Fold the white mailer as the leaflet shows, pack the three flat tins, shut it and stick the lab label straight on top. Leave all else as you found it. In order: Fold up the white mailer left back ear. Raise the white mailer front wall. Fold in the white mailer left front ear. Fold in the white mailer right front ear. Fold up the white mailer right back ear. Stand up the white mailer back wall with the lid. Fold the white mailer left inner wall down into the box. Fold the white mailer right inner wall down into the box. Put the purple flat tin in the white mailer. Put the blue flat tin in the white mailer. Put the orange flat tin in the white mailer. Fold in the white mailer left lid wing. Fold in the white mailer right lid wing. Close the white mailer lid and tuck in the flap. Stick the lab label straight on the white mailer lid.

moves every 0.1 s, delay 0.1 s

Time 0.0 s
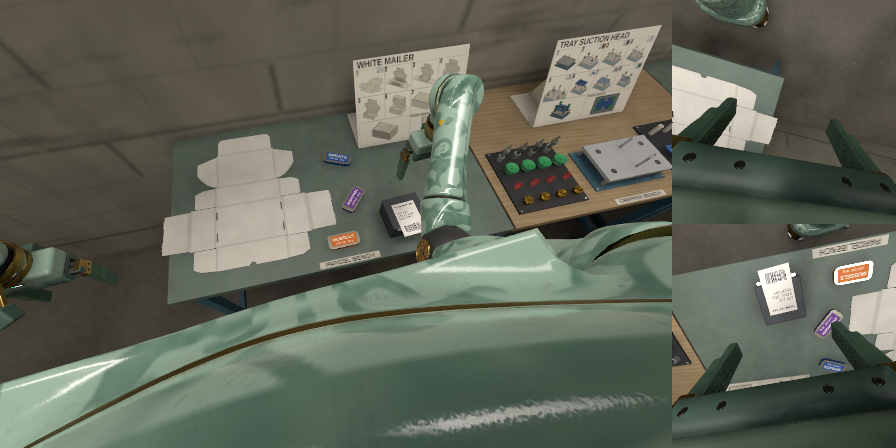C564 R552643353498600501404498473110e542605287 L377638281500600499403500474110e368565211

hold
R501500500
R503501499500497498500
R506502499500493495500
R509504499501488492500
R513505499501484489500
R516506499500479486500
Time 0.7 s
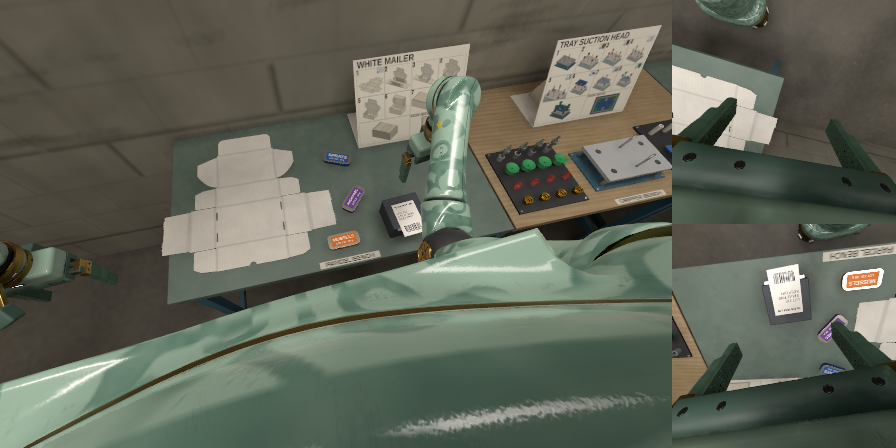C564 R554644353504600501407504464110e543605286 L377638281500600499403500474110e368565211

R519507500499473483500
R521507501498468481500
R521506502496463478500
R519505504494459474500
R515505505492454471500
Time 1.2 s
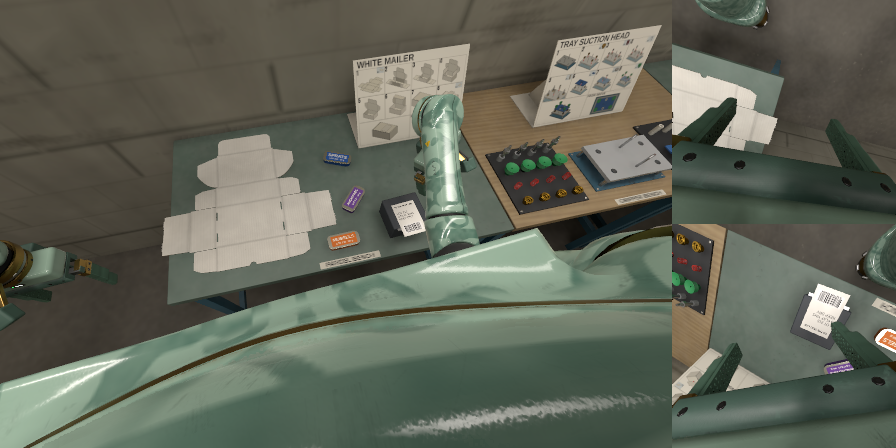C564 R565647354533594508443527423110e548608280 L377638281500600499403500474110e368565211

R510505506490449469500
R503497514492450468500
R494478529501456471500e527502490
R483462539510460475500e535498499
R471459537513460478500e541494502
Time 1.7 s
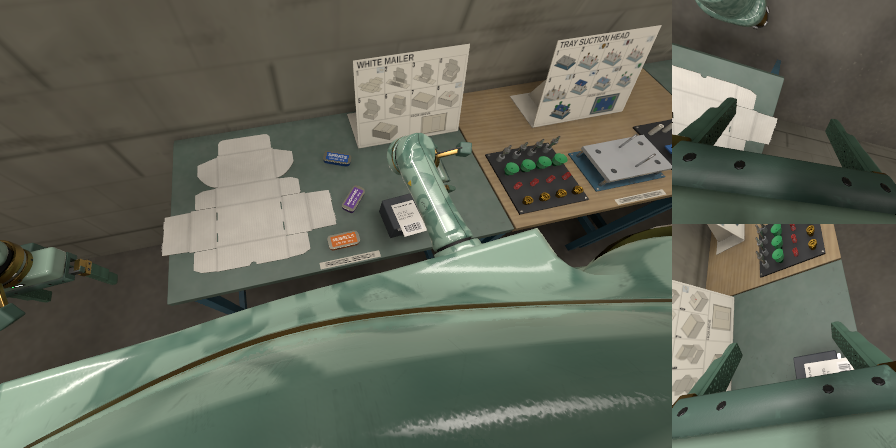C564 R570644363560568542537523410110e559611272 L377638281500600499403500474110e368565212

R460459530514457477500e545491504
R450459522514454476500e550486508
R442464510514451475500e552480511
R437477493511449474500e554474512
R435487480509449474500e547473512
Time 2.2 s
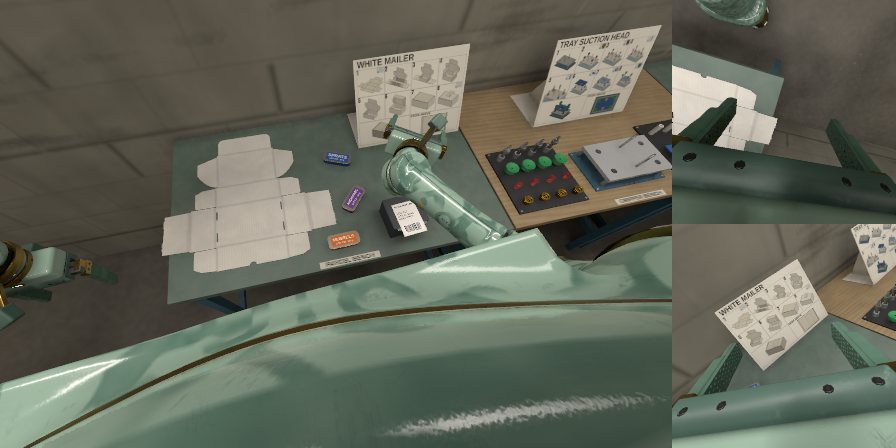C564 R547623377526531591595506471110e582605276 L377638281500600499403500474110e368565212

R435477485513454477500e529479514
R434459495519459480500e511486517
R434450496522462481500e503490519
R437451488524462481500e501491518
R441456477526462480500e501491517
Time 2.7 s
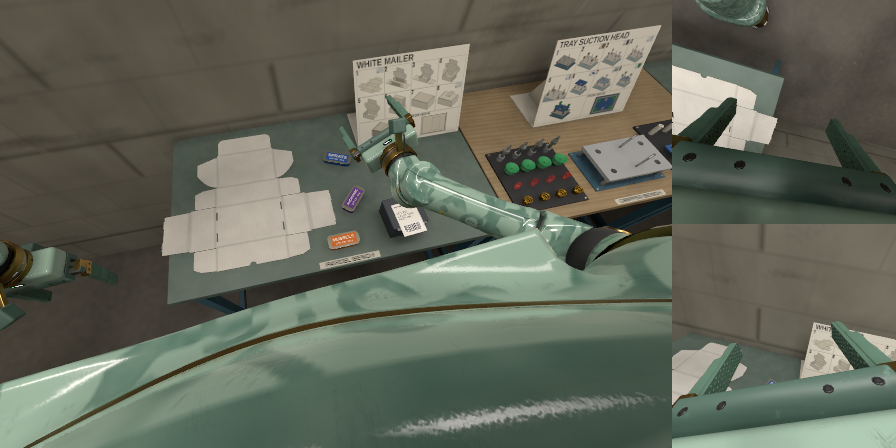C564 R512608371459508591582460541110e595596283 L377638281500600499403500474110e368565212

R447462468528463480500e500490517
R454468462530464480500 L501499499
R462476458531465479500e499490516
R470484455531465479500e499490516
R479490453531465480500
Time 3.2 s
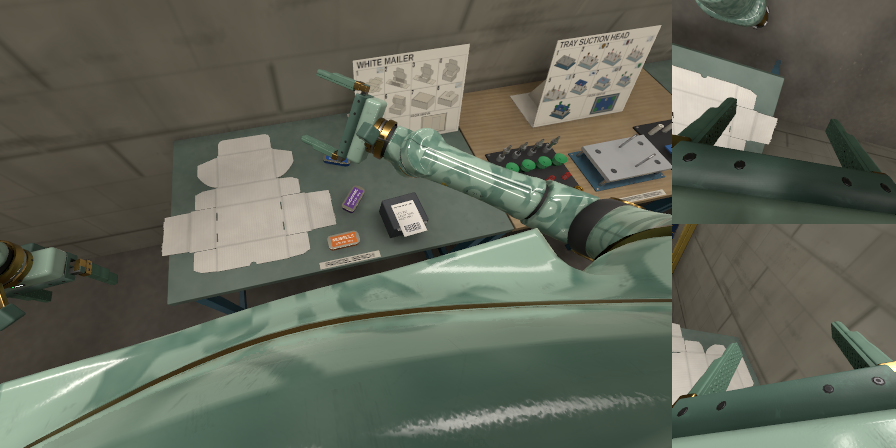C564 R485592353412498547525414544110e595591292 L377638281500600499403500474110e368565212

R488497455531466480500
R497504458531467481500e499489515
R506509462531468481500e498490513
R514513468531468481500e499489513
R521516475530469482500e499487514
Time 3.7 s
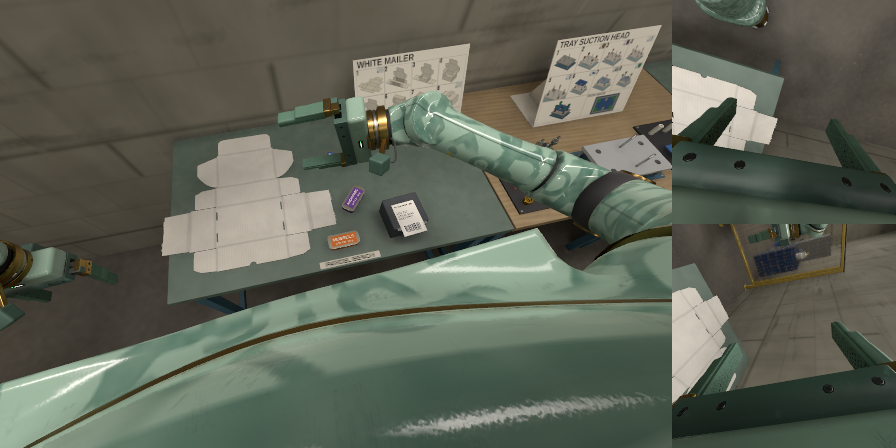C564 R481594329403523494478403489110e595585299 L377638281500600499403500474110e368565211

R526517482528470482500e499487513
R530516488527471482500e499488512
R533515495526472482500e499488512
R536514501524474483500e499488511
R537511507522475483500e500488510
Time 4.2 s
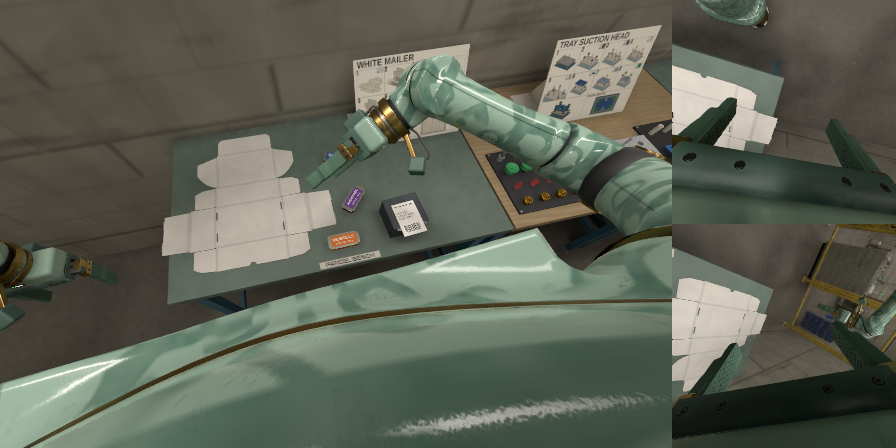C564 R496604321428562469473434430110e595579305 L377638281500600499403500474110e368565211

R537508511521476483500e499489510
R536505514520478484500e499489509
R534502517518480485500e499490508
R532499519516481485500e499491507
R530497519515483486500e499491507
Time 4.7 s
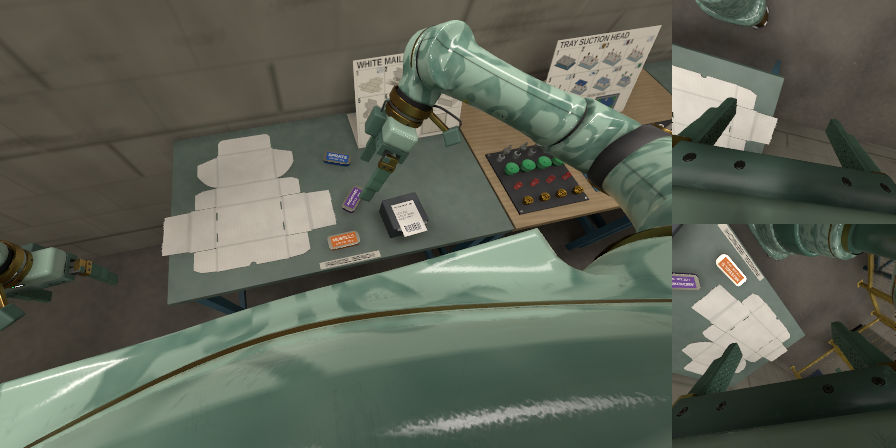C564 R517609327463589475495471405110e596574309 L377638281500600499403500474110e368565211

R527495519513485488500e500492506
R524494518511487489500e500493505
R520493516510489490500e499494504
R517493514509491491500e499494504
R514494512507492493500e500496503
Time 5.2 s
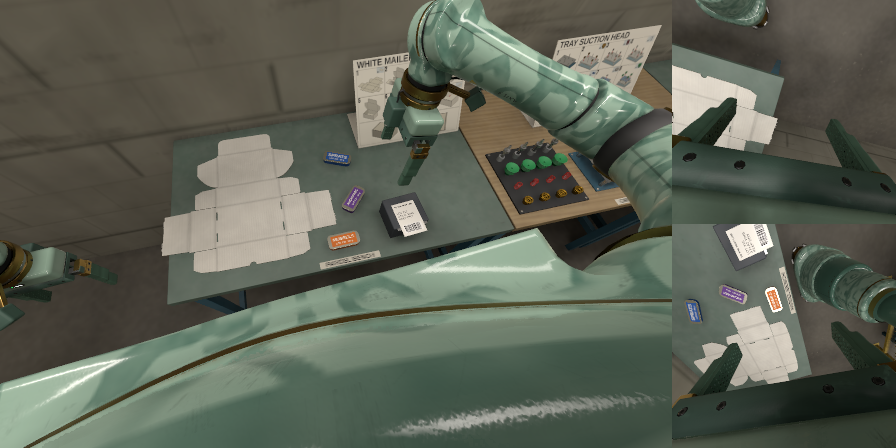C564 R531607337489599489518491402110e596570311 L377638281500600499403500474110e368565211

R511495509505494494500e500497502
R507496507504496496500
R504497504
R502499501501499499500
hold
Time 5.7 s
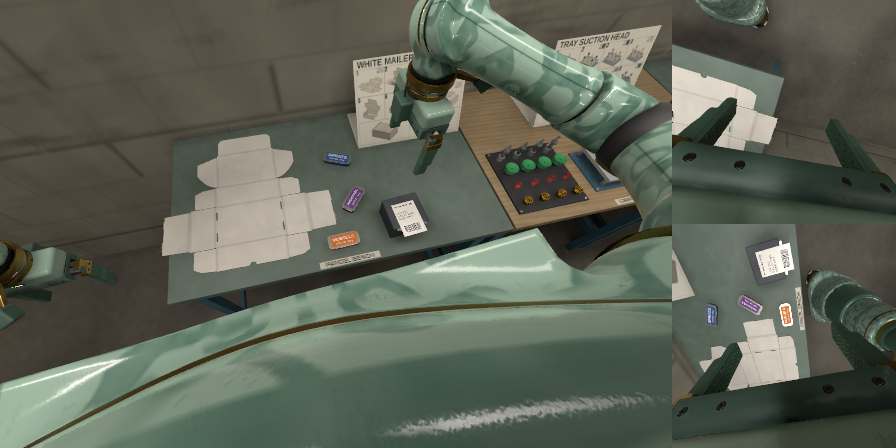C564 R536605342498600497527498404110e596569312 L377638281500600499403500474110e368565211

hold
R483508501500500502500 L513498520499514500481
R466517503499501504497 L526497540499529501463
R457522504498501504500 L533497551498536501500
R457522504498500504500e464524502 L533498551498536501482
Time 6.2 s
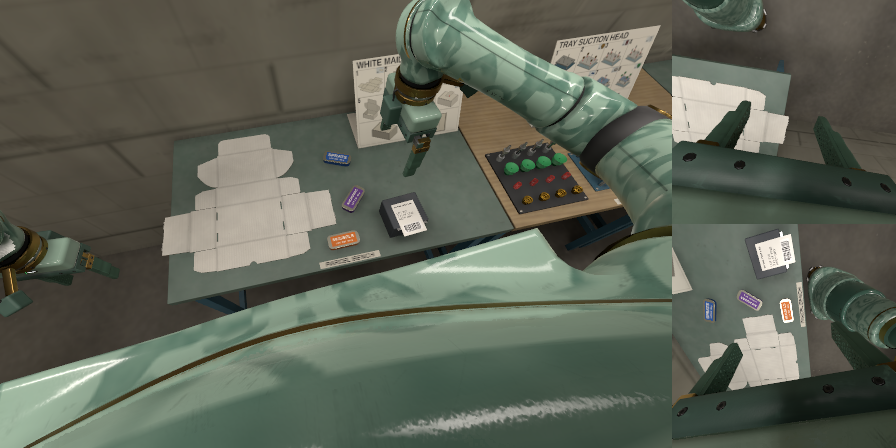C564 R529608343496600497527498404107e591572314 L382637288500600499400500494073e370572220

R457521501499500505500e464525499 L534498548499536501500
R458521499499500505496e465523497 L533497544499535501482
R458521499499500505500e465520496 L534496544499535501500
R459520502500500505500e465518494 L534495546499535502482
R458521503500501505500 L534496548499535502500
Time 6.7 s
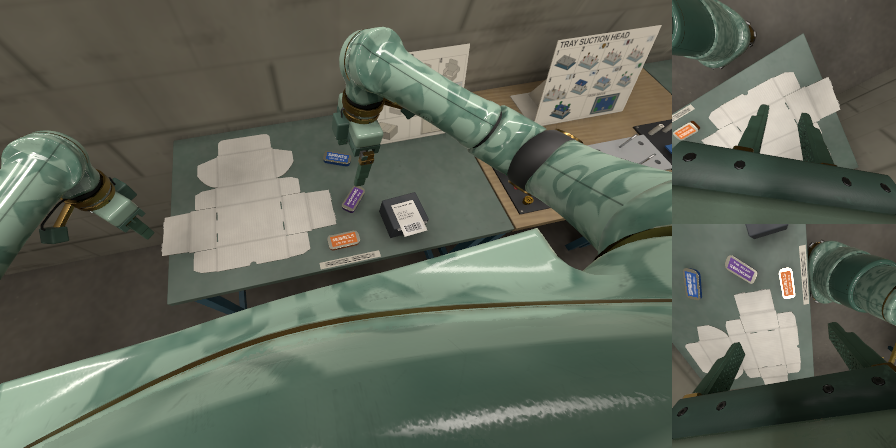C564 R507619344489599494527497404103e572583314 L398636312497600496417499556037e382582246

R458522502499501505497 L532497549499535501481
R458521502499500505507 L531499547499535501500
R461518503500500505500 L529500542499533501500
R476510502500500504500 L518500526500521500500
R491503500 L507500510501508500500
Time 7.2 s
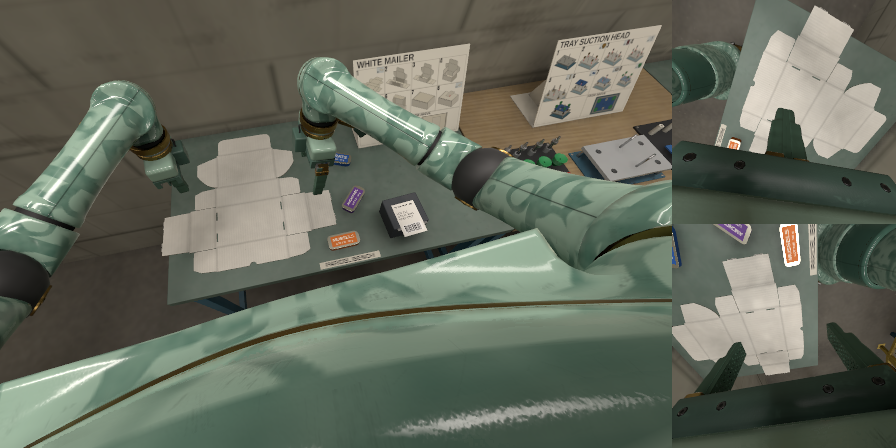C564 R486631345481598492527497404100e553588311 L413635336492600496468501595000e400581270

hold
hold
hold
hold
hold
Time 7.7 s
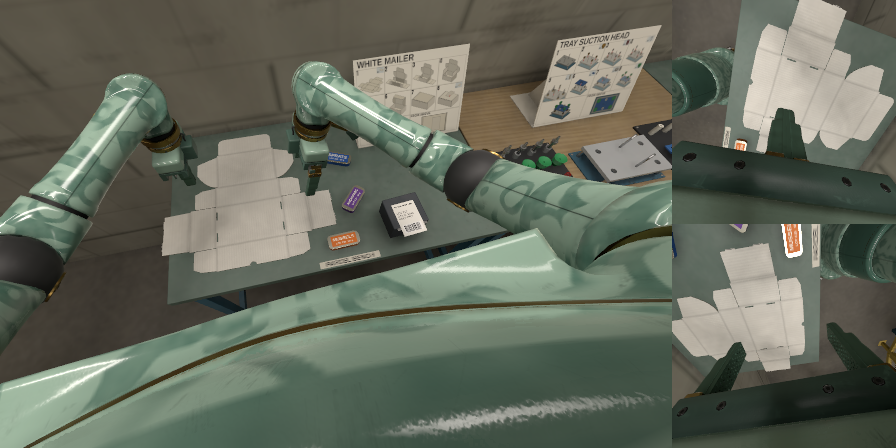C564 R483632345479597492527498404100e551589311 L414635339492600498475500597000e402580273

R500500500 B501501500
B504505499
B507510497
L498500500 B511515496
B515520495
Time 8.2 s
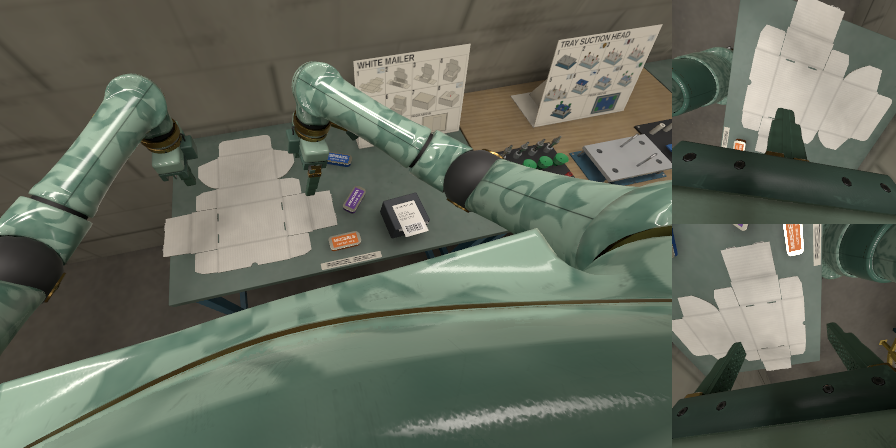C564 R483632345479597492527498404100e550589311 L414635339492600498474500597000e401580273

B518524494
B521527493
B524530492
B525533491
B526535491
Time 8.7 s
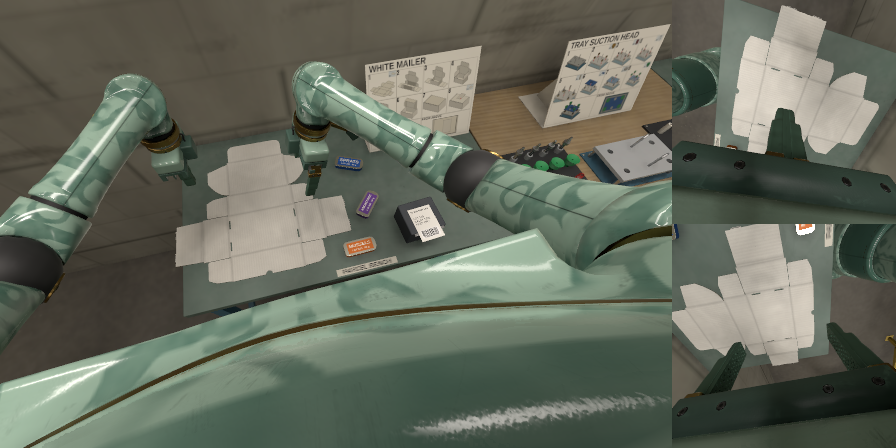C564 R483632345479597492527498404100e551589311 L414635339492600498474500597000e402580273

B526535491
B526534491
B525533492
B524531492
B522528493
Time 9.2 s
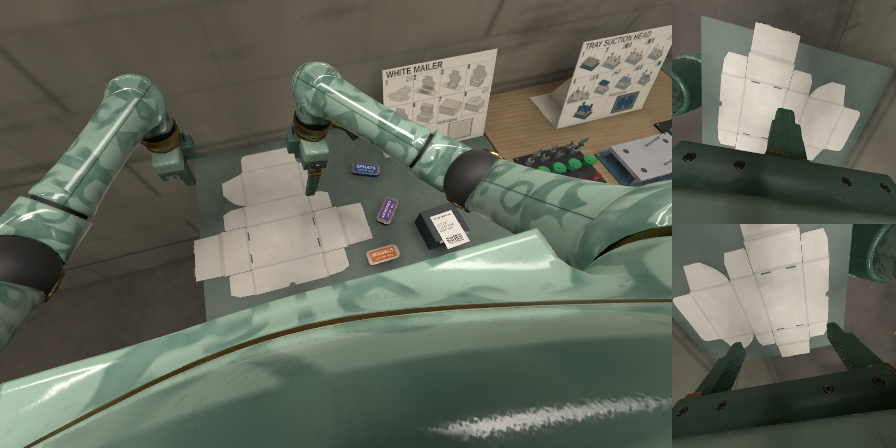C564 R483632345479597492527498404100e551589311 L414635339492600498474500597000e402580272

B519524494
B515520495
B511515496
B508510497
B504505498
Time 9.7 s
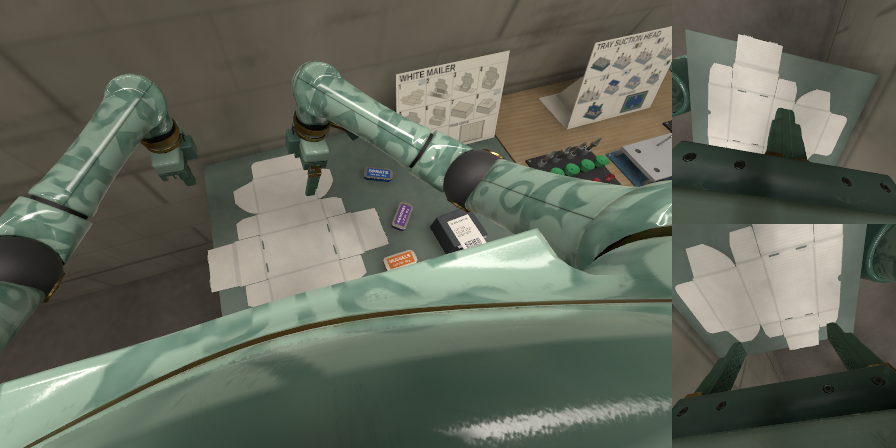C564 R484632345479598492527497404100e552589310 L414635339492600498474500597000e403580272

hold
hold
hold
hold
hold
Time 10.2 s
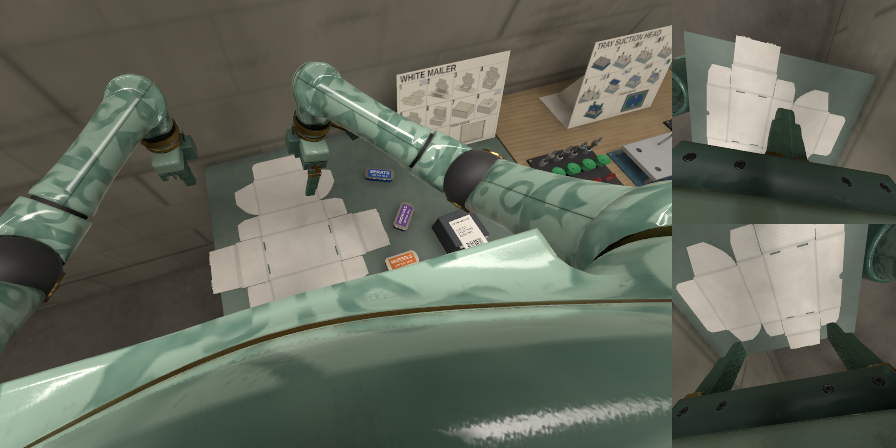C564 R483632345479597492527498404100e551589311 L414635339492600498474500597000e402580273

hold
hold
hold
R500500499 L500500499
R500503500e501502502 L500503500e499503500
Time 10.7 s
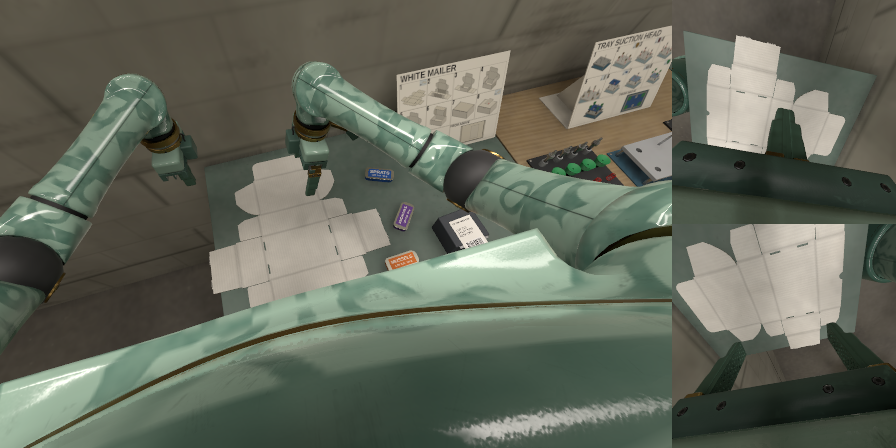C564 R483632345479597492527498404100e551589311 L414635339492600498474500597000e402580272

R500508500e503504504 L500508500e499507500
R501512500e504508505 L500512500e499512500
R500516500e503513504 L500516499e499516500
R500520499e503517503 L500520499e499519500
R500524499e503518503 L500524499e499521500
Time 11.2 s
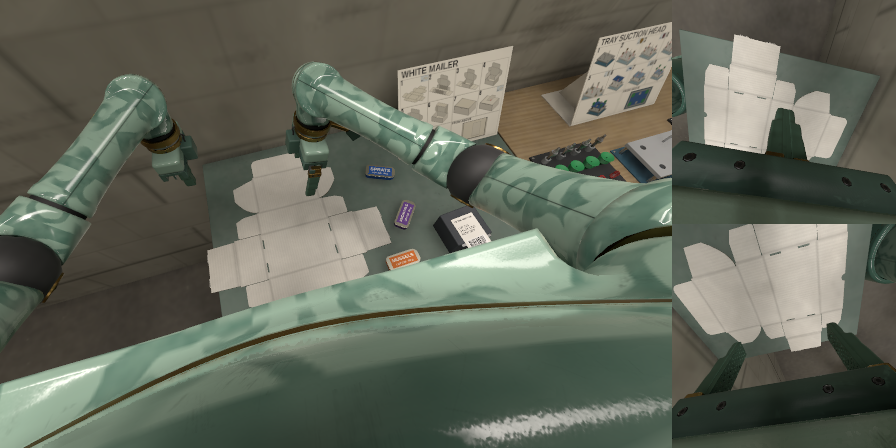C564 R483632345479597492527498404100e552587312 L414635339492600498474500597000e402580272

R500526499e502519502 L500526500e500521500
R500524500e502519502 L500524500e500521500
R500520500e502519502 L501520500e499520500
R501520499e502519502 L500520499e499521500
R501519499e502519502 L500519499e499520500
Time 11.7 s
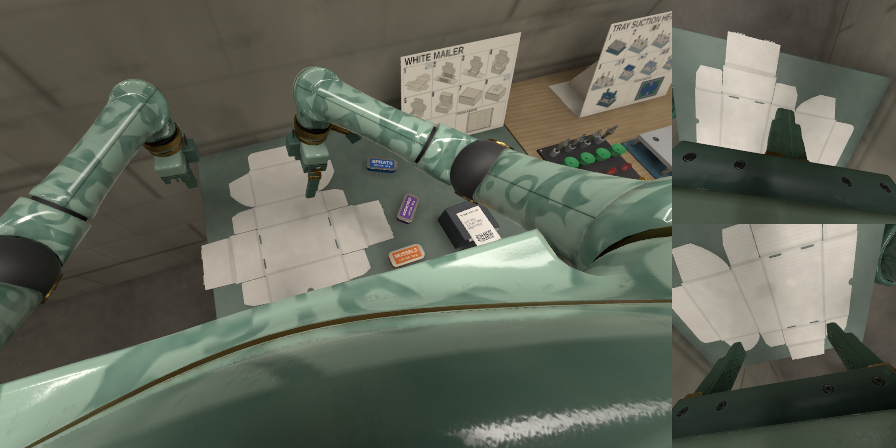C564 R483634345479597492527498404100e553586313 L414637339492600498474500597000e402580272

R500520500e501519502 L500520500e499520501
R500520500e501519503 L500519500e498520501
R500521500e502520503 L500521500e498521500
R500521500e501520502 L500522500e499522500
R500521499e501520502 L500521499e499521500
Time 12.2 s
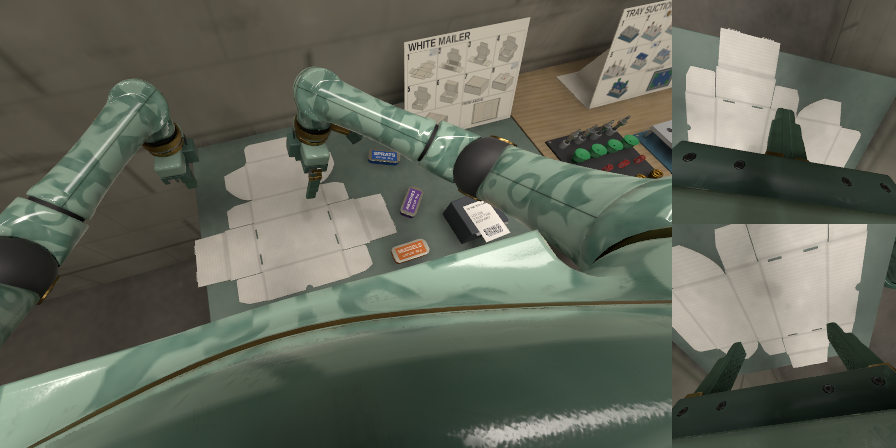C564 R484634345479597492527498404100e554585314 L415637338492600498474500597000e401580272

R500520499e501519502 L500520499e498520500
R500519500e501519503 L500519500e498520501
R500520500e502520503 L501520500e499521501
R501522499e502520503 L500521500e498522501
R501522499e502521503 L500522499e498522501
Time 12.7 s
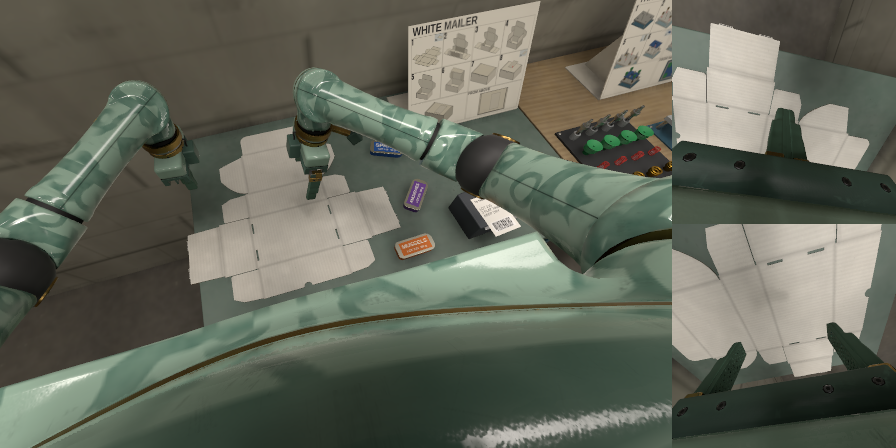C564 R484633344479597492527498404100e555584314 L415637337492600498474500597000e401580271

R500521500e501521503 L500522499e498522501
R500521500e501520503 L501521499e498522501
R500520500e502519504 L500520500e498521501
R500520499e502520504 L500520500e497521501
R500520499e502520504 L500520499e497521501
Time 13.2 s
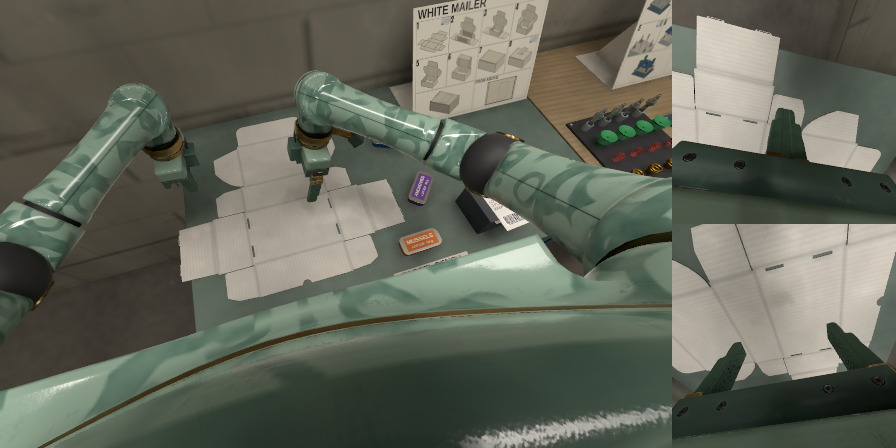C564 R484634342479597492527498404100e557584315 L415637336492600498474500597000e400580270

R500520500e502519504 L500520499e497520501
R500520500e502519504 L500520500e497520501
R500520500e502519505 L500520500e496520502
R501517500e503518506 L500517500e495519502
R501512500e503515507 L500512500e494516502
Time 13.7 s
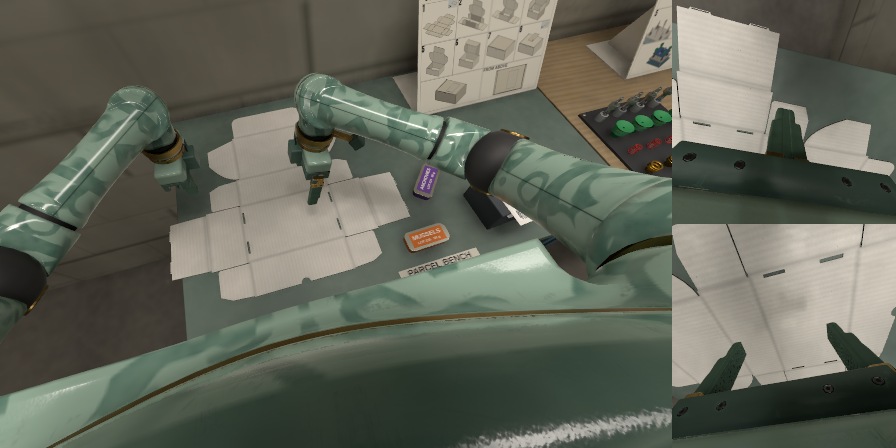C564 R485633341479597492527498404100e558583315 L416637334492600498474500597000e399580269

R500507499e502508506 L500507499e495510502
Re501501504 Le497503501
hold
hold
hold
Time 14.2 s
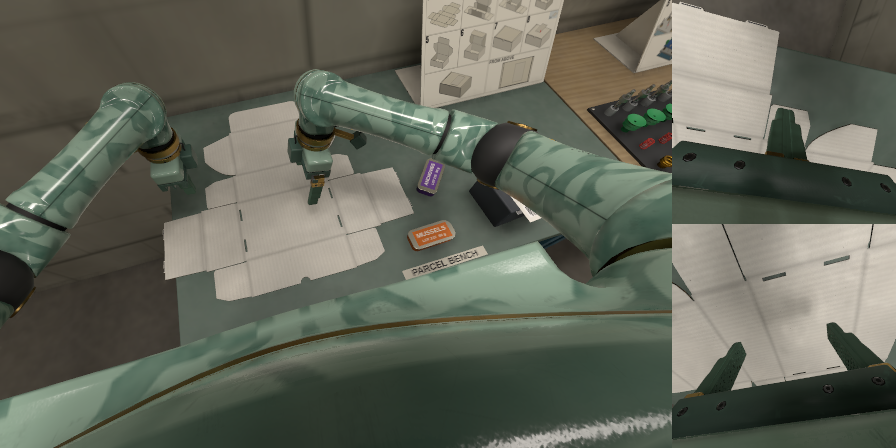C564 R485631339479597492527498404100e560581316 L416634333492600498474500597000e397578268

hold
R496513507 L498509505
R492525514 L494518511
R490531518 L491523513
R490529517 L490520513
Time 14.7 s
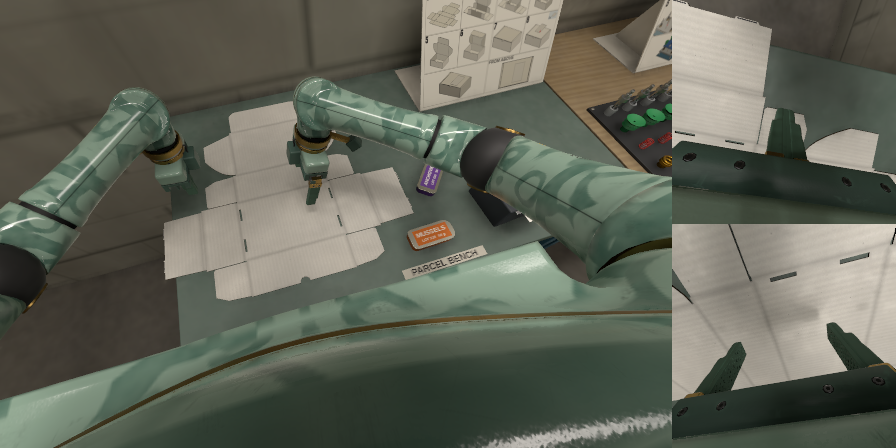C564 R483638343480597491527497404100e556582315 L414640336492600497474501597000e399579270

R494523510 L494512507
R498517503 L498504502
R500513500
R500511499
R500511498
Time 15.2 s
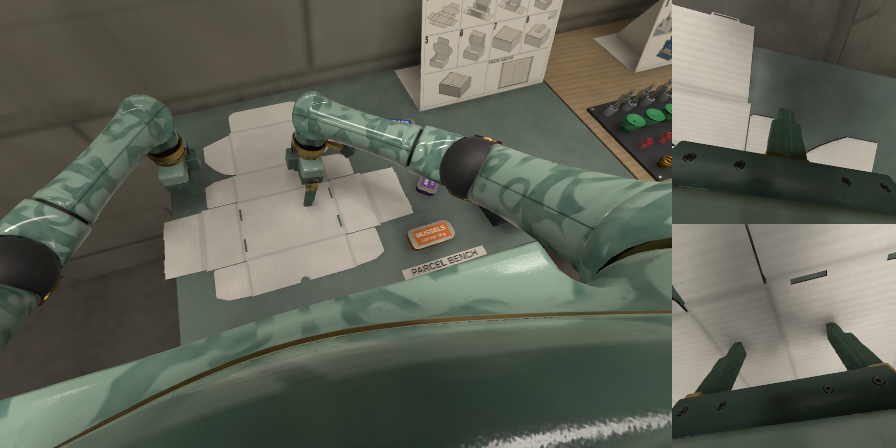C564 R480647347479597492527498404099e549584314 L412644339492600498474500597000e402580272

hold
R500511498500500500500
hold
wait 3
L499500503
hold
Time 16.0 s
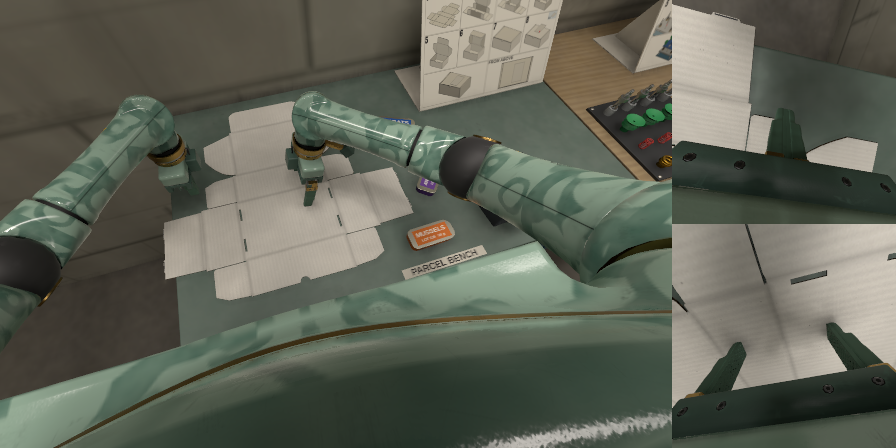C564 R480647348479598492527498404099e549584314 L412644339492600498474500597000e402580272

hold
hold
R500512498 L500509501
R500513498 L500517501
L501517500
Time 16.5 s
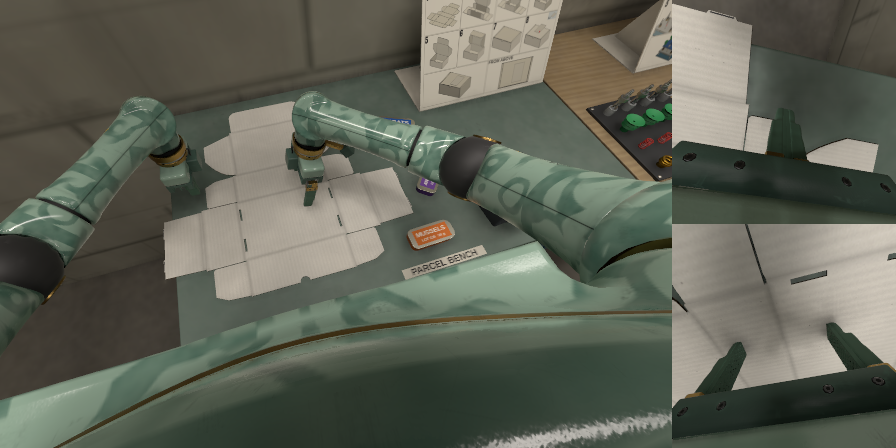C564 R481647348479598492527498404099e549584314 L412646339492600498474500597000e403580273

L502512501
L507507503
L510502504
L509500504
R500513498 L505498503
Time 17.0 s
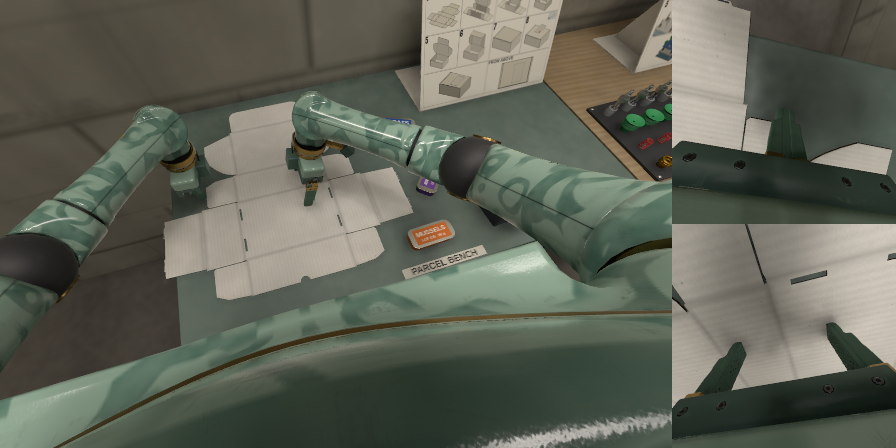C564 R481647348480598492527498404099e549584314 L414650340491600497474500597000e406581274

L505495503
L505492503
L506489504501500498500
L508485505501500497500
L513479507502500494500
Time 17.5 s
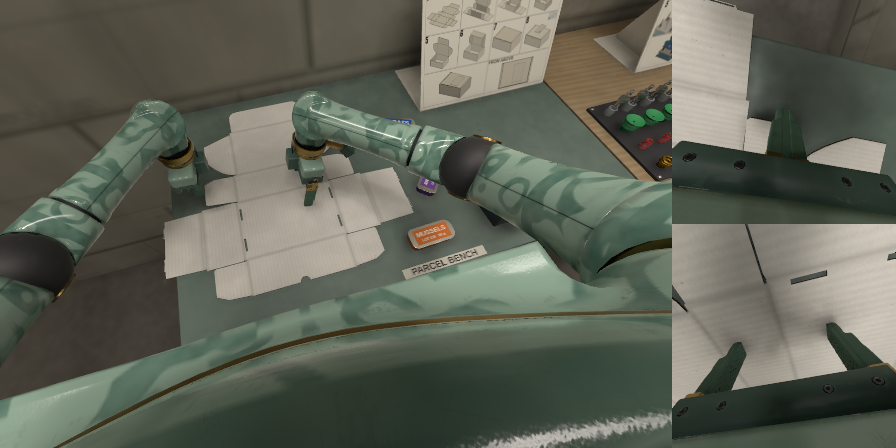C564 R481647348480598492527498404099e549584314 L414646340491600498474500597000e406580274

L520474508502500493500
L529475510502500494500
L534481511501500495500
L537490513
L537501513
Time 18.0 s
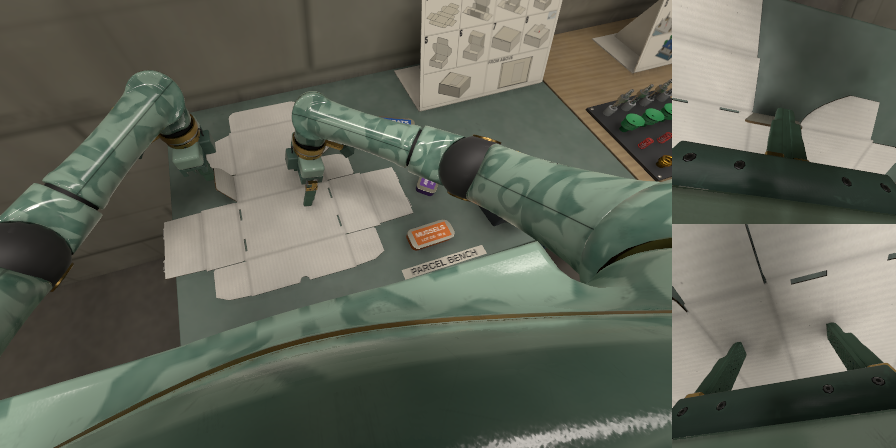C564 R480647348479597492527498404099e548584314 L426635343499600500474500597000e406578276

L536514511
L532523509
L524527507
L516526506
L508521504
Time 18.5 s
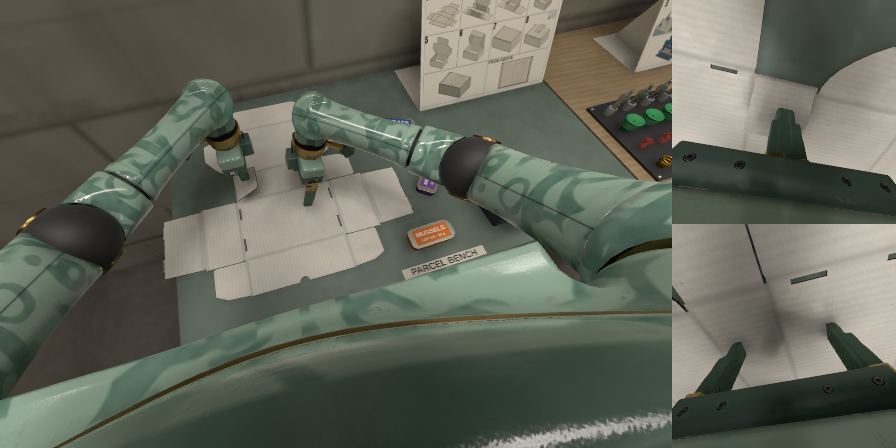C564 R480647348479597492527498404099e549584314 L442644348500600500474500597000e420578282

L503515502
L500509501
L498504499
L494491487
L490477471
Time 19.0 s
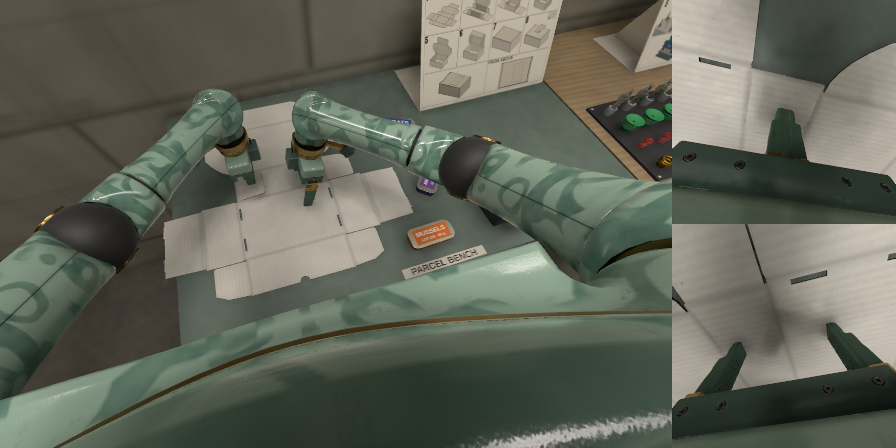C564 R480647348479597492527498404099e548584314 L444647348500600500474500597000e424579283

L495475459
L505484454
L516496452498501500500
L523503451497501500500
L526507450
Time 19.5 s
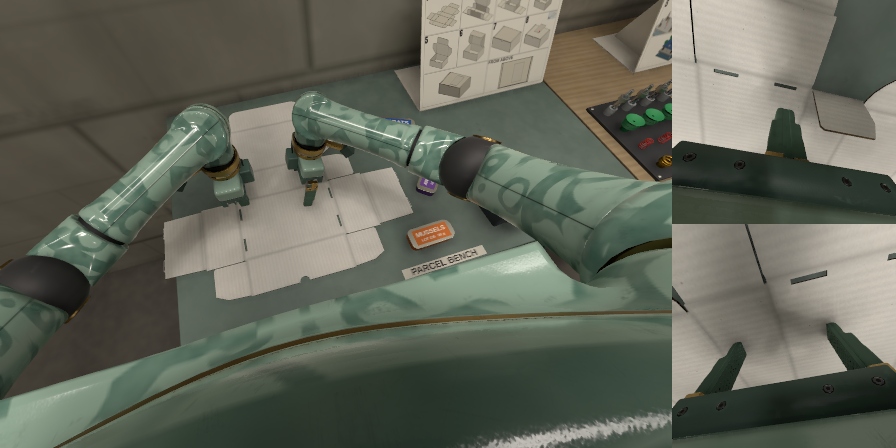C564 R480647348479597492527498404099e548584314 L447639325500600501475499597000e407586269

L527507451
L526508451498500499500
L526508451497500499500
L526508450
L526506450
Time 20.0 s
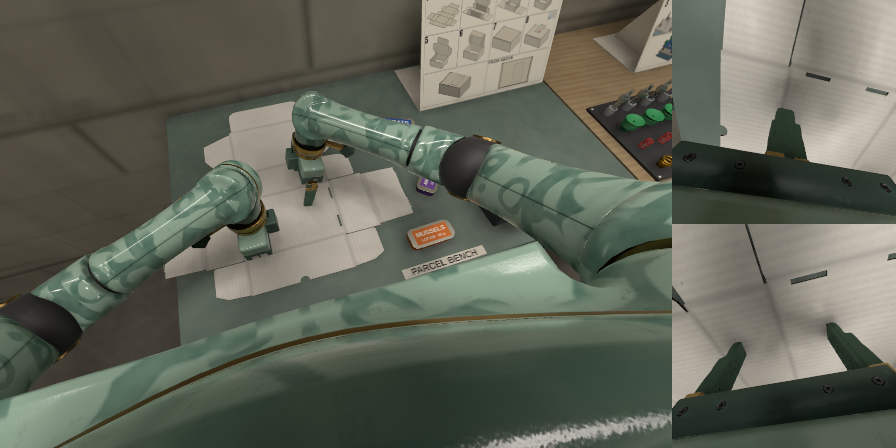C564 R481647348479597492527498404099e549584314 L461643300500600499474501597000e404593260

L525504450
L522502454498500500500e506511486
L513501471
hold
L500500500
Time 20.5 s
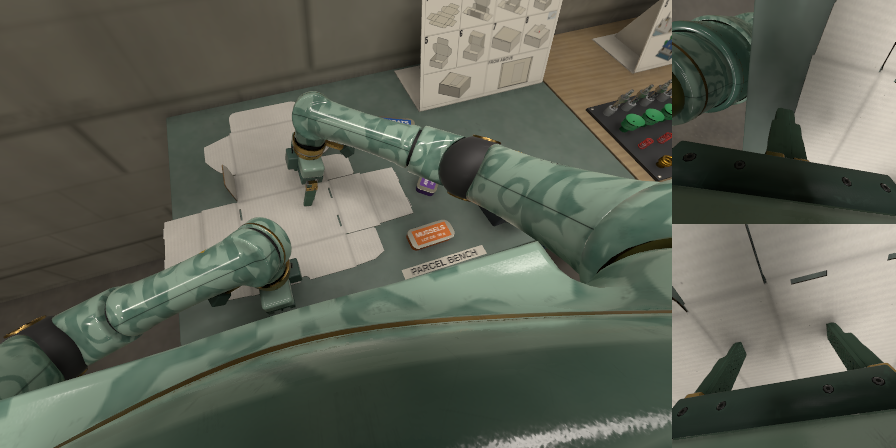C564 R480647348479597492527498404099e548584314 L471644278500600497474503597000e406598253

hold
L500502501
L502509499
L503515498499499499500
L502516500
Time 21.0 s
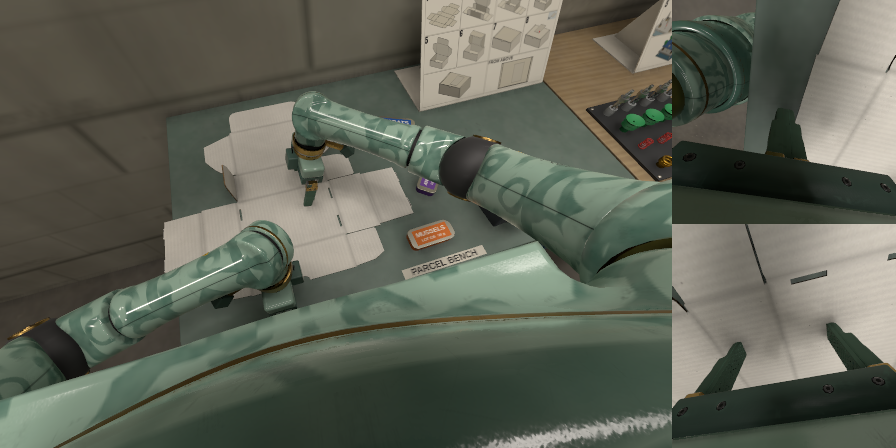C564 R480647348479597492527498404099e549584314 L472647278500600497474503597000e407599252

L501512503
L499506508
L497501511
L498500511
L499497507
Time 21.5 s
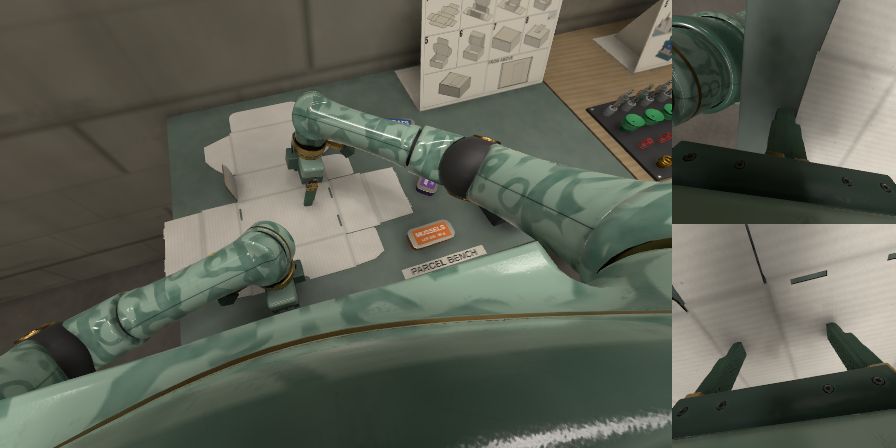C564 R481647348479597492527498404099e548584314 L472650280501600496474504596000e408600251

L500495502
L499494502
L499492503
L498489504
L497483507501500500500
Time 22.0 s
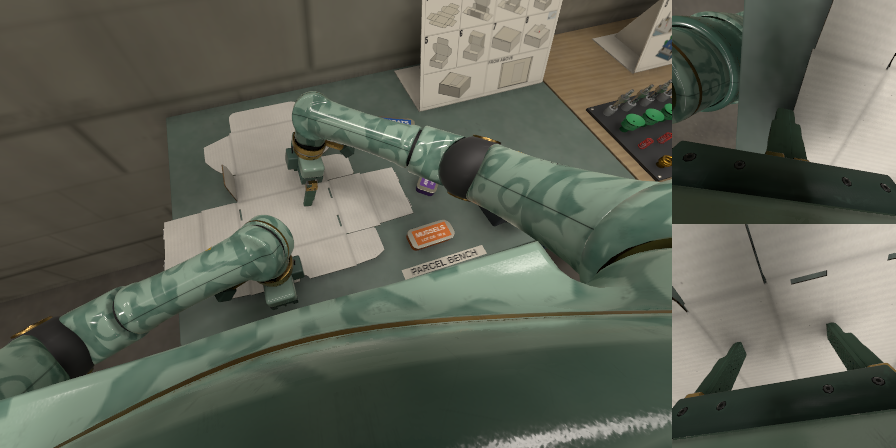C564 R480647348479597492527498404099e548584314 L472647281501600496474504596000e408599253

L496478511502500501500
L494474518502500501500
L493473524502500500500e496486519
L491476531e498486519
L490483535e500487517
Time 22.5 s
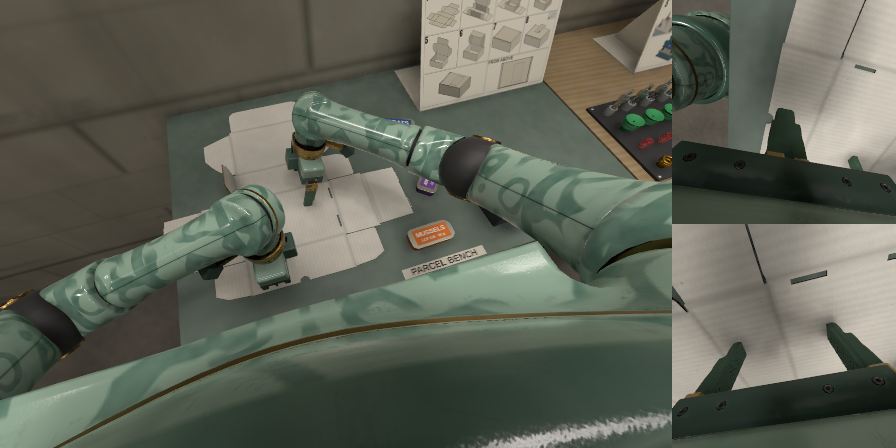C564 R480647348479597492527498404099e548584314 L469635289500600499474501596000e406593260

L489494536500500501500e503492512
L488504536
L490516533
L492523529
L494522521
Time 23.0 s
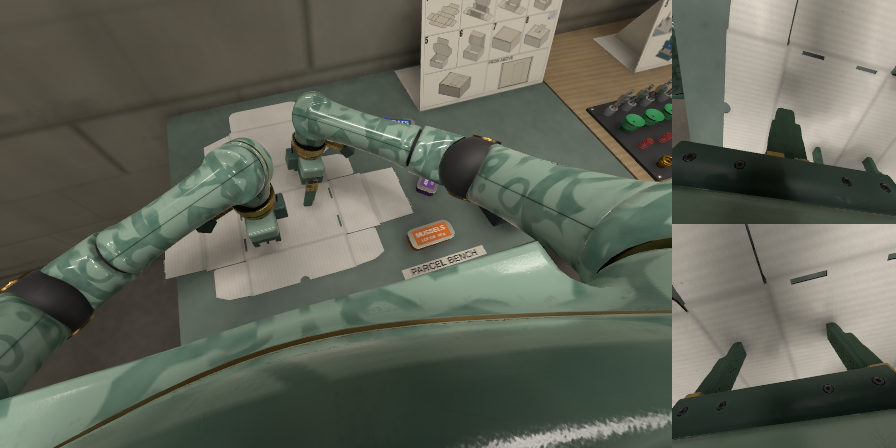C564 R481647348479597492527498404099e549584314 L464636307499600499474501596000e408590266

L495516514
L498509507
L499502500
L500493484
L499487469
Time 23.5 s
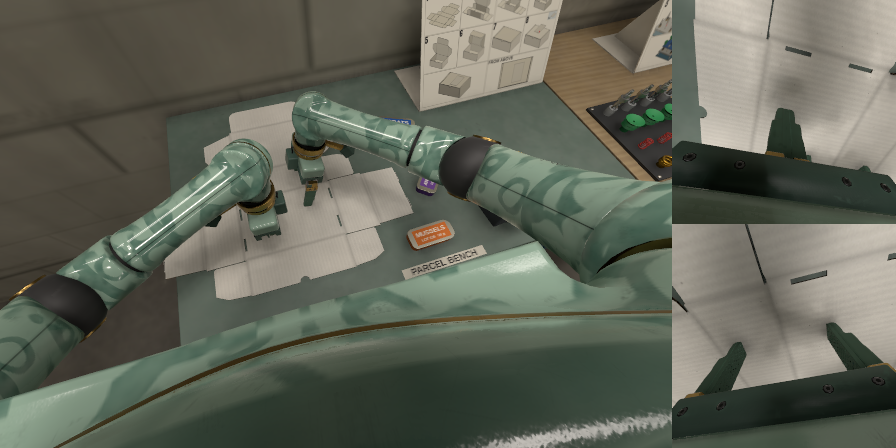C564 R480647348479597492527498404099e548584314 L463641310499600499474501596000e411592265

L495488460502500500500e479503480
L491494457504500501500
L484501456506500502500
L477507459507500503500
L468515469508500503500
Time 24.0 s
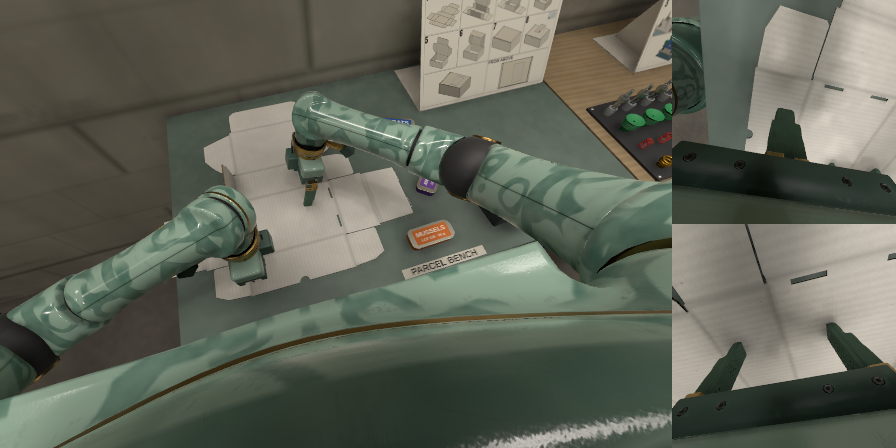C564 R480647348479597492527498404099e548584314 L458637289498600508474492596000e399593254

L462521481509500503500
L461521492510500503500
L467517498511501504500
L480510501
L493504501503500501500
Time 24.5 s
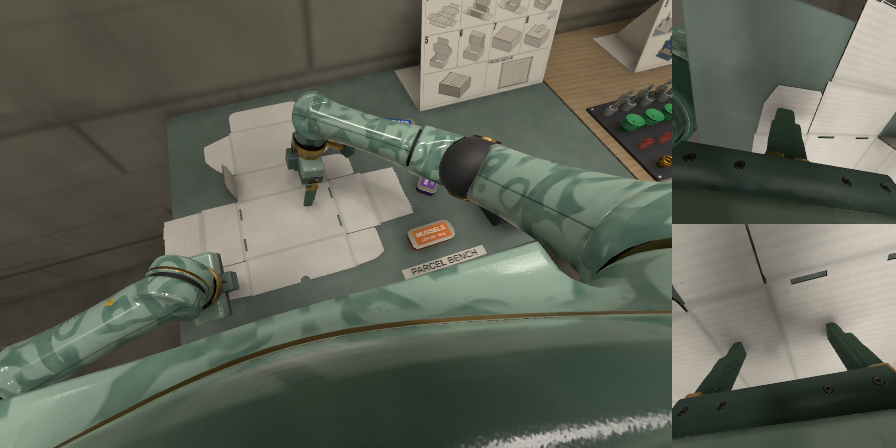C564 R481647348479597492527498404099e549584314 L440647282492596525475474593000e386590232

hold
L500500501
L502500501499500500500
L518499500495500498500
L536498499490500497500
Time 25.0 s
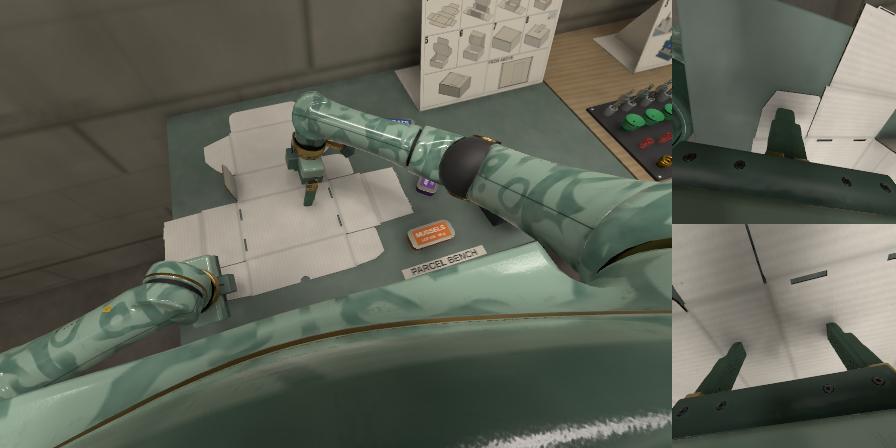C564 R481647348479598492527498404099e549584314 L441647282492596525475473593000e385590230

L545496497488500497500
L546495495488500497500
L545495495488500496500
L542497496488500496500
L534505498490500497500
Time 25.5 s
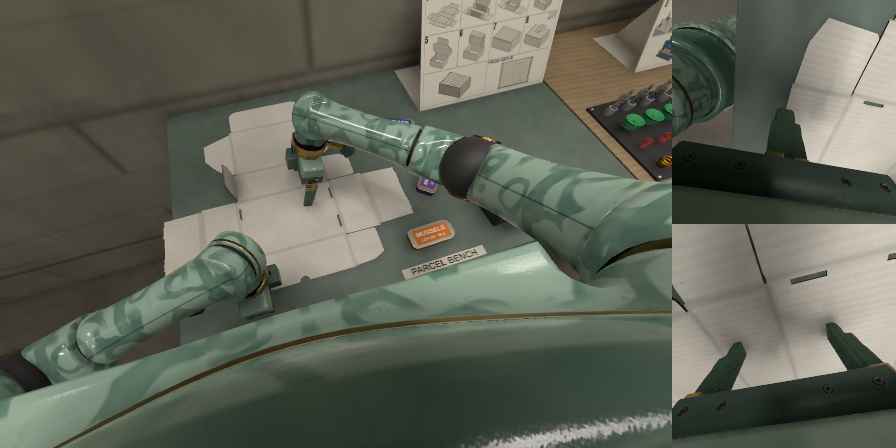C564 R481647348479597492527498404099e549584314 L464644279498600505474495596000e401599243

L524513500493500498500
L512516501
L502513504
L497507509
L496502512e502500501
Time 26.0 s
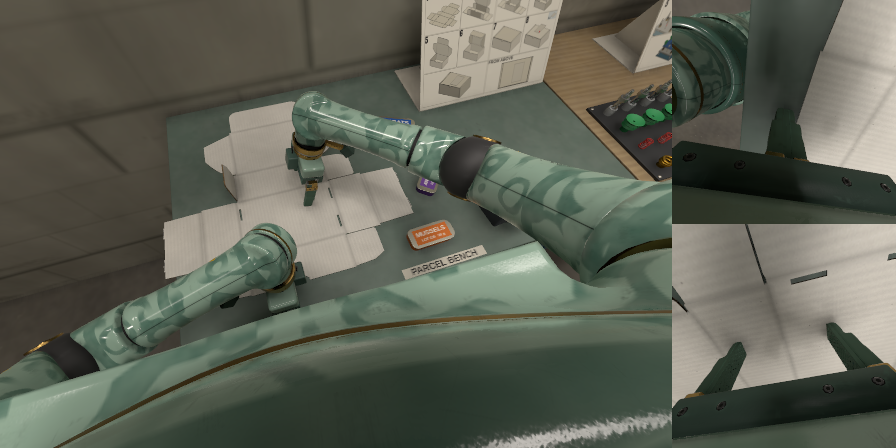C564 R481647348479597492527498404099e549584314 L472650279500600496474504596000e410602248

L497498510
L498496506500500500500
L498494506
L498492507
L498488508
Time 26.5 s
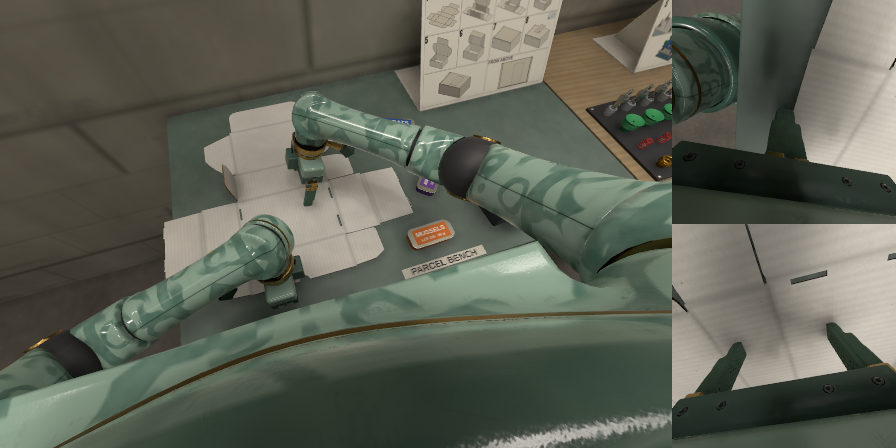C564 R480647348479597492527498404099e548584314 L472649281501600495474505596000e411602249

L498484510
L496476515503500501500
L493469522504500501500
L490468532505500501500
L488474539e497484522
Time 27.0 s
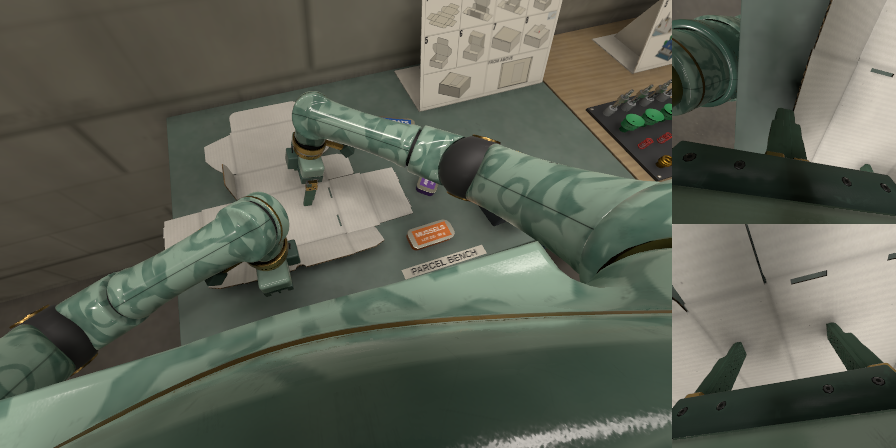C564 R480647348479597492526498404099e548584314 L470637286500600496474504597000e408597257

L487488546e503492515
L486503549e508500507
L487517544
L487524535
L491523523
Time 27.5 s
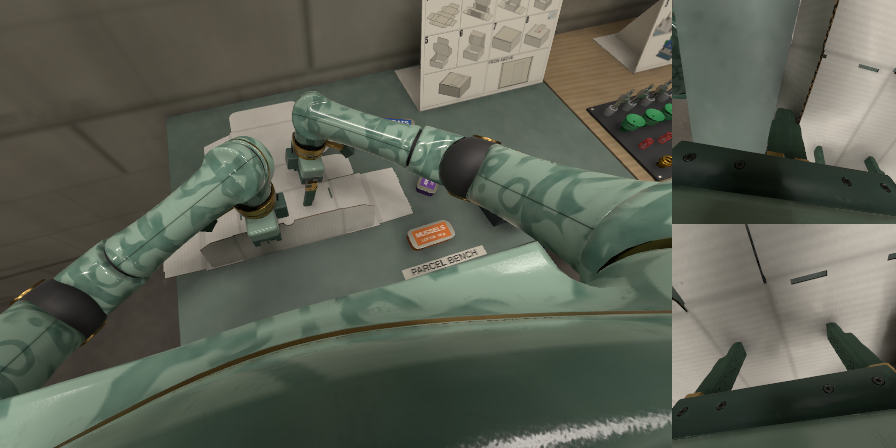C564 R480647348479597492526498404099e549584314 L464635307500600498474502597000e411593264

L494517514
L497510507
L498505501
L500496487
L500488472
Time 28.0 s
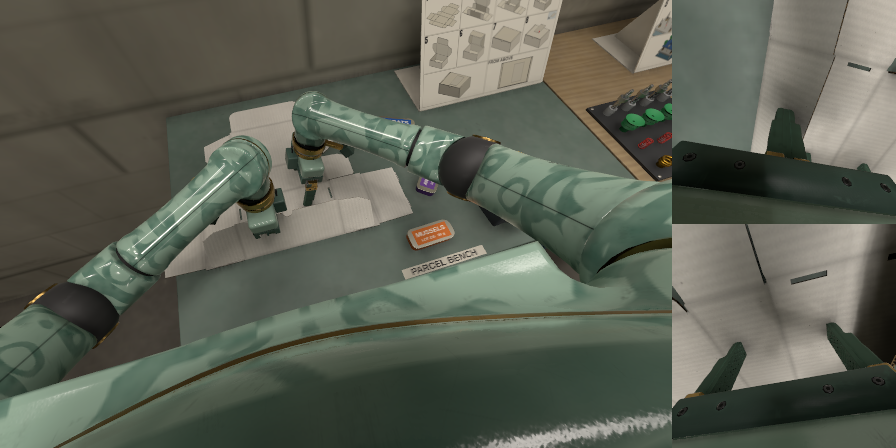C564 R480647348479597492526498404099e548584314 L462640311500600499474501597000e413595263

L496488460502500501500e479503481
L490493455504500501500e476505472
L485502455506500502500e475507462
L479510458507500503500
L470517468508500503500
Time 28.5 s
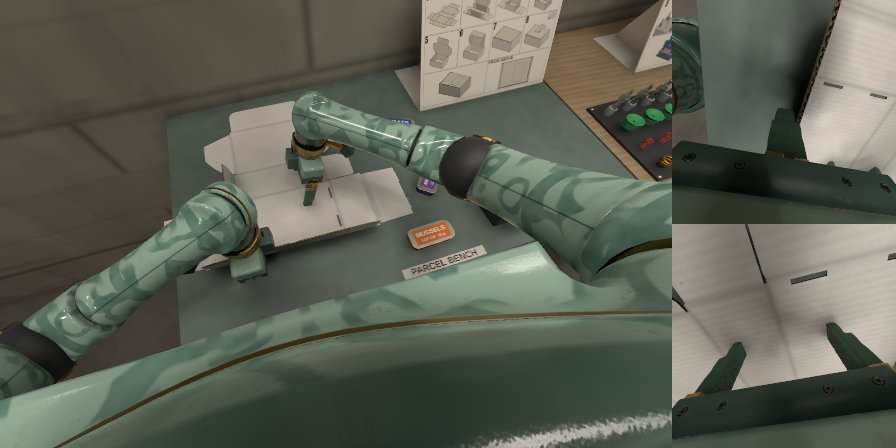C564 R480647348479597492526498404099e549584314 L458637290498600507474492596000e403597252

L461520480509500503500
L460520492511500503500
L466517499511500503500
L480510501507501502500
L493504501503501501500
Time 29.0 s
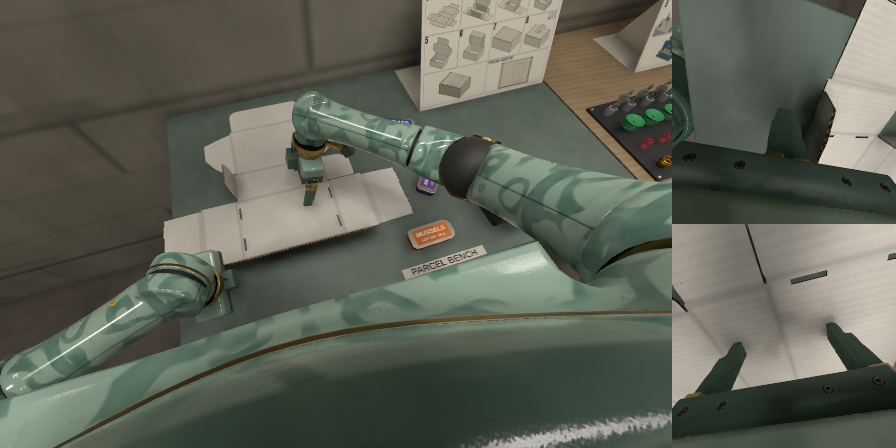C564 R481647348479597492526498404099e549584314 L440647283492597525475474593000e389594229

hold
hold
L496503511499499500500
L492505522
L489503527
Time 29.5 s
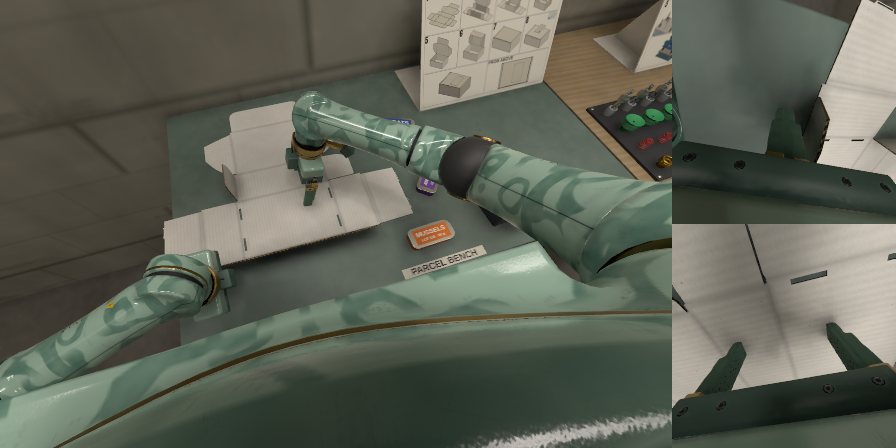C564 R480647348479597492526498404099e549584314 L439648286492596526475473593000e387593228

L490499526499500500500
L493496528494500498500
L499495531488500496500
L507494532484500496500
L516494530484500496500
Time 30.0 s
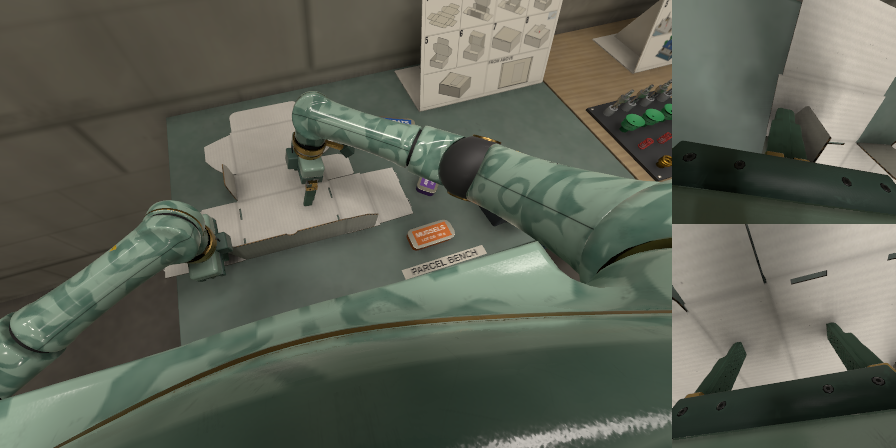C564 R481647348479597492526498404099e549584314 L436647300495599514474485596000e389592239

L526497523489500496500
L532501515494500498500
L535505503497500499500
L536508494
L526508490
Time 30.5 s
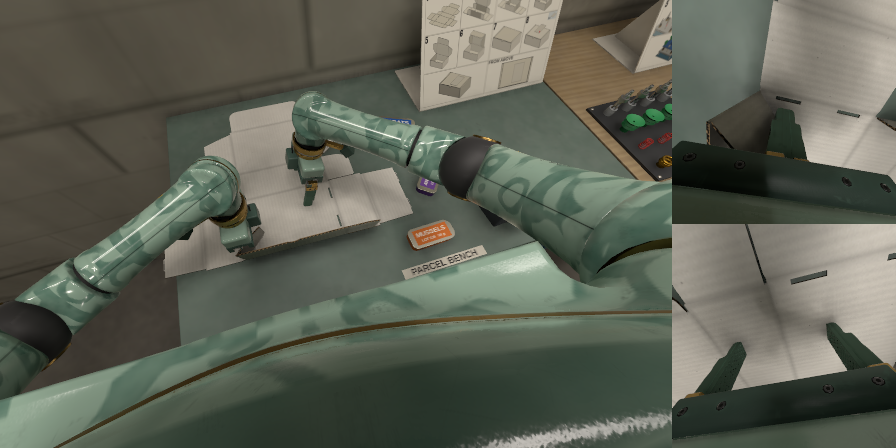C564 R480647348479597492526498404099e549584314 L451647307499600499474501597000e401593257

L515505490
hold
R502510497500500500495 L503501501500500499500
R507495496500501500500 L503497521501500494500
R515480495500503499474 L505492540503500488531
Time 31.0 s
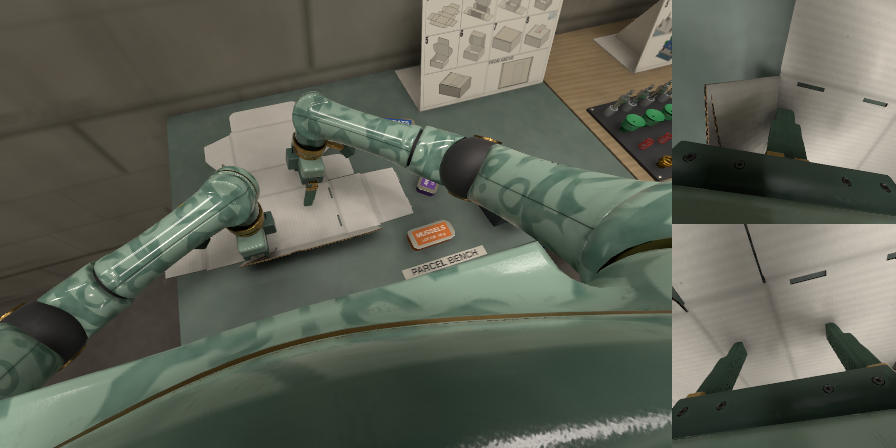C564 R481647347479598492526498404095e549584314 L457648305500600500474500597000e405595257

R531477492501507497500 L508492540504500486500
R547488485501511495477 L513495527505500487540
R556498483501513494500 L517499515504500488536
R557501485501514494477 L518501509504500489540
R557502486501514493500 L516503507504500490531
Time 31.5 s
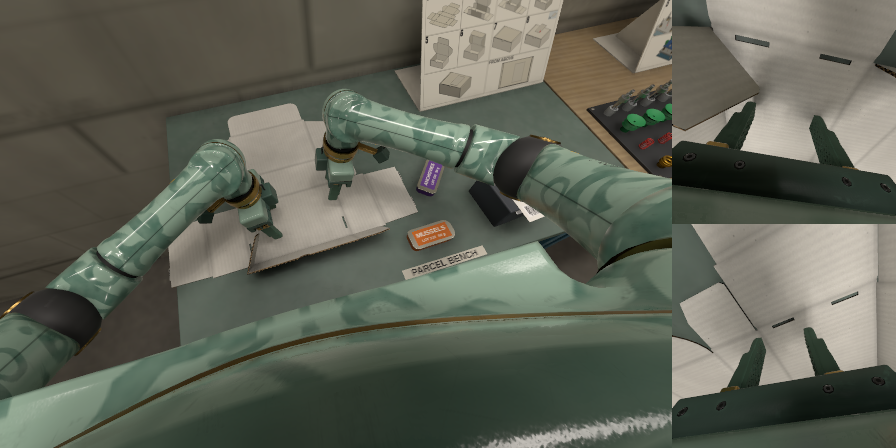C564 R501640340485599497510499400034e569584313 L464646319523597505474501597081e409594261

R557502485501513493482 L514504505503499492500
R556502482501513494500 L508508503502499495500
R552502478501514495495 L503510502501500498500
R539502468504516498500 L501511501e506505496
R526502456506517501500 L500510500
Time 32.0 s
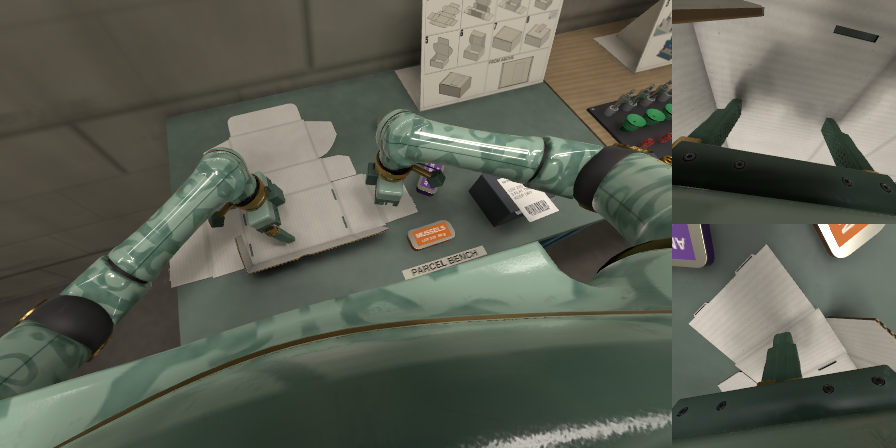C564 R529641330495600503484503401000e593580305 L469649322532594509474500597098e411597259

R518503450507517503500 L500511499
R512505454508516504500
R497505464507514504500
R481504474507511504500
R467504484506508503500
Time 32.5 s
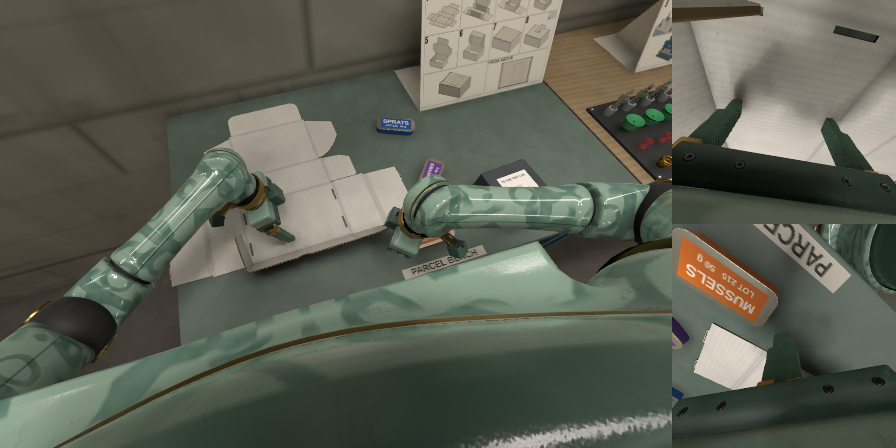C564 R532643307491598519457514411000e606581293 L468649323532594510474499597098e412597259

R463504491505506503500
R475503497
R490501500
R499500502500500500500
hold
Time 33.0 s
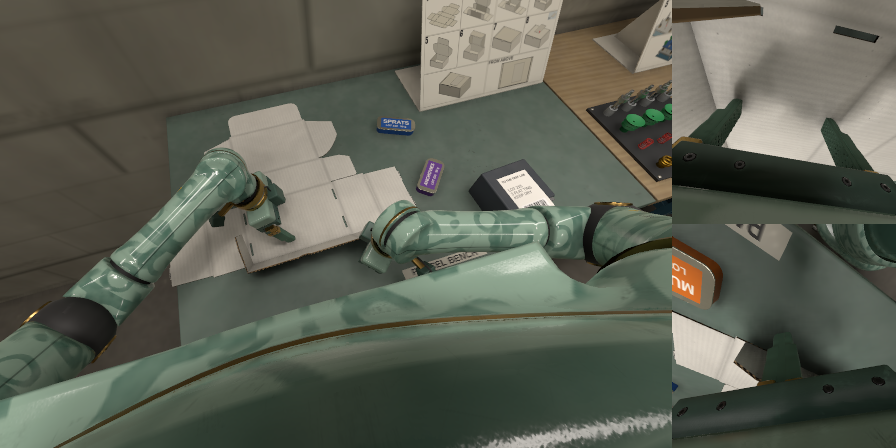C564 R520645303490596526450517415000e595591291 L469649322532594510474499597098e412597259

R500501503
R501503513500498500500
R502505524500497500500
R501502529500497500500
R498498530498498500500
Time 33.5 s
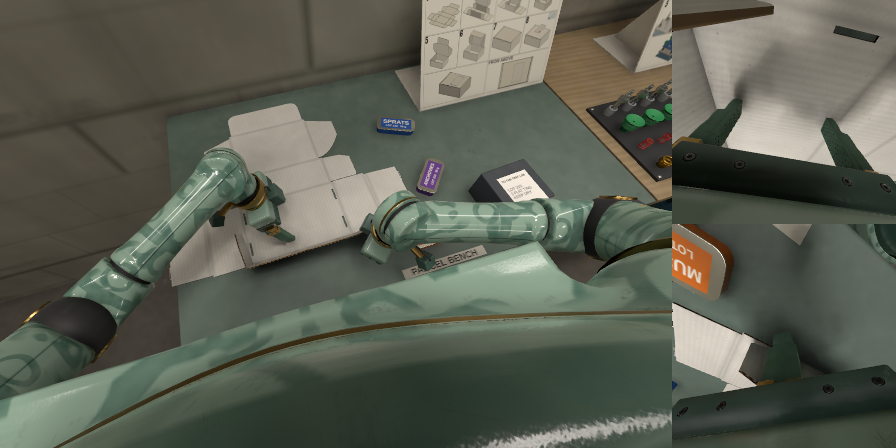C564 R521646310490596526452518414000e596590292 L469649322532594510474499597098e412597259

R491494529493499498500
R484491527488500496500
R477491522485500495500
R472493513484500495500
R466496503488500496500
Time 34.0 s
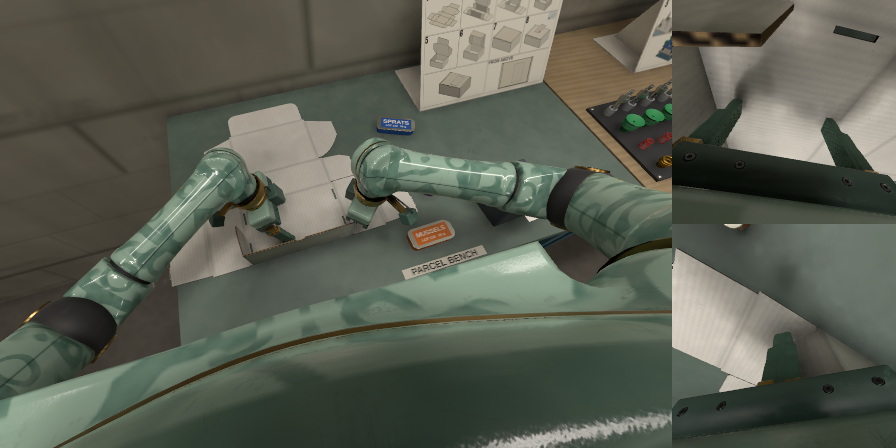C564 R514642323495600508454505411000e586588303 L469649322532594510474499597098e412597259

R464500493493500498500
R468506482
R476509475
R486509477500500500500
R493507485
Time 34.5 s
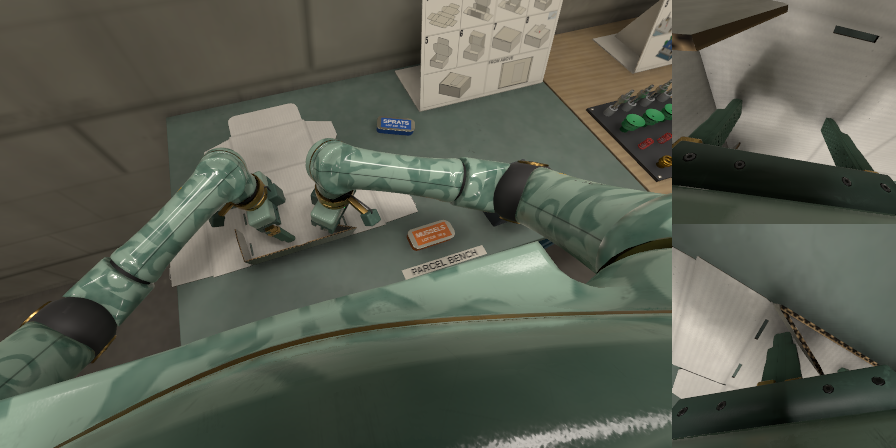C564 R499644315498600499454498411000e569590307 L469649322532594510474499597098e412597259

R498504493
R499501500499501500500
R494495517499506500500
R491488535500511500500
R497487546500515500500
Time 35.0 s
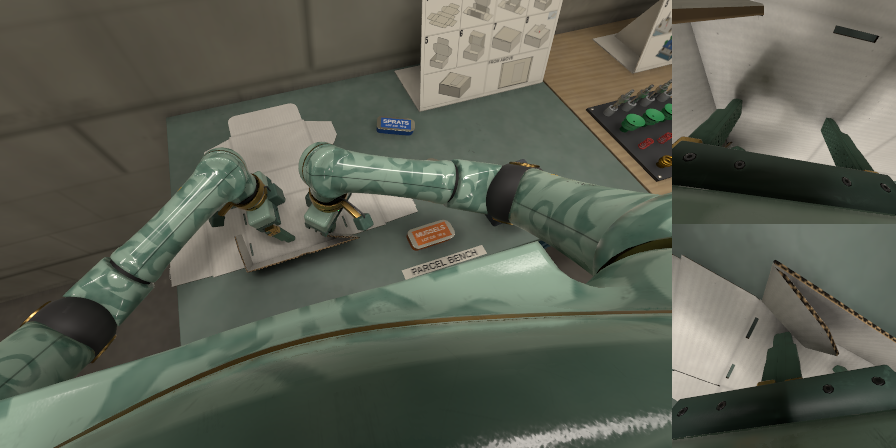C564 R496643317498600499449498414000e566591307 L469649323532594510474499597098e412597259

R506492548500518500500
R514497546501519500500
R517500544501519500500
R519501543501518499500
R520501543501518499500
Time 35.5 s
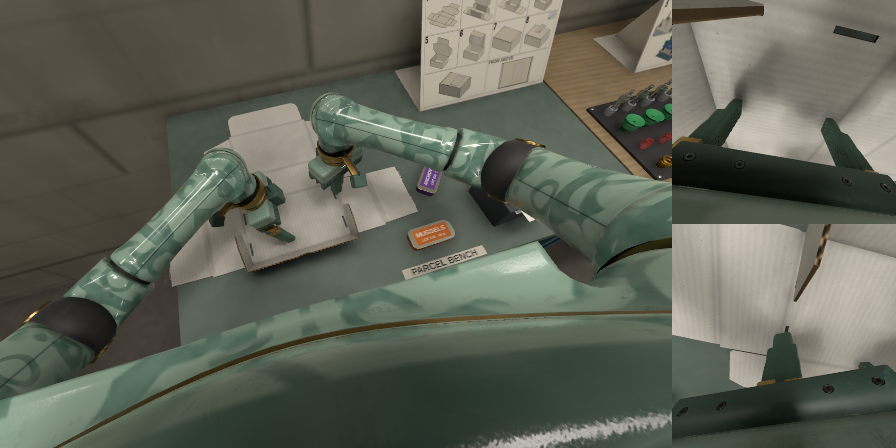C564 R500640340498600500424499435000e564585313 L469649322532594510474499597098e412597259

R521501543501518499500
R521501543501519499500
R521501543501518499500
R519501541502517499500
R512502526502511500500
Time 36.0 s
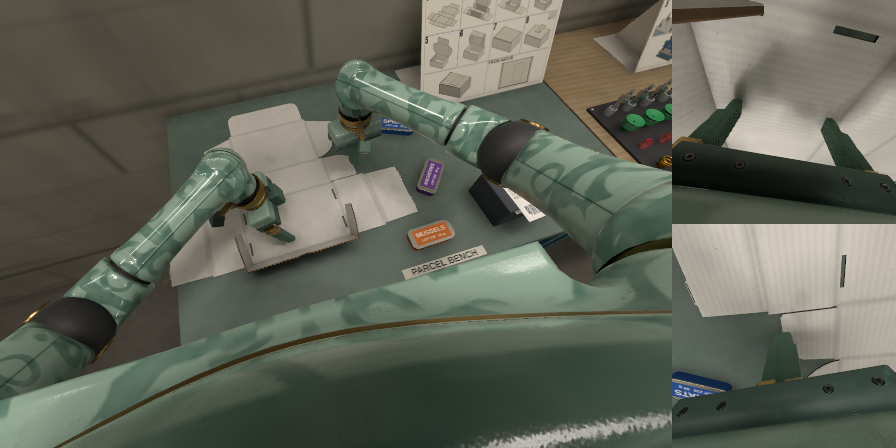C564 R510641363501600501407501463000e562580317 L469649322532594510474499597098e412597259

R504501511501504500500
hold
hold
hold
hold
R500501501
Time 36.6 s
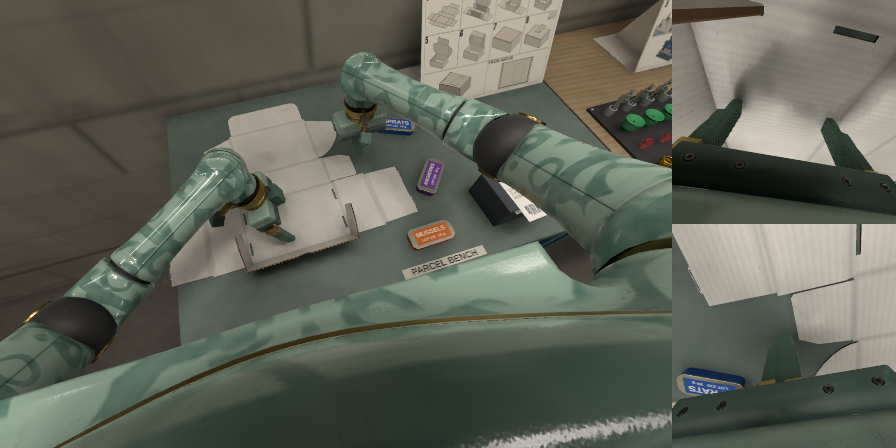C564 R512641367501600502405502470000e560578318 L469649322532594510474499597098e412597259

R500501502
hold
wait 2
R498510499
R497518498
R496518498
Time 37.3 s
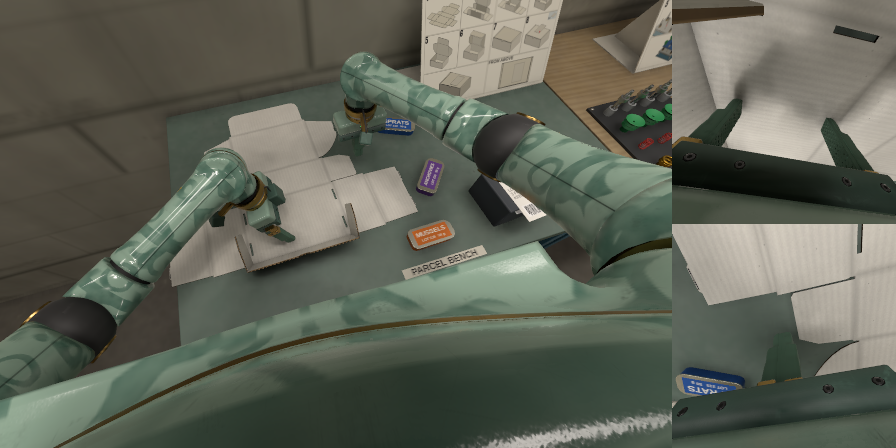C564 R512642367501600502405502470000e560579318 L469649322532594510474499597098e412597259

R496513499
R492507499
R489502499
R489501498
R490499498 L501511499
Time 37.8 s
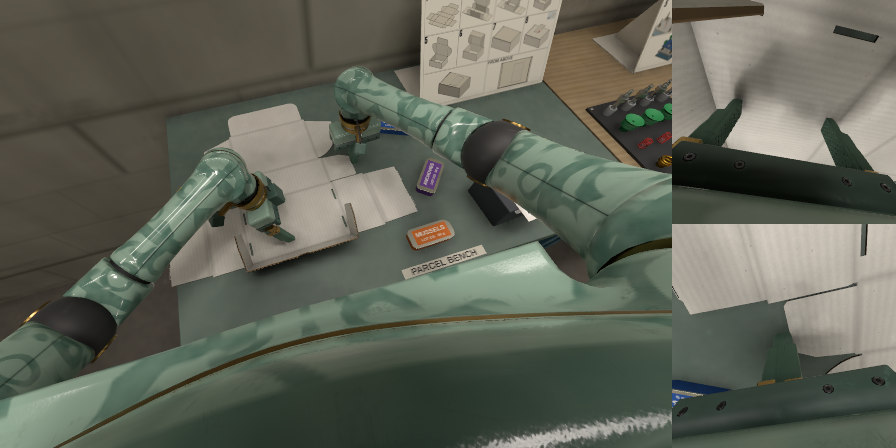C564 R509648366502600502405503470000e556580317 L468649323532594510474499597098e412597259

R491497498
R499500501500500500500 L499500501500500500500
hold
hold
hold
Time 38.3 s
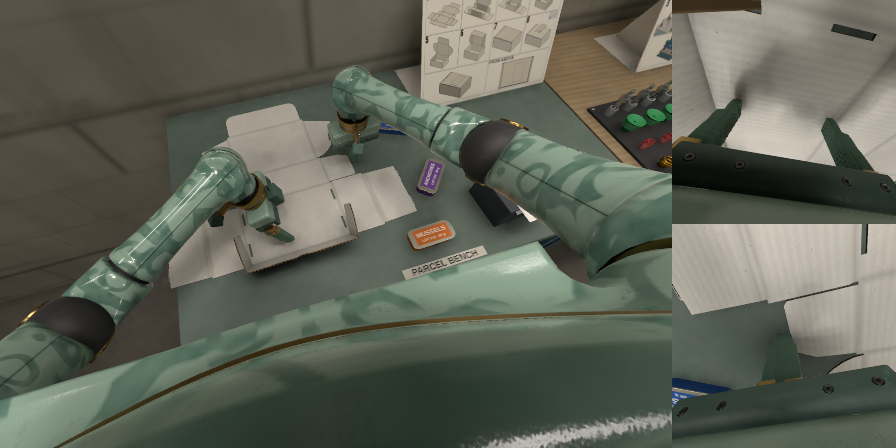C564 R509647366503600503405504470000e556580317 L468649322532594509473499596098e412597258

hold
L500501499
L500503499
L500505499
L500507499
R500501500 L500509499
R497501499499499501500
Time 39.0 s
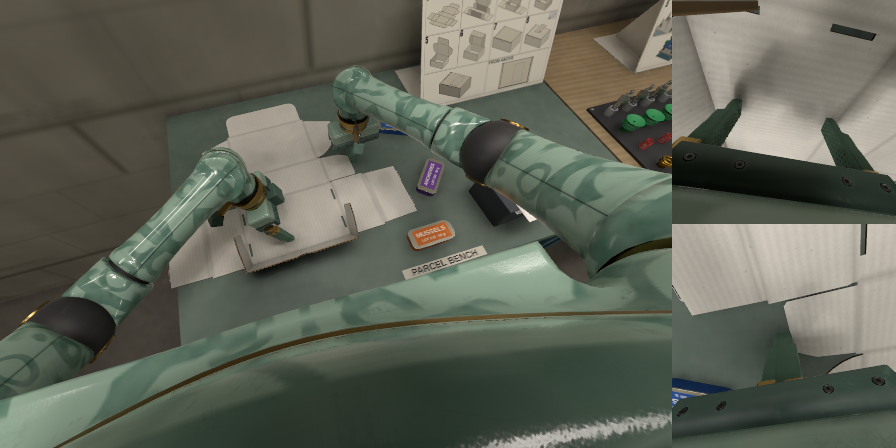C564 R509647366503600503405504470000e556580317 L468649323532594510474499596098e412597259

R495502499499499502500
R495500499
R495499499
R495496498
R495493498
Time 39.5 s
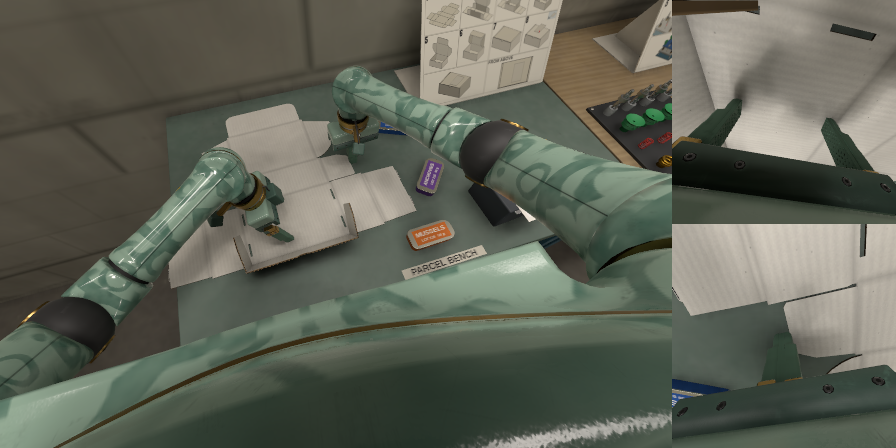C564 R509647366502600502405503469000e555580317 L468649322532594510473499596098e412597258

R494489497499499502500
R492486497
R487480495499500503500
R480475492499500503500
R471475489498500503500
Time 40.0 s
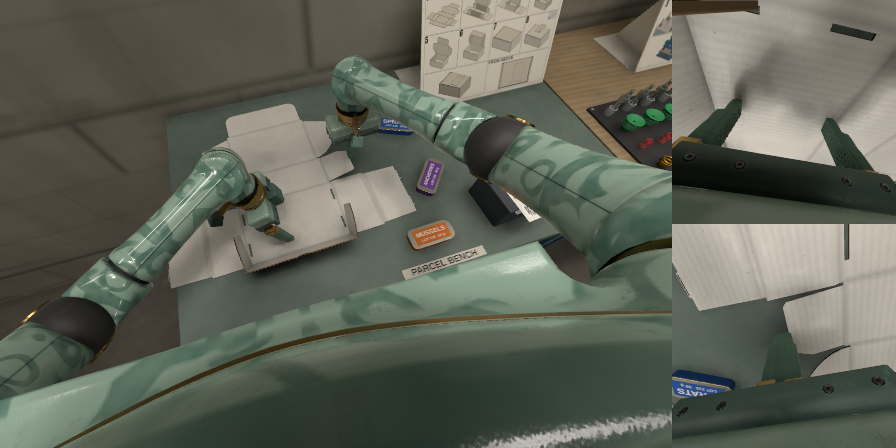C564 R507641365501600502405502469000e557579318 L468649322532594510473499596098e412597258

R463480487498500503500
R458491485
R458505485
R462521486
R467524489
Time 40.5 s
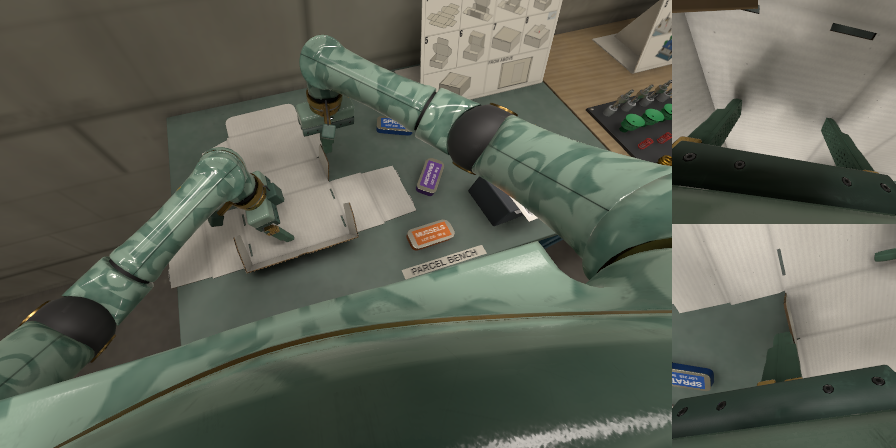C564 R490632360498600500405499469000e548576320 L468649323532594510473499596098e412597259

R476525491
R484525495
R492522498
R497517499
R499509500
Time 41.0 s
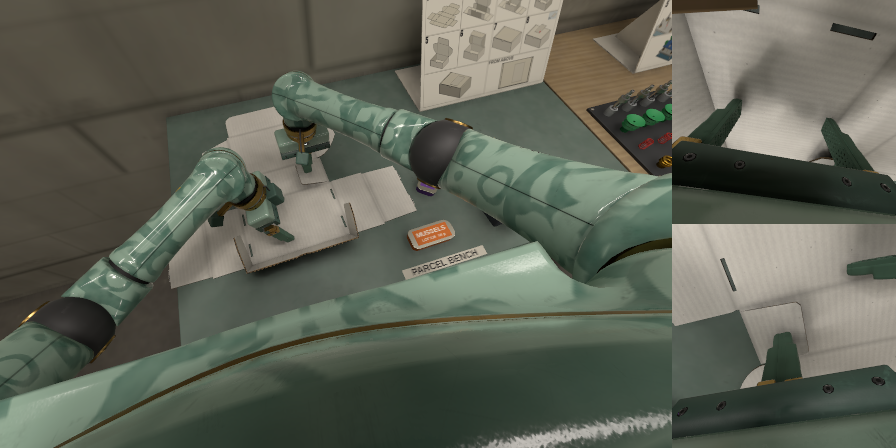C564 R479644355498600500405498469000e536578315 L468649323532594510473499596098e412597259

R501504501
R504493503
R509479506
R513465510
R514458511500500500514
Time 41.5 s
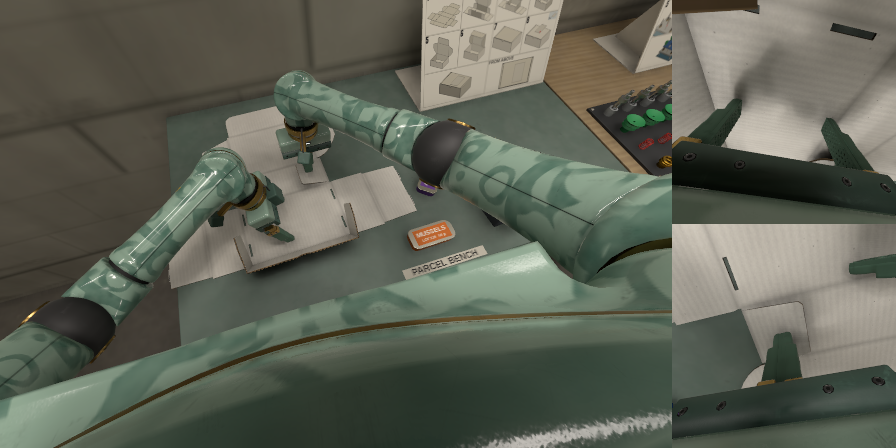C564 R481641356498600501405498469000e538578316 L468649322532594510473499596098e412597259

R516457512500500500507
R518462513500500500536
R517479511
R513497507499500500513
R507514503
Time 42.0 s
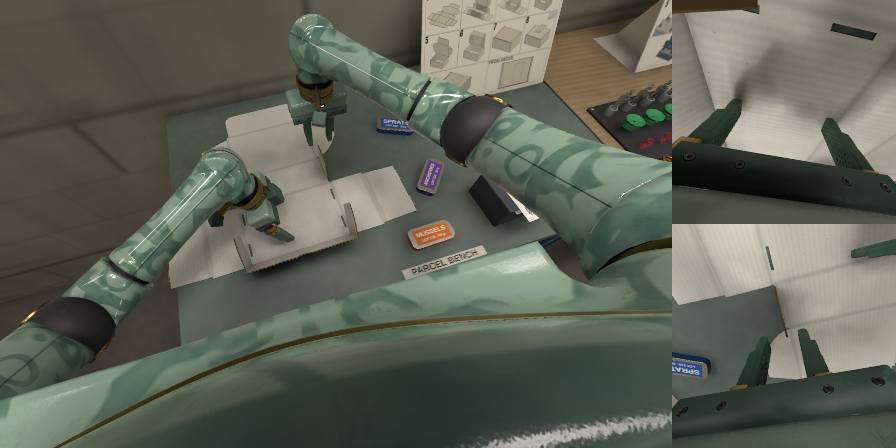C564 R489623362497600501405498469036e547573321 L468649323532594510473499596098e412597259

R502524501
R499529500
R498527500500500500475
R498520500
R497512499
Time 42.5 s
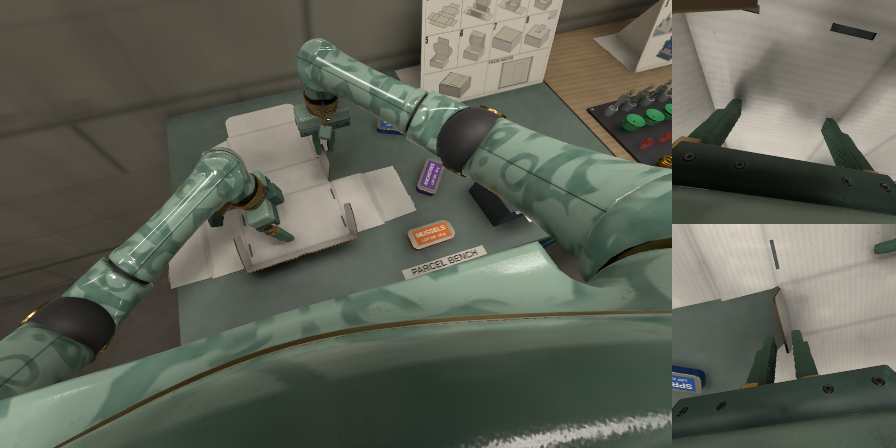C564 R490634362497600500405498469008e546577319 L468649323532594510473499596098e412597259

R498505500
hold
R500501501
hold
R500500501500500500497
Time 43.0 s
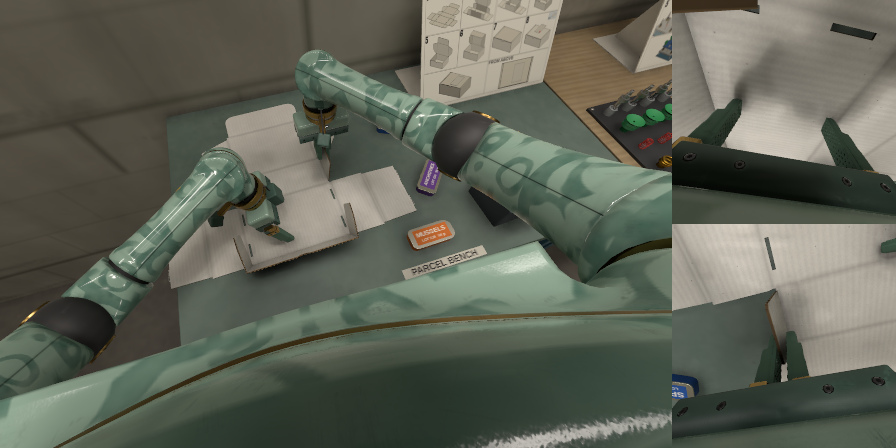C564 R489637362497600501405497469008e545577318 L468649323532594510473499596098e412597259

R500500501
hold
R501500501500500499497
hold
hold
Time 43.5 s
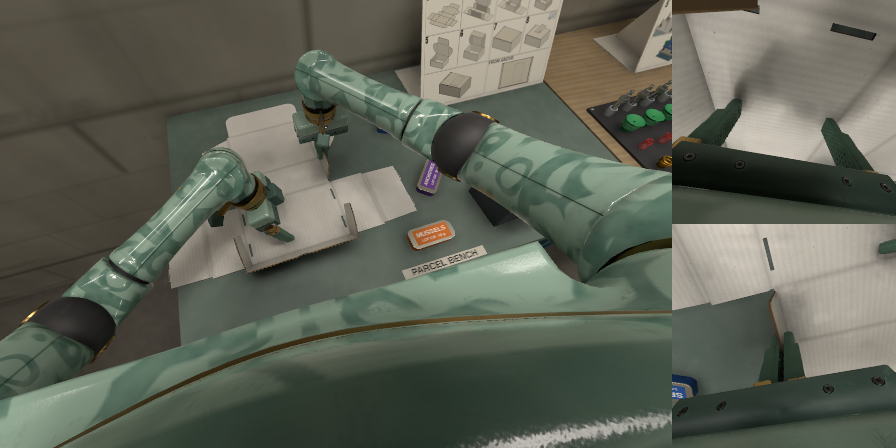C564 R489637362497600500405497469002e545577318 L468649323532594510473499596098e412597259

R502500501500500500505
hold
hold
hold
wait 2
R502495495
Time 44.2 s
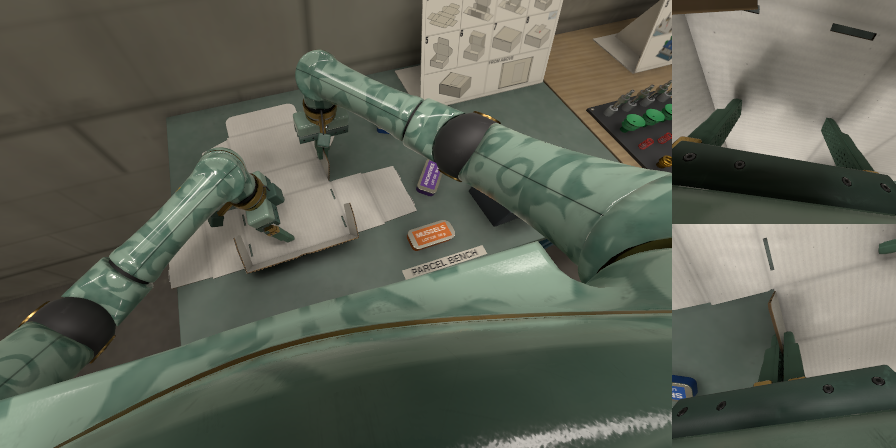C564 R489637362496600500405497469002e545578318 L468649323532594510473499596098e412597259

R502490488501499498500
R504487481500499499505
R506487476e520502500
R507490472
R508495469
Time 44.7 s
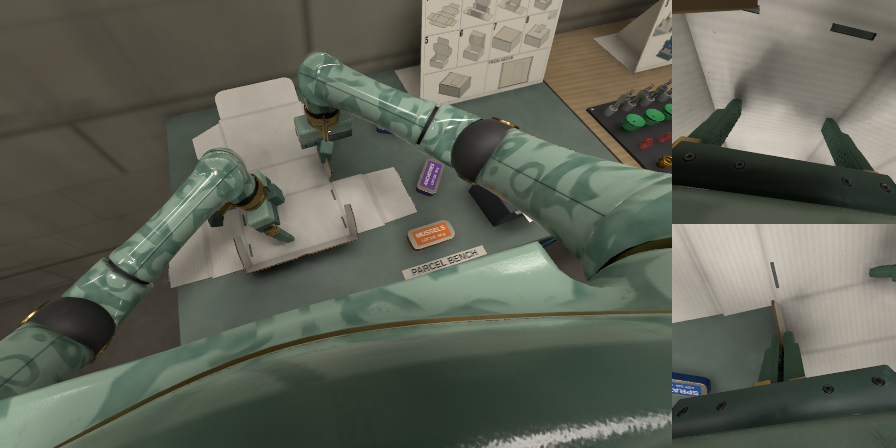C564 R492633354497600503405499469003e552580317 L468649322532594509474499597098e412597258

R508501467
R508507467
R508513469
R507517473
R505521481
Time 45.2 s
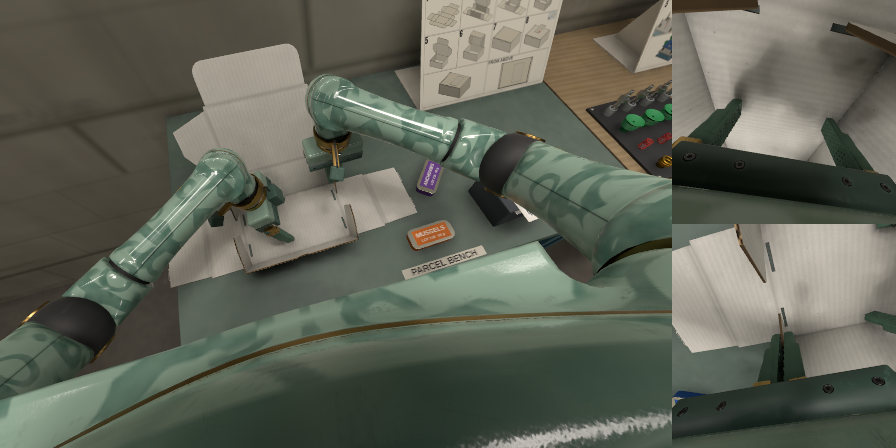C564 R496634340497600504405499469003e563583314 L468650322532594509475499597098e412597259

R502523489
R501527495
R501528498499499500505 L500508500
R500525500 L503502497500498500500
R499521501 L506495494500497500500
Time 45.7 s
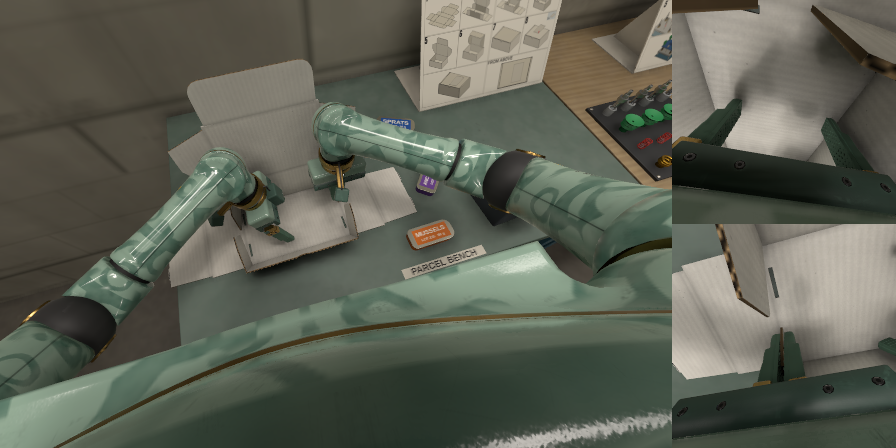C564 R498643335497600502405498468003e565588311 L468649323532594509474499597098e412597259

R499516501 L509488493500497500500
R500513500 L509482495500497500464
L506475498
R500508500498500499505 L501468500499499500460
L495460498498500503468
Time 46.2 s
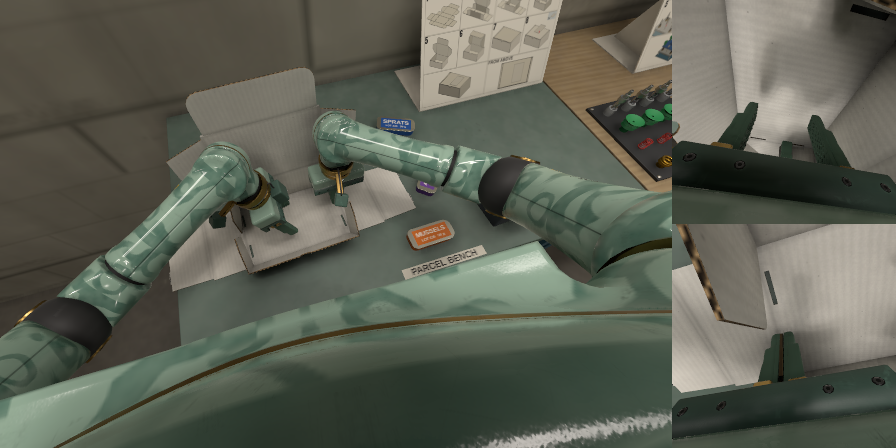C564 R497647335497600502405498468003e564589309 L472640320532594511470499595051e411597259

L489456494497500507460
L479457489496500510480
L468464486496500511500
L455479484496501510500e468477499
L445493483496501508497e465484485
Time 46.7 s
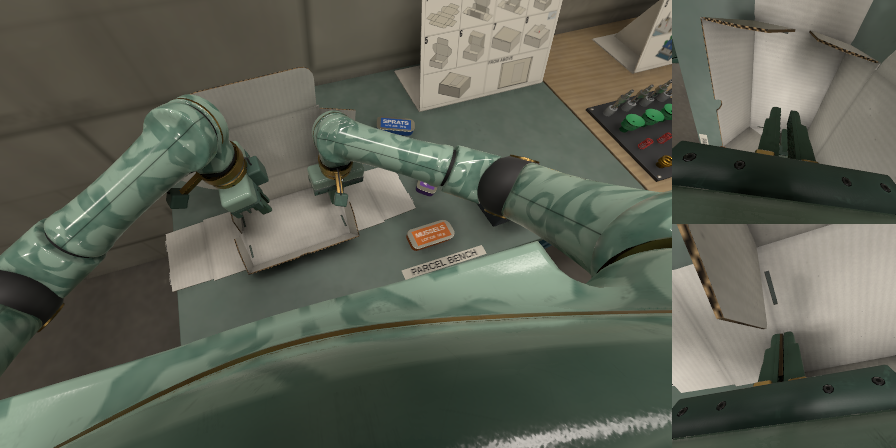C564 R497647335497600502405498468003e564589309 L461620314518598508469498595010e401585267

L442500483496500508500e465486477
L442500482496500508495e467485475
L443502481496500507500e470487472
L444506481496500507500e472489469
L448515482497500507500e479495467
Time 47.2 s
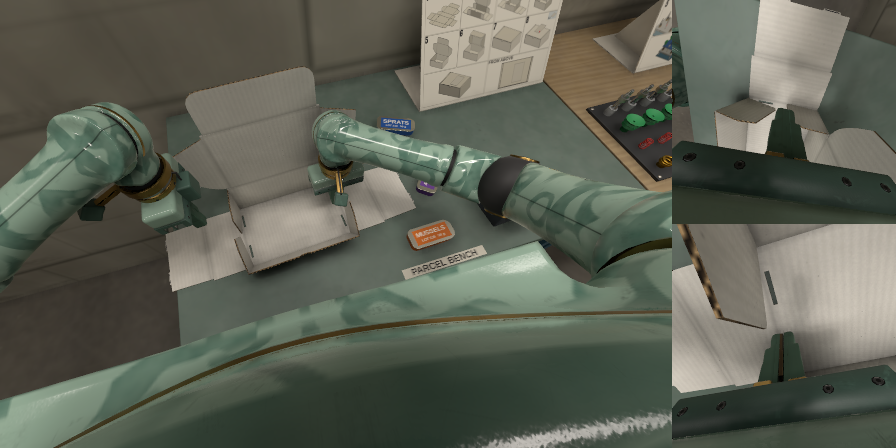C564 R497647335497600502405498468003e564589309 L432619304505600502470500595000e384577255

L453525484497500506500
L459535486498500505500
L464540488498500505500
L464544489499500505500
L465542490499500504500
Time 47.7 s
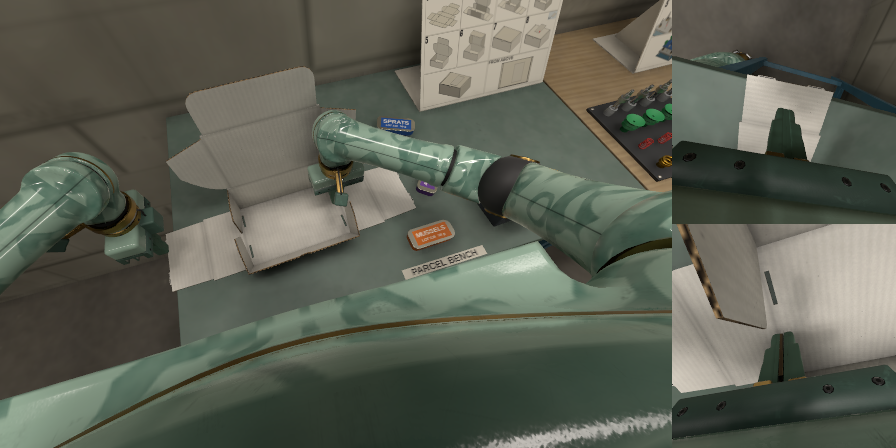C564 R498647335497600502405498468003e564589309 L409635296495600498470501595000e377578239

L476527493
hold
hold
hold
hold
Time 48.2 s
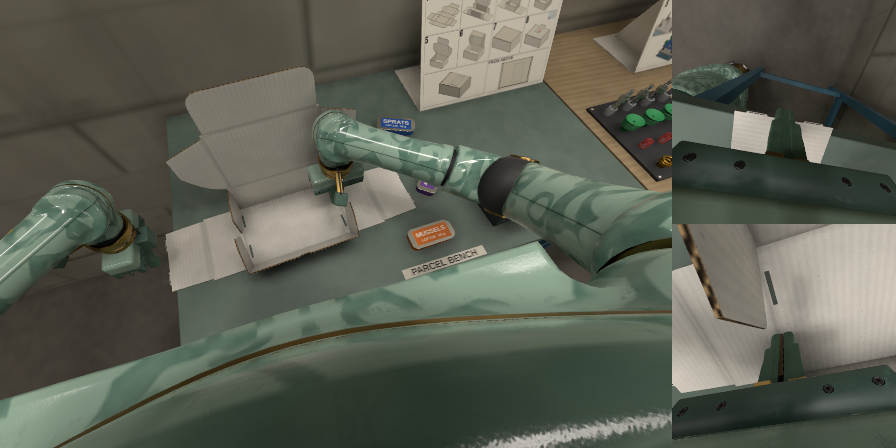C564 R498647335497600502405498468003e564589309 L401644294493600497470500595000e377580232

hold
hold
L501501501
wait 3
L500508498500499500500
L500515495500498501500
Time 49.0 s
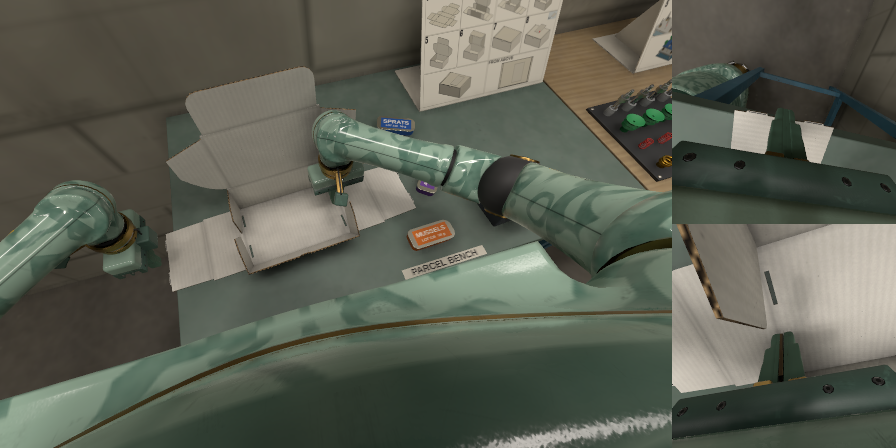C564 R498647335497600502405498468003e564589309 L402644294493600498470500595000e377580232

L501516495
L503512499500499500500
L506507502
L508502504
L506498504
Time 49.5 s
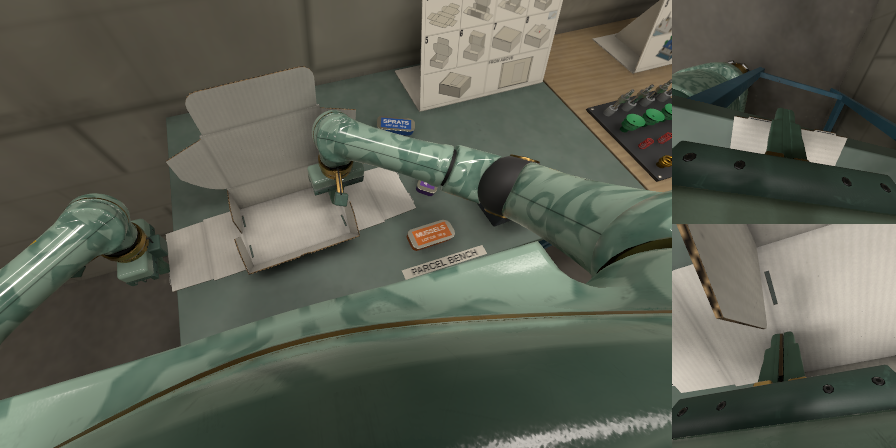C564 R498647335497600502405498468003e564589309 L403650292492600497468500595000e379583231

L505496504
L505495504
R500508499499500500500 L505494504
L505491504
L506488504
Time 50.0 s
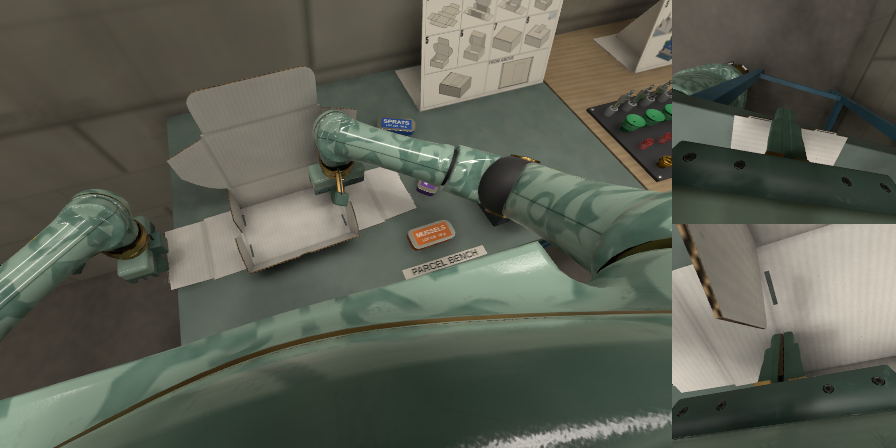C564 R498647336498600502405498468003e565589309 L404648293491600497467500595000e379583233

L508483505501500497500
L512479507501500496500
L520474509502500494500
L528473512502500493500e502499510
L534486512
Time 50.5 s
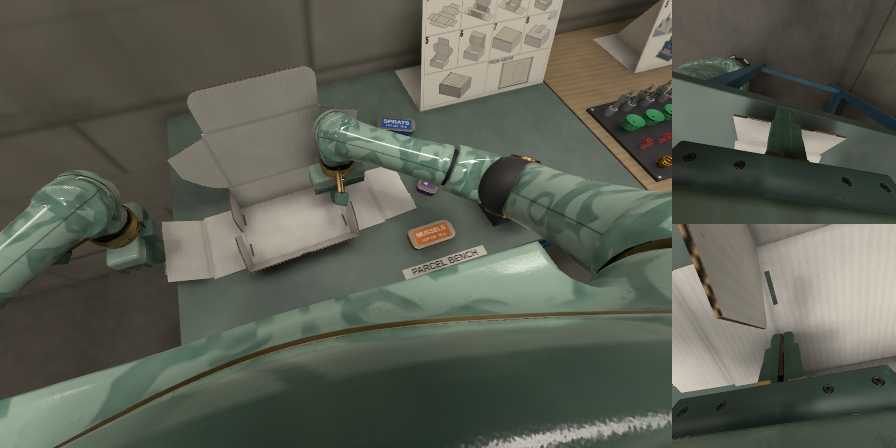C564 R498647336498600502405498468003e565589309 L408637295495600499467500595000e377580235

L532504511500500499500
L523524508499500502500
L512532504498500505500
L505526501
hold
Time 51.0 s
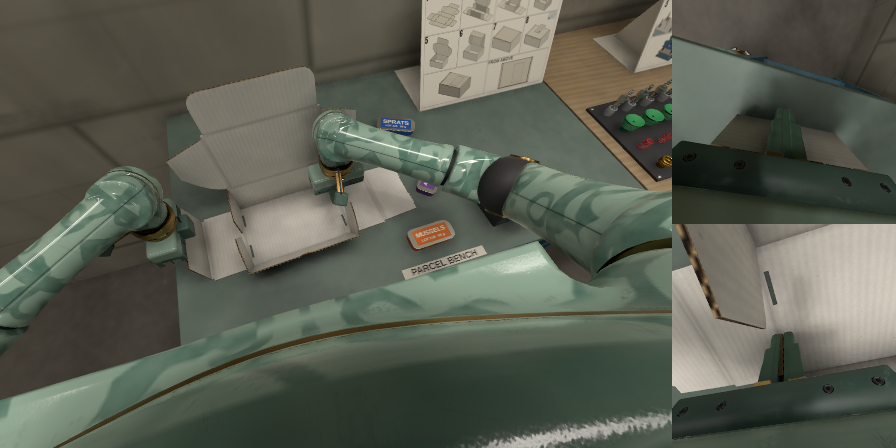C564 R498647335498600502405498468003e564589309 L419644299493600497467500595000e384585242

L500501500
hold
hold
L504508500
L507515500
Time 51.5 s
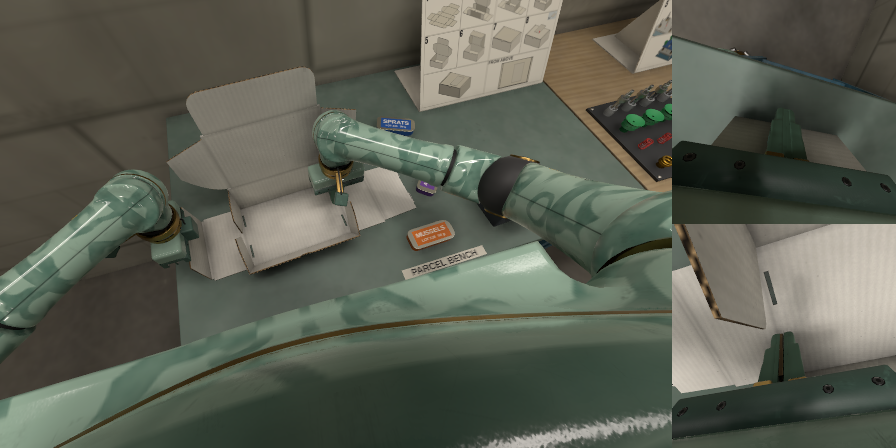C564 R498647335498600502405498468003e564589309 L419645299492600497467500595000e385586242

L507516501
L504512502500499501500
L505507503
L507504503
L506502503
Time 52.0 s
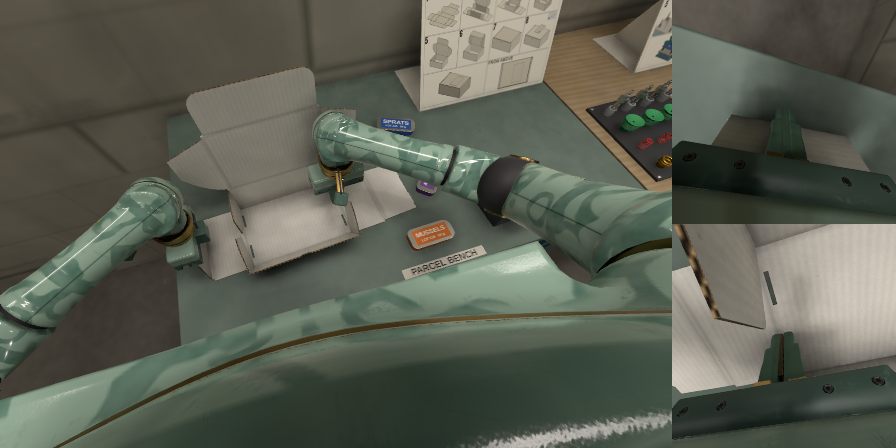C564 R498647336498600502405498468003e564589309 L422650299492600497467500594000e388589243

L505500503
L505497503
L505495503
L506491504
L507488504
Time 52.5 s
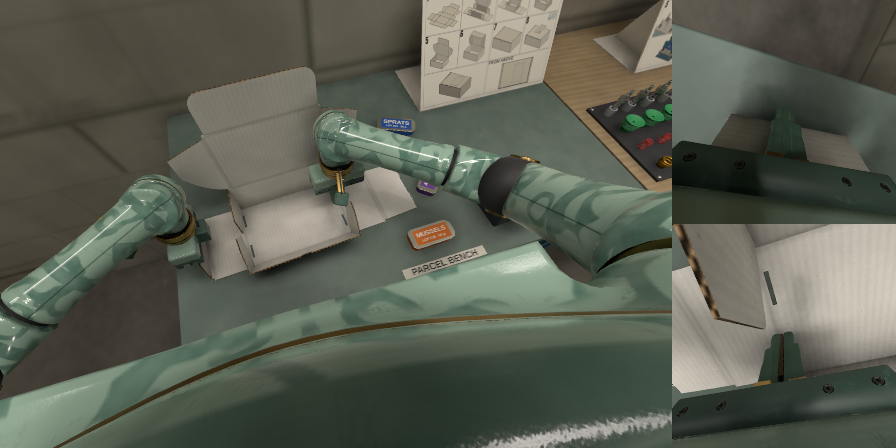C564 R498647336498600502405498468003e565589309 L423649300490599497467500594000e389589244

L509484505500500497500
L512481504501501496517
L518478501505500495500
L524478495508500494534
L528481489511501496500e499505488
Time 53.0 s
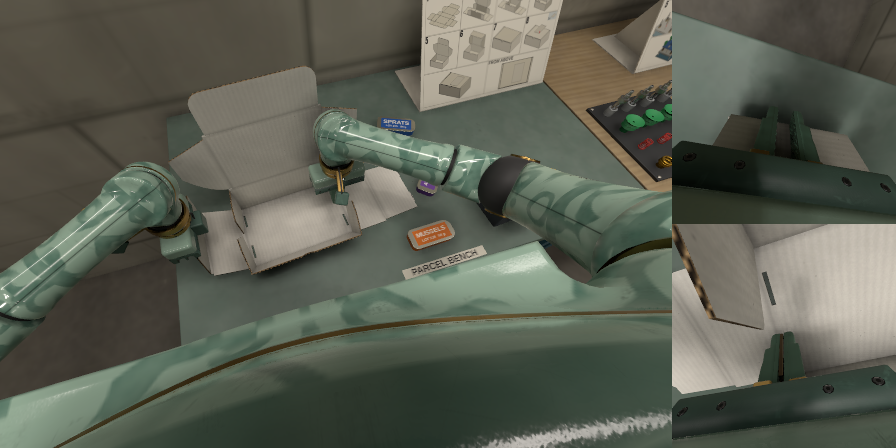C564 R498647336498600501405498468003e565589309 L427639300493600500466497594030e387586246

L531487487514501500538
L534494485515502503500
L536501486516503504528
L538504488516503505500
L537506492517503506500
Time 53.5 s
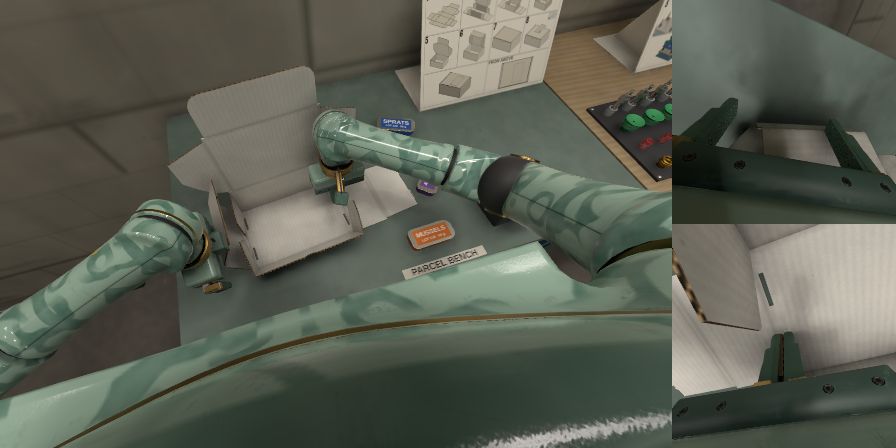C564 R498647336498600501405499468003e564589309 L440634293488596525466473590109e388590240

L525499495513503504500
L511491501507503502500
L513486508503502501500
L523488511
L521494509
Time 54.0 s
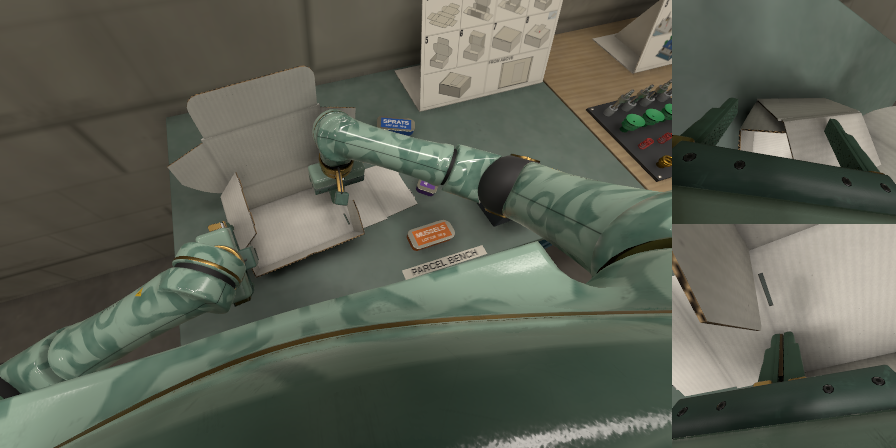C564 R498647336498600501405499468003e564589309 L452631293483589542470454584107e398598239

L510499505499501500483
L500501507
L496499513498500499467
L494498517
L493498516497500498496
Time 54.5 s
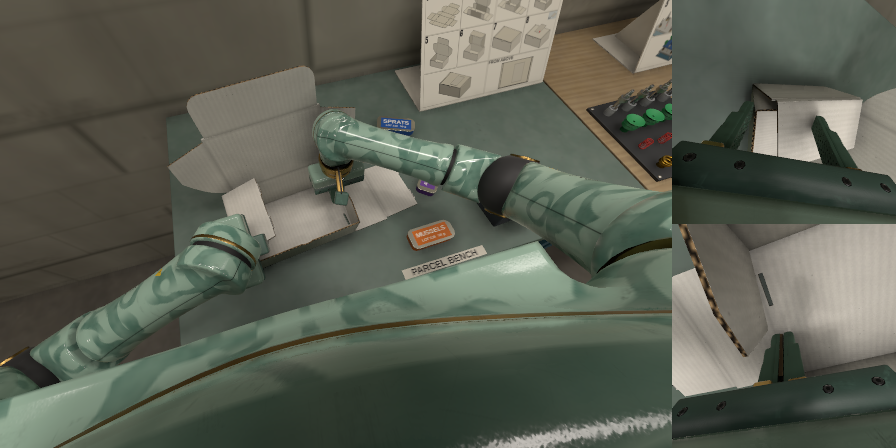C564 R498647336498600501405498468003e564589309 L455629298483590541470456585073e404601244

L492502510493500497500
L493506504489500496500
L496509501490500496500
L498509500492500497497
L498509500493500498500
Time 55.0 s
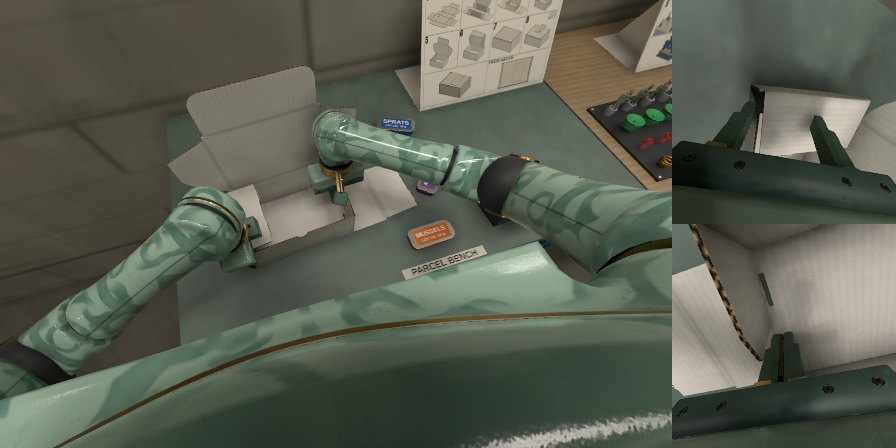C564 R498647336498600501405498469003e564589309 L452631301489595528468470590066e403598247

L499509500493500498500
L499509500495500498500
L499509500
hold
hold
R499501501500500500500
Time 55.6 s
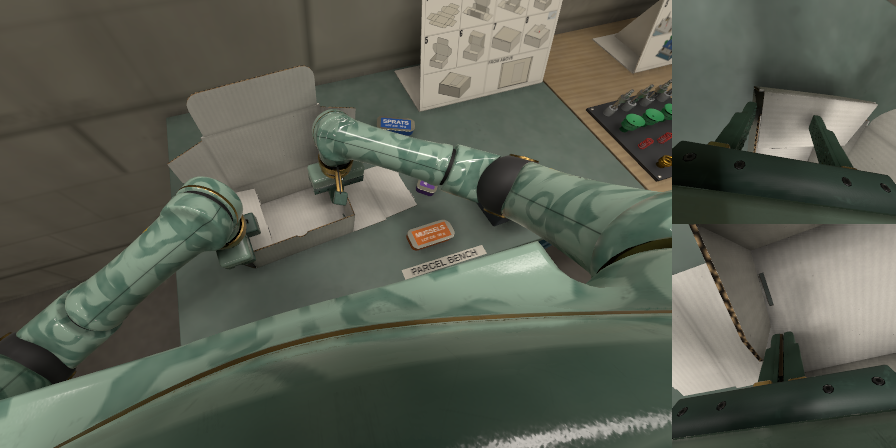C564 R497647336498600501405498469003e564589309 L452632301490597523468475591066e402598249

hold
hold
hold
R499500501500500500500
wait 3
R499501501500500500514
R499501501500500500511
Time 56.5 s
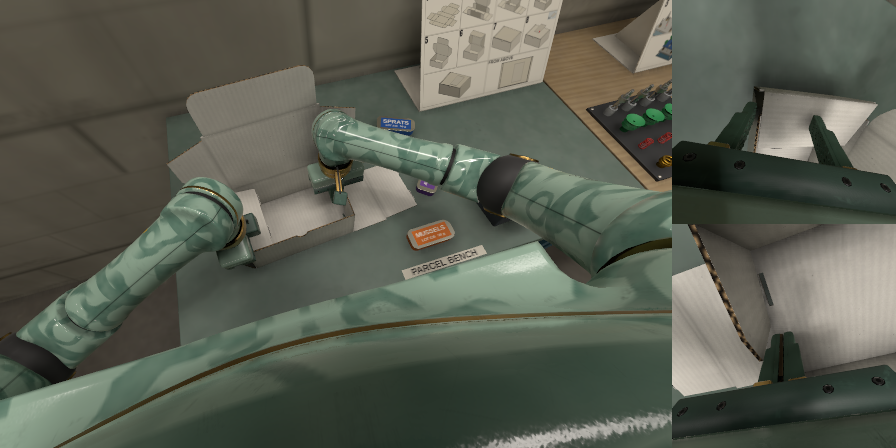C564 R497647336498600501405498469003e564589309 L452632301490597523468475591066e402598249

hold
hold
R500497501500499500500
R500486502500497500500
R499472502500495500505
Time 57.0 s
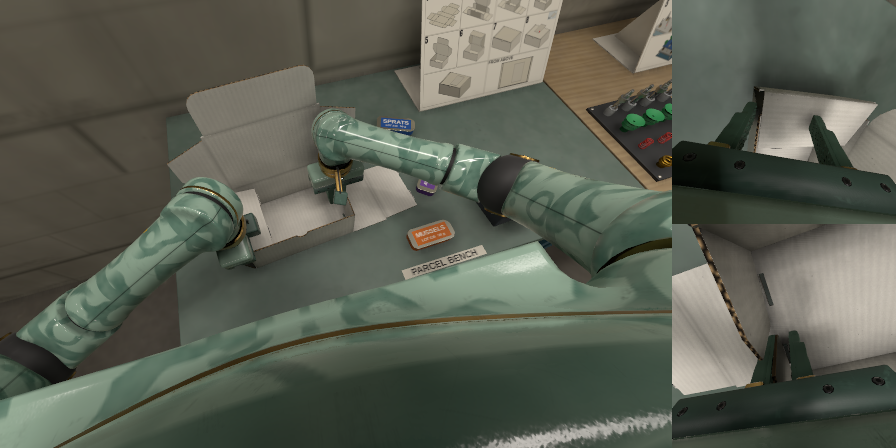C564 R497646336498600501405498468014e564589310 L452632301490597523468475591066e402598249

R499460501499492500500
R501453499499488500497
R503452498500485499500
R505457499500483499497
R511472502499482499500
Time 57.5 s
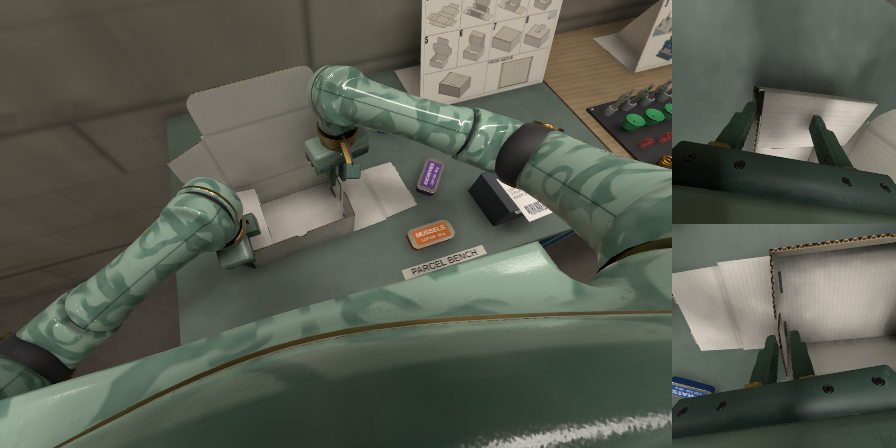C564 R499623335497600502414499450013e567580316 L452632301490597523468475591066e402598249

R519486506499481499497
R525496508499481500500e520500495
R527501508499481500500e521504492
R526502508499482499500e520503492
R525501509500482499497
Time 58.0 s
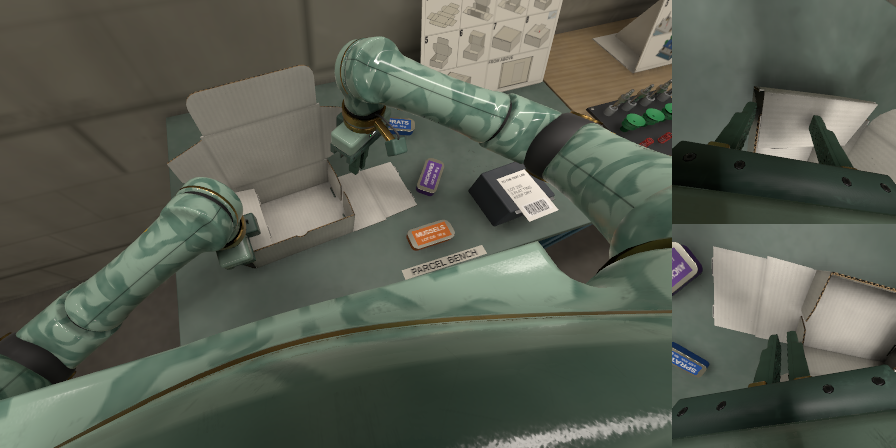C564 R512618338497600500436498423010e576576317 L452631301490597523468475591066e402597249

R526502508500481500500
R527505508500481500495
R525508508500482499500
R522510509500482498500
R520512510500482498500
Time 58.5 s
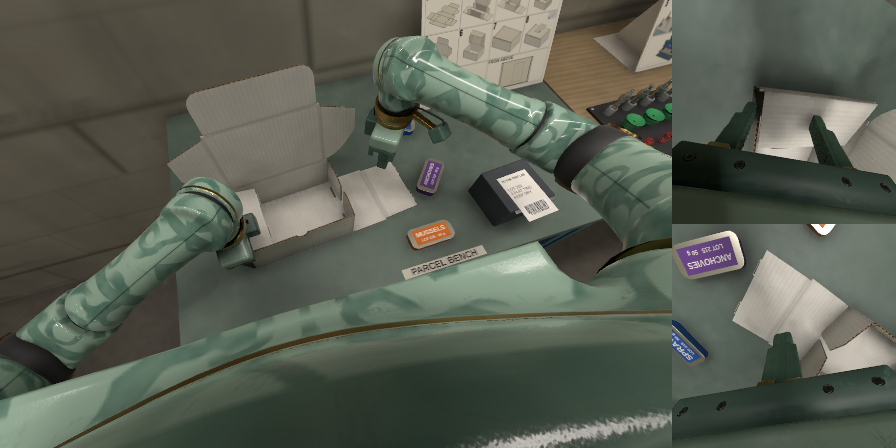C564 R526620342498600499465499406000e586577312 L452631301490597523468475591066e402598249

R520515511500481498500
R518517511500481498500e504510490
R516519510500482498500
R516521510500482498500
R516521511500482497500
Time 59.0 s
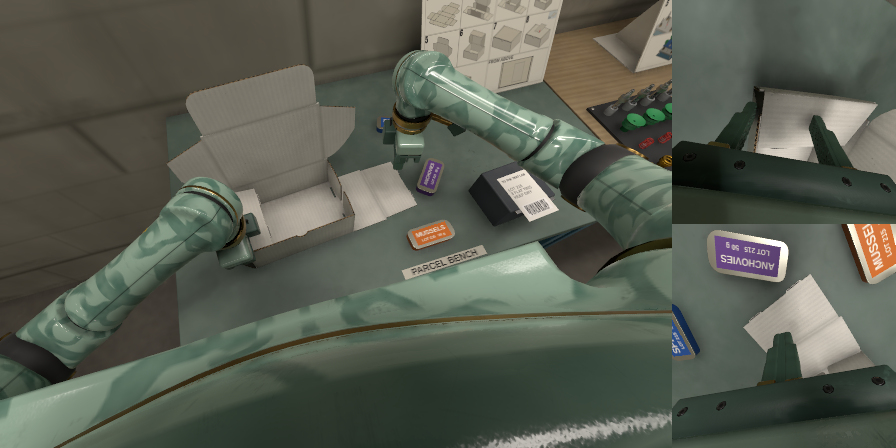C564 R537628348501600499498499400000e590581307 L452631301490597523468475591066e402597249

R516521510500481497500
R515520510500481498500
R515520509501482498500
R513518508501483498500
R508511505
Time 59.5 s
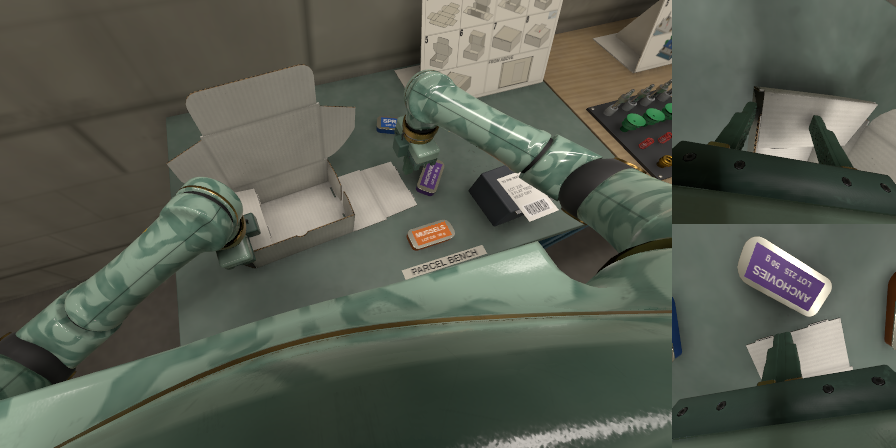C564 R546639353506600500531498405000e591584303 L452631301490597523468475591066e402598249

R502504503500497499500
hold
R499500501
hold
hold
R498505501500500501500
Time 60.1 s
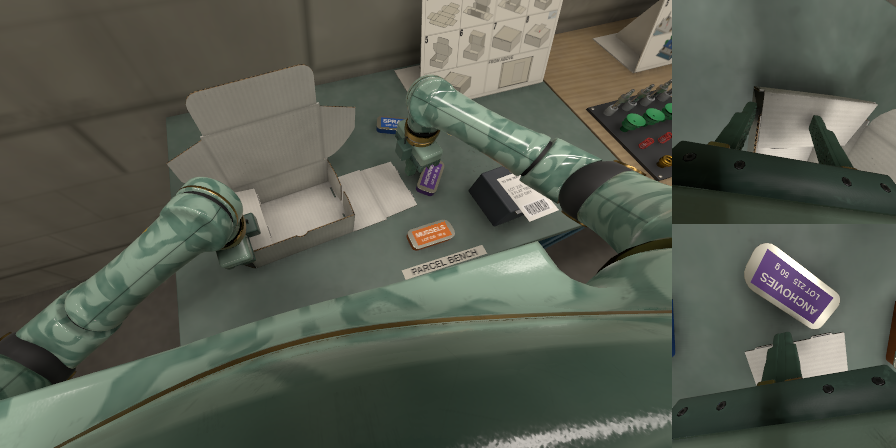C564 R547641354507600501537498407000e591584303 L452631301490597523468475591066e402598249

R497514502
R496517502
R495514501
R493509500
R490504498
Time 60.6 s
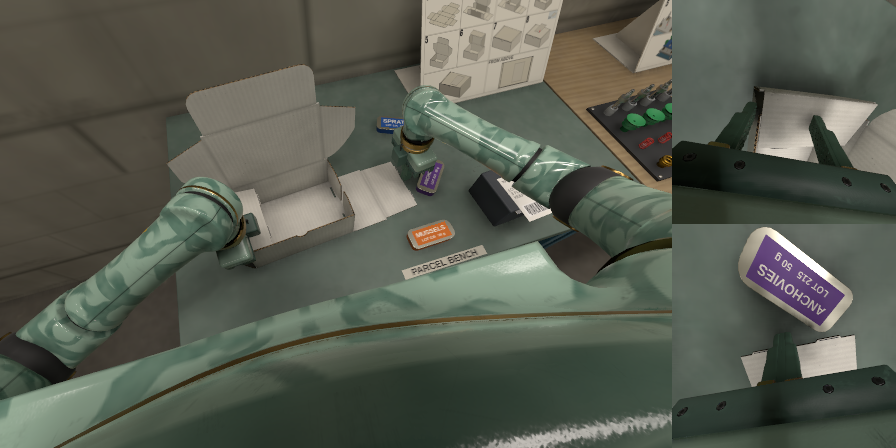C564 R546647355506600501537498407000e589586302 L452631301490597523468475591066e402598249

R491500497
R491498497
R492495498
R493493499
R493492498
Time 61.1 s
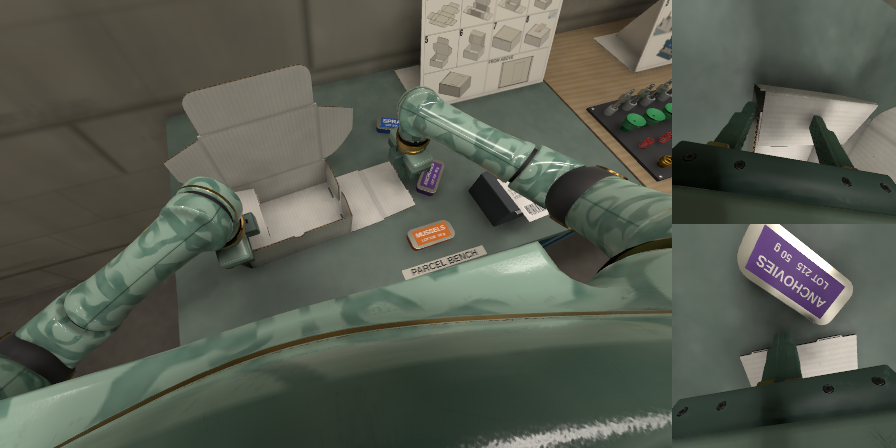C564 R544646354507600501537498407000e588587302 L451631301490597523468475591067e402597249

R493491498
R491487497499499502500
R488482496499499504500
R482477494498500506500e499497503
R477474492497500506500
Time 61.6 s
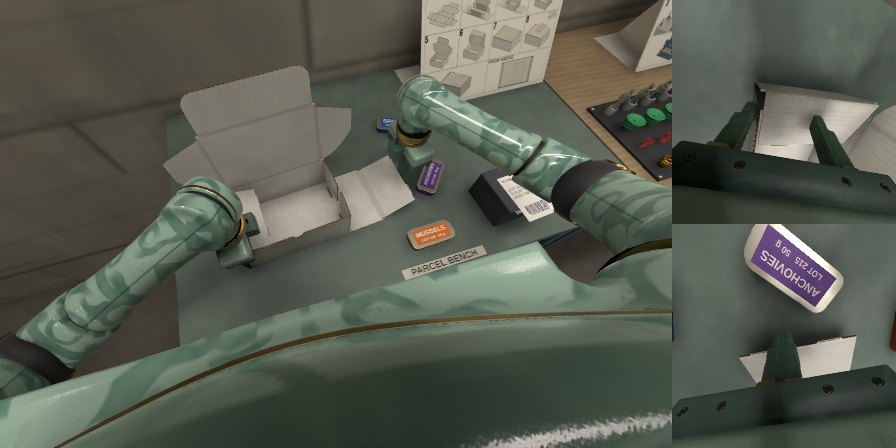C564 R542639353505600501537499407000e589585303 L451631301490597523468475591067e402597249

R472481489497500505500
R469496488498500502500
R474515490500500498500
R483530494501500495500
R491530495501500496500
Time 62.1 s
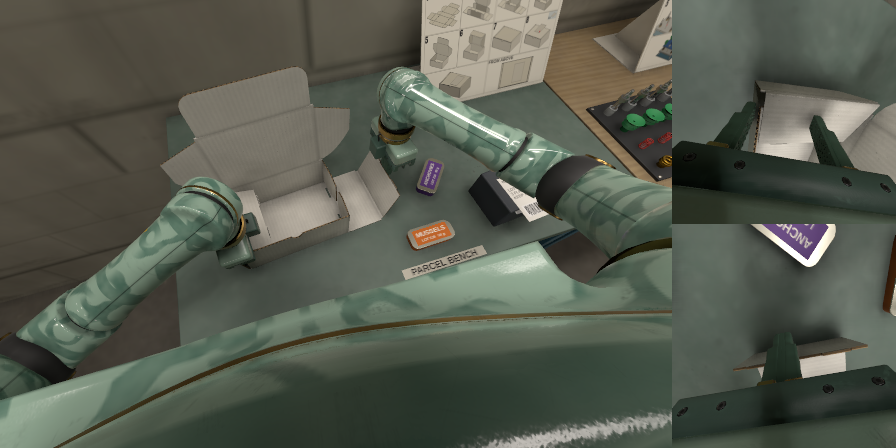C564 R531635350503600501536500407000e584586306 L451632301490597523468475591067e402598249

hold
R497506499
hold
hold
hold
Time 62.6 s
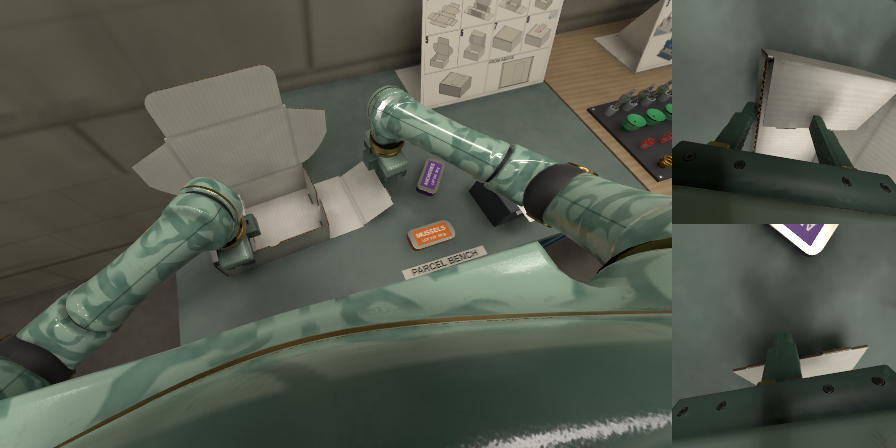C564 R529642348506600501537499407000e581588304 L452633301491597521468477592066e402598248

R502489502498499504514
R503476504497499507519
R496462500498500505500
R484455492499500502516
R470458485
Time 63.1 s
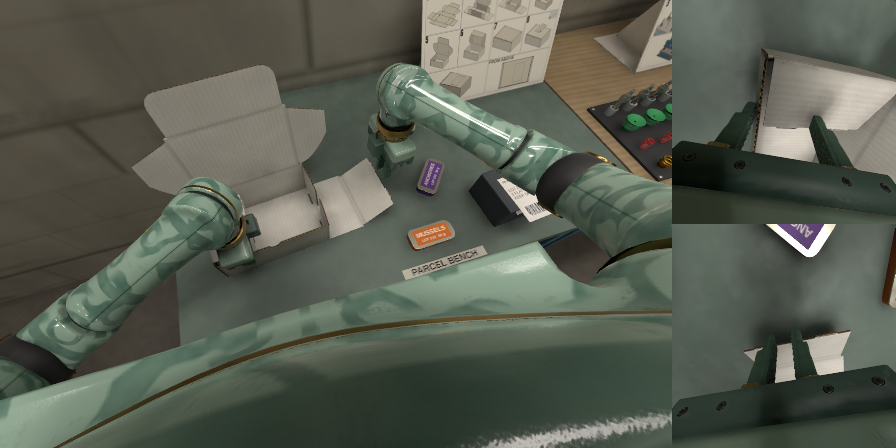C564 R528630348499600498537499407032e584585306 L452633301491597521468477592066e402598248

R460467481499500500515e477490518
R453483479
R448496479500500500514
R447502478500500500500
R450503478500500500507e457506503
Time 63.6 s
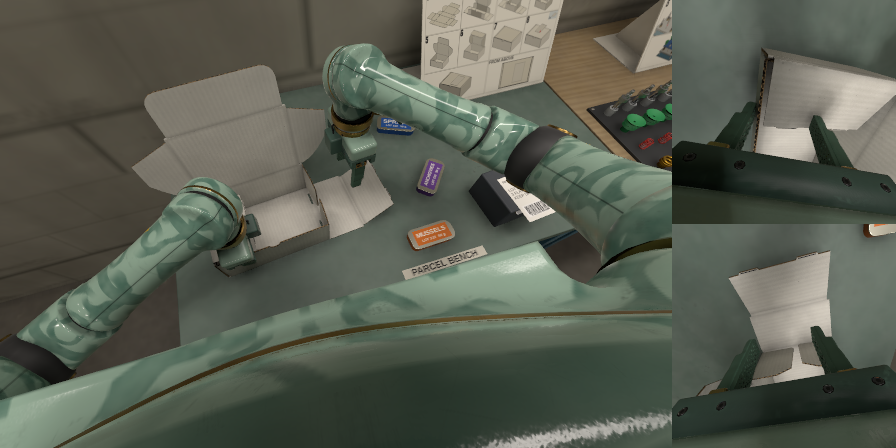C564 R505620338499600498537499407064e571581314 L452633301491597521468477592066e403598248

R461510483
R473517489
R486513494
hold
R500501500
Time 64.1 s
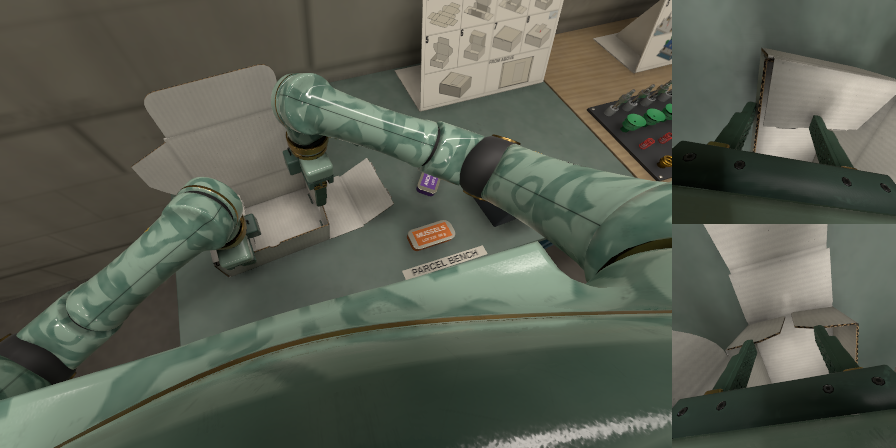C564 R490625332499600498537498407071e555584314 L452633301491597521468477592066e403598248

hold
hold
R502501498
R503502497
R502503498
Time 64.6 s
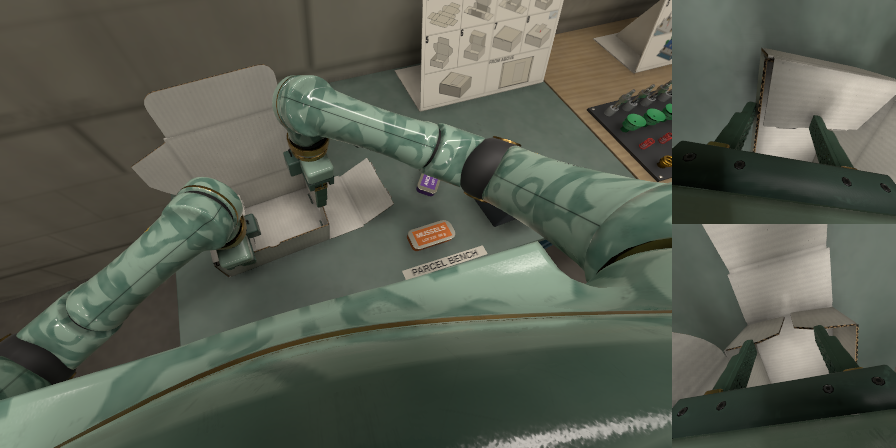C564 R490625331499600498537498407071e556585313 L452633301491597521468477592066e403598248

R501504499499500500496
R501504498
R502504497500500500494
R502505497
R502505497499500500496
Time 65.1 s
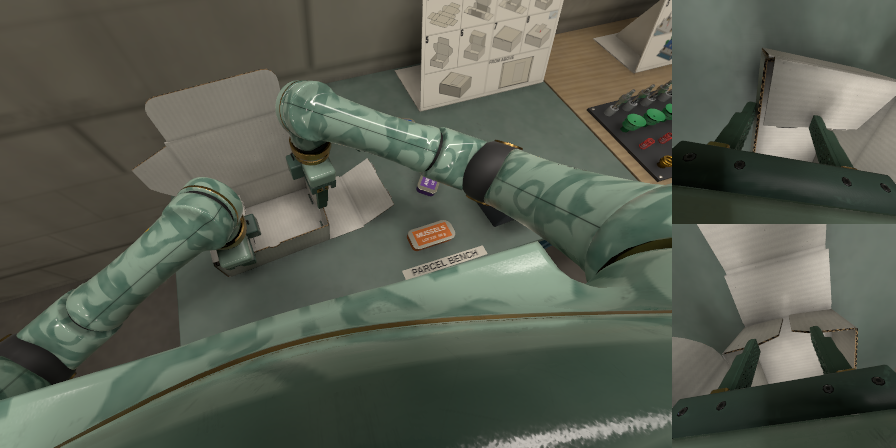C564 R491627331499600498537499407062e557586312 L452634300491597521468478592066e403598248

R502505497
R501505497
R501506497
R501507497
hold
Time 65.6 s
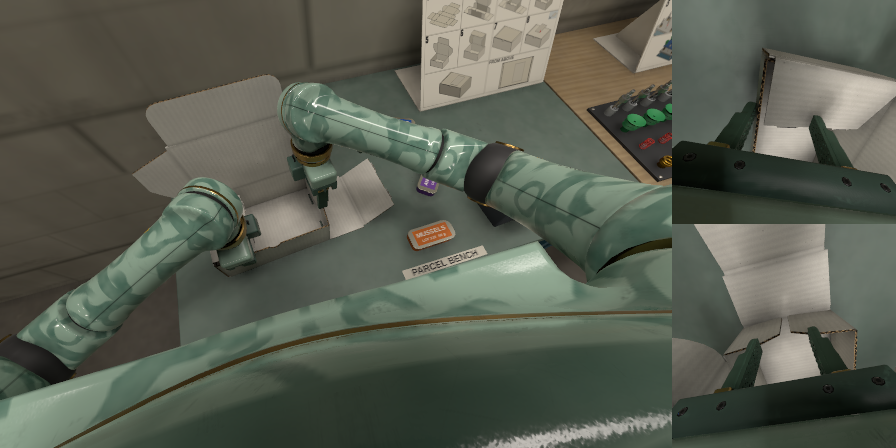C564 R491627330498600498537498407057e557586312 L452634300491597521468478592066e403598248

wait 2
R501509496
R502510495 L501500499500500500530
L503501494499499500500
L504502489498499500529
L499502490500509500500
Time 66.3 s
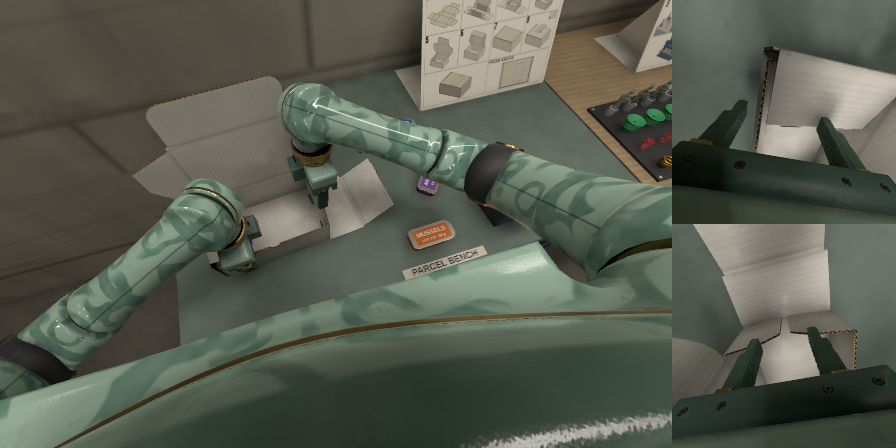C564 R491627330498600498537498407056e558586312 L452634299491598520467478592096e403598248

L492502493502520501503
L487502496503526502500
L486502497503527503500
L486502499503527503500
L486502501504527503500
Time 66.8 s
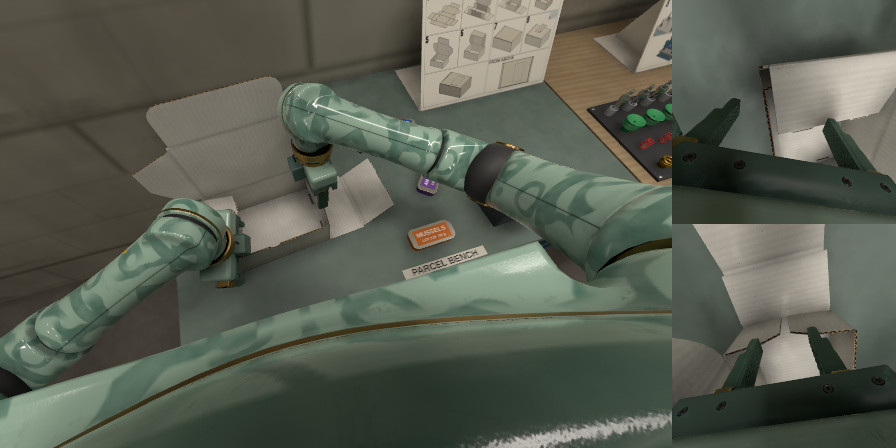C564 R491627330498600497537498407056e557586312 L448635296496597525500475597102e395595241

L486501503504526504500
L487500503504526505503
L488500505504526506503
L488500507504526506489
L489499511504526507500
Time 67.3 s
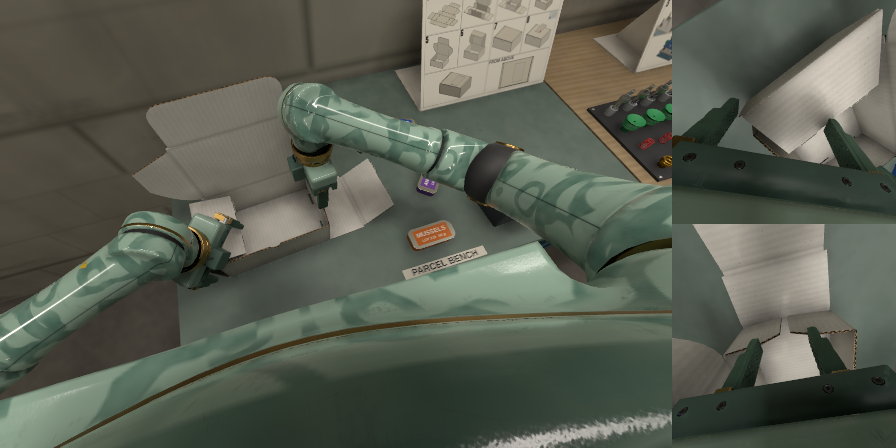C564 R491627330499600497537498407056e557586312 L440635299503594533547470583105e385588236

L490498513504526508481
L490499514503525508500
L490500515501525509477
L493499517501525510500
L497499515500524510500
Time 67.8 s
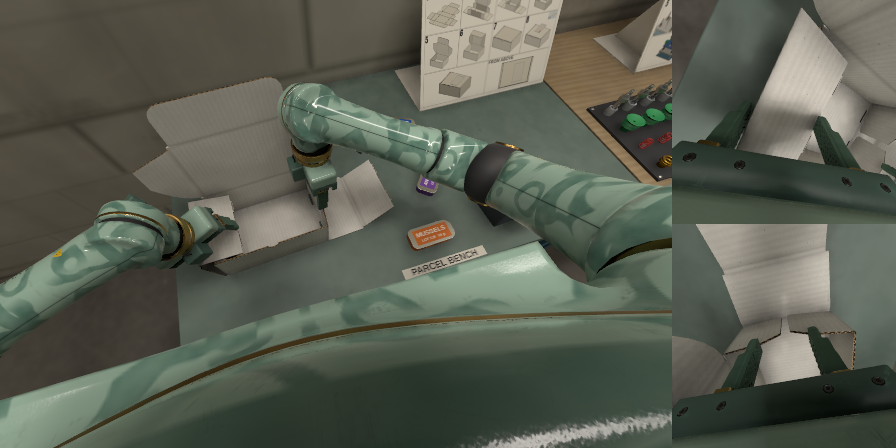C564 R491627330498600497537498407057e557586312 L435633307508592537583473549073e379581238

L499500510499515508500
L500500505499506504500
hold
L500500501
L500501501500501500486
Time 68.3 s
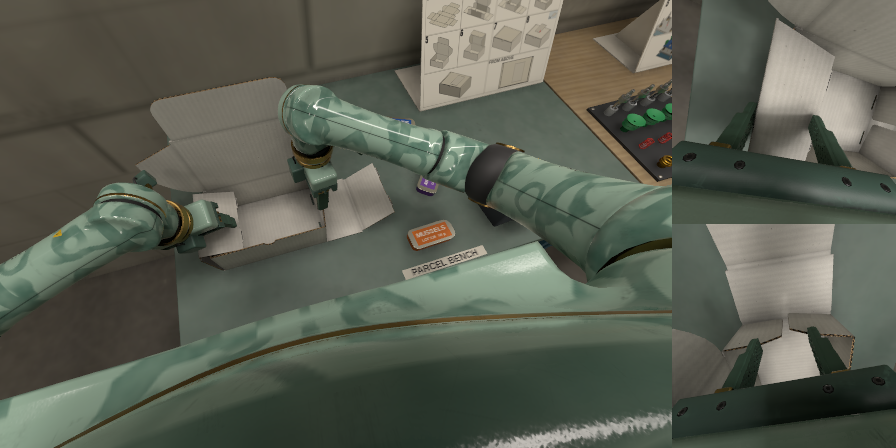C564 R491627330498600498537499407056e558586312 L434632312508593536594481529064e379580242

L502500502501506498500
L503501503501509497489
L501506503499505503500
L499512502497499511493
L498516502495496515495
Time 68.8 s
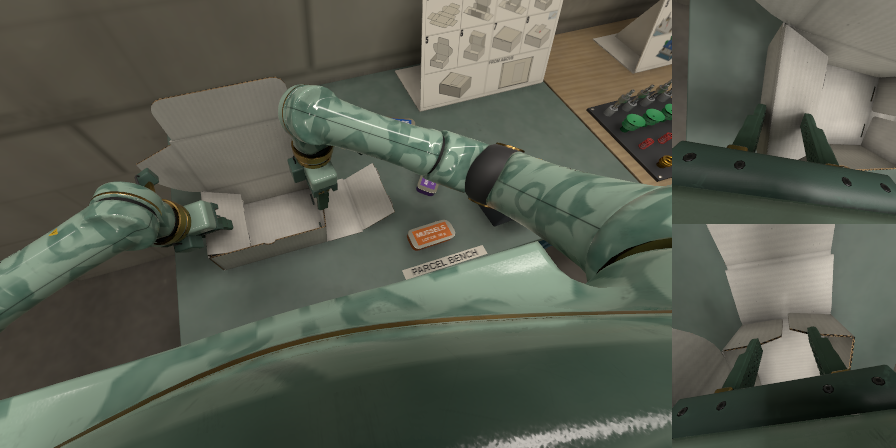C564 R492628330498600498537499407056e558586312 L435633313511593535596481521043e379579242

L499518502495495515493e521515517
L497519501497496510493
L498520499499498504490
L496515499500500501488
L494508498500500500476
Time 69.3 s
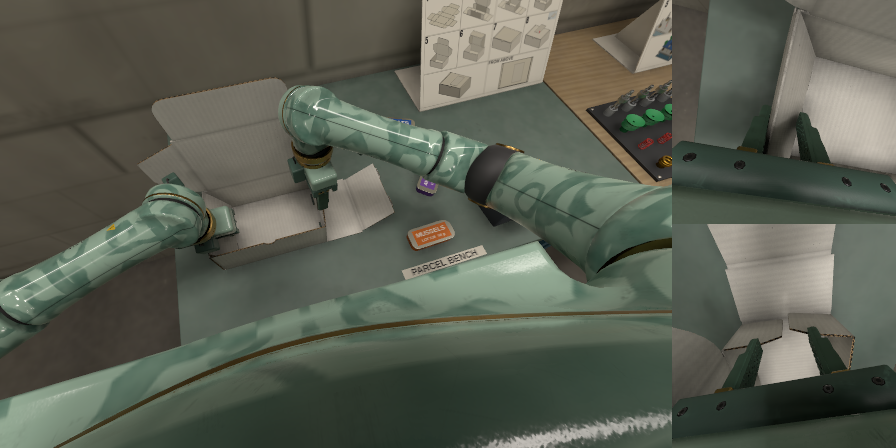C564 R491628330498600498537499407056e557587312 L433641313491595530596501527032e386585248

L492502498
L492500499
L493499499
L495501499
L499506500
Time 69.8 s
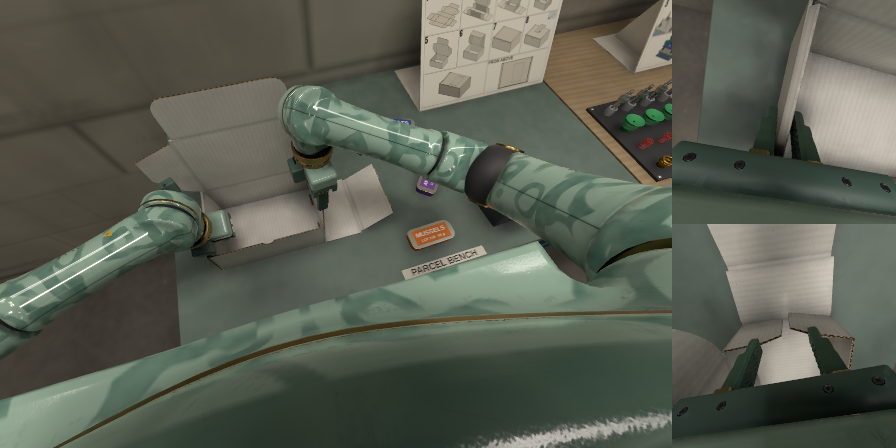C564 R491628330498600498537499407057e558587312 L430643312491595530596501527014e385584246

L500510500
L499513500499499502497
L499516500498499502494
L499516500498499503500
L499515500499499503500
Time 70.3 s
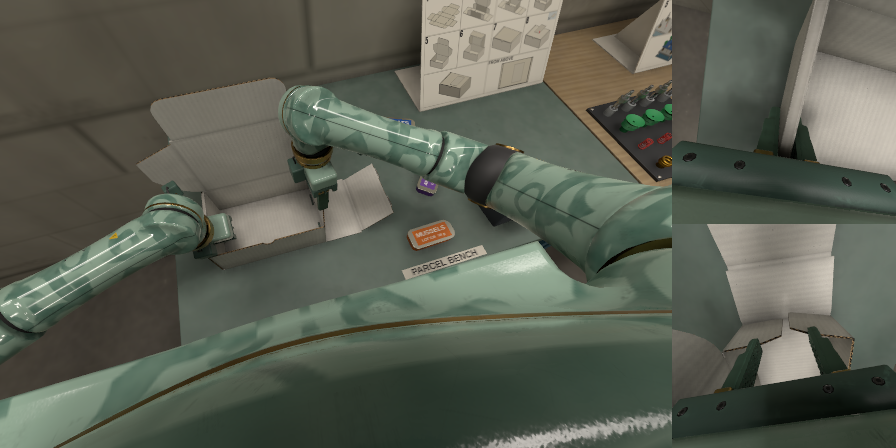C564 R491628330498600498537499407057e557587312 L430646312490595530596502527012e385585246

hold
L500515500499498503500
hold
L500515500499498504515
hold
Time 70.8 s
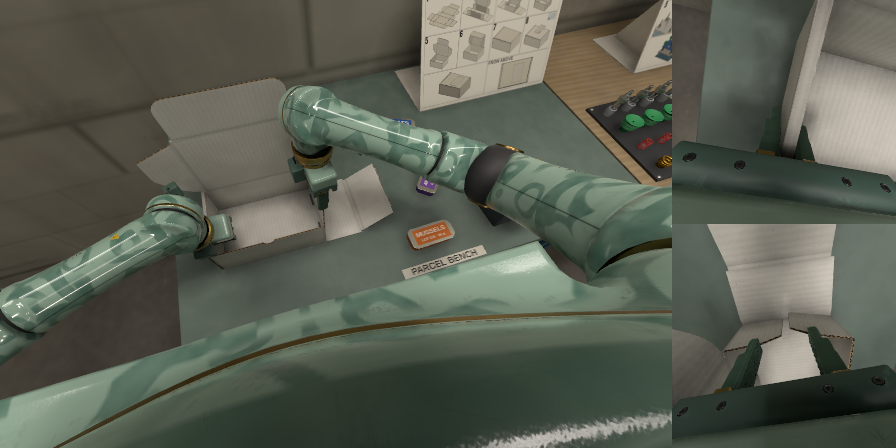C564 R491628330498600498537499407057e557587312 L430646312490595530596502527009e386585246

L499513501499499504491
L500511502501499503500
L498511502
hold
hold
L498513502
L499515502
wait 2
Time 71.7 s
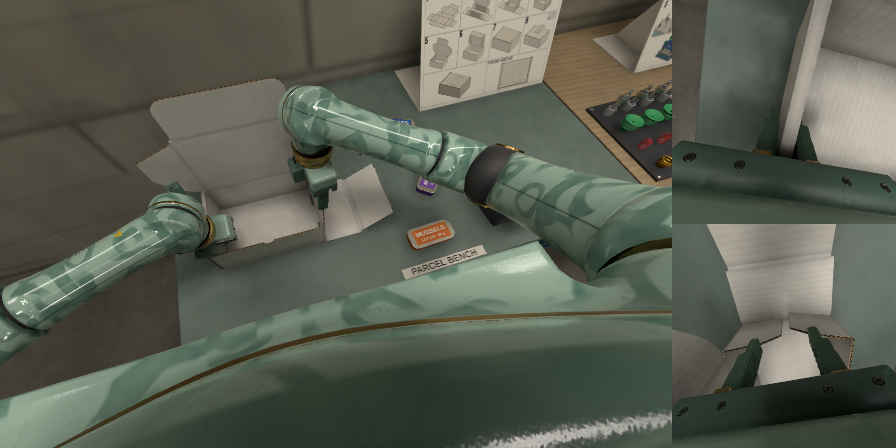C564 R491628330498600498537499407057e557587312 L430647312490596527596503527013e386585247

hold
L498509501502499501500
L498504501503500500493
L498503502503500500500
hold
hold
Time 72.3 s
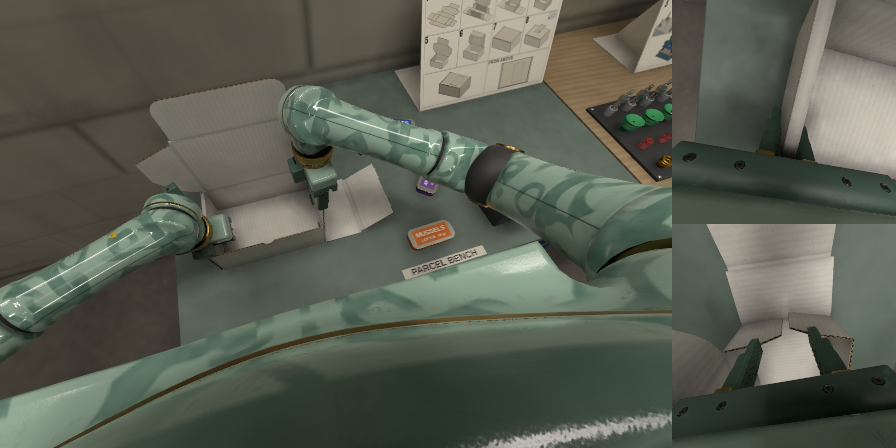C564 R491628330498600498537499407056e558587312 L430647311492596527596500527009e385585246

hold
L499505502
L499506502
L500509502
L500510503
L500511502
hold
L499511502503500501500
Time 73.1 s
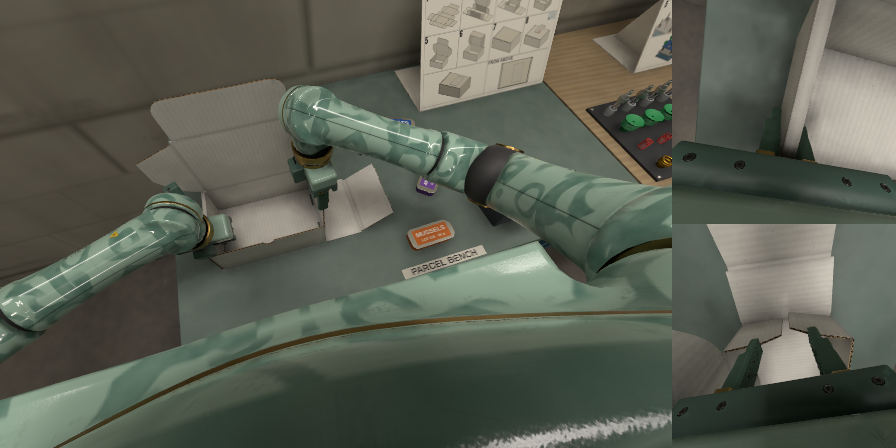C564 R491628330498600498537499407057e557587312 L430647312492596527596501526009e385585246

hold
hold
L500501501500500500500
hold
L500501502
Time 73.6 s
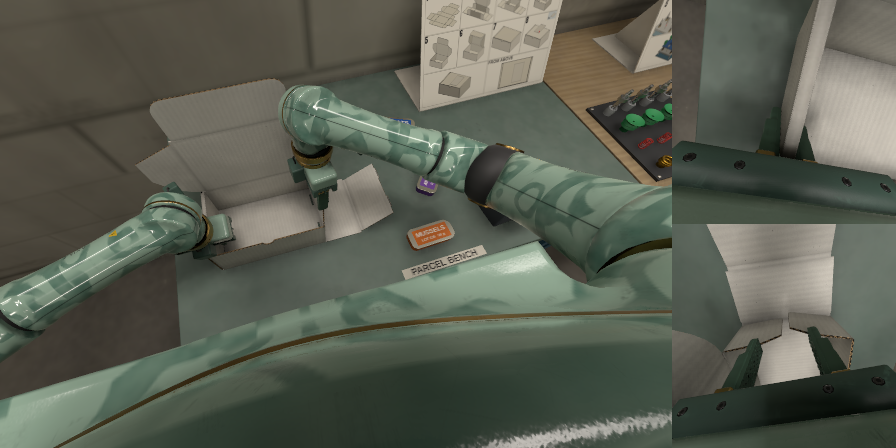C564 R491628330498600498537498407056e557587312 L430647311492596526596501526009e385585246

hold
L500500500500500500500
hold
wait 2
L500501501
L500506501502500501500
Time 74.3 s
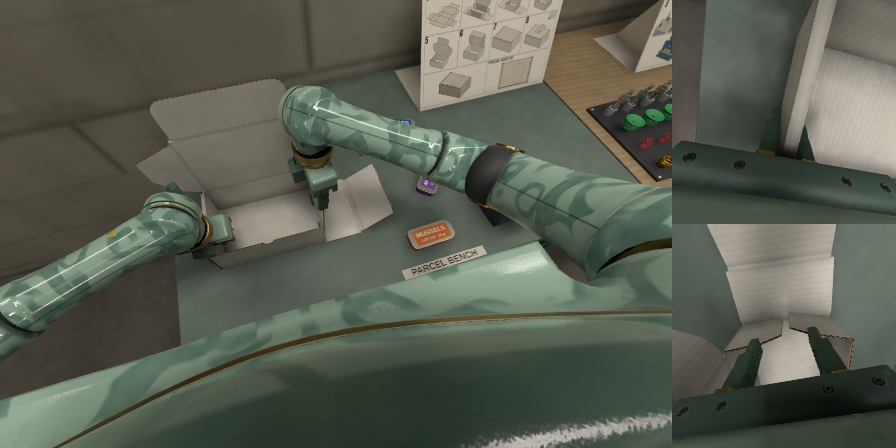C564 R491628330498600498537499407056e558587312 L430647311492596527596501526009e385585246

L500510502504500502500
L499512502
L499513502503500501507
L499515501
L499515501
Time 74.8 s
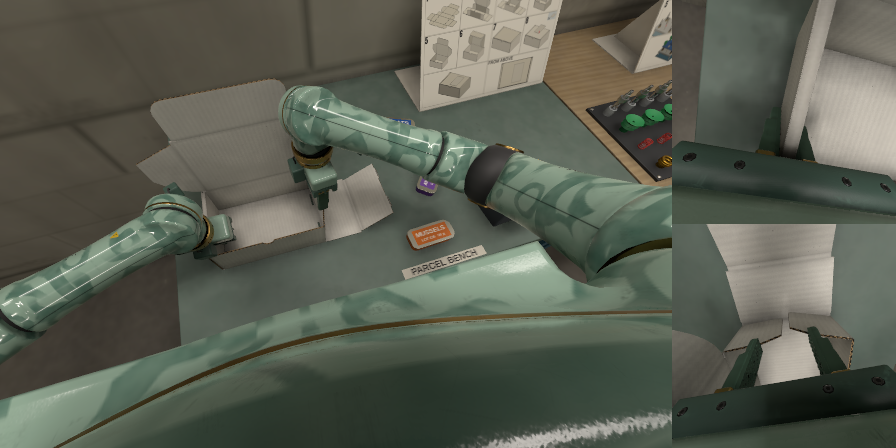C564 R491628330498600498537499407057e557587312 L430647312492596528596501526010e385585246

L499515501
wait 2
R500502498 L499512501
R502494500500501499483 L500510501
R514484505500506500500 L500509501
R529478512500510500484
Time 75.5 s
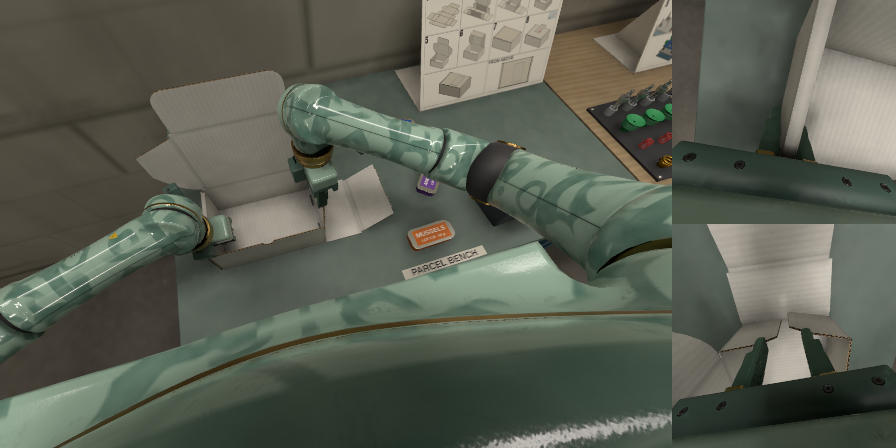C564 R492626329499600498536498407040e558586313 L430647311492596528597501526009e385585246

R542486517499508500500
R548498520499503500485e540496494
R551504520e541501488
R551506519500500499489e539500487
R547513518e533501486
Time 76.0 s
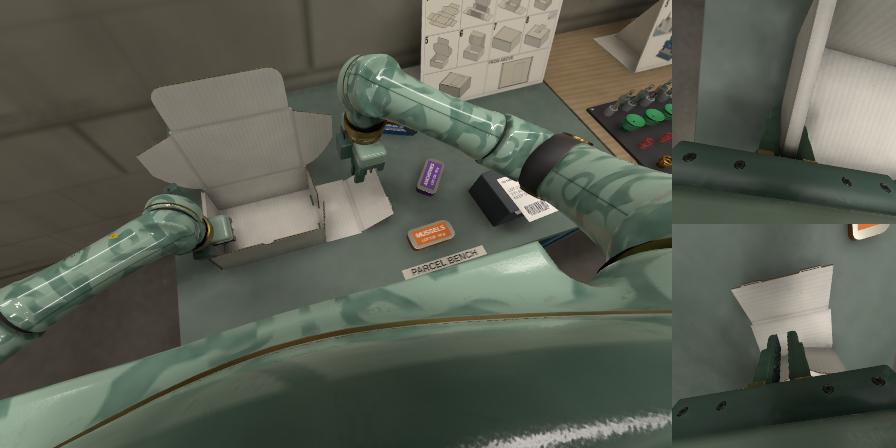C564 R516622338498600497528498404000e576582312 L430647311492596528597501526009e385585246

R541521515501500498500e525504484 L499509501
R531531510501500497500e514510483
R520537506501500496500
R509526503
R502510501
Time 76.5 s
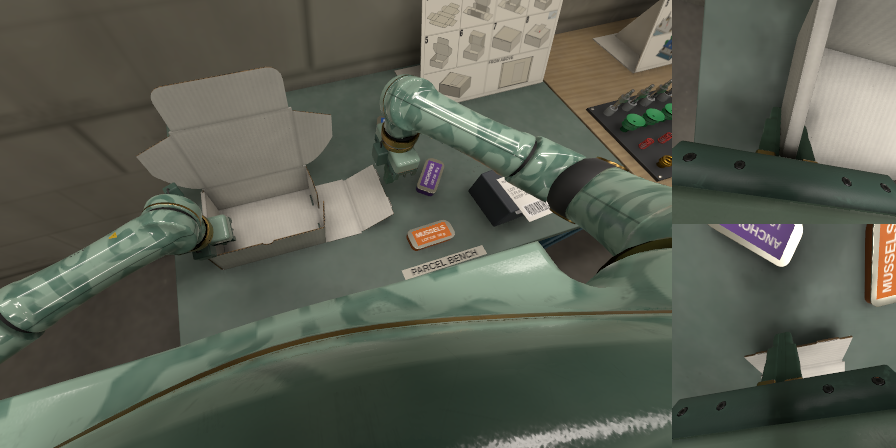C564 R533636343502600498528498404000e587585304 L430647311492596528597501526009e385585246

hold
hold
hold
hold
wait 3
R487491492500501501500
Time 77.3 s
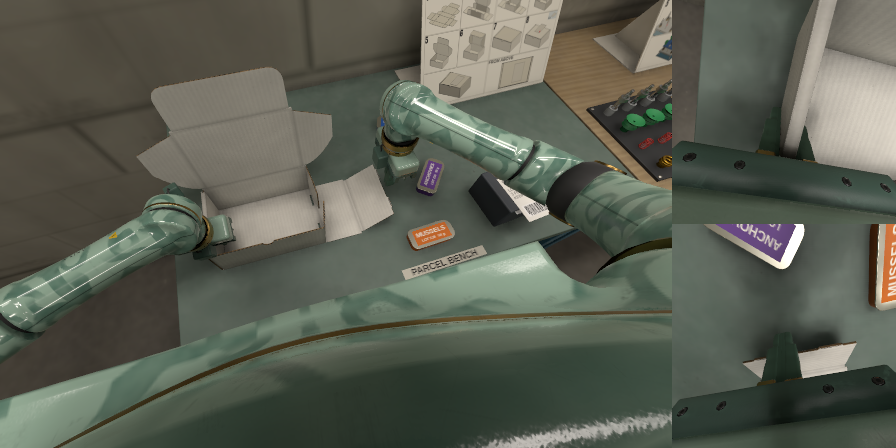C564 R533636344503600499528498404000e587586303 L430647311492596528597501526009e385585246

R473484483499501503500
R460488477499501503500
R453498475
R450504474e462513504
R450505474e460513501
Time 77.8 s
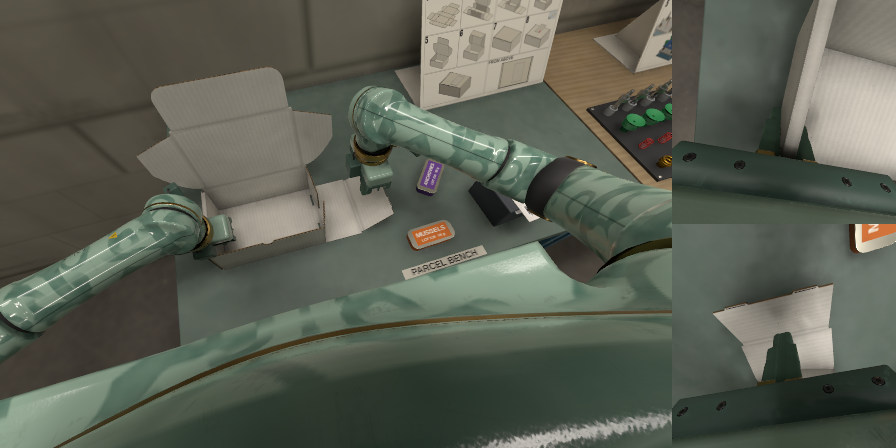C564 R515633333499600498526499404000e580587306 L430647311492596528597501526009e385585246

R455505478e462510501
R462504484e467506501
R471503490e474504500
R480501494
R490500498
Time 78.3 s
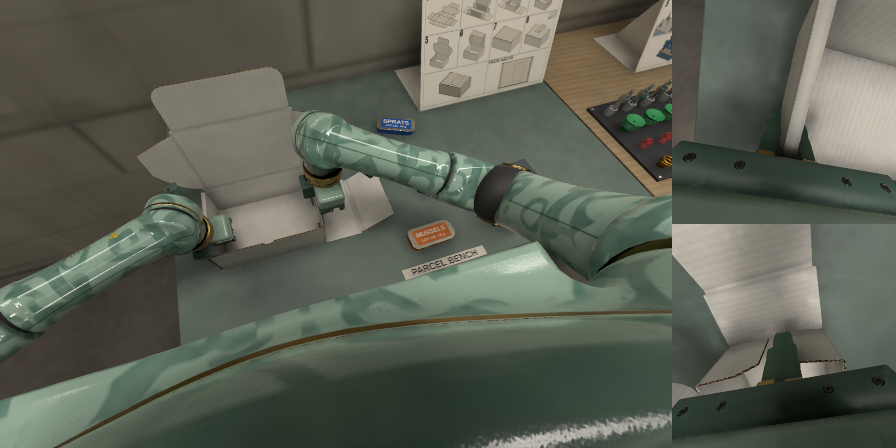C564 R495635324500600498526498403000e562592307 L430647311492596528597501526009e385585246

R499500501
R517498509
R533496517
R543495521
R546496522e537493497
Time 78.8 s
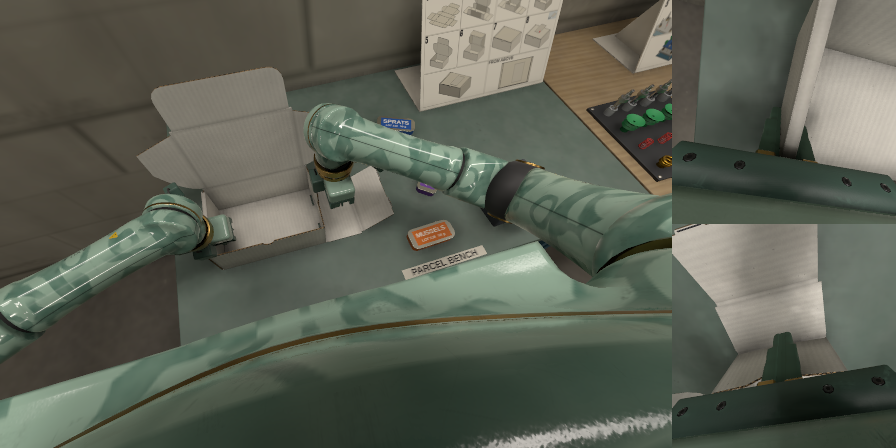C564 R503633328499600498526499404000e566590307 L430647311492596528597501526009e385585246

R547495525e536492496
R547495527e534489496
R546496526e531488495
R543500523500500499500e526491494
R526514516500500497500
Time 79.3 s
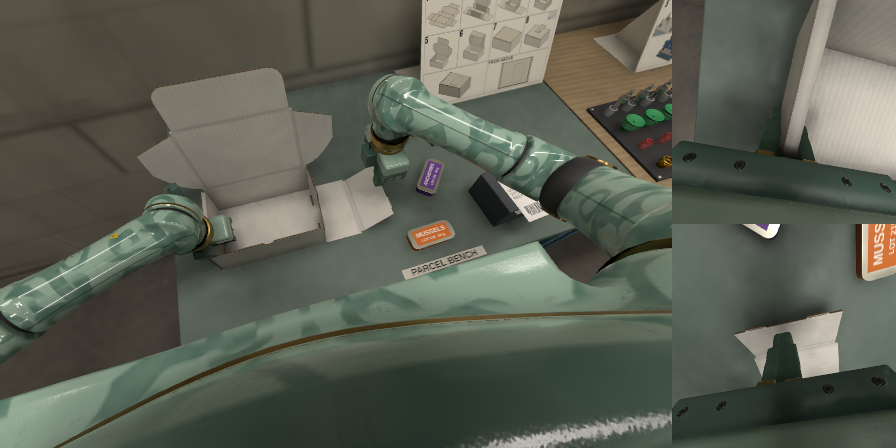C564 R528631341499600498526498404000e585586305 L430647311492596528597501526009e385585246

R508525508501500495500
R494520501
R487506497 L499509501
R480488493500500502500
R473478491499500504500
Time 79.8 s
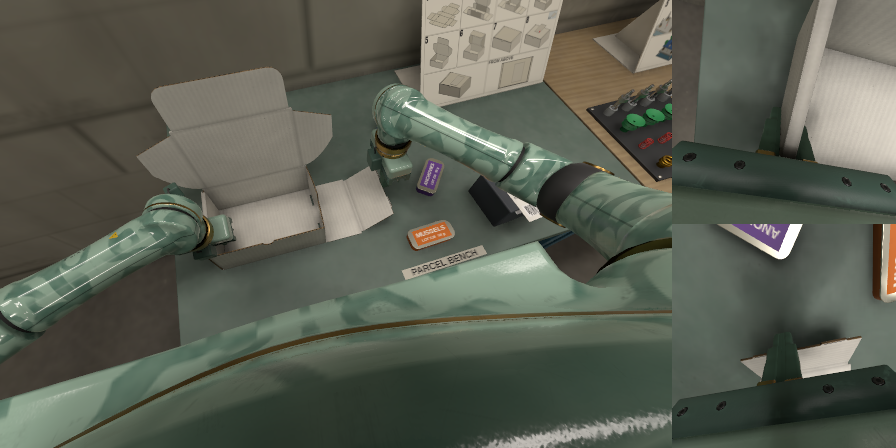C564 R530637343504600499526498403000e584587304 L430647311492596528597501526009e385585246

R468488490
R469505492500500499500
R478521495501500496500
R488529497501500494500
R495526498
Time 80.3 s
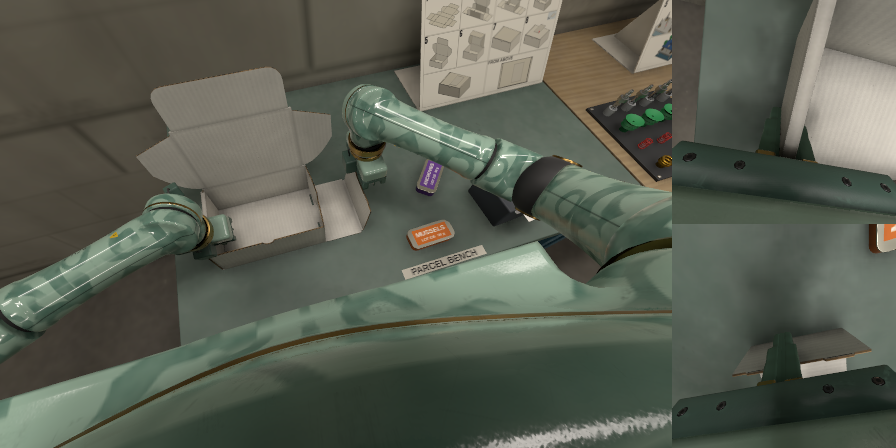C564 R517637340504600499526498404000e576588308 L430647312492596528596501526009e385585246

hold
R500501500501500500500
hold
hold
hold
R498507501e496505496
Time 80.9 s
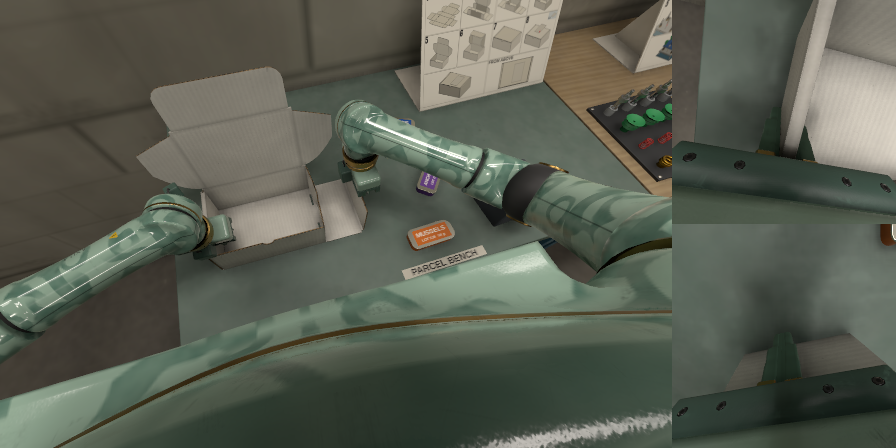C564 R516641339507600500526498404000e573590306 L430647311492596528597501526009e385585246

R497514500
R497516499
R497513499
R494507499
R492503499
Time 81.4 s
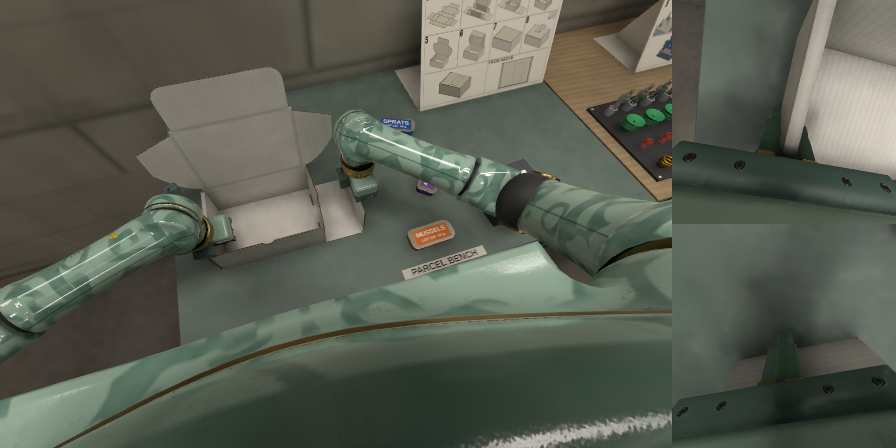C564 R515647338506600500526498404000e571593304 L430647311492596528597501526009e385585246

R494501499
R495500499
R495497499
R494494499
R494491498
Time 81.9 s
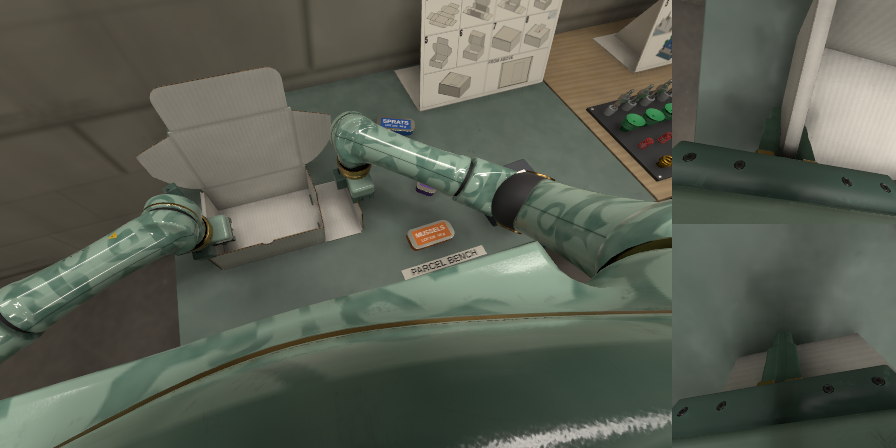C564 R514646338508600500526498403000e570593304 L429647311492596528596501526009e385585246

R493488498
R489484497499499502500
R486480496499501504514
R483479495499512506506
R482480494499523508508
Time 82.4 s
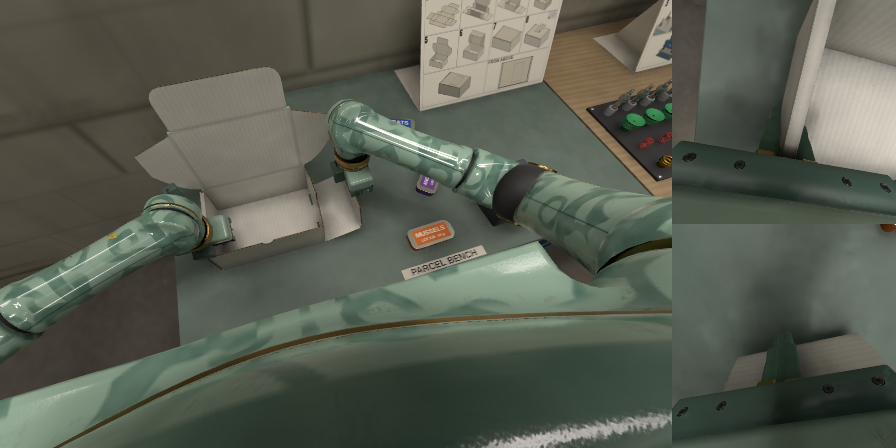C564 R512639338507600500526498403000e569590307 L429647311491596528596501527009e385585245

R483483494499532506500
R485488493499536504510e495499502
R486491493499538502500e493500502
R486494492499538502510
R487497493499539502500
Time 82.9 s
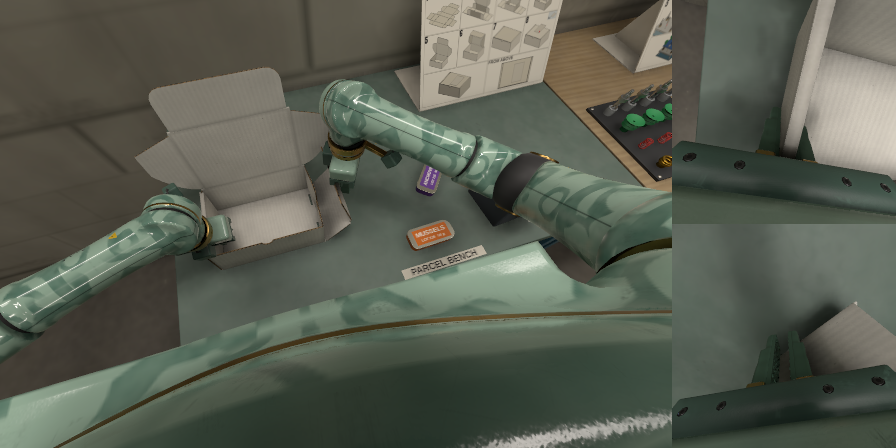C564 R506630335500600499471499404012e568588310 L429647311491596528596501527009e385585246

R487500491498538503511
R489502492496538504500
R492501491495538505509e503505495
R495500492495537508500e509508490
R495499493494533513510e516510485
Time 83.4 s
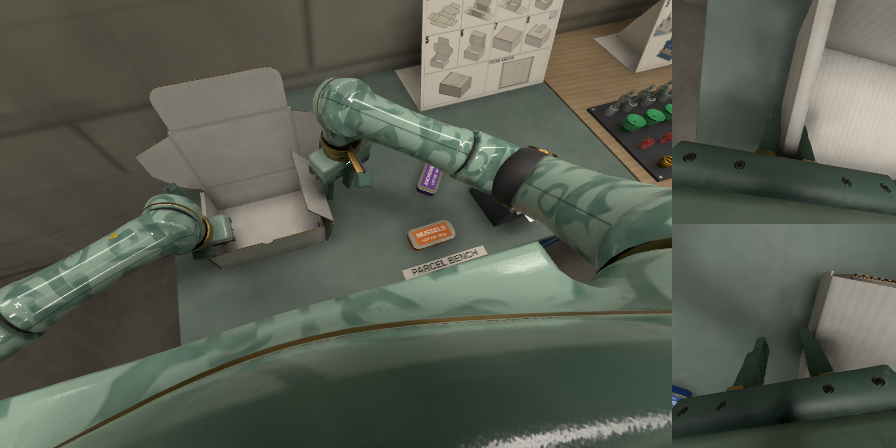C564 R499628329493600497417493445040e568587310 L430647311492596528597501526009e385585246

R494490499491520521500e522509483
R491479505491507527507e522508484
R486479507493501524500e510507489
R480486504495500517500
R479498501
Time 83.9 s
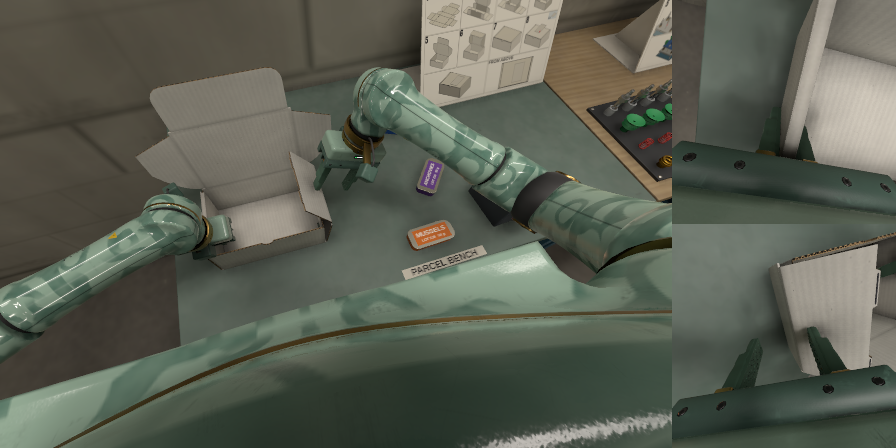C564 R494621329457590490413456477056e576592303 L429647311492596528597501526009e385585246

R482509499500500501504
R486515498502500495500
R489516498503500491500
R493510499
R498504501501500497500
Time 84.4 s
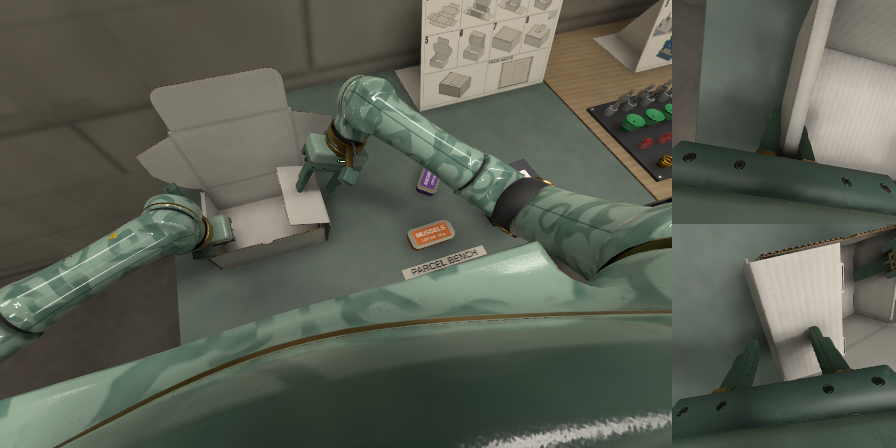C564 R486625329457590490413456477060e569594303 L430647311492596528597501526009e385585246

hold
R500501501
R499502500500500499496
R496504499501500495500
R493506497502500492486
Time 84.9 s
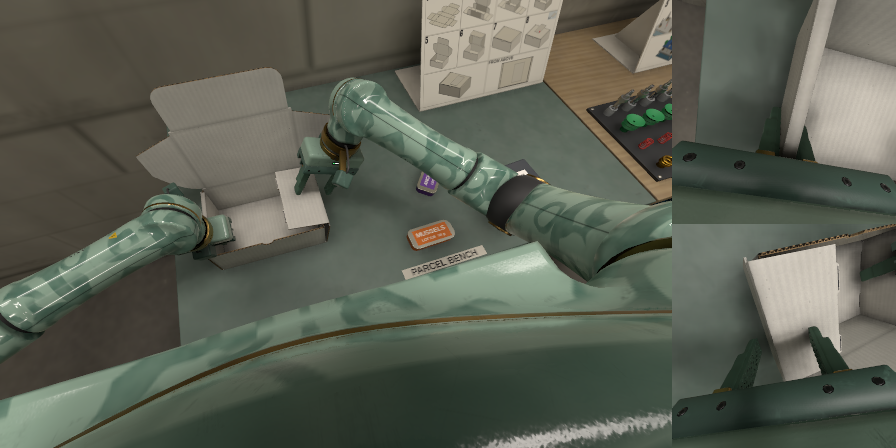C564 R485626329459591490412458476056e568594304 L430647311492596528597501526009e385585246

R492505497
R493504498501500498500
R496507499504500495500
R498512500508501489497
R500514501511501486500
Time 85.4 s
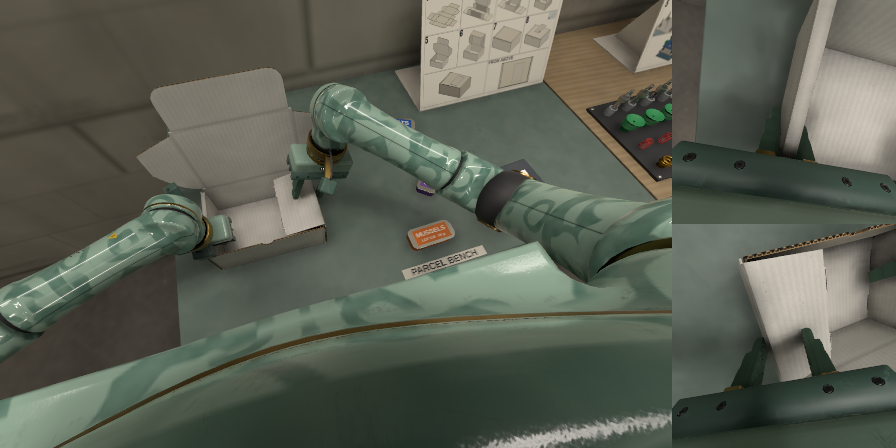C564 R482628327468595494409468475042e563593305 L429647311492596528597501526009e385585246

R500516501512501487497e484504497
R500516500512501488500
R499516500513502489493
R500518501513501495500
R500521500512500501490
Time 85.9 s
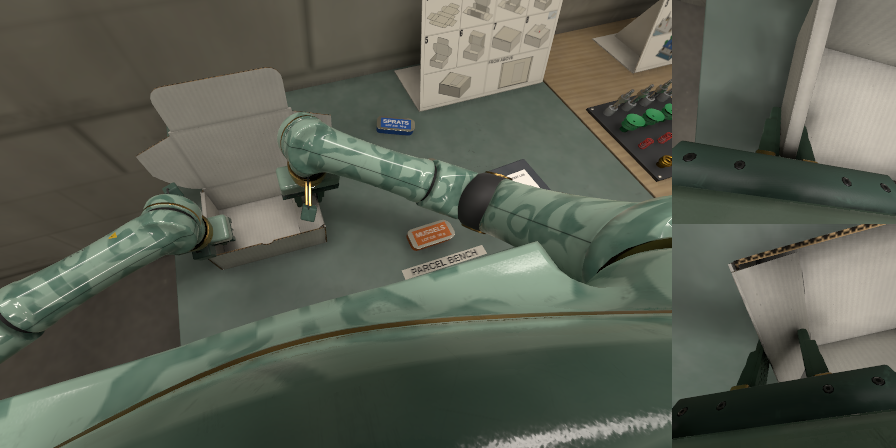C564 R482636327492598516404496473033e555594305 L429647311492596528597501526009e385585246

R503516500509500503490
R504511499506500502478
R505507500
R504505499
hold
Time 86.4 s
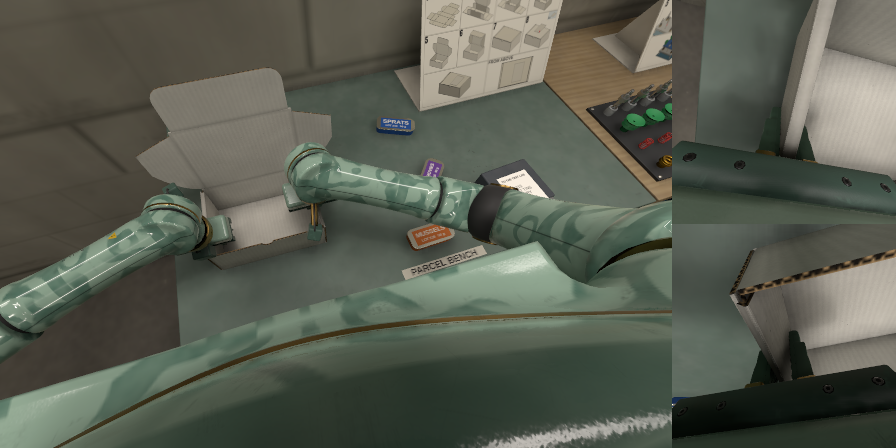C564 R484641328490595531404498473012e560597301 L429647311492596528597501526009e385585246

R500505499500500500497
R500510498
R500517498
R501519498
R501517499
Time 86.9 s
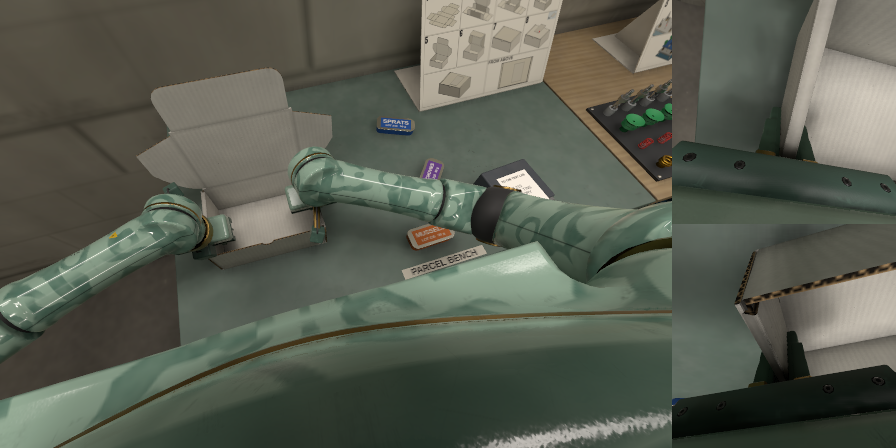C564 R485643328489594532404498473009e561597301 L429647312492596528597501526009e385585246

R501515499
R501514499
R500515500
R500515500
R500515500
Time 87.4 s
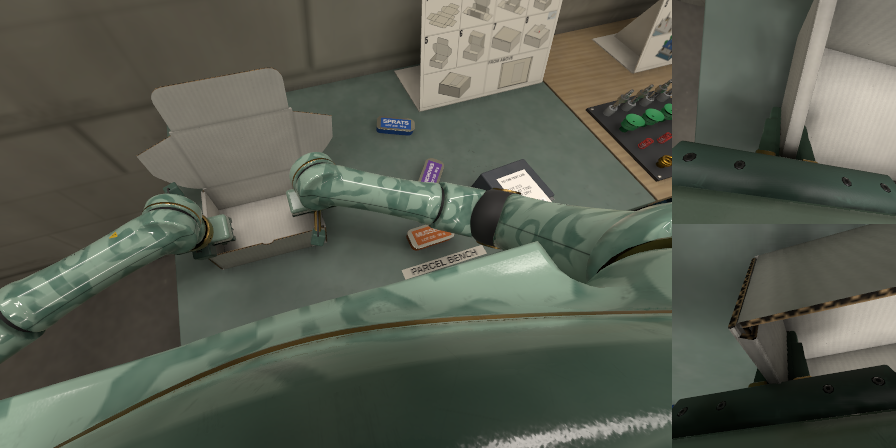C564 R485645328489594532404498473009e561598300 L429647312492596528597501526009e385585246

R500515501
R500515501500500500500
hold
hold
R499510502501500500508 L499504502503500501519
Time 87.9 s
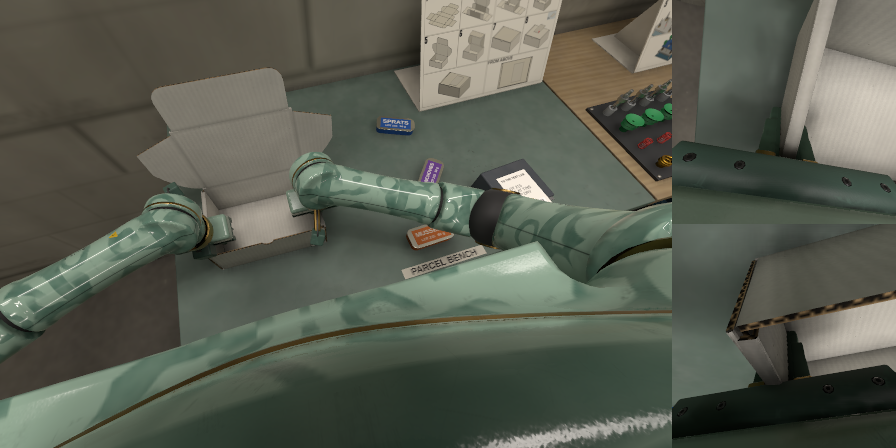C564 R485646328490595530404498473009e561598301 L429647312492596528597501526009e385585247

R499506502501500500519 L499496502
R499502502 L498476503502500501500
R500495502501501500500 L498456503500500501500
R501477499500501500500 L498446503499500500500
R502458495e499493508 L498446501498498499506
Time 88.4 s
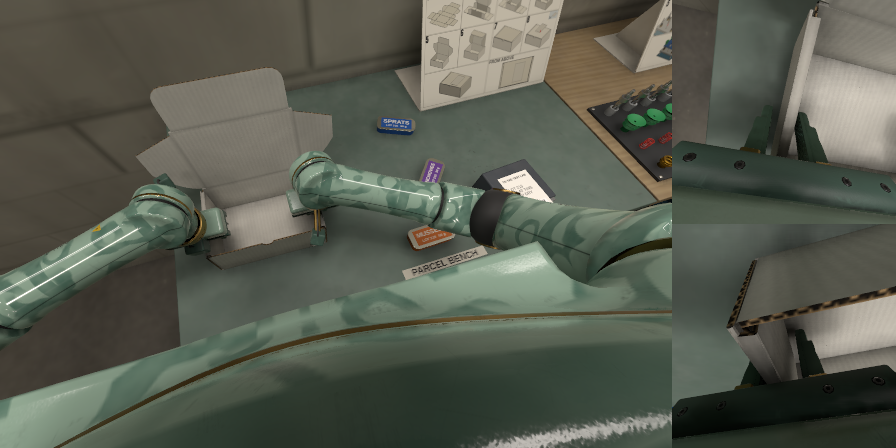C564 R486645327490595530404498473028e561597300 L429638312491596528597501525028e383581247

R502449491499500499500e496490511 L494454494496490498500
R504448491498500499505e494489513 L489465487494481496506
R513453494495502499500e502482520 L486479487493472494500
R525461500491504498509e517468531 L487489489493467493507
R537477509487508497500 L488496492493464494500
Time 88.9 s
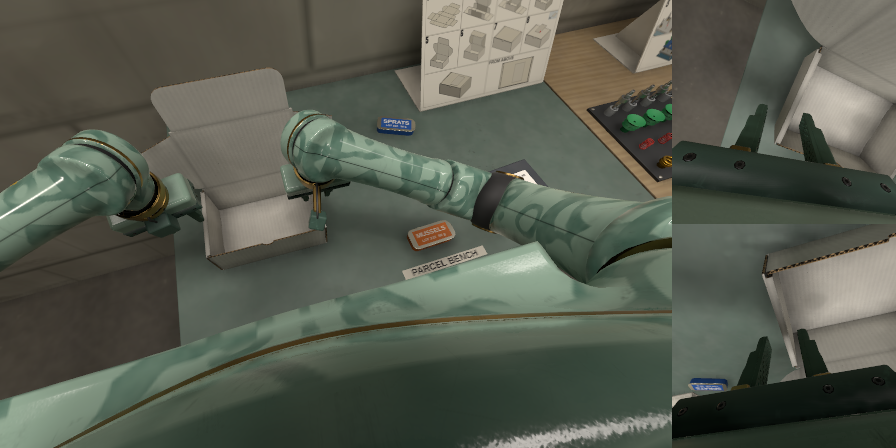C564 R488621324491596527403498475033e561592306 L425617307492598519588498548040e377570251

R545492516484512497509 L489499492494463494507
R549503519485514497500 L489500492494464494500
R550507521488514498507e535491496 L490500491495464494504
R549511519492514499500e534498488 L491501492496464495500
R549514517496514499508e534501483 L490502492496464496500
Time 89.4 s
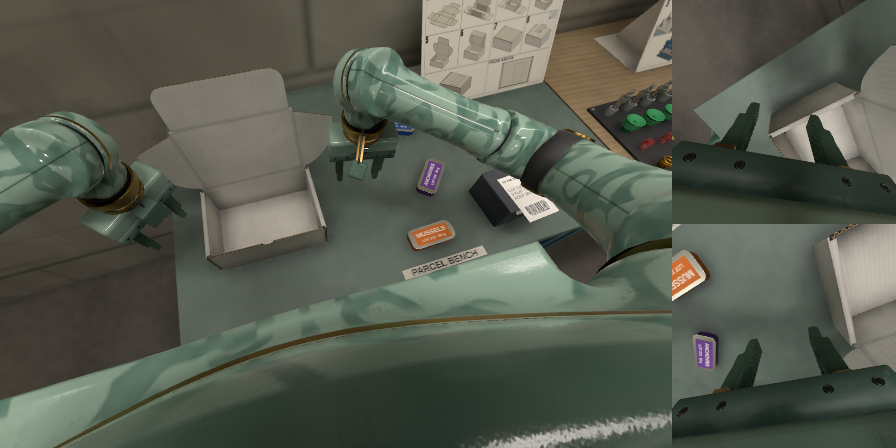C564 R510616332498600505400498495058e578581312 L420617301496600504539498592058e373564249

R548514516500514499500e532501481 L490502492498464497500
R547515516501514500507e530501481 L490502492499463499500
R547516519500514500500e526500482 L490502492500463500500
R547516521500514500506e522499484 L490501493500463500500
R548512521500514499500e520496486 L489500492500464500500
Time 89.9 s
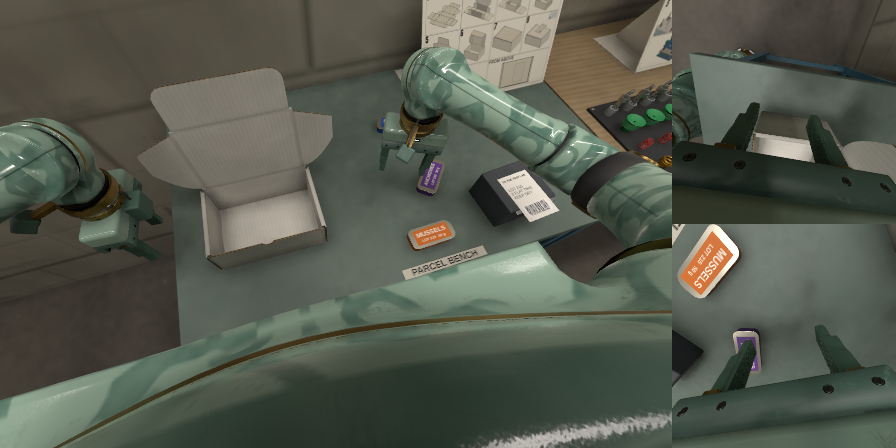C564 R534624342498600502402498521073e595581303 L416618296499600500473500596058e370561244

R546509519501513499500 L489500491500464500500
R537513514501510500500 L488500490500463500500
R525519508500507500500 L487500490500463500500
R512514503 L486499490500463500500
R503505501 L486499490500463500500
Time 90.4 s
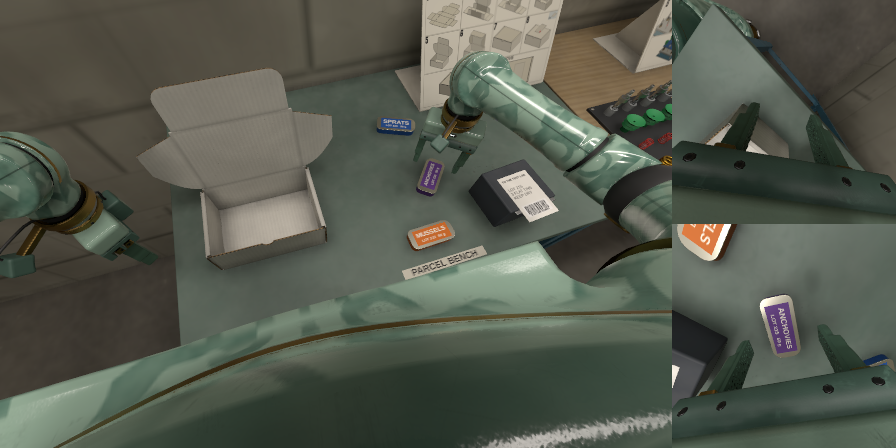C564 R555632351499600502409498541079e602580297 L411618292499600500418500558058e367557237

L485498490500464500500
L484497489500464500504
L483497488500463500500
L484497488500466500497
L490498492500478500500
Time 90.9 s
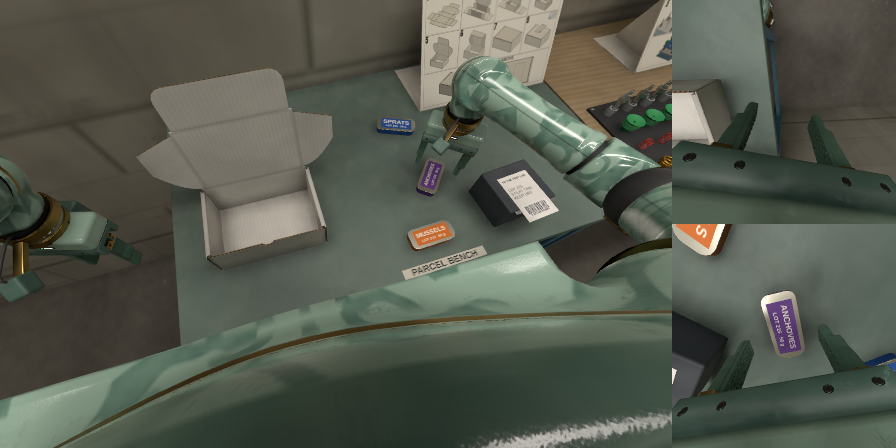C564 R555633351499600502409499541079e602580296 L405617287500600500400500494062e364552228

hold
hold
L500500500
hold
hold
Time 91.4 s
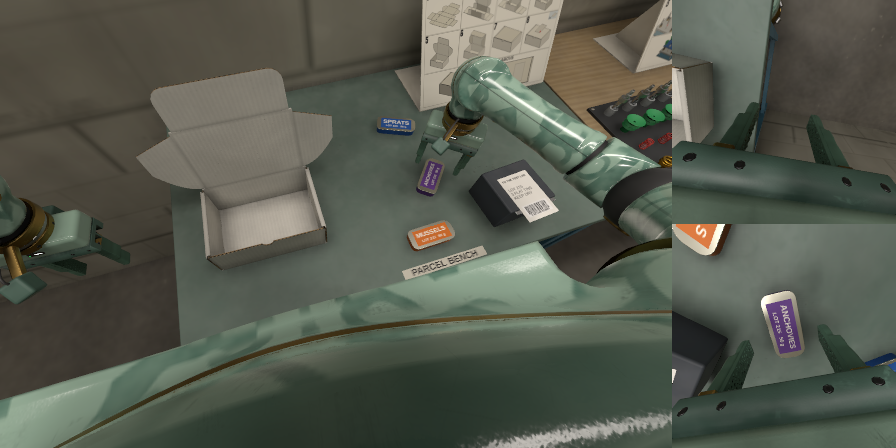C564 R555633351499600502409499541079e602580296 L402616286500600499403500475060e363550225

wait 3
R501500499 L500499499
L500499498
R501499499
hold
hold
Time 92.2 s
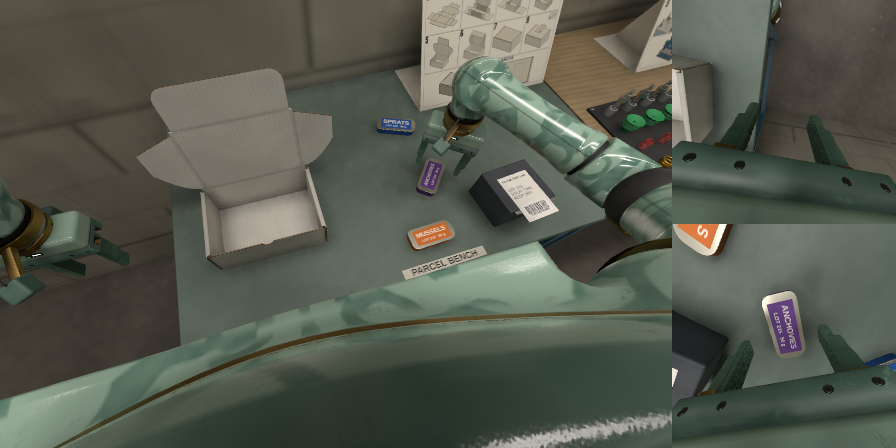C564 R556633351499600502409499541079e603580296 L402616286500600499403500475060e363550225

hold
R499517499501501500495
R499533497501501500489
R499531497
R500519499500500501496
R500514500
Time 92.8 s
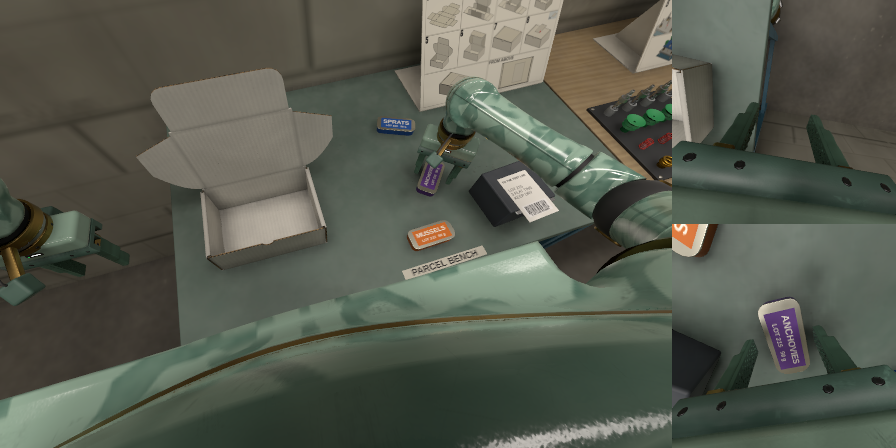C564 R555642350499600503409498542068e601584294 L402616285500600499403500475060e363550225

R500512500
R500507500
hold
hold
R500499500500500500471
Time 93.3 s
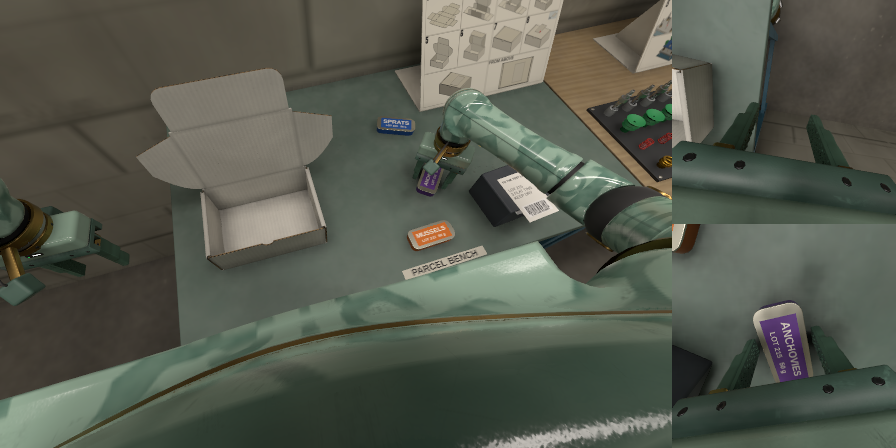C564 R555647350499600502409498542064e599586293 L402616286500600499403500475060e363550225

hold
hold
hold
R500497499
R500482499
R499464500500499500500e508489505
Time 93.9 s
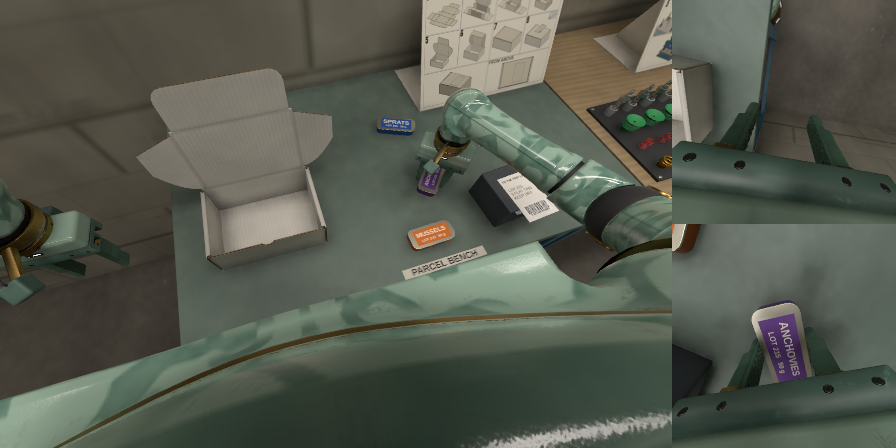C564 R555647350499600502409498542048e599586293 L402616286500600499403500475060e363550225

R497452500500496500500
R493451499500493500500
R479461494500490500500
R464475488499487499500
R453485484499486499500
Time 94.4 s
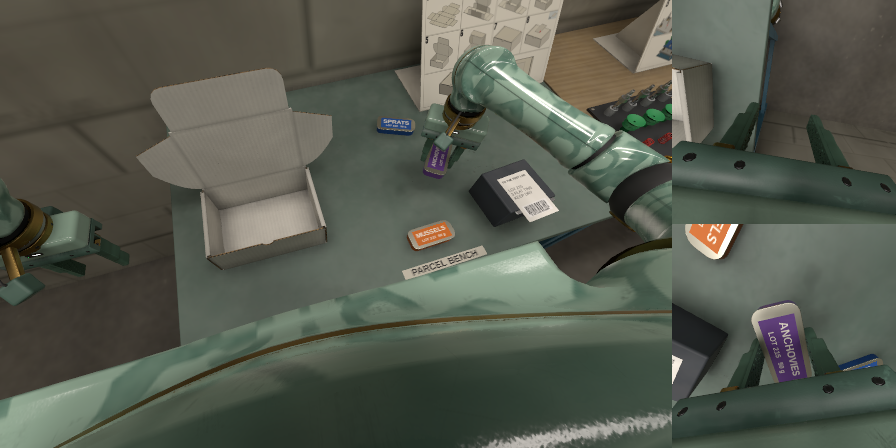C564 R551626349498600503406497533048e603578298 L402616286500600499403500475060e363550225

R449489483500487500500e474508516
R450491482500488501500e471509515
R451491482500488501500e470505516
R452490482500488500500e469502517
R453490483500488500500e467501516
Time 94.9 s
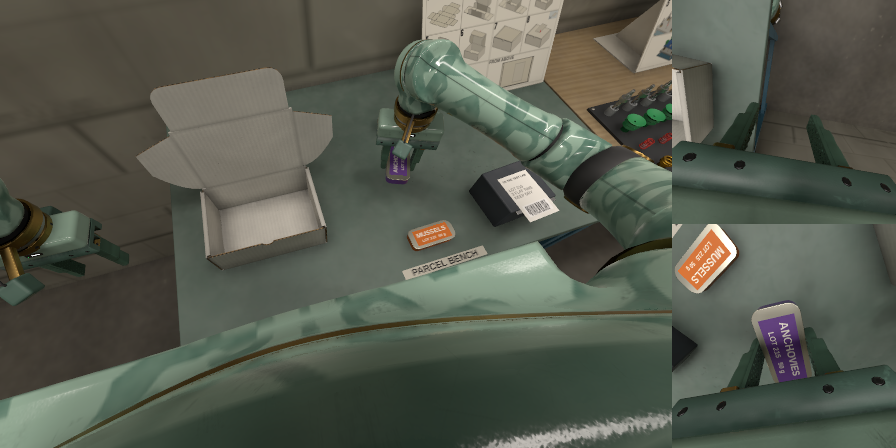C564 R527620340498600502401498510048e590581306 L402616285500600499403500475060e363550225

R452492484499489500500e464501515
R451494484499490501500e460501514
R450496484500490501500e459502511
R450497483501491500500e457502508
R451499482500492500500e456503504
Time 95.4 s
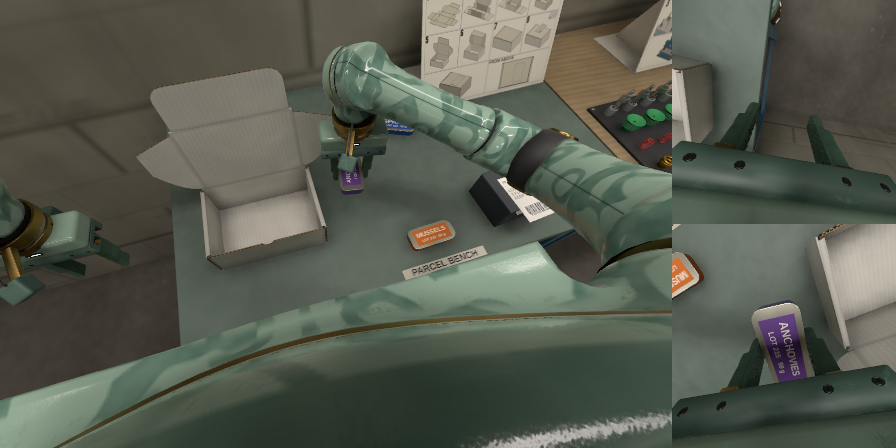C564 R501617331498600501400498490048e570581314 L402616285500600499403500475060e363550225

R453501481500492501500e457504499
R452501482500492501500e457503496
R454501483500493501500e457501495
R471500489500495501500e473501496
R490499496
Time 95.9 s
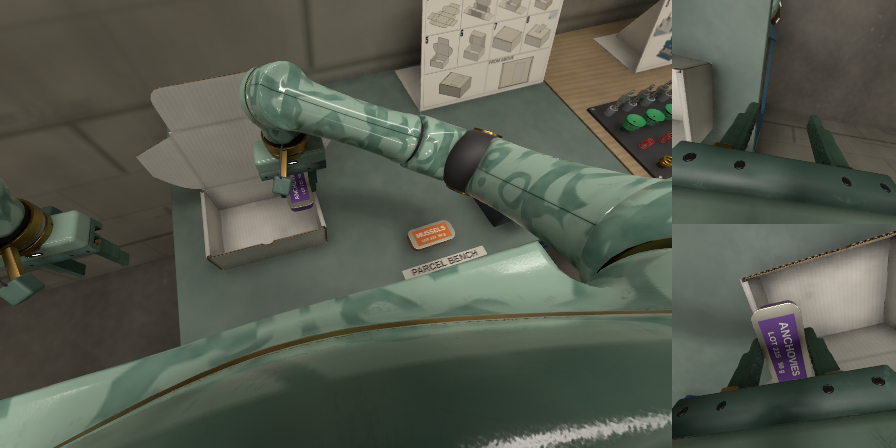C564 R476617322498600501403499476048e546582314 L402616286500600499403500475060e363550225

hold
hold
hold
hold
hold
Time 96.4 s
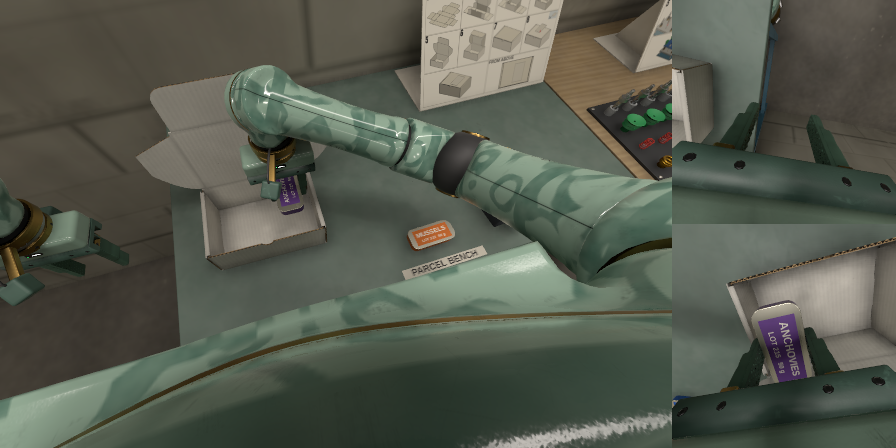C564 R474617321497600501403498474048e544583314 L402616285500600499403500475060e363550225

L500500499
hold
hold
hold
R500513500502500496500
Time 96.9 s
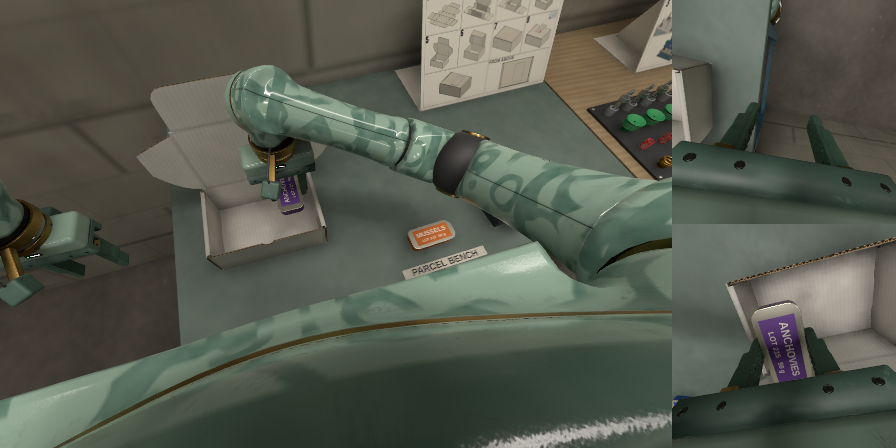C564 R474617321497600501403498474048e544583314 L402616285500600499403500475060e363550225

R499527500503500492500
R499535500
R499536500e496520480
R502537501500500500500e499520480
R503536501 L501499500
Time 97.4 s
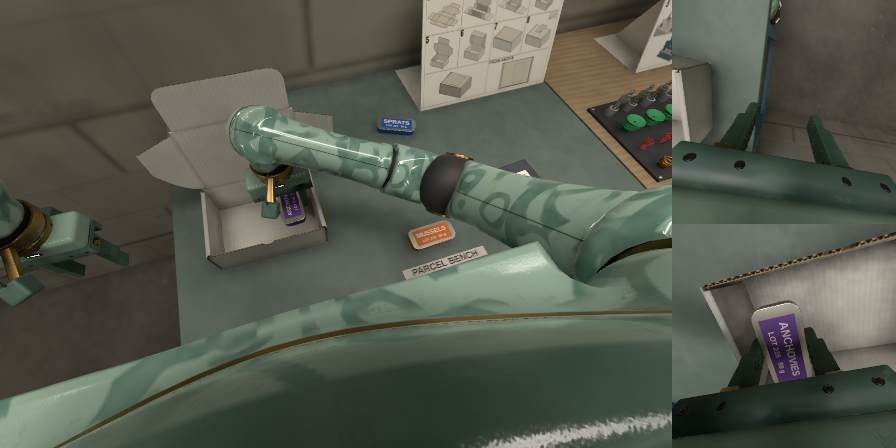C564 R473632321505600503404506474048e541588308 L402616285500600499403500475060e363550225

R502531500
R500523499
R499514499
R499507499
R499504499
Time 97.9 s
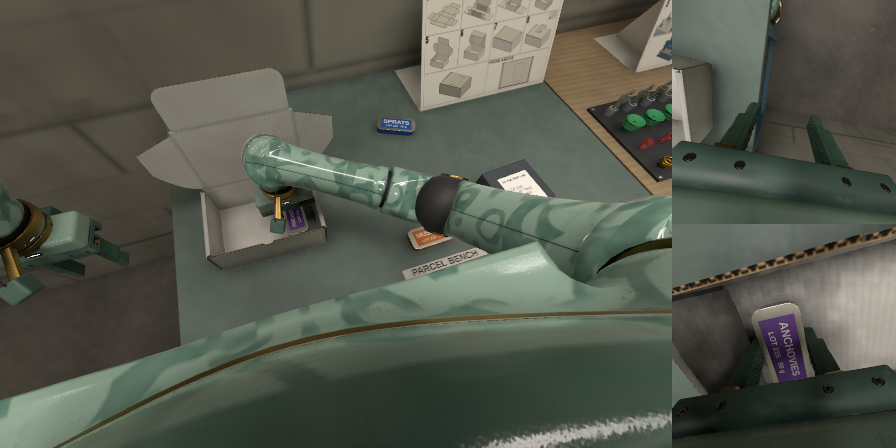C564 R474645321505600503404506474048e540593303 L402616285500600499403500475060e363550225

R500504499500500500514
R499503499500500500510
R497501499
hold
hold
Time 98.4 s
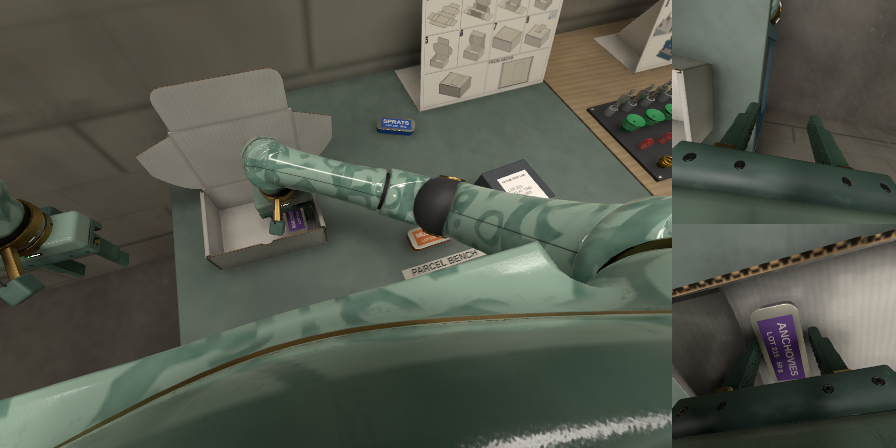C564 R473646321505600503404505474058e539593302 L402616285500600499403500475060e363550225

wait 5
L501499500
hold
hold
L500500500
R501488501
R501466502
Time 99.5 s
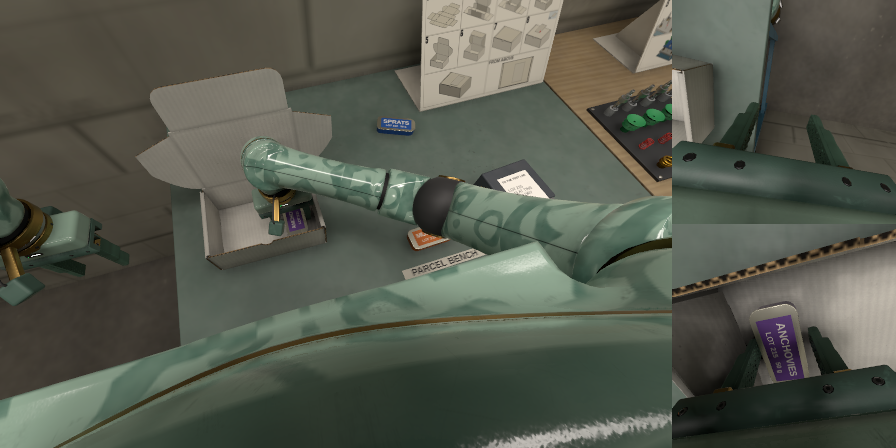C564 R473646321505600503404506474058e539593302 L402616286500600499403500475060e363550225

R500449501
R499445499
R506450501500496500505e507471529
R518458505499489500500e521466533
R533471509498481500500e534475525
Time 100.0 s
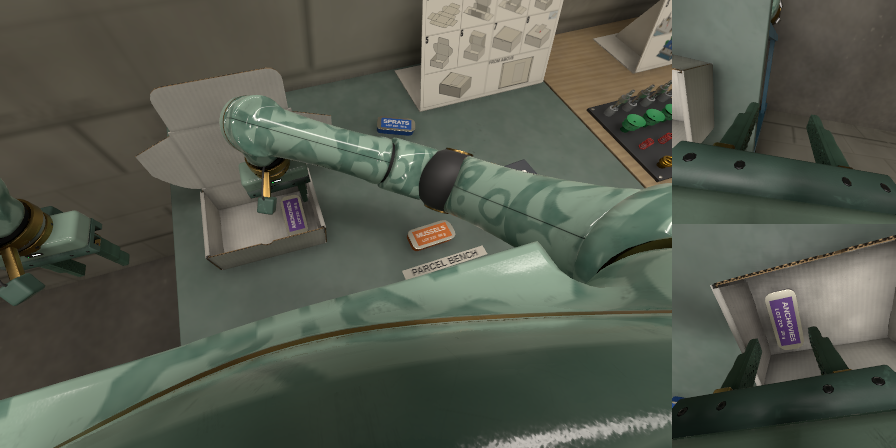C564 R473624321504600504404505472063e541585311 L402616286500600499403500475060e363550225

R546485513498474500500e546488513
R554496515498470500506e553497504
R556500516497468500500
R556501516497468500504
R556501516498468501500
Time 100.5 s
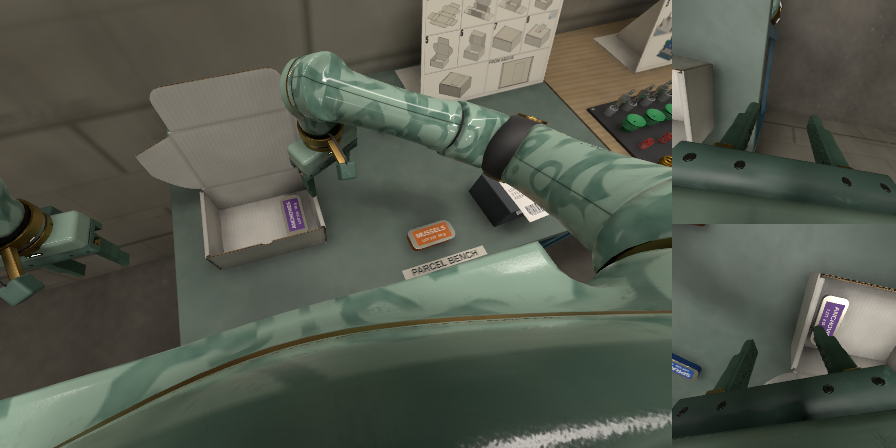C564 R498616328501600503427503432069e564579317 L402616285500600499403500475060e363550225

R557501515498468501505e547507479
R559501514499468500500e544507476
R549498521499472500500e531502483
R530494533499479500500e509498497
R513493532499486500500
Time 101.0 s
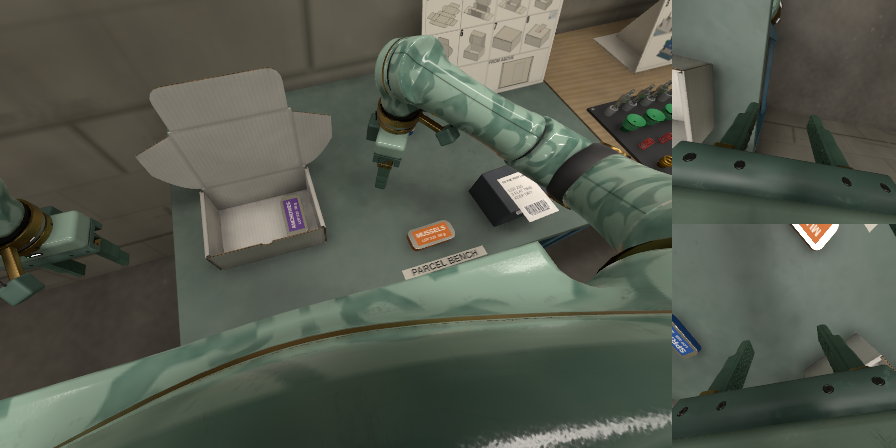C564 R528616338498600500474499403078e587582307 L402616286500600500403500475060e363550225

R504496516
R501498504501499499505
hold
R500499500500500500497
R500500500
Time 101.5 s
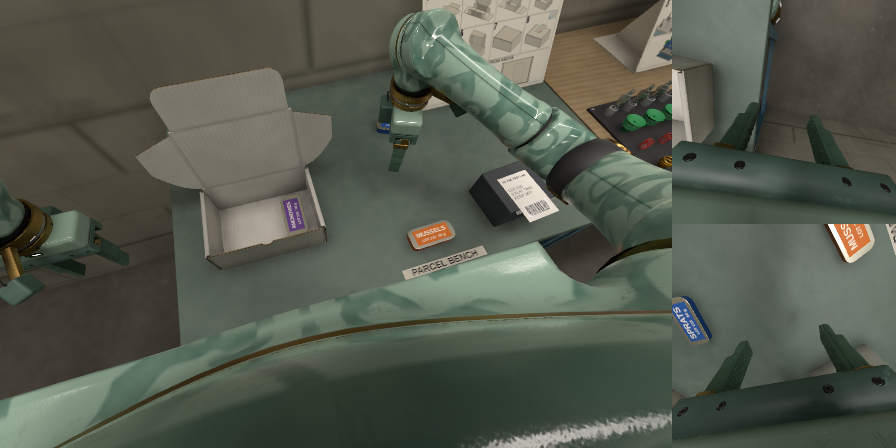C564 R531614346499600499486499401083e586581309 L402616286500600499403500475060e363550225

hold
hold
hold
hold
B502500500
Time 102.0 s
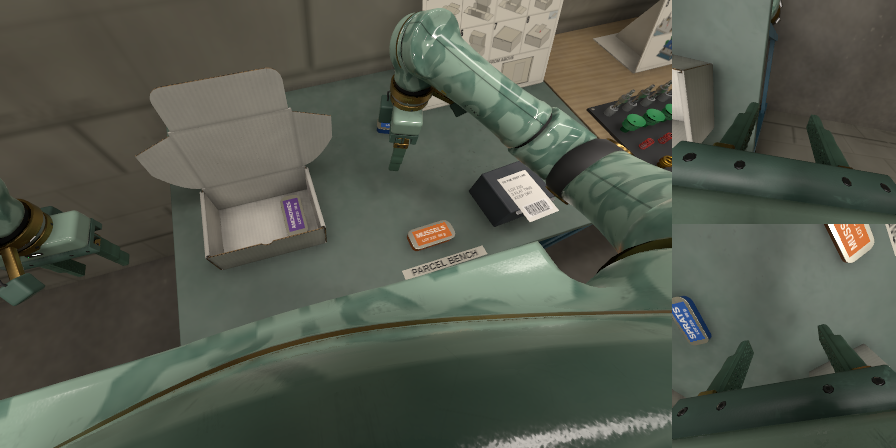C564 R531614346498600498487498401080e586581309 L402616286500600499403500475060e363550225

B504500500
B505500500
B506500500
B508500500
B510500500
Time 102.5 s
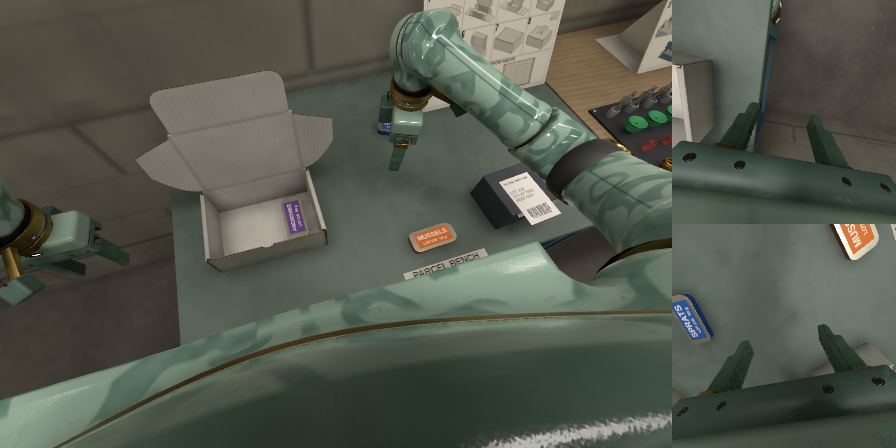C564 R532614346499600498487498401080e586581309 L402616285500600499403500475060e363550225

B510499500
B510499499
B510500499
B510500500
B510500500
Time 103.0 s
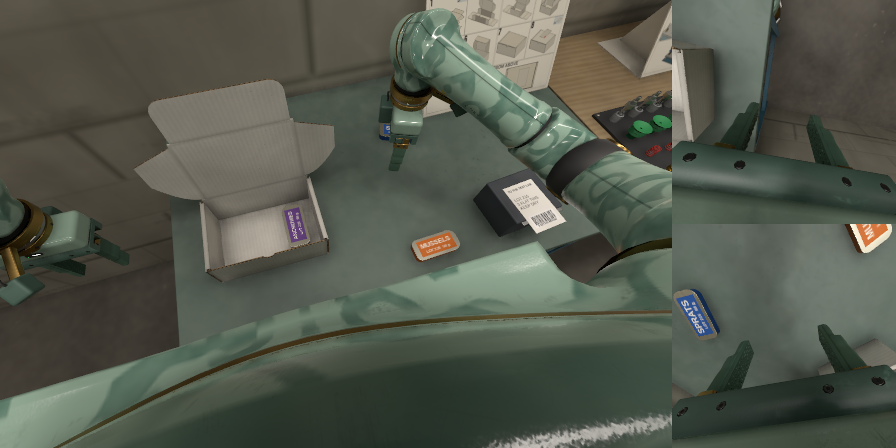C564 R531614346498600498487498401080e586581309 L402616285500600499403500475060e363550225

B509500500
B507500500
B505500500
B504500500
hold
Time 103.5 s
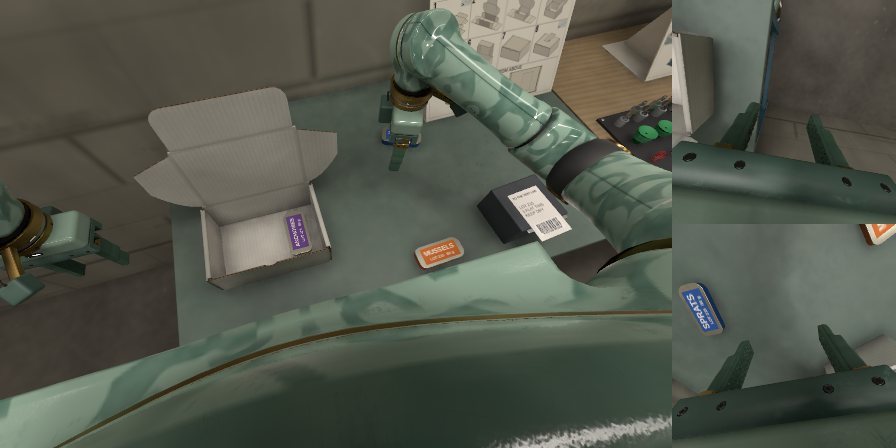C564 R531614346499600498487498401080e586581309 L402616285500600499403500475060e363550225

hold
hold
hold
hold
hold
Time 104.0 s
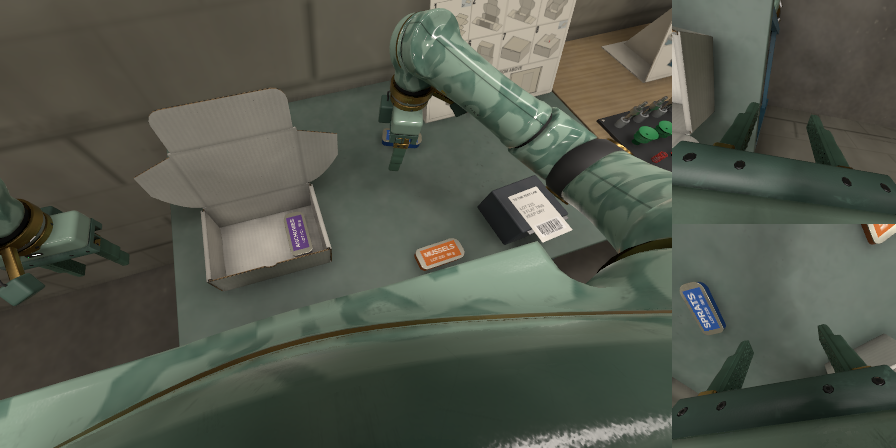C564 R531614346498600498487498401080e586581309 L402616286500600499403500475060e363550225

hold
hold
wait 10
R506510520
R513521540
R518526546
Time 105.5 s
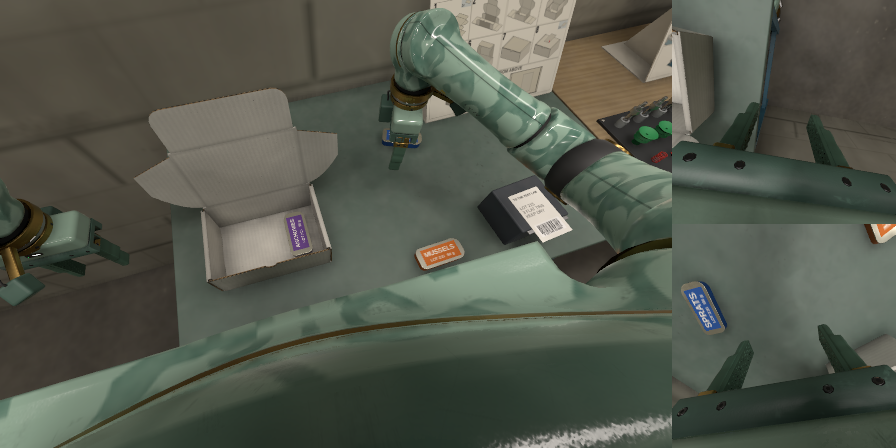C564 R532615349499600499487498401080e585582309 L402616286500600500403500475060e363550225

R520525545
R519523543
R517521542
R517521543
R517521541
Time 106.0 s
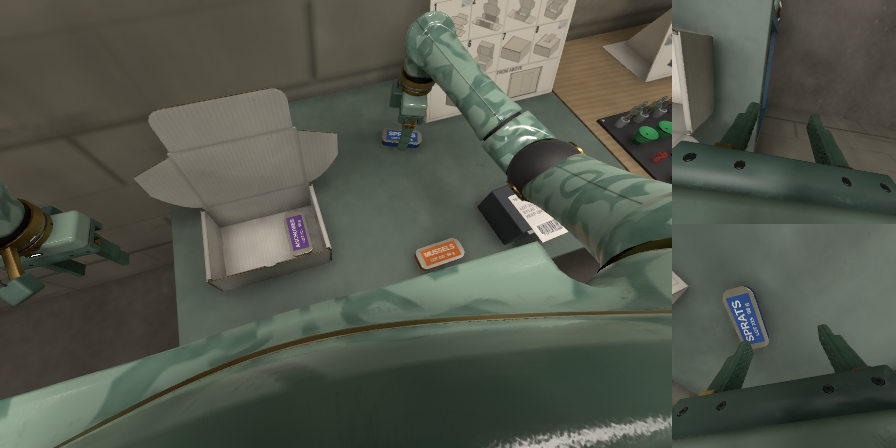C564 R542628373498600497487497401080e573583312 L402616286500600500403500475060e363550225

R512514526502500500500
R505505510
hold
hold
R503513502501500500494
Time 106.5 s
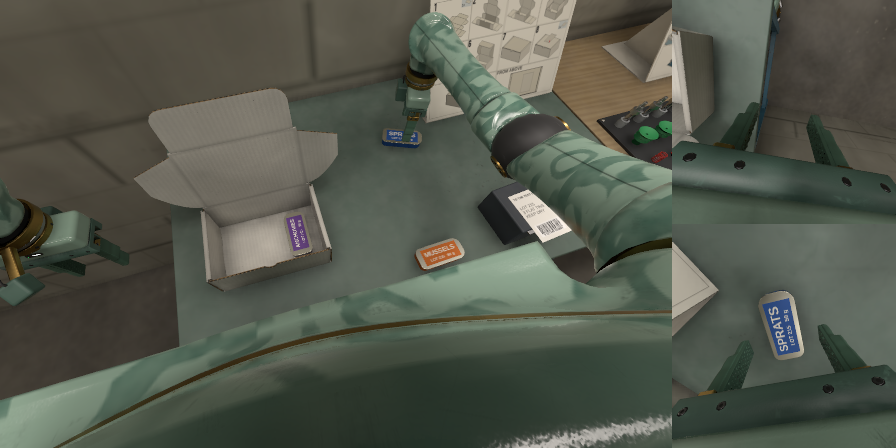C564 R547634384498600498487498401080e567578317 L402616286500600499403500475060e363550225

R506526504501500500489
R505525503
R501516501500500500495
R500511500
R500510501
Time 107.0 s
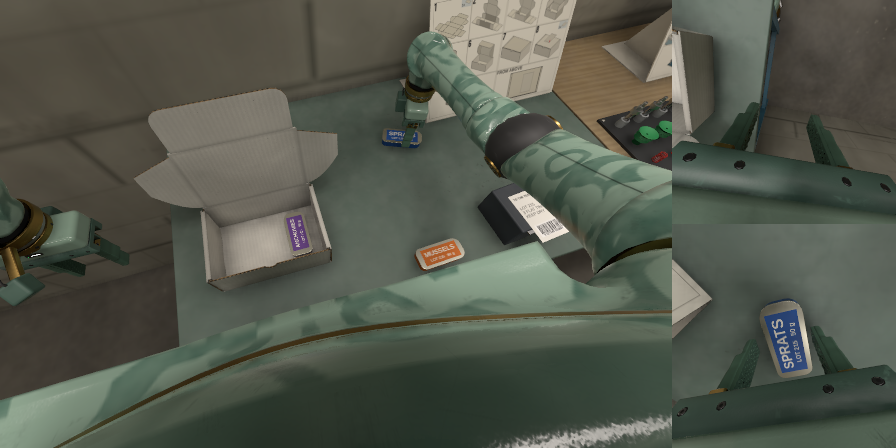C564 R548644385498600498487498401064e564578318 L402616285500600499403500475060e363550225

R500507501501500500500
hold
hold
R500499499500500500472
hold
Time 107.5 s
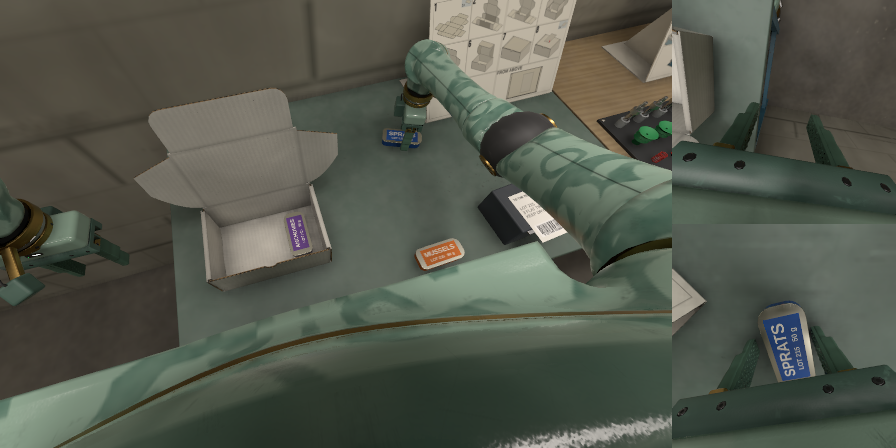C564 R548647385498600499487499401064e563578318 L402616285500600499403500475060e363550225

hold
hold
R500497500
R500482500
R500465499
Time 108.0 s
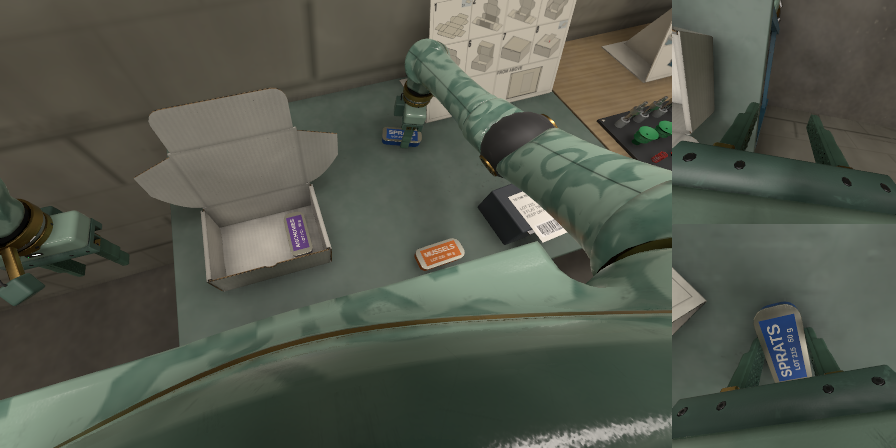C564 R548646385498600499487498401048e563578318 L402616285500600499403500475060e363550225

R499454497
R498452493499501500500
R494460479499506500500
R490471462499511500500
R488482451499514500500
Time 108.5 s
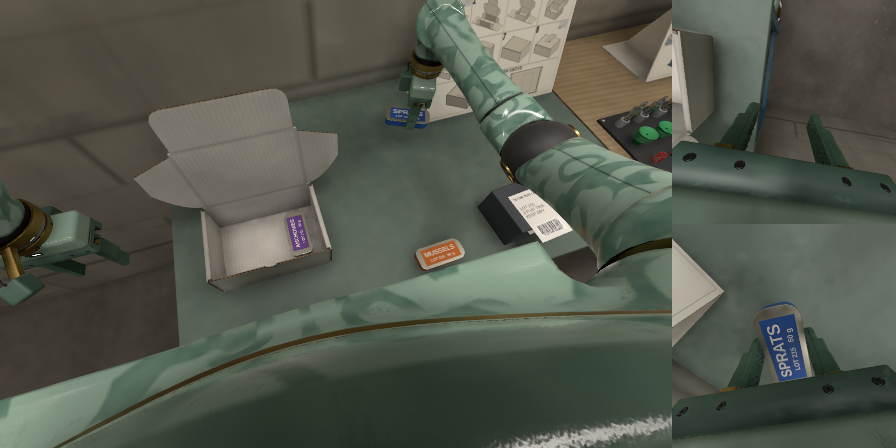C564 R546624379498600500481499402048e571579315 L402616285500600499403500475060e363550225

R486488447499516501500
R485493446498517501500
R484495446498517500500
R485496446498516500500
R486496445498516501500
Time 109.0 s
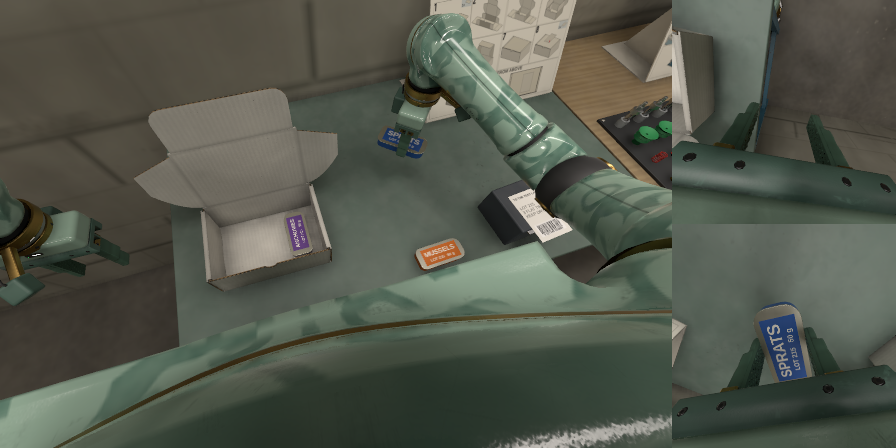C564 R538619351498600501453500412048e584585305 L402616285500600499403500475060e363550225

R487494446498517501500
R485493447499517500500e514493497
R475494454499517500500e498496505
R462497461498516501500e481499514
R451499471499514501500e466501520
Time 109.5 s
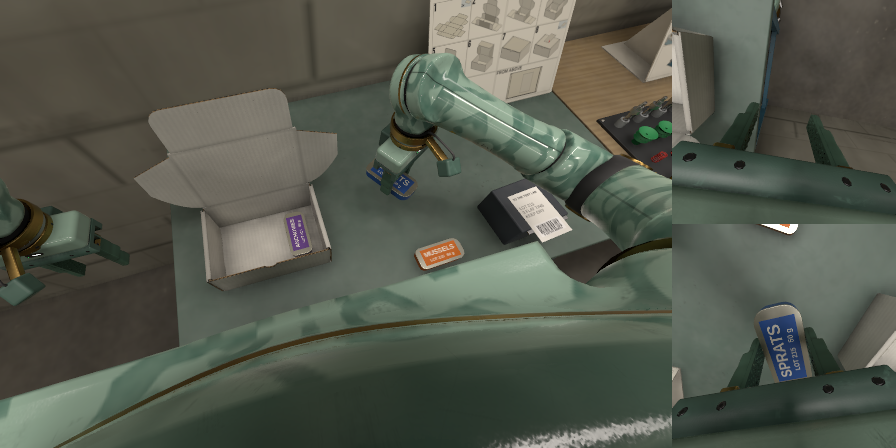C564 R526616325498600501429499430048e592582303 L402616286500600499403500475060e363550225

R446500478499513500500e456502520
R444500482499513500500e450502518
R443500483500513501500e448501515
R444500484500513501500e448500511
R445499485500513501500e448499507
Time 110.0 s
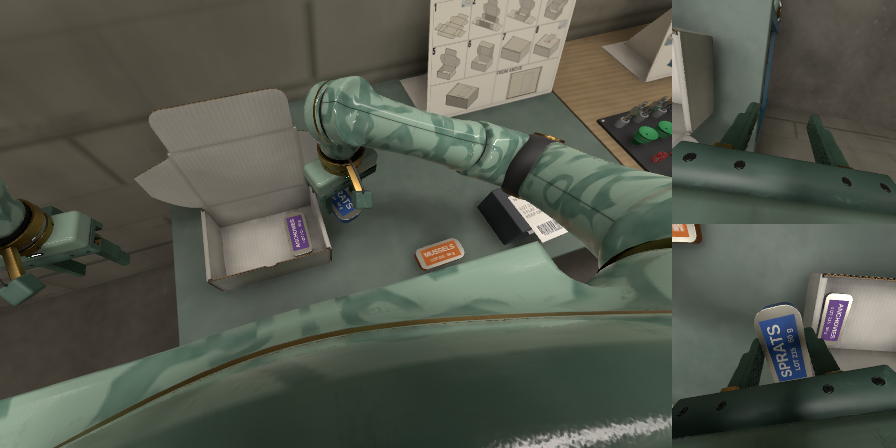C564 R498617315498600501414499449048e569583313 L402616285500600499403500475060e363550225

R446500484500512501500e448499502
R446501483501512501500e448499497
R445501483501513501500e448499493
R449500484500512501500e451498490
R468499489500507501500
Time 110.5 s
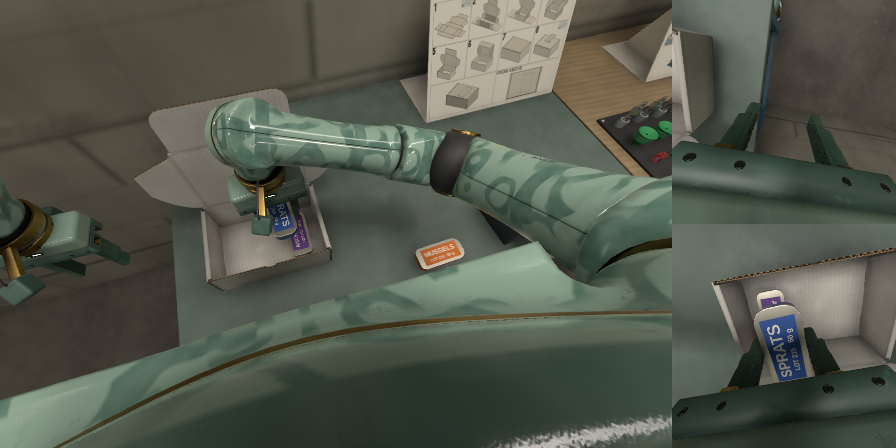C564 R469617307499600501405499470048e542582314 L402616285500600499403500475060e363550225

R488499495
R499499499
hold
hold
hold
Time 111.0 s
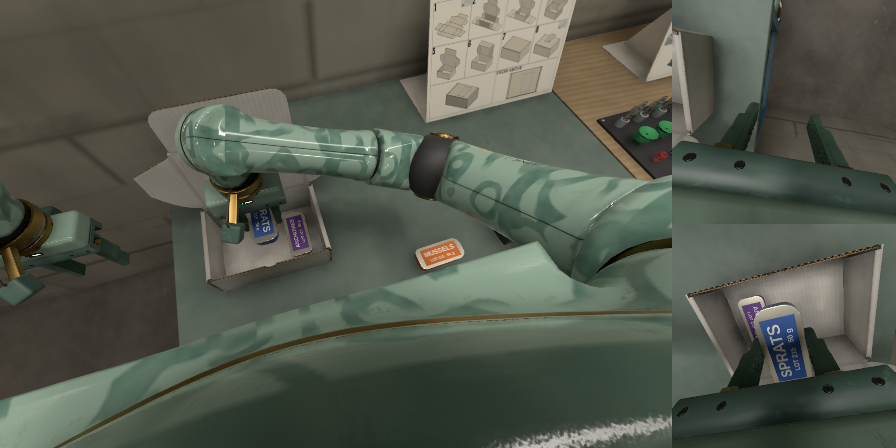C564 R463617305498600502404498473048e534581312 L402616285500600499403500475060e363550225

hold
R499500500 L500500499
hold
hold
hold
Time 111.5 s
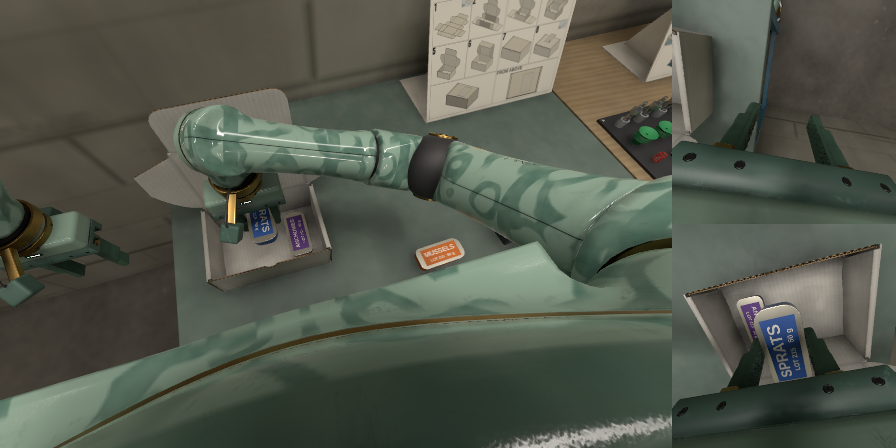C564 R463618305498600502404499473048e533581312 L402616285500600499403500475060e363550225

R501499500
R500506500500501501500
R496518501
R495529501
R497534500500500500500
R499535500
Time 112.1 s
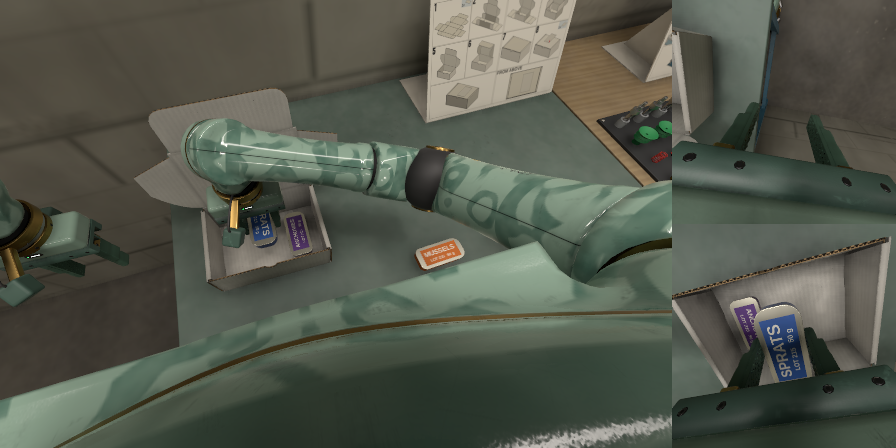C564 R461624306498600501403498474048e533585308 L402616285500600499403500475060e363550225

R500534502e502517483
R500530503
R500524501
R500516500
R501509499
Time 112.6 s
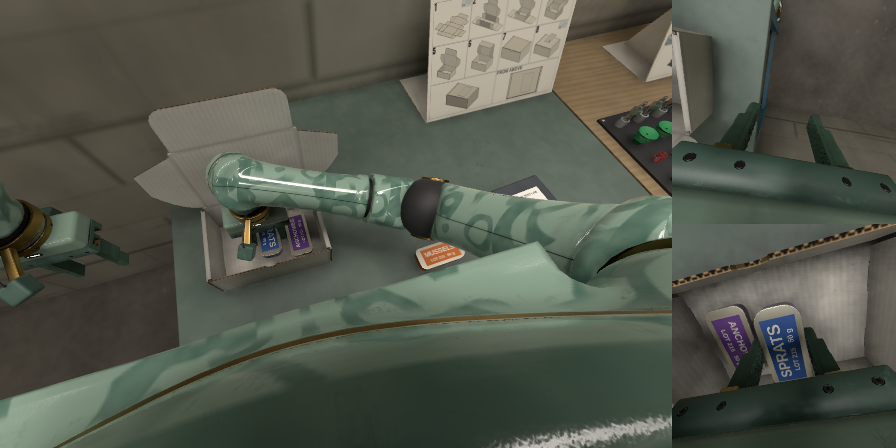C564 R461641306498600501403498474048e533593301 L402616285500600499403500475060e363550225

R501504499
R500504499
R500503500500500500515
R500501500500500500508
hold
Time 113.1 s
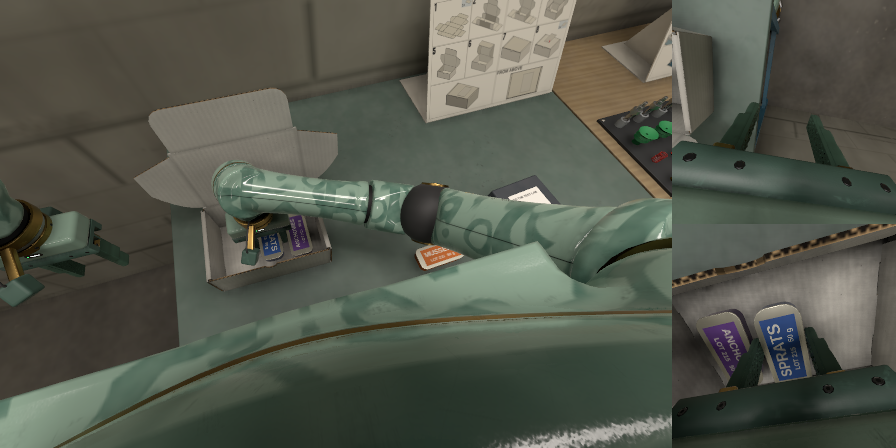C564 R461644306497600501403498474063e534594300 L402616285500600499403500475060e363550225

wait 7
L501499500
hold
R501499499
hold
R501500500
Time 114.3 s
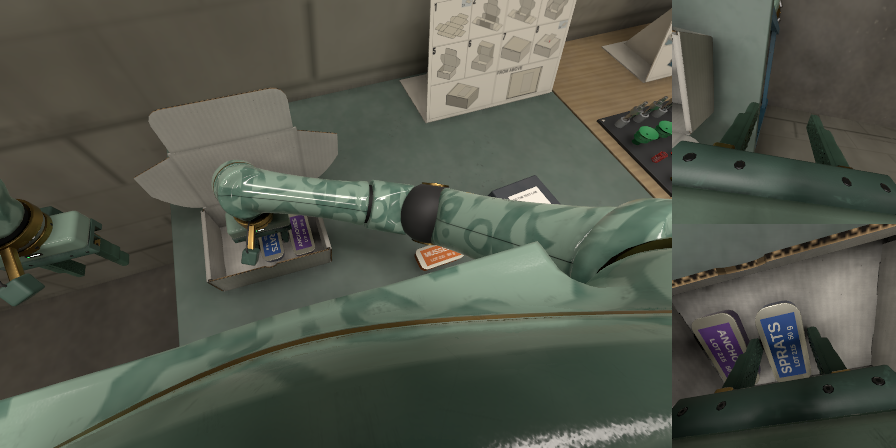C564 R461644306497600501403498474056e534594300 L402616285500600499403500475060e363550225

R500497500
R500480498
R499461496
R500451498
R502449500500499500503
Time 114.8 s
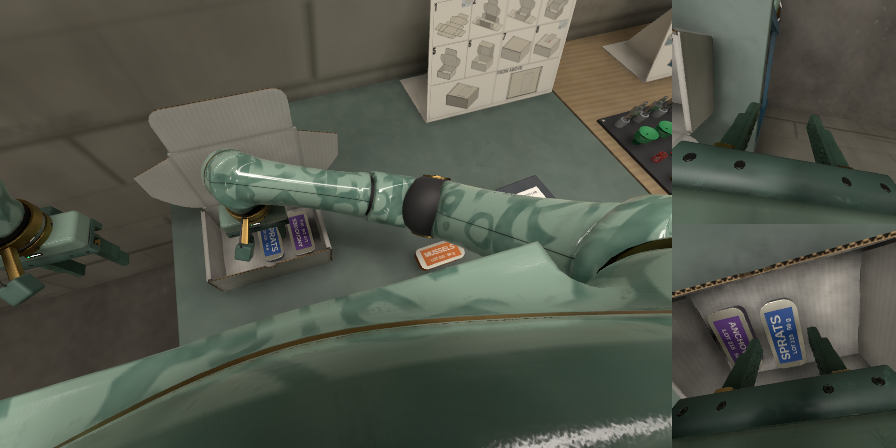C564 R461634305497600501403497474056e534592302 L402616285500600499403500475060e363550225

R513453504499491500500
R526461507499481499505
R538478510500472499500e534483524
R546492511500466499505e543494514
R550499513499463499500e548498508
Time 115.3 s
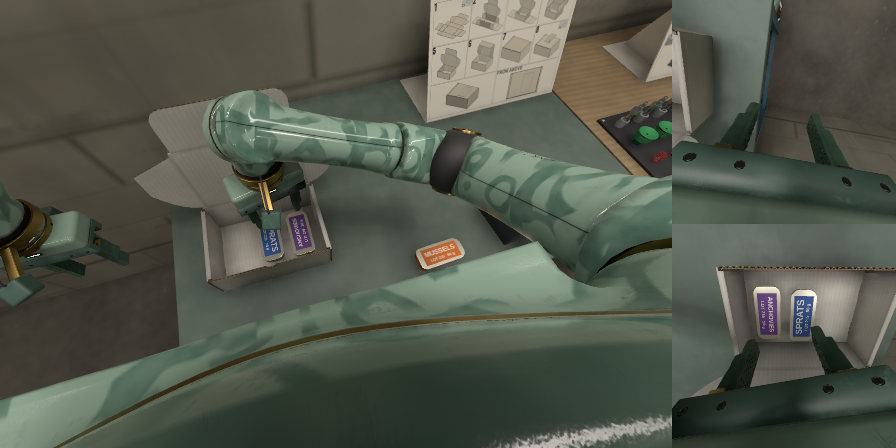C564 R474615308496600501416497446069e541581314 L402616285500600499403500475060e363550225

R551501514499462499505e550498504
R551501514500462499500e549501498
R551500512500462499504e548501494
R551500510500462499500
R553500511500463499500
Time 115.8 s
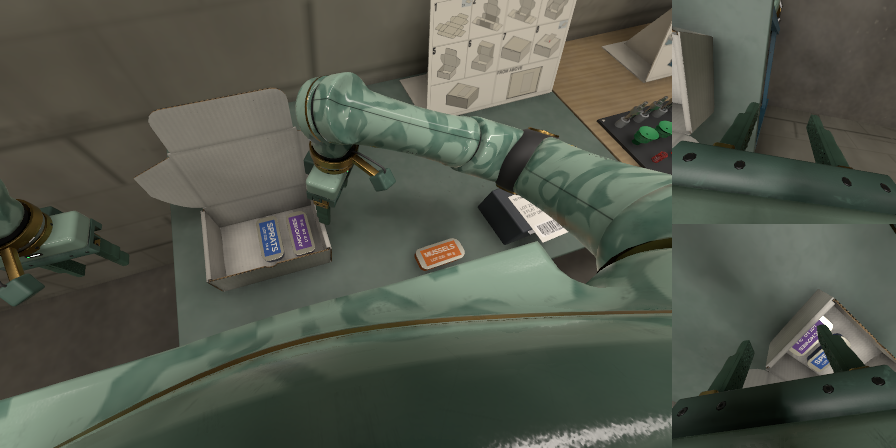C564 R502615316497600499469498405078e567582314 L402616285500600499403500475060e363550225

R555498513500467499500
R557496514500471499500e551489484
R557496512500475499500e550487480
R554497510500479499505e544490476
R534499506500487499500
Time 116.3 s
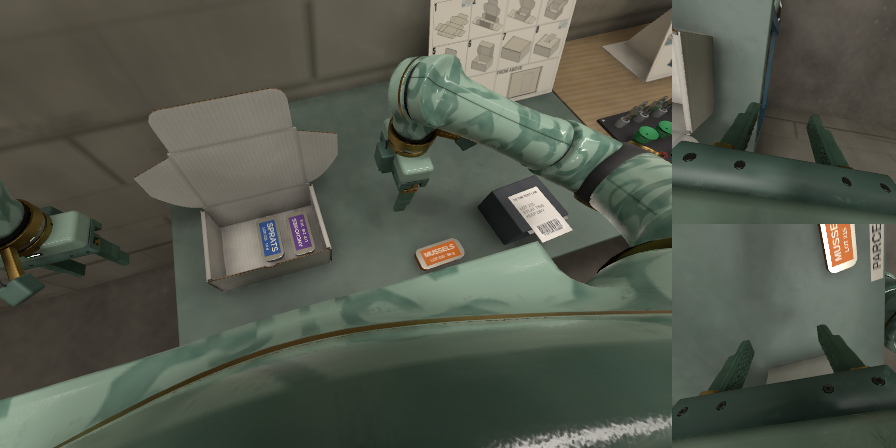C564 R532614324498600498522498402078e593579306 L402616285500600499403500475060e363550225

R513500502500495499497
hold
hold
hold
hold
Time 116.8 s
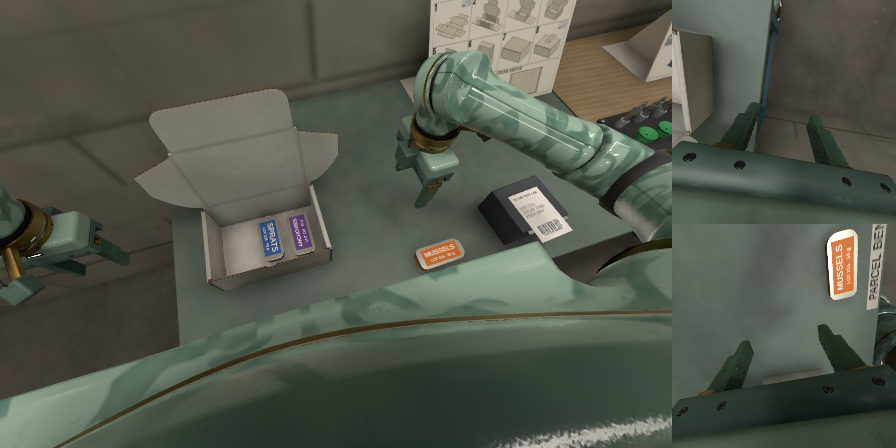C564 R538614326499600497530498404080e600578301 L402616285500600499403500475060e363550225

B496500500
B485499498
B473499497
B470499497
B479500498
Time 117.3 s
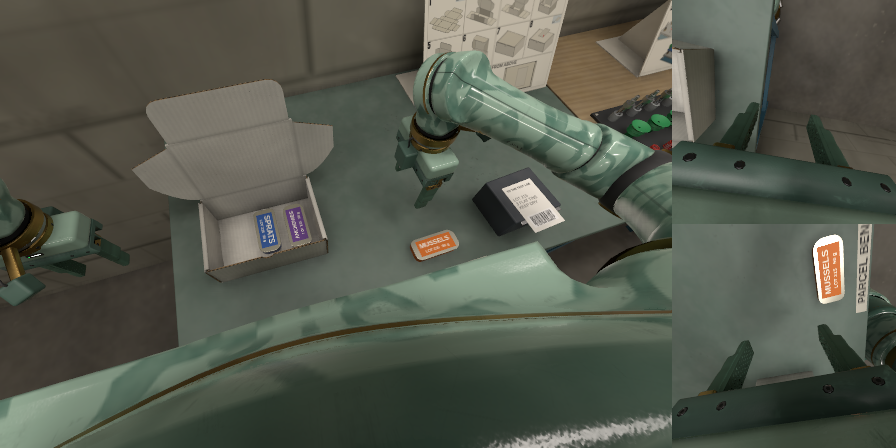C564 R538614325499600497529497404080e599578303 L402616285500600499403500475060e363550226

hold
hold
hold
hold
hold
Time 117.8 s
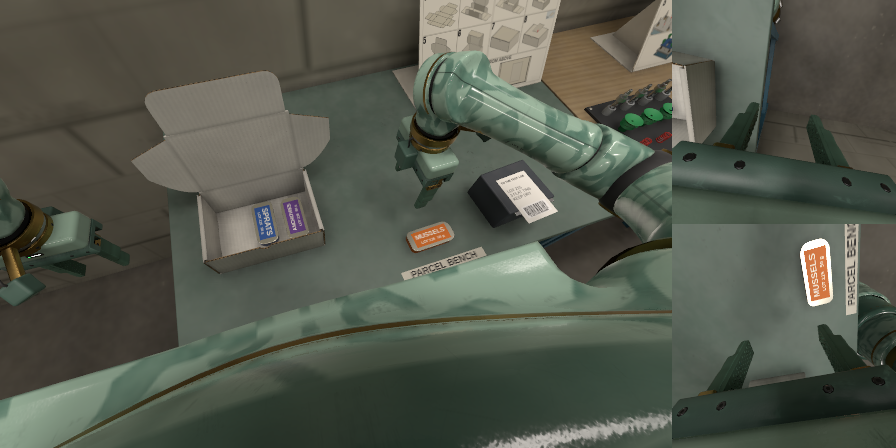C564 R538614325499600497529497404080e600578301 L402616285500600499403500475060e363550224

hold
hold
hold
hold
hold
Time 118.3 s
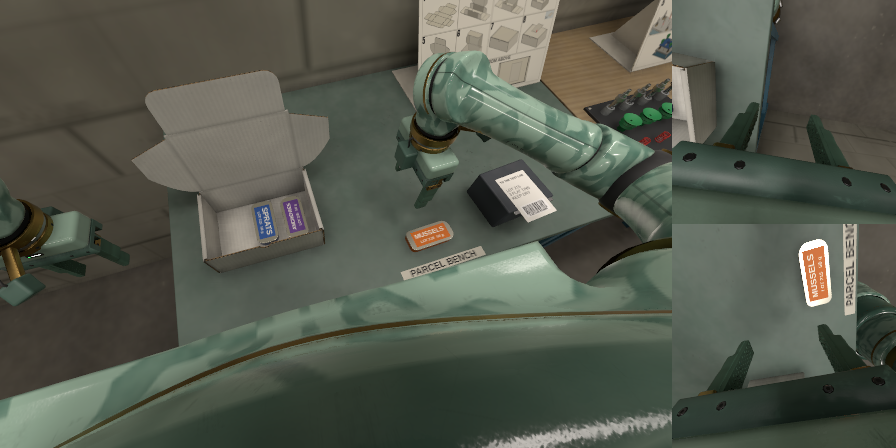C564 R538614325499600497529498404080e600578301 L402616285500600499403500475060e363550225

R512513491
R524527483
R530532478
R530530477e525505459
R528531478e523502460
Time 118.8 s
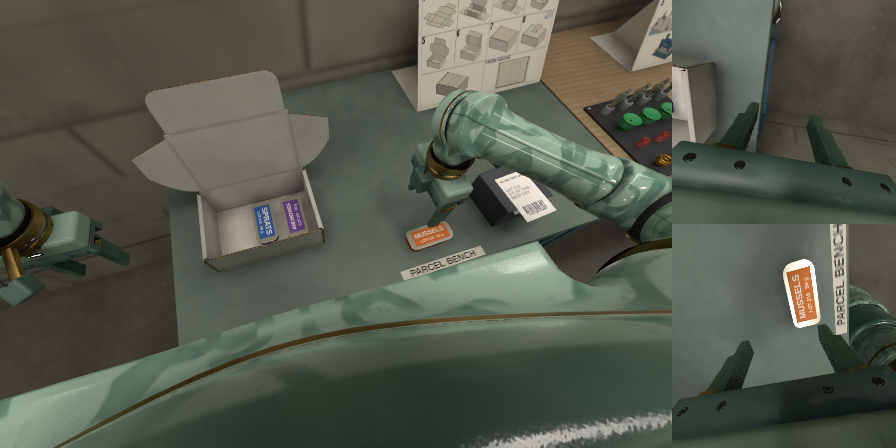C564 R547624319499600497529498404080e607580291 L402616285500600499403500475060e363550225

R525530481e520498465
R516518489e512497479
R506506496
hold
hold
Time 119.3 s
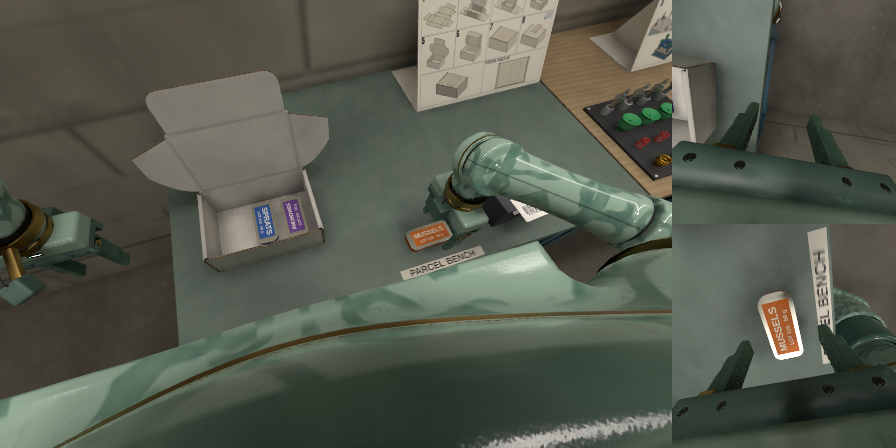C564 R555634312499600497530498404080e615581277 L402616286500600499403500475060e363550225

R501513501500499500494
R501525502501498500489
R500525501
R500517500500499500495
R500513500
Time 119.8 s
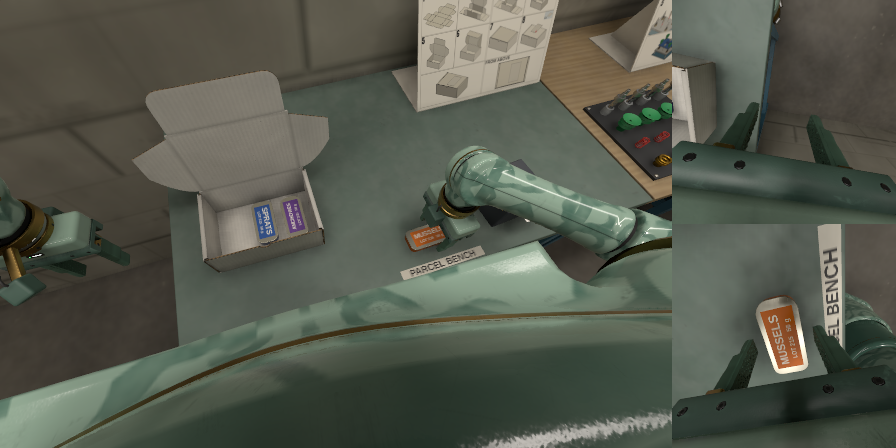C564 R556643313499600498531498405064e613584274 L402616285500600499403500475060e363550225

R500512500500500500472
R500508500
hold
hold
R500501500
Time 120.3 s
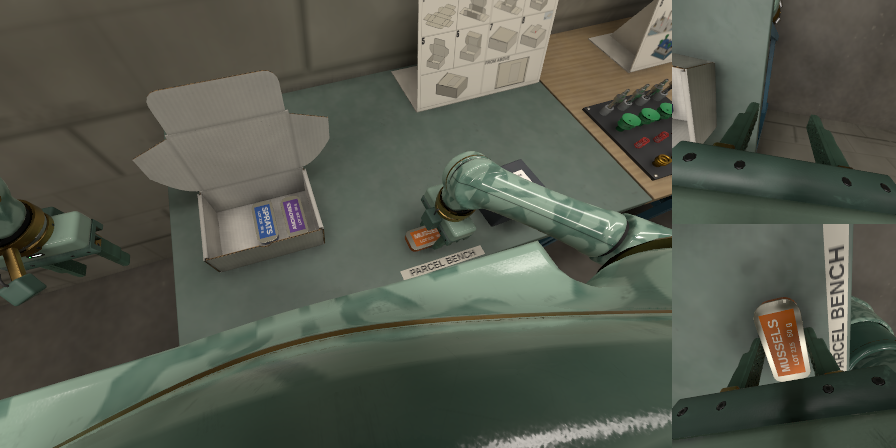C564 R556646313499600498532498405048e612586274 L402617286500600500403500475060e363550225

R499485500500501501500
R495466501500503501500e505491511
R483459501500510500500
R469463501500517499500
R459469502500522500500
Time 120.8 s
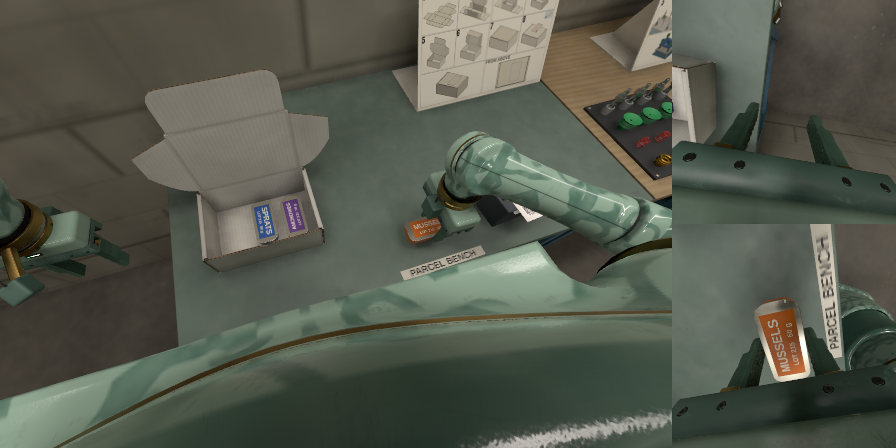C564 R551633313499600498522498402048e612583278 L402616285500600499403500475060e363550225

R454474501500524500500
R450476500499525500500
R449476500500526501500
R448479500500525501500e454495541
R447483499499524501500e451494536
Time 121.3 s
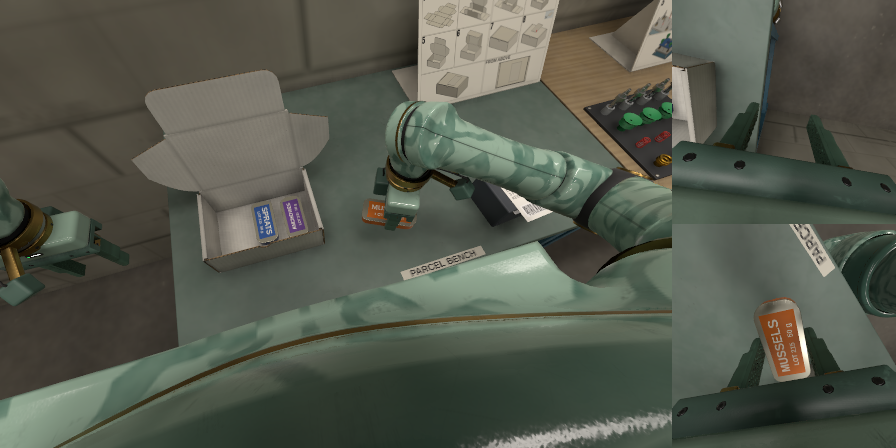C564 R525620312498600499477499403048e594585299 L402616285500600499403500475060e363550225

R446488499499523501500e448494530
R446494500500522501500e448495523
R445499500500521501500e447498516
R444501499500521501500e446499509
R444500499500521501500e446498504
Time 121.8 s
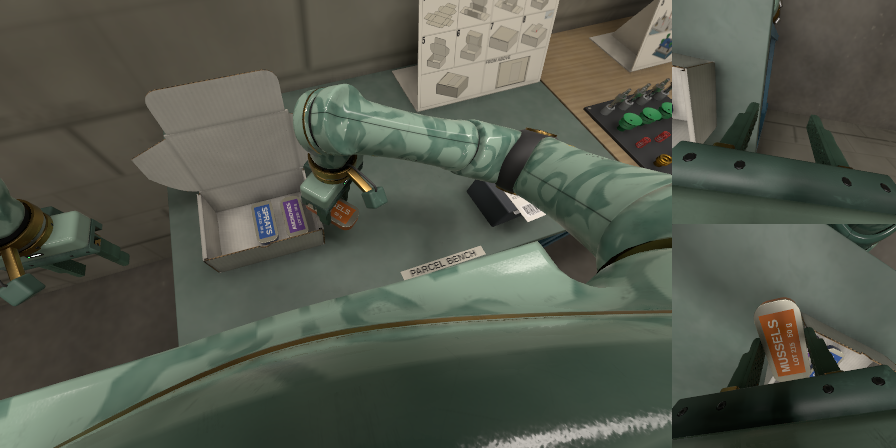C564 R496616312498600499441498419048e567582314 L402616285500600499403500475060e363550225

R444498499500520501500e447496501
R445497499501520501500e448495498
R445498498501521501500e449494494
R445499499500521502500e450494489
R445501500500520502500e450493484
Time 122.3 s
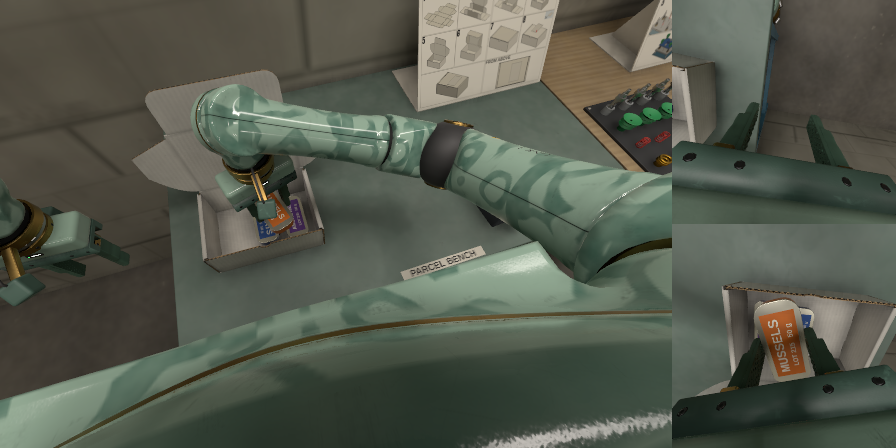C564 R465616311499600500416499446048e538579315 L402616285500600499403500475060e363550225

R444501500500520502500e448491480
R448500500501519502500
R467499499501512502500
R488500499
R500500500500501501500
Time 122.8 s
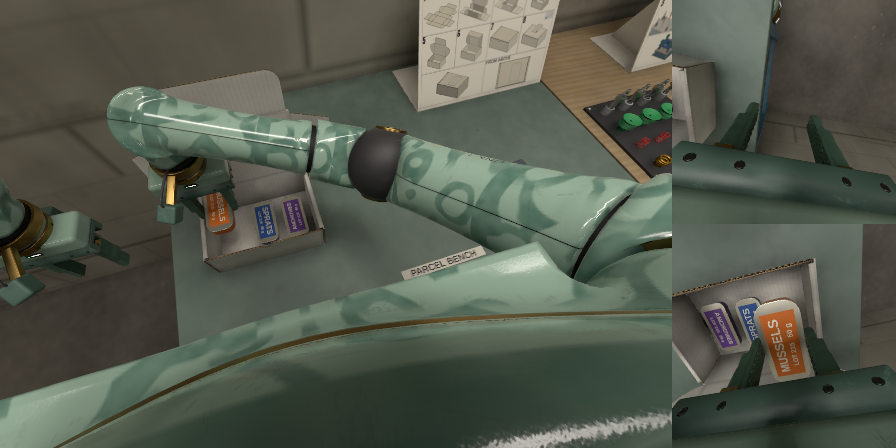C564 R442616311498600502404499473048e514573307 L402616285500600499403500475060e364550225

hold
R500500500
hold
R500502499500500501500
R502512500499500504500
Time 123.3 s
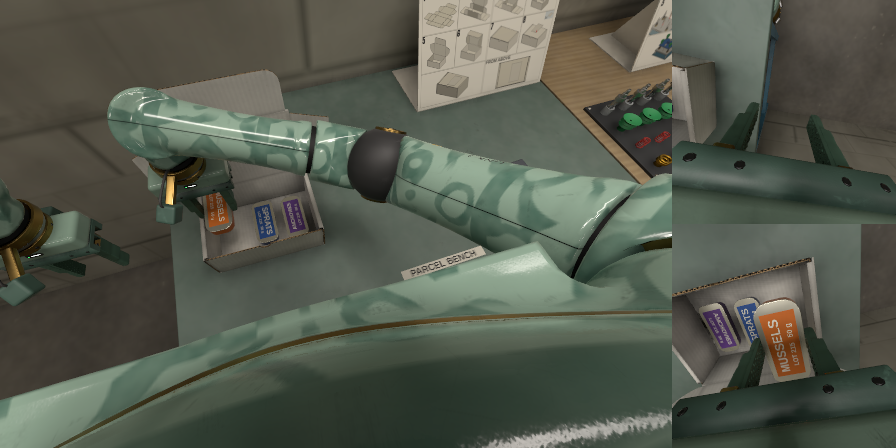C564 R441616311498600501404498473048e513573306 L402616285500600499403500475060e363550225

R503525501498500507500
R502533501
R501536500
R500537498500500501500
R501536497
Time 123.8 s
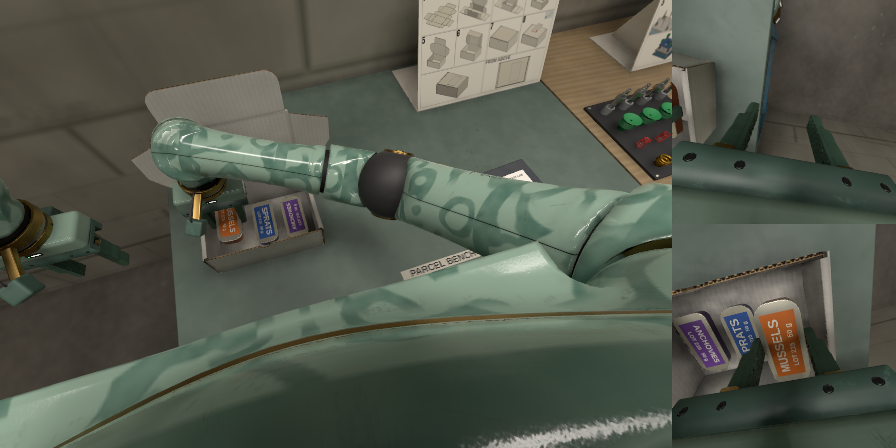C564 R442631311491600499404492473048e517580304 L402616285500600499403500475060e363550225

R501530497
R500522498
R500514499
R499508500
R499505501
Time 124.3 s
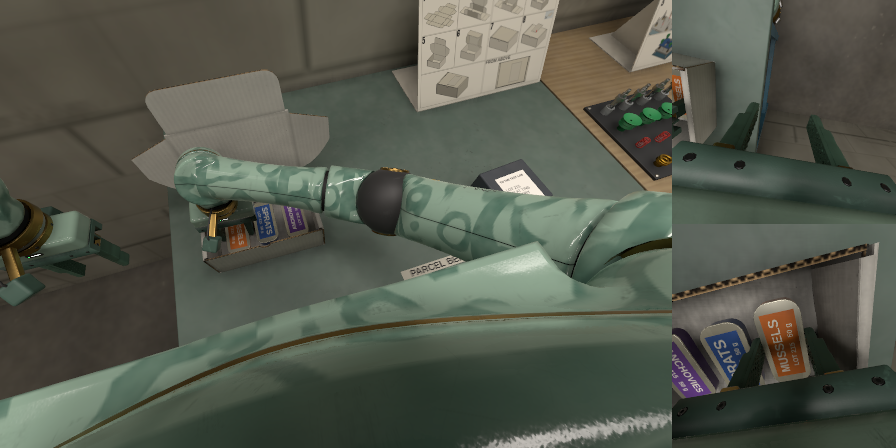C564 R442644311491600499404491473048e517584300 L402616285500600499403500475060e363550225

R500504501500500500514
R502504502500500500510
R503503503
R503499502
hold
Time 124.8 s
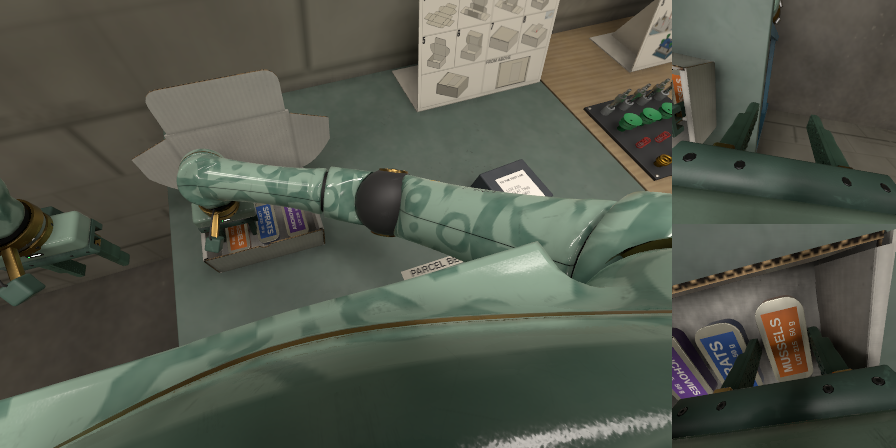C564 R442645311491600499404491473058e517584299 L402616285500600499403500475060e363550225

hold
R500500500
hold
hold
R500479499 L501501510508511496495
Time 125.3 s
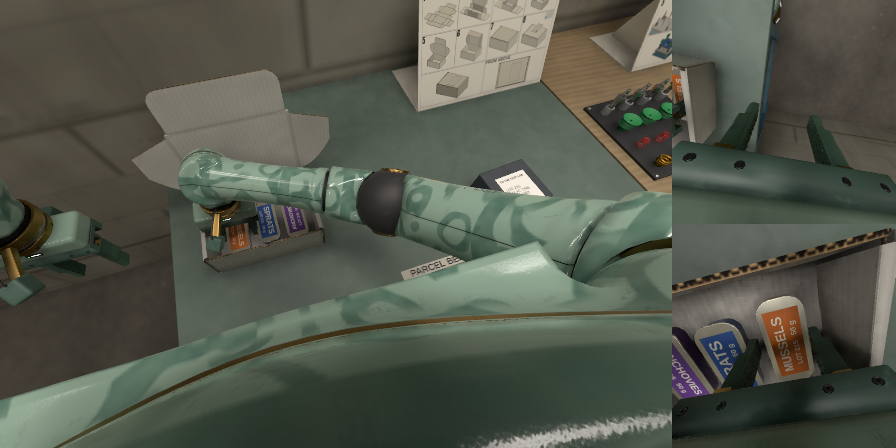C564 R443645312491600499404491473058e517584299 L402616285500600499403500475060e363550225

R500460499 L501502521517522493489
R500450500 L501502525521527492500
R501449500499502500504 L502502524521528491494
R507452501498507501500 L503502525521528491500
R516459502495514501500 L503502525522528491494
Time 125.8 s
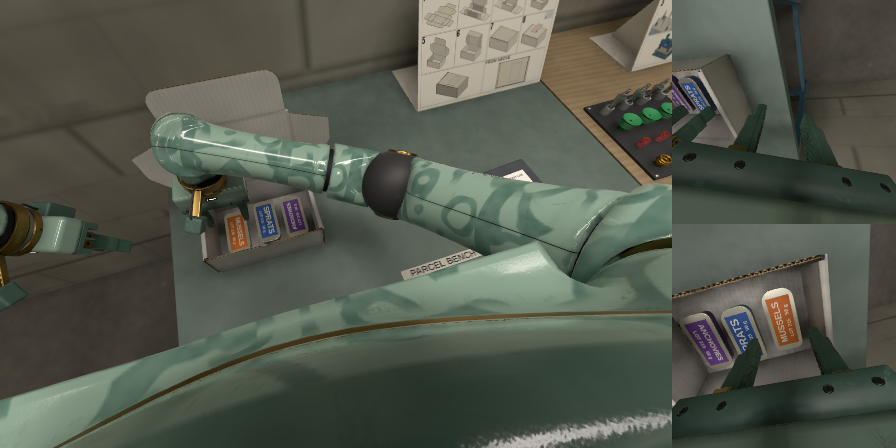C564 R443624312490599499404490475062e519581304 L403618295518595525403514517043e363549219

R526476504492523502500 L503502524522528491500
R533492507490531503503 L502502524521527491494
R538502508489534503500 L502502524521527491500
R540505509488535503503 L502502523522527491494
R539505508488535503500 L502502523522527491500
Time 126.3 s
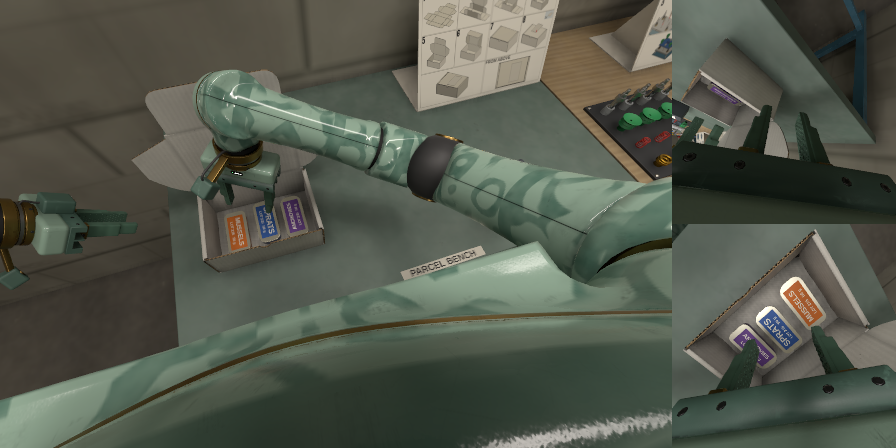C564 R457616315482598491404485524068e534582312 L403619307550577540427513567024e363553218

R538503508489535503500 L501502525521526491495
R537502508489535503500e547511494 L500501531520524492500
R535502508489533503505e544511490 L499500534518519494500
R526502506492525503500 L499499529512511497500
R517501504495516502500 L499499520505503499500
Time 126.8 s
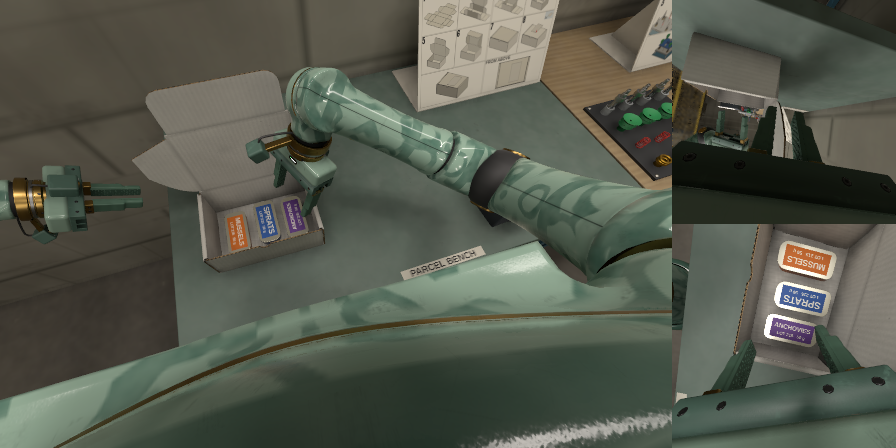C564 R475617322469594488438490578073e559588310 L403621323576554536461493592020e371569234

R511500501497510501500e518496502 L498499515501499501500
R507499499497508501500e523471520 L498500515501498501504
R507500500497509501500e530441537 L499499516501498501500
R510501503496510501500e527419542 L499499516501498501497
R514505504496511501505e517414535 L505500514
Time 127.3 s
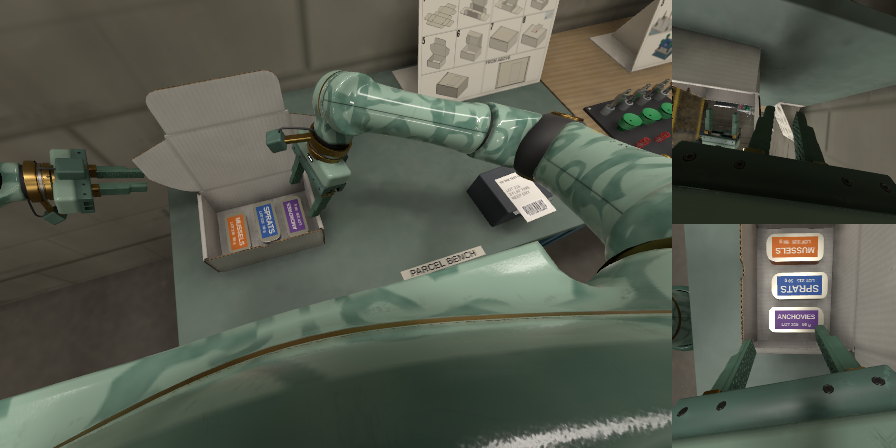C564 R480618323464593489455493589073e572577317 L402621332576553539461490591022e375571243

R513509503496512501500e503417526 L517500512500500500505
R511513502496512502497e486422519 L528499511499501500500
R511514504496510501500e476435512 L528498510499502500500
R509513505498506500500e479462506 L516499506499501500500
R504512502 L507500499498502499528
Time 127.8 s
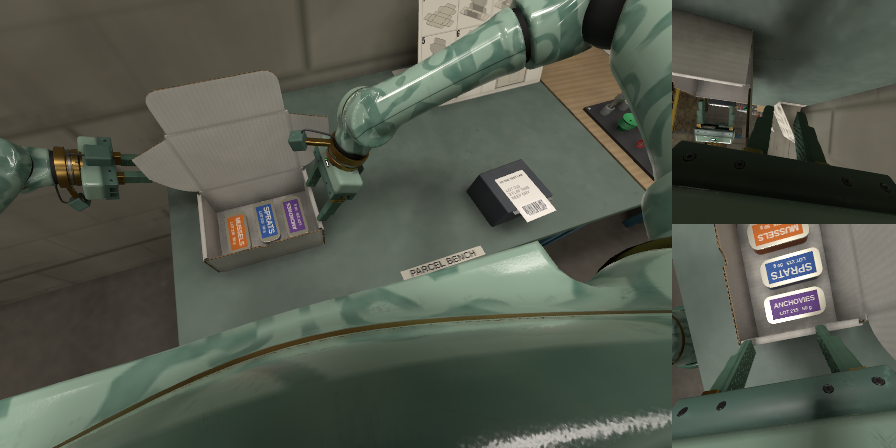C564 R486624325460591490473499596075e571537330 L412621338576553537462490592026e378573249

R501513499 L507501490495508498500
R500511500 L510499484494511498509
R502511500 L512500481495508499500
L513501481
L516501484
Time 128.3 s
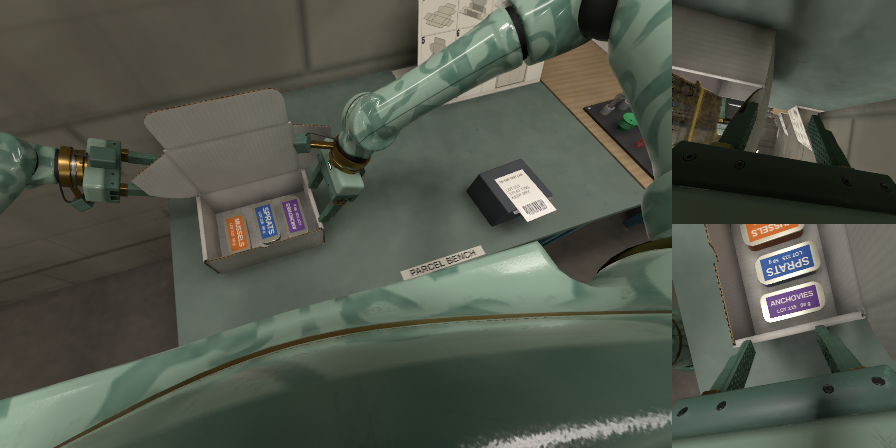C564 R486626326459590489474499597075e569535330 L416620331581554524473498596062e378572251

R501511500 L521500488e494499487
L525499494
L526498500500500500490
L525499505
L523499508500500499473
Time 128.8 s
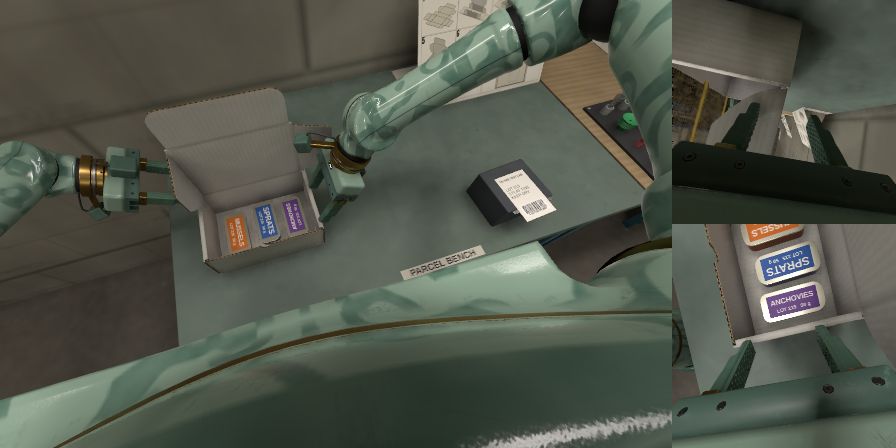C564 R486626326458590489474499597075e569535330 L427620327581554524473498596051e376573246

L519499510
L513499511500500499469
L506499511
L502500509
hold
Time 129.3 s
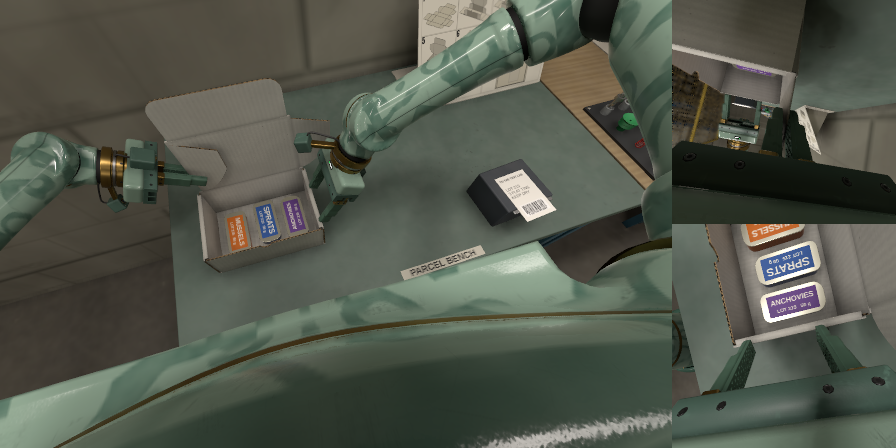C564 R486626326458590490475500597075e569535331 L433620332581553523474499597006e379574251

hold
L502500504501498501500
hold
hold
L500501501500500500500
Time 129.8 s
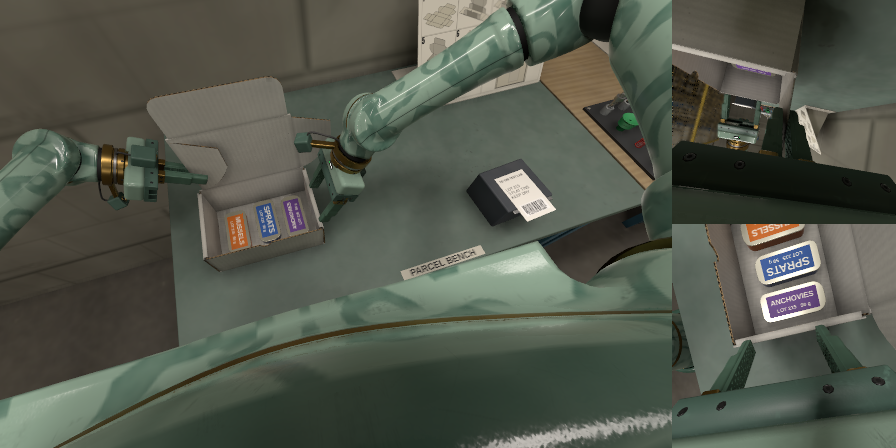C564 R486626326458590490475500597075e569535331 L433620332581554522474499597006e380574252

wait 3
L500500501500500500500
hold
L500500501
hold
L500500501500500500524
L501500502500499500500
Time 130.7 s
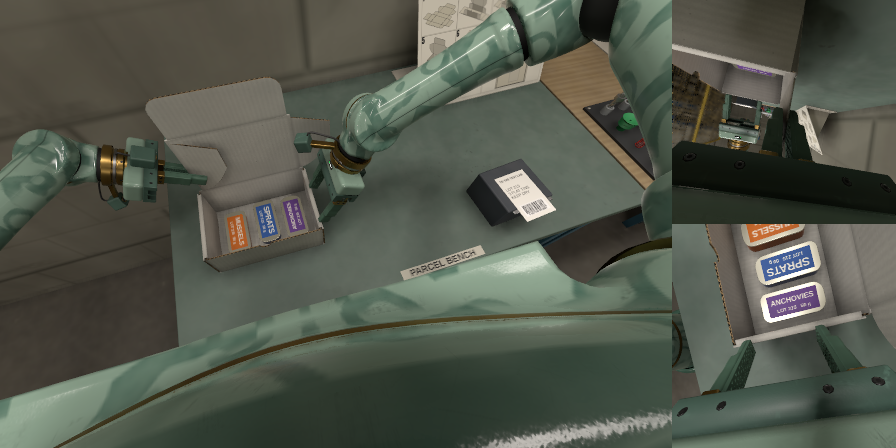C564 R486626326458590490475500597075e569535330 L433620332582553521475499597006e380574252

L501500503501498501500
L501501503501498501500
L499501501500499500514
L483501495
R501510500502498498487 L463502486500499501513
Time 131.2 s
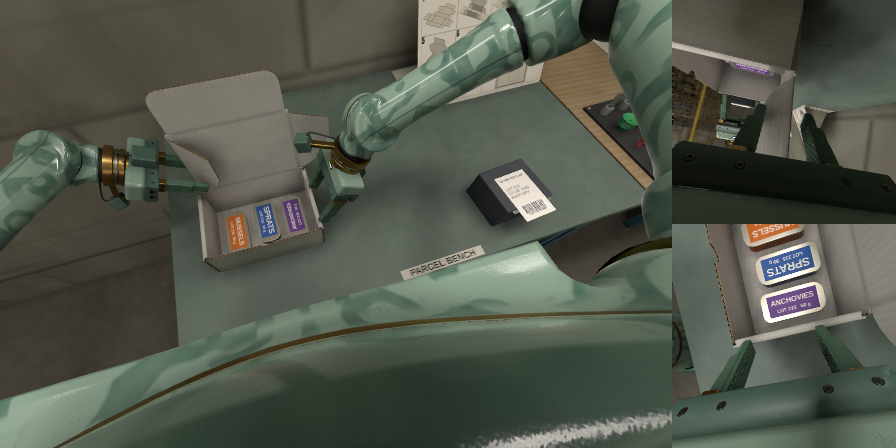C564 R486626326458590490475500597075e569535331 L433620332581553523474498596044e380575251

R507498502501499502500 L471504473497500510500
R514482507499499507481 L496505462493500522513
R519474519498500515500 L514502456491500530500
R522478532497502521484 L517500454491501531505
R523488540497503525500 L514508463493500525500
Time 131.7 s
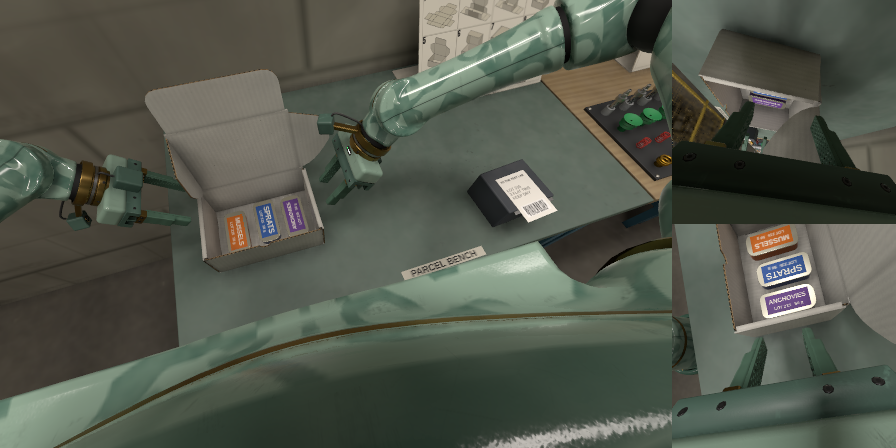C564 R493619331445583488476498597031e582536327 L426621314559579518473499596075e371566240

R521494543497504526491 L510518476495500518500
R515496547498505523500 L506521487496500510500
R508496551500505519500e501541486 L503517494
R495497551502505513500e483538496 L501515498
R483500547502505506506e470531504 L500514500
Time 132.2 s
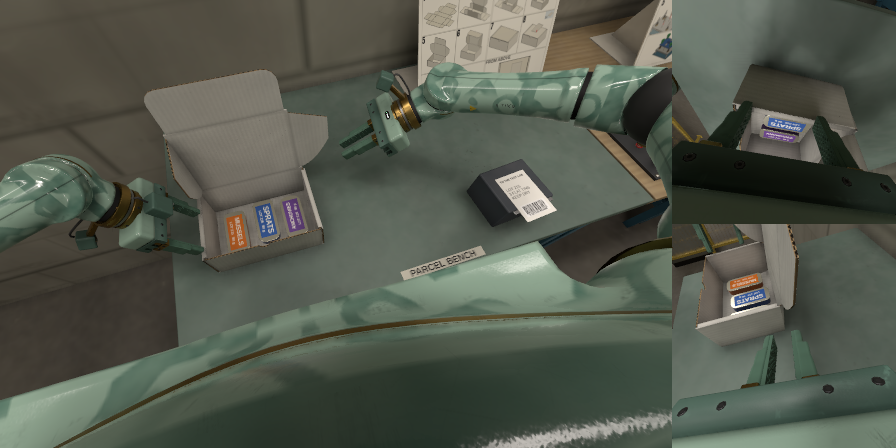C564 R501615355417556491484493599019e597558315 L430629305540591512473499596075e370564240

R469501527501502502500e466524507 L500512500
R459502503499499500534e470516507
R467502488496494498500e477507507
R485501482493489497509e482503506
R493500477494490498500
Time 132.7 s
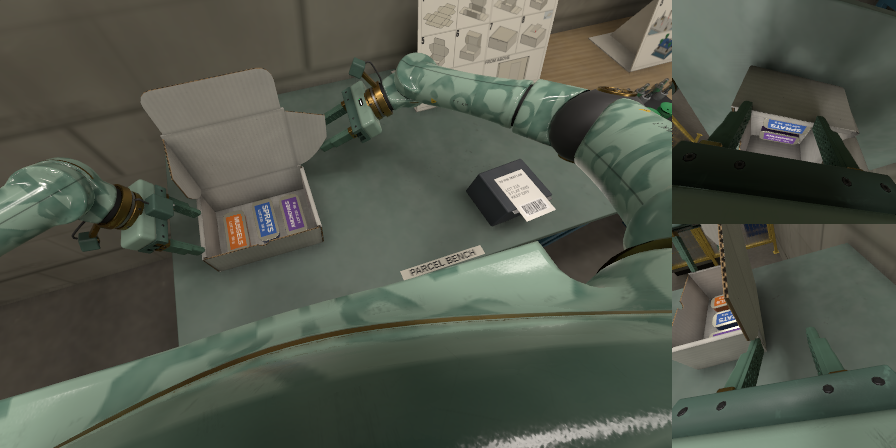C564 R488615362417554486481495598062e582569319 L429630305541590513473499596075e370565240

R494500476
R492500476
R489500478499500501500
R483499482
R478499486499500500490
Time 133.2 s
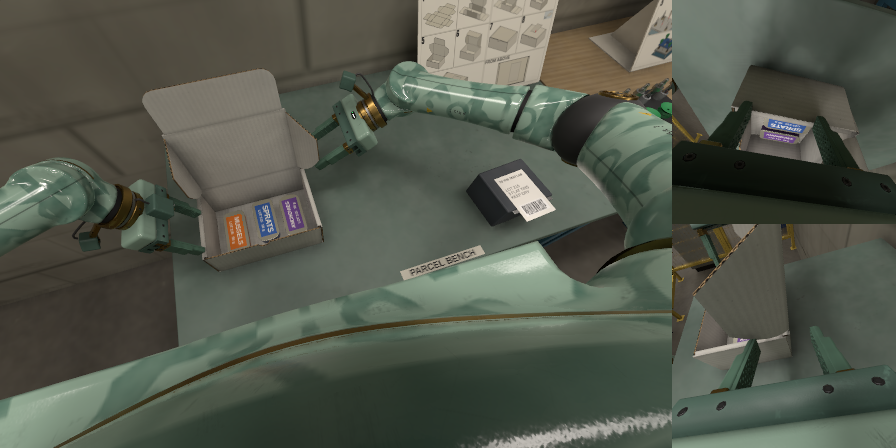C564 R484615350419554479474499597062e583569318 L429630306541590513473499596075e370565240

R475499491
R475500496499500500479
R478501500
R481501501500500500468
R487500504
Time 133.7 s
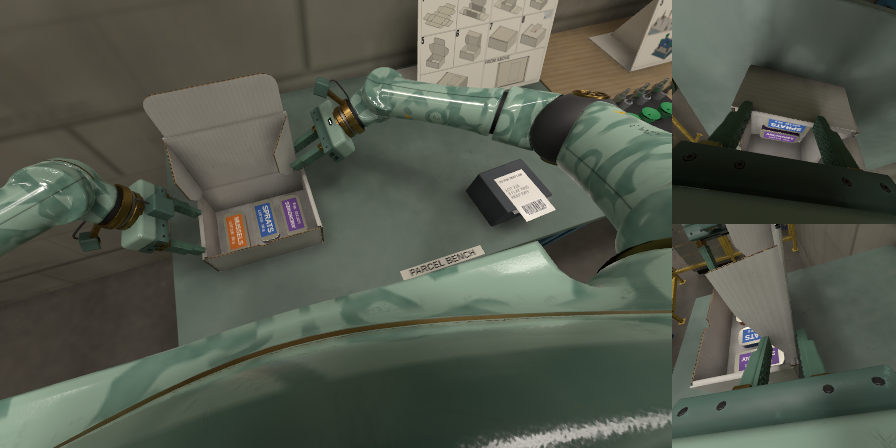C564 R473615347419554478474500597019e577571320 L429630305541590513473499596075e370565240

R491500504
R492501504
R493502503
hold
hold
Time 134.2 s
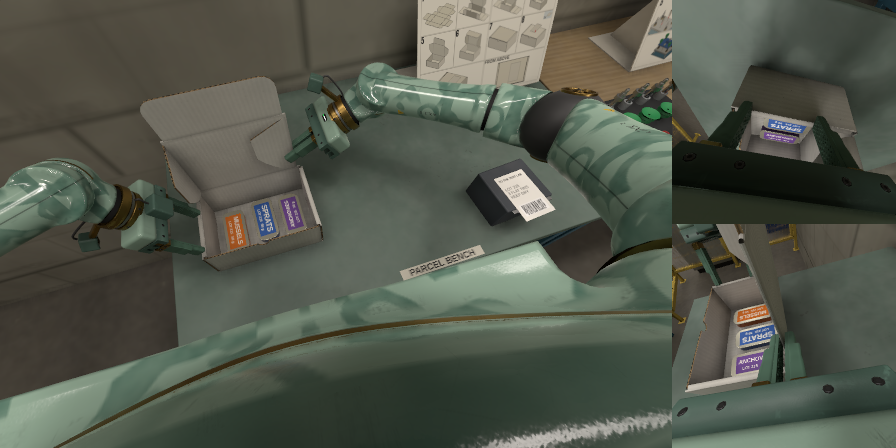C564 R471615349419554477473500596005e573571321 L429630306541590513472499596075e370565240

R492501499500500500525
R494501498500499500539
R513502502500499500500
R535499509500500501497
R532481513497501505500 L501512499499502502500
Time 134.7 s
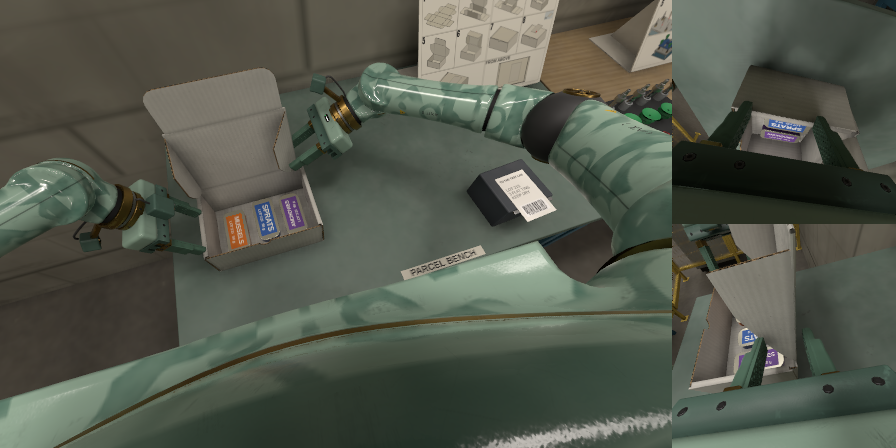C564 R475615349420554476472500596044e575571321 L430630306541590513472499596075e370565240

R514463511494500509494
R502456510493500511500
R499456510493500512497e501504497
R499456508493500512500e499510495
R499456506492500512496e497511495
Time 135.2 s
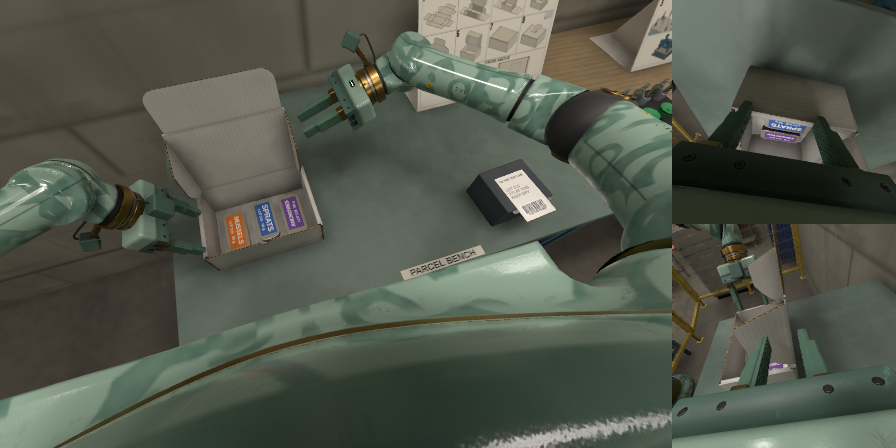C564 R481596354411537472472505596034e581569319 L429630306541590513472499596075e370565240

R499454507492501512500e496509496
R500456508493501511500e494508498
R501472506496500507500e495505499
R500490503
R499499502499500501500
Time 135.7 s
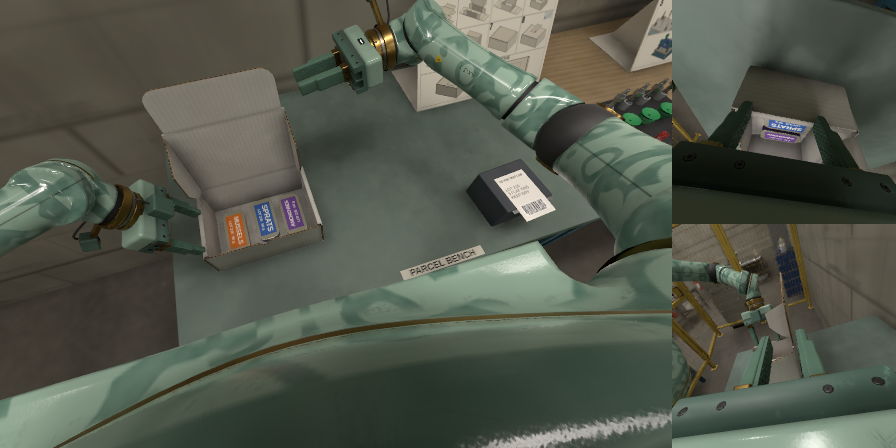C564 R482576357406519470472510595030e580573317 L429630306541590513472499596075e370565240

hold
R498501501
R491501501e492505501
R484502501501500500493e484508501
R481502499e484507501
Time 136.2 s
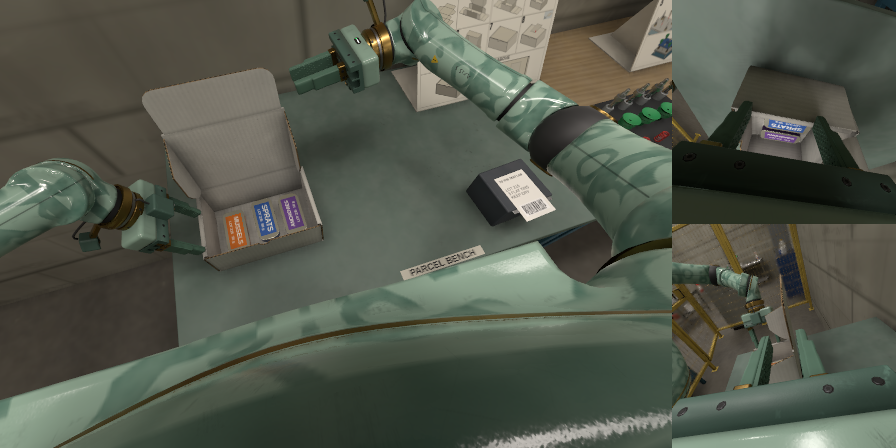C564 R480576357406519470472510595030e578574317 L429630306541590513472499596075e370565240

R482501497500500500493
R482501495
R482501495
R488501497
hold
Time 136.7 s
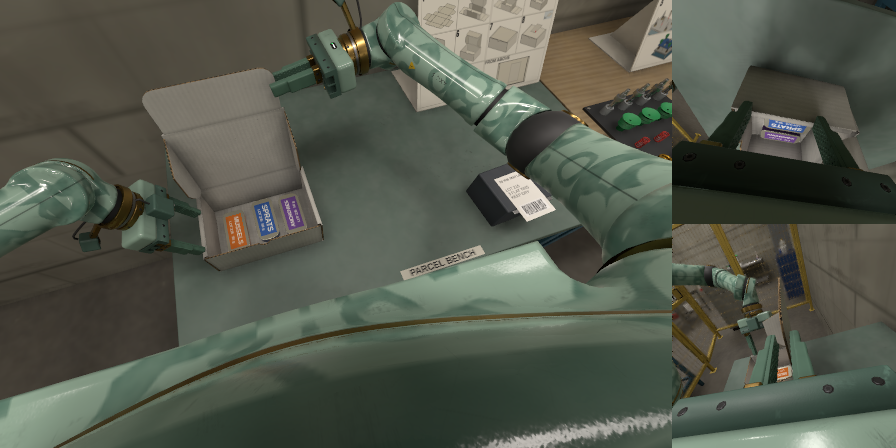C564 R471577354406519470471510595016e571577318 L429630306541590513472499596075e370565240

hold
hold
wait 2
R499501503
hold
R499501502
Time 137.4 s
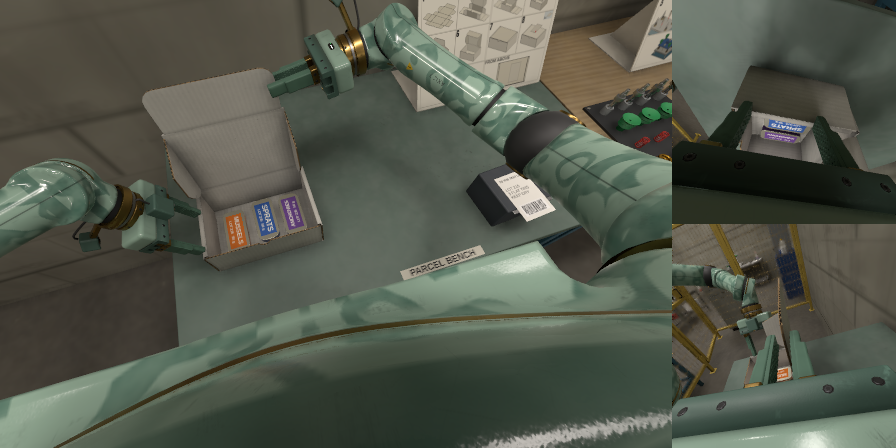C564 R470577355406519470472510595016e571577318 L429630306541590513472499596075e370565240

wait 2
R499501501500500500495
hold
R500500501500500500497
R500500502
R500501502500500500497
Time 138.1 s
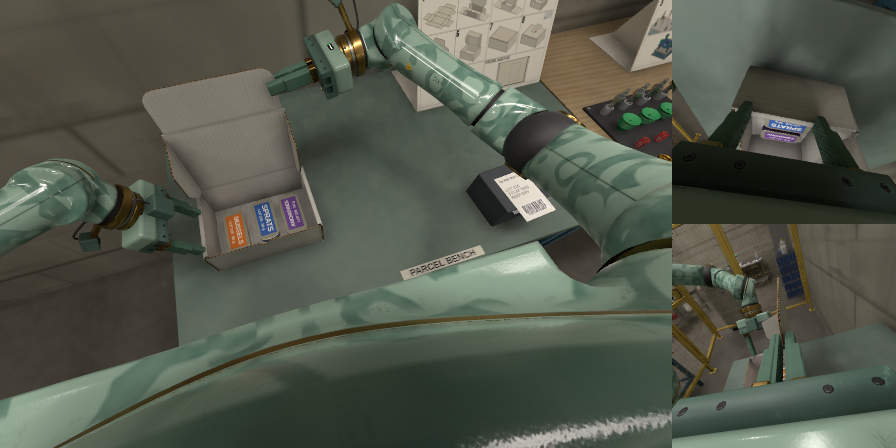C564 R470577355406519470471509595005e571577318 L429630306541590513472499596075e370565240

R499501501
hold
hold
R504500488510500503500
R508500475520500506505
R509501468525500508500
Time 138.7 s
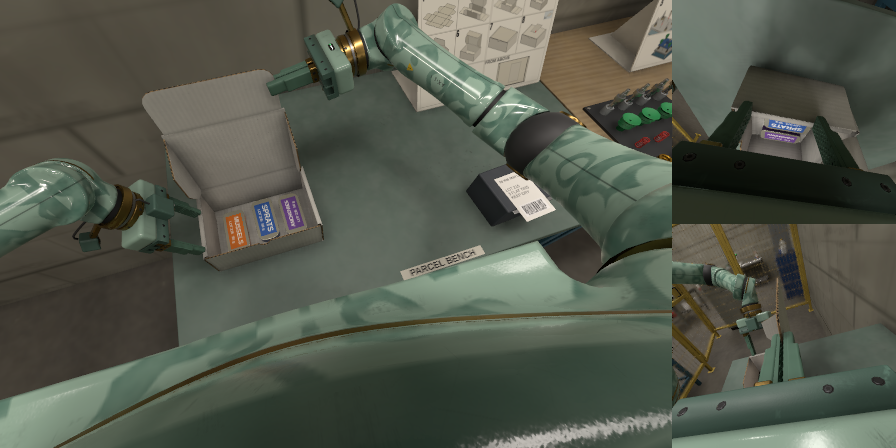C564 R471577353406519471472504596002e573578317 L429630306541590513472499596075e370565240

R507503469526499508500
R506506470526499508500
R506508470526499509500
R507510471526499509500
R506512473527498510500
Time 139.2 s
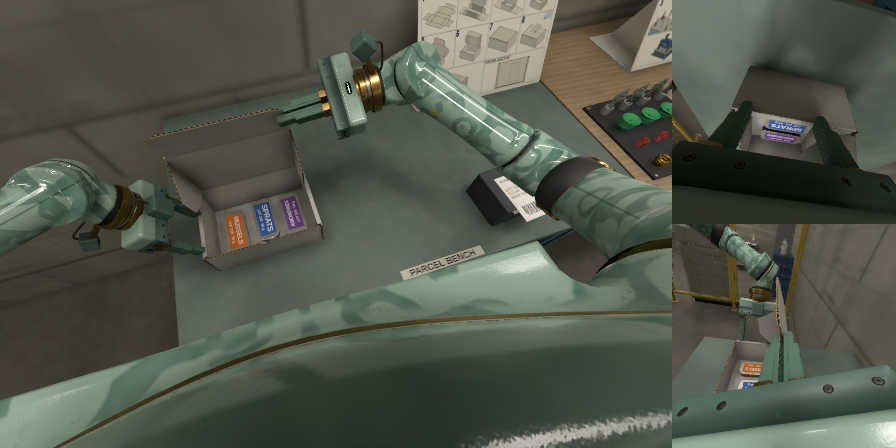C564 R476578335403517480475456586002e585587304 L429630306541590513472498596075e370565240

R505514476527498510500
R504517477527498511500
R503518478526497511505e497524465
R503518480526497510500e494522466
R502518483527496510500e491518470
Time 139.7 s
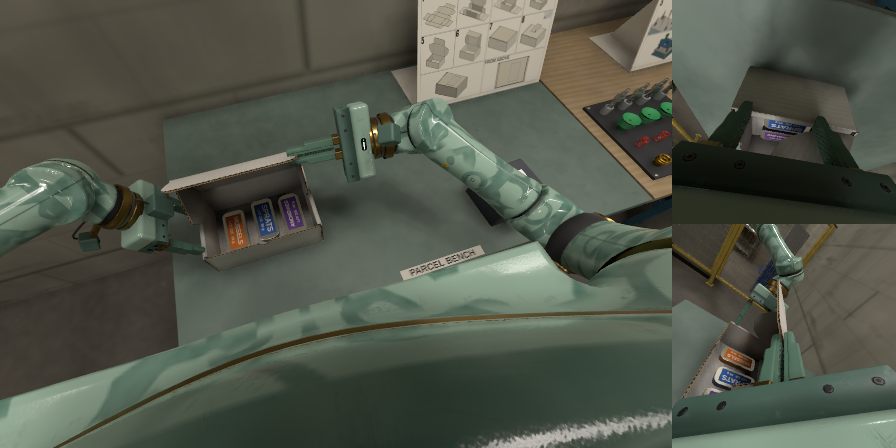C564 R481586320402508484485418555003e588597287 L429630306541590513473498596075e370565240

R501518486527496510500
R501519487526495510500
R501519488525495509500
R499513493516497506500
hold
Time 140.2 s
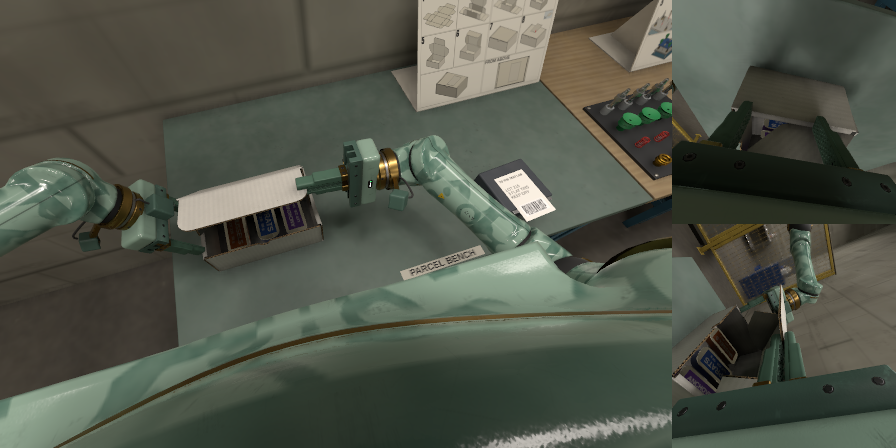C564 R484596311402499479499401510004e584605274 L429630306541590513473498596075e370565240

R497502500
R497501500501499500500
R497502500502499501492
R499508497511497503500
R501514494521495506500
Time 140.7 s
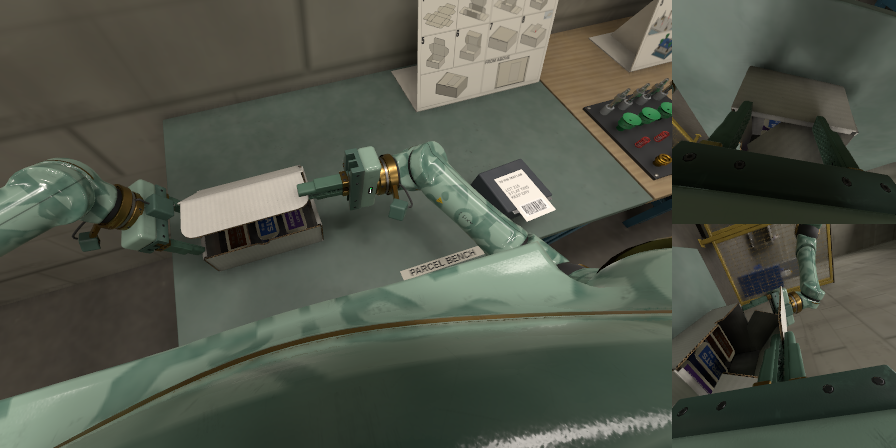C564 R484598310402499478500400504003e584605272 L429630306541590513473498596075e370565240

R502518493526493507500
R501519495527492507500
R500518498527491506500e485504505
R499516501527491504500 L501511499
R498514504527492503500
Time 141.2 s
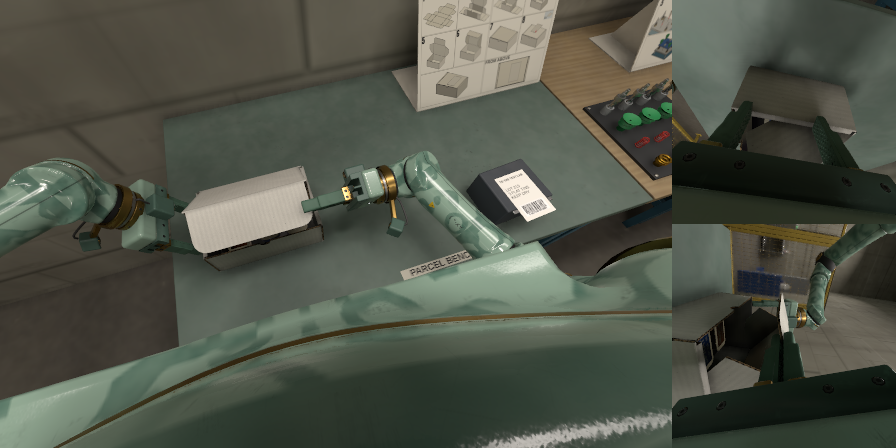C564 R486607307405498468514408463002e579608270 L429630306541590513473498596075e370565240

R498513505527493503500
R497513505527494503500
R497513506527495503500
R497513507528497503500
R497514507528498503500e489503496
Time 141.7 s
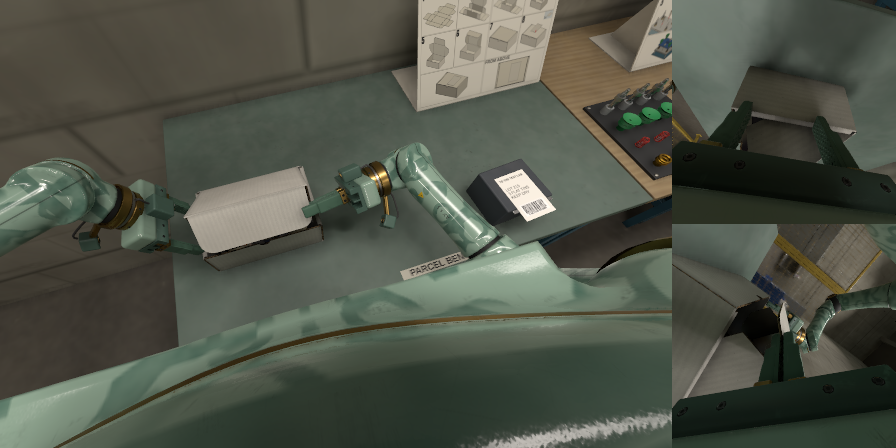C564 R486615310409509460526437427002e573608274 L429630306541590513473498596075e370565240

R498516505527498504500e488505492
R498517504525499505500e488505489
R499518502520500504500
R500516500513500502500
R500511500507500501500
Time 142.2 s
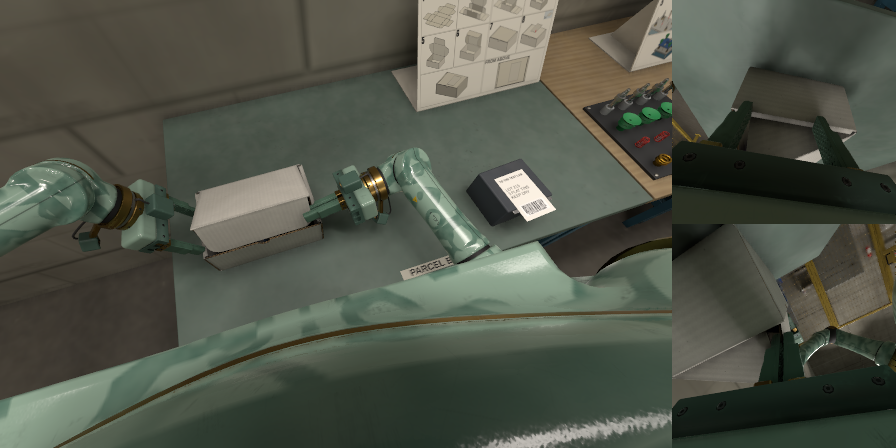C564 R485624312408517464532477408002e568611269 L429630306541590513472498596075e370565240

hold
R499501501 L501511499
hold
L500508499499502501483
L497494498499500501500
L494477496498498501460
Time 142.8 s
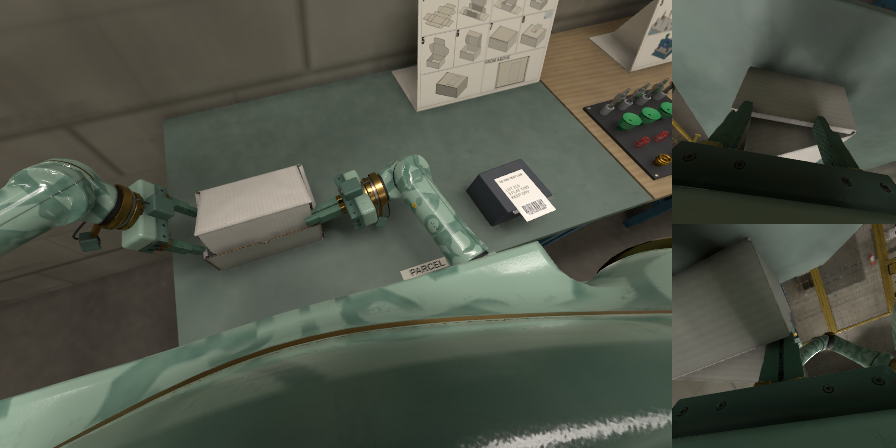C564 R485627312408518465532482407002e567611268 L429630306541590514473498596072e370565240

L493460495498498503500
L495455493498499505476
L504457495498500507500
L514463499497500508500
L528478506496500508500
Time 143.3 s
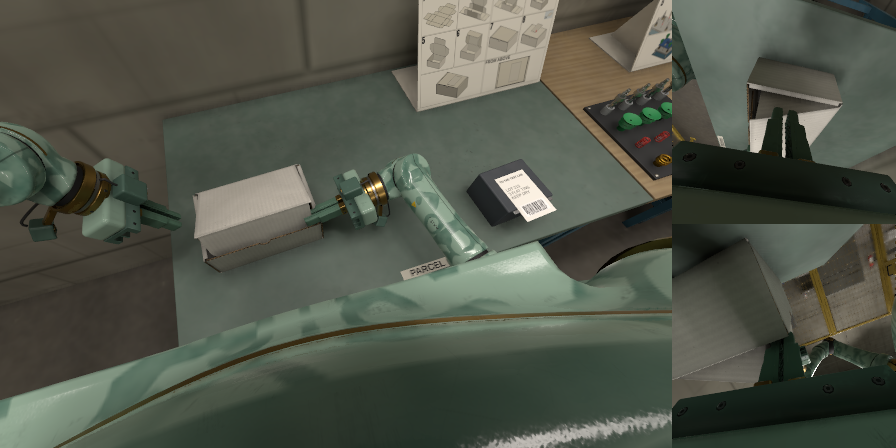C564 R485627311408518464532482407002e567611268 L428612303534593512470498595006e367556240

L539492511497500508494
L545501513497500507500
L544506513498501507500
L530516509
L514524504499500502500
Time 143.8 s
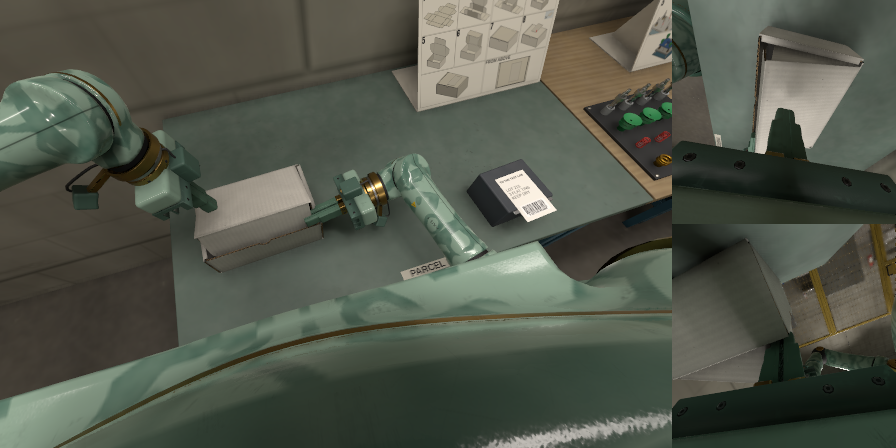C564 R485627311408518464533482407002e567611267 L446608308521598507470499595000e378555263

L504521500
L501511499
L500506500
R500500500501501500514 L500505500
R500500500501501500507
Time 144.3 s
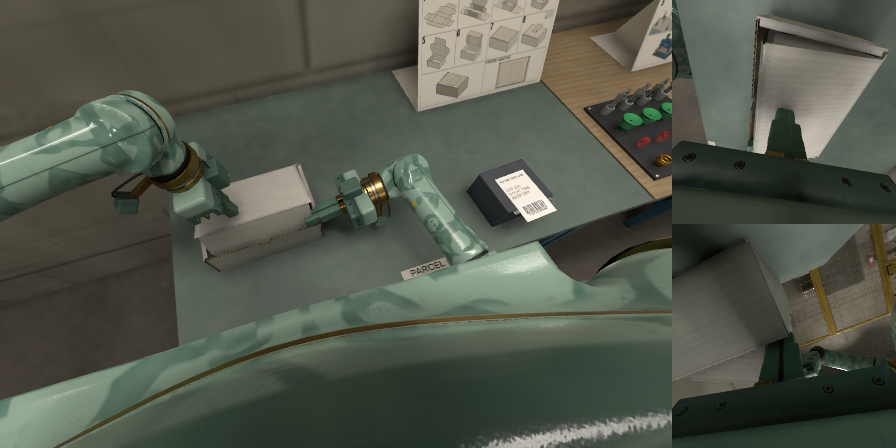C564 R485627311408518464532482407002e567611267 L450616309519598506470500595000e382560266

L500502499
hold
R501500500
R507498500
R516495502 L500502499
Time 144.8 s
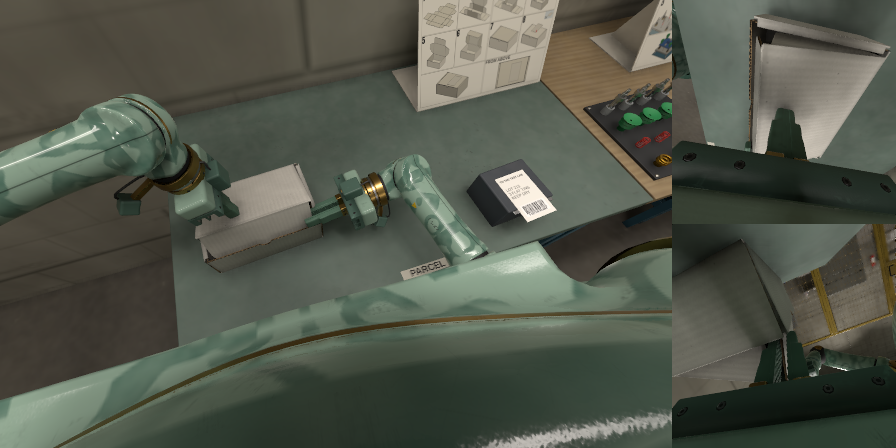C564 R486627311408518465532483407009e567611267 L450617309519598506470500595000e382560265

R528492507501500499500 L501507497
R539491512503501498503 L502512494
R547490512509503496500e532492495 L503516493
R550489509514506493500e534491485 L502517493
R550488505518508491500e535490477 L502518493
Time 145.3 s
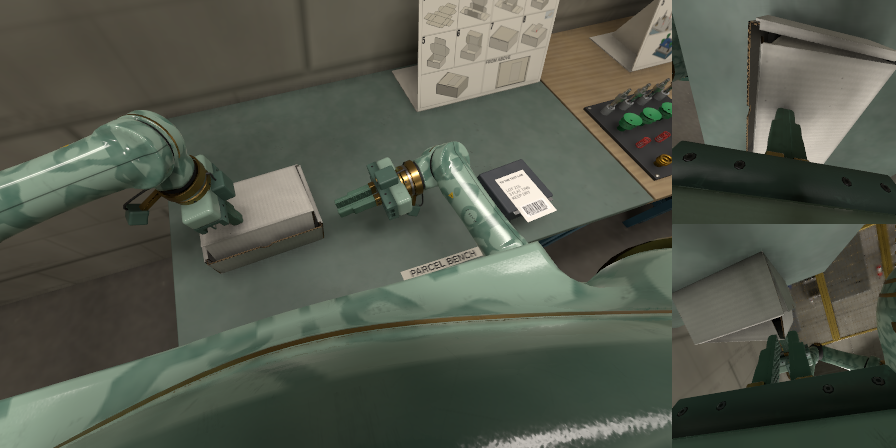C564 R504623316408526471527490404012e580608267 L451622307519598506470500595000e382563264

R550488504519509490505e532489473 L502517494
R552491505520509490500e527489470 L502514495
R554495507520509490503e521490469 L501509498
R555499508520509489500e514492467 L501507498
R555501508521509489500e506494466 L501506499
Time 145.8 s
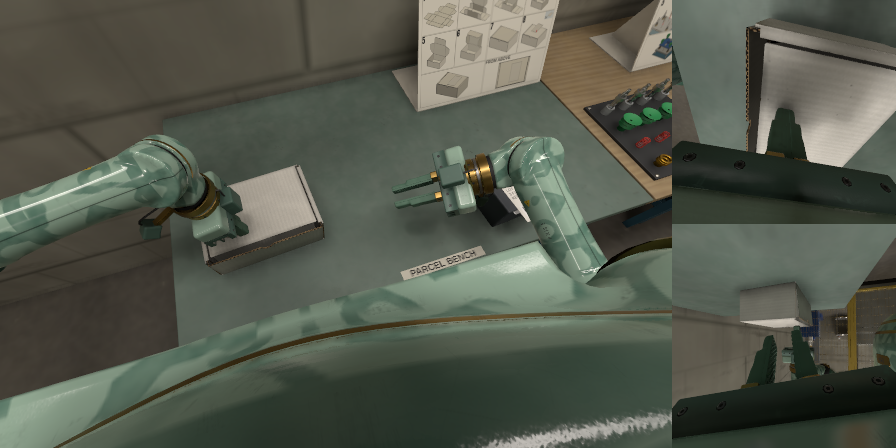C564 R532618319412548499512521403020e595602252 L452629305519598506470500595000e383567262

R556503507521509489500e499496465 L501505499
R558504506521509489505e493498465 L500500500
R558503507521510489500e488501469 L498486503500500499500
R558501508521510489503e483503475 L492472506501500498500
R558499509520510489500e481505482 L475470504502500495500
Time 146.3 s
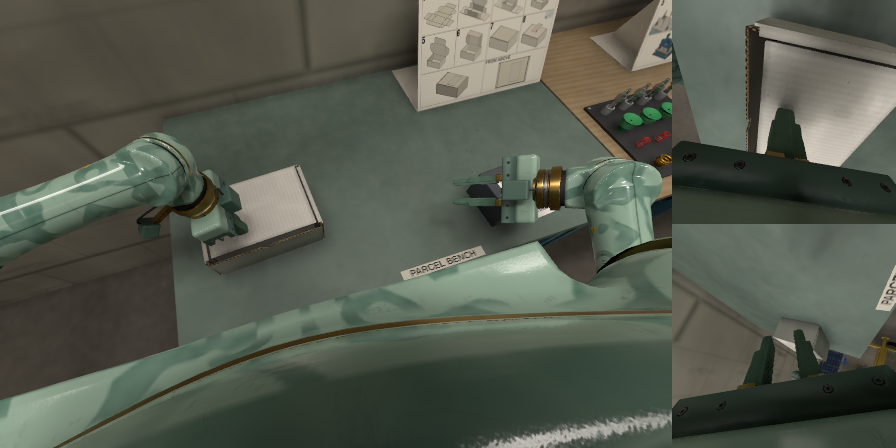C564 R562618323426558534504554416028e594600235 L451626306520598507470500595000e382567262

R558499510520510489503e480507489 L459477500503500492500
R557498509521510489500e478509493 L450484497503500490500
R557498507521510489500e477509497 L451487496503500490500
R558499505521511489500e478510502 L469492497502500493500
R558500505521511489505e479511508 L489497499
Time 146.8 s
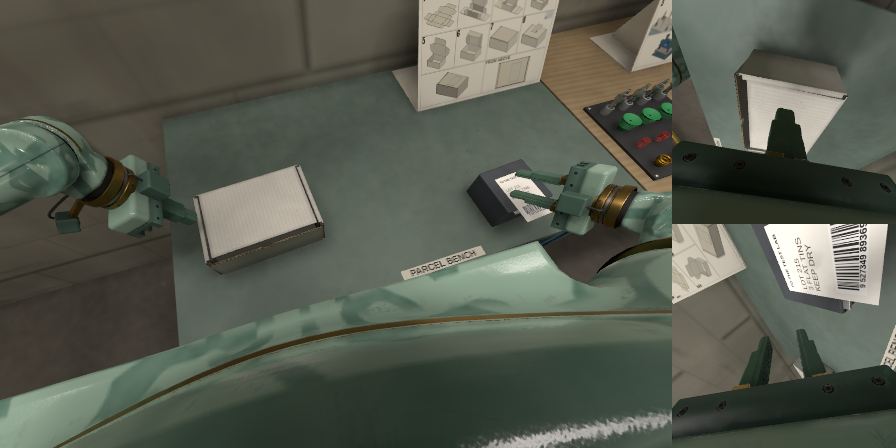C564 R593616328445552566505581441031e585604230 L430616306534593512470499595000e370559245

R558501505521510489500e483510514
R553500505519510490500e487508518
R533501503512507493500
R512501501
R502501500
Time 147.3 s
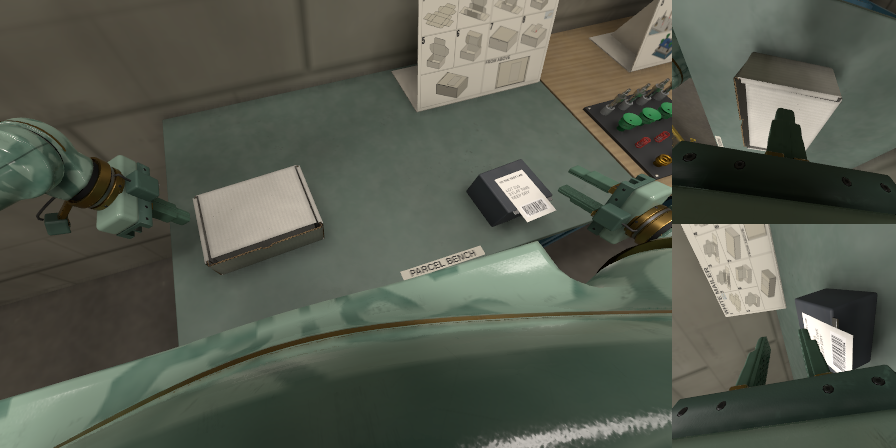C564 R616616330463536585513593466036e578608236 L429616306535593512470499595000e368558242

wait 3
R500500499
hold
hold
R500500499
hold
hold
B497502500
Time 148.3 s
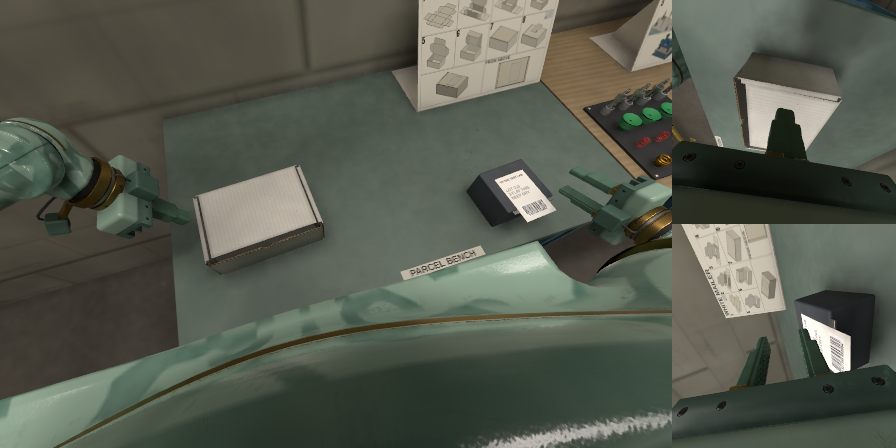C564 R617616329464536586513593466036e578608236 L429616306535593512470499595000e368558243

B488506500
B477512501
R500497496501500500500 B468517502
B464519502
B465518502
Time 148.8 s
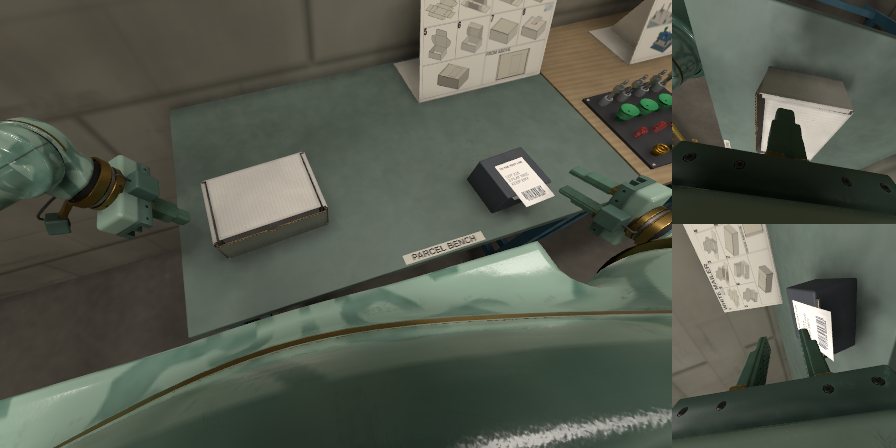C564 R617616329463536586513593466036e579608239 L429616306535593512470499595000e369558245

B471515502
B482510501
hold
hold
hold
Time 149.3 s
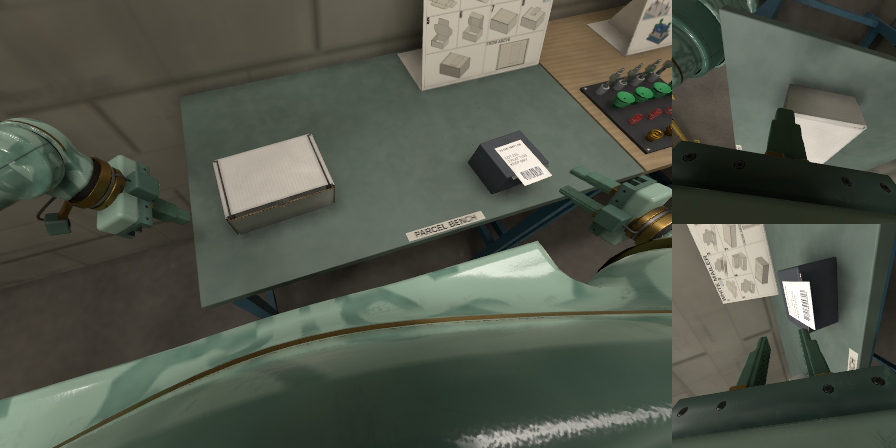C564 R617616329464536586513593466036e578608237 L429616306535593512470499595000e369558243

hold
hold
hold
hold
hold
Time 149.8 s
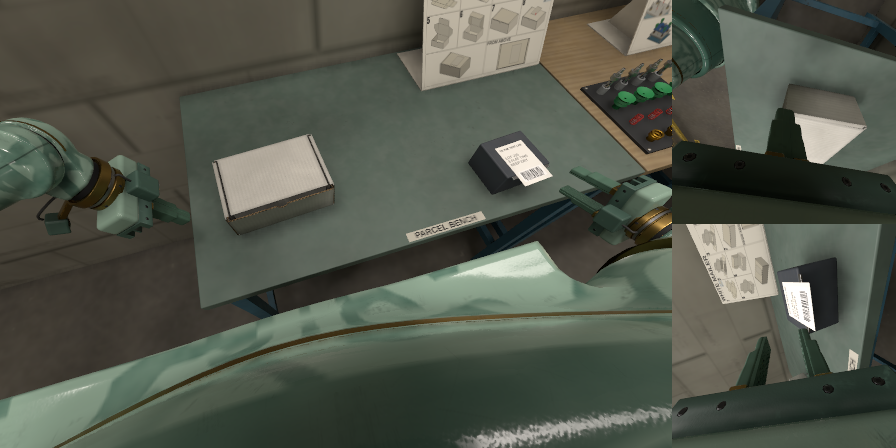C564 R617616329463536586513593466036e578608236 L429616306535593512470499595000e369558243

hold
R500512502
R501525506
R501531507500501500500
R501530505
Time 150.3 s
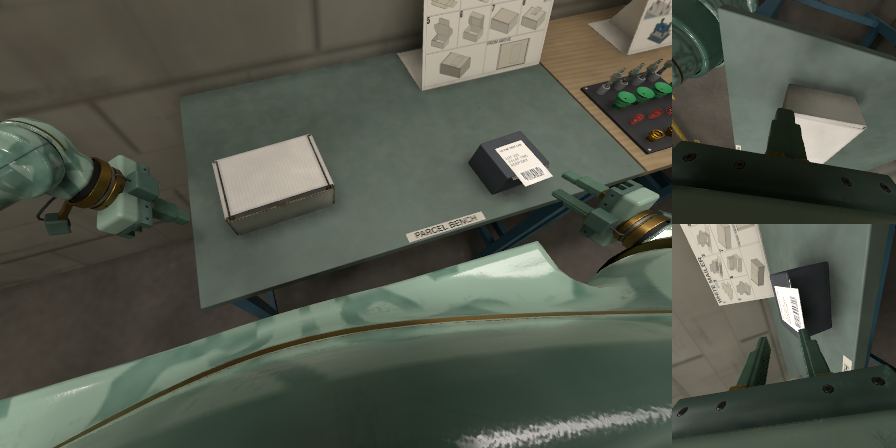C564 R617623331463536586512593466036e577609238 L429616306535593512470499595000e368558243

R500518502
R500506500
hold
R500500500
R500500501500500500496
R500500507
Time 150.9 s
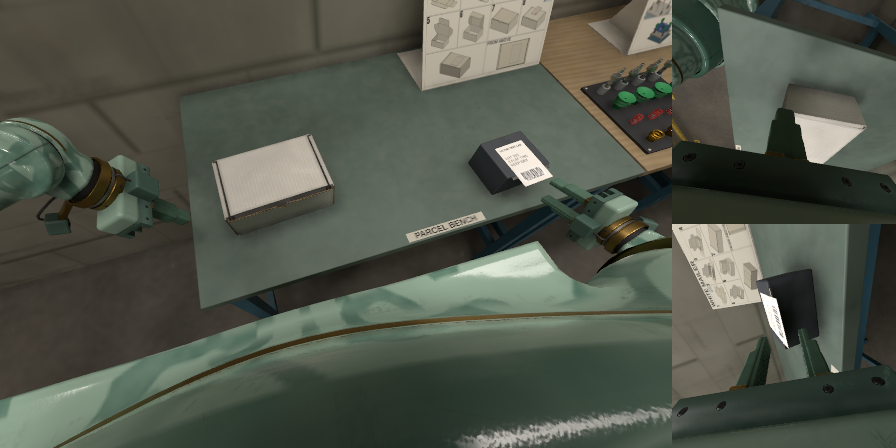C564 R617629332464536586512593466036e575610241 L429616306535593512470499595000e368558243

R499500514499501500497
R497501518
R496503517500501500497e496503515
R495504515500500500500e495502514
R495503512
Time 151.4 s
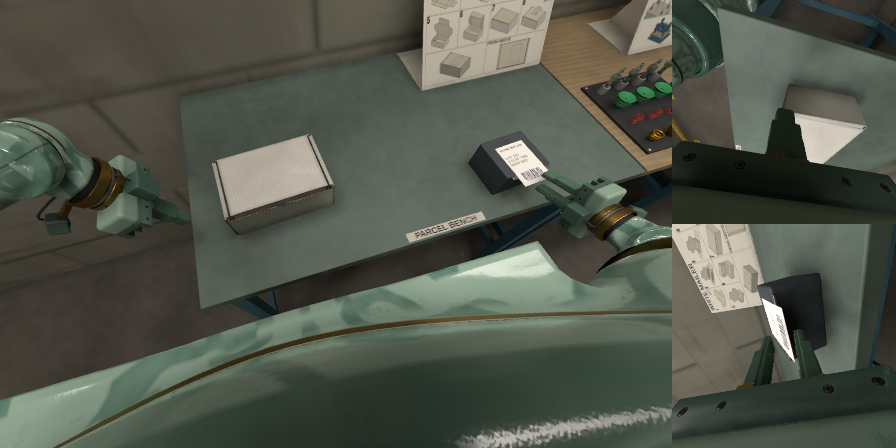C564 R616630339465536586512593466026e575610246 L429616306535593512470499595000e368558242

R497501507
hold
hold
R500500500500500500474
hold
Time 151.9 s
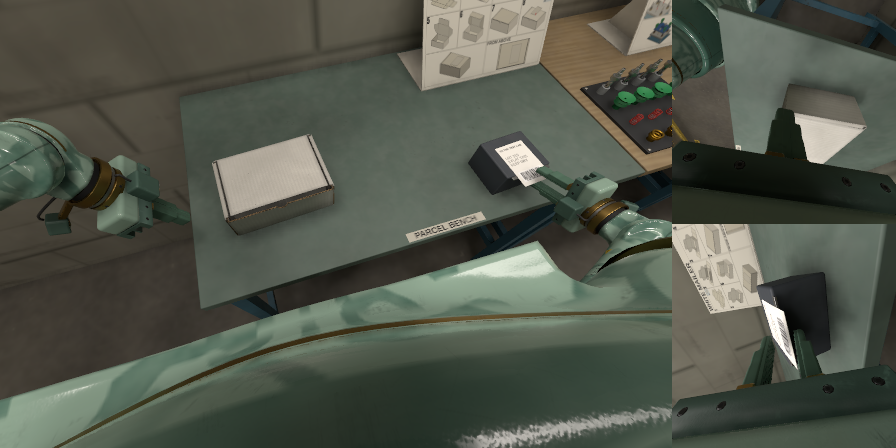C564 R615631342465537586512593465023e574611249 L429616306535593512470499595000e369558243

hold
hold
hold
Re513496484
Re529489469
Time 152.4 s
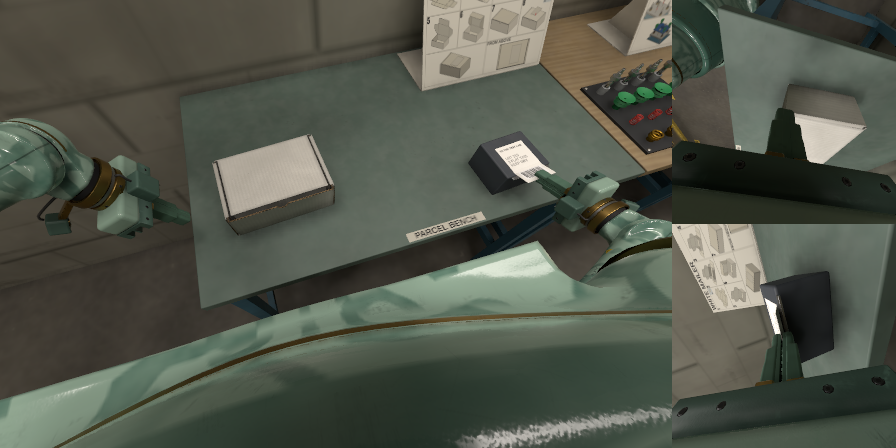C564 R615630342465535587512594467000e574611249 L429616306535593512470499595000e369558243

Re537483465
Re540478468
Re542474472
Re542471478
Re541468484
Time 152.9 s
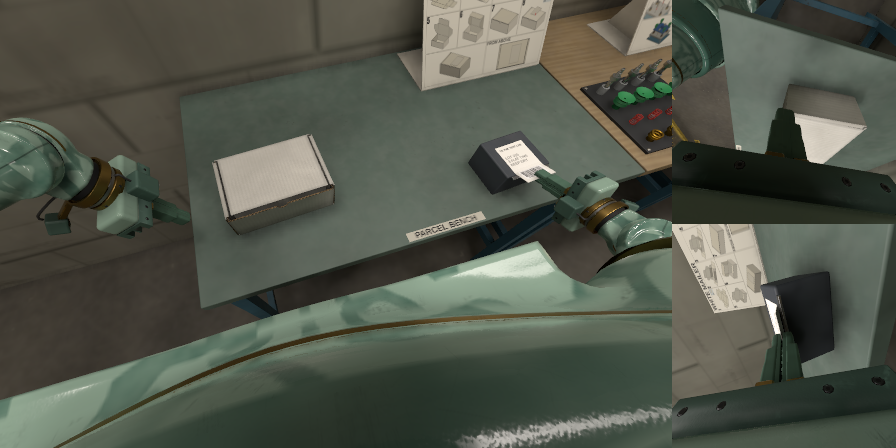C564 R615630343465534587511594468000e591602235 L430616306535593512470499595000e369558243

Re540467489
Re538466494
Re535467499
R501502496e524475498
R502499492
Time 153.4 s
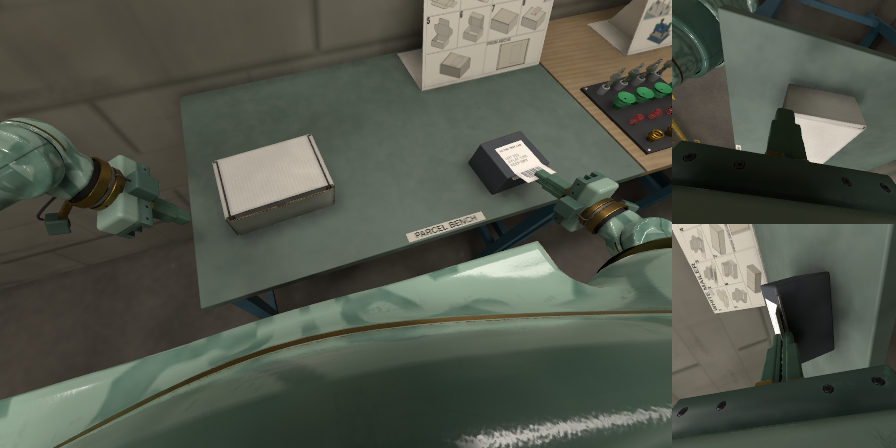C564 R615630342465534587511594467000e609587230 L429616306535593512470499595000e369558243

R503494487
R505489482e499494486
R506485483e494498485
R505484486e493498486
R505480487e494497485
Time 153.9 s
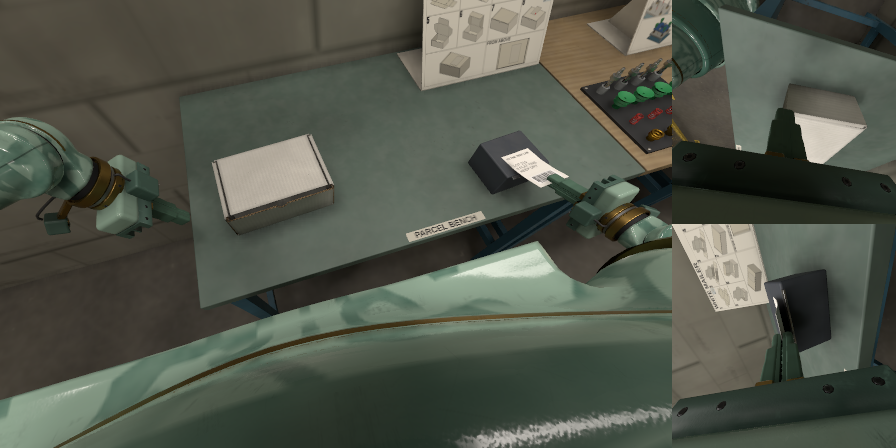C564 R617625336465536586512593466000e610583224 L429616306535593512470499595000e368558243

R505475487e495495485
R497474495
R484476510
R474484525
R469493533e518493522
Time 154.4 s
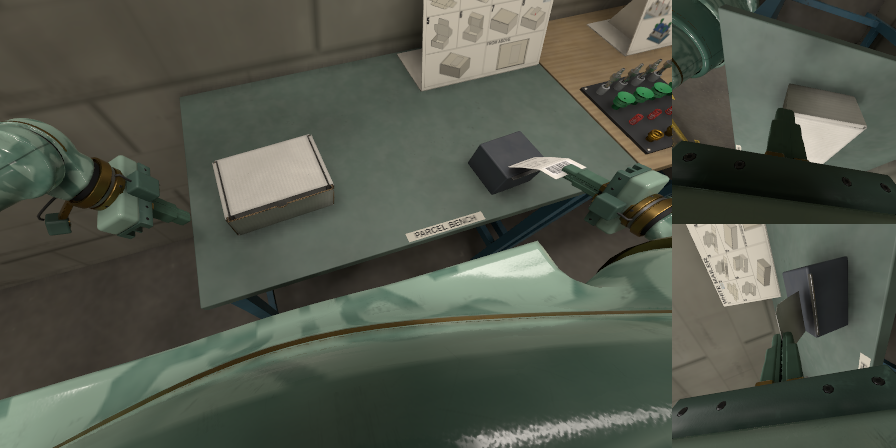C564 R614613335465537586512593465000e610580219 L429616306535593512470499595000e368558243

R467499537e522492531
R465501539e525487540
R470501535e526480543
R477500527
R482498521e533446553
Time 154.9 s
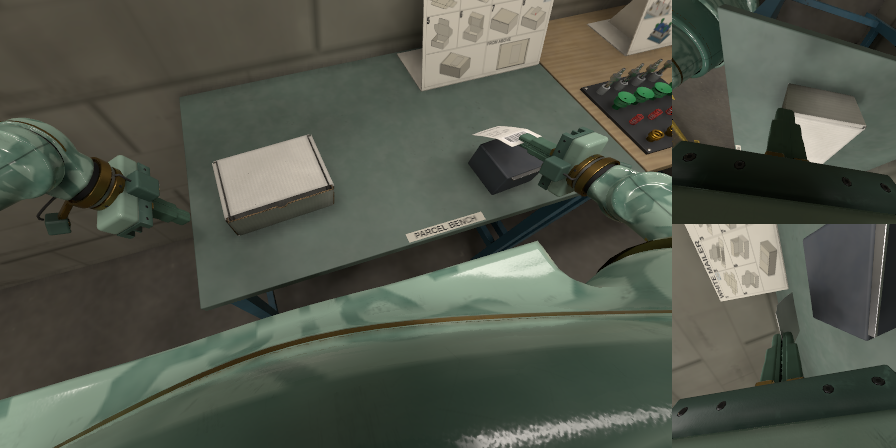C564 R598613354465536586512593466000e622574236 L429616306535593512470499595000e369558242

R482498519e528439561
R481501518e513458556
R483501518e503475544
R483500517
R483500516
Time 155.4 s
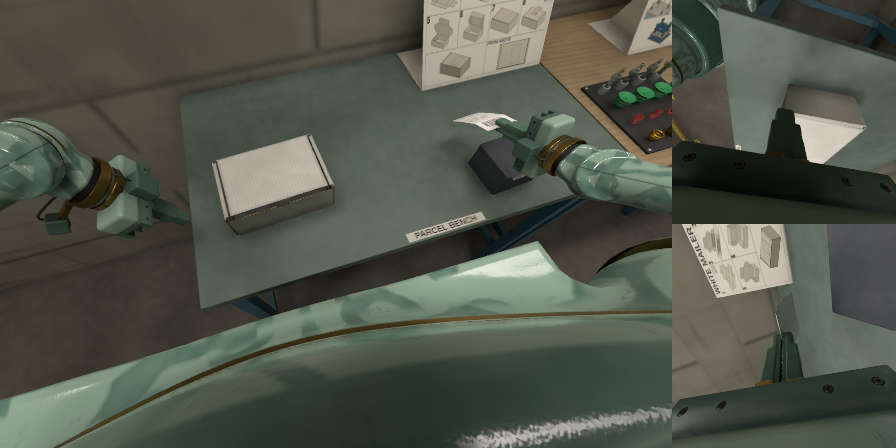C564 R588612364464536586512593466000e632552262 L429616306535593512470499595000e368558242

R483501515500501500500e494496528
R480500515
R474499514
R470499513
R469498512
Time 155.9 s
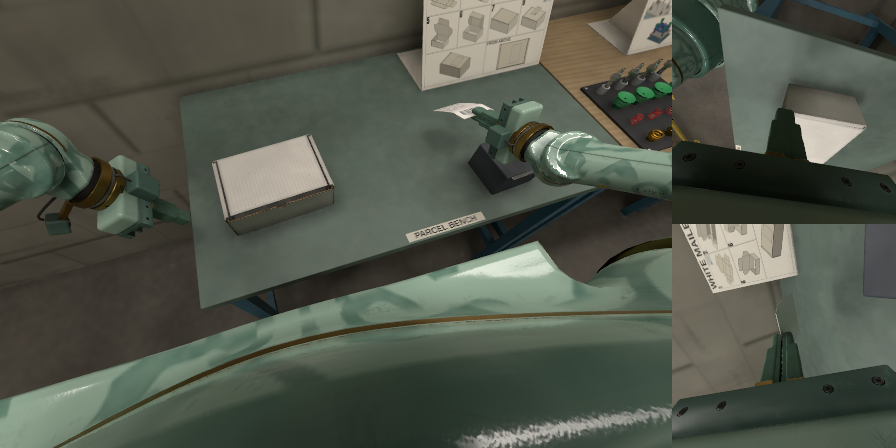C564 R577612372466536587511593466000e629553275 L429616306535593512470499595000e368558243

R470497511e490512517
R470497510e490502524
R469498509e489496529
R468499508e487494531
R467500506e485493532
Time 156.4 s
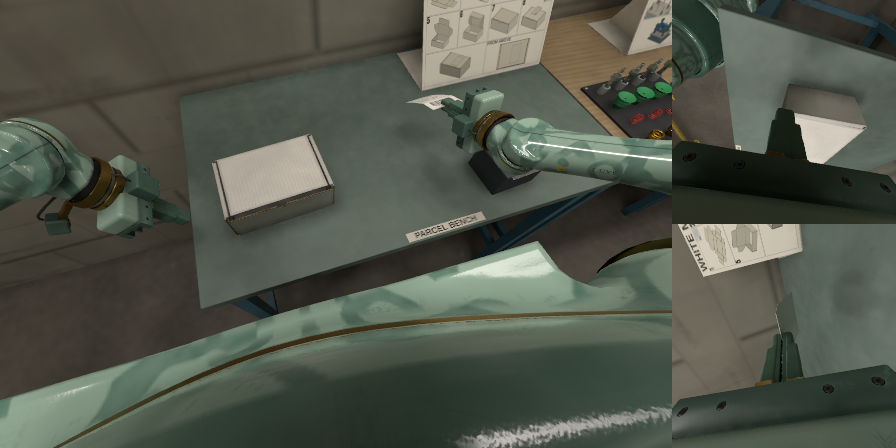C564 R561612378465536587511593466000e623558285 L429616306535593512470499595000e368558243

R463500505e481492535
R457499504e475490539
R451498502e469489542
R447498500e462489543
R446499496e457489541
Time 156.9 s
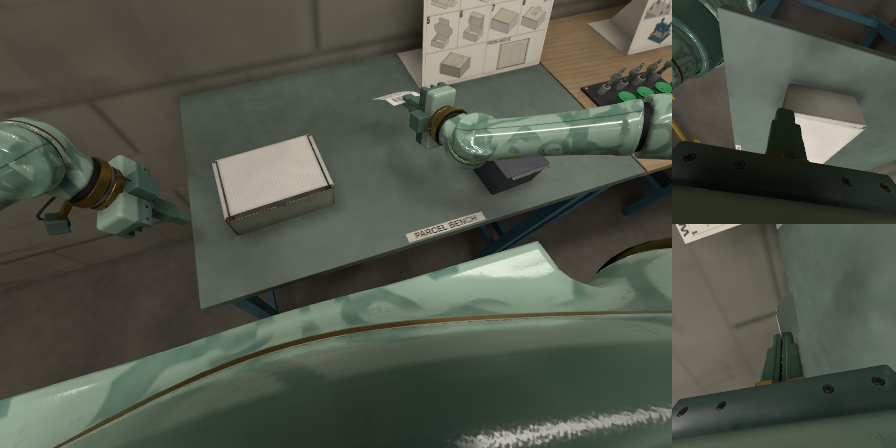C564 R538611380465536587511593466000e611554305 L429616306535593512470499595000e368558242

R447498492e453488538
R448498486e451488534
R449498482e449489529
R450499480e446491524
R450500479e443492520
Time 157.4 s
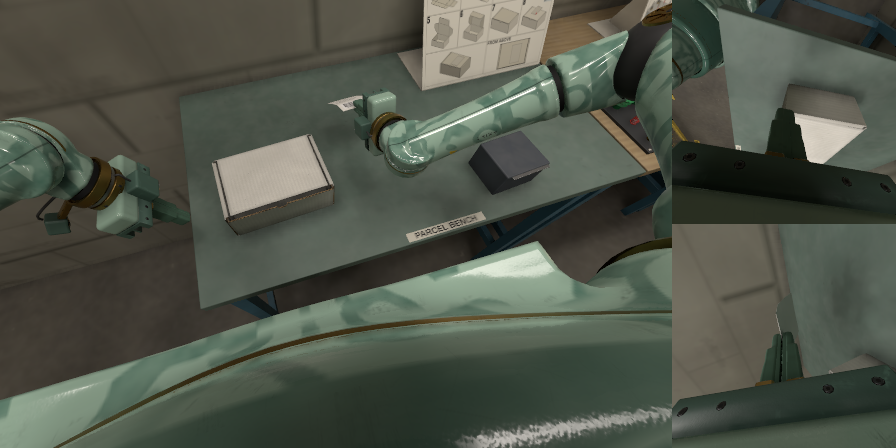C564 R511611374465536586511593466000e587548323 L429616305535593512470499595000e368558242

R452500477e443494515
R457500474e446494510
R462500471e449495505 L499499509503499500500
R466499466e449495501 L497499529508496501500
R470498463e450493498 L497501546513493502500
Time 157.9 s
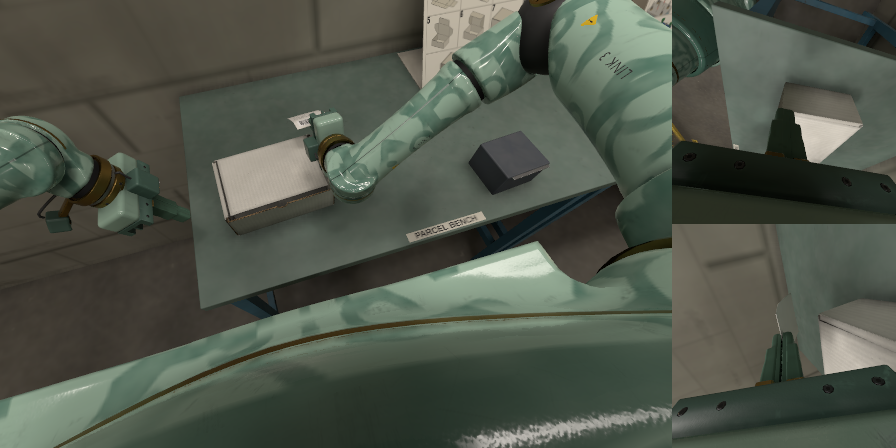C564 R488611361465536587511593466000e558545331 L429616309534593515469496595000e369558243

R474499462e452494495 L499503553515492503500
R476499462e453495492 L501504553515491503500
R477498461e454495489 L501502552515491503500
R481498467500501500500e460496488 L500501541513493503500
R489499482 L500500521
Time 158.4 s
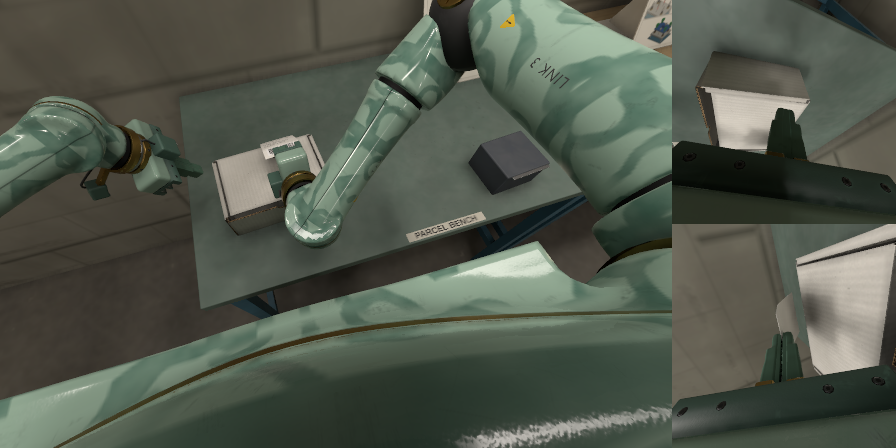C564 R474610341465536586511593466000e533541328 L429618336526587541457472586000e375565253

L500499506503499500500
hold
hold
R501508501 L519500510501500499500
R501516501500499500500 L538500520502500498500
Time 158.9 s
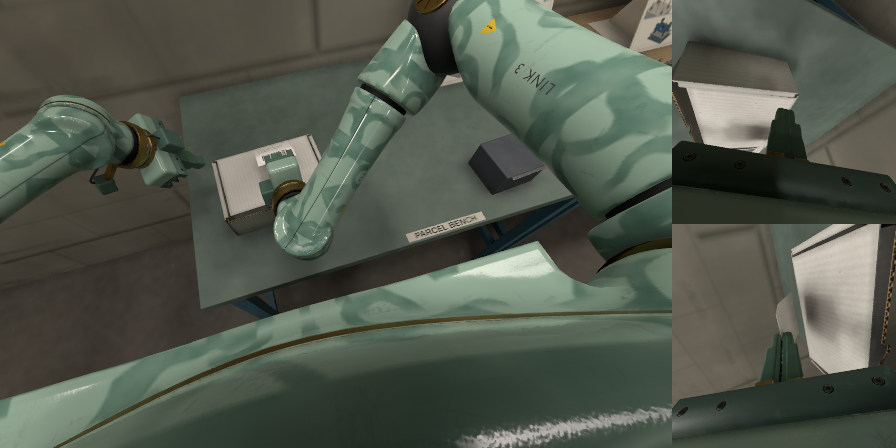C564 R473610338466536587511593466000e528541326 L429618340525585546455468584000e377566254

R502517500 L546499525502499497500
R501513498 L543498525502499497500
R500513496 L541498524502500497500
R501514495 L538502522502500497500
R502514495 L527514514
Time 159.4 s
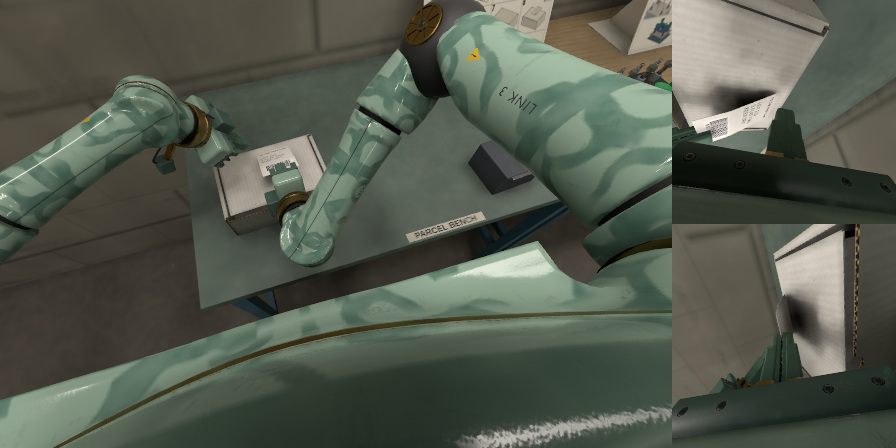C564 R473619338465536587512593466000e527547325 L452618353530582548453469583000e390571269

R503514495 L514525505501500499500
R502514495 L504523500501500499500
R500512496 L500515499
R500507498 L500511500
L500510500
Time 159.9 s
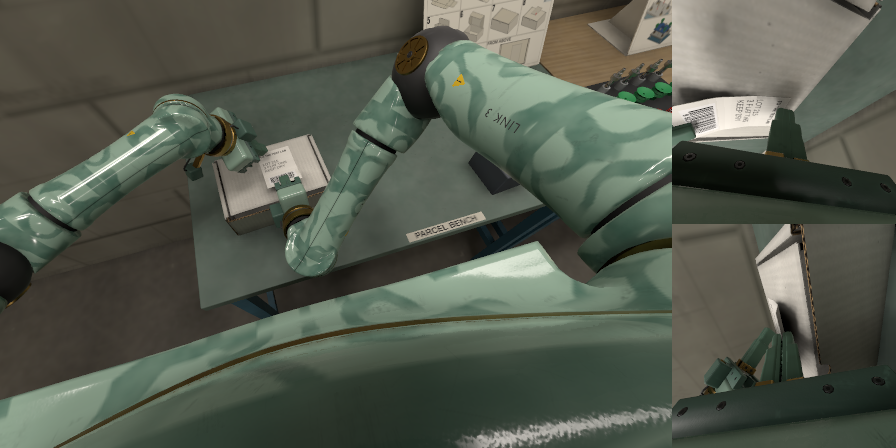C564 R474626336465536587511593466000e526554323 L457628355531581549453468582000e398576271

R501499499 L500506500
R500497498500500499514
R501497498500500500509
hold
hold
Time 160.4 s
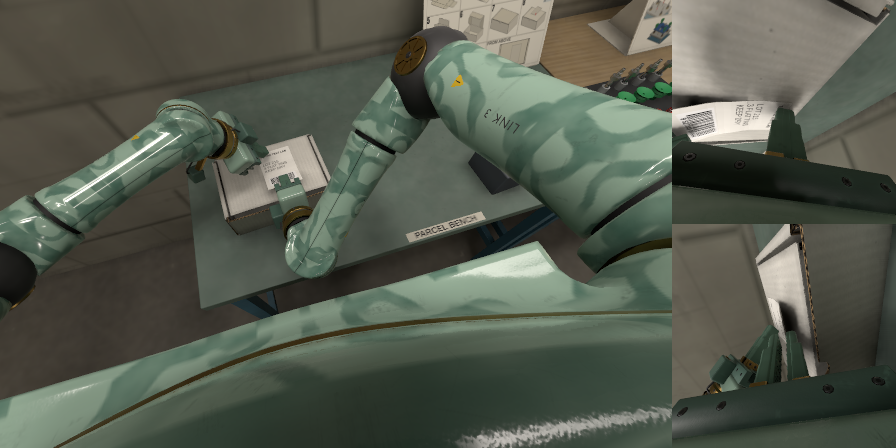C564 R474625336465536587512593466008e526554323 L457629356531581550452468582000e398577271

R500499500
R503498493
R506496486499500499500
R506492485496500498500
R504488489493500497500
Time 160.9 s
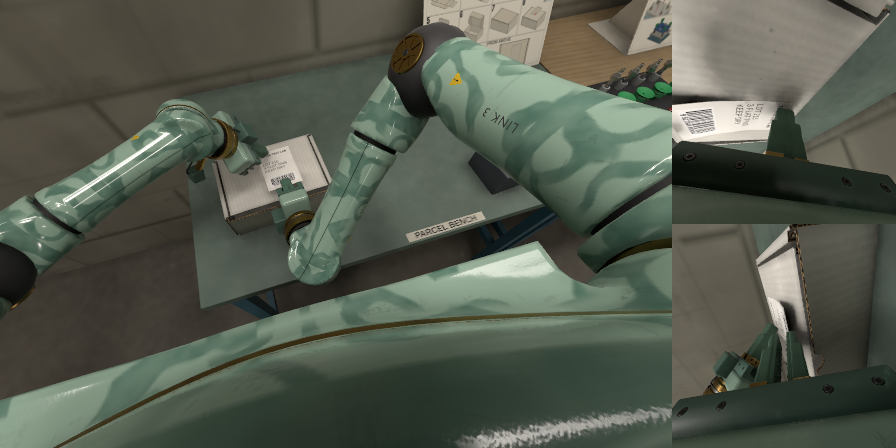C564 R476624332465537586512593465008e525553323 L457629356531581550452468582000e398577271

R503485494490500496500
R501483497489500496500e514479509
R500488498492500497500
hold
hold
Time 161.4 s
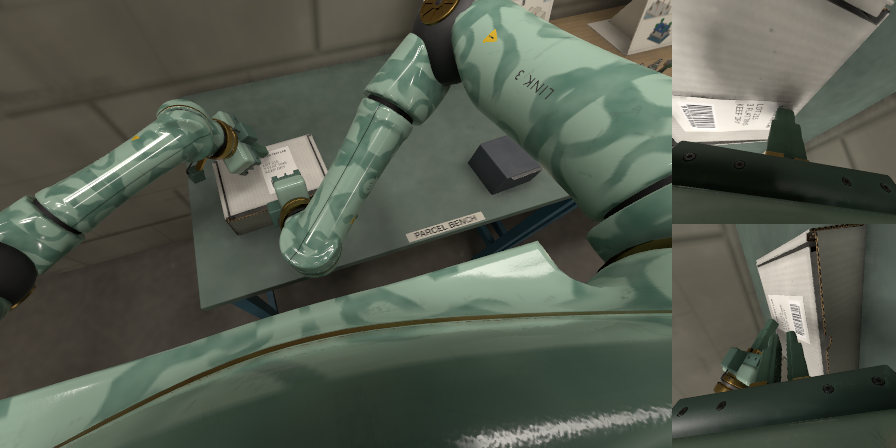C564 R477617329468552579518585451008e530544326 L457629356531581550452468582000e398577271

hold
R494502519500495500503 L500504500
R487505537499490500492 L500505500
R485507545498488500500e533503508
R485509541498489500500
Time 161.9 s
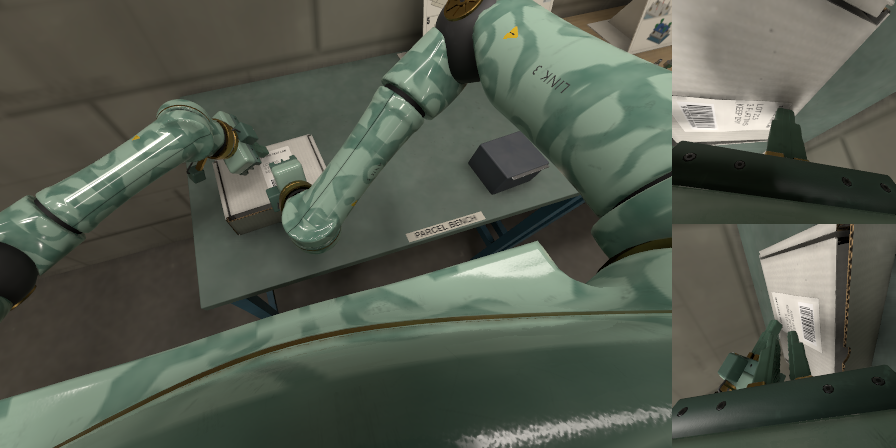C564 R473619339462553576522585452011e536545328 L457629356531581550452468582000e398577271

R488514531499492500500
R492520521500495500500
R497517512500498500500
R499512505
R501508501
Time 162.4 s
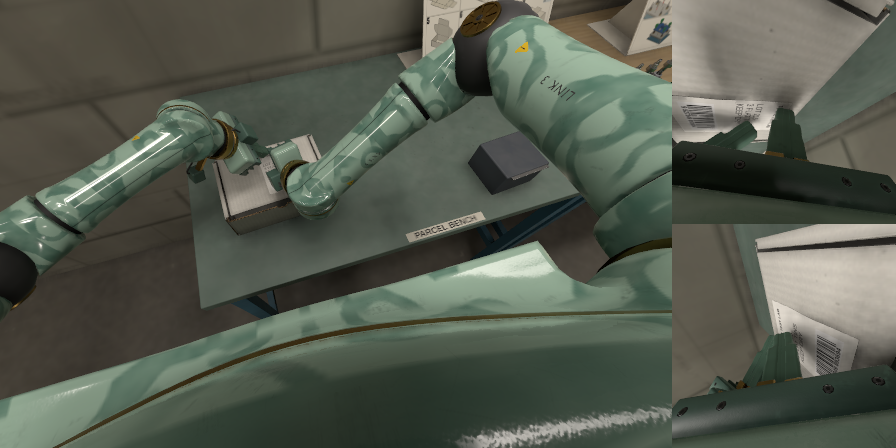C564 R469626351455554571527584454000e542550329 L457629356531581550452468582000e398577271

R501507499
R504506492
R506507484
R509507477
R510507473
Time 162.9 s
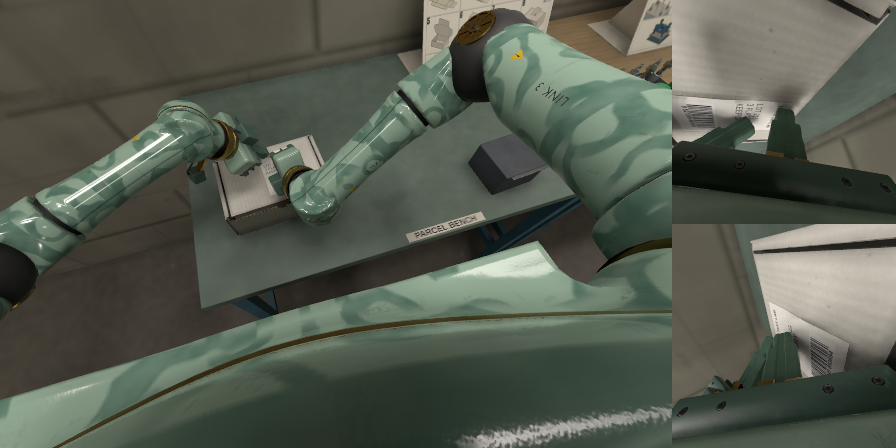C564 R470627349454551573526586456000e542552328 L458629355532581549453469582000e398577271

R510508472
R509508474
R509507476
R509508477 L498505503
R507508483
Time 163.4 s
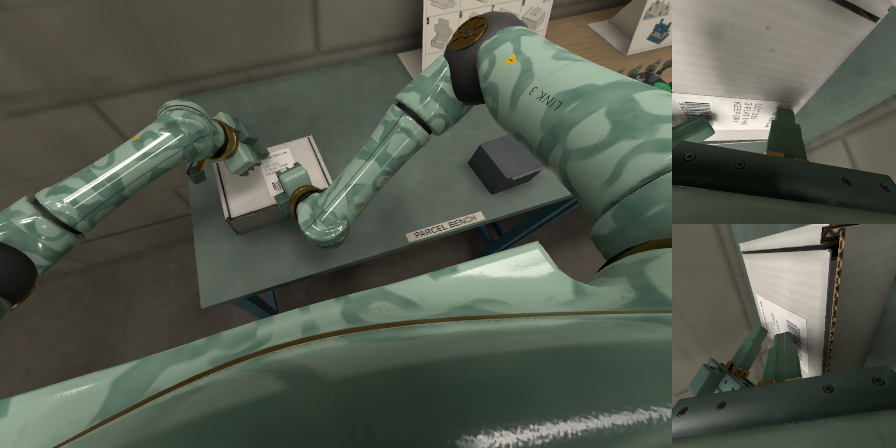C564 R473627339454551573526586456000e541553328 L458629355532581549453469582000e398577271

hold
R503507493
hold
hold
R504506488
R506507484
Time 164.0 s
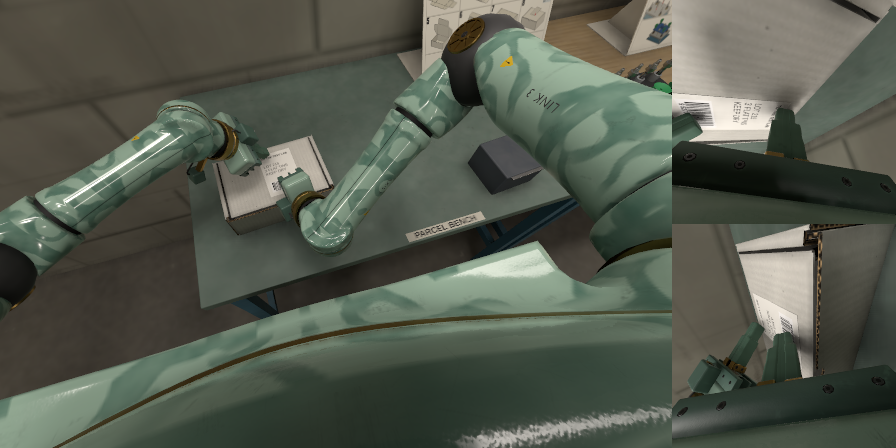C564 R474628337454551573526586456000e541553328 L458629355532581549453469582000e398577271

R506507485
R505505490 L498502503
R505496494 L497489502
R508484497496500499520 L495473500500499501514
R517474502497502502500 L489466489501499503511
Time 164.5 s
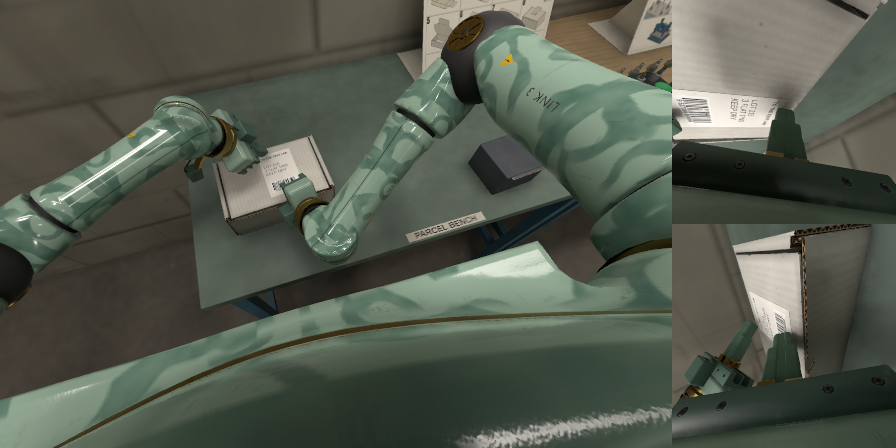C564 R476626332454553571527585454000e540552327 L457626355531581549452469582000e398576271

R529473505497503504532 L482471477501499505521
R538477507496504506500 L475480468501499507500
R543481508495505506523 L472486462500499509527
R547484509496505506500 L470488458500499510500
R548484510496505506523 L469487457500499510516
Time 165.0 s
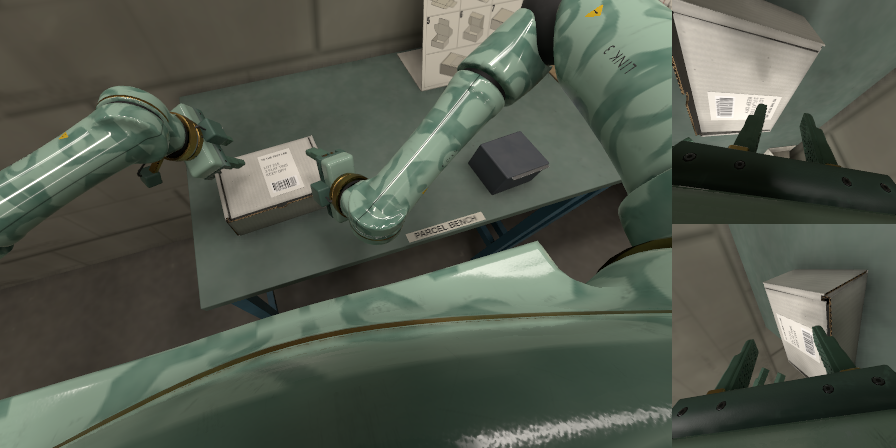C564 R494614335454554570516583447067e559542331 L445614341521584551455462581042e385569264

R549485510496505507500 L469489456500498509500
R545487509496505507500 L469491456500498509516
R529492506 L468492457500499509500
R510496502 L467491458500499510516
L466490458499498510500
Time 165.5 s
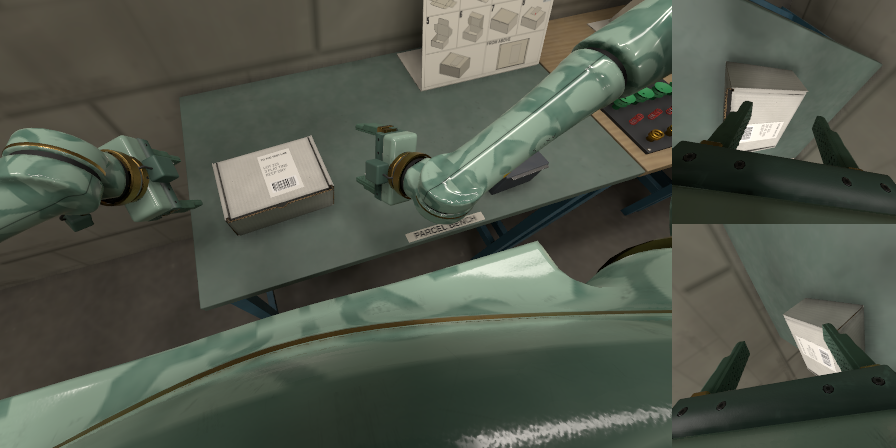C564 R514608339454554570505581441090e587535325 L428608319505585553460453579088e371562246

R499500500 L468491459499498509500
L481494473
L493498489500500502500
L499500499
hold
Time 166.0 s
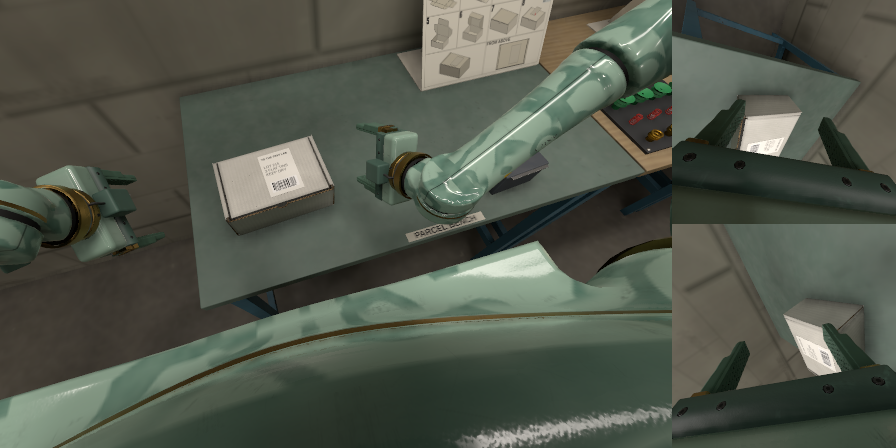C564 R514608339454554570505581441090e588535325 L418605305496585553463449578090e365554232

hold
hold
L500500499
hold
R500499500
L500500499
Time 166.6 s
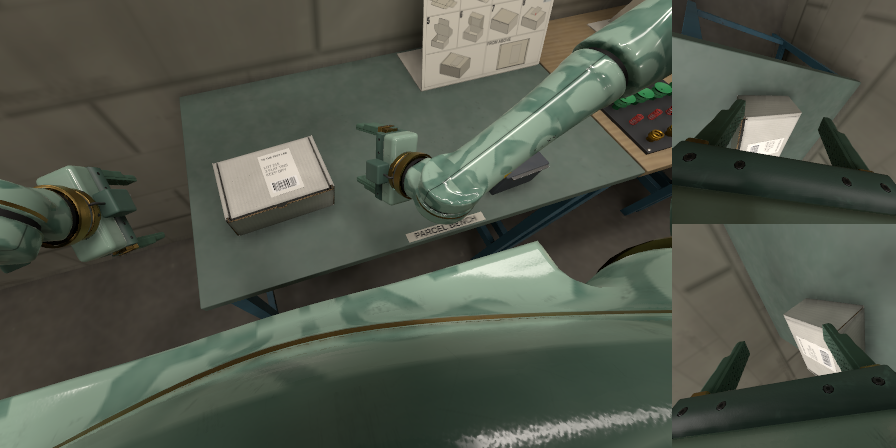C564 R514608339454554570505581441090e588535324 L418605305496585553463449578090e365554232

hold
hold
hold
hold
hold
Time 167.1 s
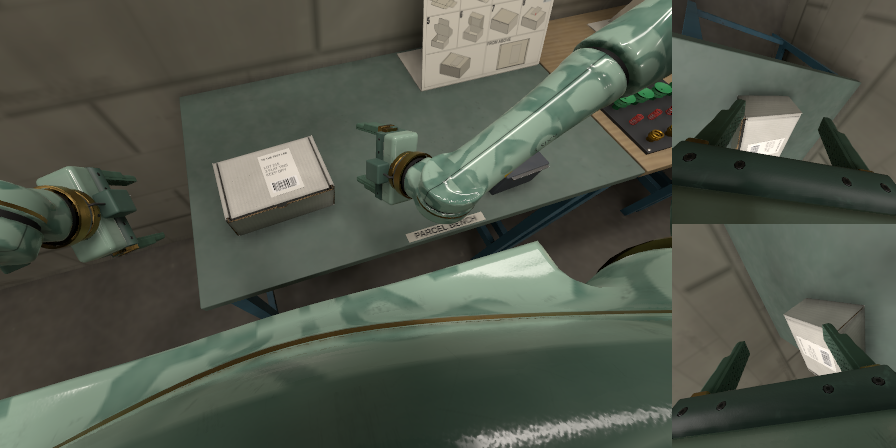C564 R514608339454554570505581441090e588535324 L418605305496585553463449578090e365554231

hold
hold
hold
hold
hold
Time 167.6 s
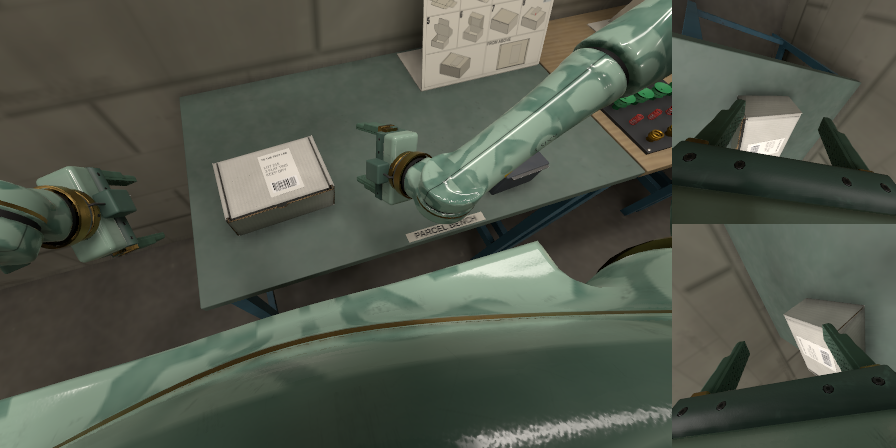C564 R514608339454554570505581441090e588535324 L418605305496585553463449578090e365554231

done
